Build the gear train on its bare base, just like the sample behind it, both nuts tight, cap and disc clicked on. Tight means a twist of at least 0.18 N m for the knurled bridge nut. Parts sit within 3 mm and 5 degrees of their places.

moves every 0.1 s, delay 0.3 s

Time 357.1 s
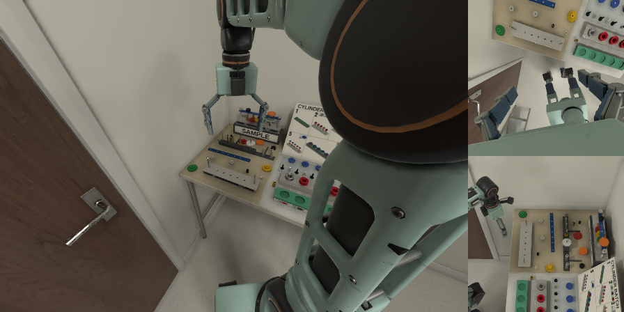C541 R504569355500600500599500510138e530506271

hold
B501501499
B503504495
B505509490
B508514485
B511518480
B514521476
B517524472
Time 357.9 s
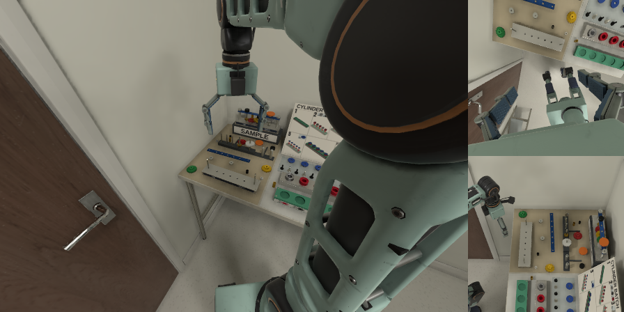C541 R504569355500600500599500510138e530506271

B519527469
B520530465
B522533463
B523535460
B524535459
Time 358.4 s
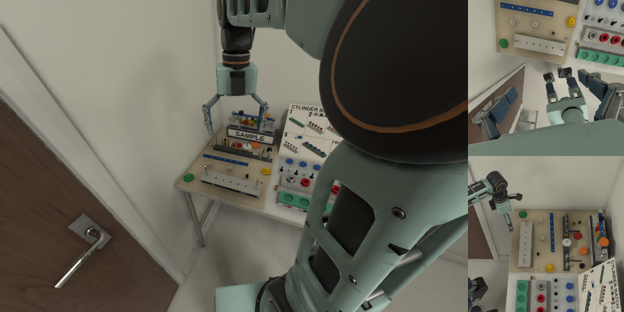C541 R504569355500600500599500510138e531506270

B525536458
B525536458
B525537458
B525536458
B524535459
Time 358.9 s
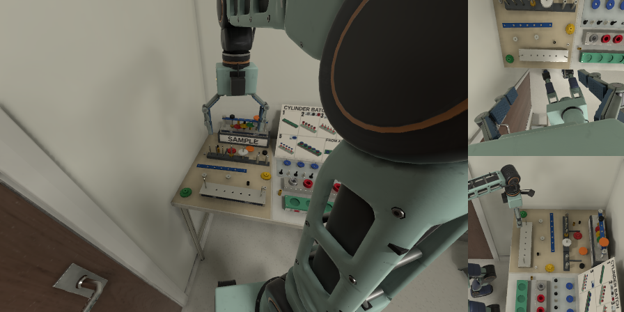C541 R504569355500600500599500510138e532506270

B522533462
B520531464
B519528468
B517526471
B515522475
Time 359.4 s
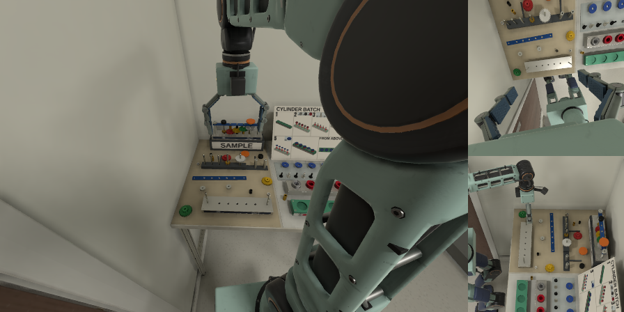C541 R504569355500600500599500510138e531506270

B512518478
B509514483
B506510489
B504506494
hold
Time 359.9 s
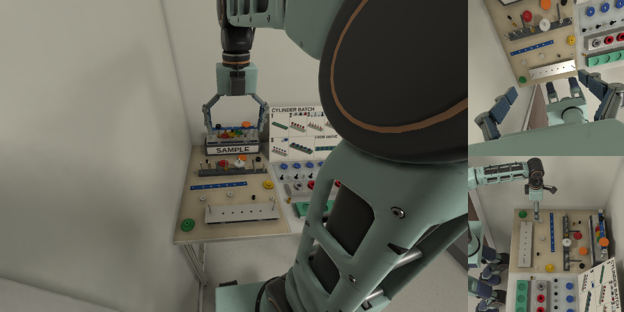C541 R504569355500600500599500510138e531506271

hold
hold
hold
hold
R500499500
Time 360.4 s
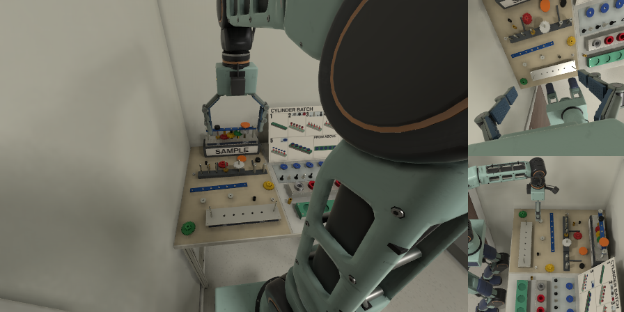C541 R504569355500600500599500510138e530506272

R500494500e500494500
R500486500e500485500
R500479500e500479500
R500474500e500479500
R500475500e500479501
R500478500e500479500
R500480500e500479500
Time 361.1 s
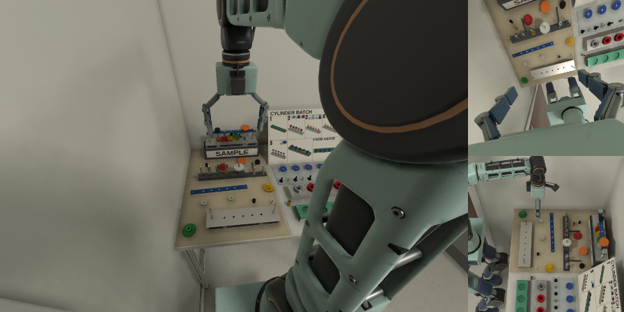C541 R504569355500600500599500510138e530506271

R500479500e500479500
R501479500e500479500
R500482500e500479500
R500487500e500480500
hold
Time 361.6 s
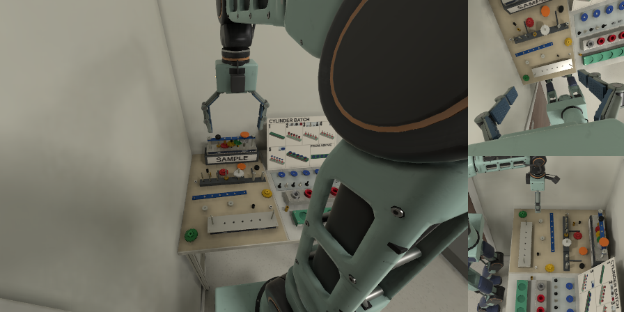C541 R504567355500600500599500510138e530506272

R500499500
hold
hold
hold
R497512506500495500460
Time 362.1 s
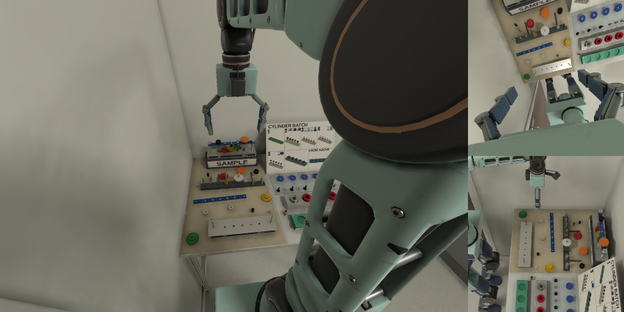C541 R504569355500600500599500510138e530506271

R493525512500490500460
R489537517500484500460
R487544520500479500460
R486547522500476500460
R486549523501473500460
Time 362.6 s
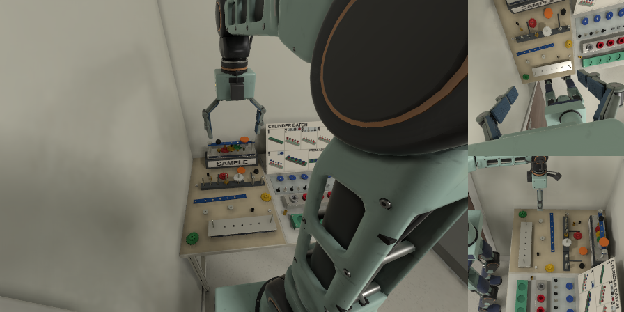C541 R503574357500600500598500518132e529507274

R486549523501472500460
R486548522501471500460
R486548523501471500461
R486548523501470501500
R485548523501470501500
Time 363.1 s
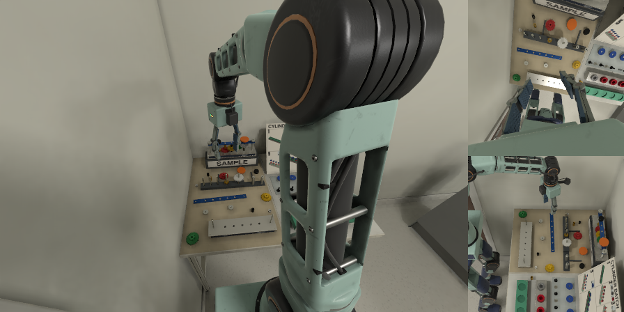C541 R495600369500600499580500560063e523511289

R486548523501471500500
R486549523501472500500
R485548523501473501500
R486547522501475501500
R487545521501478500500
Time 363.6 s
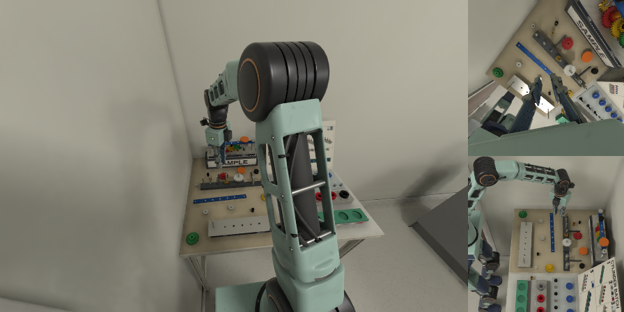C541 R487629383501600499532501595024e517524312

R490537516501483500500
R494526509501489501500
R498512503
R500503501
R500500500501500500500
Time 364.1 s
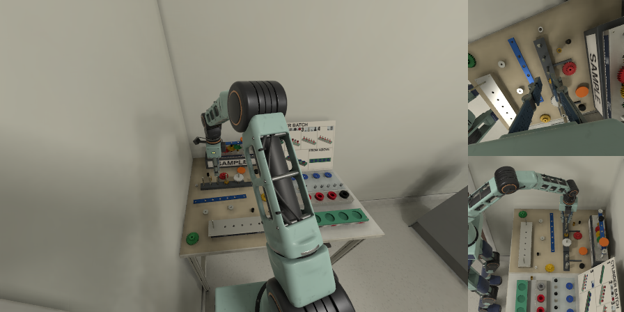C541 R481651392501600499495501600024e514537324

hold
R500501501
R500508501
R500517502
R500522501
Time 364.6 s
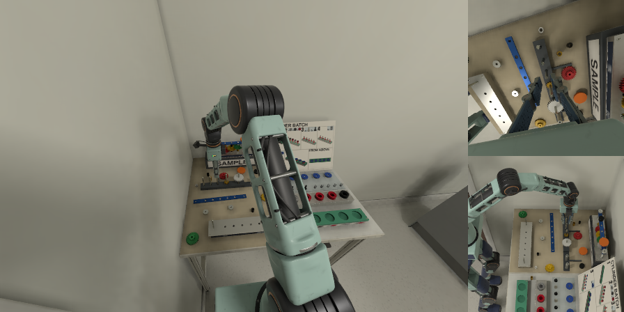C541 R480654393500600500490500600024e514539326

R500522501
R501519500
R500514500
R500507500
hold
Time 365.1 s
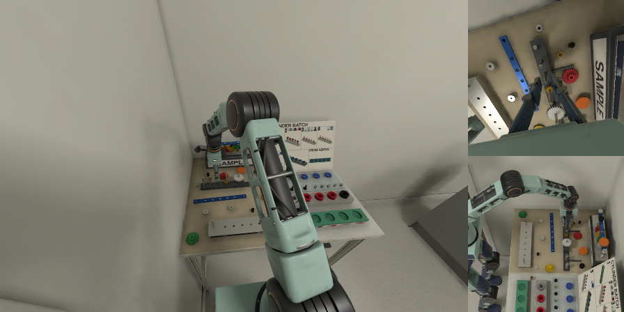C541 R480663394500600500490500600024e512543329

hold
R500500500500500500476
hold
hold
hold
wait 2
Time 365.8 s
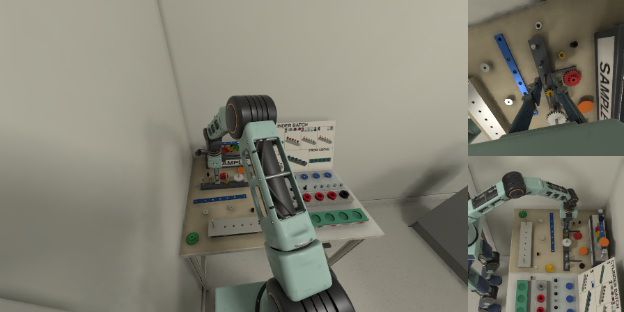C541 R480667394500600500490500600024e512545331

hold
hold
hold
hold
R500498500
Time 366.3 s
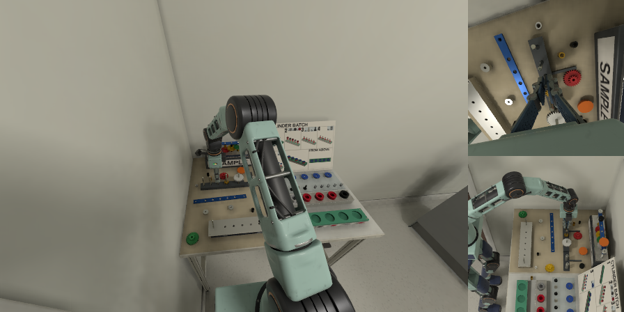C541 R480667394500600500490500600007e512545331

R500489500
R500480498
R503477491
R507480482
R512488468e504474477
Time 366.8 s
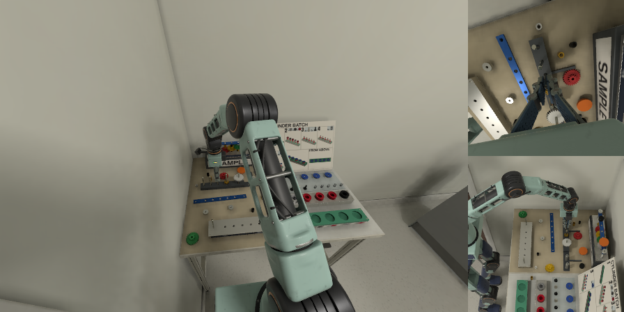C541 R480663394500600500490500600006e512544330

R516496457e505472474
R517500452
R519500450
R518500450
R518499451
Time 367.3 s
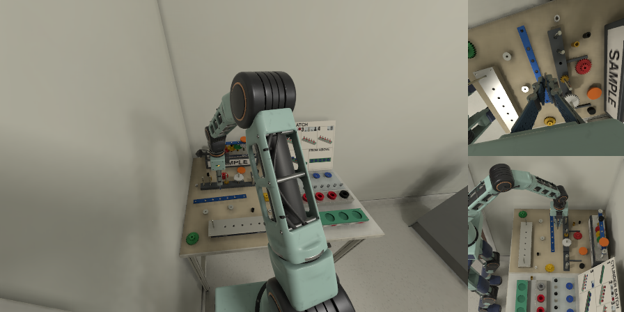C541 R486657378500600501490499600006e515531319

R518500451
R518500450
R517500453
R516501457
R512506468
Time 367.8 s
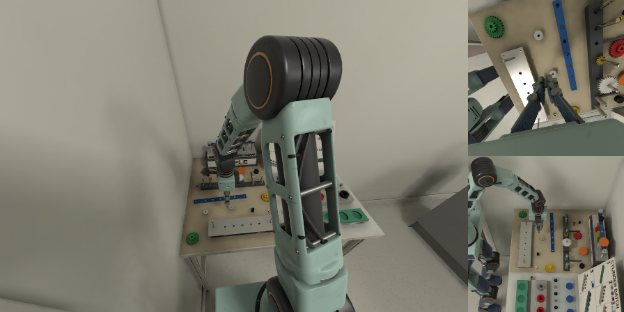C541 R496657351500600501490499600006e520519304

R507509480
R503507492
hold
R500500500
hold
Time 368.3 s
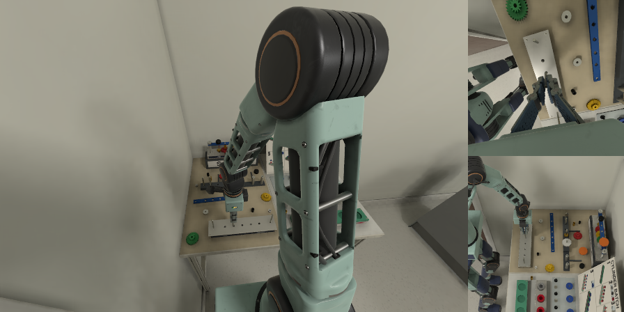C541 R502660334500600500490500600006e523514295

hold
R500502501
R500504503
R500505503
R500505501
R500505500
R500505500
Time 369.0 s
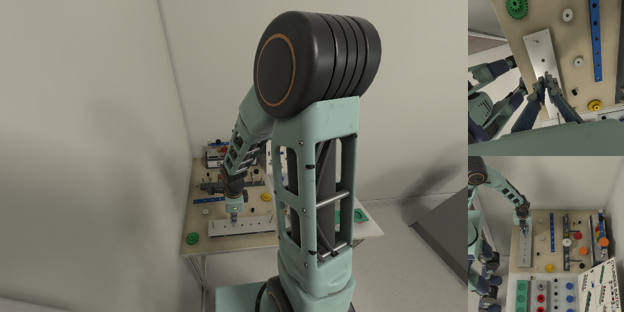C541 R502661334500600500490500600006e523514296

R500505500
R500505500
R500505500
R500505500
R500505500
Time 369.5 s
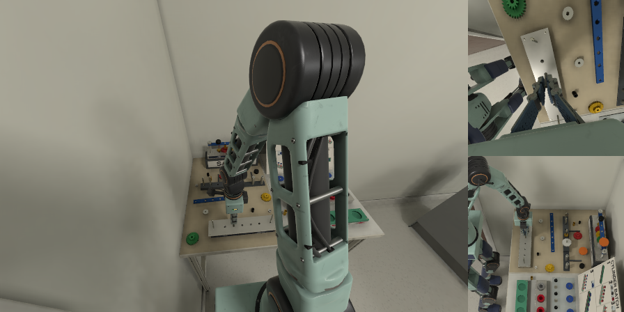C541 R502664334500600500490500600006e522516299

R500505500
hold
R500500500
hold
hold
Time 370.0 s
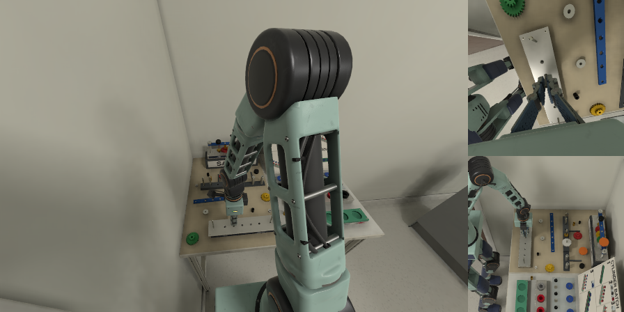C541 R502666335500600500490500600006e521517302

hold
hold
hold
R500500500500500500518
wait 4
R500494500
R500484500
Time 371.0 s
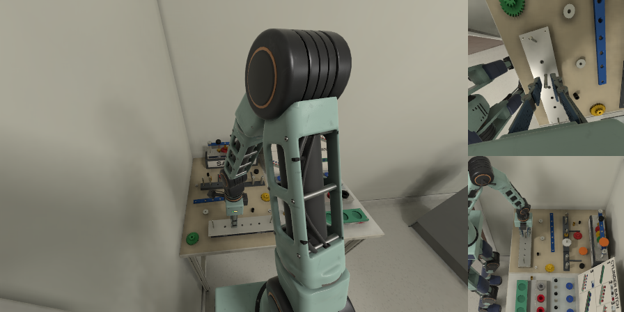C541 R502666335500600500490500600025e521517301

R500475501
R499471503
R493477512
R486487525
R481495536
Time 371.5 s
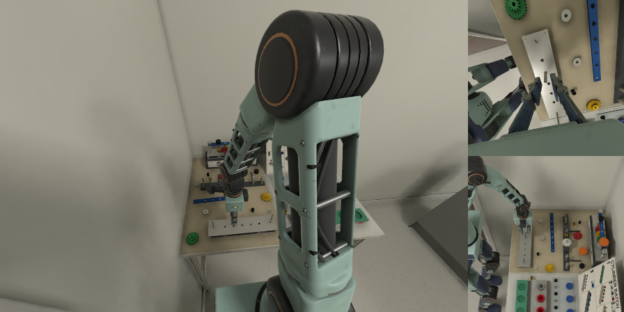C541 R502658335500600500490500600025e523514296

R478498542
R477500544
R476500544500500500500
R476500545
R476500544
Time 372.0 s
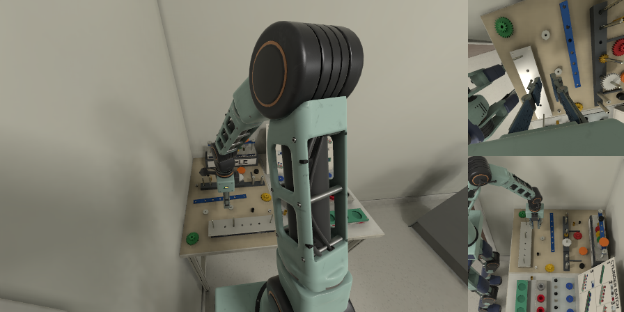C541 R494653351500600500490500600025e522516299

R477500544
R477500544
R477500544
R478500541
R482503533
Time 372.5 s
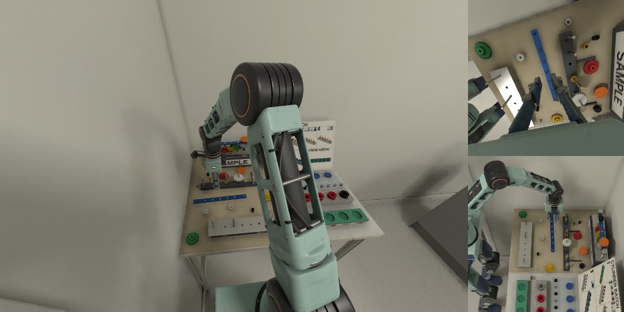C541 R481652376501600499490501600025e515527315

R488508521
R494508511
hold
hold
hold
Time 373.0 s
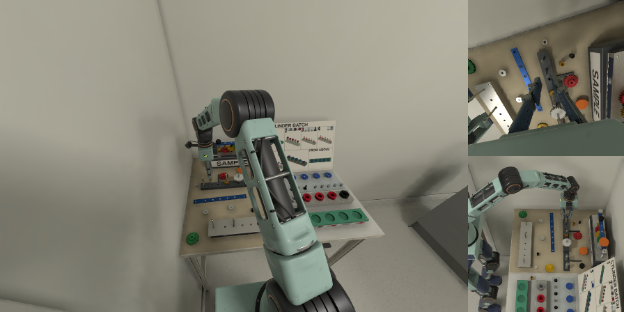C541 R471654392500600499490501600025e509541327

R500501500
R499509500
R499517499
R499521499500500501500
R500521499
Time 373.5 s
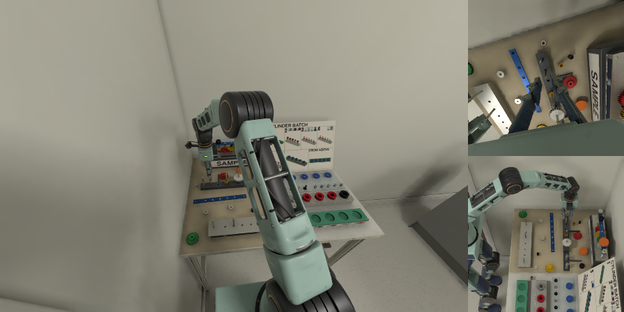C541 R471655393500600500490500600025e509542327

R500518499
R500513500
R500507500
R500502500
hold
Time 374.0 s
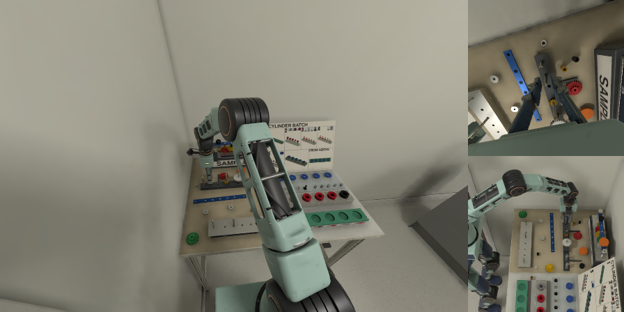C541 R471666393499600499491500600025e508546330

hold
R500500500500500500476
hold
hold
hold
hold
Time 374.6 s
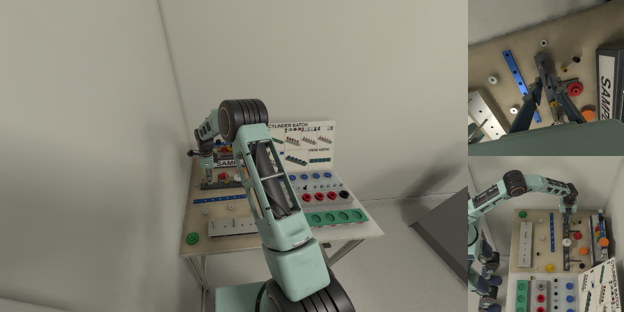C541 R471667393499600500491500600017e508547331

hold
R500498500
R500489500
R500481499
R504478494
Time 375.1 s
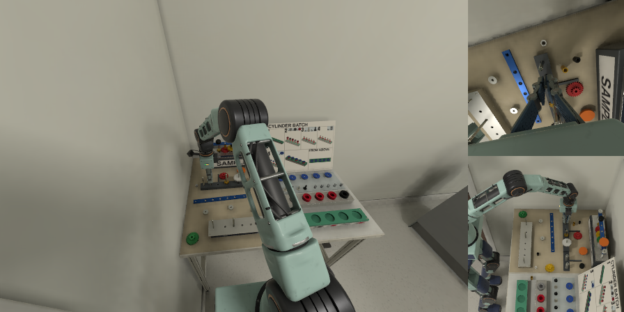C541 R471667393499600500491500600006e508547331

R510480487
R518487476
R524495466
R528499460e512473477
R530499460
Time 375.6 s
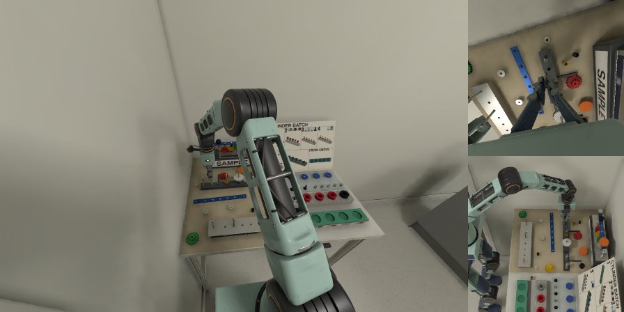C541 R475657387499600500490500600006e512537324

R530500460
R529500460
R529500459
R529499459
R530500459
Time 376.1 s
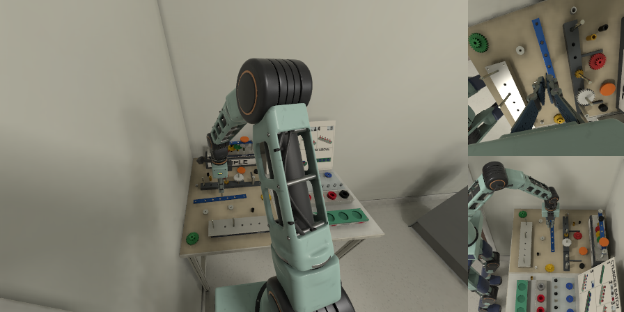C541 R491657365499600500490499600006e520524311

R529500459
R528500461
R525501465
R518505475
R511509485
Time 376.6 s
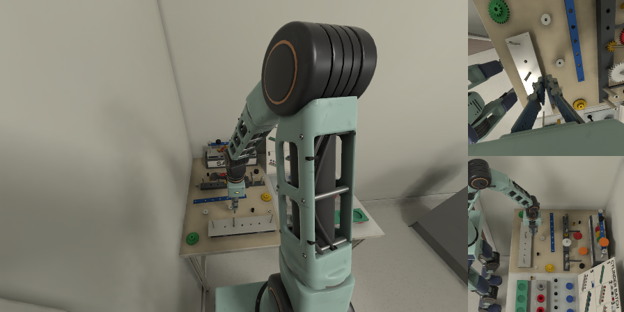C541 R505657345499600500490499600006e526516301

R505508494
hold
hold
hold
R500501500
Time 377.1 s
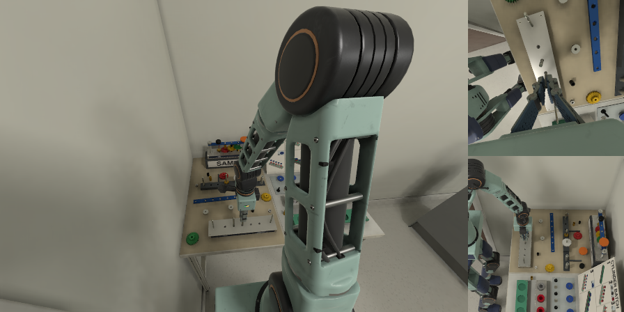C541 R512660335499600500490500600006e529513296

R500503499
R500504499
R500505500
R500505500
R500505500
R500505500
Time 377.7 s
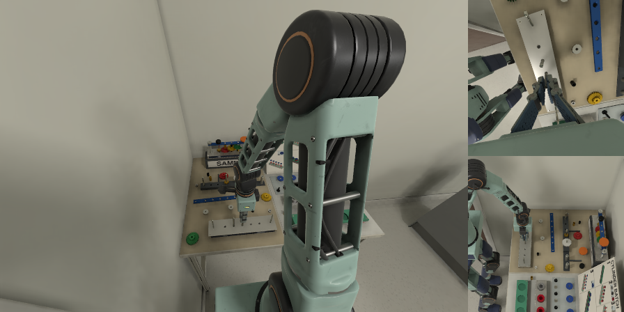C541 R512661335500600500490500600006e528514297

R500505500
R500505500
R500505500
R500505500
R500505500
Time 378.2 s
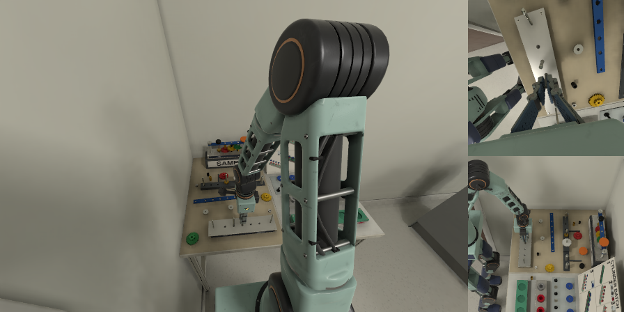C541 R512664335499600500490500600006e528515300

R500504500
hold
R500500500
hold
hold
hold
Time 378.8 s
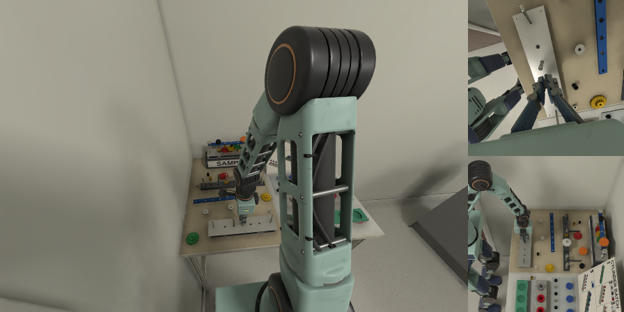C541 R512666335499600500490500600006e527517302

hold
hold
R500500500500500500518
hold
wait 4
R500496500
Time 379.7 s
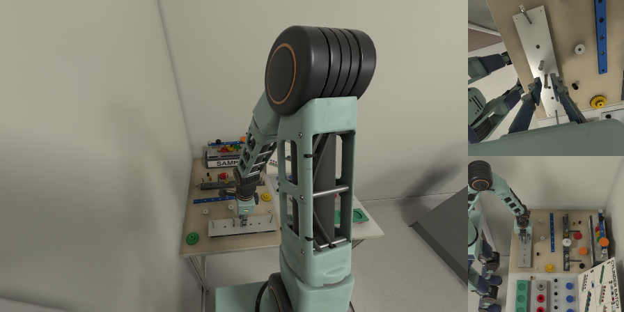C541 R512666335499600500490500600025e527517302

R500486500
R499476501
R497471503
R491473511
R480484523
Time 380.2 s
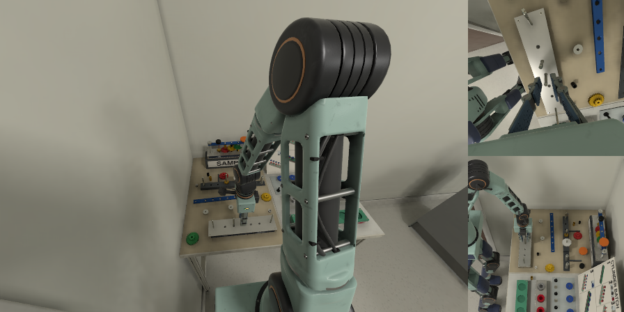C541 R512661336499600500490500600025e528514297

R470494534
R465499540
R463500541
R463500541
R463500541
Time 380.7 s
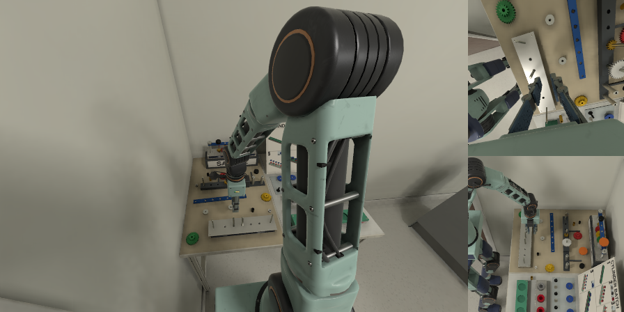C541 R502653347500600499490501600025e527514296

R463500541
R463500541
R463500541
R464499540
R464500540
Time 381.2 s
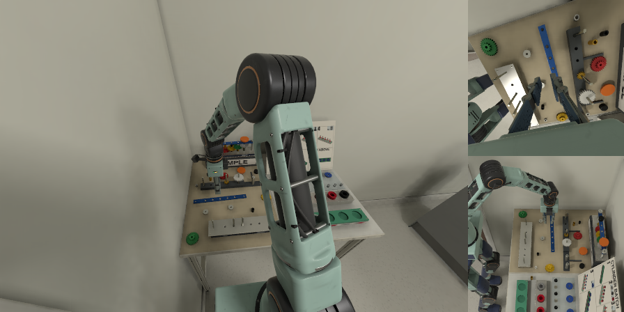C541 R482652369500600499490501600025e518524312

R468502535
R478506525
R488508515501499501500
R495505506
hold
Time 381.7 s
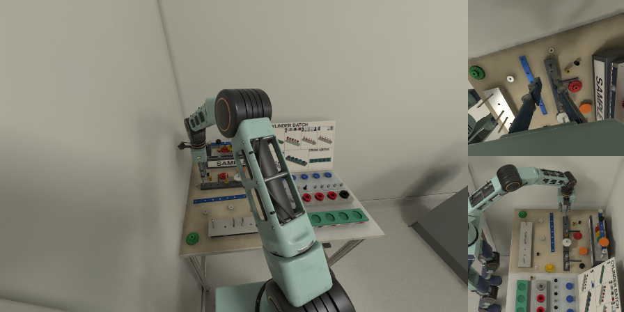C541 R463653389500600498490502600025e508540325

hold
hold
R500508501
R500517501500501499500
R500522501
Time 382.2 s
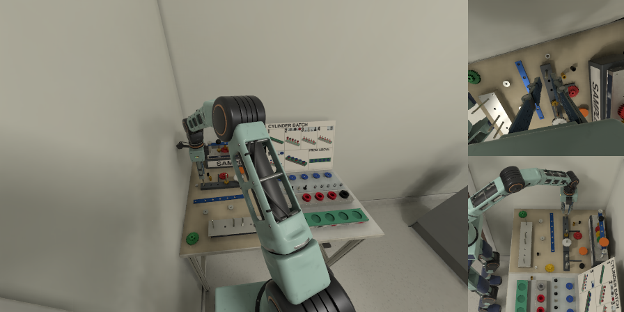C541 R461654392499600499490501599025e505544328

R500523500
R500519499501500500500
R500514499
R500506500
hold
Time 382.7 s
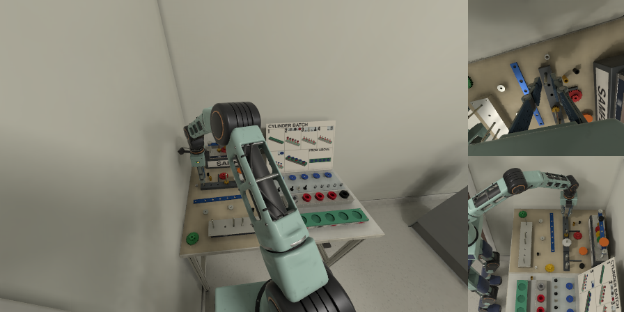C541 R461664392500600499491501600025e504549330

hold
R500500500
R500500500500500500476
hold
R500500500
hold
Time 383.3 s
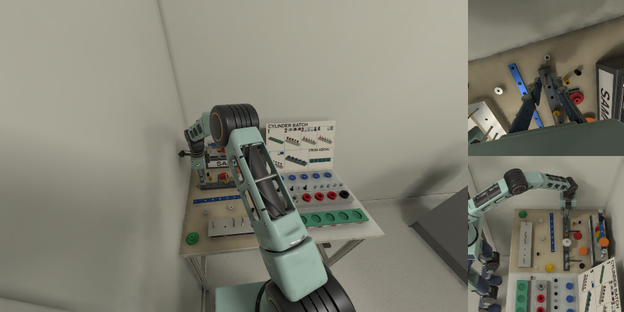C541 R461667392500600500491500600024e503550331

hold
hold
R500498500
R500490500
R501481499
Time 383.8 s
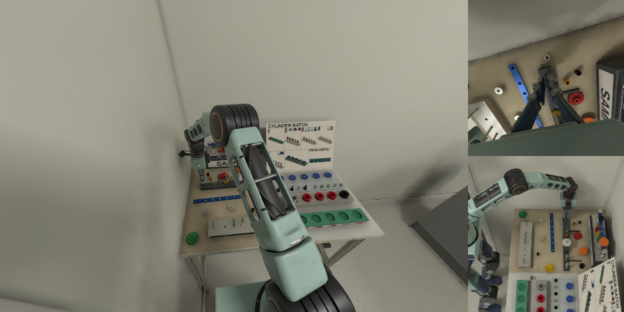C541 R461667392500600500491500600006e503550331

R506477494
R513479488
R524486478
R532494470
R537497466499500500500
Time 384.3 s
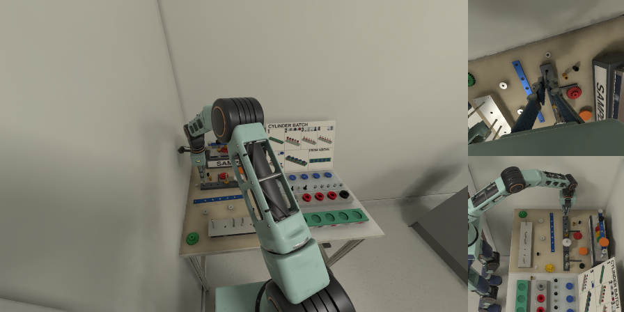C541 R463659390500600500491500600006e505545328

R538497466
R538497465
R537498465
R538498465
R538497465
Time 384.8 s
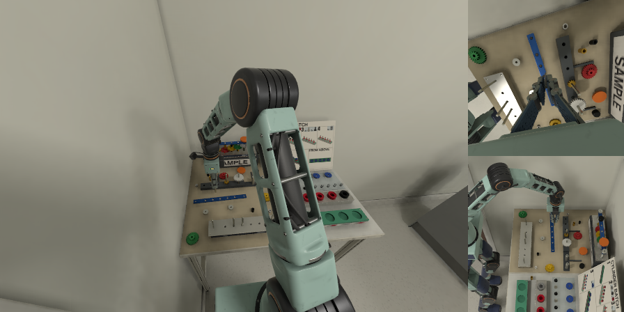C541 R483656372499600500490499600006e517527315

R538497466
R538497466
R537498466
R537498465
R535502467
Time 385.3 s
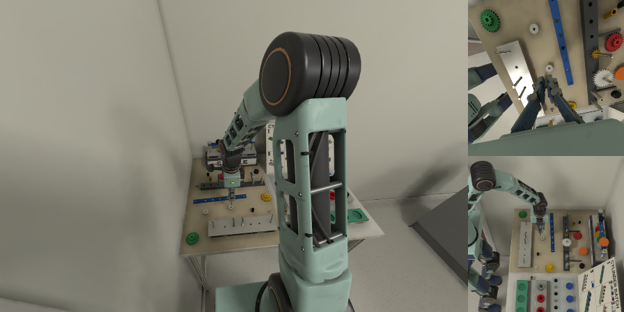C541 R502654355500600501490499600006e526518305

R531508471
R520513482
R510516491
R504511497
hold
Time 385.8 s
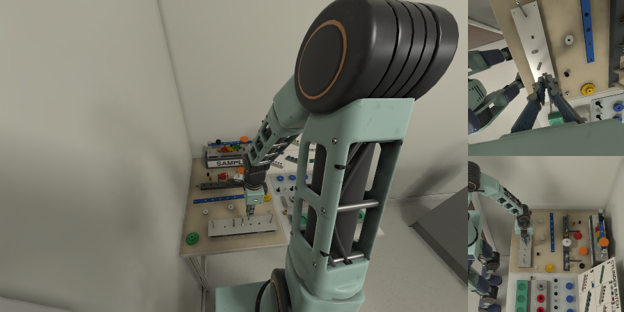C541 R521657337500600500490500600006e533512294

R500500499
hold
hold
R500502500
R500504500
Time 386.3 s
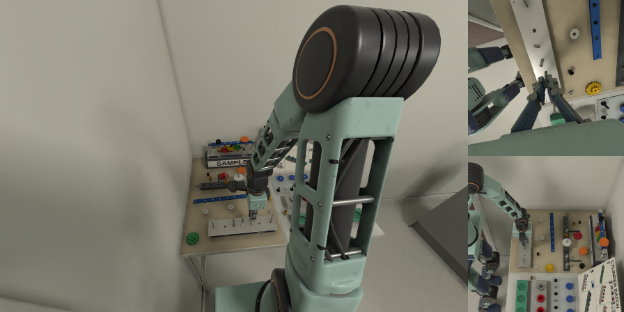C541 R522660336500600500490500600006e534513296

R500506500
R500506500
R500505500
R500505499499500500500
R500506499
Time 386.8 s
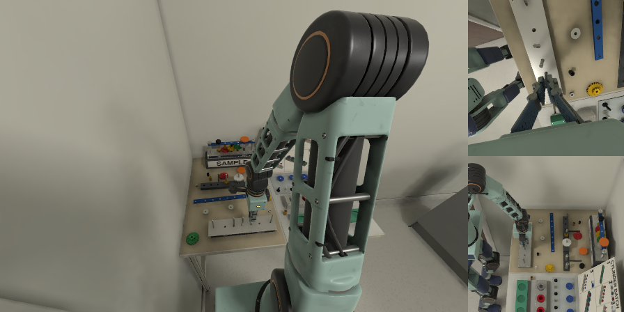C541 R522662336500600500490500600006e533514298

R500506499
R500506499
R500505499
hold
R500501499
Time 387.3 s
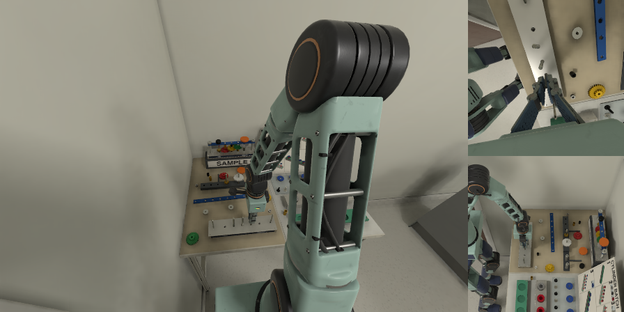C541 R522665336500600499490501600006e533516301

hold
hold
R500500499500500500526
hold
hold
hold
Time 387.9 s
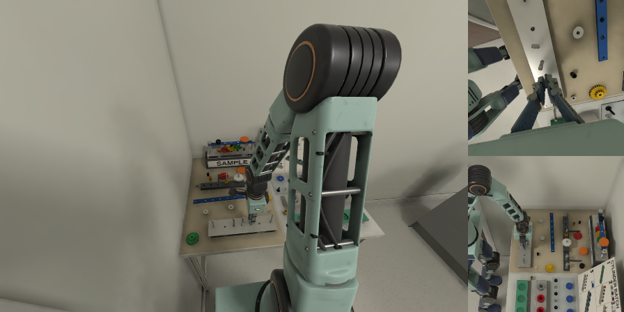C541 R522666336500600499490501600006e533516302

R500500501
hold
R500494500
R500483500
R500475502
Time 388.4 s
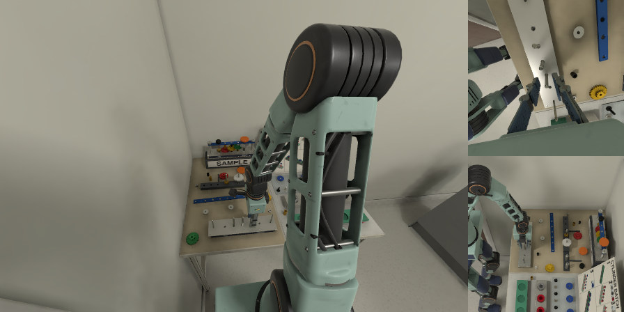C541 R522666336500600499490501600033e533516302

R501471506
R502477517
R504489533e501504510
R506500545e501512528
R507505552e503517534
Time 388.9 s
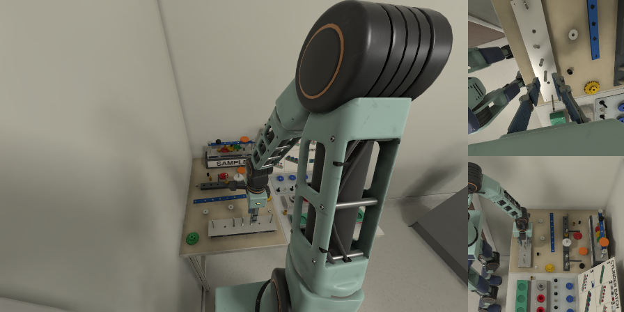C541 R522657337500600500490500600033e534512293

R508506554e504520535
R508506554
R507505554
R507505554
R507505554
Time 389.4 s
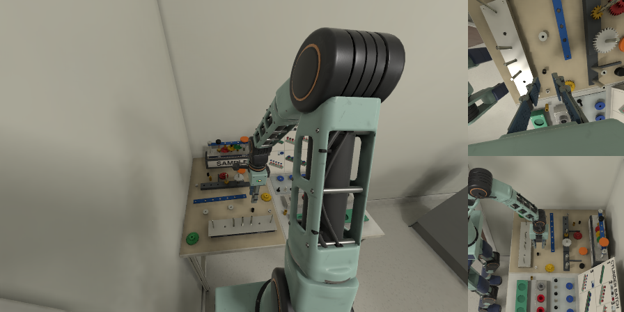C541 R525655361500600499490501600033e536518306

R507505553
R506507543
R504511530
R502510516
hold
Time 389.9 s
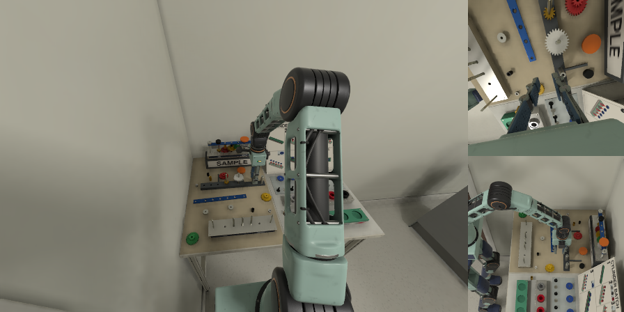C541 R529657390500600498490502600033e538533323

hold
hold
hold
R499507501
R499515501
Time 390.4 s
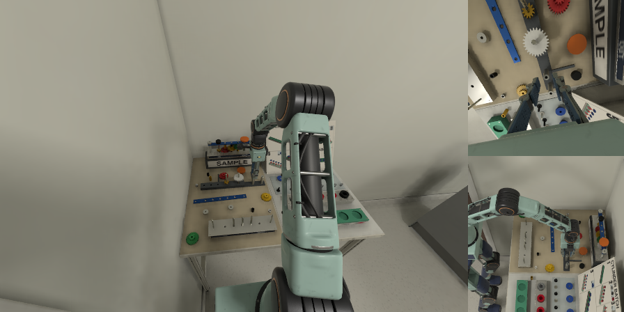C541 R530661399500600499490501600033e539539329

R499519501
R500518500
R500515499501499500500
R500511500
R500506500
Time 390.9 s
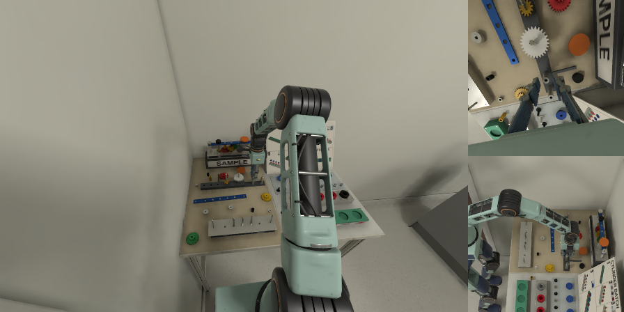C541 R530666399500600499490501600033e539542331

hold
hold
hold
R500500500500500500475
hold
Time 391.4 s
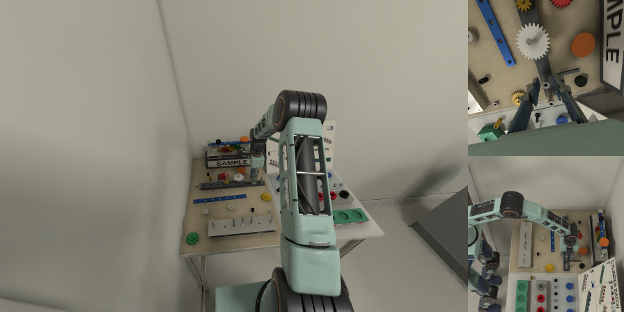C541 R530671399500600500490500599033e539544333

hold
hold
hold
hold
hold
hold
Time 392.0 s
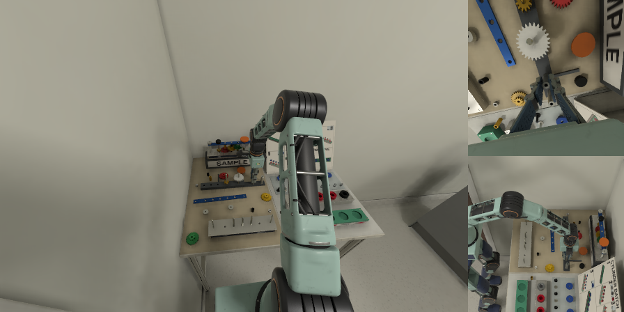C541 R530671399500600500490500599015e539544333

R500493500
R499482499
R494473492
R485470481
R477474470
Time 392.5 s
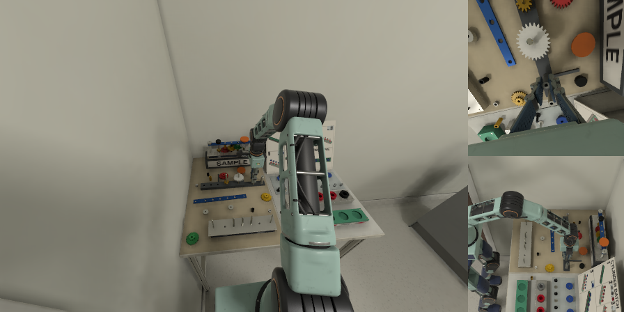C541 R530670399500600500490500599015e539543332

R471481462499501500500
R467486457
R466489456
R467489457
R467489457
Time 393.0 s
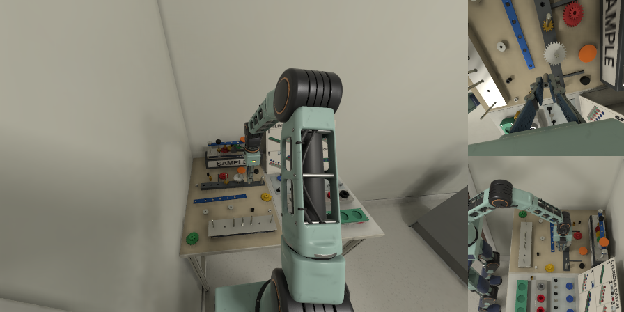C541 R521657387500600501490499600015e534530321

R468489457
R467489456
R467489457
R467489457
R468490458
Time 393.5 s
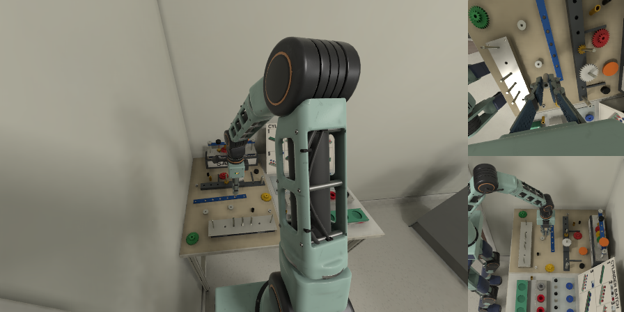C541 R501650360500600501490499600015e526517302

R469490459
R474495466
R482503477
R490506488
hold
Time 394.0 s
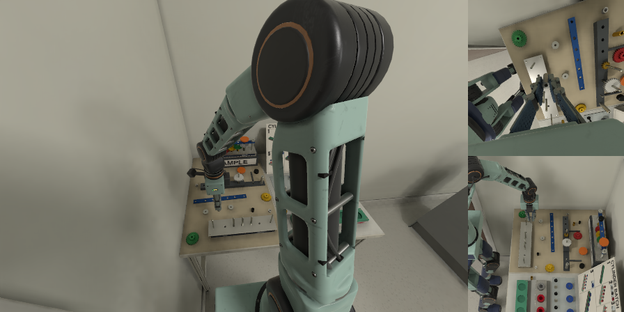C541 R483645337500600501490499600015e521512289

hold
hold
R500504499
R500507498
R500508498
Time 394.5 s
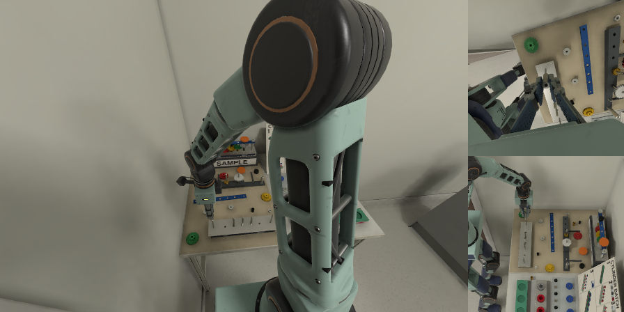C541 R480646333500600500490500600015e520512289

R500508499
R500510500
R500513500
R500517500
R500521500
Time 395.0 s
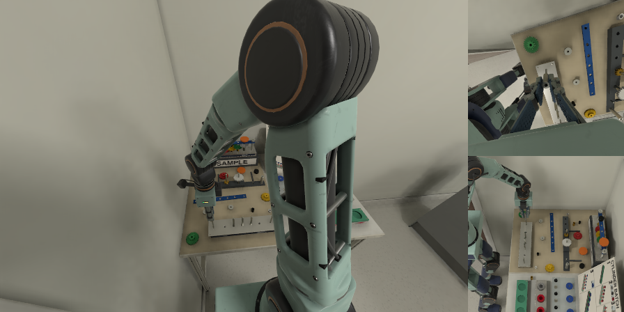C541 R480649332500600500490500600015e519513291

R500522499
R500521499
R500518499
R500515499499500500500
R500510499
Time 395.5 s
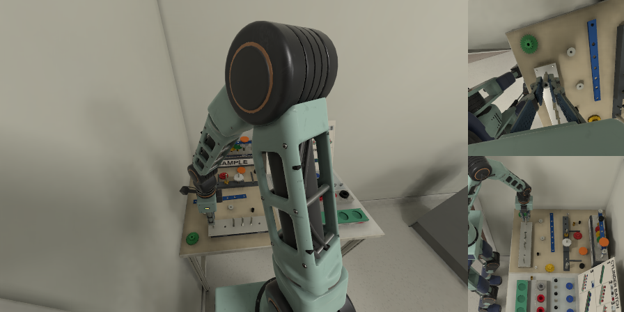C541 R480659332500600500490500600015e515517298

R500506499
hold
R500501499
hold
hold
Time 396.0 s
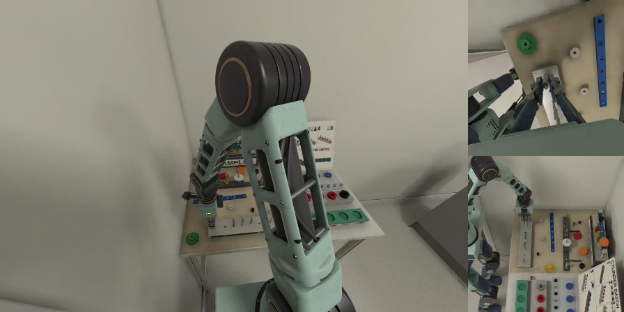C541 R480666332500600499490501600015e512520303

R500500500500500500500
hold
hold
hold
R500500500500500500517
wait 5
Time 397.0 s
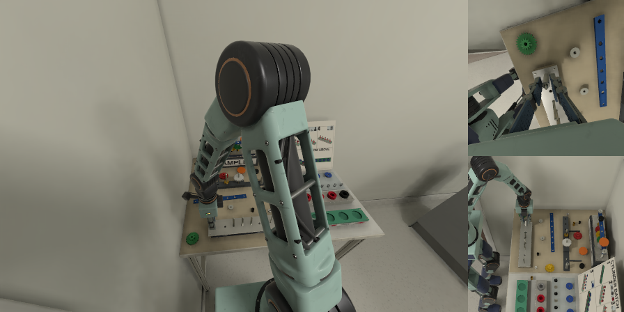C541 R480666332500600500490500600027e512520303

R500496500
R500487500
R500478500
R501471500
R505472505
R515481516
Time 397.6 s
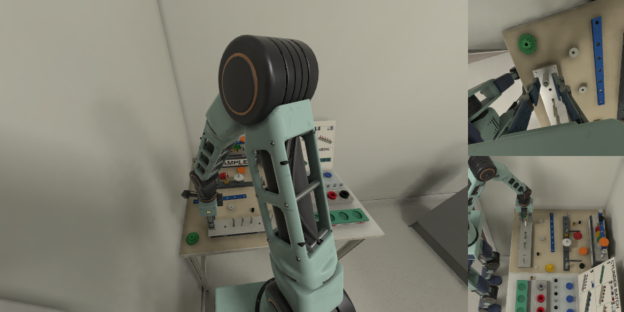C541 R480662332500600500490500600032e513519301

R524493527
R531501535
R535504537
R536505538
R536504539
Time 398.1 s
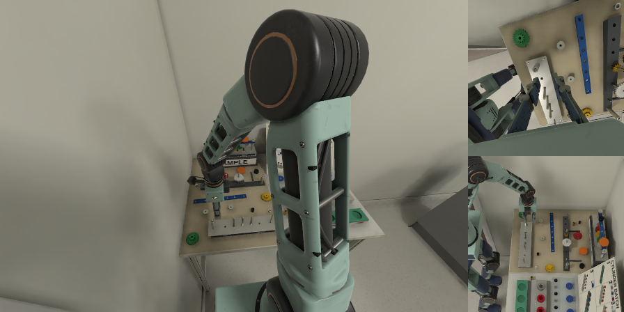C541 R488653340500600500490500600032e521514296

R536504539
R536505538
R535505537
R535504538
R535504538
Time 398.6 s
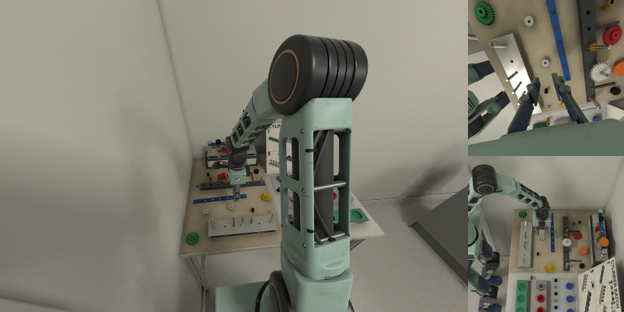C541 R509655363499600499490501600032e531521309

R536505538
R536505538
R535504538
R534504537
R530506532
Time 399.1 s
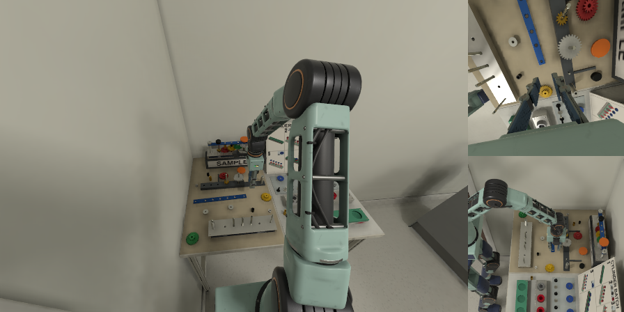C541 R527657382499600499490501600032e538527318

R521509522
R511510512
R504506505
hold
hold
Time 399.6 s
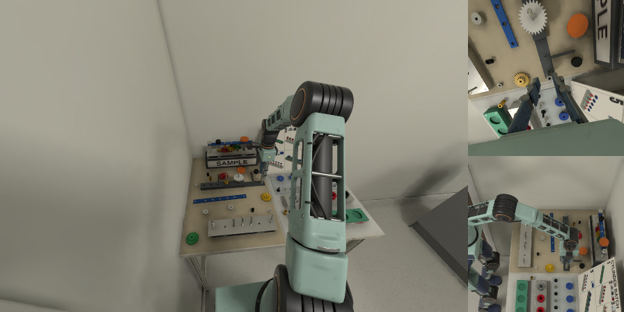C541 R541661398499600499490501600032e546539328

hold
hold
R500511501
R500521503
R500524503
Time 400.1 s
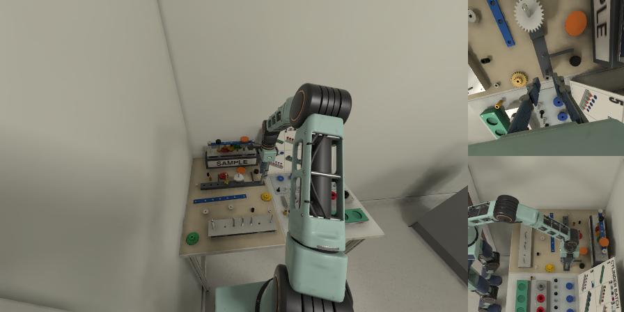C541 R542662399499600500491500600032e547540329

R500519501
R500510500
hold
hold
R500500499500500500475
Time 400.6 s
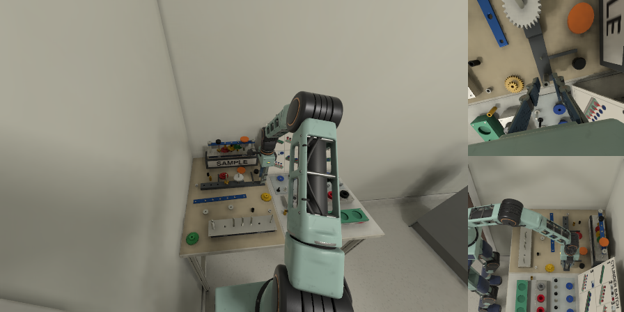C541 R542671400499600499491501600032e547545333

hold
hold
hold
hold
hold
R500498500
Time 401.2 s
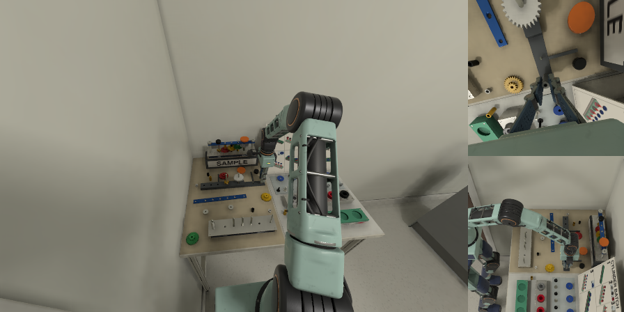C541 R542671400499600500491500600016e547545333

R500489500
R500480497
R500476485
R501478471
R501480461
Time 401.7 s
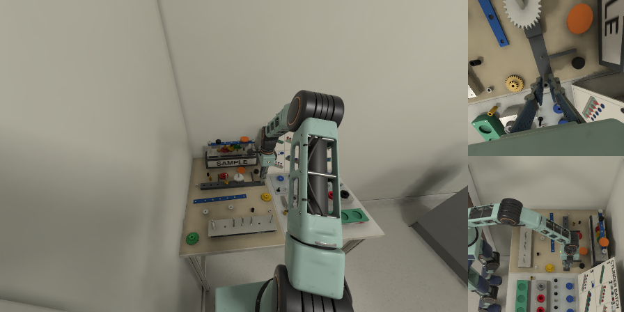C541 R542668400500600500491500600015e547544332

R501483455
R502485452
R502485452
R501484452
R501484452
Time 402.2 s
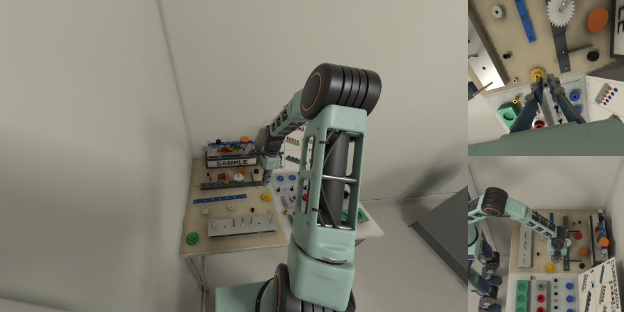C541 R543657381500600501490499600015e547529319

R501484452
R502484453
R501485455
R501488459
R501496470
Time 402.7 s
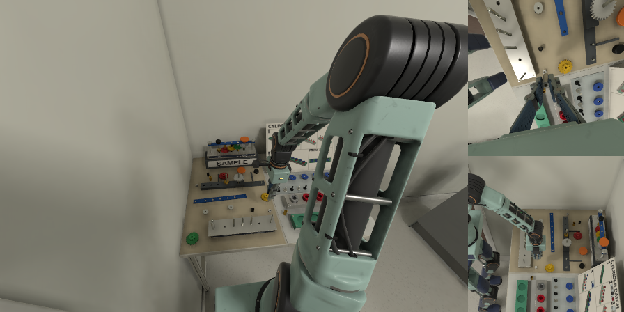C541 R544649355500600501490499600015e545515298

R501504482
R500505493
hold
hold
hold
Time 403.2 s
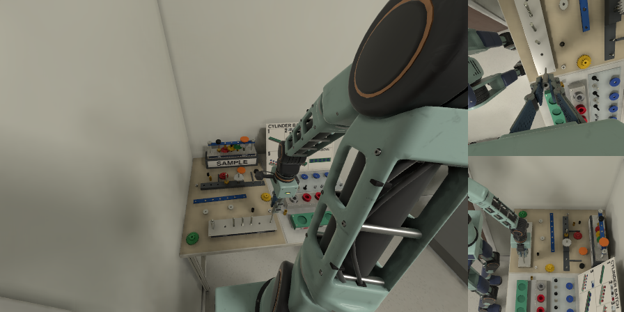C541 R544647338500600500490500600015e541509283

R500502501
R500505502
R500507502
R500508501
R500510500
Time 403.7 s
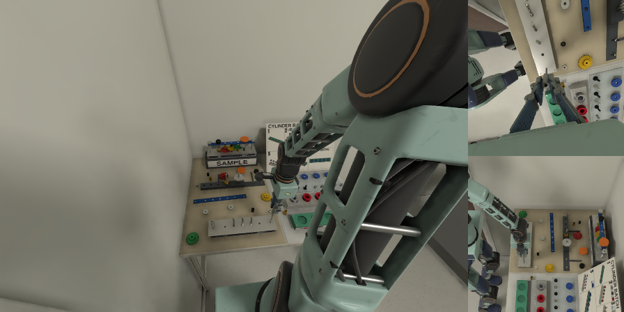C541 R544647338500600499490501600015e542509283

R500513500
R500517500
R500520500
R500522500
R500522500
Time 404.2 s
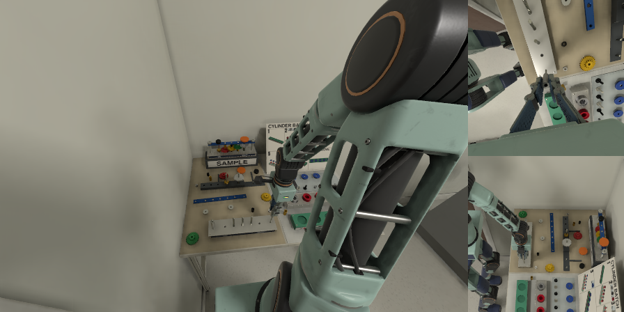C541 R544653339500600499490501600015e543511288

R500519500
R499515500
R500509499
R500505500
R500502500
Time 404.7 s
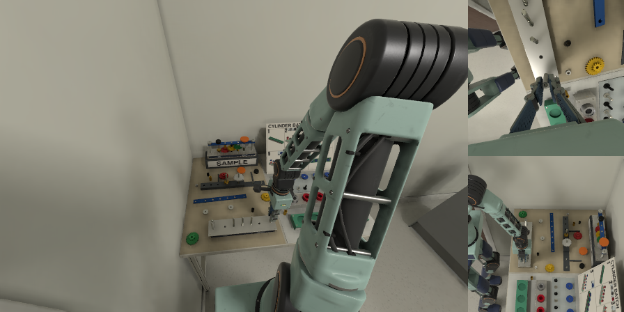C541 R544665339500600499490501600015e546516301

R500501500
hold
hold
R500500500500499500516
hold
R500500500500500500500
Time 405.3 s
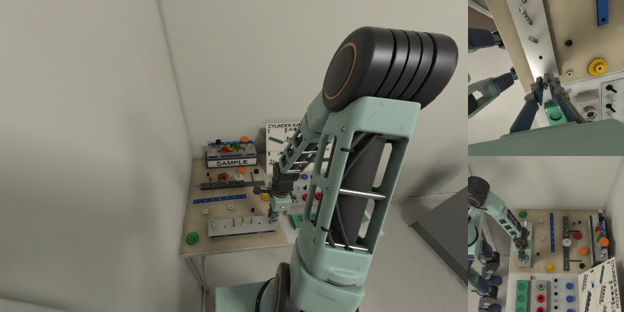C541 R544666339500600500490500600015e546517302

hold
R500498500
R500490500
R500481500
R500473500500502500500
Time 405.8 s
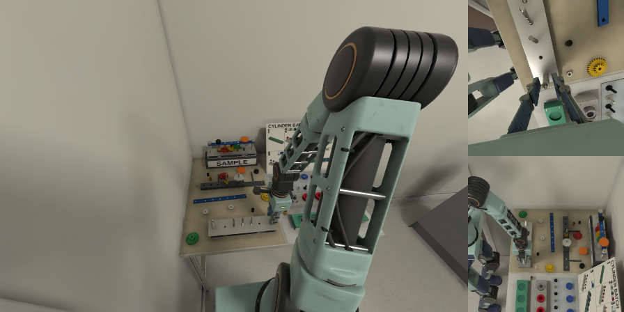C541 R544666339500600500490500599031e546517302

R500469502500504500500
R502475510500511500500
R503485518500520500500
R504498526499527500500
R505508528499531500500
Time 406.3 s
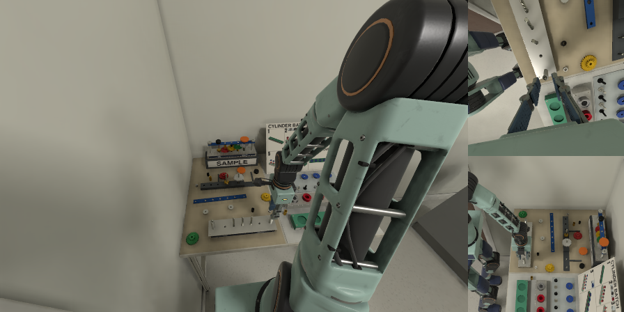C541 R544654340500600500495500600031e544512291

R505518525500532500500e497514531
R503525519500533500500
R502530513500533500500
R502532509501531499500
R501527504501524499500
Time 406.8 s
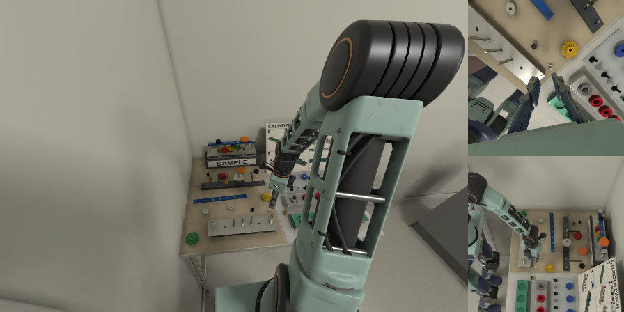C541 R546657352499600499547501588031e543515299

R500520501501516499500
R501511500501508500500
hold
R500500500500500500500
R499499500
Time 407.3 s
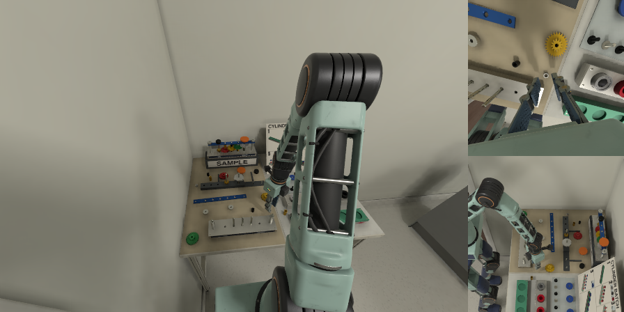C541 R547671356500600499581501559031e541524313

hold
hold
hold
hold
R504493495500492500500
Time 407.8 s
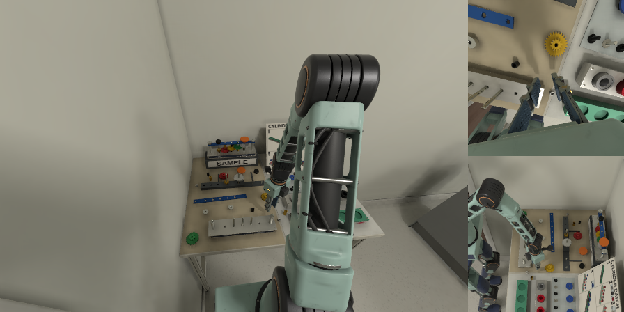C541 R547671356500600499581501558031e541525314

R508485489500484500500
R511480484500477500500
R512480481500472500500
R514486480500470500500
R514494480500471501500
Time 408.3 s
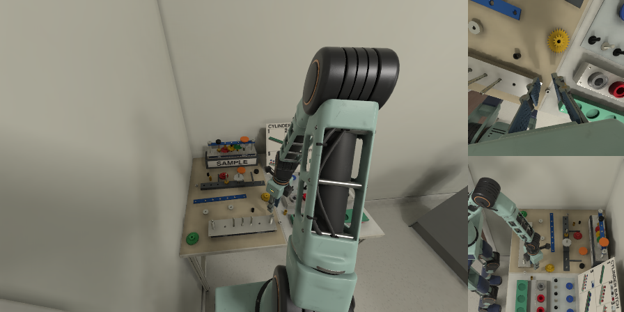C541 R549667353500600499571501571031e542522311

R511509484500472501500
R507521489500473500500
R503524495500477500500
R501519498500484500500
R500510499500492500500
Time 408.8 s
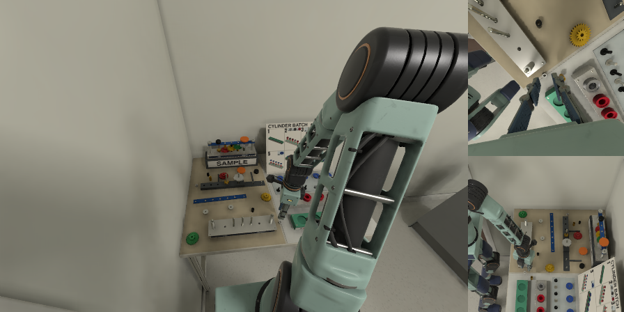C541 R556665343500600500523500597031e550517301

R500504500
hold
hold
R502508499499501499500
R503516498
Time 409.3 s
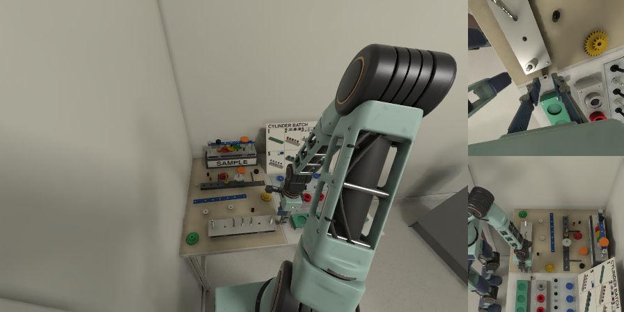C541 R556672342499600500503500600031e554522306

R502518498
R501514499
R500507500
hold
R500500500
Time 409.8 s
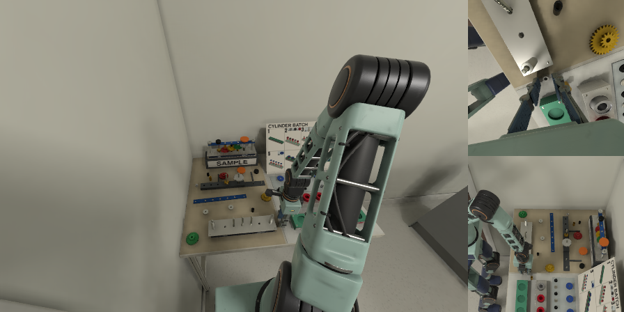C541 R557678341500600499504501600031e555525311

hold
R500500500500500500476
hold
hold
hold
hold
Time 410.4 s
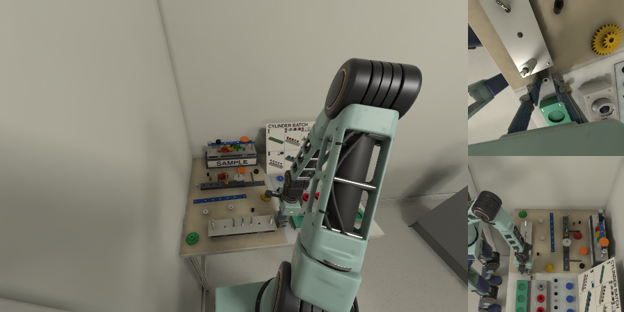C541 R557679341500600499504501600023e555526313

hold
R500498500
R500487500
R499474500500499500500
R495461499500498500500
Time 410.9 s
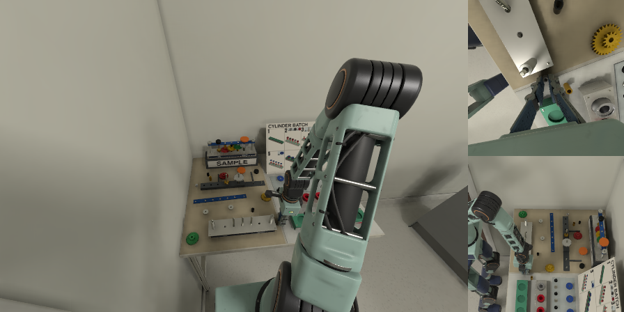C541 R557679341500600499504501600013e555526313

R490453499500498500500
R483452498500498500500
R475455497499497501500
R465464496499497501500
R456474495499497501500
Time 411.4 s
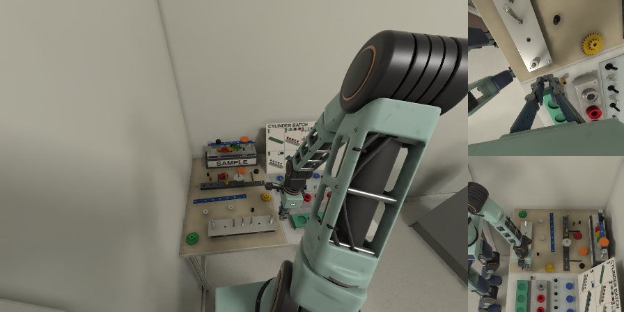C541 R554660341501600500501500600013e549514294

R450485494500497501500
R447494494500497501500
R447503494500497501500
R447509494499497501500
R449513494
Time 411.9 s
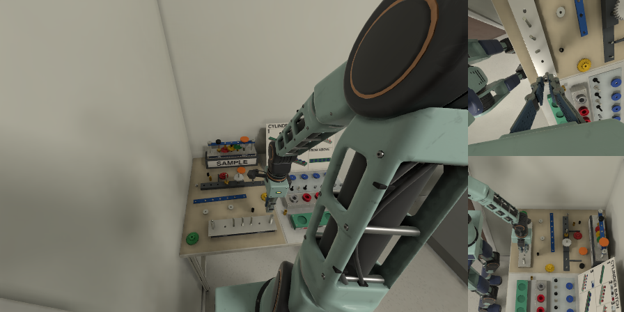C541 R535645338501600500496500600013e540509282

R454515495500498501500
R467517496
R481516498
R493510500500499501500
hold
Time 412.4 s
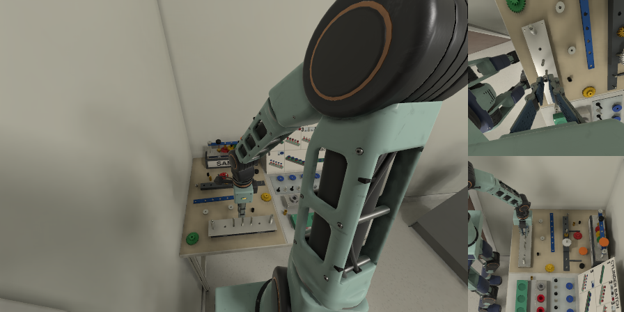C541 R508650335501600499492501600013e533511289

hold
hold
R499500499501500491500
R499501499502500482500
R498500500502500483500
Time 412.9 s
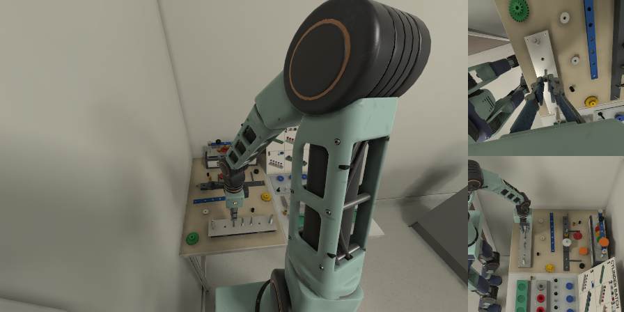C541 R503655335500600499490501600013e531513294

R499500501502500488500
hold
hold
hold
hold
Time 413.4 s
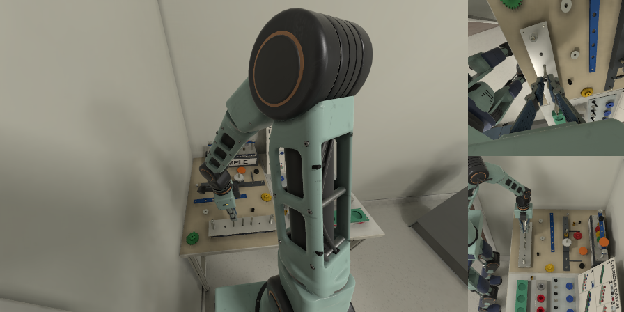C541 R503655335522598502491500600013e521515296

hold
R500502500
R500504500499500499500
R500506500
R500508500
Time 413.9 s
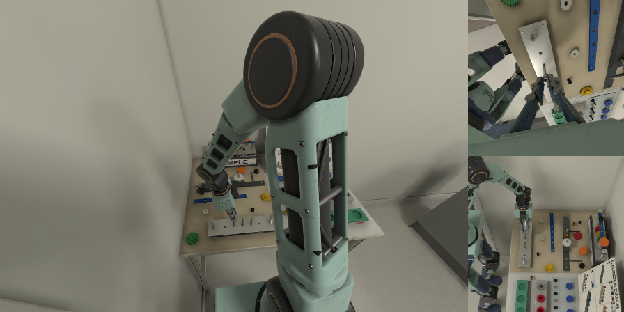C541 R502655335523597502491500600013e520515296

R500512500
R500517500
R500523500
R500526499
R500524499
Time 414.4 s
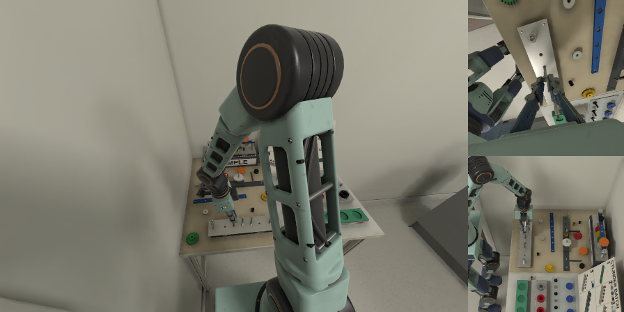C541 R502660335524597501491501600013e519517300

R500520500
R500513500
R500507500
hold
hold
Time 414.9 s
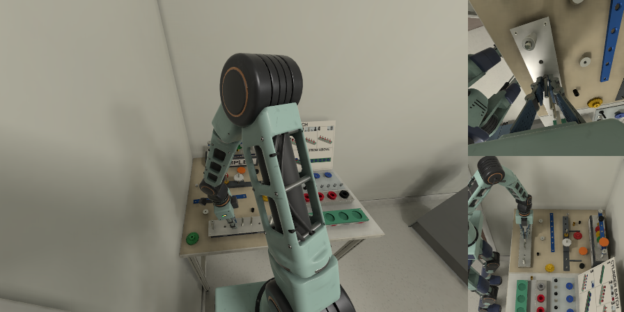C541 R502672334524597501491501600013e512524309

R500500500
hold
hold
hold
R500500500500500500518
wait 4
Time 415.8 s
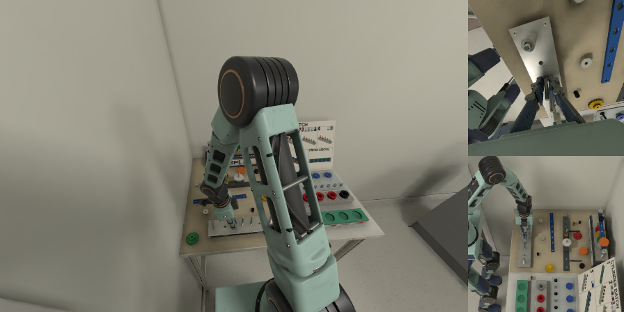C541 R503673335524597502491501600017e511525310

hold
R500497500
R500488500
R500476500
R500465500
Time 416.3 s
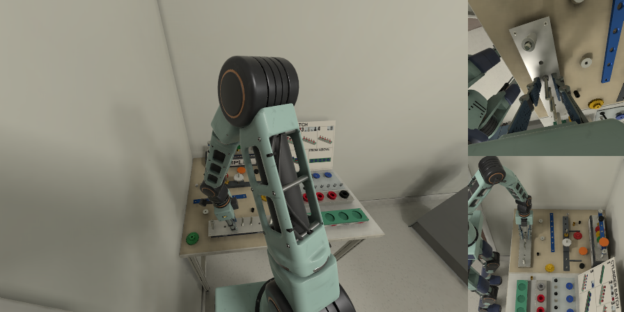C541 R502672334524597502491501600031e512524309

R502461502
R506467505500500502500
R513478512499500504500
R525491522499500506500
R533502530499500507500
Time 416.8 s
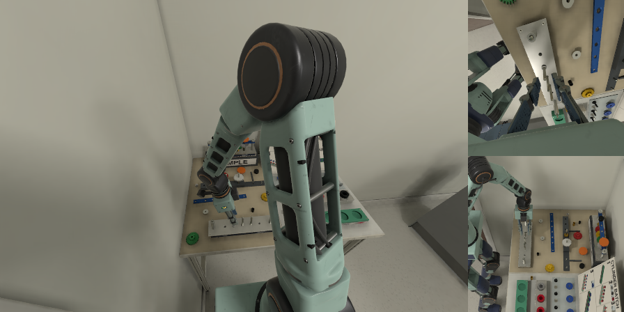C541 R503657335523597502490500600031e519517300

R537509533499500508500
R535516532499500509500
R530526526500500509500
R521531519500500508500
R511528510501500505500
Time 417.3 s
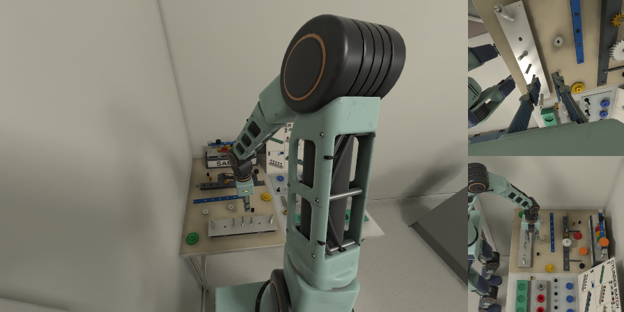C541 R518656349510599500490501600031e532515300

R504520504501500502500
hold
R500502500
hold
hold
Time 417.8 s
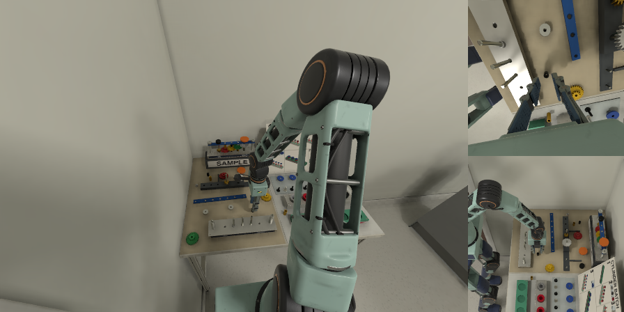C541 R526669356500600499490501600031e543524313

R499510500
R499520501500500501500
R500523501
R500517500
R500509499
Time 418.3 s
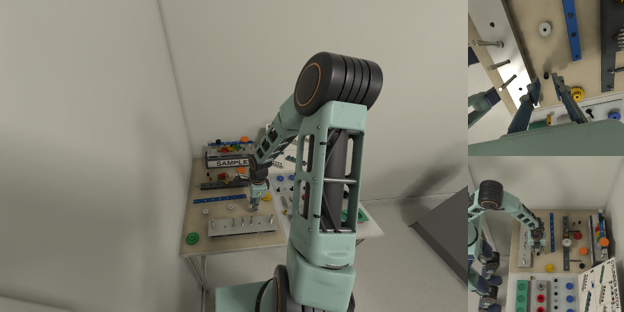C541 R526672356500600500490500600031e542525315

hold
hold
hold
R500500500500500500475
hold
hold
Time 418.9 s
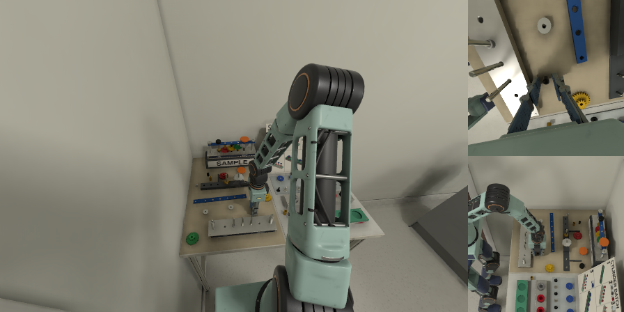C541 R526678356499600500490500600031e542530320

hold
hold
hold
hold
hold
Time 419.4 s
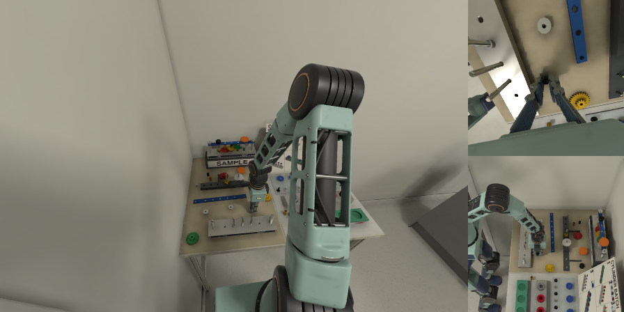C541 R526678356499600500490500600013e542530320

R499493500
R499482499
R497469496
R494459491
R489456483
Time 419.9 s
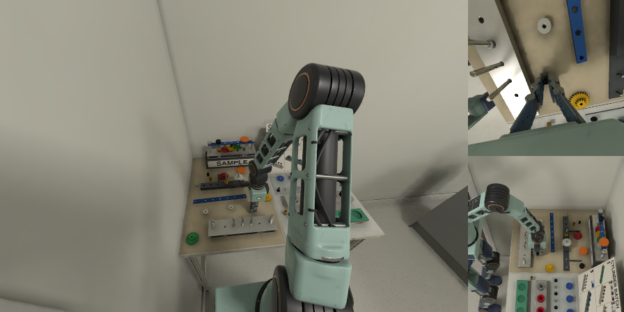C541 R526676356499600500490500600013e542527317

R482462474
R478471468
R476481465
R479492469
R486504479
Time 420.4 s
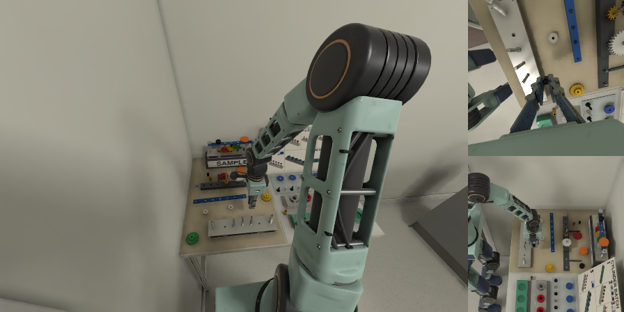C541 R521657349499600501490499600013e540516301

R493509489
hold
hold
hold
R500503500
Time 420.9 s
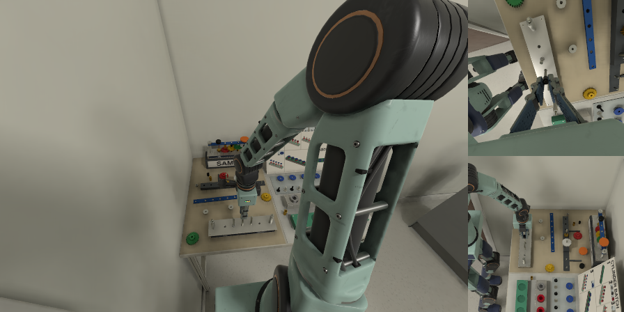C541 R512654335499600500490500600013e536511291

R500506500
R500507500
R500508500
R500512500
R500517500
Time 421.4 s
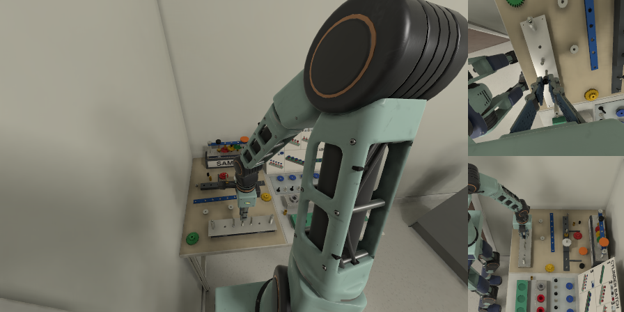C541 R512655335499600500490500600013e536512293

R500523500
R500526499
R500524499
R500520499
R500513499
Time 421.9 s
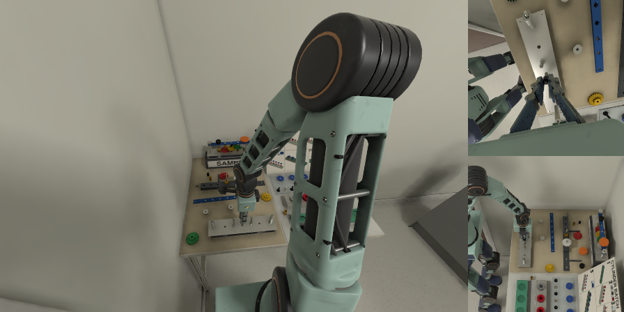C541 R512663335499600499490501600013e535516301

R500507499
hold
hold
R500500500500500500500
hold
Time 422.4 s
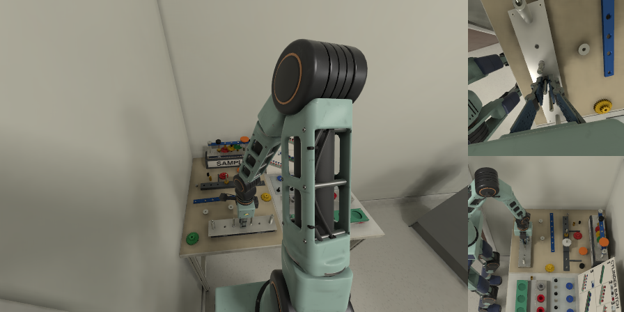C541 R512672335499600500490500600013e531521309

hold
hold
R500500500500500500518
hold
hold
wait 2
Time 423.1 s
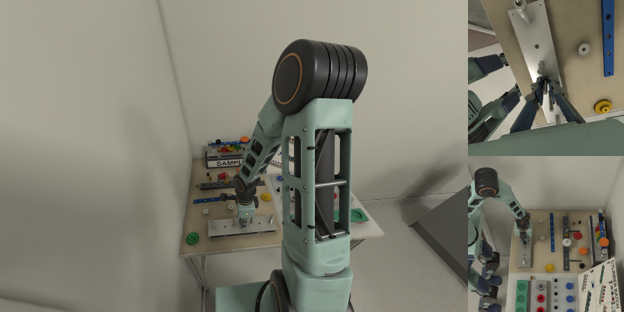C541 R512672335499600500490500600019e531521309

R500493500
R500483500499500500500
R500471499
R500463500
R505462502
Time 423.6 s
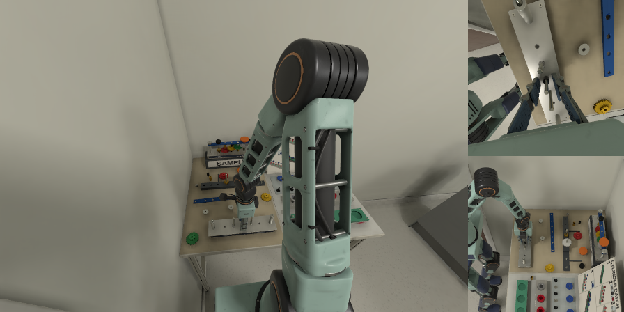C541 R512671335499600500490500600031e532520308

R513467505
R527479509
R540490513
R547498515
R548501515
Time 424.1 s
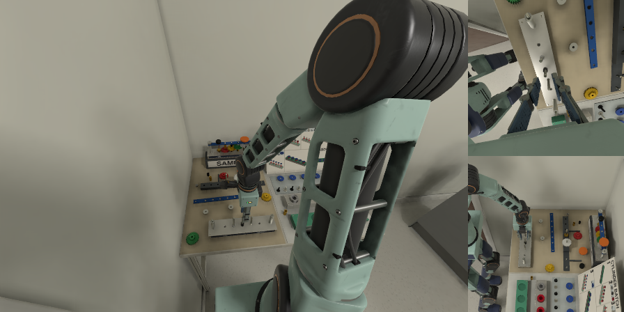C541 R515653336499600500490500600031e537511291

R548503514
R549504515
R549508515
R547513515
R540522512
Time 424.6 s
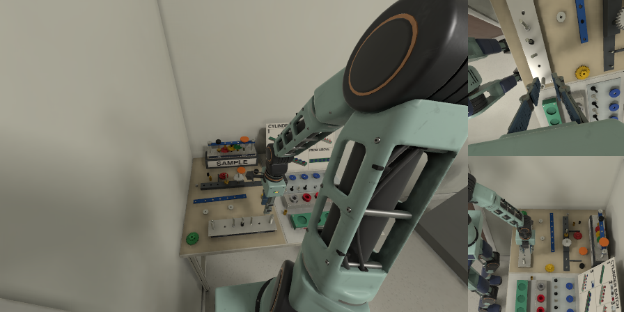C541 R539651344498600499490501600031e547512291

R532530510
R519529506
R509524503
R502514500
R500505500500500499500
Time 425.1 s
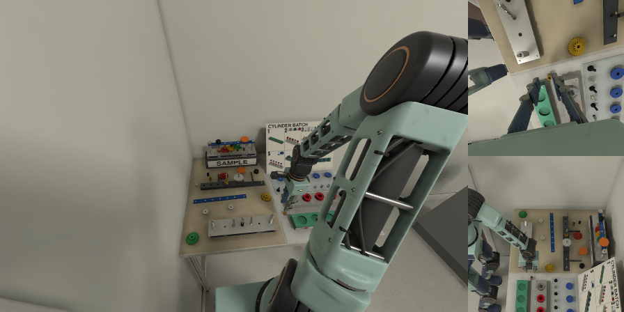C541 R562661351498600499490501600031e560520300

hold
hold
R500510501501500499500
R500521502
R500522502
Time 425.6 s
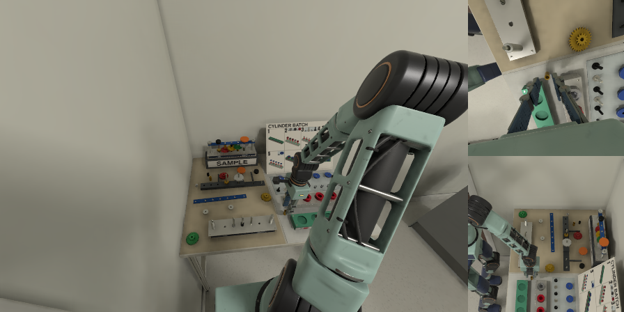C541 R565668352499600499490501600031e563524305

R501517501
R500509500
R500503500
hold
hold
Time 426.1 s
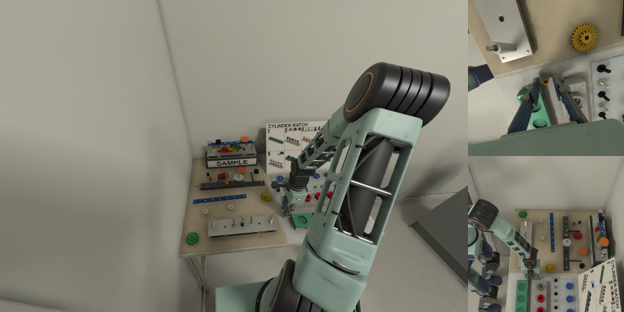C541 R565676352500600499490501600031e563529312

R500500500500500500475
hold
hold
hold
hold
hold
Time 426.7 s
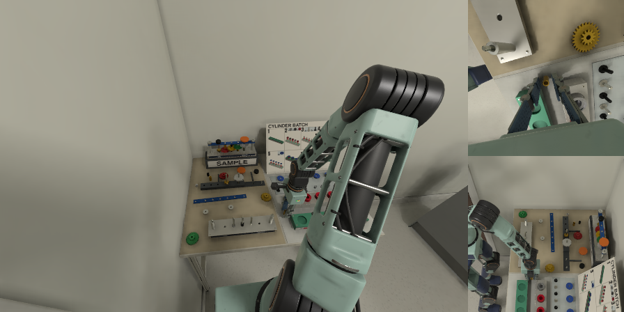C541 R565677352500600499490501600025e563529312

hold
hold
R500494500
R499483500
R496470498
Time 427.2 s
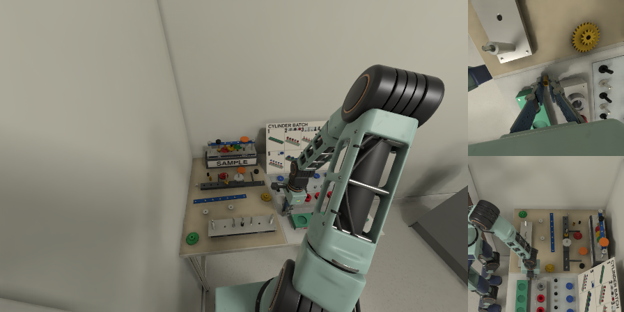C541 R565677352500600499490501600013e563529312

R490460496
R481458493500500500500
R472462490
R464470487
R459479485
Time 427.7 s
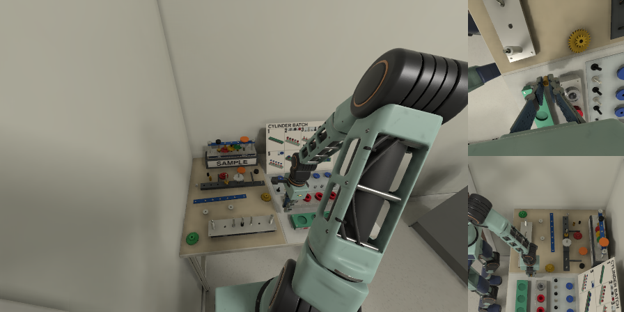C541 R562665351500600500490500600013e560522303

R455486484
R453491483
R454496483
R456500484
R464505487
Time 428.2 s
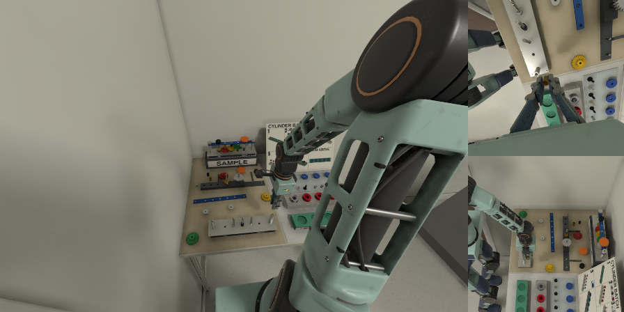C541 R543650344501600500490500600013e547512289

R476510491
R488510496
R496505499
hold
hold
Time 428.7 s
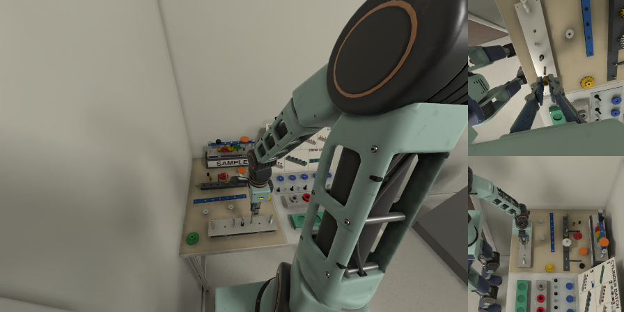C541 R523651337501600500490500600013e539510288

hold
R501502501
R501505500
R501507500
R500508500
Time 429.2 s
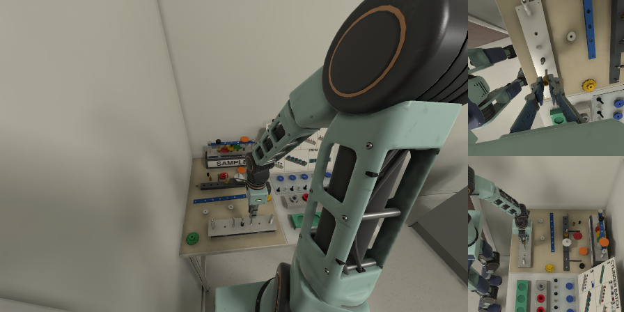C541 R522652336500600500490500600013e539511289

R500512500
R500517500
R500523499
R500526499
R500524500
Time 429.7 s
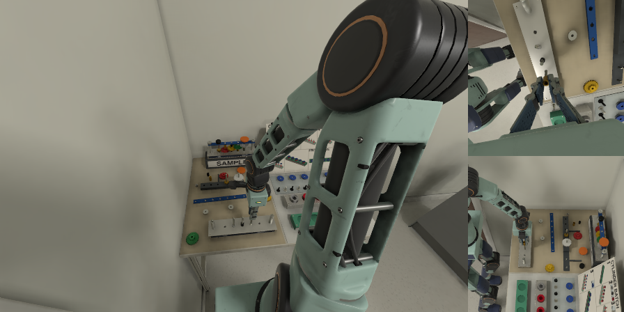C541 R522658336500600500490500600013e540513296

R500519500
R500512500
R500506500
R500502500
hold
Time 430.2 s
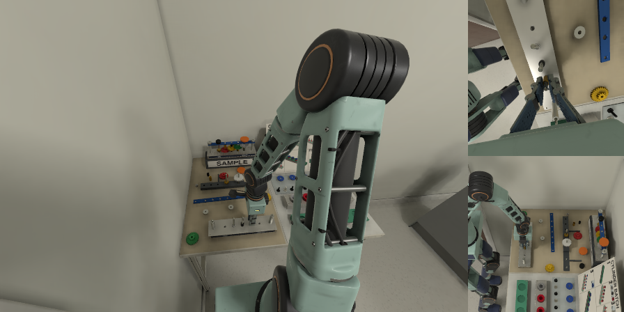C541 R522670336500600500490500600013e538519307

hold
R500500500
R500500500500500500515
R500500500500500500511
hold
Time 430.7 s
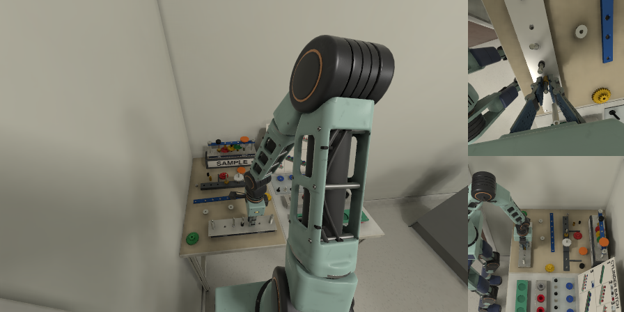C541 R522671336500600500490500600013e537520307

hold
R500495500
R500485500
R500473500
R500465500
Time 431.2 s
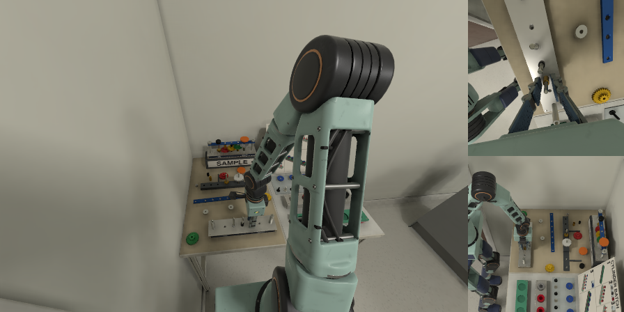C541 R522671336500600500490500600024e537520307

R498465505
R493473515
R487484528
R481493539
R477497545
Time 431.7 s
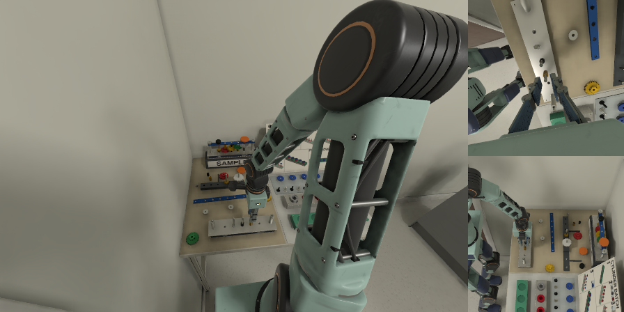C541 R521656337500600500490500600024e540512294

R476498547
R477497548
R477498547
R477497547
R477497547
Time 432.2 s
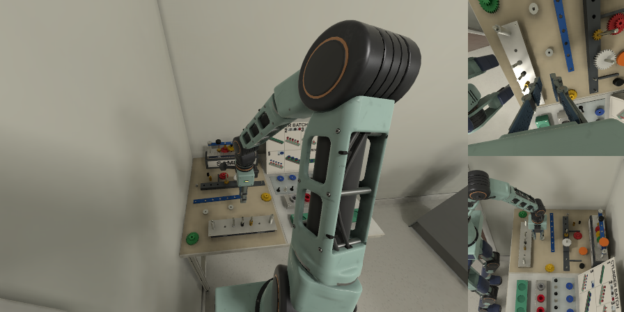C541 R511651357500600499490501600024e538518304

R477497547
R477498545
R482501537
R488506525
R494507513
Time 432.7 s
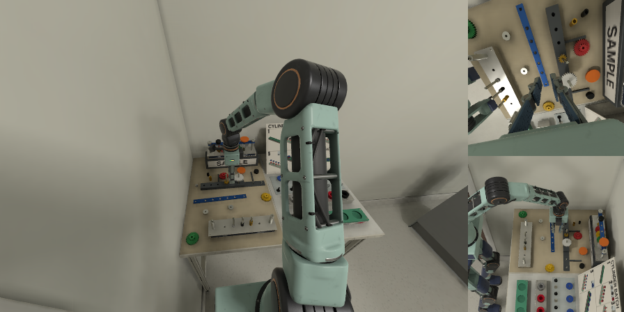C541 R499649383500600499490501600024e534530321

R498504505
hold
hold
R499509500
R499518500
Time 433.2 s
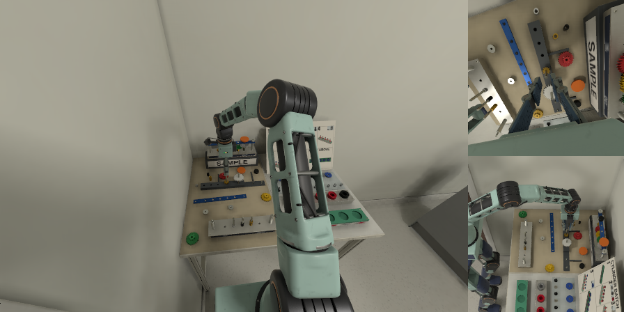C541 R493651395500600499490501600024e530538329

R499523500
R500523500
R500520500
R500514500
R500507500
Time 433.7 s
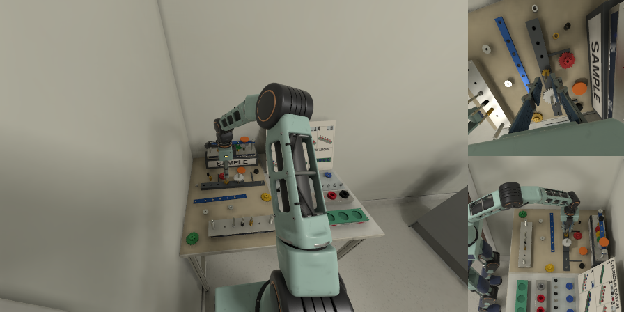C541 R492658395500600500490500600024e529541331

R500502499
hold
hold
R500500500500499500476
hold
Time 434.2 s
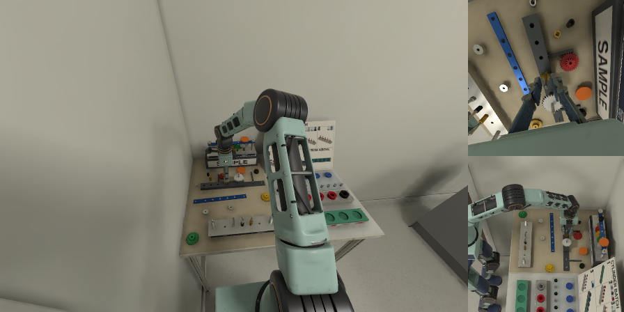C541 R492664395500600500490500600024e529544333

R500500500500500500500
hold
hold
hold
R500498500
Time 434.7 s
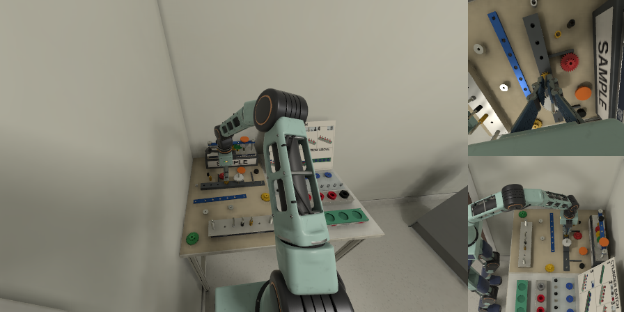C541 R492664395500600500490500599007e529544333

R500490500
R500481499
R500477492
R501480483
R501488469
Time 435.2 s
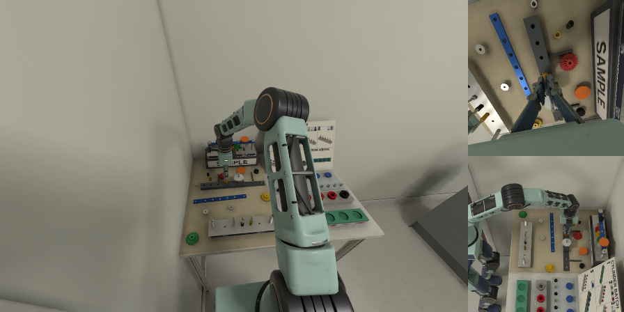C541 R492660395500600500490500599007e529542331

R500495457
R500498450
R501499449
R501500449
R501500449
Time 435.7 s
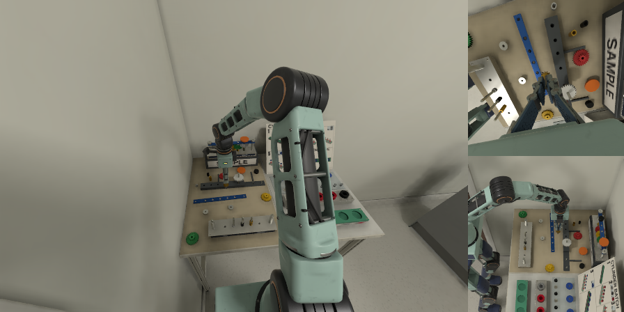C541 R493654379500600501490499599007e530532323

R501500449
R501499450
R500500451
R500501455
R501506468
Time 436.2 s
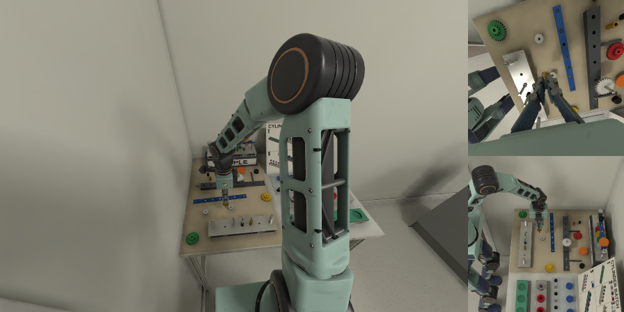C541 R493654352500600501490499599007e529520307

R501510482
R500508492
hold
hold
hold
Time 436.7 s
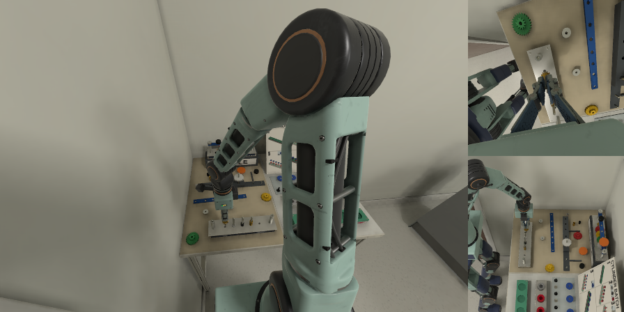C541 R494657334500600500490500599007e528515298

R500500501500500501500
R499502500
R499504499500501500500
R499505500500501500500
R499505500
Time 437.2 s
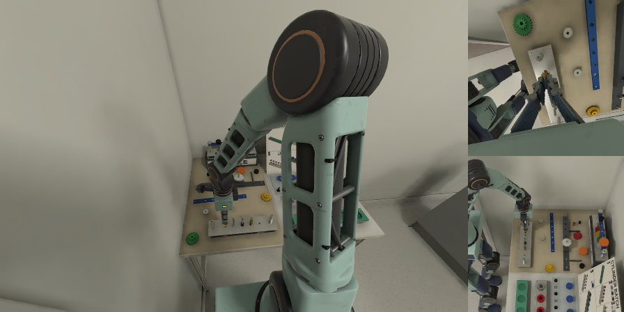C541 R493658334499600500490500599007e528515299

R500506500
R500506500
R500505500
R500505500
R500505500
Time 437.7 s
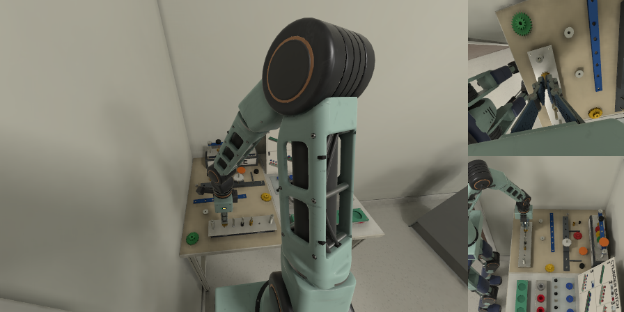C541 R493661334499600500491500600007e527516301

R500505500
R500503500
R500501500
hold
hold
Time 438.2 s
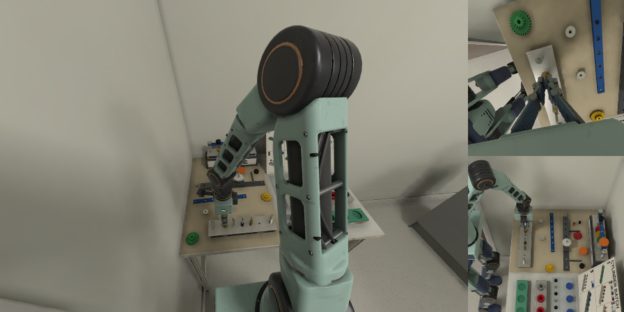C541 R493664334499600500491500600007e525518303

R500500500500500500537
hold
hold
hold
hold
hold
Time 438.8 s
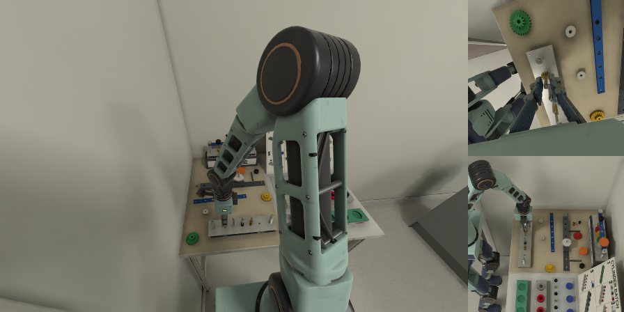C541 R493664334499600500491500600031e525518304

R500495500
R500485500
R500475501
R500468503
R499470511
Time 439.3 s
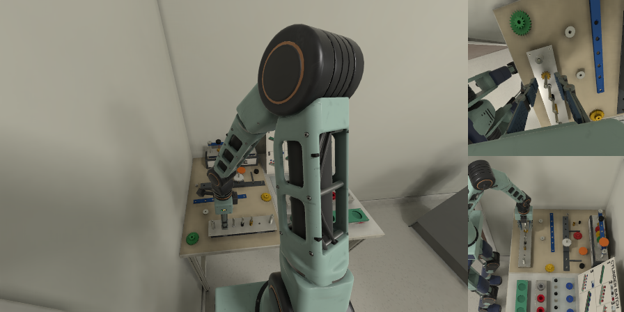C541 R493662334499600500491500600044e526517303

R498481524
R497494538
R497506547
R497512551
R497514551
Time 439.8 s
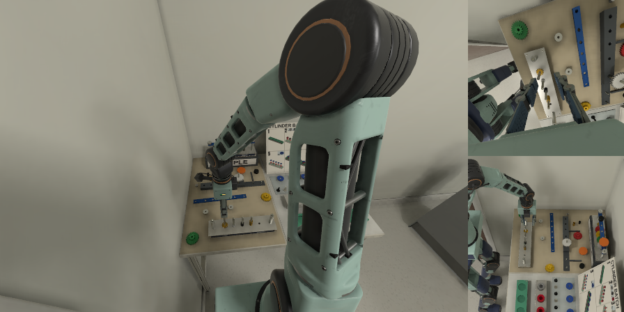C541 R492649341499600500491500600044e530513295

R497514551
R497514552
R497514552
R497514552
R497514552
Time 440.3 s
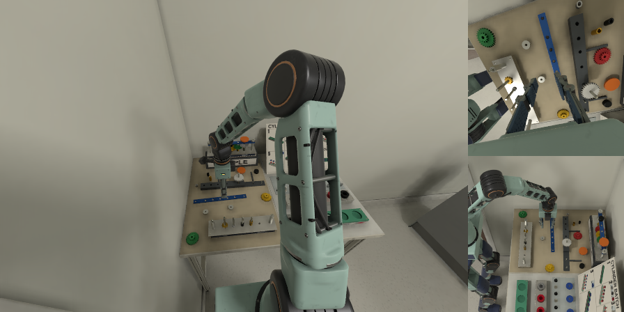C541 R491655368499600499491501600044e530525315

R496514552
R496514551
R496514550501499499500
R497514543
R497515529502500500500
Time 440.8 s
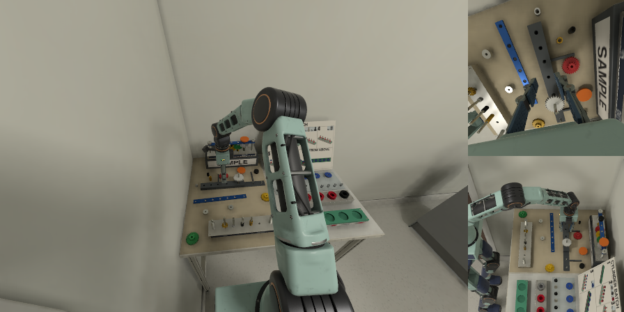C541 R489662397499600498491502600044e527543332

R499512516
R499506506
hold
hold
hold
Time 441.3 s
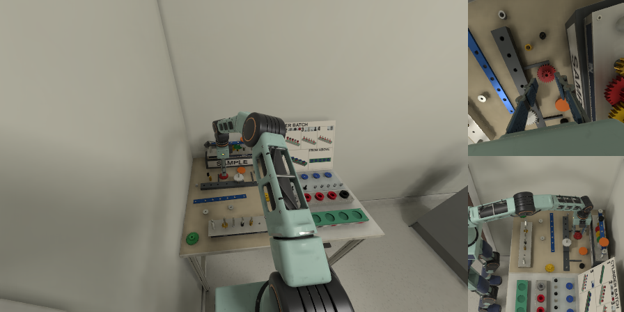C541 R488669413500600499490501600044e523562342

R499505501500509500500
R498510501500517500500
R498513500500513500500
R499513500500507500500
R500512500
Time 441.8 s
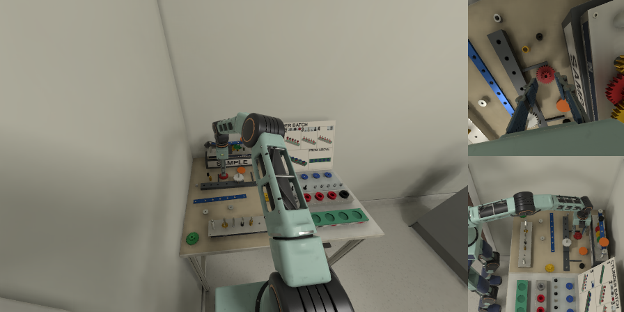C541 R487670413500600500499500600044e522562342

R501509500
hold
R500501500
hold
hold
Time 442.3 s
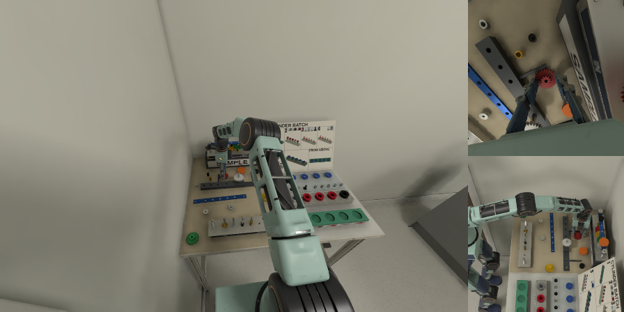C541 R487676413500600499509501600044e521566343

R500500500500500500472
hold
hold
hold
hold
hold
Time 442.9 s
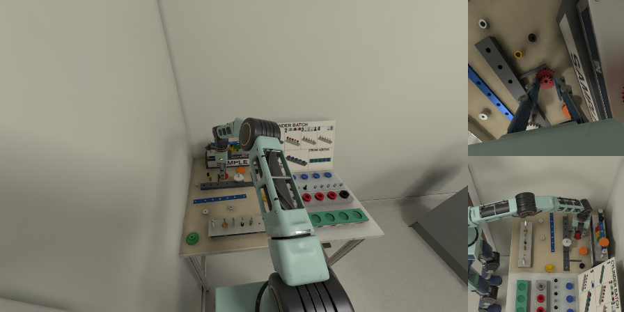C541 R487676413500600499509501600029e521566343

R500498500
R501488498
R501476494
R504468481500498500500
R507468468500497500500
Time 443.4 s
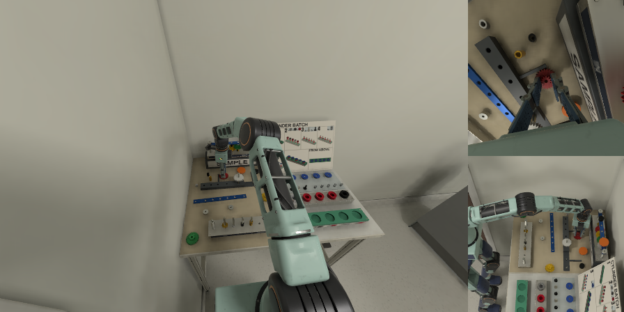C541 R487676413500600499509501600026e521566343

R509475457500497500500
R509483452499498500500
R509488450499498500500
R509489448498497500500
R510490447498496500500
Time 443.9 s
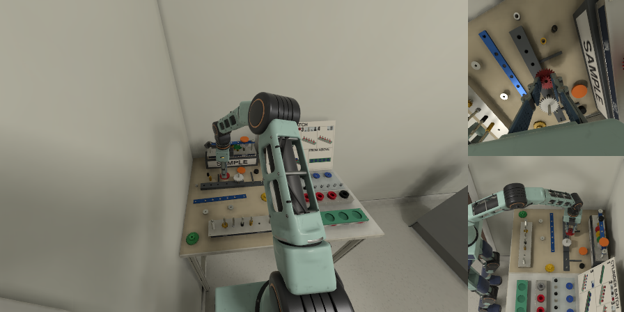C541 R490661398500600501505499600026e525546334

R510490448499496500500
R510491448499497500500
R510491449499497500500
R510490449498497500500
R510490449498497500500
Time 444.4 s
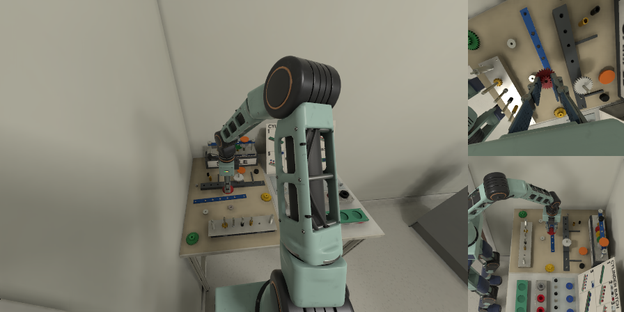C541 R496655367499600501498499600026e531524314

R509491451499498500500
R508493454499498499500
R506499466499498499500
R504506480
R502506492
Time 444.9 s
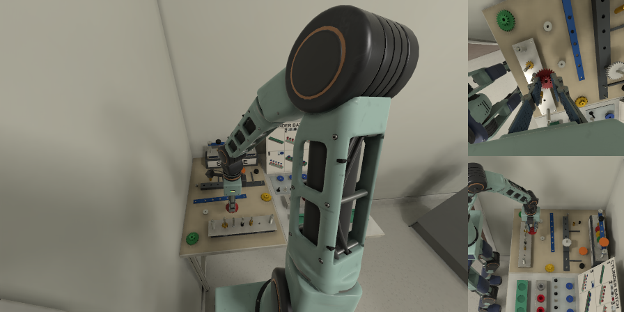C541 R502651340500600501494499600026e532512294

R500502498
hold
hold
hold
R500503500
R499505500500499501500
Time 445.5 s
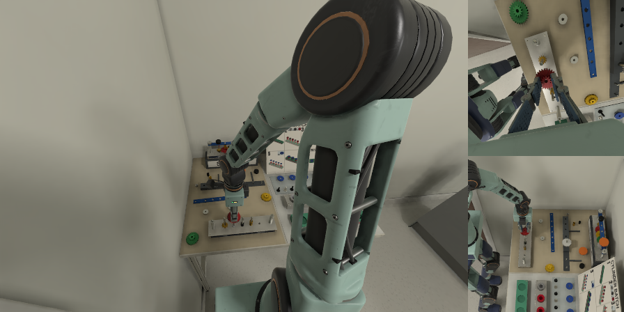C541 R503652334500600500493500600026e532512292

R499505499
R500505499
R500505500
R500505500
R500505500
R500506500
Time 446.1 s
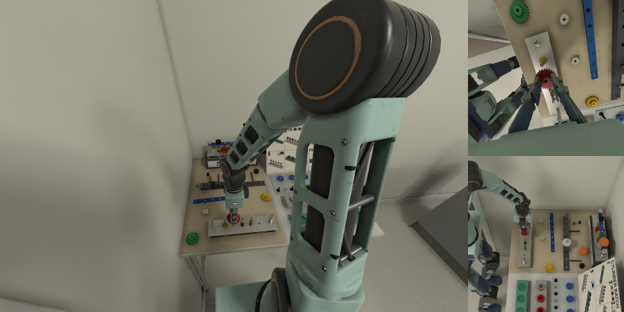C541 R502654334499600500492500600026e532512294

R500505500
R500505500
R500505500
R500505500
R500505500
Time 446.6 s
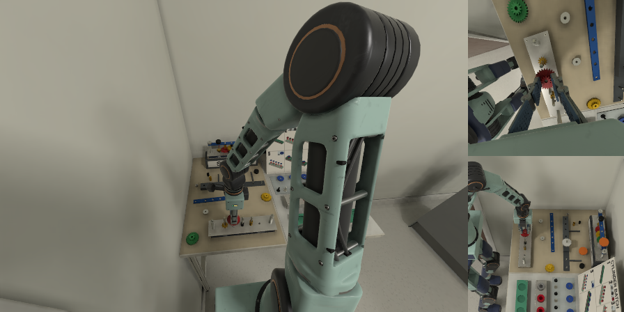C541 R502657334499600500492500600026e532514297

R500505500
R500506500
R500505500
R500505500
R500505500
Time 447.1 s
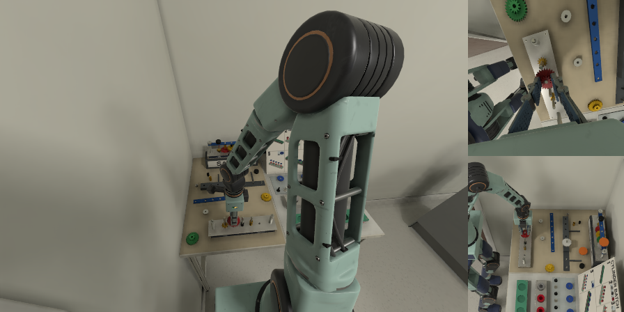C541 R502660334499600500492500600026e531515299

R500505500
R500505500
R500505500
R500505500
R500505500
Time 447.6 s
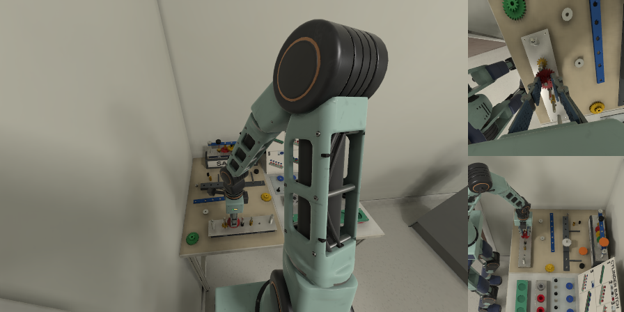C541 R502663334499600500492500600026e530516302

R500505499
R500505499
R500505500
R500505500
R500505500
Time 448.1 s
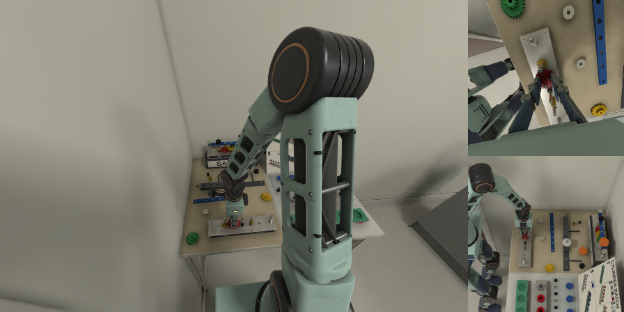C541 R502666334499600500492500600026e528518305

R500503500
R500501500
hold
hold
R500501500500500500518
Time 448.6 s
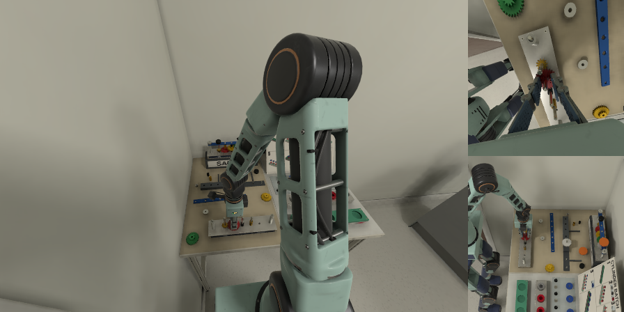C541 R502668334499600500492500600026e528519306

hold
hold
hold
hold
hold
R500494500
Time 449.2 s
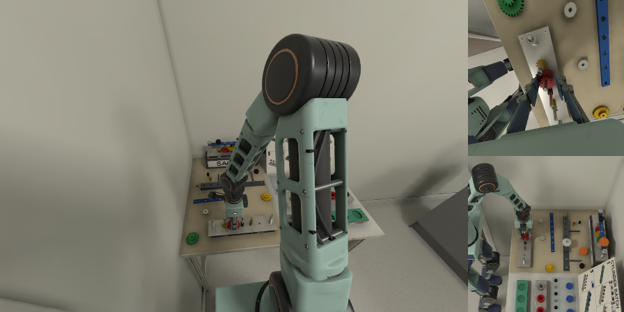C541 R502669334499600500492500600044e527519307

R500485500
R500474500
R500466501
R504467505
R512475512
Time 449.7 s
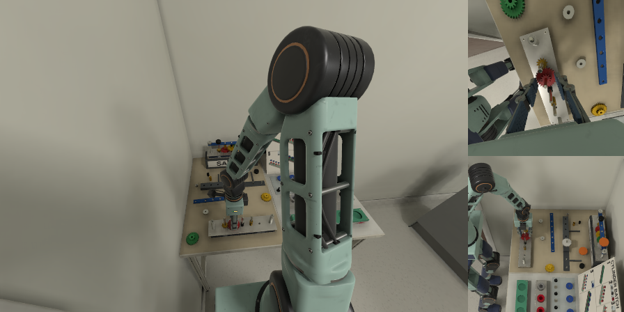C541 R502662334499600500492500600044e530516301

R521487521499500500500
R530500529
R535508534
R537511535
R536512534500499499500
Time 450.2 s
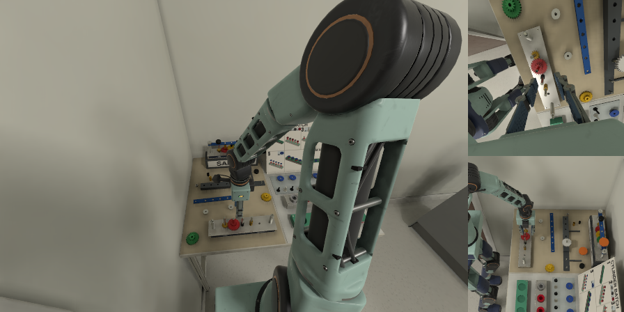C541 R511652343499600500492500600044e537513295

R536512534
R536512534
R536512534
R535514533
R532517530
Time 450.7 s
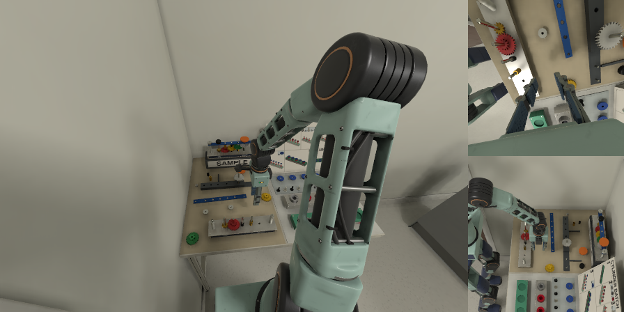C541 R529657360499600498491502600044e545519306

R525519524
R514520513
R505515505
R500506501
R500501500
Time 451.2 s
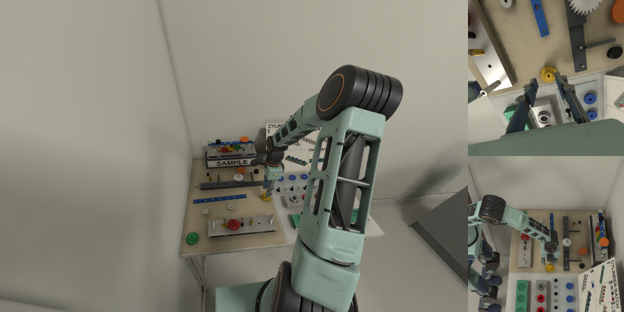C541 R545668375499600498491502600044e555532319

hold
hold
R499505500501492499500
R499511500501486499500
R499514500500489500500
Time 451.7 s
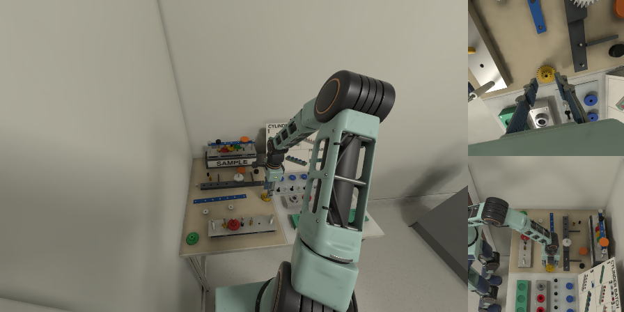C541 R546669376500600499491501600044e556533320

R500514501500494500500
R500511500
R500508500
hold
R500502500
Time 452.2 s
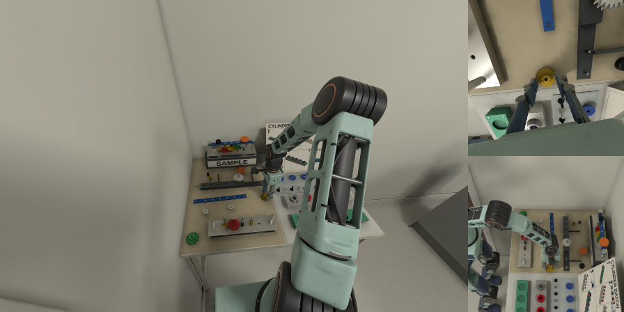C541 R546675376501600500475501597044e556536323

R500500500
hold
R500500500500500500472
hold
hold
hold
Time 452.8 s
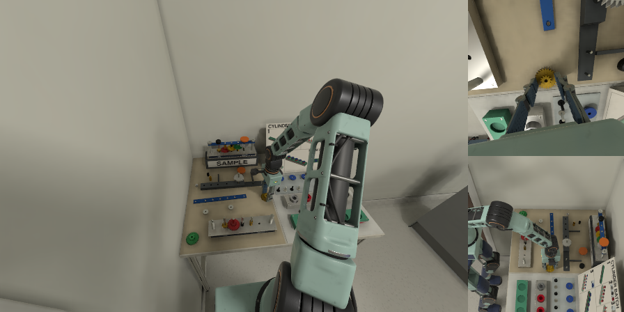C541 R546677376501600500476500597044e556537324

hold
hold
R500498499
R498488497
R494478493500501500500
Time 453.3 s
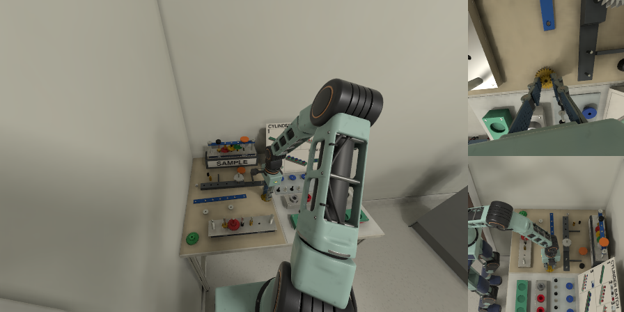C541 R546677376501600500476500597026e556537324

R484473482500503500500
R475473470500503501500
R471473465499504500500
R471473464499504500500
R470474464499504500500
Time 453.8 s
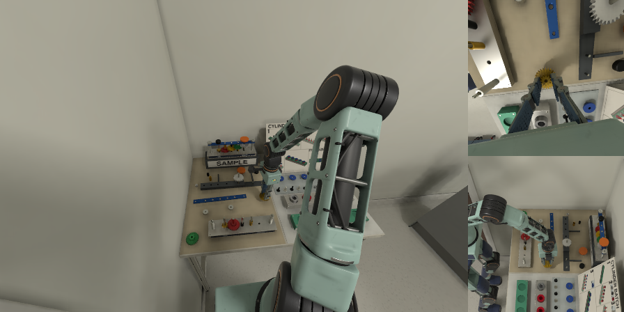C541 R541668370500600501478500598026e554531318

R470474463499504501500
R469475463499504501500
R470477464498504500500
R472486466498504500500
R476497471499503501500
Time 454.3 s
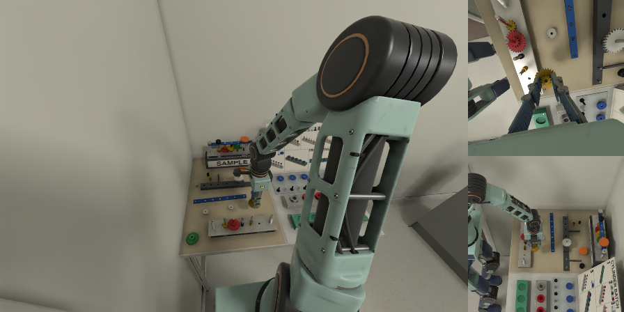C541 R525653350500600501485499599026e543516300

R484509481499502501500
R492516492
R497513498
hold
hold
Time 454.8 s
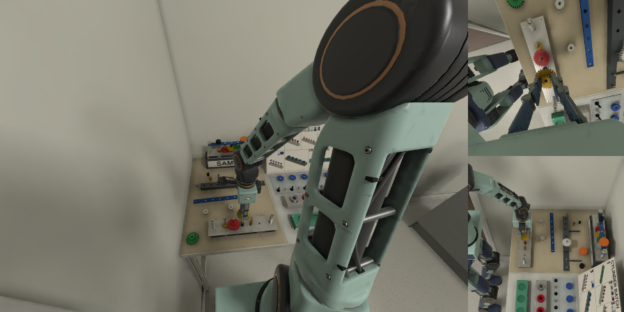C541 R513652335500600500491500600026e536511290

hold
R500500500
hold
R500501500
R501503501500501500500
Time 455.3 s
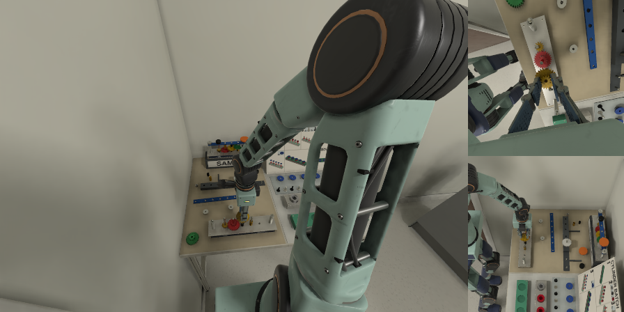C541 R512653335500600499491501600026e536511291

R501505502
R501506501
R500506500
R500505500
R500505500
R500506500
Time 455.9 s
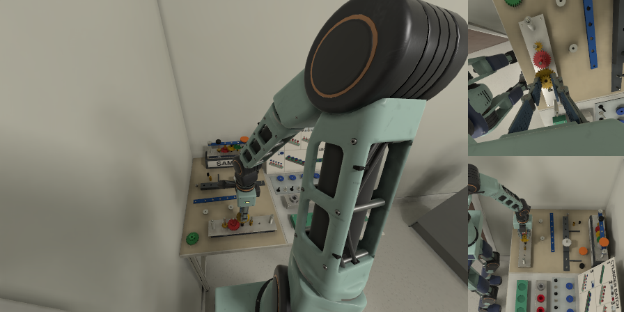C541 R513655336500600499492501600026e536512293

R500506500
R500505500
R500505500
R500505500
R500505500
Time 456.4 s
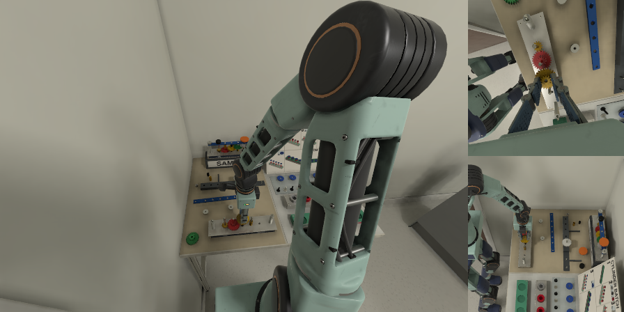C541 R513658336500600499492501600026e536514296

R500505500
R500506500
R500506500
R500505500
R500505500
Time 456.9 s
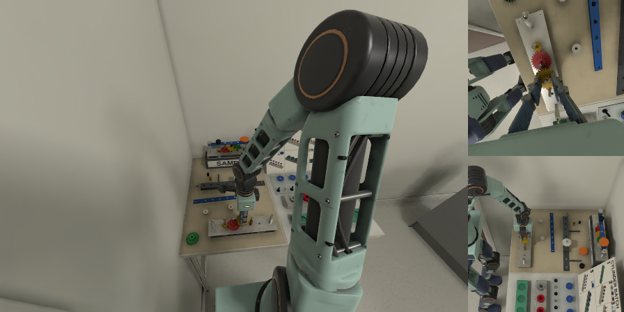C541 R513661336500600499492501600026e535515299

R500506500
R500506500
R500505500
R500505500
R500504500
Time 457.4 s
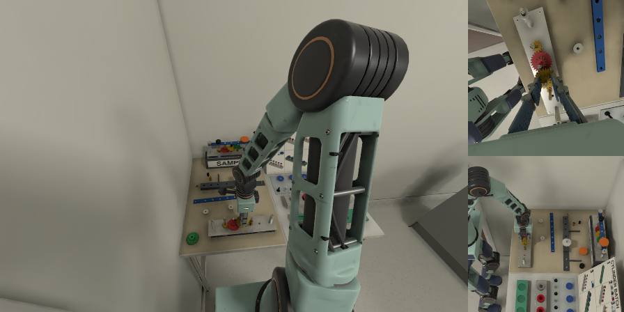C541 R513665336500600499492501600026e535517303

R500502500
R500500500
hold
hold
hold
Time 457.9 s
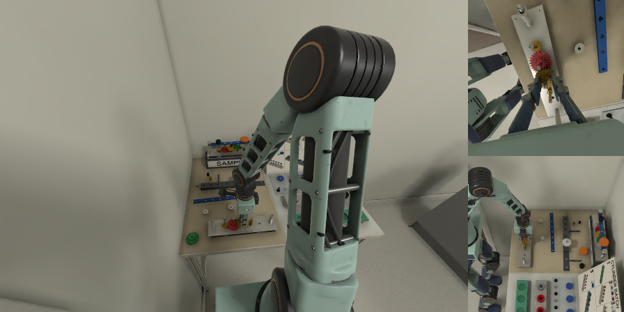C541 R513666336500600500492500600026e534518304

hold
hold
R500500500500500500518
hold
hold
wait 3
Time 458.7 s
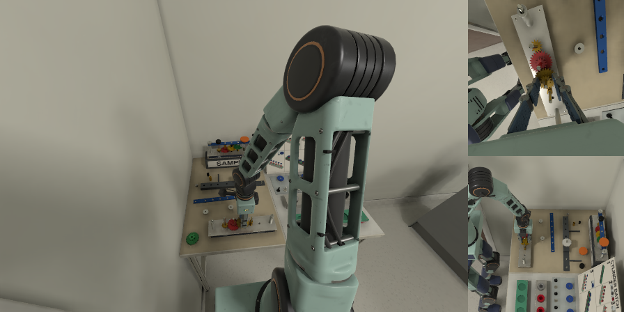C541 R513666336500600500492500600044e534517304

R500498500
R500489500
R500477500
R497467499
R492462498
R477469495
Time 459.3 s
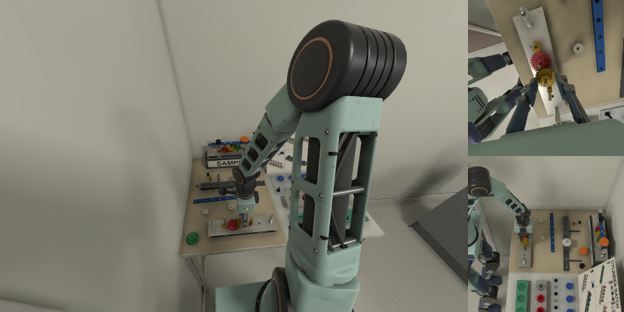C541 R513663335500600500492500600044e535516302

R462480492500499500500
R452494490
R447504489
R446509488
R446510487
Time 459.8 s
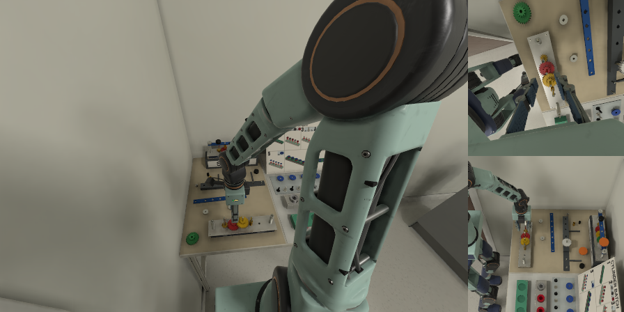C541 R498648332501600501491499600044e531510288

R448514487
R450519488500499501500
R456528490
R465535492
R479533495
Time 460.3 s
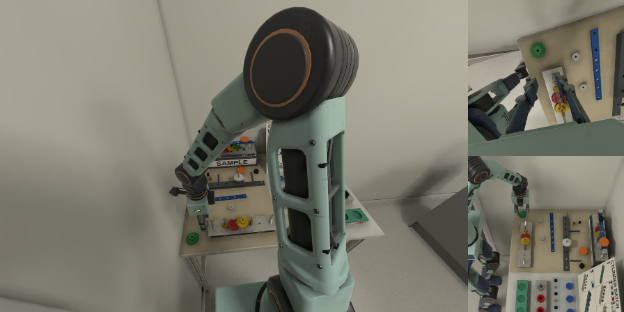C541 R472654326501600500491500600044e521515297

R491526498
R498514500
hold
hold
hold
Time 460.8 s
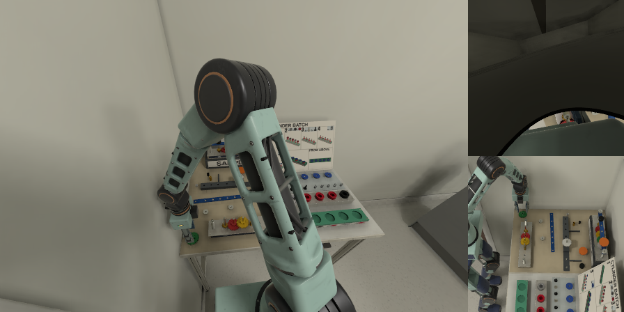C541 R459669323501600500490500600044e504525307

R499505500500507501500
R499511500499513501500
R499514500499511500500
R499513500500506500500
R500511500
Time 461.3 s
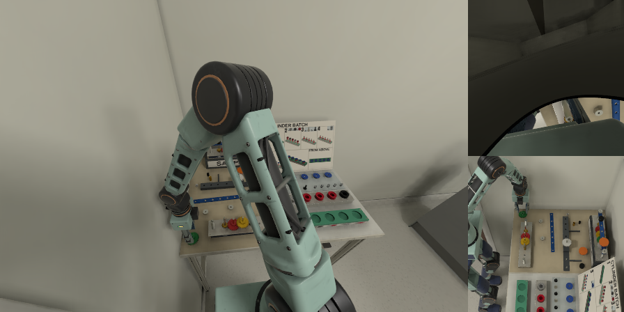C541 R458671323499600500497500600044e503526308

R501508499
R500504500
hold
R500500500
hold
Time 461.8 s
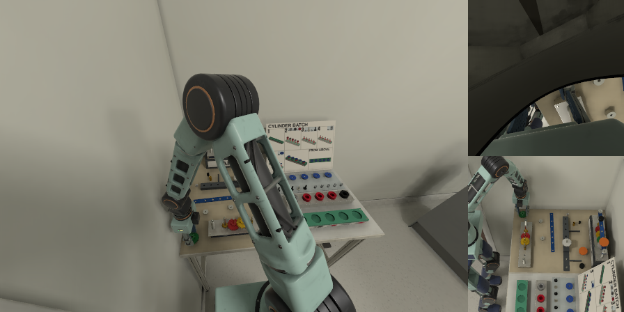C541 R458677323499600499505501600044e499530310

R500500500500500500472
hold
hold
hold
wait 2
R500498500
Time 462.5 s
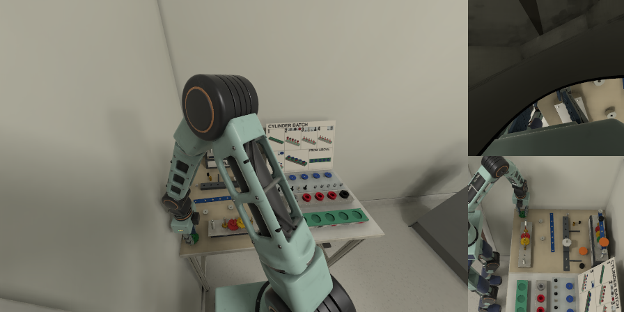C541 R458677323499600500505501600026e498530310

R501488500
R502476501500499500500
R507463502
R513456503499498500500
R522457504499498500500
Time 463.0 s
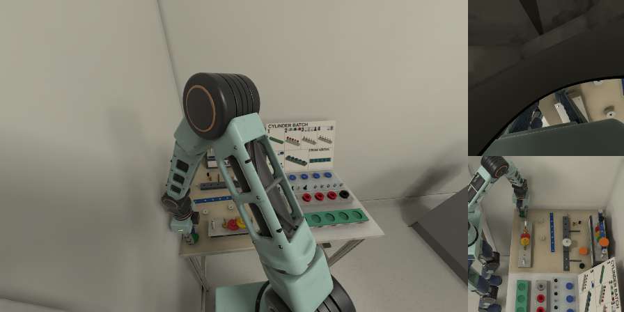C541 R458675323499600500505500600026e500529309

R530461506500498500500
R537468508500497499500
R543475509499497499500
R547483510499498500500
R549489510499498500500
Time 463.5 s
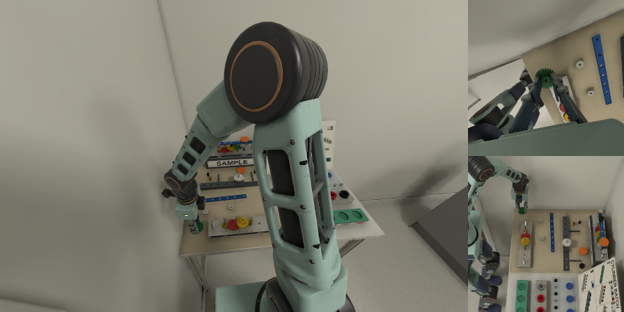C541 R468653325499600500502500600026e517516297

R550493510500497499500
R551497511500497499500
R551500510500498499500
R551503510500498499500
R547508510500498499500
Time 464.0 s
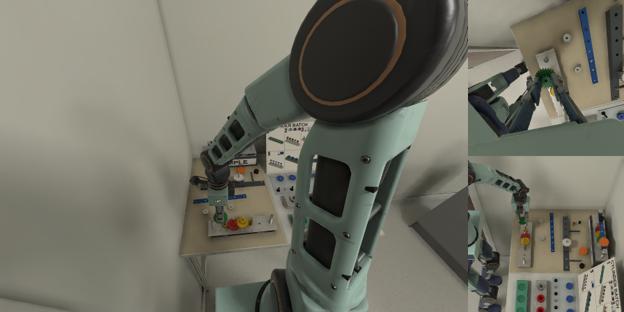C541 R493644330498600499497501600026e530509285

R541514508500498499500
R527518505
R513518502501499499500
R504511501501499499500
hold
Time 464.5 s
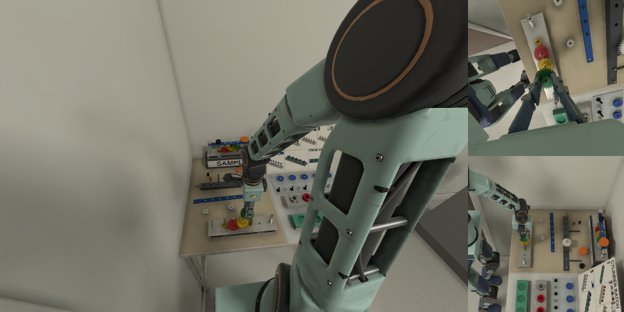C541 R519648336498600499493501600026e537509285

hold
hold
hold
R499502500
R499504500500500499500
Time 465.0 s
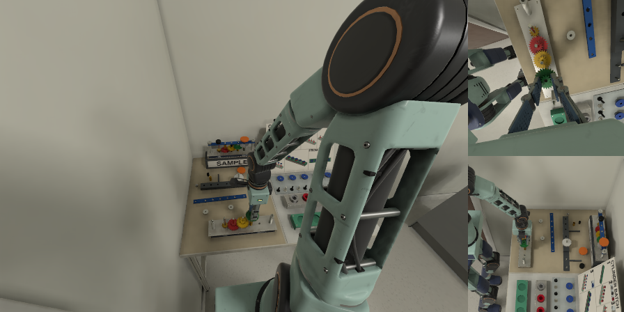C541 R522653336499600500492500600026e539511289

R499506500
R499506500
R500506500
R501505500
R500505500
R500505500
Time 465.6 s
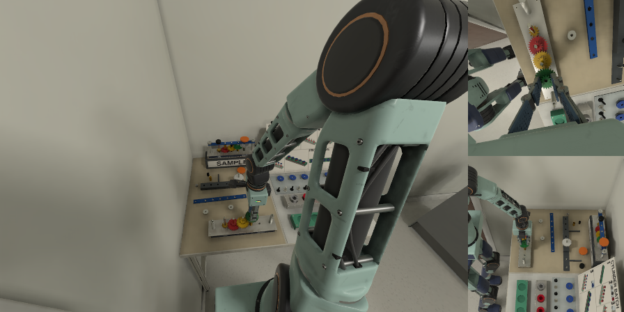C541 R522655336500600499492501600026e539512292

R500506500
R500506500
R500505500
R500505500
R500505499
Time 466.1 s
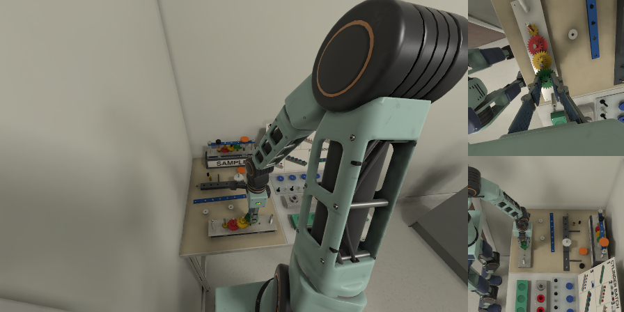C541 R522658337500600499492501600026e539513295

R500505500
R500505500
R500506500
R500506499
R500505500
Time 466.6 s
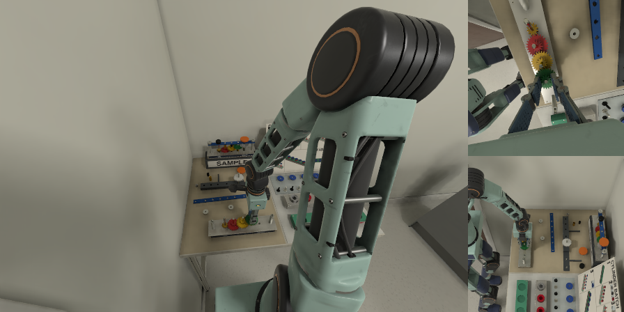C541 R522661336500600499492501600026e539514298

R500503500
hold
hold
R500500500500499500515
R500500500500499500511
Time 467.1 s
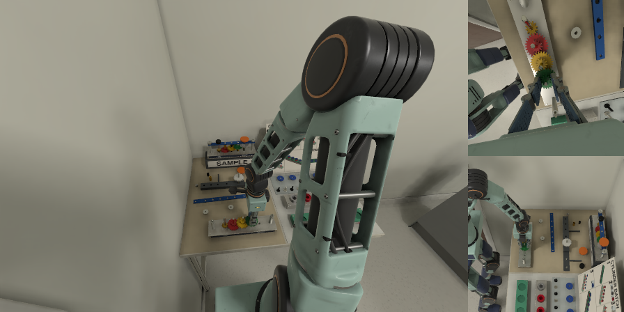C541 R522664336500600500492500600026e538516300

R500500500500500500500
hold
hold
hold
R500495500
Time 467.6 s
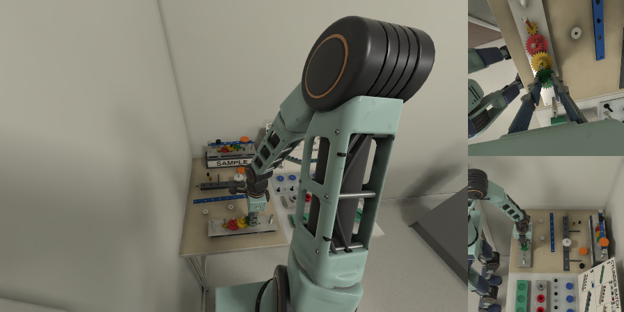C541 R522664336500600500491500600030e538516300

R500485500
R499477503
R499474508
R496479521
R493489536
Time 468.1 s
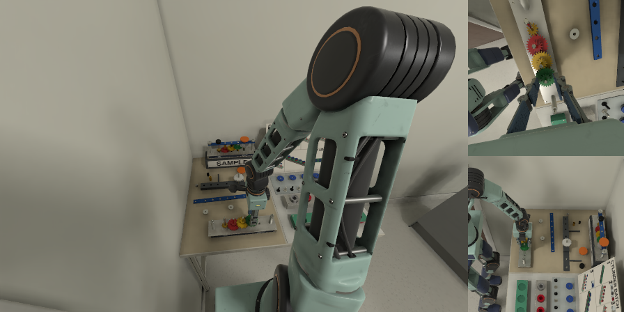C541 R522659336500600500491500600037e539514297

R490495546
R490497550
R490498551
R490498551501499500500
R489497551
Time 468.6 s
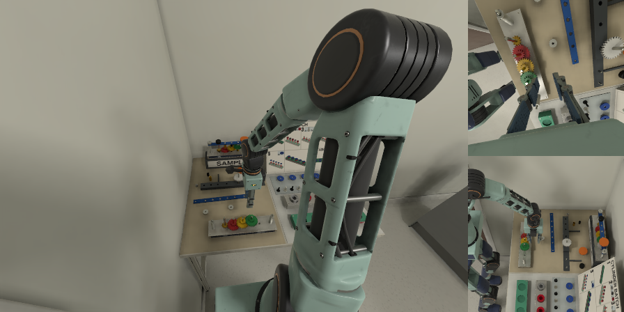C541 R518651353500600499491501600037e540515298

R489497551
R490498550
R490498549
R492500541
R494506527
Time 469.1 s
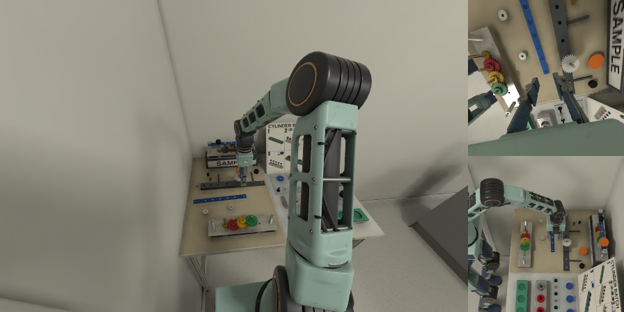C541 R513649381500600499490501600037e539525315

R497507514
R499504505
hold
hold
hold
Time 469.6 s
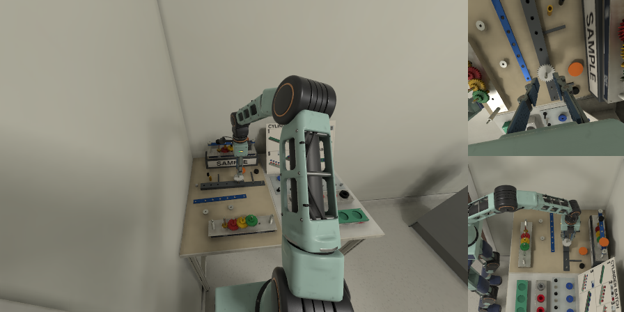C541 R509651397500600499490501600037e537536327

R499507499500499500487
R499515499
R499520499
R500519500
R500515500
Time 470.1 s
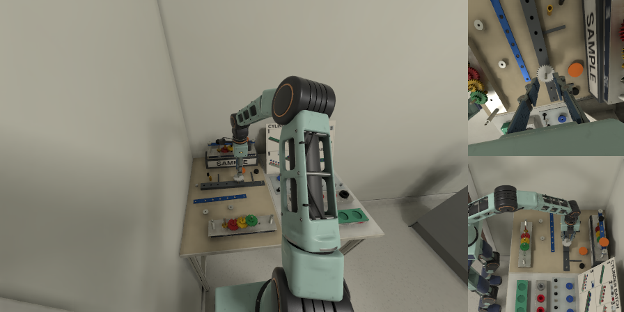C541 R509653397500600500490500599034e537537327

R500512500
hold
hold
R500500500
hold
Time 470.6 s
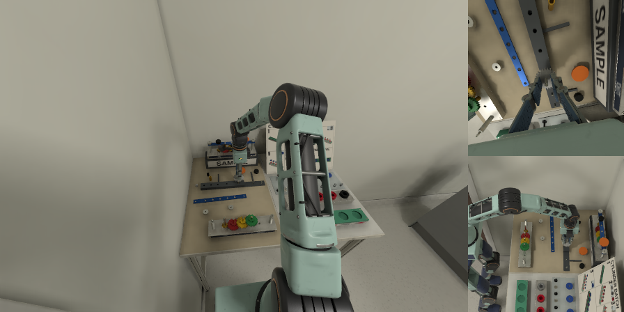C541 R509662396500600499490501599024e536541331

R500500500500500500476
hold
hold
hold
hold
hold
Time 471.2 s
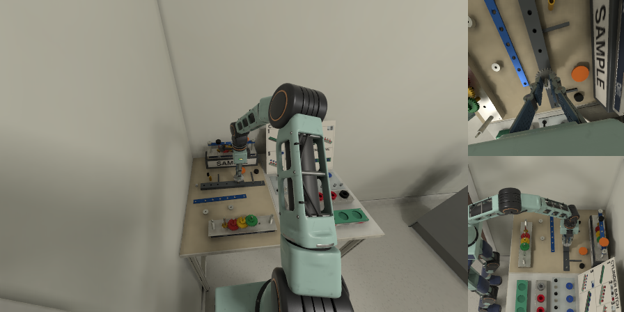C541 R509662396500600500490500599008e536541331

R500498500
R500489500
R501479498
R505474489500501500500
R509476477
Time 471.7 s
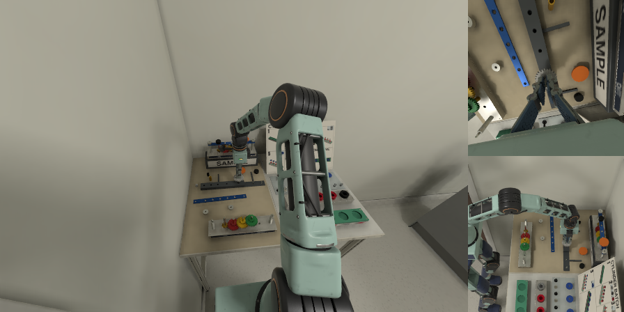C541 R509661396500600500490500599006e536541331

R513481464500502500500
R517487453499503500500
R518489449499503500500
R519489449499502500500
R519489449499502500500
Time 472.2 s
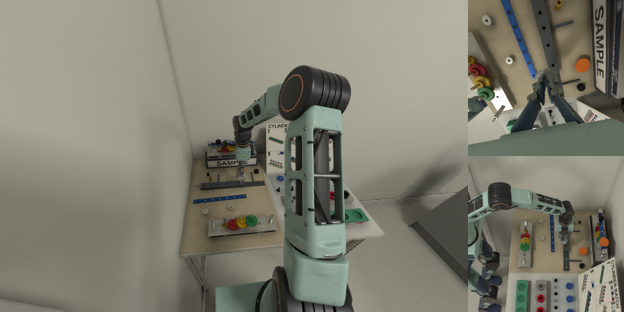C541 R513650387500600501491499600006e539529320

R519490449498503500500
R519493449498503500500
R519499449499503500500
R517511455499502499500
R514522463499502499500
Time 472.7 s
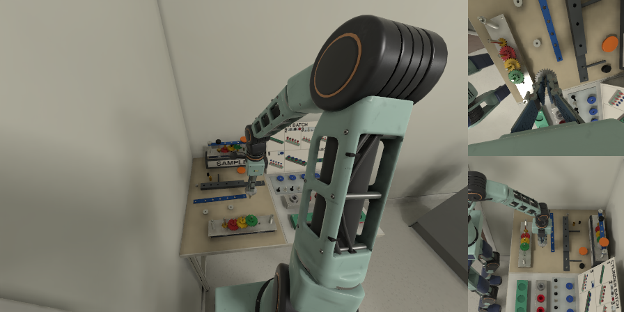C541 R523644359500600501496499600006e541514298

R509526477
R504523489499501500500
R501514497
hold
hold
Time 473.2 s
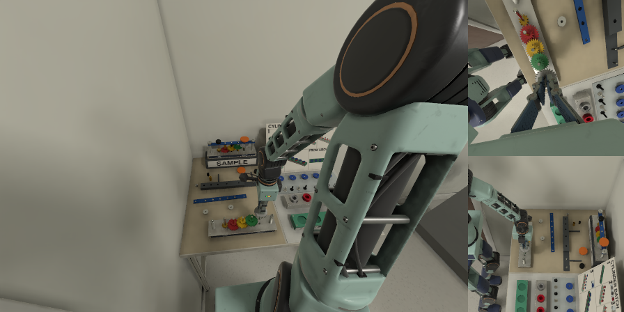C541 R531652338500600500501500600006e541510288

hold
R499500500
R500502500
R500504500
R500506500
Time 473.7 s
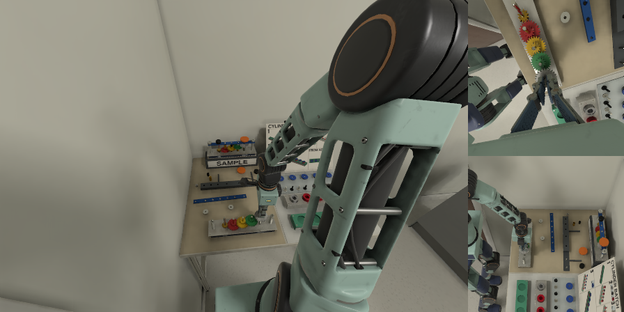C541 R531655337500600500501500600006e542512291

R500506500
R500505500
R500505500
R500505500
R500505500
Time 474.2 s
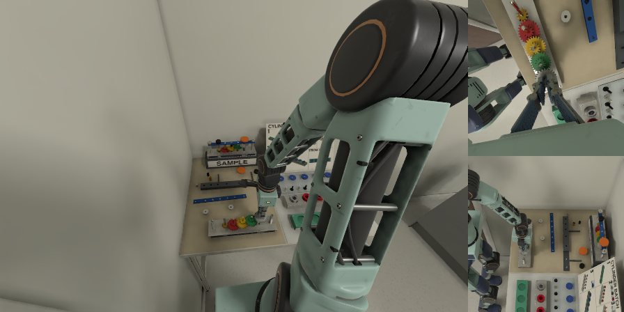C541 R531658337500600499501501600006e542513293

R500505500
R500505500
R500503500
hold
hold
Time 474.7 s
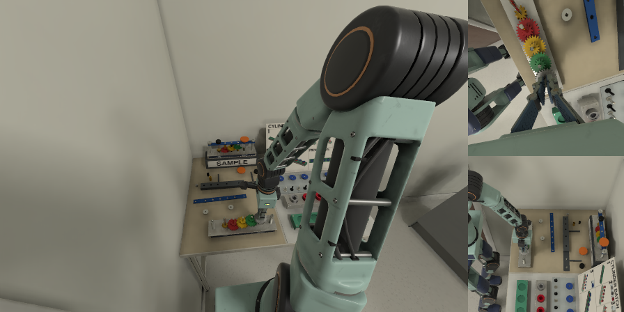C541 R531660337500600499501501600006e542514296

R500500500500500500524
hold
hold
hold
hold
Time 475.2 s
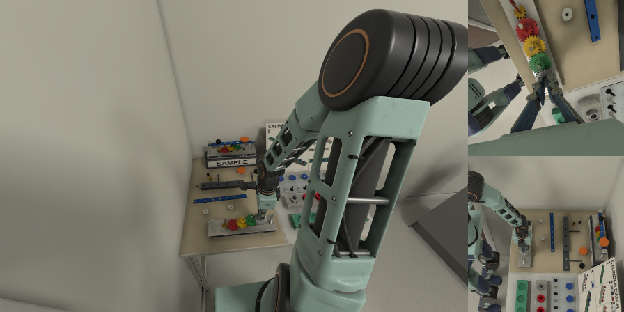C541 R531661337500600500501500600012e542514297

hold
R500499500
R500490500
R500480500
R497475503501502500500
R493478508500503500500
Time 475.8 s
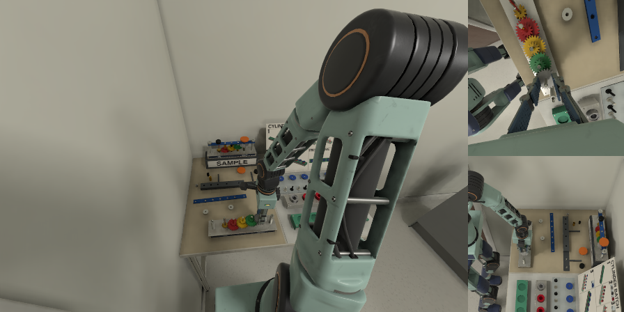C541 R531661337500600499501501600031e542514297

R484488520500506500500
R474499530500508501500
R468506535499510501500
R467508537500512500500
R467508538501513500500
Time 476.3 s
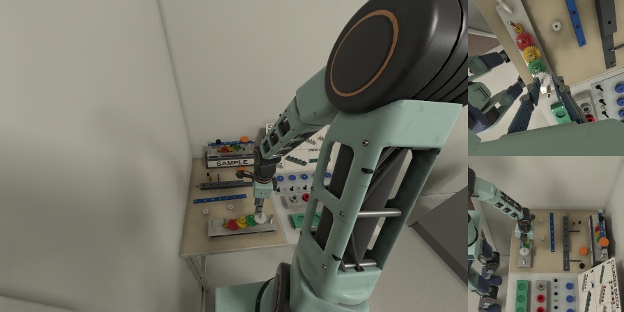C541 R526651343500600500508500600031e540511290

R466508538501513500500
R465508538500514500500
R466508538501514500500
R466508538501514500500
R466508538501514500500
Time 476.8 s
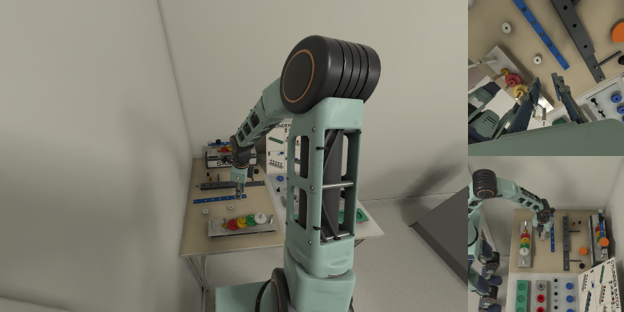C541 R508655363500600499530501595031e534520308

R466508538501514501500
R466507538501513501500
R467507538501513500500
R466508538501512500500
R466508537502511500500
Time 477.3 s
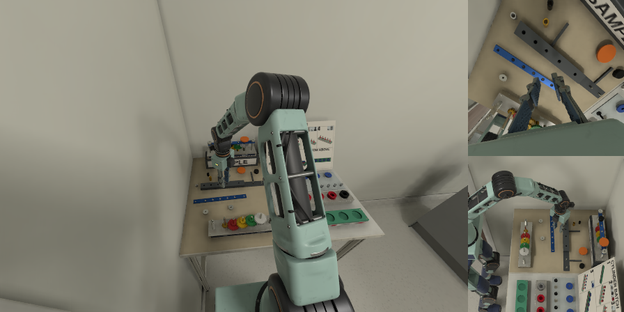C541 R489659384500600499555501584031e522533323

R469508534502510500500
R477510525501507501500
R487512515501505501500
R495507507
R499502502
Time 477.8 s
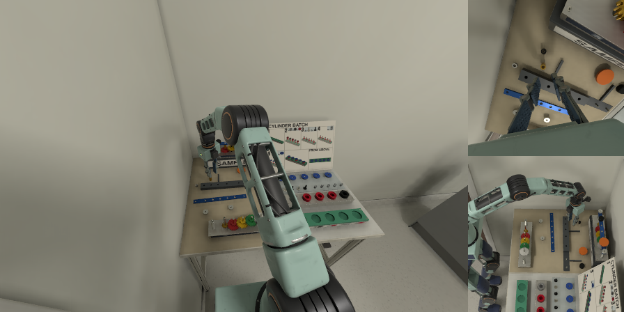C541 R471663403500600499571500570031e509552334

hold
hold
R498507500
R497515499
R498520499
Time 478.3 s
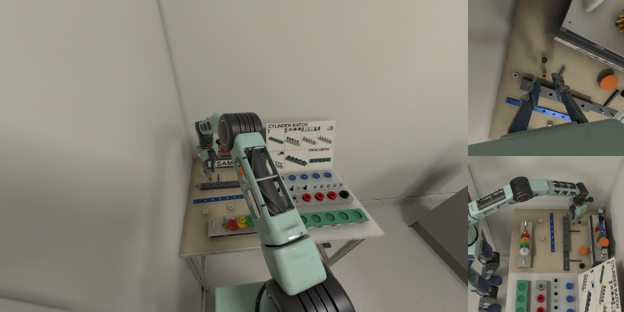C541 R469666406500600500573500568031e507558337

R499519500
R500515500
R500512500
R500506500
hold
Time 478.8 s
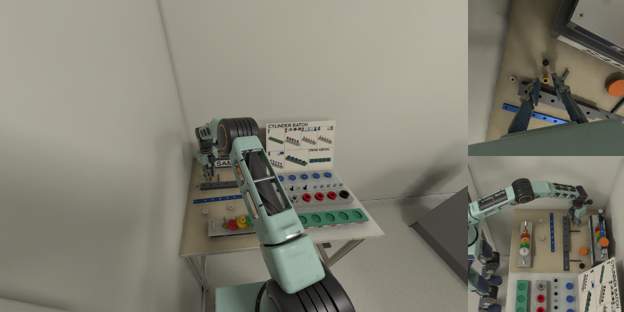C541 R468674406500600500573500568031e506562338

hold
R500500500500500499500
hold
hold
R500500500500500500476
hold
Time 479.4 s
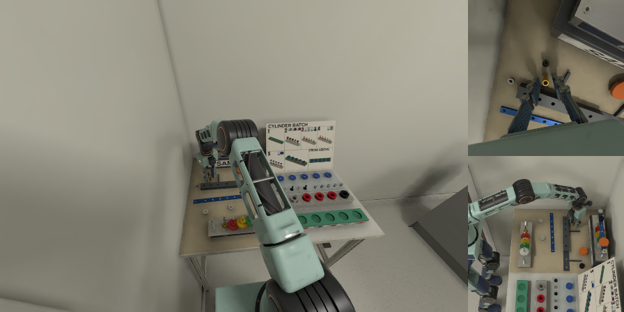C541 R468676406500600500573500568031e505564339

hold
hold
hold
hold
R501498499
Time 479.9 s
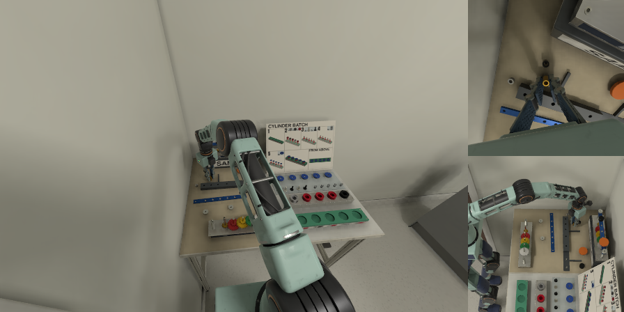C541 R468676406500600500573500568014e505564339

R502490496500498500500
R504481491500495500500
R510477479500492500500
R517480465500489500500
R521482457499486500500
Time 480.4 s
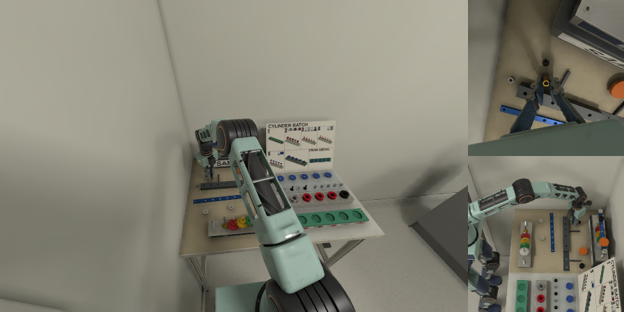C541 R469675405500600500572500569013e505562338

R522483456499484500500
R521483456498483500500
R522483455498482500500
R521483455499482500500
R521484455499482500500
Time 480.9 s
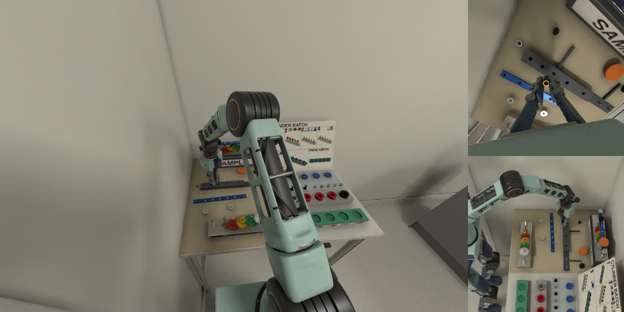C541 R477664387500600501555499583013e514540328

R521483455499482499500
R521483456498483499500
R521483455498483500500
R522483455499483500500
R521484457499485500500
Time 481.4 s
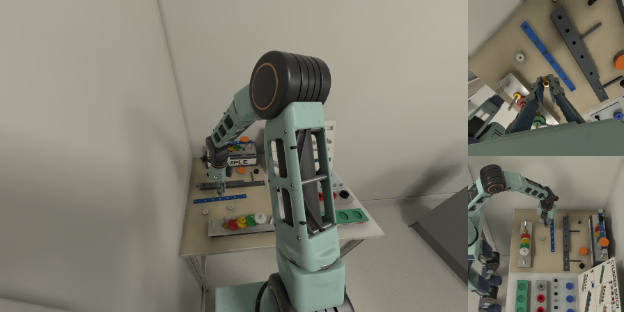C541 R489655363499600501524499597013e524523311

R518487461498488500500
R513495472498491500500
R508503483499494500500
R504505493
R501502498
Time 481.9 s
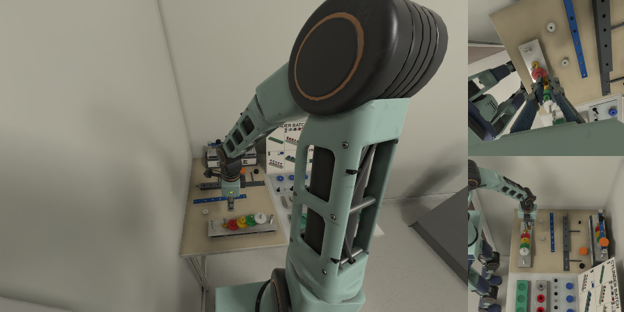C541 R501647339499600501496499600013e532511290

hold
hold
R498507499500499499500
R497514498
R498514498
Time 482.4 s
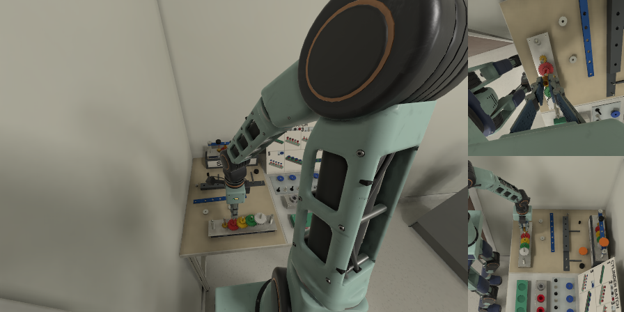C541 R503648334499600500491500600013e532510287

R499510499
R500507500
R500507500
R500511501
R501516502
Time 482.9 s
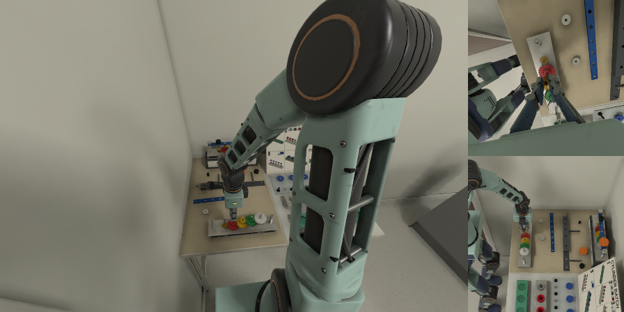C541 R502654334500600500490500599013e531512293

R501518501
R500516500
R500511500
R500506500
R500503500
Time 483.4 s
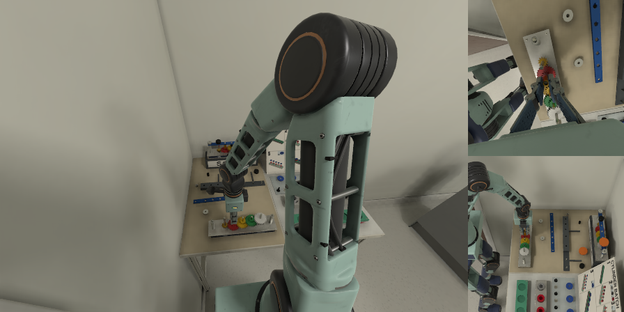C541 R502661334500600499490501599013e530515299

hold
hold
hold
R500500500500500500518
hold
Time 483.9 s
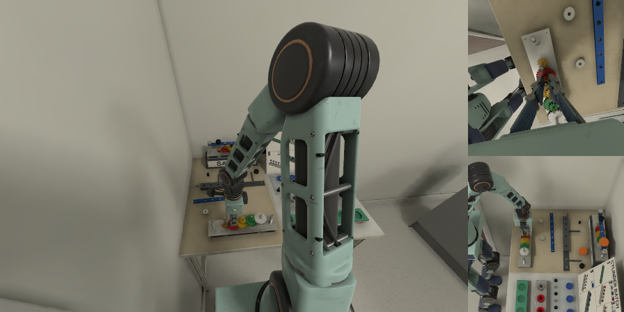C541 R502664334500600500490500599013e529517302

hold
hold
hold
hold
R500498500
R500489500
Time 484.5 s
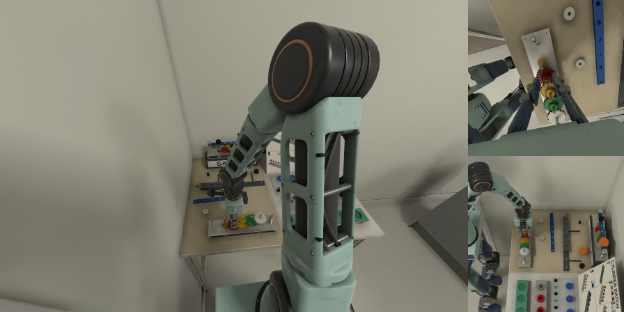C541 R502664334500600500490500599031e529517302

R500478501
R497472506
R494472513
R487484527
R481497540
R478507548
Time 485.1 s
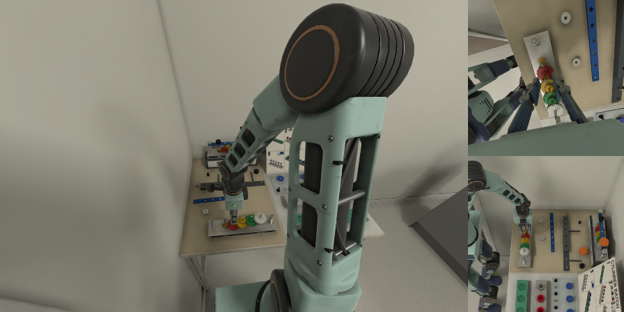C541 R502656335500600500490500599031e531513296

R478510549500501500500
R477511549
R477512550
R477512550
R476512549
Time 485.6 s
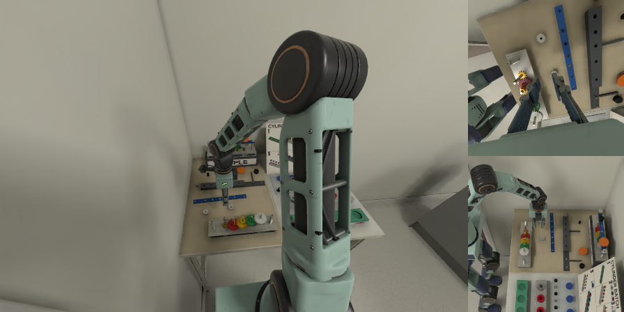C541 R492653356500600499490501600031e529520308

R476511549
R477511550
R477511550
R477512550
R476512549
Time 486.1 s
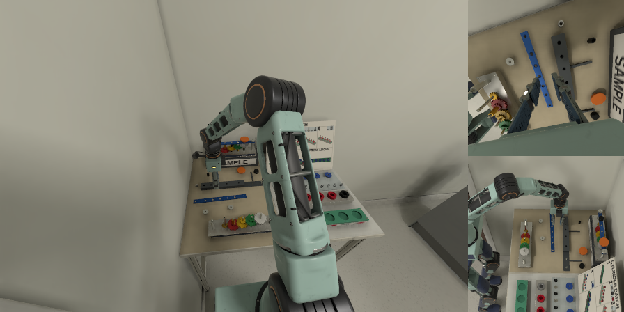C541 R480659383500600498491502600031e522538327

R478512546
R484512534
R490513522
R495508510
hold
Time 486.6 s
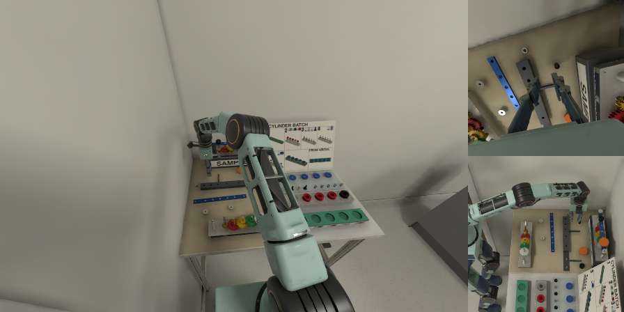C541 R467665408500600498491502600031e511564340

R500500501501500500500
hold
hold
R498510500
R497520501
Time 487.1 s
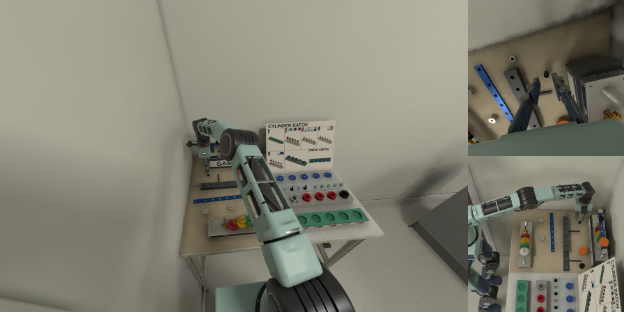C541 R465669415500600499491501600031e507574343

R497523501
R499517501501500500500
R500509500
hold
hold
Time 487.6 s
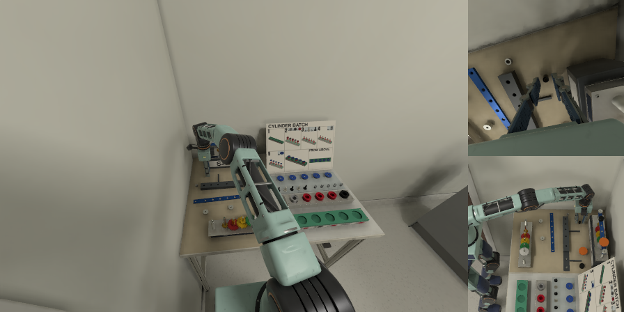C541 R464676415500600499491501600031e506578343

hold
R500500500500500500476
hold
hold
hold
hold
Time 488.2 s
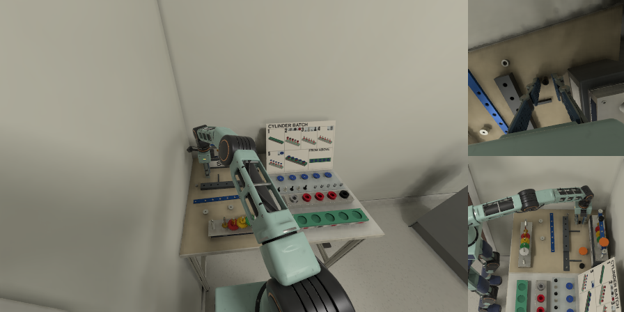C541 R464678415500600500491500600028e506579343

hold
hold
hold
R501494498
R503485495
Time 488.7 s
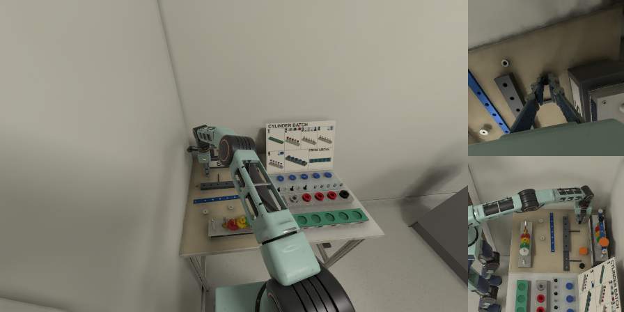C541 R464678415500600500491500600013e506579343

R509479486
R518480472
R524482461
R527484456e528450483
R527485455498500500500e526456481
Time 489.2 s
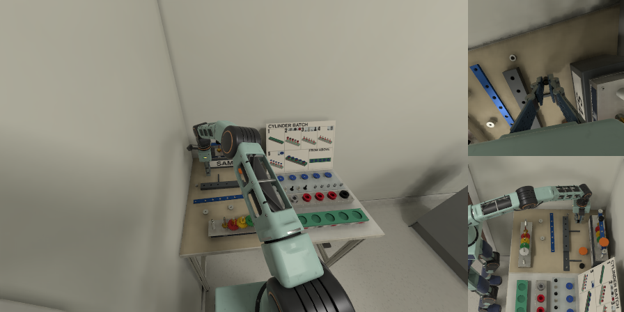C541 R467672410500600501491499600013e508571342

R528485456
R527485456
R527486455
R527485456
R527485457
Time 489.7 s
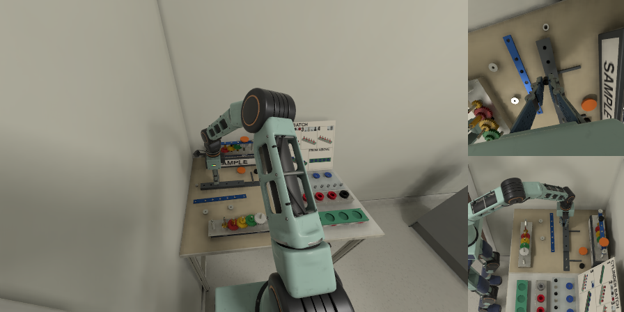C541 R481663387500600501491499600013e521543331

R526486457
R526486456
R527485456
R527485457
R526485458
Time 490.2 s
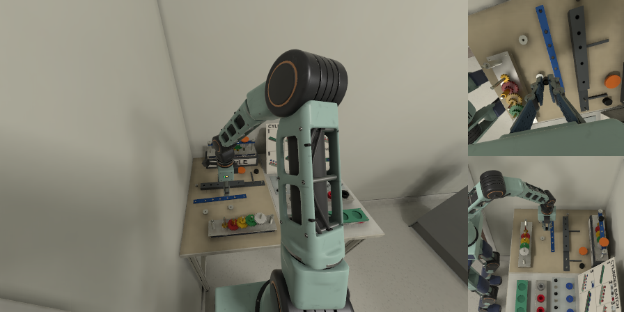C541 R497655361500600501490499600013e532521310

R525486459
R520492466
R513501478
R507506489
R503504496
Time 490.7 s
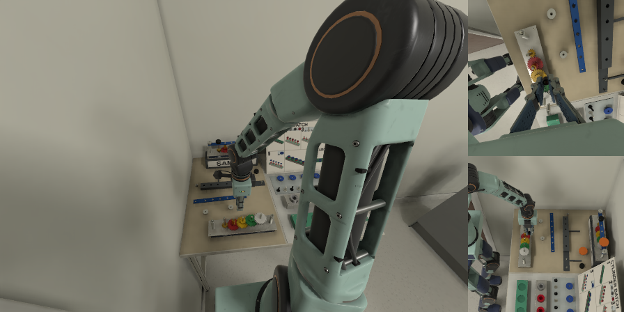C541 R510648340500600501491499600013e535512292

hold
hold
hold
R500508500
R500515498500500501500
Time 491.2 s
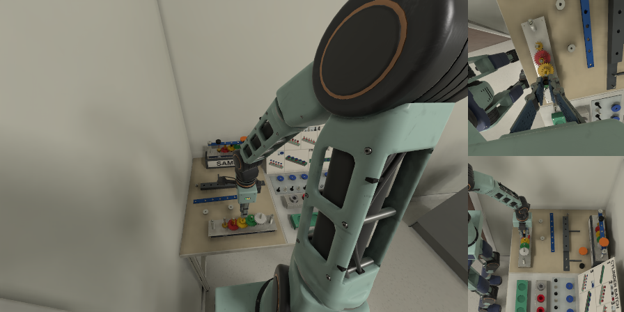C541 R513649336500600500490500600013e536510288

R499514499
R500509500500500500500
R500507500
R500509500
R499514500
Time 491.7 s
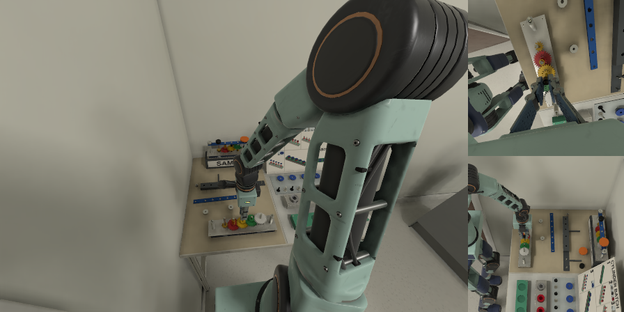C541 R513655335500600499490501600013e536512293

R499519500
R499515500
R500508500
hold
hold
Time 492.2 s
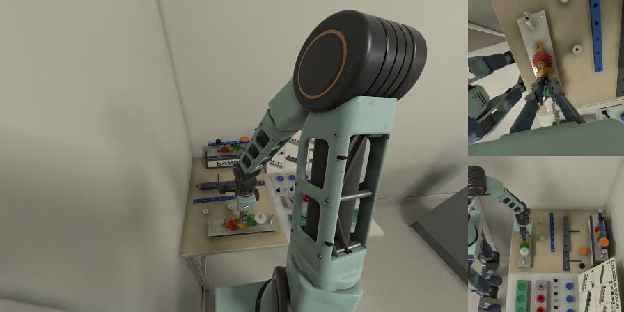C541 R512662335500600499490501600013e535515300

hold
R500500500500500500518
hold
hold
hold
hold
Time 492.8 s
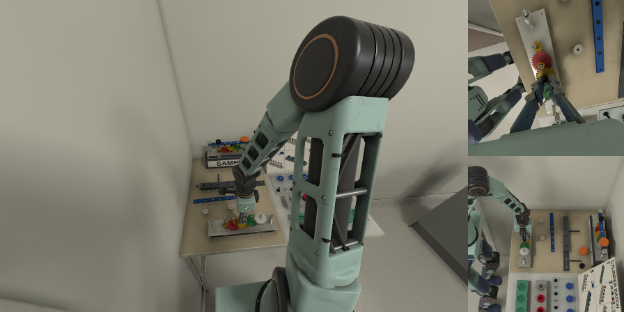C541 R512663335500600500490500600016e535516301

hold
R500495500
R500484500
R498476502
R493473507500500501500
R484480516499501501500
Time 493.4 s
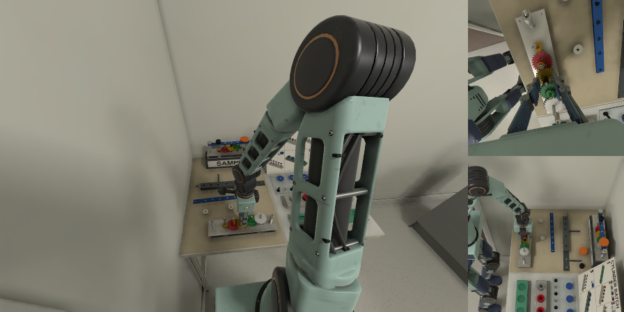C541 R512662335500600500490500600031e535515300

R474493526499502501500
R466505533499502502500
R464510536500502502500
R464512536500502502500
R462512536501502503500
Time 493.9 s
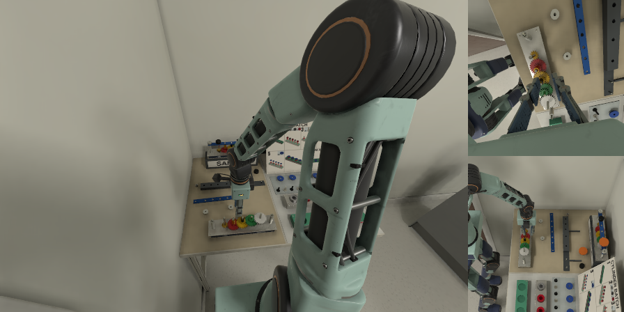C541 R505651342499600499492501600031e535513296

R463513536501503503500
R463512536501503503500
R463512536501502503500
R462512537501502503500
R462513537501503502500
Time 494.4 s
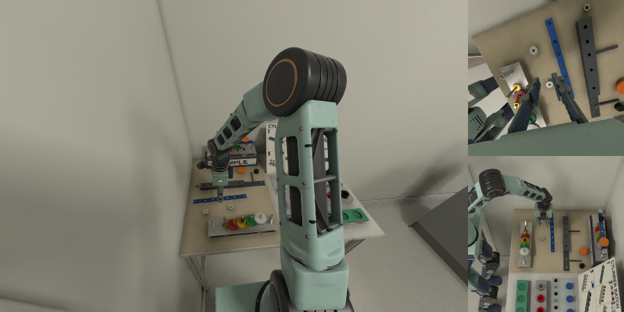C541 R485658362495600498496501600031e528525315

R463513537501503502500
R463512536501502503500
R464512535502502503500
R470512529
R480514519501501501500
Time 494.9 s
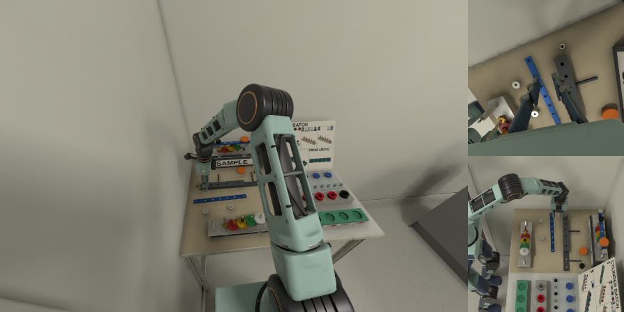C541 R465664381491600498501502600031e518542330

R490511511
R496505504
hold
R500500500501500501500
hold
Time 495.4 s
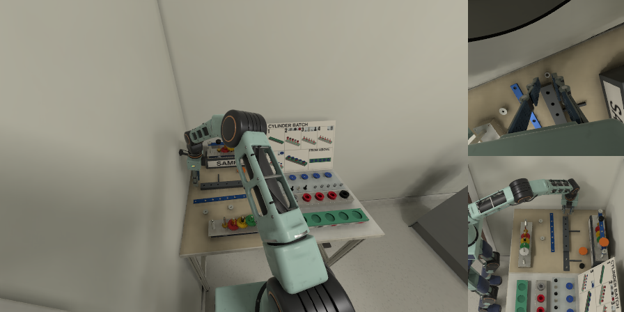C541 R452671394488599499503502600031e509558337

hold
R499508500
R498517501501501500500
R499519501
R500514501500500500500
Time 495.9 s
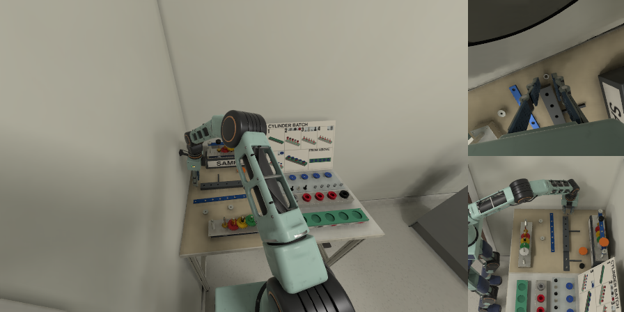C541 R451671395487599500503501600031e509558337

R500508500
hold
hold
R499501500500500500490
R499500500500500500490
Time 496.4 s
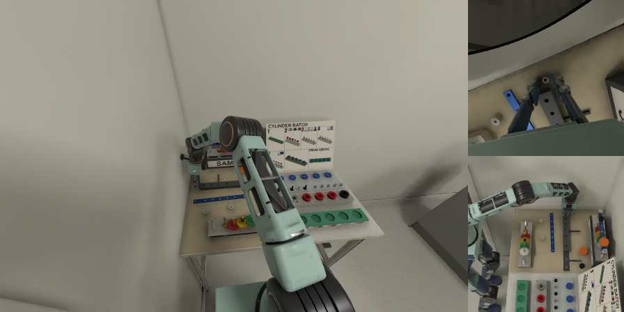C541 R451678395487599500504500600031e508562339

R499500500500500500490
R500500500500500500482
hold
hold
hold
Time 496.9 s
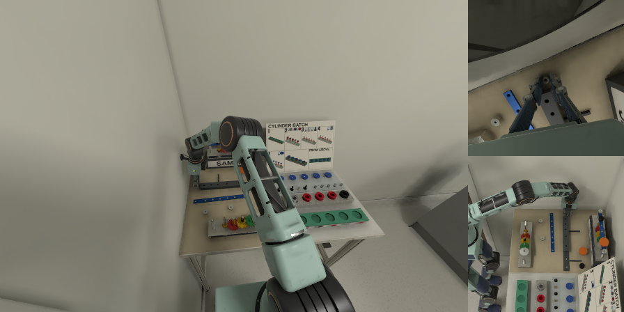C541 R451679395488599500504500600021e508562339

hold
R501494499
R503483498
R511474491500499500500
R523473481
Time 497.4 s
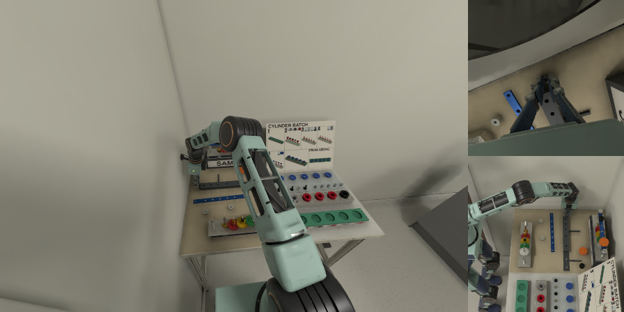C541 R451679395488599500504500600013e508562339

R533477473499498500500
R538482469499498500500
R540486467499498500500
R540487467499498500500
R541487467499497499500
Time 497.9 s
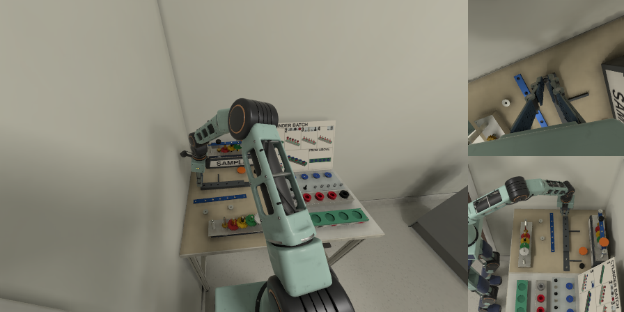C541 R460667388487599501502499600013e516547333

R541487467
R540488467499498500500
R541488467499497500500
R541487467498497500500
R540487467498498499500
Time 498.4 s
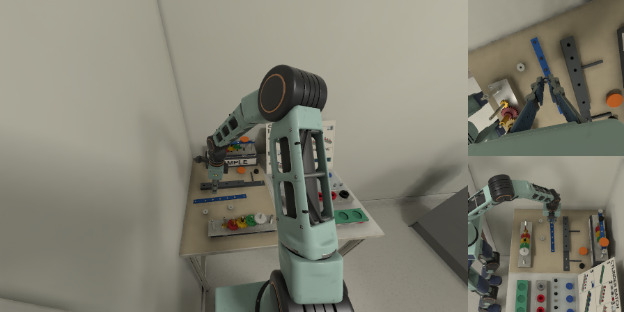C541 R482660370487599501498499600013e530529320

R540487468499498499500
R540487467499498500500
R539488468499498500500
R538488470499498500500
R531493475499498500500
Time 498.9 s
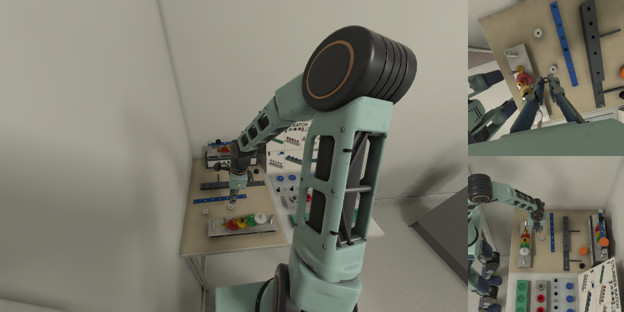C541 R506652350488599500493499600013e544515298

R521502483
R511506491
R504504497
R501501500500500499500
hold
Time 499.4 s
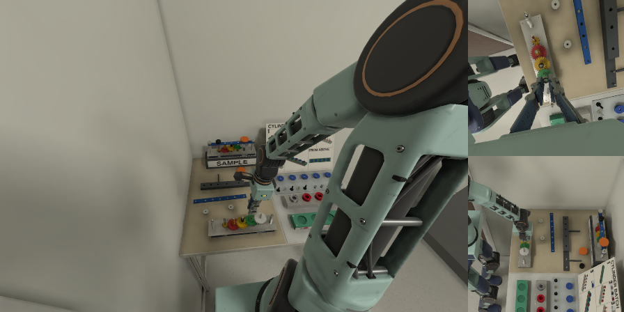C541 R522649337487599499491500600013e546511286

hold
R500507500
R501514499
R501514499
R500509500
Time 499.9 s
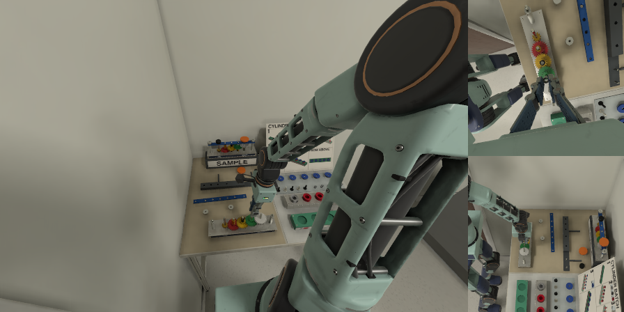C541 R523650337488599499491500600013e546511287

R499507500
R500507500
R501509500
R501511500
R500509500
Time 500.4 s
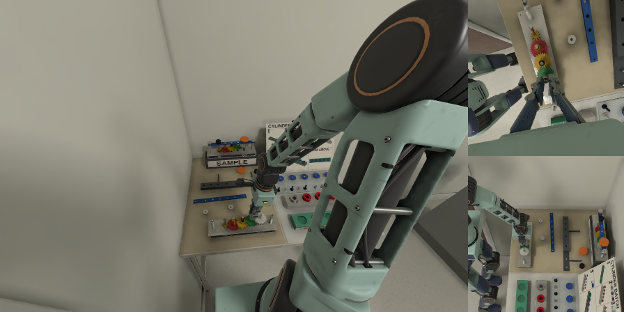C541 R523656336488599499491500600013e549513293

R500506500
hold
hold
hold
R500500500500500500525
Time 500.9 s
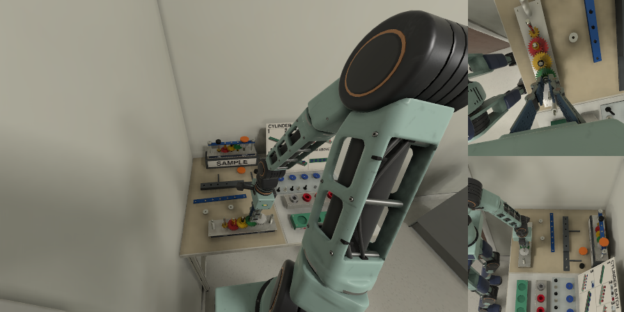C541 R523661337488599499491500600013e549515297

hold
hold
hold
hold
hold
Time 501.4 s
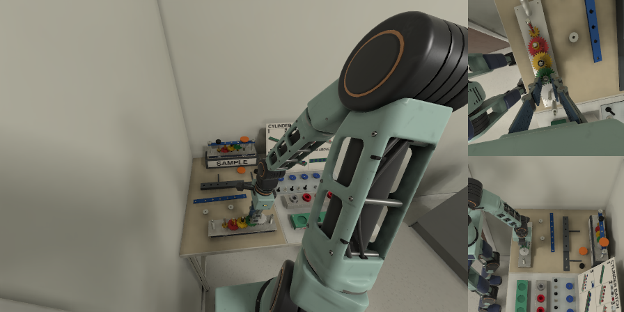C541 R523661337488599499491500600031e549515297

R500494500
R500483500
R495477505500499499500
R487480513
R477491523499499498500
R469505531499499497500
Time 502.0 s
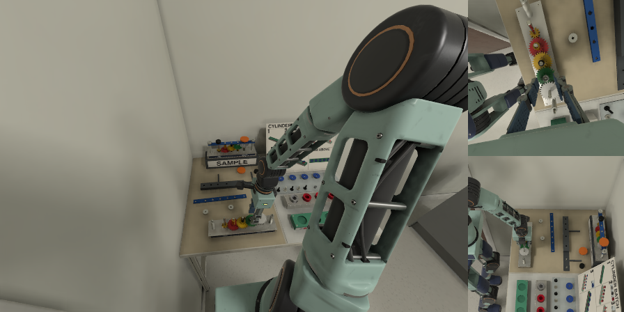C541 R523657336488599499491500600038e549514293

R463514535500499497500
R461517537501499497500
R462517536501499497500
R462518536501499497500
R463520536501499497500
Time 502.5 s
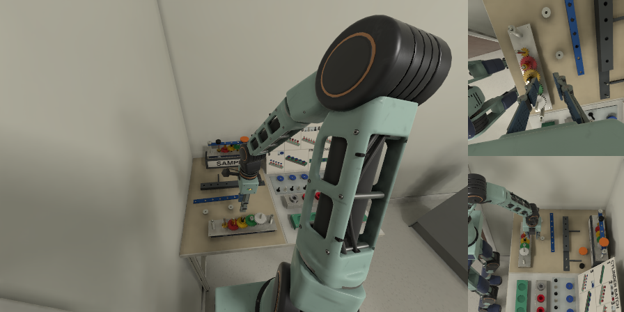C541 R510655349492600498489501599038e542517302

R465522534502499497500
R473523527502500497500
R484523516
R494517507
R499508502
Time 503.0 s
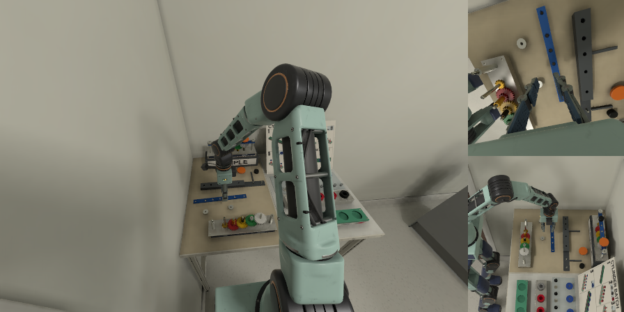C541 R490665369499600498487502599038e529532323

hold
hold
hold
R500507500
R500514500
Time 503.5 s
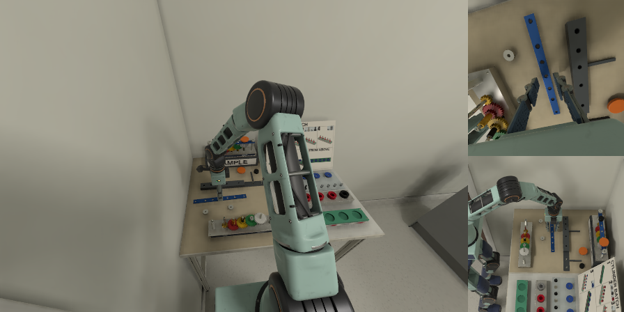C541 R485672373500600499487501599038e523538328

R500516500
R500513500
R500507500
hold
R500499500501499500500
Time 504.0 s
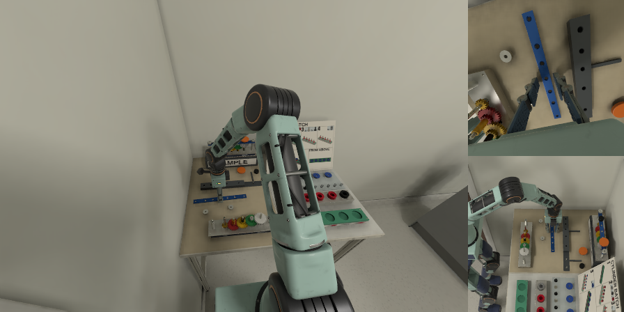C541 R485677373500600499487501599038e523541330

hold
hold
R500501500500500500472
hold
hold
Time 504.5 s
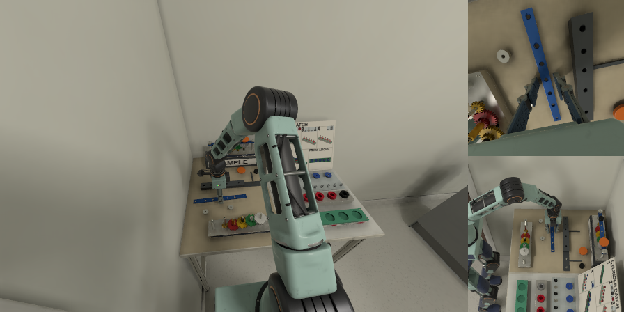C541 R485679373500600500487500599038e522542330

hold
hold
hold
R500497500
R501487498
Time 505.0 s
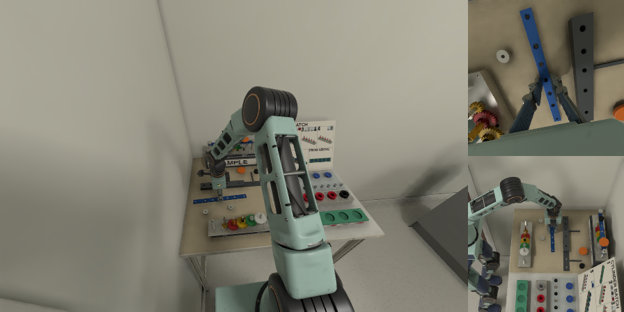C541 R485679373500600500487500599022e522542330

R504475494500501500500
R513468482
R522467471499501500500
R527470463499501500500
R529474460499502500500
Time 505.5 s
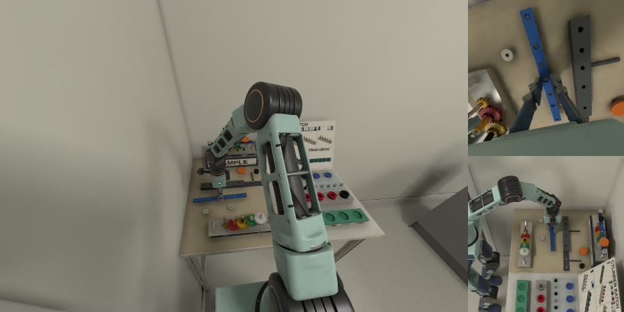C541 R486673372500600500487500599022e523538327

R530477458
R530477458498501499500
R528478460498501499500
R526481464
R520491473499501500500
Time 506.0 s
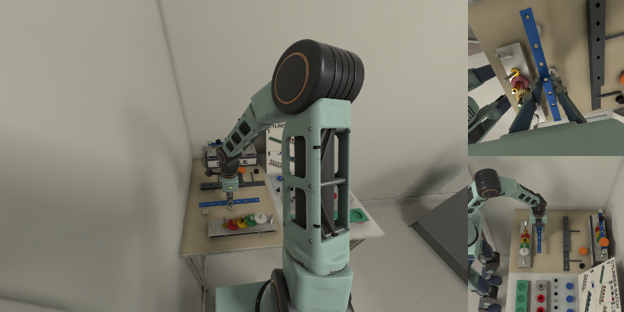C541 R500658353499600501489499599021e533520308

R513500483
R506503493
hold
R500500499
hold
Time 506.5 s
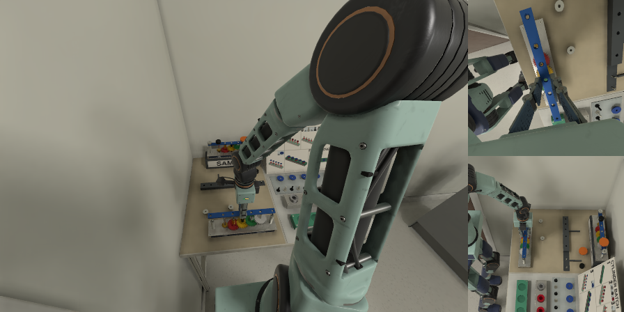C541 R512651336500600500491500600022e536511290

hold
R500502500
R501505500
R501506500
R500505500
R500505500
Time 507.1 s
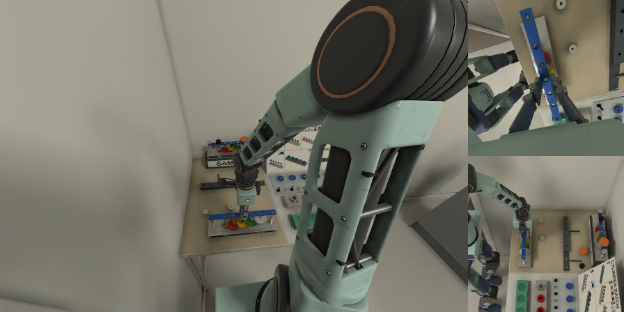C541 R512652335500600499491500600022e536511290

R500506500
R500506500
R500505500
R500505500
R500505500
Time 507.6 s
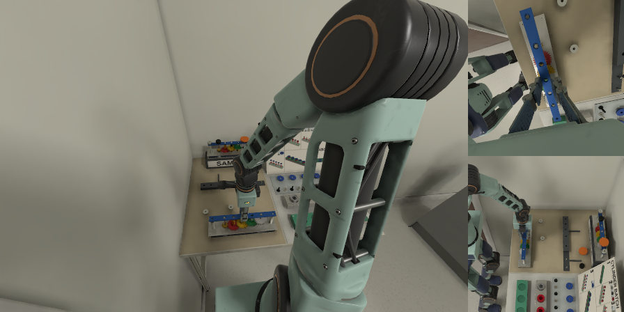C541 R513655335500600499491501600022e537512293

R500505500
R500505499
R500503500
hold
R500500500
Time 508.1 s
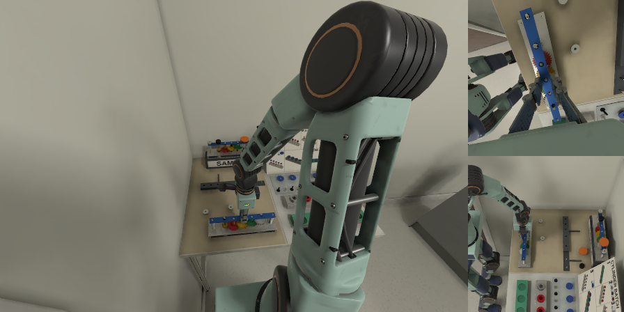C541 R513658335500600499491501600022e536514296

hold
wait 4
R500500500500500500520
hold
hold
hold
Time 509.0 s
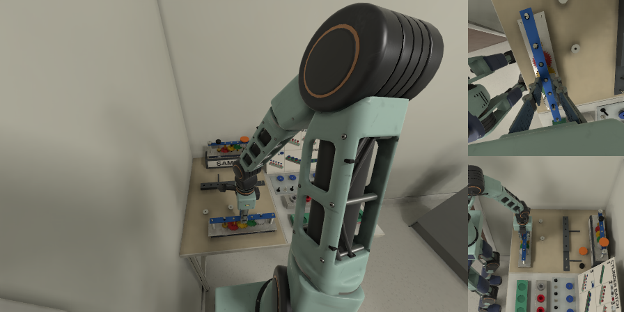C541 R513658335500600500491500600021e536514297

hold
hold
R499495500
R497485501
R488480505
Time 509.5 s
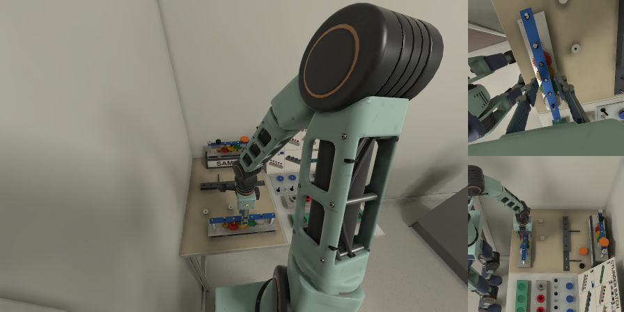C541 R513659335500600500491500600042e536514297

R473483511
R461489516
R455493519
R453497520
R453502519
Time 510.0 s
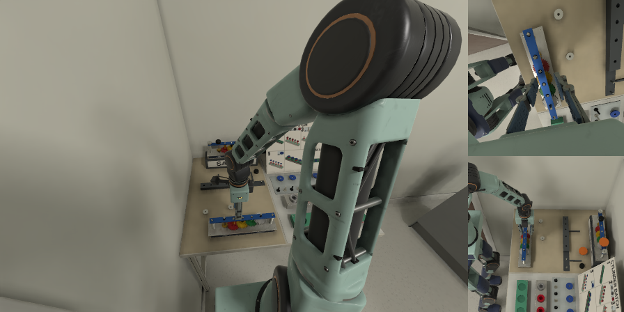C541 R504651339500600500491500600042e535512293

R454510519
R457518518
R464528515
R474537510
R485538506
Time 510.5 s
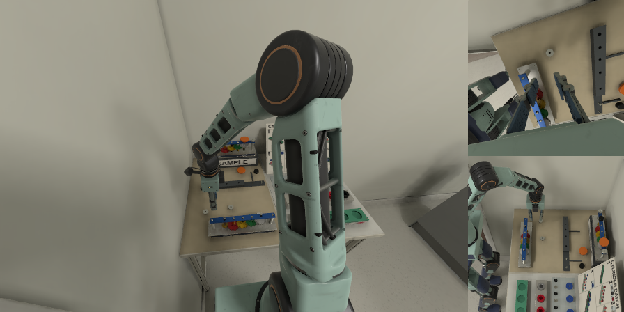C541 R479652349501600499491501600042e525519306

R493529503
R499518501
hold
hold
R500500500500499500500
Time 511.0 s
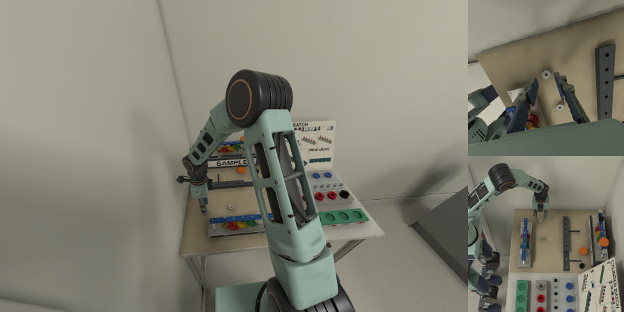C541 R469669353500600499491501600042e514532319

hold
hold
R500509501
R499519501
R499521500
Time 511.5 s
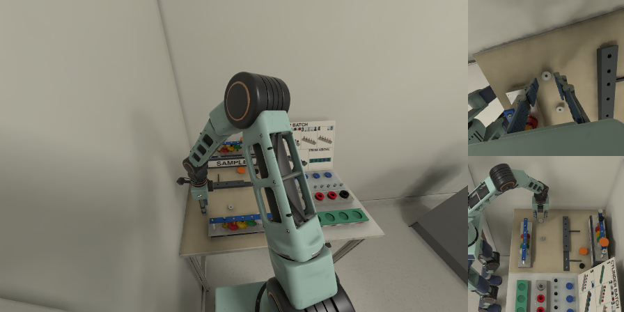C541 R469670353500600499490501599042e513533320

R499516500
R500508500
hold
hold
hold
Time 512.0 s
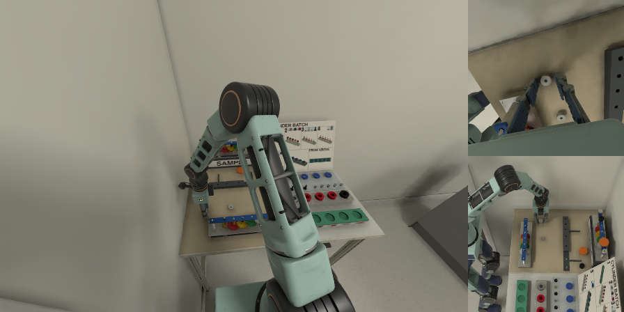C541 R469679353500600499490501599042e510537324

R500500500500500500472
hold
hold
hold
hold
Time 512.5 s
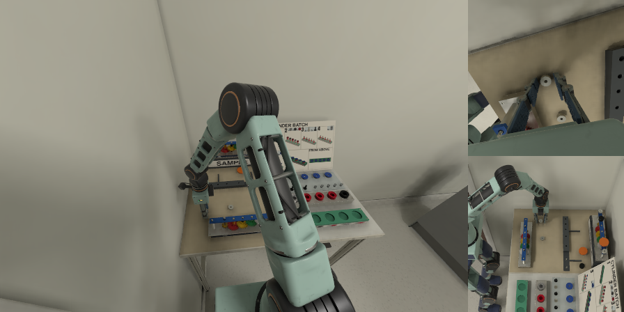C541 R468679353500600499490501599035e510538324

hold
R500498500
R500488499
R501475498
R504462493
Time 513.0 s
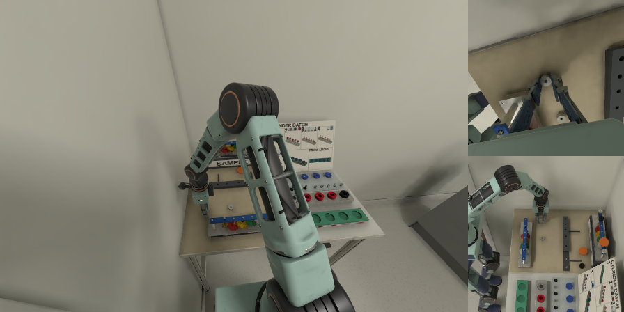C541 R468679353500600499490501599024e510538324

R508456487500501500500
R513458477
R516463469
R519473465499500500500
R520484465
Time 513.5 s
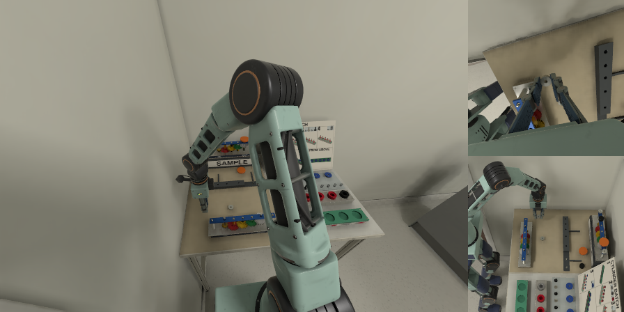C541 R471661349499600500491500600024e516527315

R515498473
R508507484
R503507493
R501502498500500500500
hold
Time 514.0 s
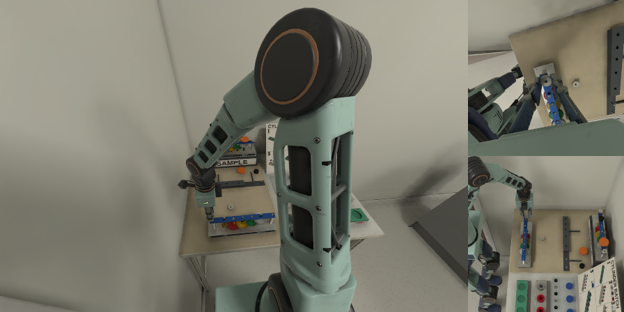C541 R480652333499600500491500600024e524515298

hold
R500501501
R500502502
R501503502
R501504501
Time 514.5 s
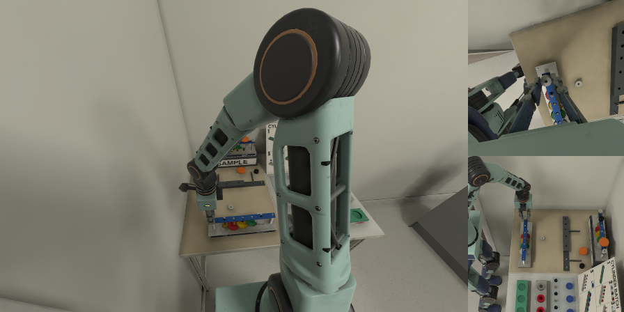C541 R480653332499600500491500600024e523515298

R500505500
R500505500
R500504500
hold
hold
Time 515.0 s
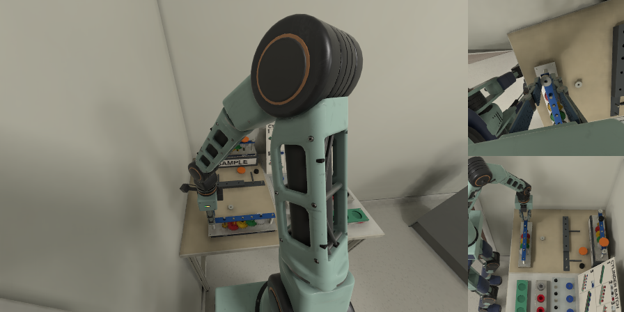C541 R480655332499600500491500600024e523516299

R501502501500515499500
R501502501500531499500
R501502501500543499500
R501502501500549500500
R501502501500552500500
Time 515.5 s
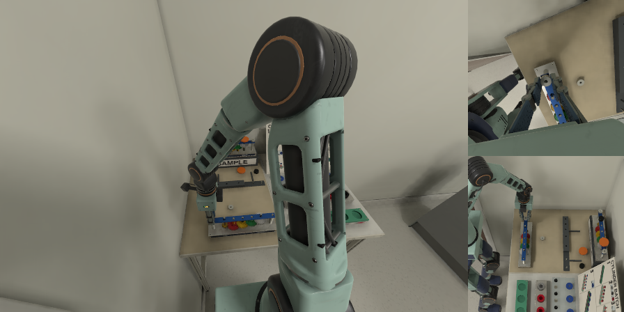C541 R480656332500600500506500600024e522516300

R502502501500552499500
R502502502500552499500
R502502502500552499500
R502502502500552499500
R502502502500552499500
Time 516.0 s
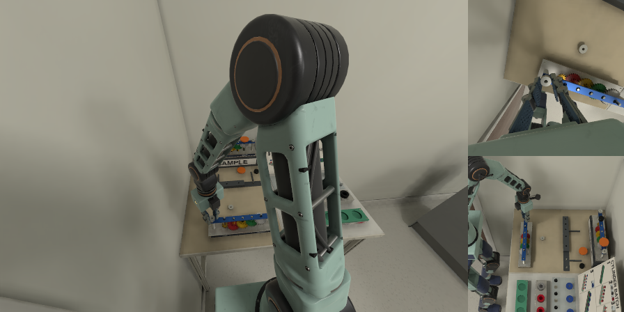C541 R480656332499600500588501548024e516515295

R503502502500552499500
R503502502500553499500
R503502502500553499500
R503502502500553499500
R504501502500552499500
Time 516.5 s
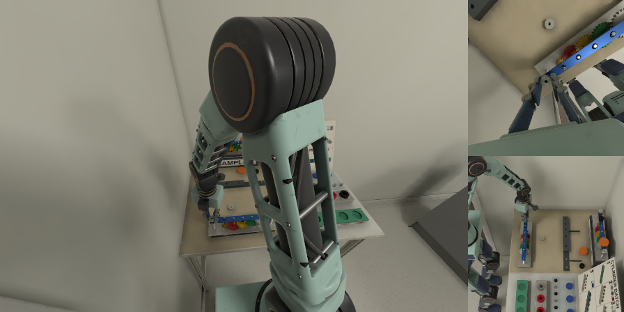C541 R480656332499600500593501464024e512515292

R504501502500553499500
R504501502500553499500
R504501502500553499500
R504501502500552499500
R504501502500551499500
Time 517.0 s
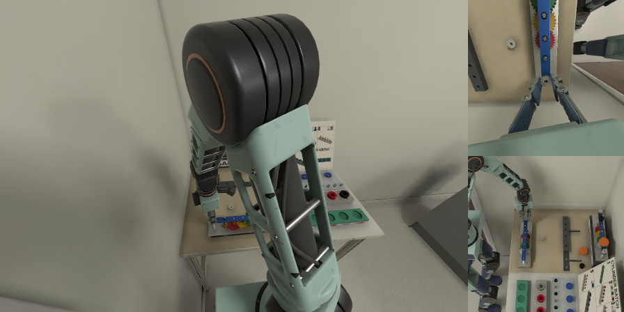C541 R480656332499600500522500403024e507515288

R504501502500545499500
R504501502500538499500
R504501502500523499500
hold
hold
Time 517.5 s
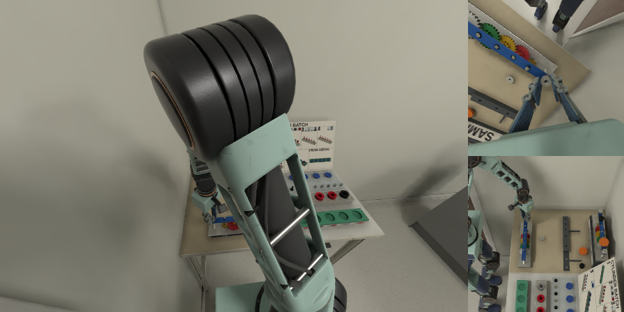C541 R480656332499600500434499425024e500516284

R501500500500500500500
hold
hold
hold
R500500500
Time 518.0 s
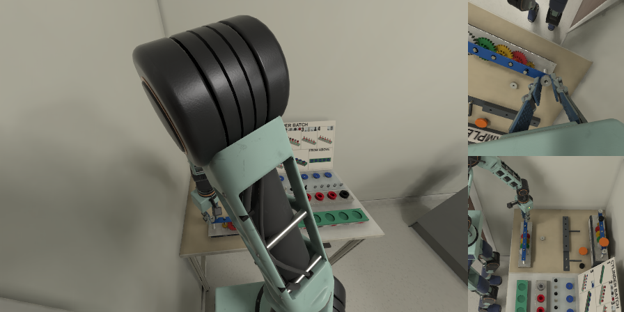C541 R480656332499600500429499430024e499516283

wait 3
R500500500500498500514
R502500501500485499511
R503501502500469499500
R502500502500457499500
R500500501499450500500
R499499500499447500500
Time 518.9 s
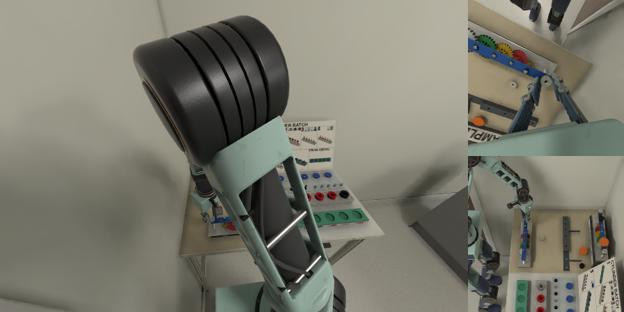C541 R480656332500600500435500424033e499516283

R499499500500447500500
R499499500500447500500
R499500500499447500500
R500500500499447500500
R500499499500446500500
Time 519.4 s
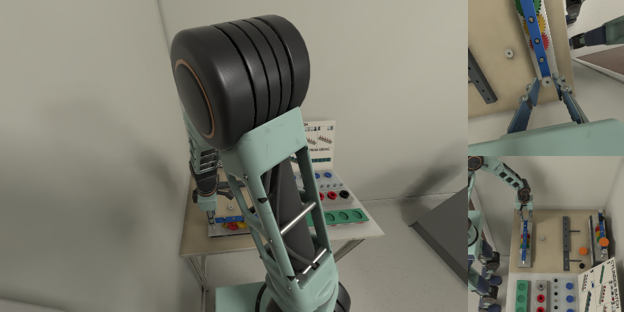C541 R480656333500600500521500402035e505515287

R500499499500447500500
R500500499500447500500
R500500500499447500500
R500499500499447500500
R500499500500447500500
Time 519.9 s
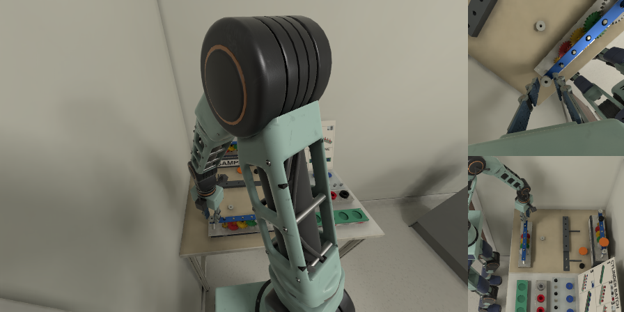C541 R480656332500600500594500465035e510515291

R501500499500447500500
R501500499499447500500
R500500500499447500500
R500500500500447500500
R500500500500447500500
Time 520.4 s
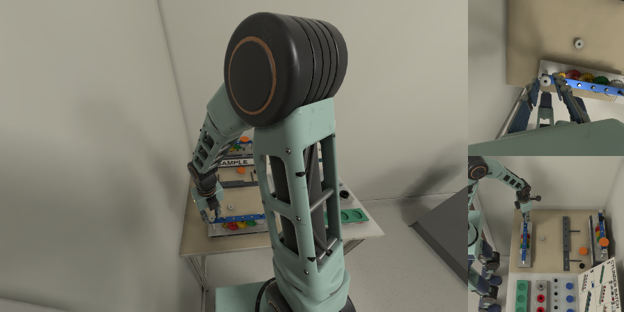C541 R481655332500600501580500561035e516515294

R500500500500447500500
R500500501500447501500
R500500500500446501500
R500500499500447500500
R500500499500447500500
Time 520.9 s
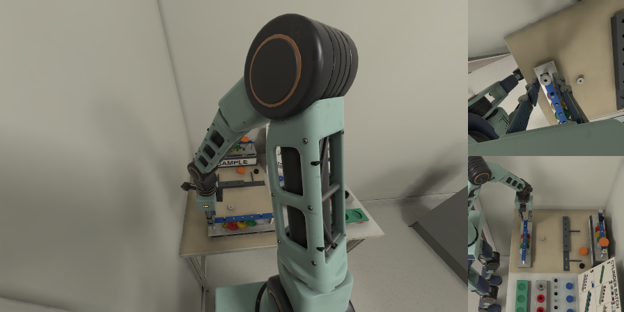C541 R481655332500600500491500600035e522515299

R500500500500447500500
R500501500500447500500
R500500500500447500500
R500500500500447500500
R501500500500448500500
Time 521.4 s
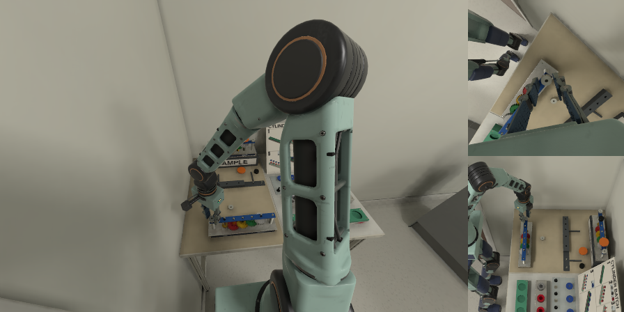C541 R481655332500600500407500536035e530518305

R500501500500454501500
R500500500500462501500
R500500500500477500500
hold
hold
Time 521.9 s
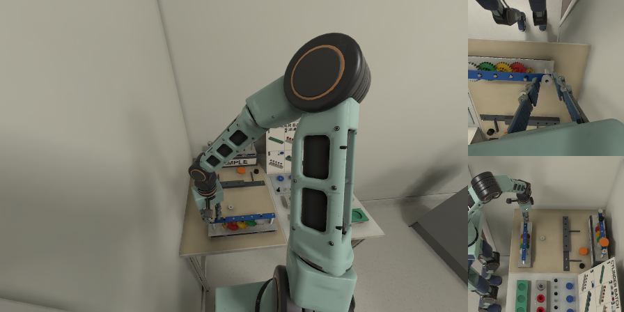C541 R481655332500600500415500447035e538522311

hold
R500500500500516500477
R500500500500533500500
R500500500500544500500
R501500501500550500500
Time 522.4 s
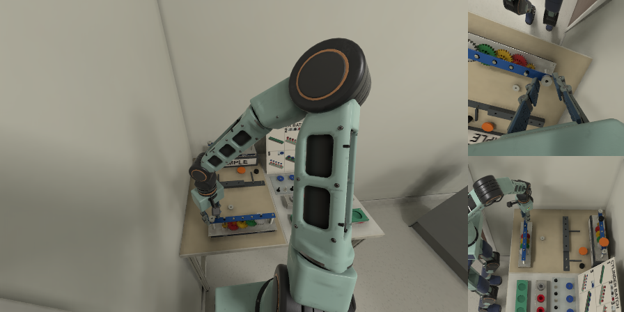C541 R481655333500600500423500436035e539522312

R501500501500554499500
R501500501500554499500
R502500501500554499500
R502500501500554499500
R502500501500554499500
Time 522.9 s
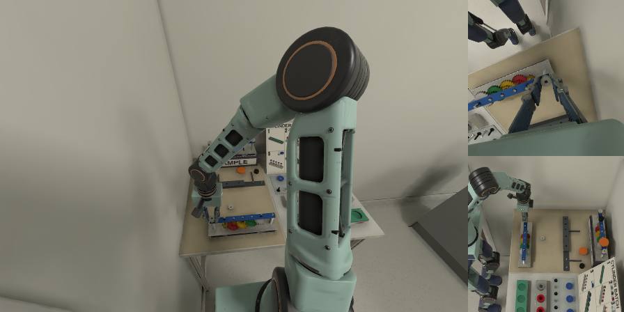C541 R481655332500600500401500512025e531519306

R502500501500554499500
R502500501500554499500
R502500501500554499500
R503500501499554499500
R503500501499553499500
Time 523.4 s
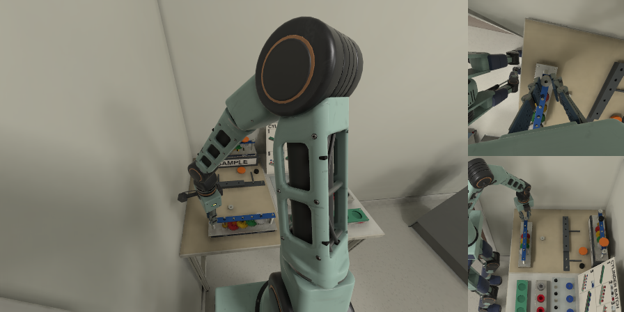C541 R480655332499600500457500590025e524516300

R503500500499553499500
R502500500500553499500
R502500500500554499500
R502500500499554500500
R502500500500554500500
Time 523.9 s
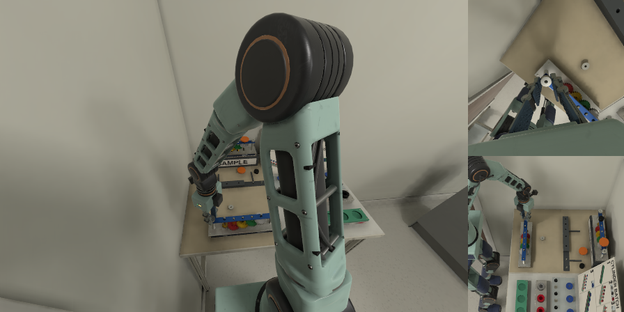C541 R480655332499600500553500585025e518515296

R502500500500554499500
R501500500500554500500
R501500500500553500500
R501500500500553500500
R501500500500553500500
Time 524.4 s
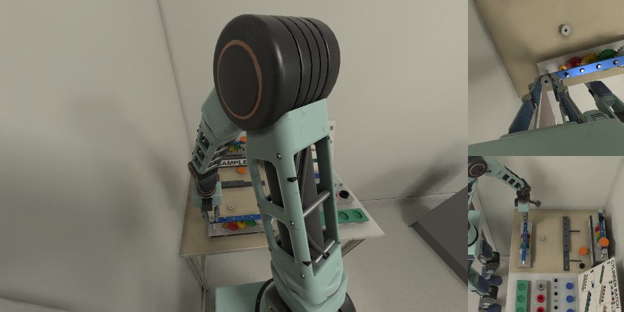C541 R480656332500600500600500500025e512515292

R500500500500553500500
R500499500500553500500
R500499500500554500500
R500499501501554500500
R500499501501553500500
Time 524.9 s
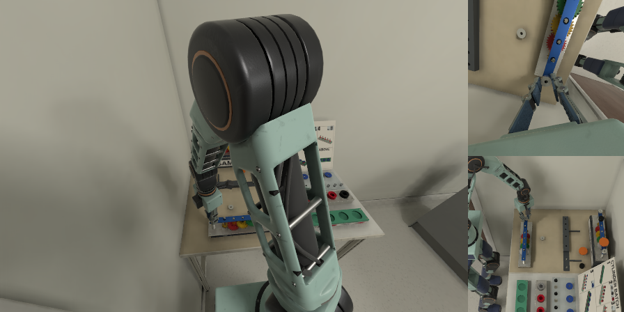C541 R480656332500600500554500416025e507515288

R500499501501552500500
R500499501501546500500
R500499502501538500500
R500499502501522500500
R500499502501508500500
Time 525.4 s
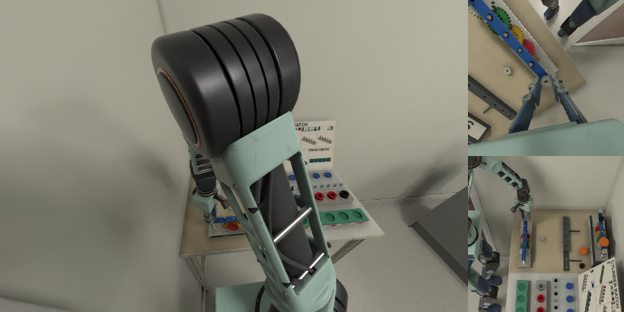C541 R480656332500600500458499409025e501515284

hold
hold
R500500500500500500500
hold
hold
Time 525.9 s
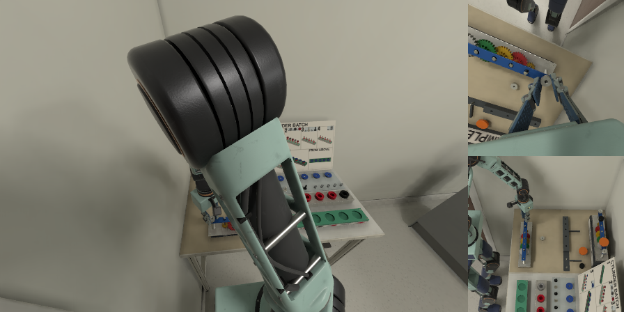C541 R480656332500600499428499431025e499516283

hold
R500500501501483499515
R500499502501466499510
R500499502500455500500
R500500500499450500500
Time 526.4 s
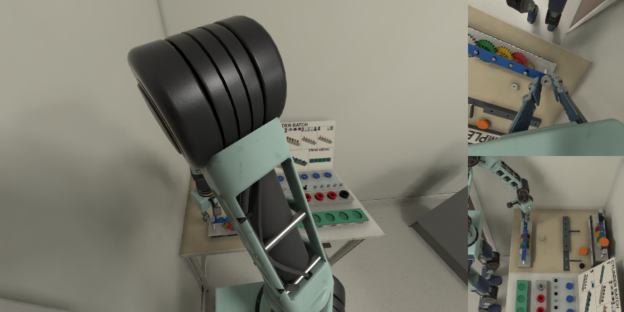C541 R480656332500600499429499429025e499516282

R500501499500447500500
R500500499500447500500
R500500500500446500500
R500500500499447500500
R500500499499447500500
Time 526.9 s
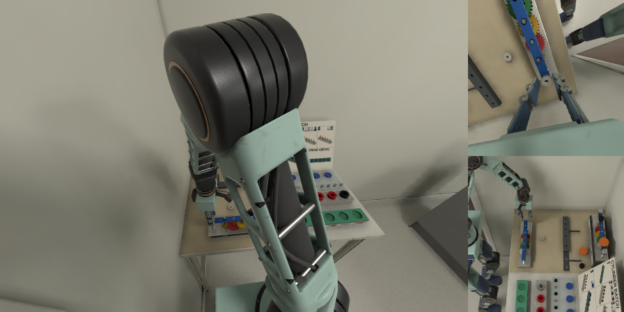C541 R480656332500600500511500401035e503515286

R501500500500447500500
R501500500500447500500
R500500500499447500500
R500500500499447500500
R501500500500447500500
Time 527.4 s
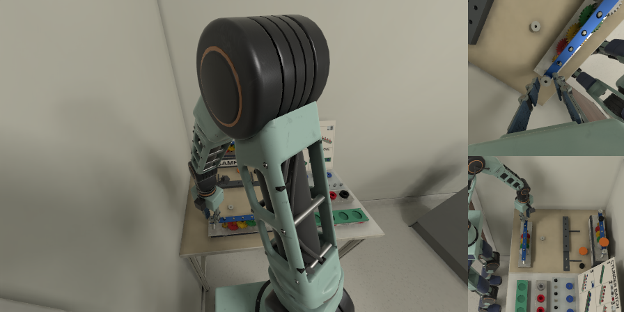C541 R480656332500600500590500456035e509515290

R501500500500447500500
R500500500500447500500
R500500500500447500500
R500500500500446500500
R500500500499447500500
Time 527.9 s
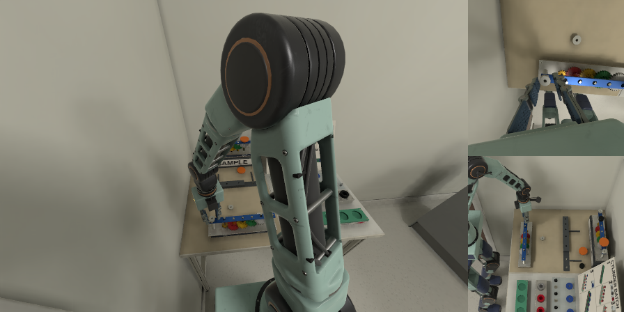C541 R481655332500600500585500552035e514515293

R500500500499447500500
R500500500500447500500
R500500500500447501500
R500500500500447500500
R500500501500447500500
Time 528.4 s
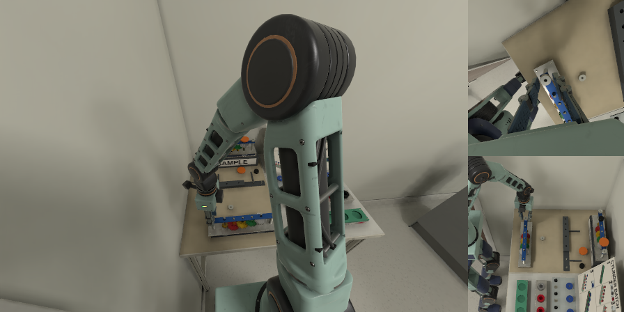C541 R481655332500600500501500600035e520515298

R500500500500447500500
R500500500500446501500
R500500500500447501500
R500500500500447500500
R500501500500447500500
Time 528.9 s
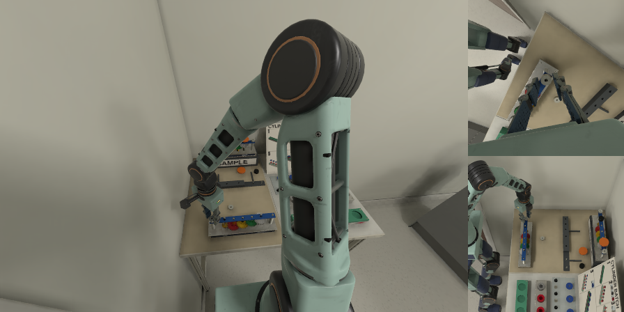C541 R481655333500600500411500546035e528517304

R500500500500448500500
R501500500500454500500
R500500500500462501500
R500500500500478501500
R500500500
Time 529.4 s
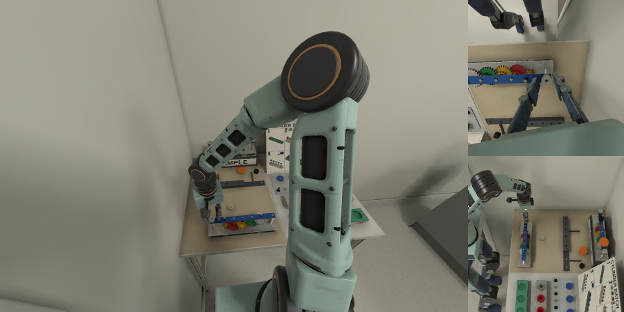C541 R481655333500600500408500460035e535520309

hold
hold
R500500500500516500477
R500500500500533500500
R500500500500543499500
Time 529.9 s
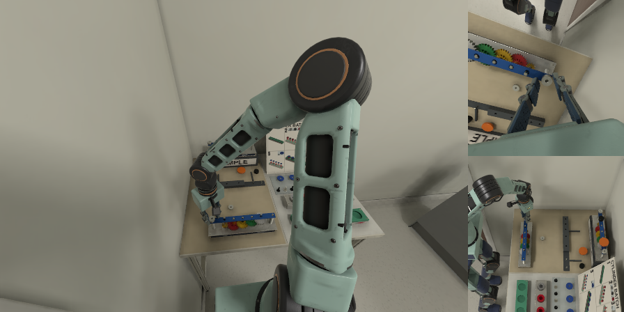C541 R481655333500600500423500436035e538522311

R501500501500550499500
R502500501500553499500
R502500501500554499500
R502500501500554499500
R502500501500554499500
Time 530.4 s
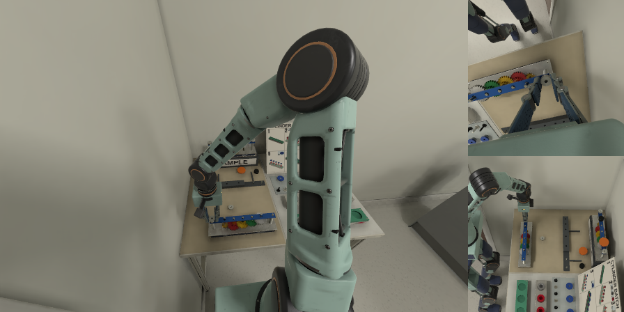C541 R481655332500600500400500502025e533519307

R502500501500554499500
R502500501500554499500
R502500501500554499500
R502500501499554499500
R502500501499554499500
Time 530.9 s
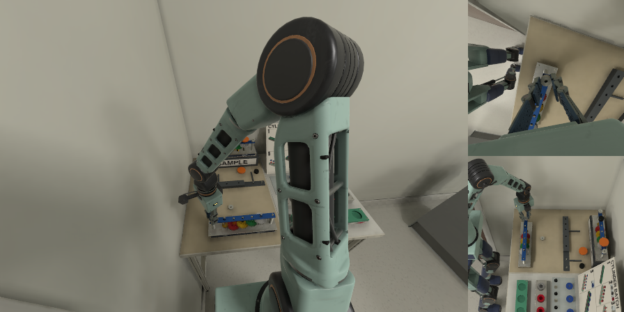C541 R480656332499600500448499585025e525516301

R502500501499554499500
R502500501500554499500
R502500500500554500500
R502500500500554500500
R502501500500554500500
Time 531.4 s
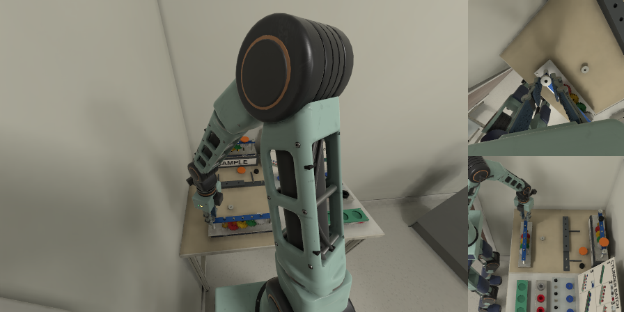C541 R480656332500600500544500590025e519515297

R502501500500554500500
R502501500499554500500
R502501500500554500500
R502501500500554500500
R501501500500554500500
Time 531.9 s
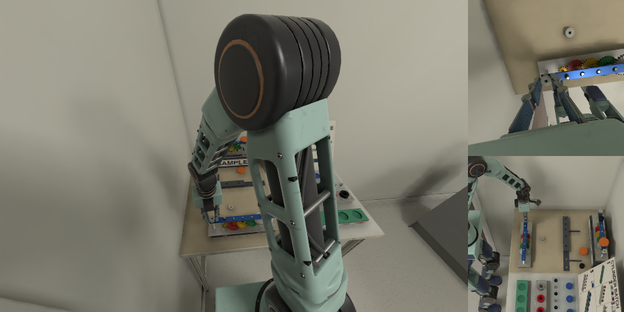C541 R480656332500600500599500511025e513514292

R501501500500554500500
R501501500500554500500
R501501500500553500500
R501501500500553499500
R501501500500554499500
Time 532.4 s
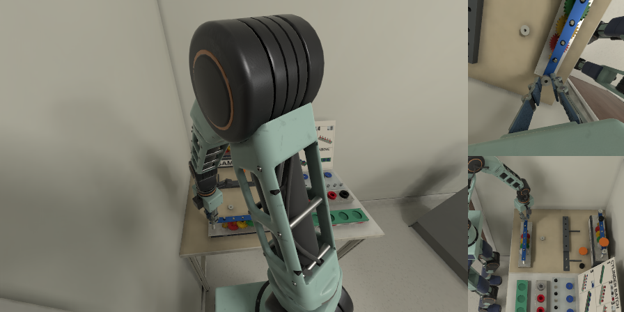C541 R480656332500600500561500421025e508515289

R501501500500553500500
R501500500500552500500
R501500500500546499500
R501500500500538499500
R501500501500522500500
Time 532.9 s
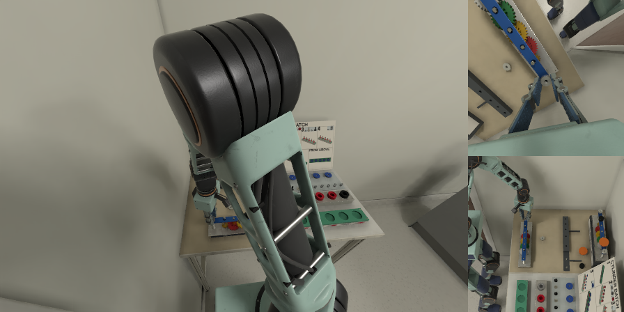C541 R480656332499600500458499409025e501516284

R501500501501508500500
hold
hold
R500500500500500500500
hold
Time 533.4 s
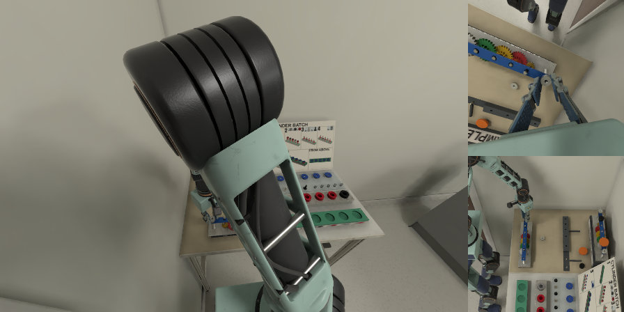C541 R480656332499600500428499431025e498516282

hold
hold
R501500501500483499515
R501500501500466499510
R501500500500456500500
R500500500500450500500
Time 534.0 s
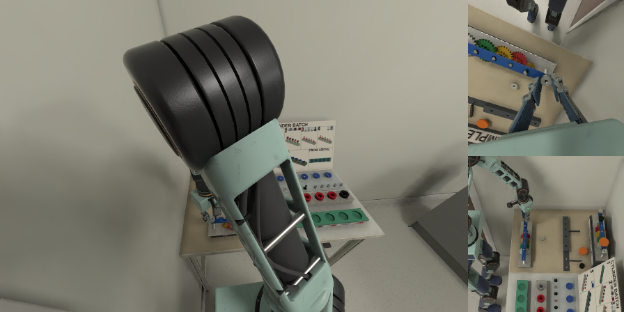C541 R480656332499600500430500429025e499516282

R500500500500448500500
R499500500499447500500
R500500500499446500500
R500500500500447500500
R500500500500447500500
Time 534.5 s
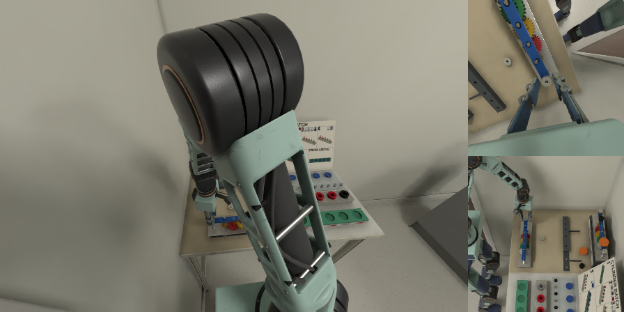C541 R480656332500600500511500401035e504515286

R500500500500447500500
R500500500499447500500
R500500500499447500500
R500500500500447500500
R500500500500447500500
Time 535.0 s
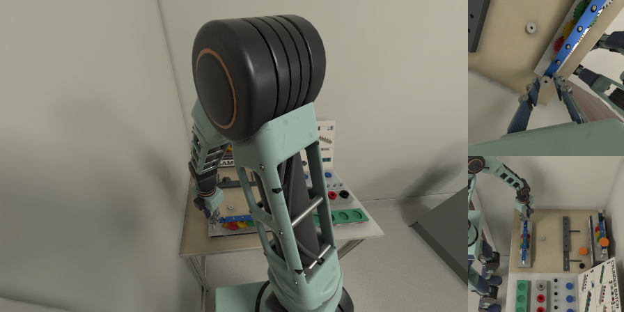C541 R480656332500600500585500448035e509515290

R500500500500447500500
R500500500500447500500
R501500500499447500500
R501500500499448500500
R500500500500447500500
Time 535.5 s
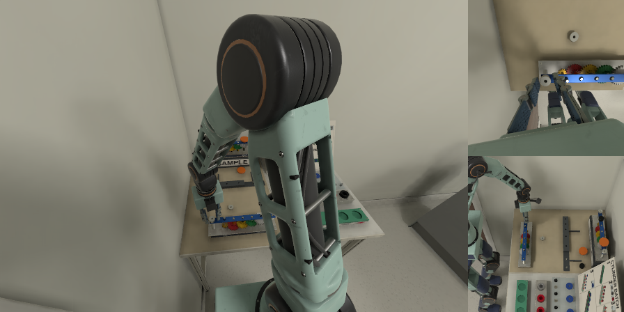C541 R480656332500600500585500553035e515515294

R500500500500446500500
R500500500500447500500
R500500501500447500500
R500500500500447500500
R500500500500446501500
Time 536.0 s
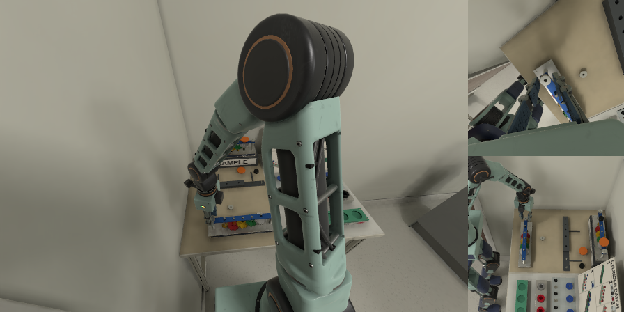C541 R481656332500600500511500599035e520515298

R500500500500446501500
R500500500500447500500
R500501500500447500500
R500500500500448500500
R501500500500447500500
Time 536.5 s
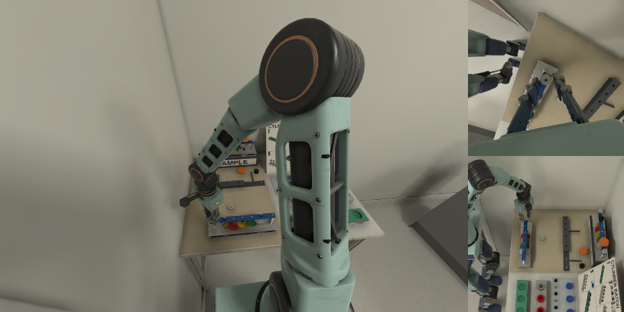C541 R481656333500600500422500562035e526517302

R500500500500448500500
R500500500500454500500
R500500500500463501500
R500500500500478501500
hold
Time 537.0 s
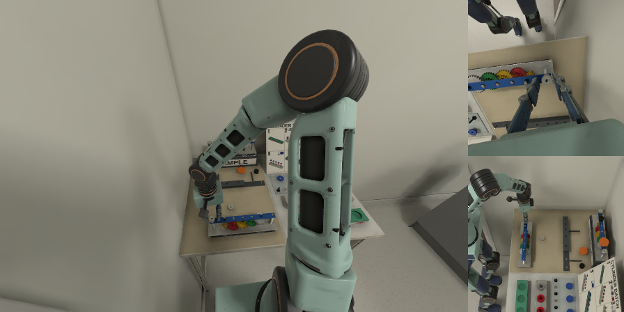C541 R481656333500600500405500468035e534520309

hold
hold
R500500499500516500477
R500500499500532499500
R500500500500544499500
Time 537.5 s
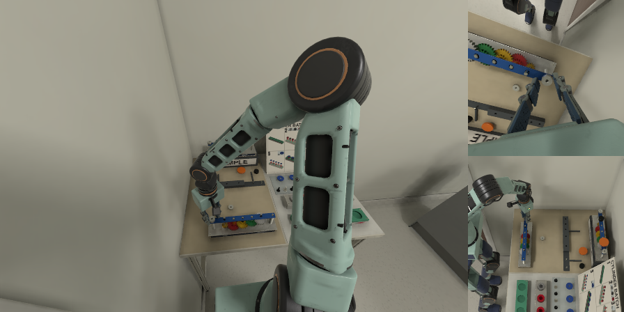C541 R481656333500600500423500437035e538522311

R500500501500551500500
R502500502500553500500
R502500502500554499500
R502500502500554499500
R502500502500554499500
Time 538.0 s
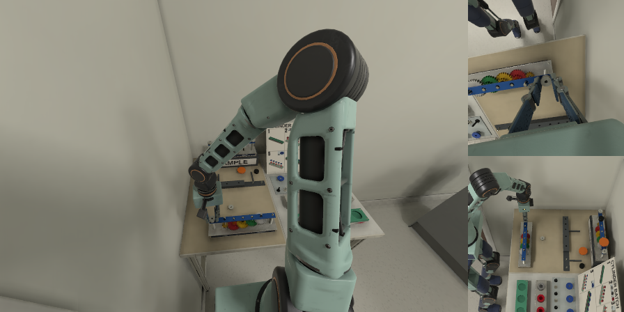C541 R481656332500600500400500492025e532519307

R502500502500554499500
R503500502500554499500
R503500501500554499500
R503500501500554499500
R503501501499554499500
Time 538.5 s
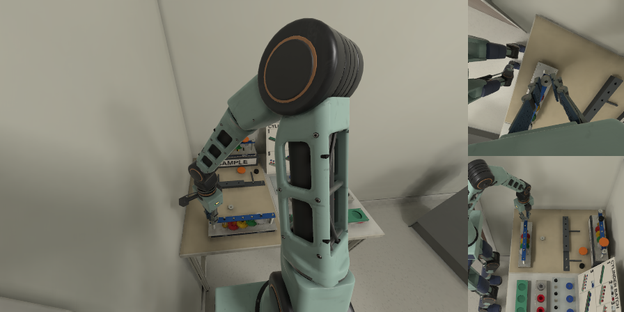C541 R480656332499600500448499585024e524516300

R503501501499554499500
R503501500499553499500
R503501500499554499500
R503501500499554499500
R502501500499554499500
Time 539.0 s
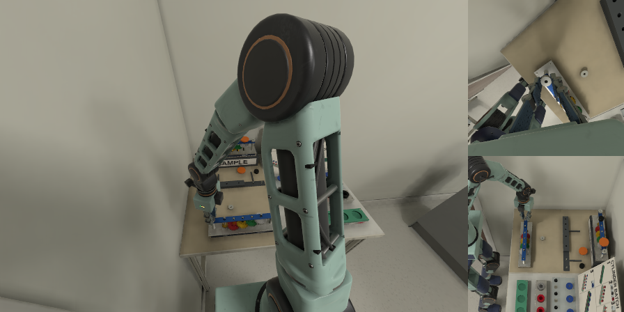C541 R480656332499600500535500594024e518515297

R502501500499554500500
R502501499500554500500
R502501499500554500500
R501501499500554500500
R501501499500553500500
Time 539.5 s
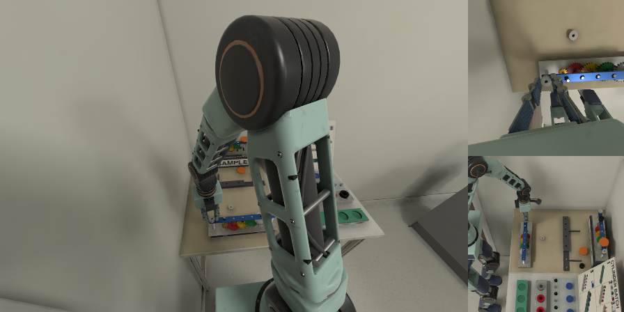C541 R480656332500600500599500510024e512515292

R501501499500553500500
R501501499500553500500
R500501499500553500500
R500501500500553500500
R500501500500553500500
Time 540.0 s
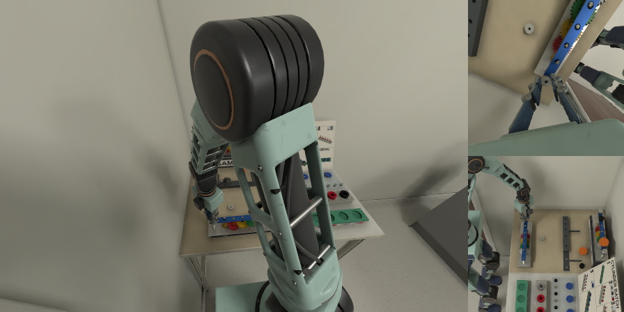C541 R480656332500600500569500428024e507515289

R500501500500553500500
R500501500500552500500
R500501501500546500500
R500501501501538500500
R500501501501522500500
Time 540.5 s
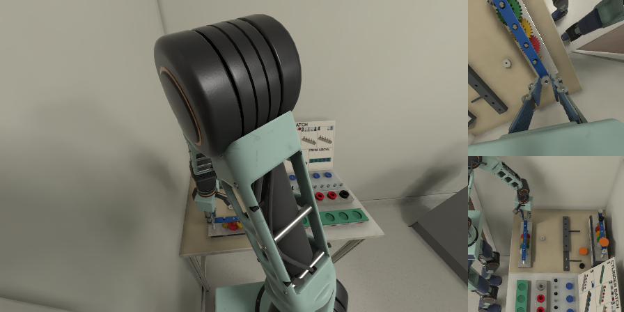C541 R480656332500600500476500403024e501515284

hold
R500500501500501500500
hold
hold
R500500501500483500515
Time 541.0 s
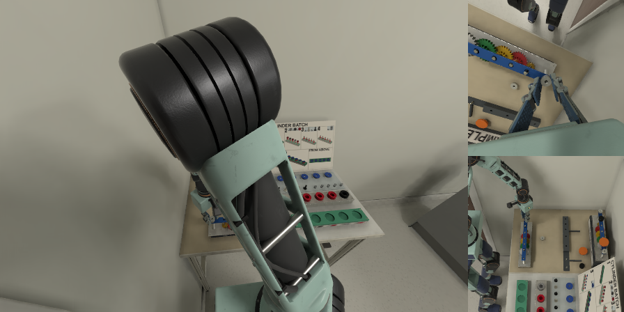C541 R480656332500600500428500430024e498516282

R500501501500466500511
R500501501500454500500
R500500500500448499500
R500499500500445500500
R500500500499445500500
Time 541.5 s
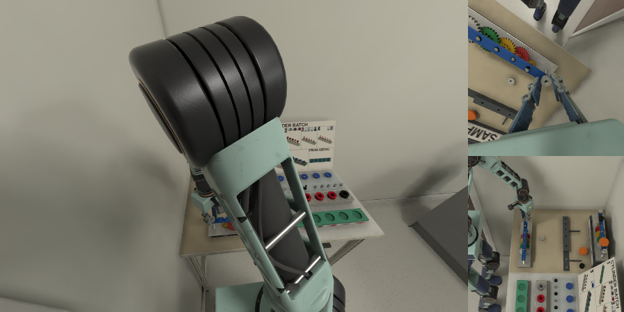C541 R480656332500600500455500411035e500516284

R501500500499444500500
R500500499500444500500
R500500499500445500500
R500500500500445500500
R500500501499445500500
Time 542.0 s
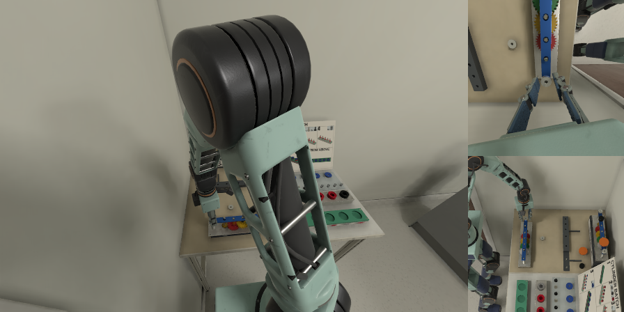C541 R480656332500600500544500410035e505515287

R500500500499445500500
R500500500500444500500
R500500500500444500500
R500500500500444500500
R500500501499445500500
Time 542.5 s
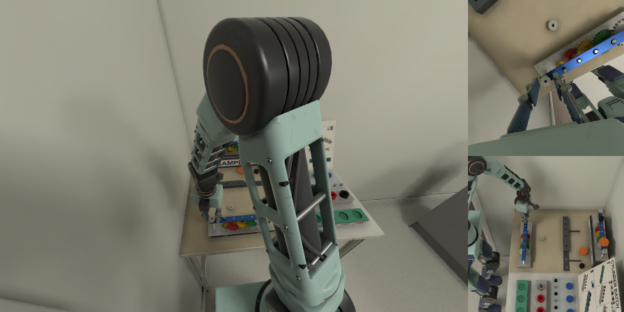C541 R480656332500600500600500493035e511515291

R500500500499445500500
R500500500500445500500
R501500500500445500500
R501500500500445500500
R500500500500445501500
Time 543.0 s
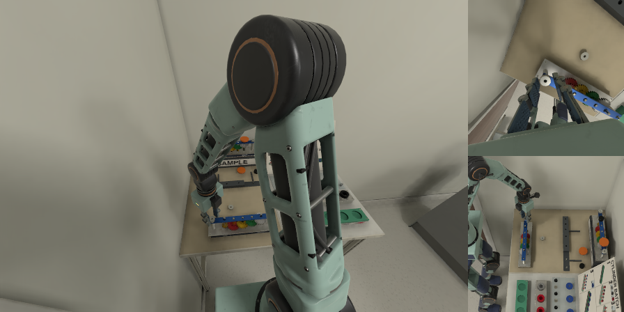C541 R481656332500600500546500589035e518515296

R500500500500445500500
R500500500500445500500
R500500500500445500500
R500500500500445500500
R500500500500446500500
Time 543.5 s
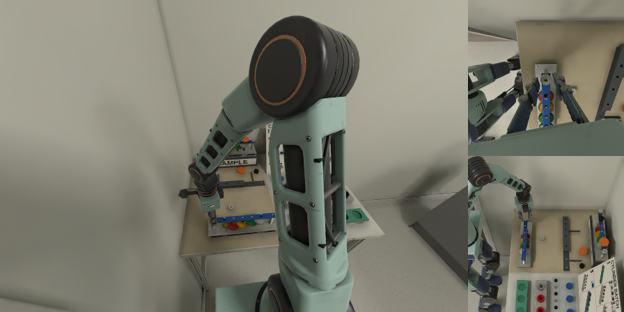C541 R481656332500600500456500590035e523516300

R500500501500452500500
R500500500500461500500
R500500500500477501500
hold
R500501500500499500500
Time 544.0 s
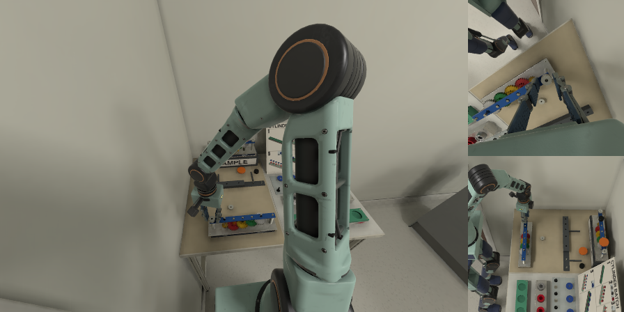C541 R481656333500600500401500512035e530518306

hold
hold
R500500500499516500477
R500500500499532500500
R500500500500543500500
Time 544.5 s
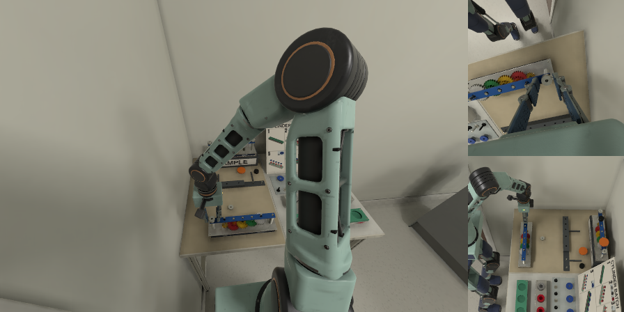C541 R481656333500600500400500490035e532519307

R500499500500550499500
R501499500500553499500
R501499500500553499500
R501499500500552499500
R501499500500553499500
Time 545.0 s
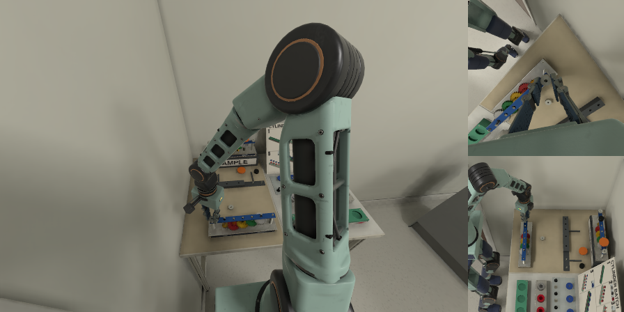C541 R481656333500600500418500558025e526517303

R501499500500552499500
R501499500500552499500
R500500500500553499500
R500500501500553499500
R501500501500553500500
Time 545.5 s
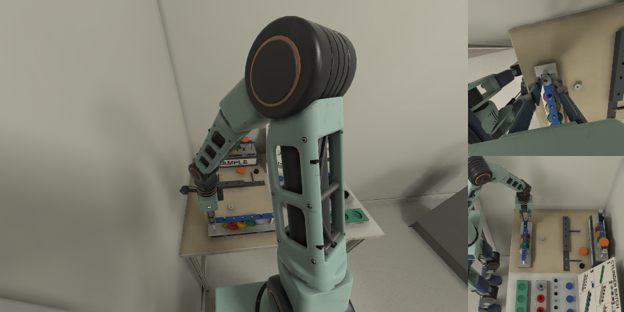C541 R481656332500600500494500600024e521516299

R501500501500553500500
R501500501500552500500
R501500501500553500500
R501500501500553499500
R501500501500553499500
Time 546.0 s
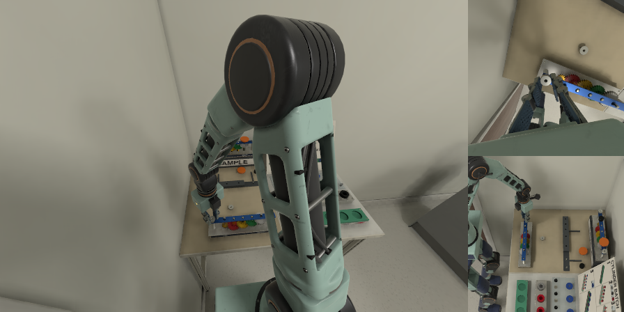C541 R481656332500600500580500560024e515515295

R501500501500553499500
R502500501501553499500
R502500501501553499500
R502500501500553499500
R502500501500553500500
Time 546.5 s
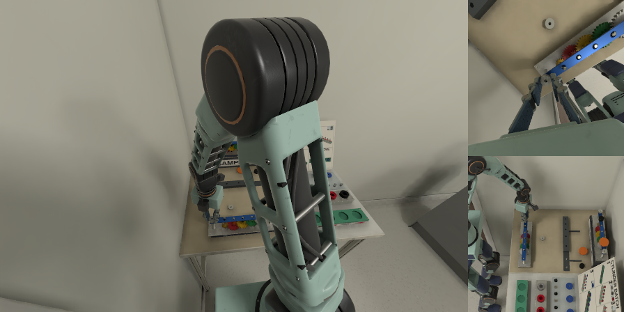C541 R480656332499600500594500465024e509515291

R500500500500493500500
hold
R500500500
hold
hold
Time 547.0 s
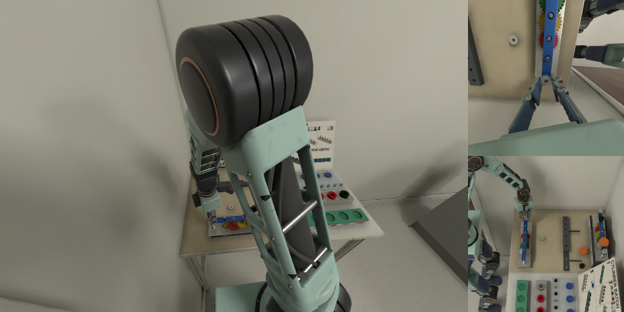C541 R480656332499600500553500416024e506515288

R500500500500504500500
R500500500500509500500
R500500500500514500500
R500500500500515500500
R500500500500512500500
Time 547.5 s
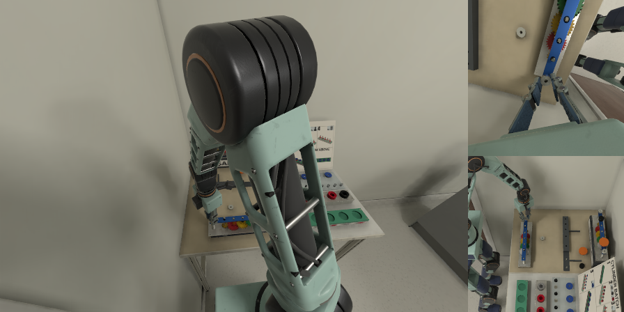C541 R480656332500600500561500421024e506515288

R500500500500509500500
R500500500500507500500
R500500500500507500500
R500500500500507500500
R500500500500507500500
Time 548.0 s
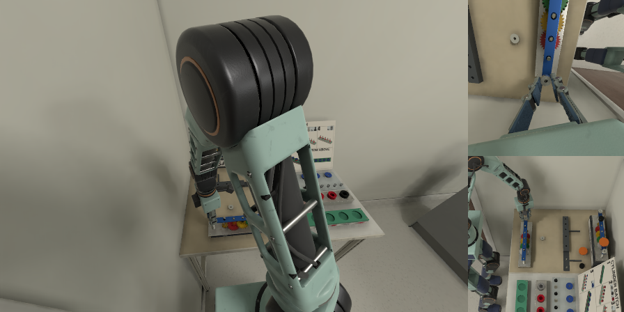C541 R480656332500600500544500410024e505515287

R500500500500507500500
R500500500500507500500
R500500500500507500500
R500500500500507500500
R500500500500507500500
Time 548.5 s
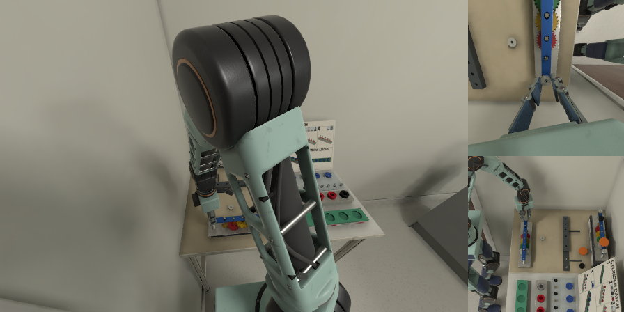C541 R480656332500600500536500407024e504515287

R500500500500507500500
R501500500500507500500
R501500500500507500500
R500500500500507500500
R500500500500507500500
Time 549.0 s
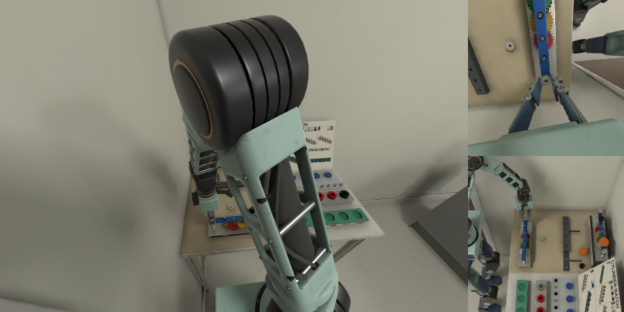C541 R480656332500600500526500403024e504515287

R500500500500507500500
R500500500500507500500
R500500500500511500500
R500500500500515500500
R500500500500514500500
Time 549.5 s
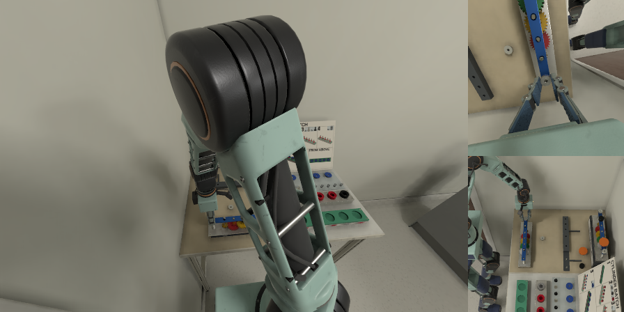C541 R480656332499600500516500401025e503515286

R501500500500512500500
R501500500500507500500
hold
hold
R500500500500501500517
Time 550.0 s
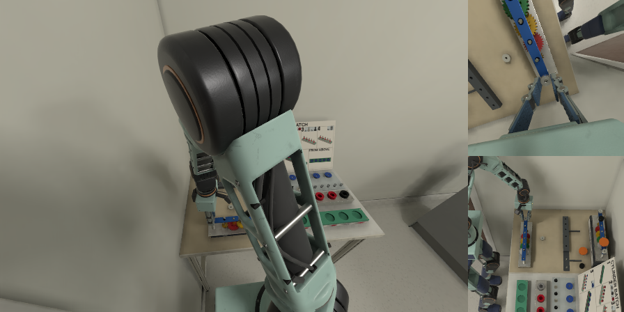C541 R480656332499600500495500400025e502516286

hold
hold
hold
R500495501500497500500
R501485501500492500500
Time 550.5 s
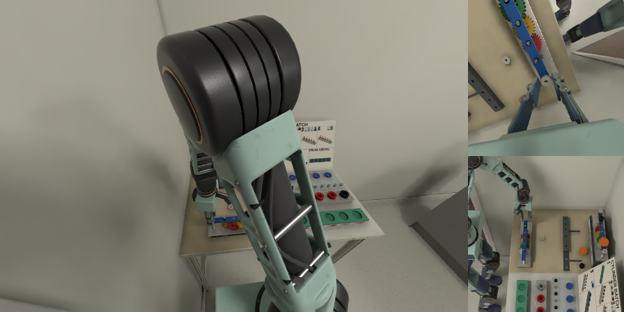C541 R480656332499600500493500400037e502516285

R503481504500483500500
R507486510500473500500
R509492515500466499500
R510497516500464499500
R510500514500464500500
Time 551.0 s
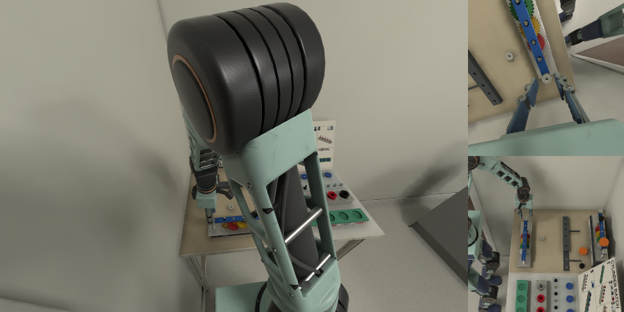C541 R481651333499600500506500400042e506513284

R510501514500464500500
R510501514500464500500
R510502513500464500500
R509502513500465500500
R509503513500464500500
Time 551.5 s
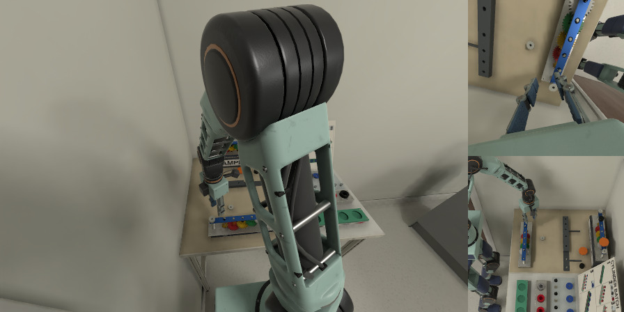C541 R486649341500600500566500425042e510514288

R509504512500464500500
R509505512500464500500
R508505512500464500500
R508506512500464500500
R508507511500464500500
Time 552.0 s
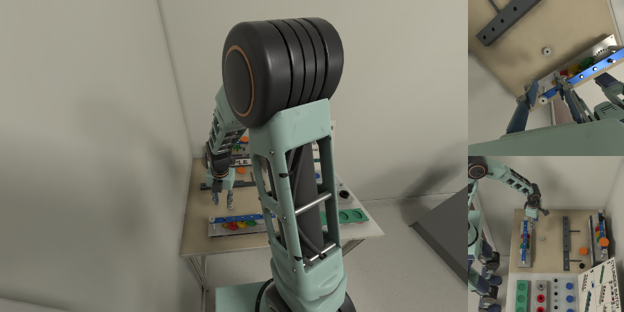C541 R491651348500600500599500484042e514515295

R508509511500464500500
R507511510501464500500
R506511509501464501500
R506512508500465501500
R506514508500464500500
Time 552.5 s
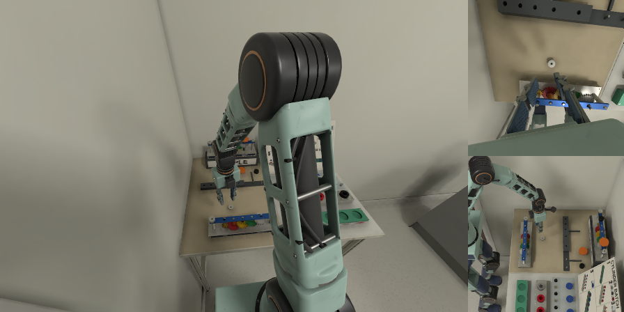C541 R496655354500600499587500550042e519518303

R504517506500464500500
R503518505500464500500
R503519503500466500500
R501519502501469501500
R500514501501477501500
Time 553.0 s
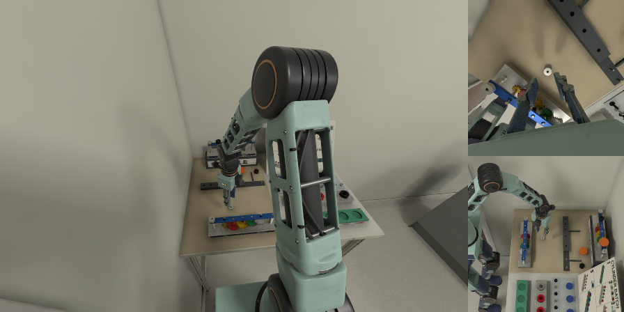C541 R499662358500600499536501593042e524523311

R501506500500489500500
R500501500
hold
hold
R499510500500501500500
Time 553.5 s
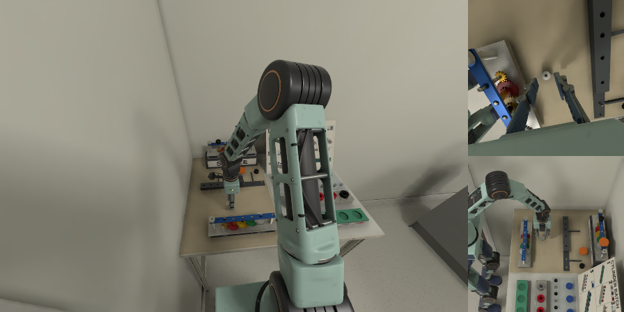C541 R499670360499600500489500599042e528528318

R499519500501501500500
R499521500
R500516500500501500500
R500509500
R500503500
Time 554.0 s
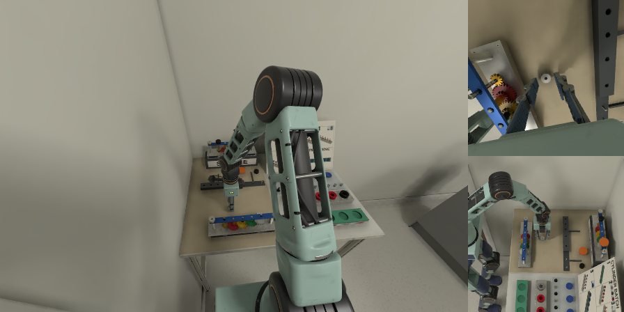C541 R499675360500600500490500600042e526530321

hold
hold
R500500500500500500472
hold
hold
hold
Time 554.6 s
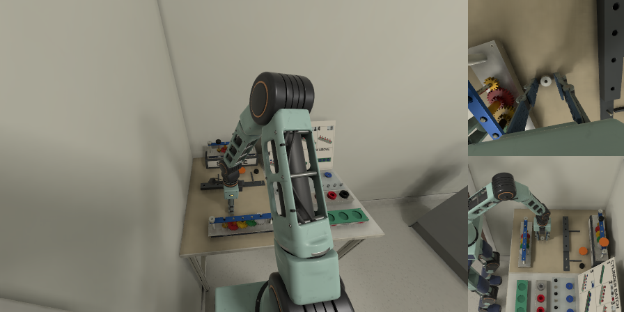C541 R499679360499600500491500600042e525533323

hold
hold
R501493500
R501482500
R505469497
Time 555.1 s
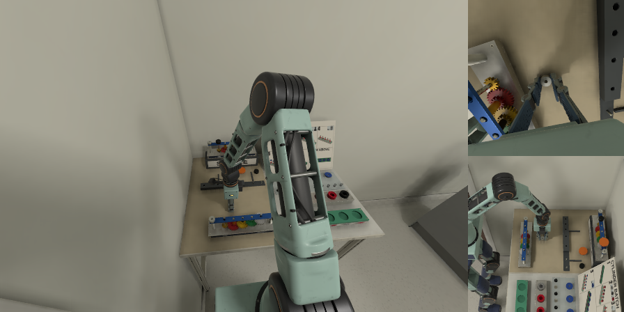C541 R499679360499600500491500600024e525533323

R511459494
R521456490
R530462486
R538470483
R543478480
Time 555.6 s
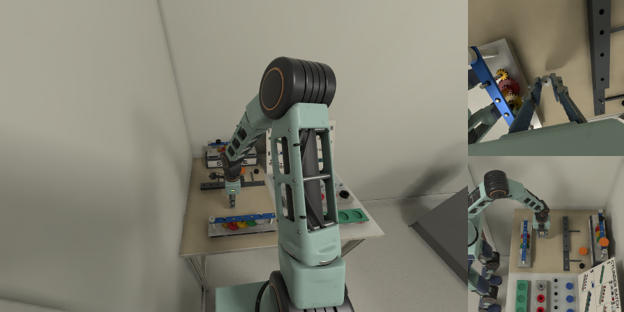C541 R502666358500600501491499600024e529525315

R545485479
R547491478
R547495478499499499500
R545498479
R537503482
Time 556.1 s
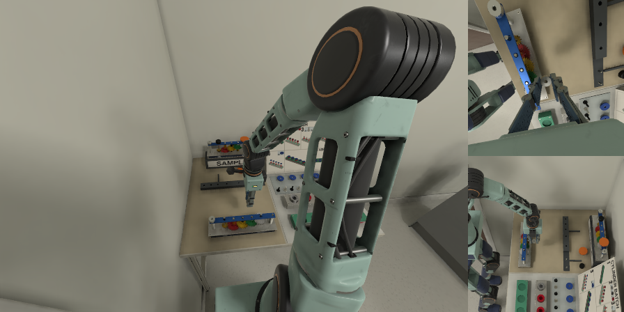C541 R522651349499600500491499600024e540513296

R525509488
R513509494
R505505498
hold
hold
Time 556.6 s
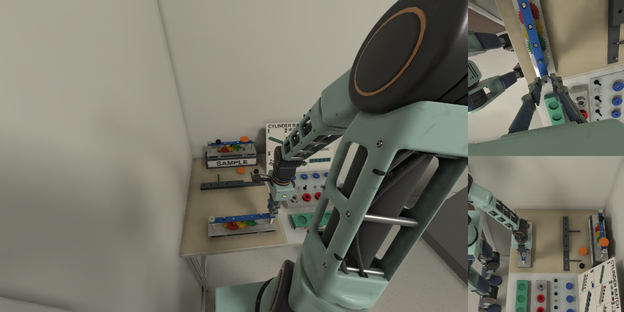C541 R544652339499600500490500600024e546511288

hold
R499501501
R499503501
R500505501
R500505501
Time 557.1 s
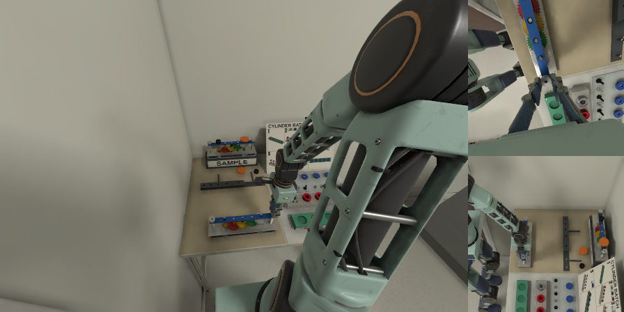C541 R544653338500600500490500600024e546511288

R500505500
R500505500
hold
R500504500
R500502501
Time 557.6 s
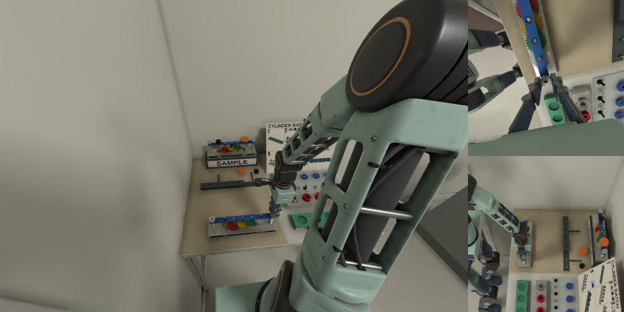C541 R544655339500600500490500600024e547512291

hold
hold
R500502501500516500500
R500502501500533500500
R500502501500544499500
R501502501500551499500
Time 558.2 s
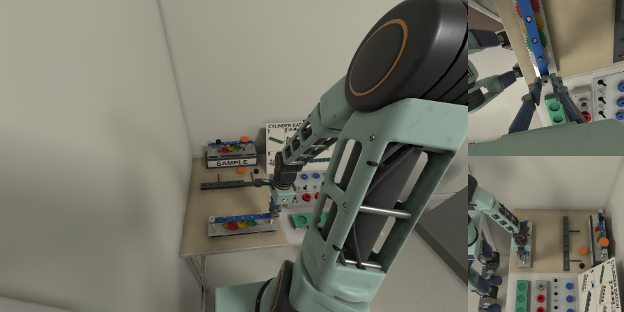C541 R544656339500600499493501600024e547512291

R501502501500554499500
R501502501500554499500
R501502501500554499500
R501502501500554499500
R502502501500554499500
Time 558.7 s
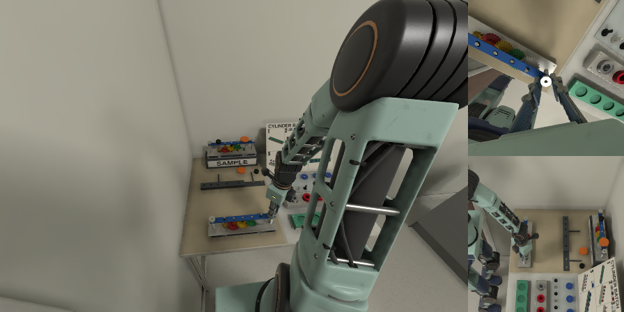C541 R544656339500600499572501569024e542512292

R502502501500554499500
R502502501500555498500
R502502501500555498500
R502502501500554499500
R503502501500554499500
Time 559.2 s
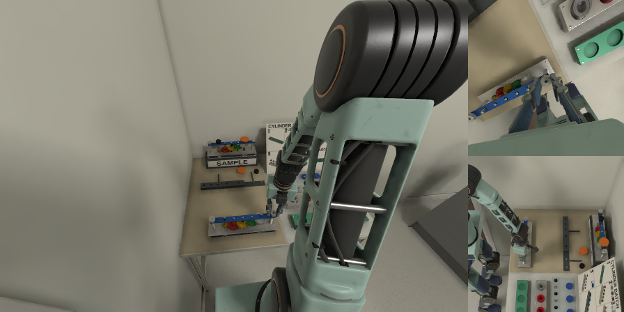C541 R544656339499600499597501476024e537512293

R503502501500555498500
R503502501500555498500
R503501501500555498500
R503501500500554499500
R503501500500554499500
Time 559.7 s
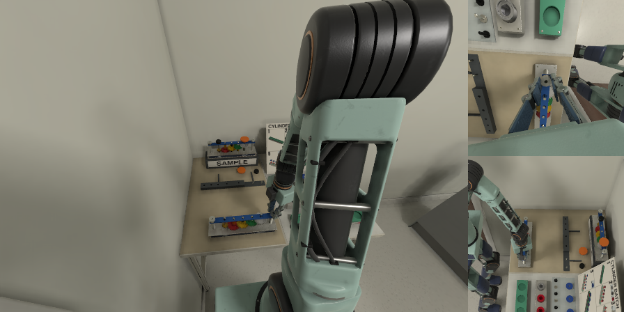C541 R544656339499600499531500405024e532512294

R503501500499554499500
R503501500499555498500
R503501500499554498500
R503501500500554499500
R503501500500553499500e487503503
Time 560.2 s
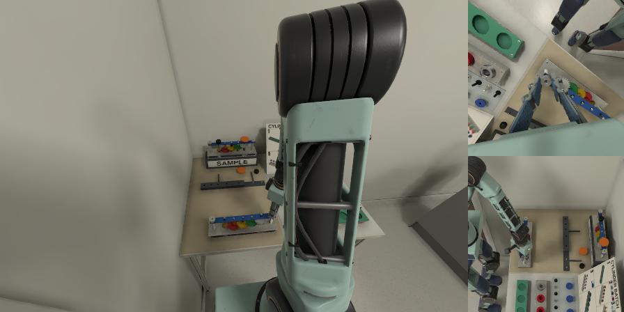C541 R544656339499600499437499423024e526513294

R503501500500548498500
R503501500500540498500
R503501500500523498500
hold
hold
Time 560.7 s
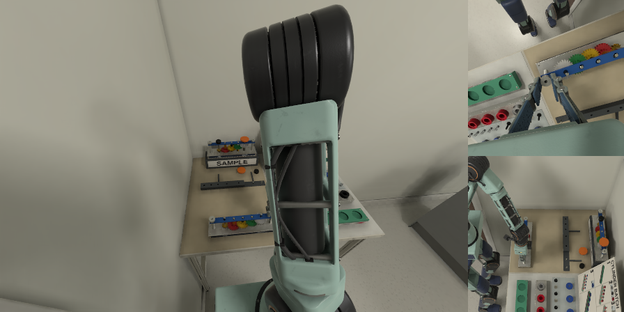C541 R544656339499600499401499511024e517515296

R501500500500500500500
hold
hold
hold
R500500500
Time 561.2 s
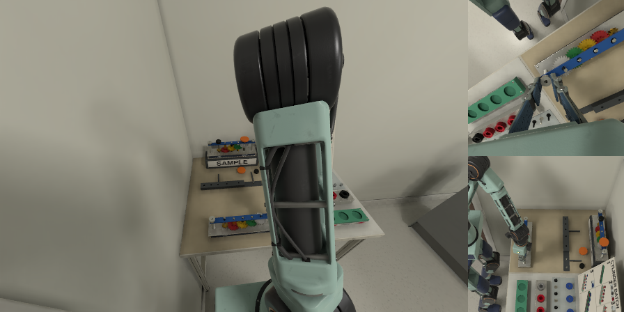C541 R544656339498600499402499518024e517515296

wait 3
R501500500500498500514
R502500500500485499511
R502501501500470499500
R501501501500458500500
R500500501499450500500
R500499501500447501500
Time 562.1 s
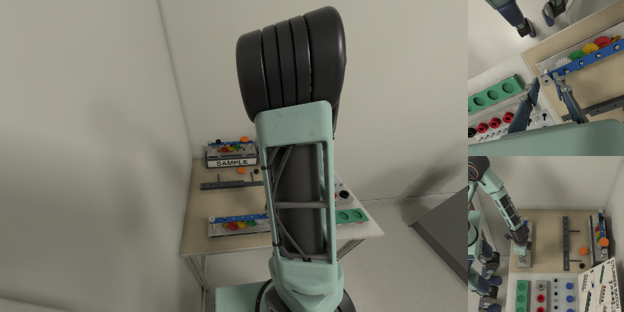C541 R544656339500600499400500502035e517515296

R499499501500447501500
R500499500500447501500
R499500500500447501500
R499500500500447500500
R499500500500446500500
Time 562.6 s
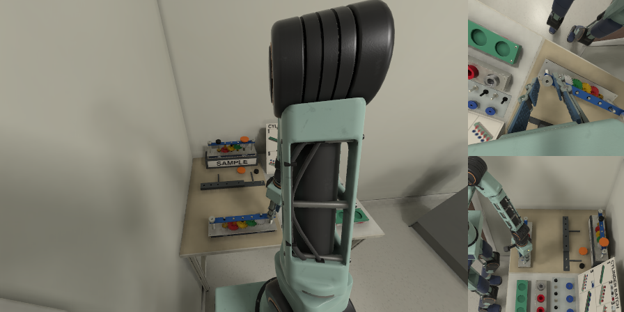C541 R544656339500600499440499420035e524513295

R499499500499446501500
R500499500499447501500
R500500500500447501500
R500500499500446501500
R500500499500447500500
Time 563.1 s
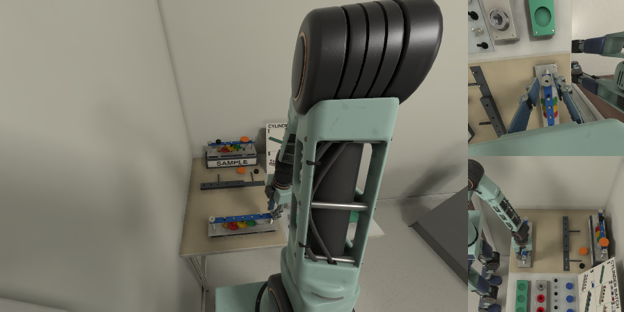C541 R544656339500600499544499410035e532512293

R500500500500447500500
R500500500500446501500
R500499500499447501500
R500500500500448501500
R500500500500447501500
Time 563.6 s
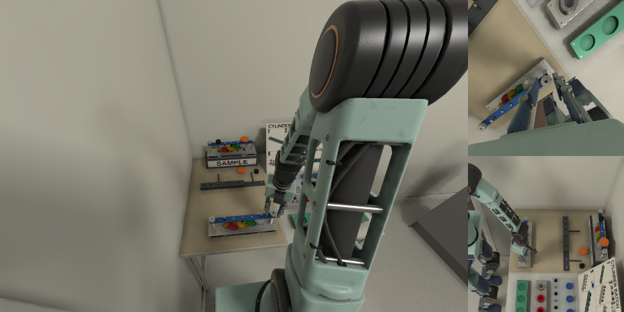C541 R544656339500600499600500490035e537512292

R501500500500447500500
R500500500500447500500
R499500500500446501500
R500500500500447501500
R500500500500447501500
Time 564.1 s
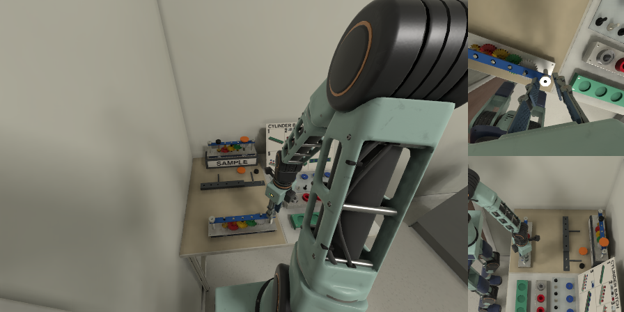C541 R544655339500600499570500572035e541512292

R500500500500447500500
R500500500500446500500
R500500499500446501500
R500500500500447501500
R500500500500448501500
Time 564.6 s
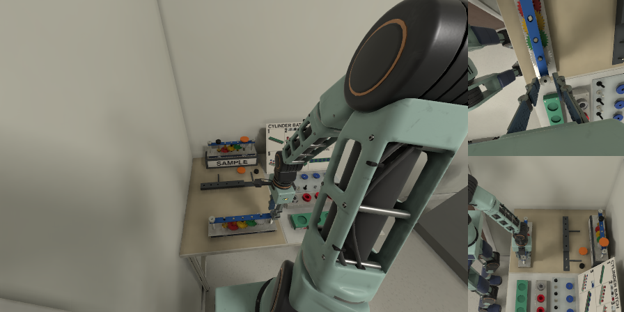C541 R544655339500600499477501597035e547512291

R500500500500453501500
R500500500501462500500
R500500500501478500500
hold
hold
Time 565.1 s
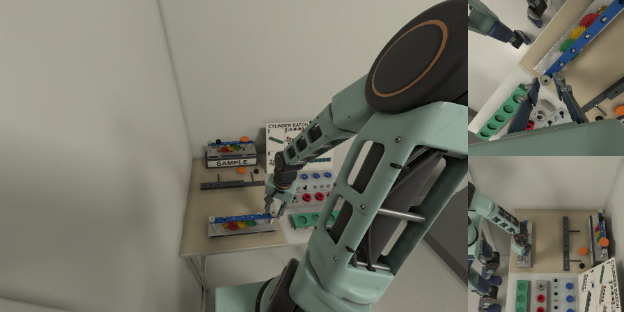C541 R544655339500600499408500538035e553513291

hold
R500500500500516500477
R500500500500532500500
R500500500499543500500
R500500500499551500500
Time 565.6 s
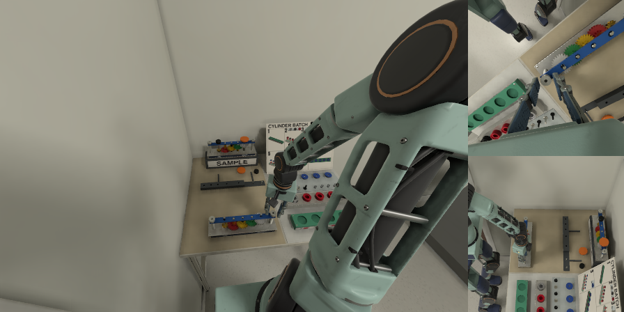C541 R544655339500600499405500530035e554513290

R500500500500553499500
R500500500500553499500
R500500500499553499500
R500500501499553499500
R500500501499553499500
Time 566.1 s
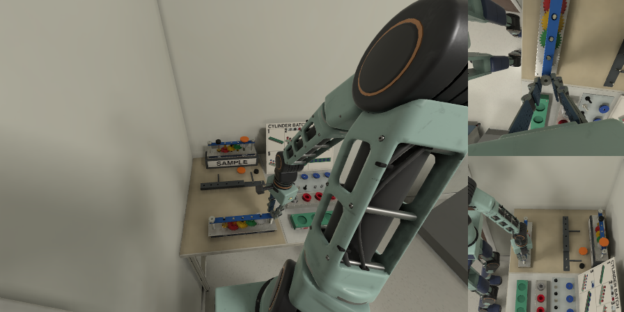C541 R544655339500600500462500593025e549513291

R500500501499554499500
R500500501500554499500
R500500501500553499500
R500500502500553500500
R500500502500554499500
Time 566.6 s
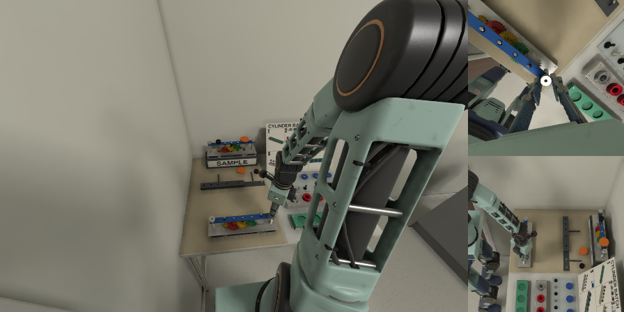C541 R544655339500600499558501581025e543512292

R500500502500554499500
R500500502500553499500
R501500502501553499500
R501501502501553499500
R501501502500554498500
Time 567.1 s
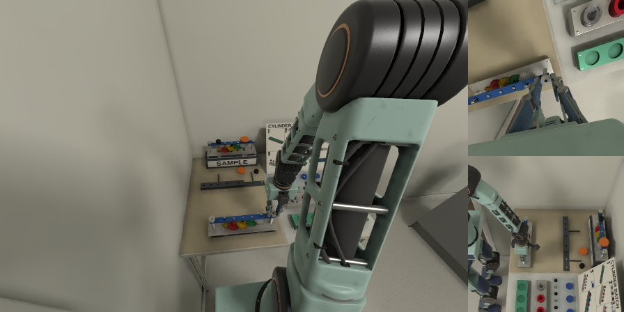C541 R544656339500600499600500494025e538512293

R501501502500553498500
R501500502500553498500
R501500501500553499500
R502500501500554499500
R502500501500554498500
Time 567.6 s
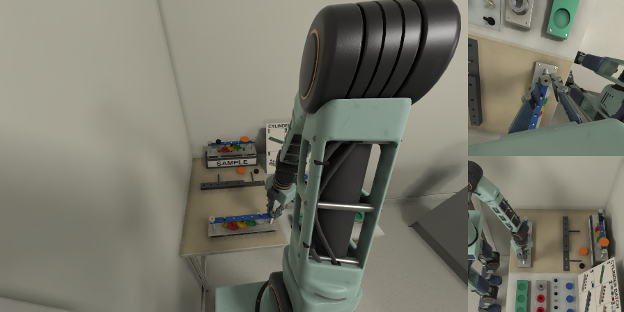C541 R544656339499600499540499408025e532512293

R502500501500553498500
R502500501500553499500
R502500501500553499500
R502500501500554498500
R502500500500554498500
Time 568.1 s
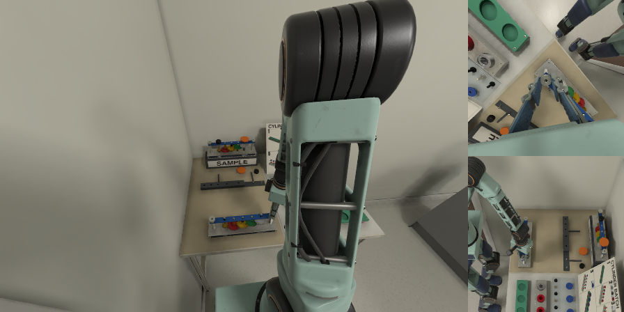C541 R544656339499600499453499412025e527513294

R501500500500552499500
R501500500500546499500
R501500500500538498500
R501500500500522498500
hold
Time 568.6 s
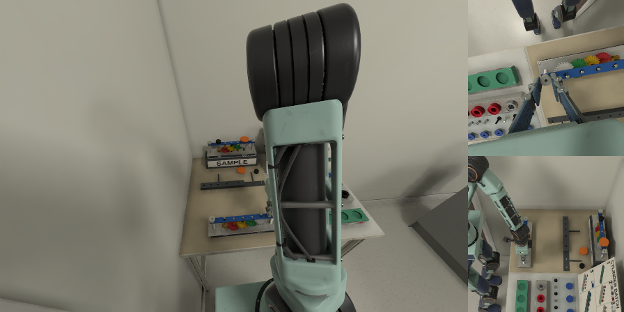C541 R543656339499600499400499492025e519514295

R501500500500501499500
hold
R501500500500497499514
R501500500500484499510
R501500500500469499500
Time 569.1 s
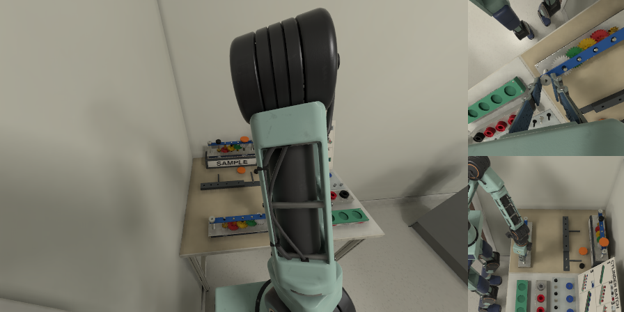C541 R544656339499600499402499519025e516515296

R500500500500457500500
R500500500499450500500
R499500500499448501500
R499500501500447501500
R500500501500447501500
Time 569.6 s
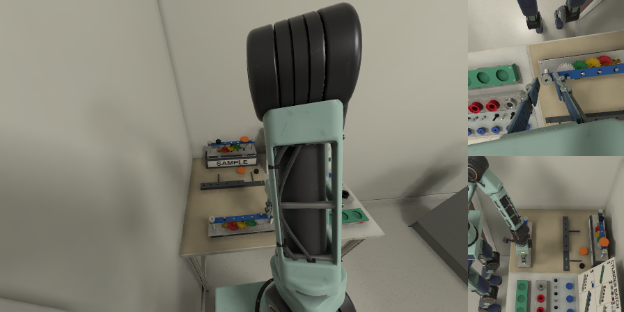C541 R544656339500600499409500459035e520514295

R500500500500447501500
R500500500500447501500
R500500499500447500500
R500500499500448500500
R499500500499447501500
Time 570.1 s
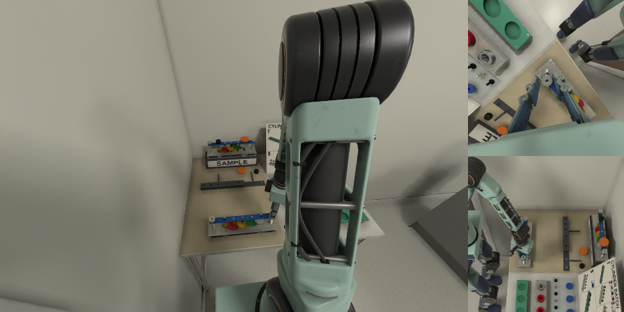C541 R544656339500600499486499401035e528513294

R500500500499447501500
R500500500500447501500
R500500500500447501500
R500500500500447500500
R500500500500446500500
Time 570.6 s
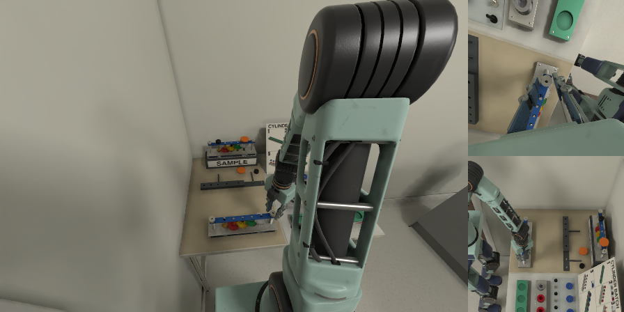C541 R544656339500600499569499428035e533512293

R500500499500447501500
R500500500500447501500
R500500500500446501500
R500500500500447500500
R500500500500447500500
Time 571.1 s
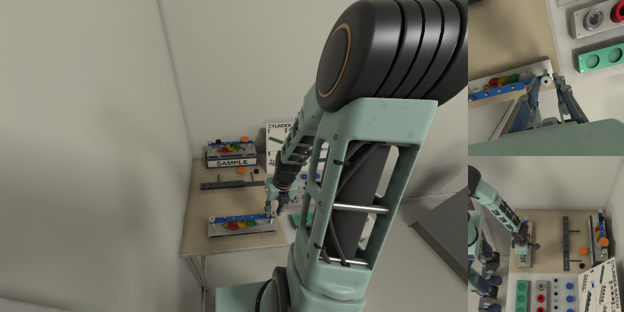C541 R544656339500600499596500529035e539512292

R500500500500447501500
R501500500500447501500
R500500500500447500500
R500500500500446500500
R500500500500446501500
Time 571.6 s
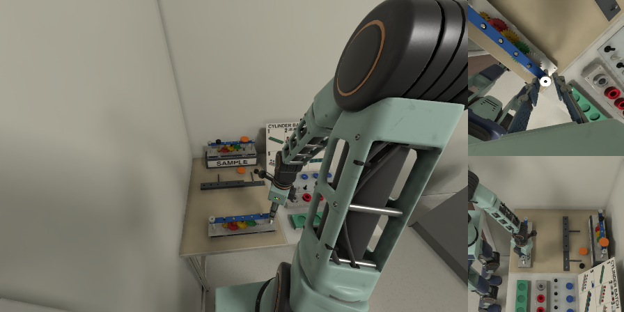C541 R544656339500600499536501593035e543512292

R500500500500447501500
R500500500500447500500
R500500500500448500500
R500500500500454501500
R500500500500463501500
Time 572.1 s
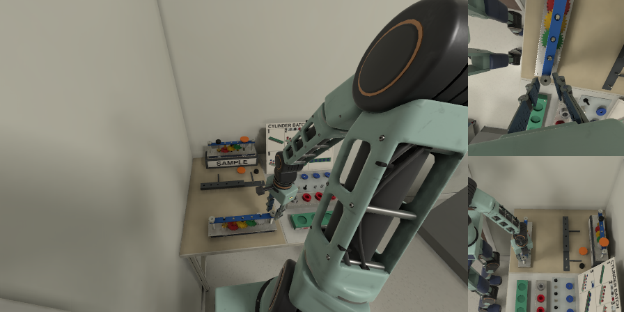C541 R544656339500600499440501580035e549513291

R500500500500478500500
hold
hold
hold
R500500500500516500477
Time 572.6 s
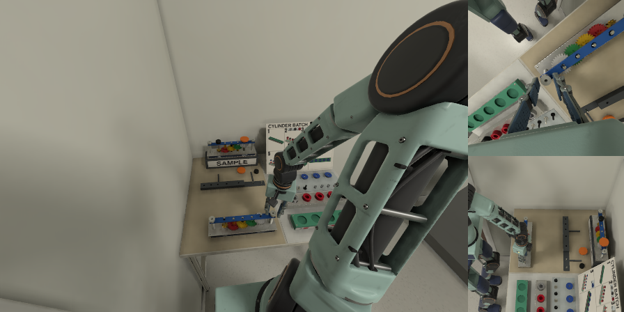C541 R544656339500600499404501526035e554514291

R500500500500533500500
R500500500500544500500
R500500500500550499500
R500500500500553499500
R500500500500553499500
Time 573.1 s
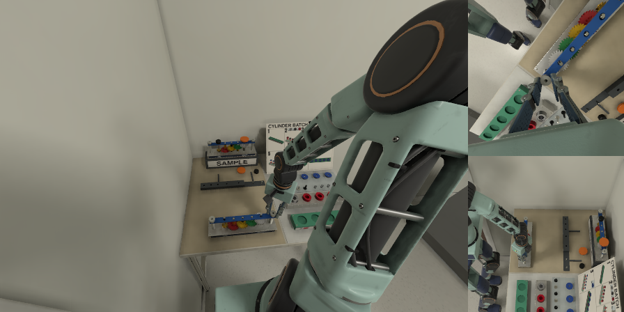C541 R544656339500600499417501556025e553513291

R500500500500553499500
R500500501500553499500
R500500501500553499500
R500500501500553500500
R500500501500553500500
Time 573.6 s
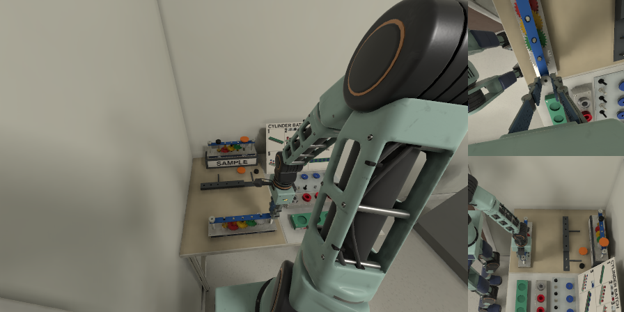C541 R544656339500600499502501600024e546512291

R500500501500553499500
R500500502500554499500
R500500502500553499500
R500500502500553499500
R500500502500553499500
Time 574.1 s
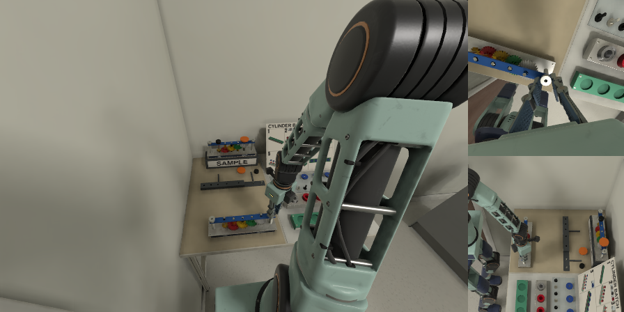C541 R544656339500600499590501543024e540512292

R500500502501553498500
R500500502501553498500
R501500502500554499500
R501500502500554499500
R501500502500553498500
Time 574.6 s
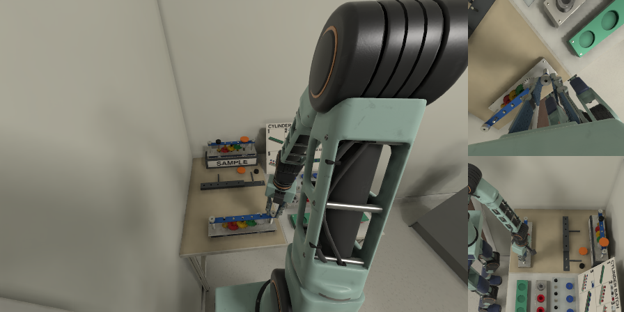C541 R544656339499600499590500456024e536512293

R501500502500553498500
R501500502500554499500
R501500501500554499500
R501500501500553499500
R501500501500553499500
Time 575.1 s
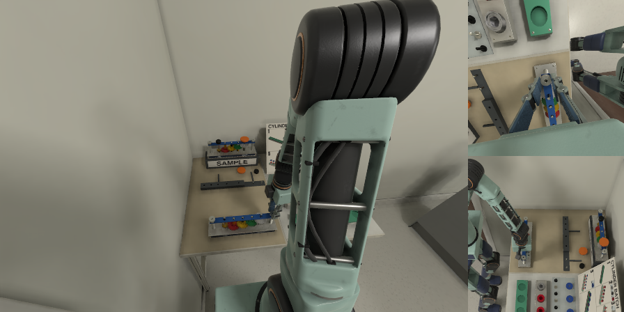C541 R544656339499600499511499401024e530512294

R501500501500553499500
R501500501500553498500
R501500501500553498500
R501500501500552498500
R501500501501547498500
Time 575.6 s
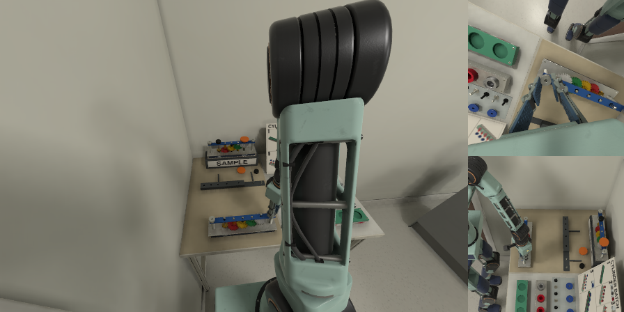C541 R543656339499600499422499438024e524513295

R500500501501538498500
R500500501500522499500
hold
hold
R500500501500484499514
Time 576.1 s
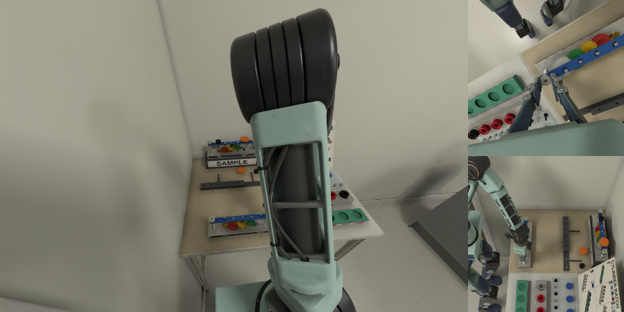C541 R543656339499600499402499519024e515516296

R500500501500467499511
R500500500500455500500
R500500499499449501500
R500500499499447501500
R500500500500447501500
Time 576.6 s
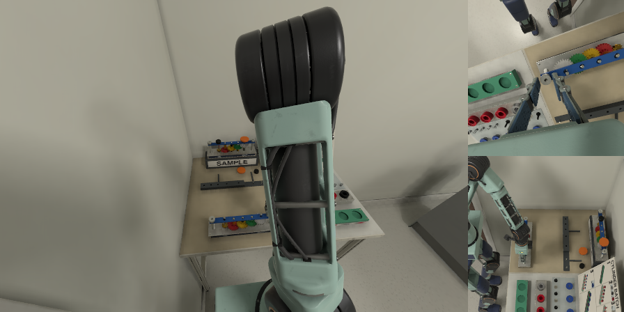C541 R544656339500600499401500488036e517515296

R500500500500447500500
R500500500500447500500
R500500499500447501500
R500500499499447501500
R500500500499447501500
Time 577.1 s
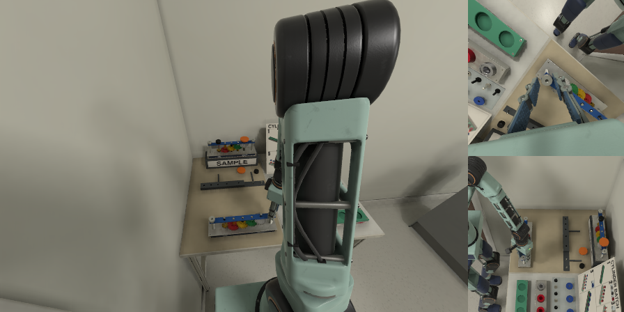C541 R544656339500600499457500410035e525513295

R500500501500447501500
R500500500500446501500
R500500499500447501500
R500500500500447501500
R500500500500447500500
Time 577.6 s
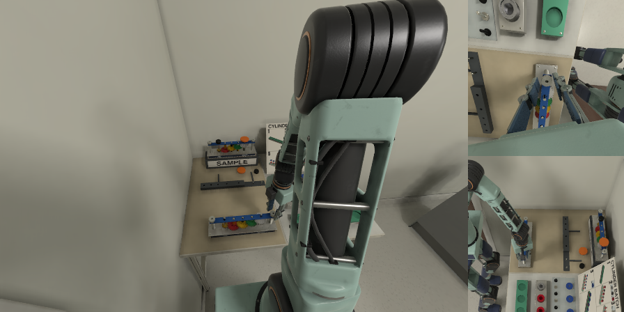C541 R544656339500600499553499415035e531512294

R500500500500447500500
R500500500500447501500
R500500500500447501500
R500500500500447500500
R500500500500446500500
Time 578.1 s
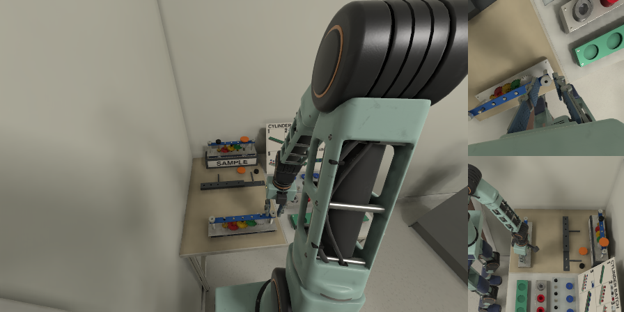C541 R544656339500600499600500510035e538512293

R500500500499446501500
R500500499499447501500
R500500500500447501500
R500500500501447501500
R500500500501447500500
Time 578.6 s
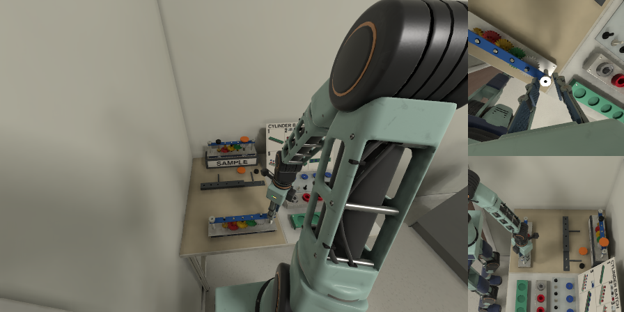C541 R544656339500600499554501584035e542512292

R500500500500447500500
R500500500500447501500
R500500500500447501500
R500500499500448501500
R500500500500454500500
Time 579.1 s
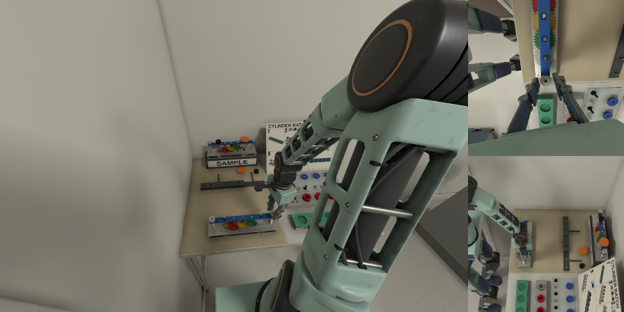C541 R544656339500600499458501591035e548513292

R501500500500462500500
R500500500500478501500
hold
R500500500500499500500
hold
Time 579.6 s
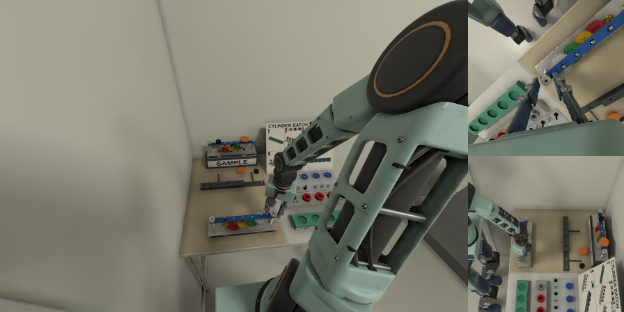C541 R544656339500600499404500528035e554514291

hold
R500500500500516500477
R500500500500533500500
R500500500500544499500
R500500500500550499500
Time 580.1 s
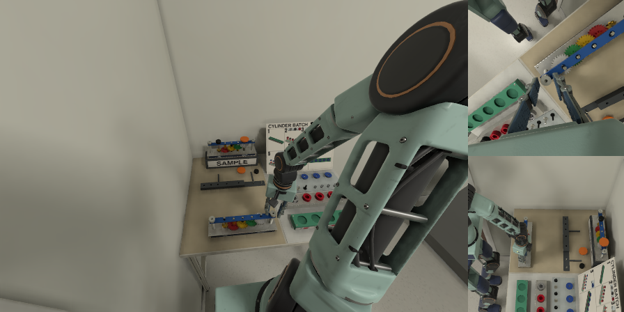C541 R544656339500600499404500529035e554514291

R500500500500553499500
R500500501500554499500
R500500501500553499500
R500500501499553499500
R500500501499554499500
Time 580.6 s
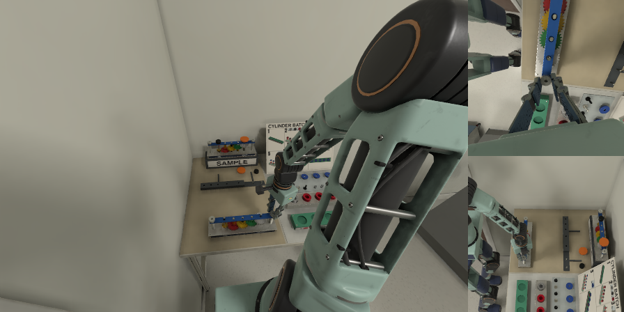C541 R544656339500600499462500593025e549513291

R500500501499553499500
R500500501500553499500
R500500501500553499500
R500500501500553499500
R500500501500553499500
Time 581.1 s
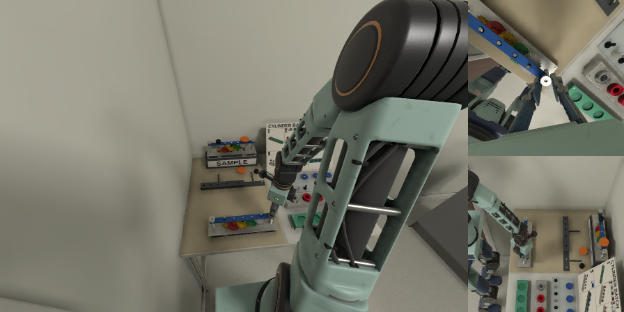C541 R544656339500600499558501581025e543512292

R500500501500553499500
R500500501501554499500
R500500502501554499500
R500500502500553499500
R500500502500553499500
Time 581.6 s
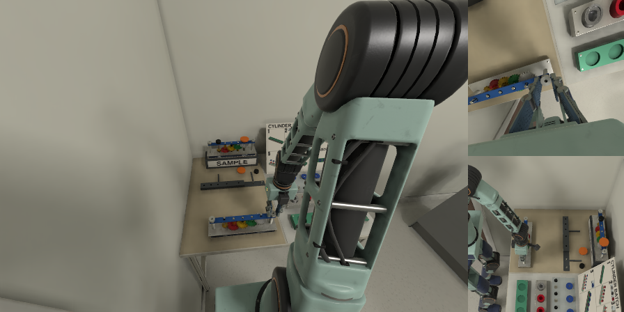C541 R544656339499600499600500495024e538512293

R500500501500553498500
R500500501500553498500
R500500501500553498500
R501500501500553499500
R501500501500553499500
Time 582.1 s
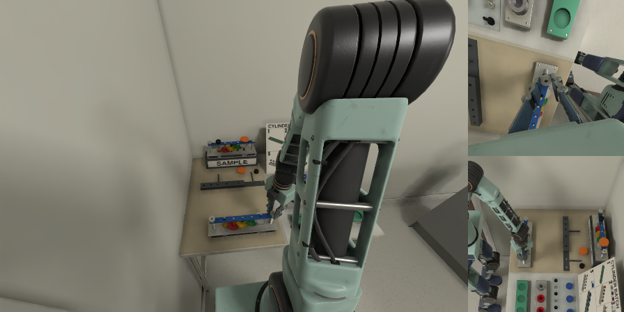C541 R544656339499600499549500413024e532512294

R501500501500553499500
R500500501500554499500
R500500501500554499500
R500500501500553499500
R500500501500553499500
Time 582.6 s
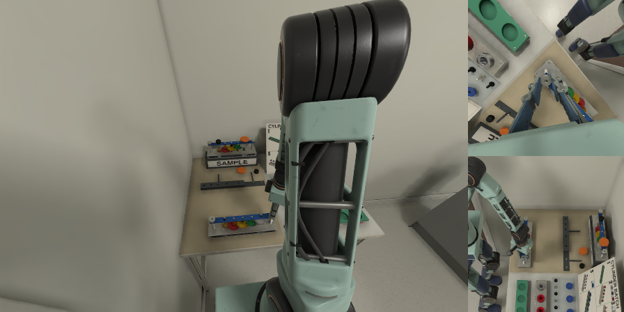C541 R544656339499600499452499412024e526513295

R500500501500552498500
R500500501500547498500
R500500501501538499500
R500500501501522499500
hold
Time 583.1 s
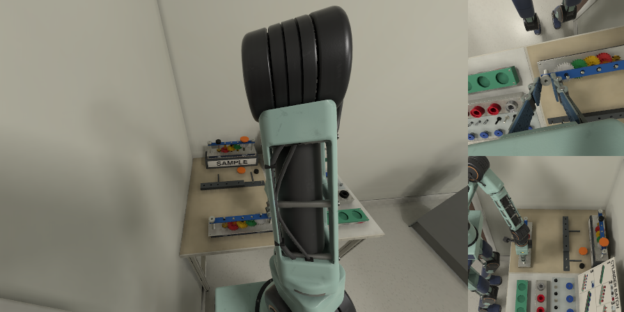C541 R543656339499600499400499492024e518515296

hold
hold
R500500501500484499515
R500500501500467500511
R500500501500454500500
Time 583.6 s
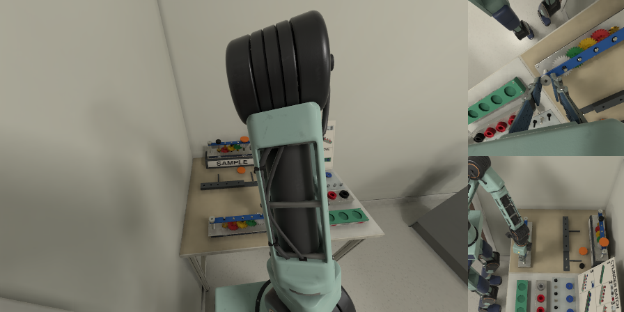C541 R543656339499600499402499519024e515516297

R500500499499448500500
R500500499499446500500
R500500500500446501500
R500500500500446501500
R500500499500447501500
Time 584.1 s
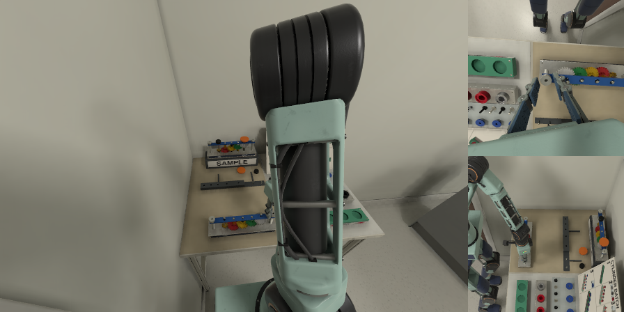C541 R544656339500600499414499450036e520514296

R500500499500446500500
R500500500500446500500
R500500500499447501500
R500500500499446501500
R500500500500446501500
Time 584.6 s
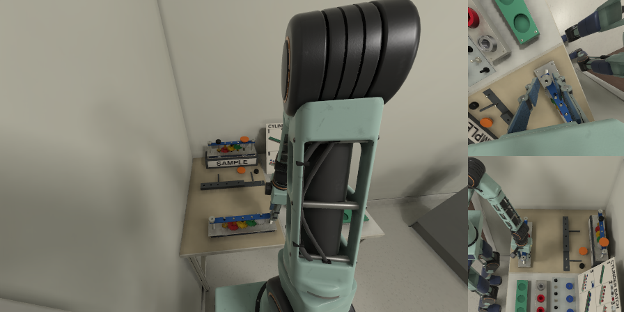C541 R544656339500600500498500400036e527513294

R500500500500446501500
R500500500500447501500
R500500500500446500500
R500500500500446500500
R500500500499446501500
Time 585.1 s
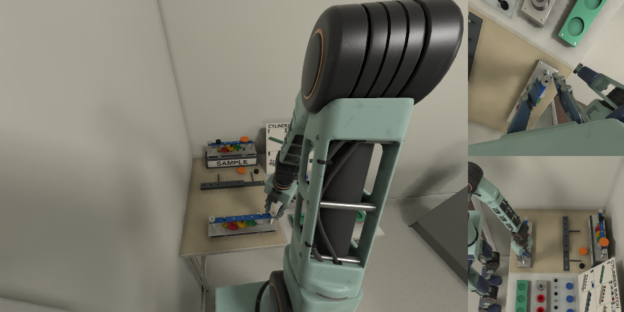C541 R544656339500600499584500445036e534512294

R501500500499446501500
R501500500500446501500
R500500500500446501500
R500500500500448500500
R500500500500453500500
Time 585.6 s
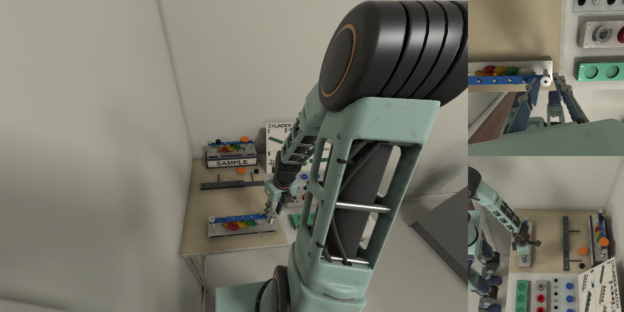C541 R544656339500600499590501543036e539512293

R500500500500461501500
R500500500500478501500
hold
hold
R500500500500516500476
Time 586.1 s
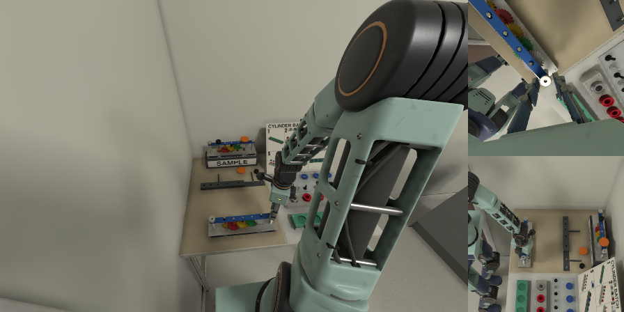C541 R544656339500600499526501596036e544512292

R500500500500534499500
R500500500500546499500
R500500501501552499500
R500500501501555499500
R500500502500556499500
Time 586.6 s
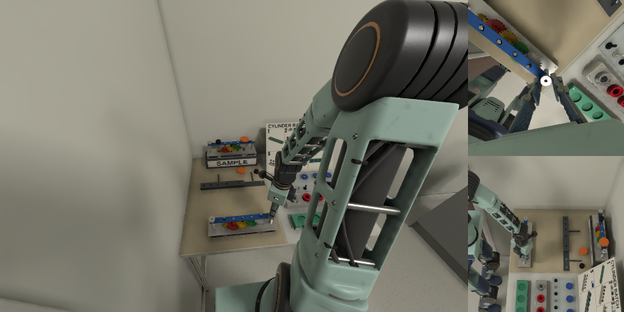C541 R544656339500600499556501583026e543512293

R500500502500556499500
R500500502501555499500
R500500502501556499500
R500500502501556498500
R500500502500556498500
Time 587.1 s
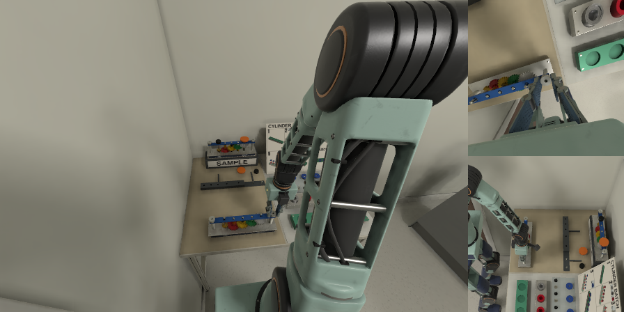C541 R544656339499600498600501495025e538512293

R501500502500556498500
R501500502500556499500
R501500502500555499500
R501500501500555498500
R501500501500557498500
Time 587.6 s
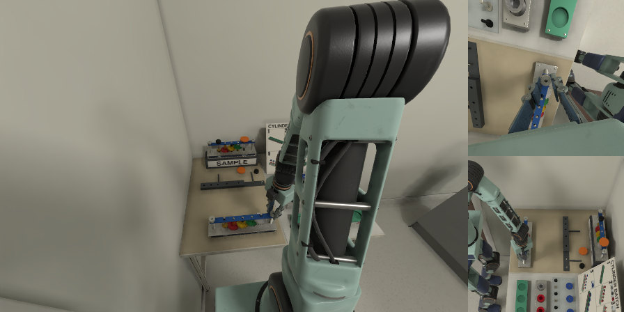C541 R544656339499600499536499407025e531513294

R501500501500557499500
R500500501501553499500
R500500500500495500500
hold
hold
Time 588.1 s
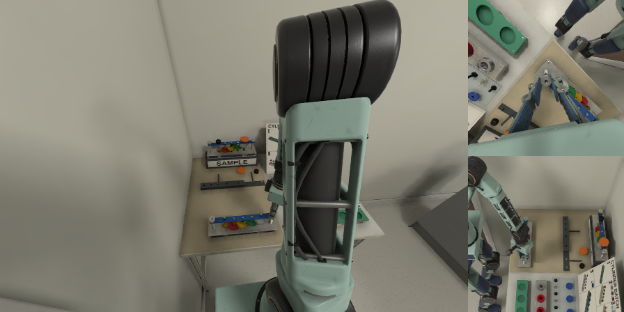C541 R544656339500600499447499415024e525513295

hold
hold
R500500500500504500500
R500500500500509500500
R500500500500514500500
R500500500500515500500
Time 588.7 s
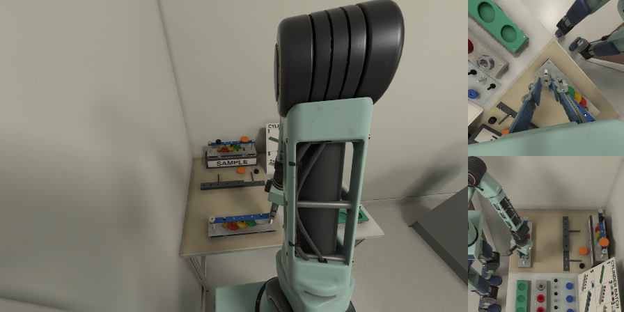C541 R544656339500600499459499409024e526513295

R500500500500512500500
R500500500500509500500
R500500500500508500500
R500500500500507500500
R500500500500507500500
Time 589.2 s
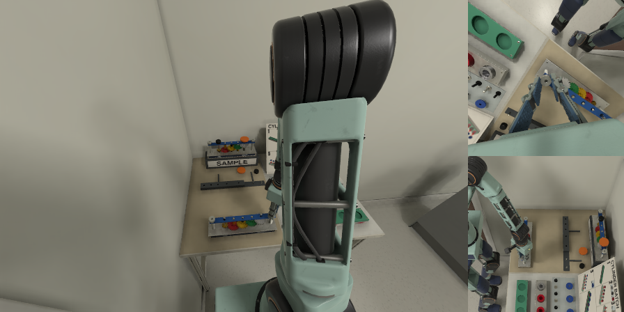C541 R544657339500600499443499418024e524513295

R500500500500507500500
R500500500500507500500
R500500500500507500500
R500500500500507500500
R500500500500507500500
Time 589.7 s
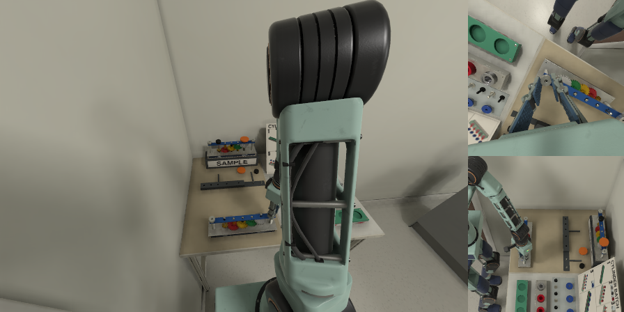C541 R543657339499600499435499424024e524514295

R501500500500507500500
R501500500500508500500
R500500500500511500500
R500500500500515499500
R500500500500517499500
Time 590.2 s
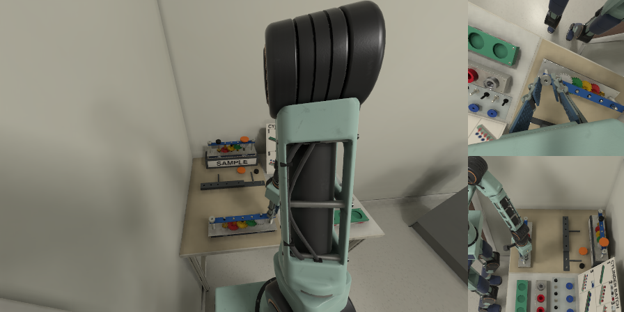C541 R544657339499600499427499432025e523514295

R500500500500516500500
R500500501500514500500
R500500500500512500500
R500500500500507500500
hold
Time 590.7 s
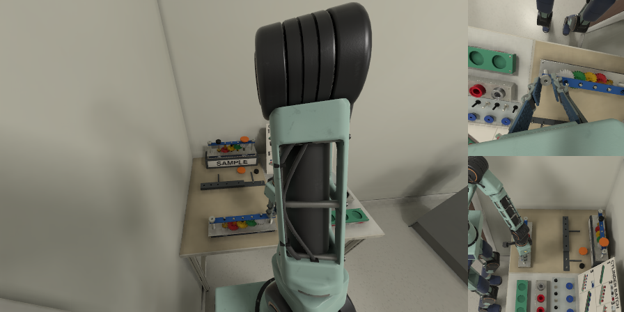C541 R543657339500600499413499451025e521514295

hold
R500500500500501500523
hold
hold
hold
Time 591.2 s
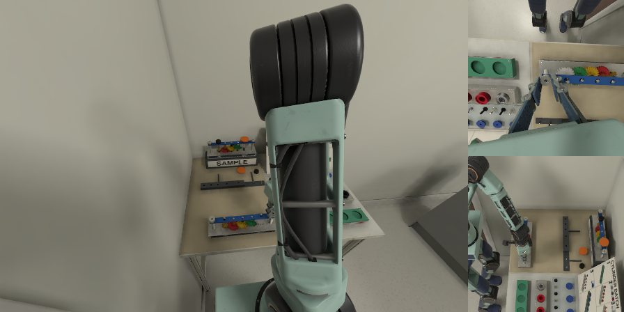C541 R543657339499600499408499461024e520514296

hold
hold
R500494501500497500500
R500483502500491500500
R499479508500483500500
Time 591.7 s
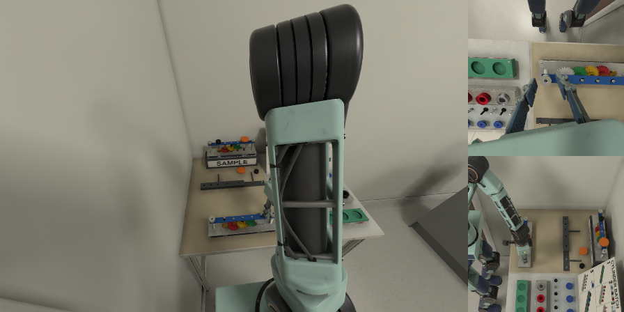C541 R543657339499600499408499461047e520514296

R499483518500473500500
R498491526499466500500
R498499528499464500500
R498505527500463500500
R498506526500463501500
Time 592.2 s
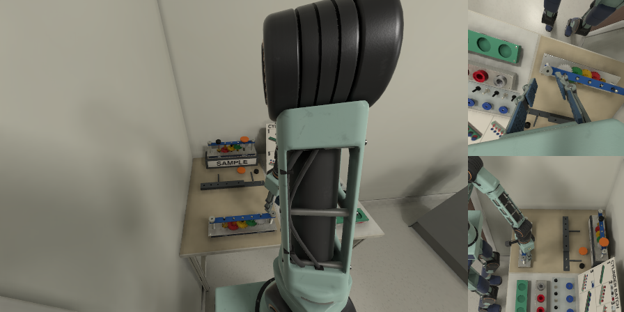C541 R543648346500600499430499429047e522513292

R498506525500464501500
R498506524501464500500
R498506524501463500500
R499506523501464501500
R499506523500464501500
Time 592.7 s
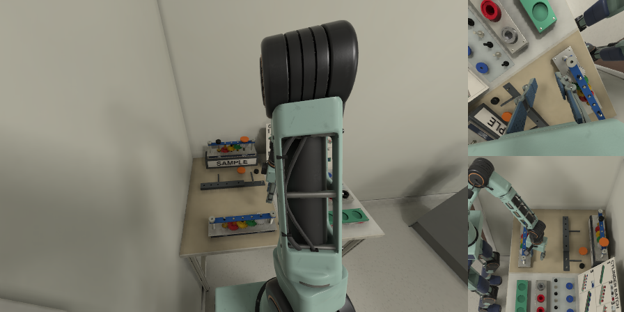C541 R542651358500600498484498401047e523517301

R498506523500464500500
R497506522501464500500
R498506522501464501500
R499505522500464501500
R499506522500464500500
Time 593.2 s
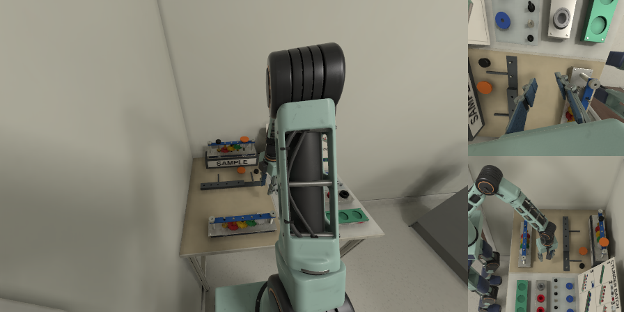C541 R541654371500600499551499414047e527522310

R498506522501463500500
R498506521501463501500
R498506521500464501500
R499506522500464500500
R498506522500464500500
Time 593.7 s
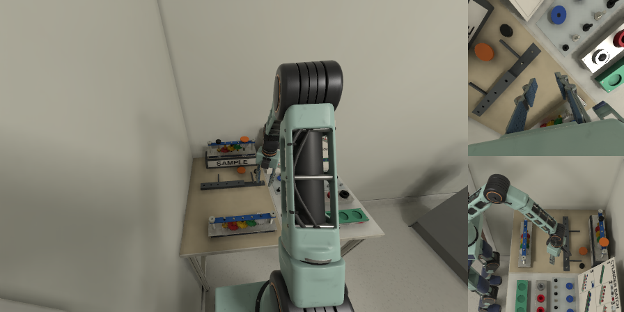C541 R540657383500600500594500466047e533528318

R498505522500464501500
R499506523500464501500
R498506524501463500500
R497507524501464500500
R498506524501464501500
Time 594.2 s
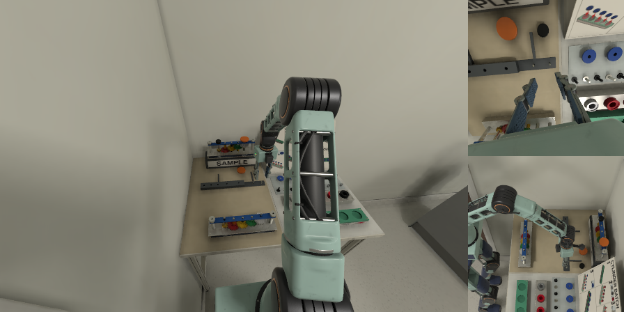C541 R539660395500600499594501533047e539535326

R498507525500464501500
R498507525500464500500
R497507527501463500500
R498507528501464500500
R498510526500467500500
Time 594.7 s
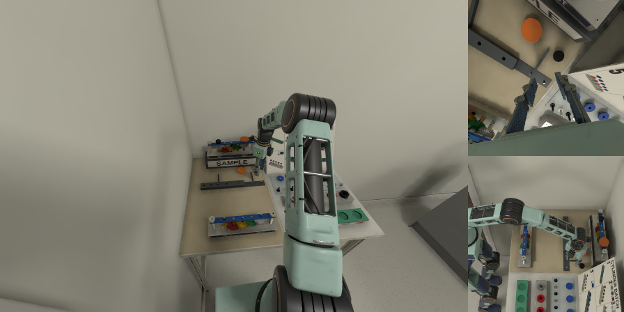C541 R538664408499600498551502586047e545547334

R498513521500471500500
R499512513501480501500
hold
hold
hold
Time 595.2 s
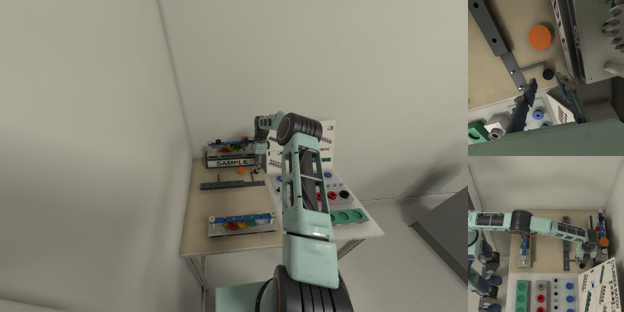C541 R537669421500600498493502600047e547563342

hold
R500509500500500499500
R500518501
R500520501
R500516500
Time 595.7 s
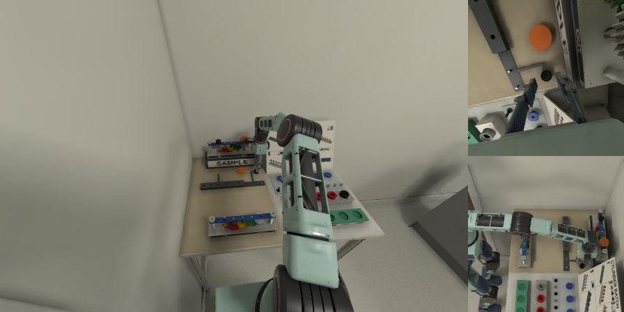C541 R537670422499600499490501599047e547564343

R500508500
hold
hold
hold
R500500500500501500472
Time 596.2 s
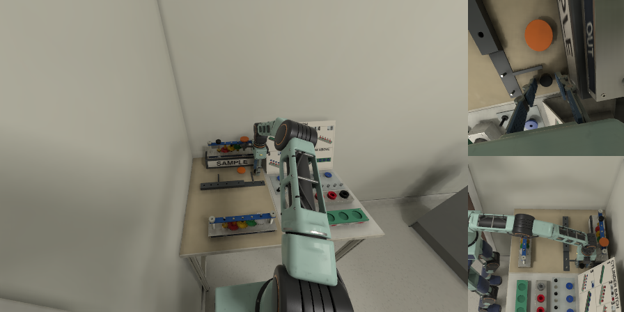C541 R537678422500600499490501599047e547569345

hold
hold
hold
hold
hold
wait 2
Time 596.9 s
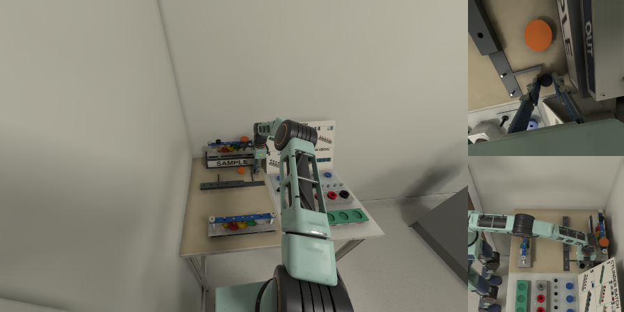C541 R537678422500600499491501600031e547569345

R499494497
R497484494
R491479483
R484481468
R478484456
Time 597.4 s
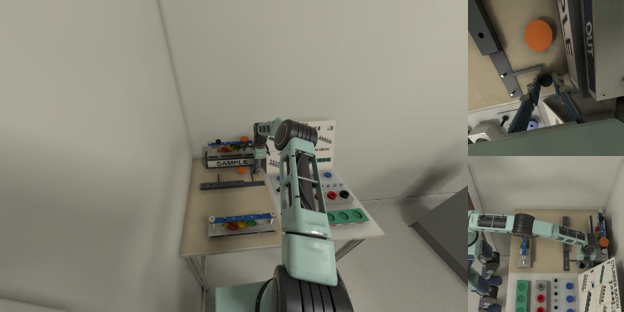C541 R537676421500600499491501600030e547566343

R476485452
R475486451
R476487452
R475487452
R475486452
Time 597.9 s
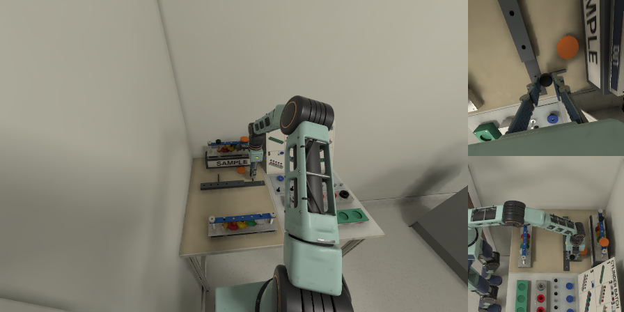C541 R528667404501600500491500600030e545547334

R475486452
R475487452
R475487452
R475486452500500500500
R475486452
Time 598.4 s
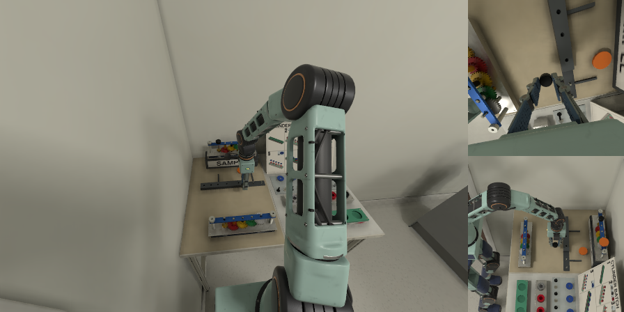C541 R515660378501600500490500600030e539529320

R475487452499500501500
R476487453
R476487455
R480492462
R486502474499500500500
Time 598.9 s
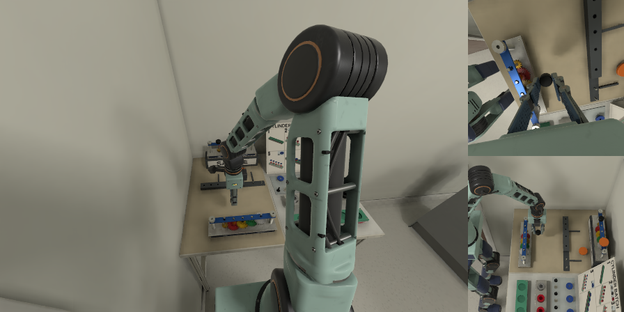C541 R501653351501600501491499600030e532516302

R493506487
R497504496
R499501499
R500500500
hold
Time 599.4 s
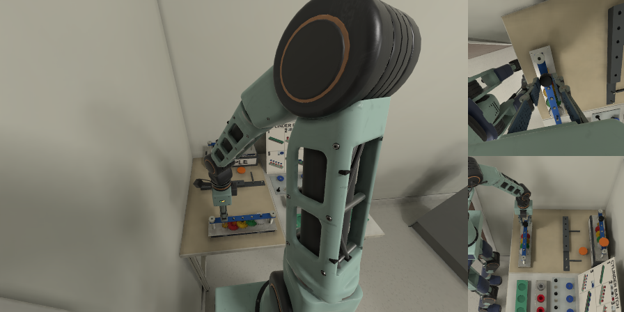C541 R493651334501600500491500600030e528512292

R500501500
R501503500
R501505500
R501505500
R501505500
R500506500
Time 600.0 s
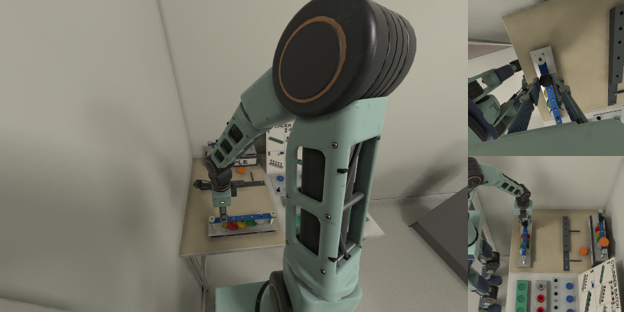C541 R493652334500600500491500600030e528512293

R500506500
R500505500
R500505500
R499506500
R499507500
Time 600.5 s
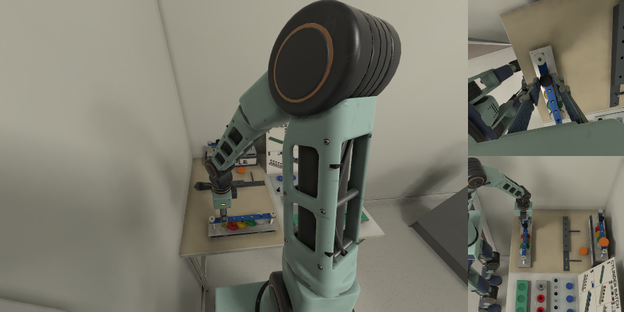C541 R493655334500600500491500600030e527513296

R500500501500500500500
hold
hold
hold
hold
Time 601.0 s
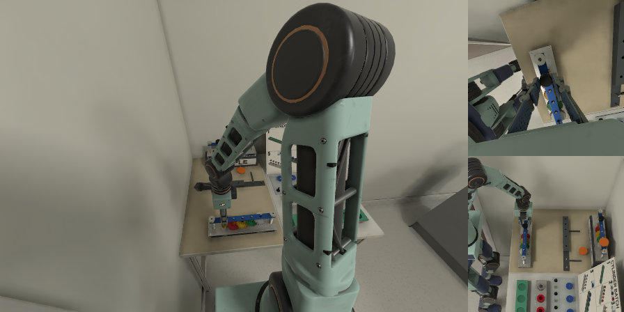C541 R493655334500600500491500600030e527514296

R500500500500500500538
hold
hold
hold
hold
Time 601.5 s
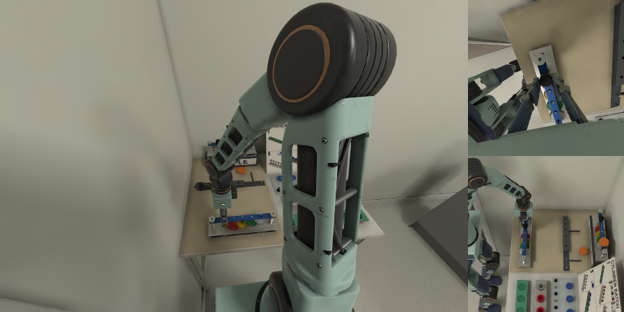C541 R493655334500600499491501600032e527514296

hold
hold
R500491501500501500500
R500480503500503500500
R503479513500506500500
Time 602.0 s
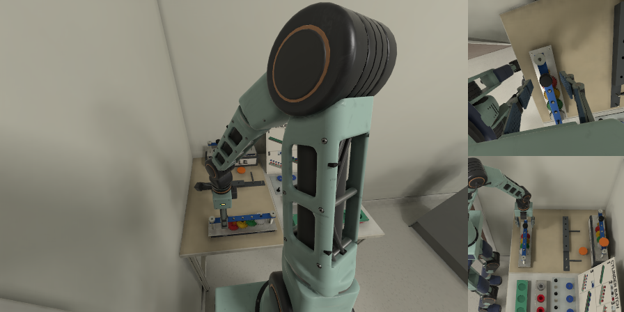C541 R493655334500600499491501600068e527514296

R506485526500509500500
R509497540500513500500
R511507547500516500500
R512512550500518500500
R513513551501519500500
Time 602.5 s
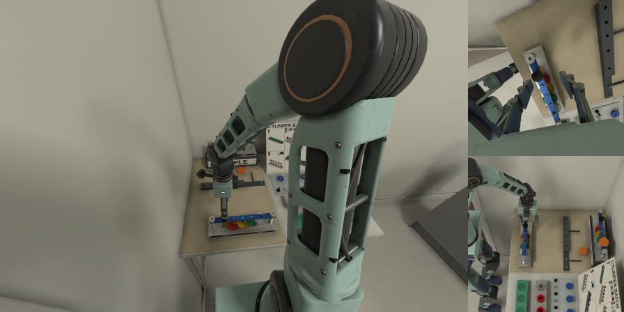C541 R495647342500600500502500600068e529512293

R513513551501520499500
R512513551501520499500
R512513551501521500500
R512513551501522500500
R512513551501521500500
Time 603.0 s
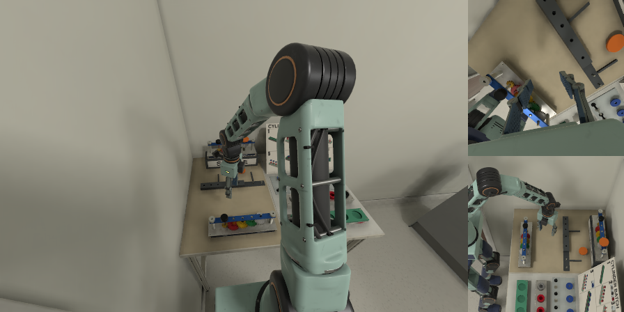C541 R501653369500600499536501593068e529522311

R512513551502520500500
R513513551502520500500
R512513550501519500500
R512513550501517499500
R511513548502515499500
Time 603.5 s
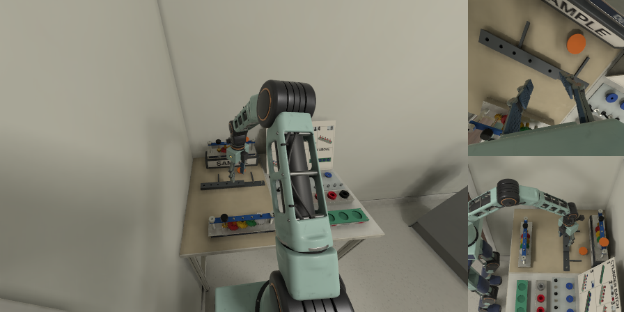C541 R508660397500600499570501572068e529537328

R508513537502512500500
R505514523501508500500
R502510511501504500500
R500504504
hold
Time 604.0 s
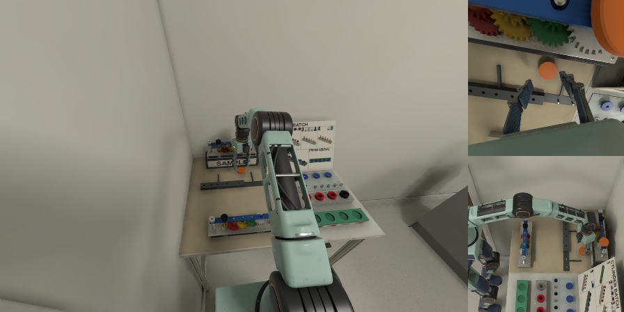C541 R514668421500600499588501548068e527563343

hold
R500510500
R500519500501501500500
R500522500
R499516500
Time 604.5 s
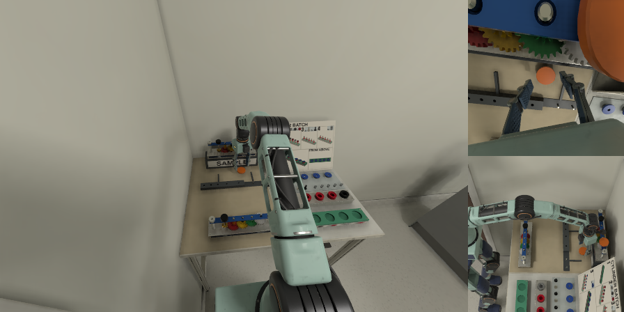C541 R514669422500600500588500547068e527564343

R500509500
hold
hold
hold
R500500501500500500472
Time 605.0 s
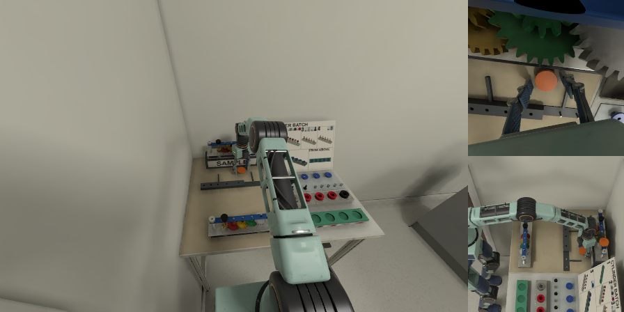C541 R514677422500600500589500546069e527568345

hold
hold
hold
hold
hold
R500498499
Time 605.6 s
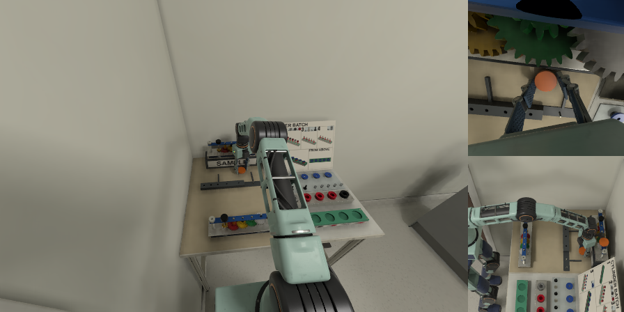C541 R514677422500600500589500546050e527568345

R500490496500498500500
R502481491500495500500
R505478477500491500500
R508480463499487500500
R509482455499484500500
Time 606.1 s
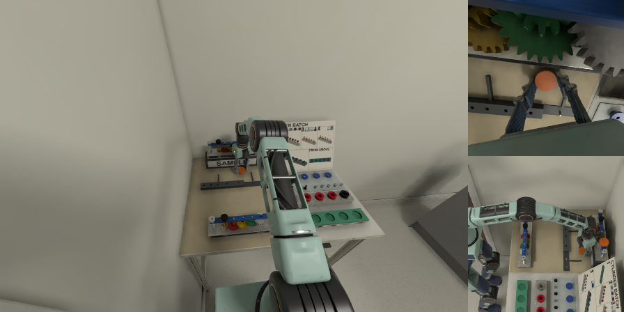C541 R514676421500600500588500548049e527566344

R510483452499482500500
R510483451498481500500
R511483452498480500500
R510483452499480500500
R510484453499480500500
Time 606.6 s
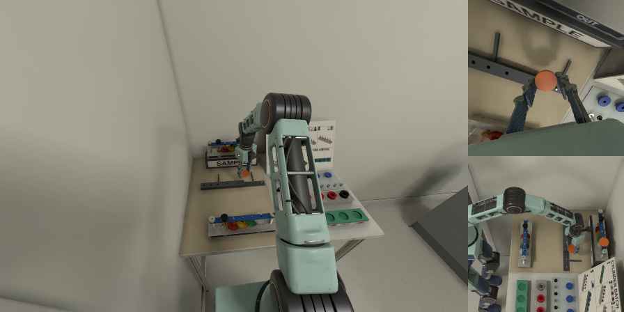C541 R519664400500600501571499571049e534539329

R510483452498479500500
R510483452498479501500
R510483452499479500500
R510484453499480500500
R510484452498481500500
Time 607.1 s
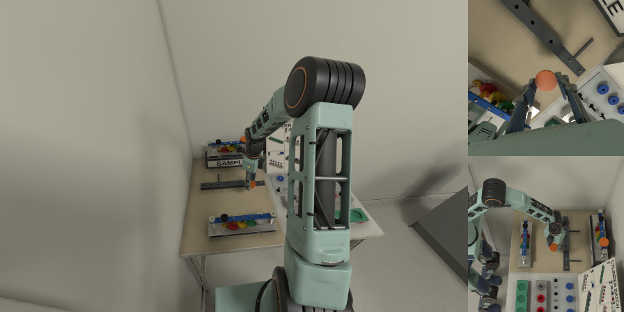C541 R524656376500600501542499591049e539525315

R510484453498482500500
R509489456499484500500
R508496462499487500500
R506505474499491500500
R503512487499494500500
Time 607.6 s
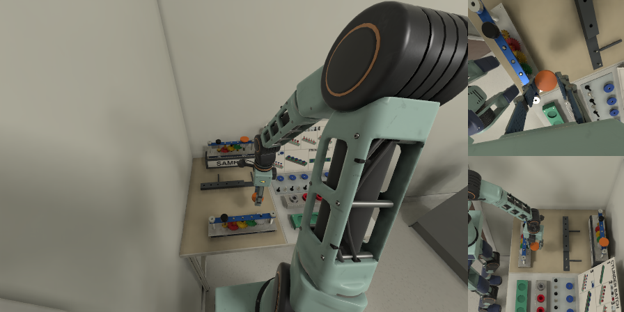C541 R529647350500600500506500600049e542512293

R501510496
R500503499499499500500
hold
hold
R500501500
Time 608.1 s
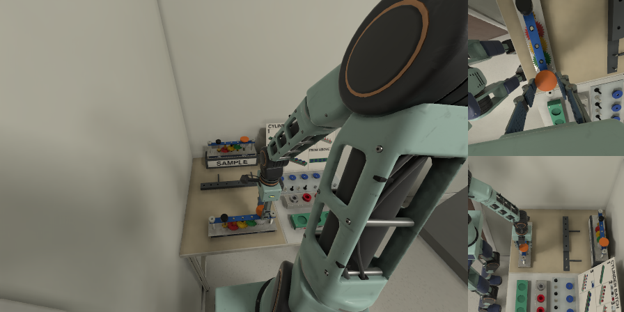C541 R532650338500600500490500600049e541510286

R499502499
R498504498501500500500
R498505499
R499505500
R500505500
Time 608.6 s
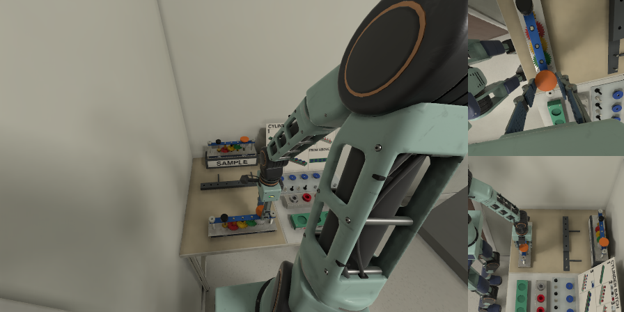C541 R532650338500600499490501600049e542510286

R500505500
R500506500
R500506500
R500506500
R500506500
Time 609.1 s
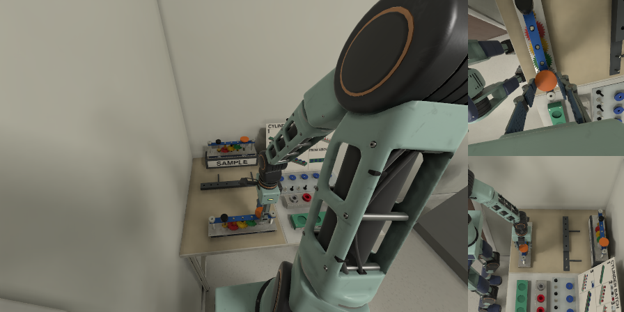C541 R531653337500600500490500599049e542511289

hold
R500500501
hold
hold
hold
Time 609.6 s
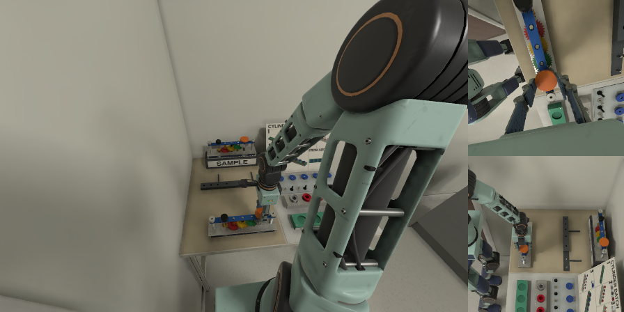C541 R531655338500600500490500600049e542511291

hold
R500500500500500500525
hold
hold
hold
hold
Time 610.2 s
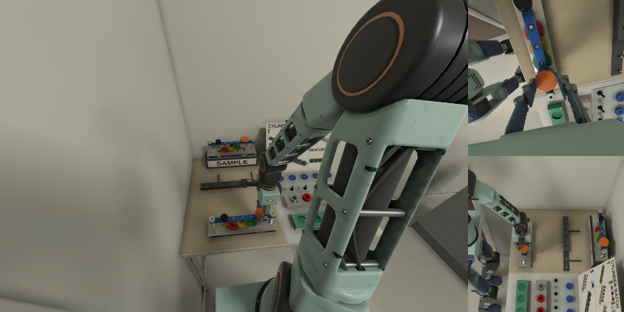C541 R531654337500600500490500600050e542511290

hold
hold
R500493501
R500482501
R505471507
R512463517
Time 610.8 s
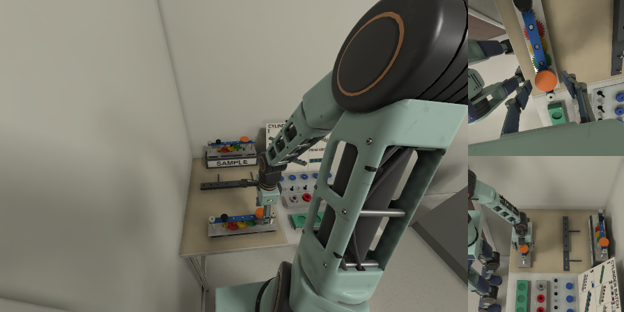C541 R531654337500600500490500600075e542511289

R518462526
R521466531
R520474528
R516481522
R509489513
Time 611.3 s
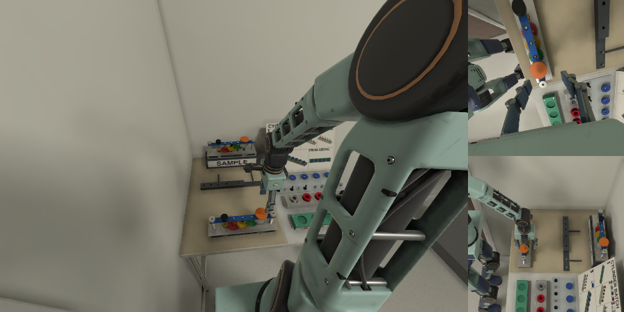C541 R536639344500600500490500600074e541508281

hold
hold
hold
hold
hold
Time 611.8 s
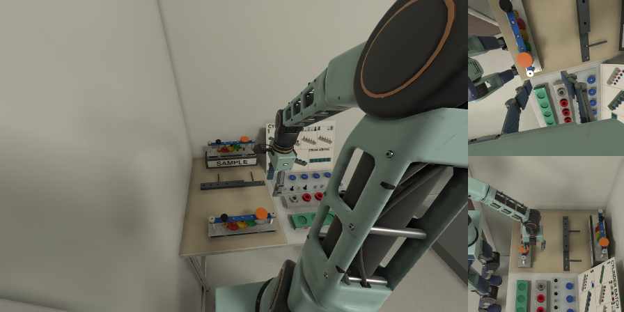C541 R542629353500600500490500600075e543509282

hold
hold
hold
hold
hold
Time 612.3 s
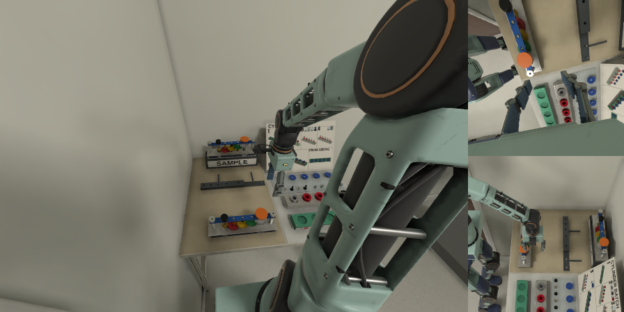C541 R542630353500600500490500600075e543509282

hold
hold
hold
hold
hold
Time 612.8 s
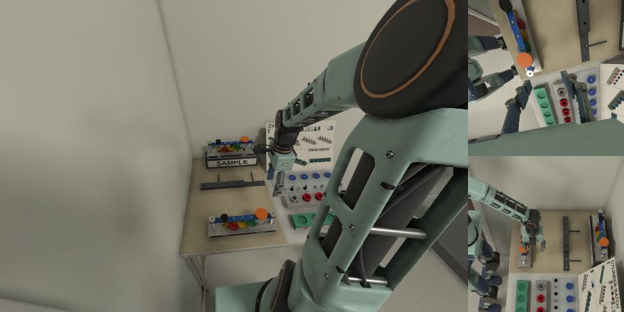C541 R542630353500600500490500600075e543509282

done
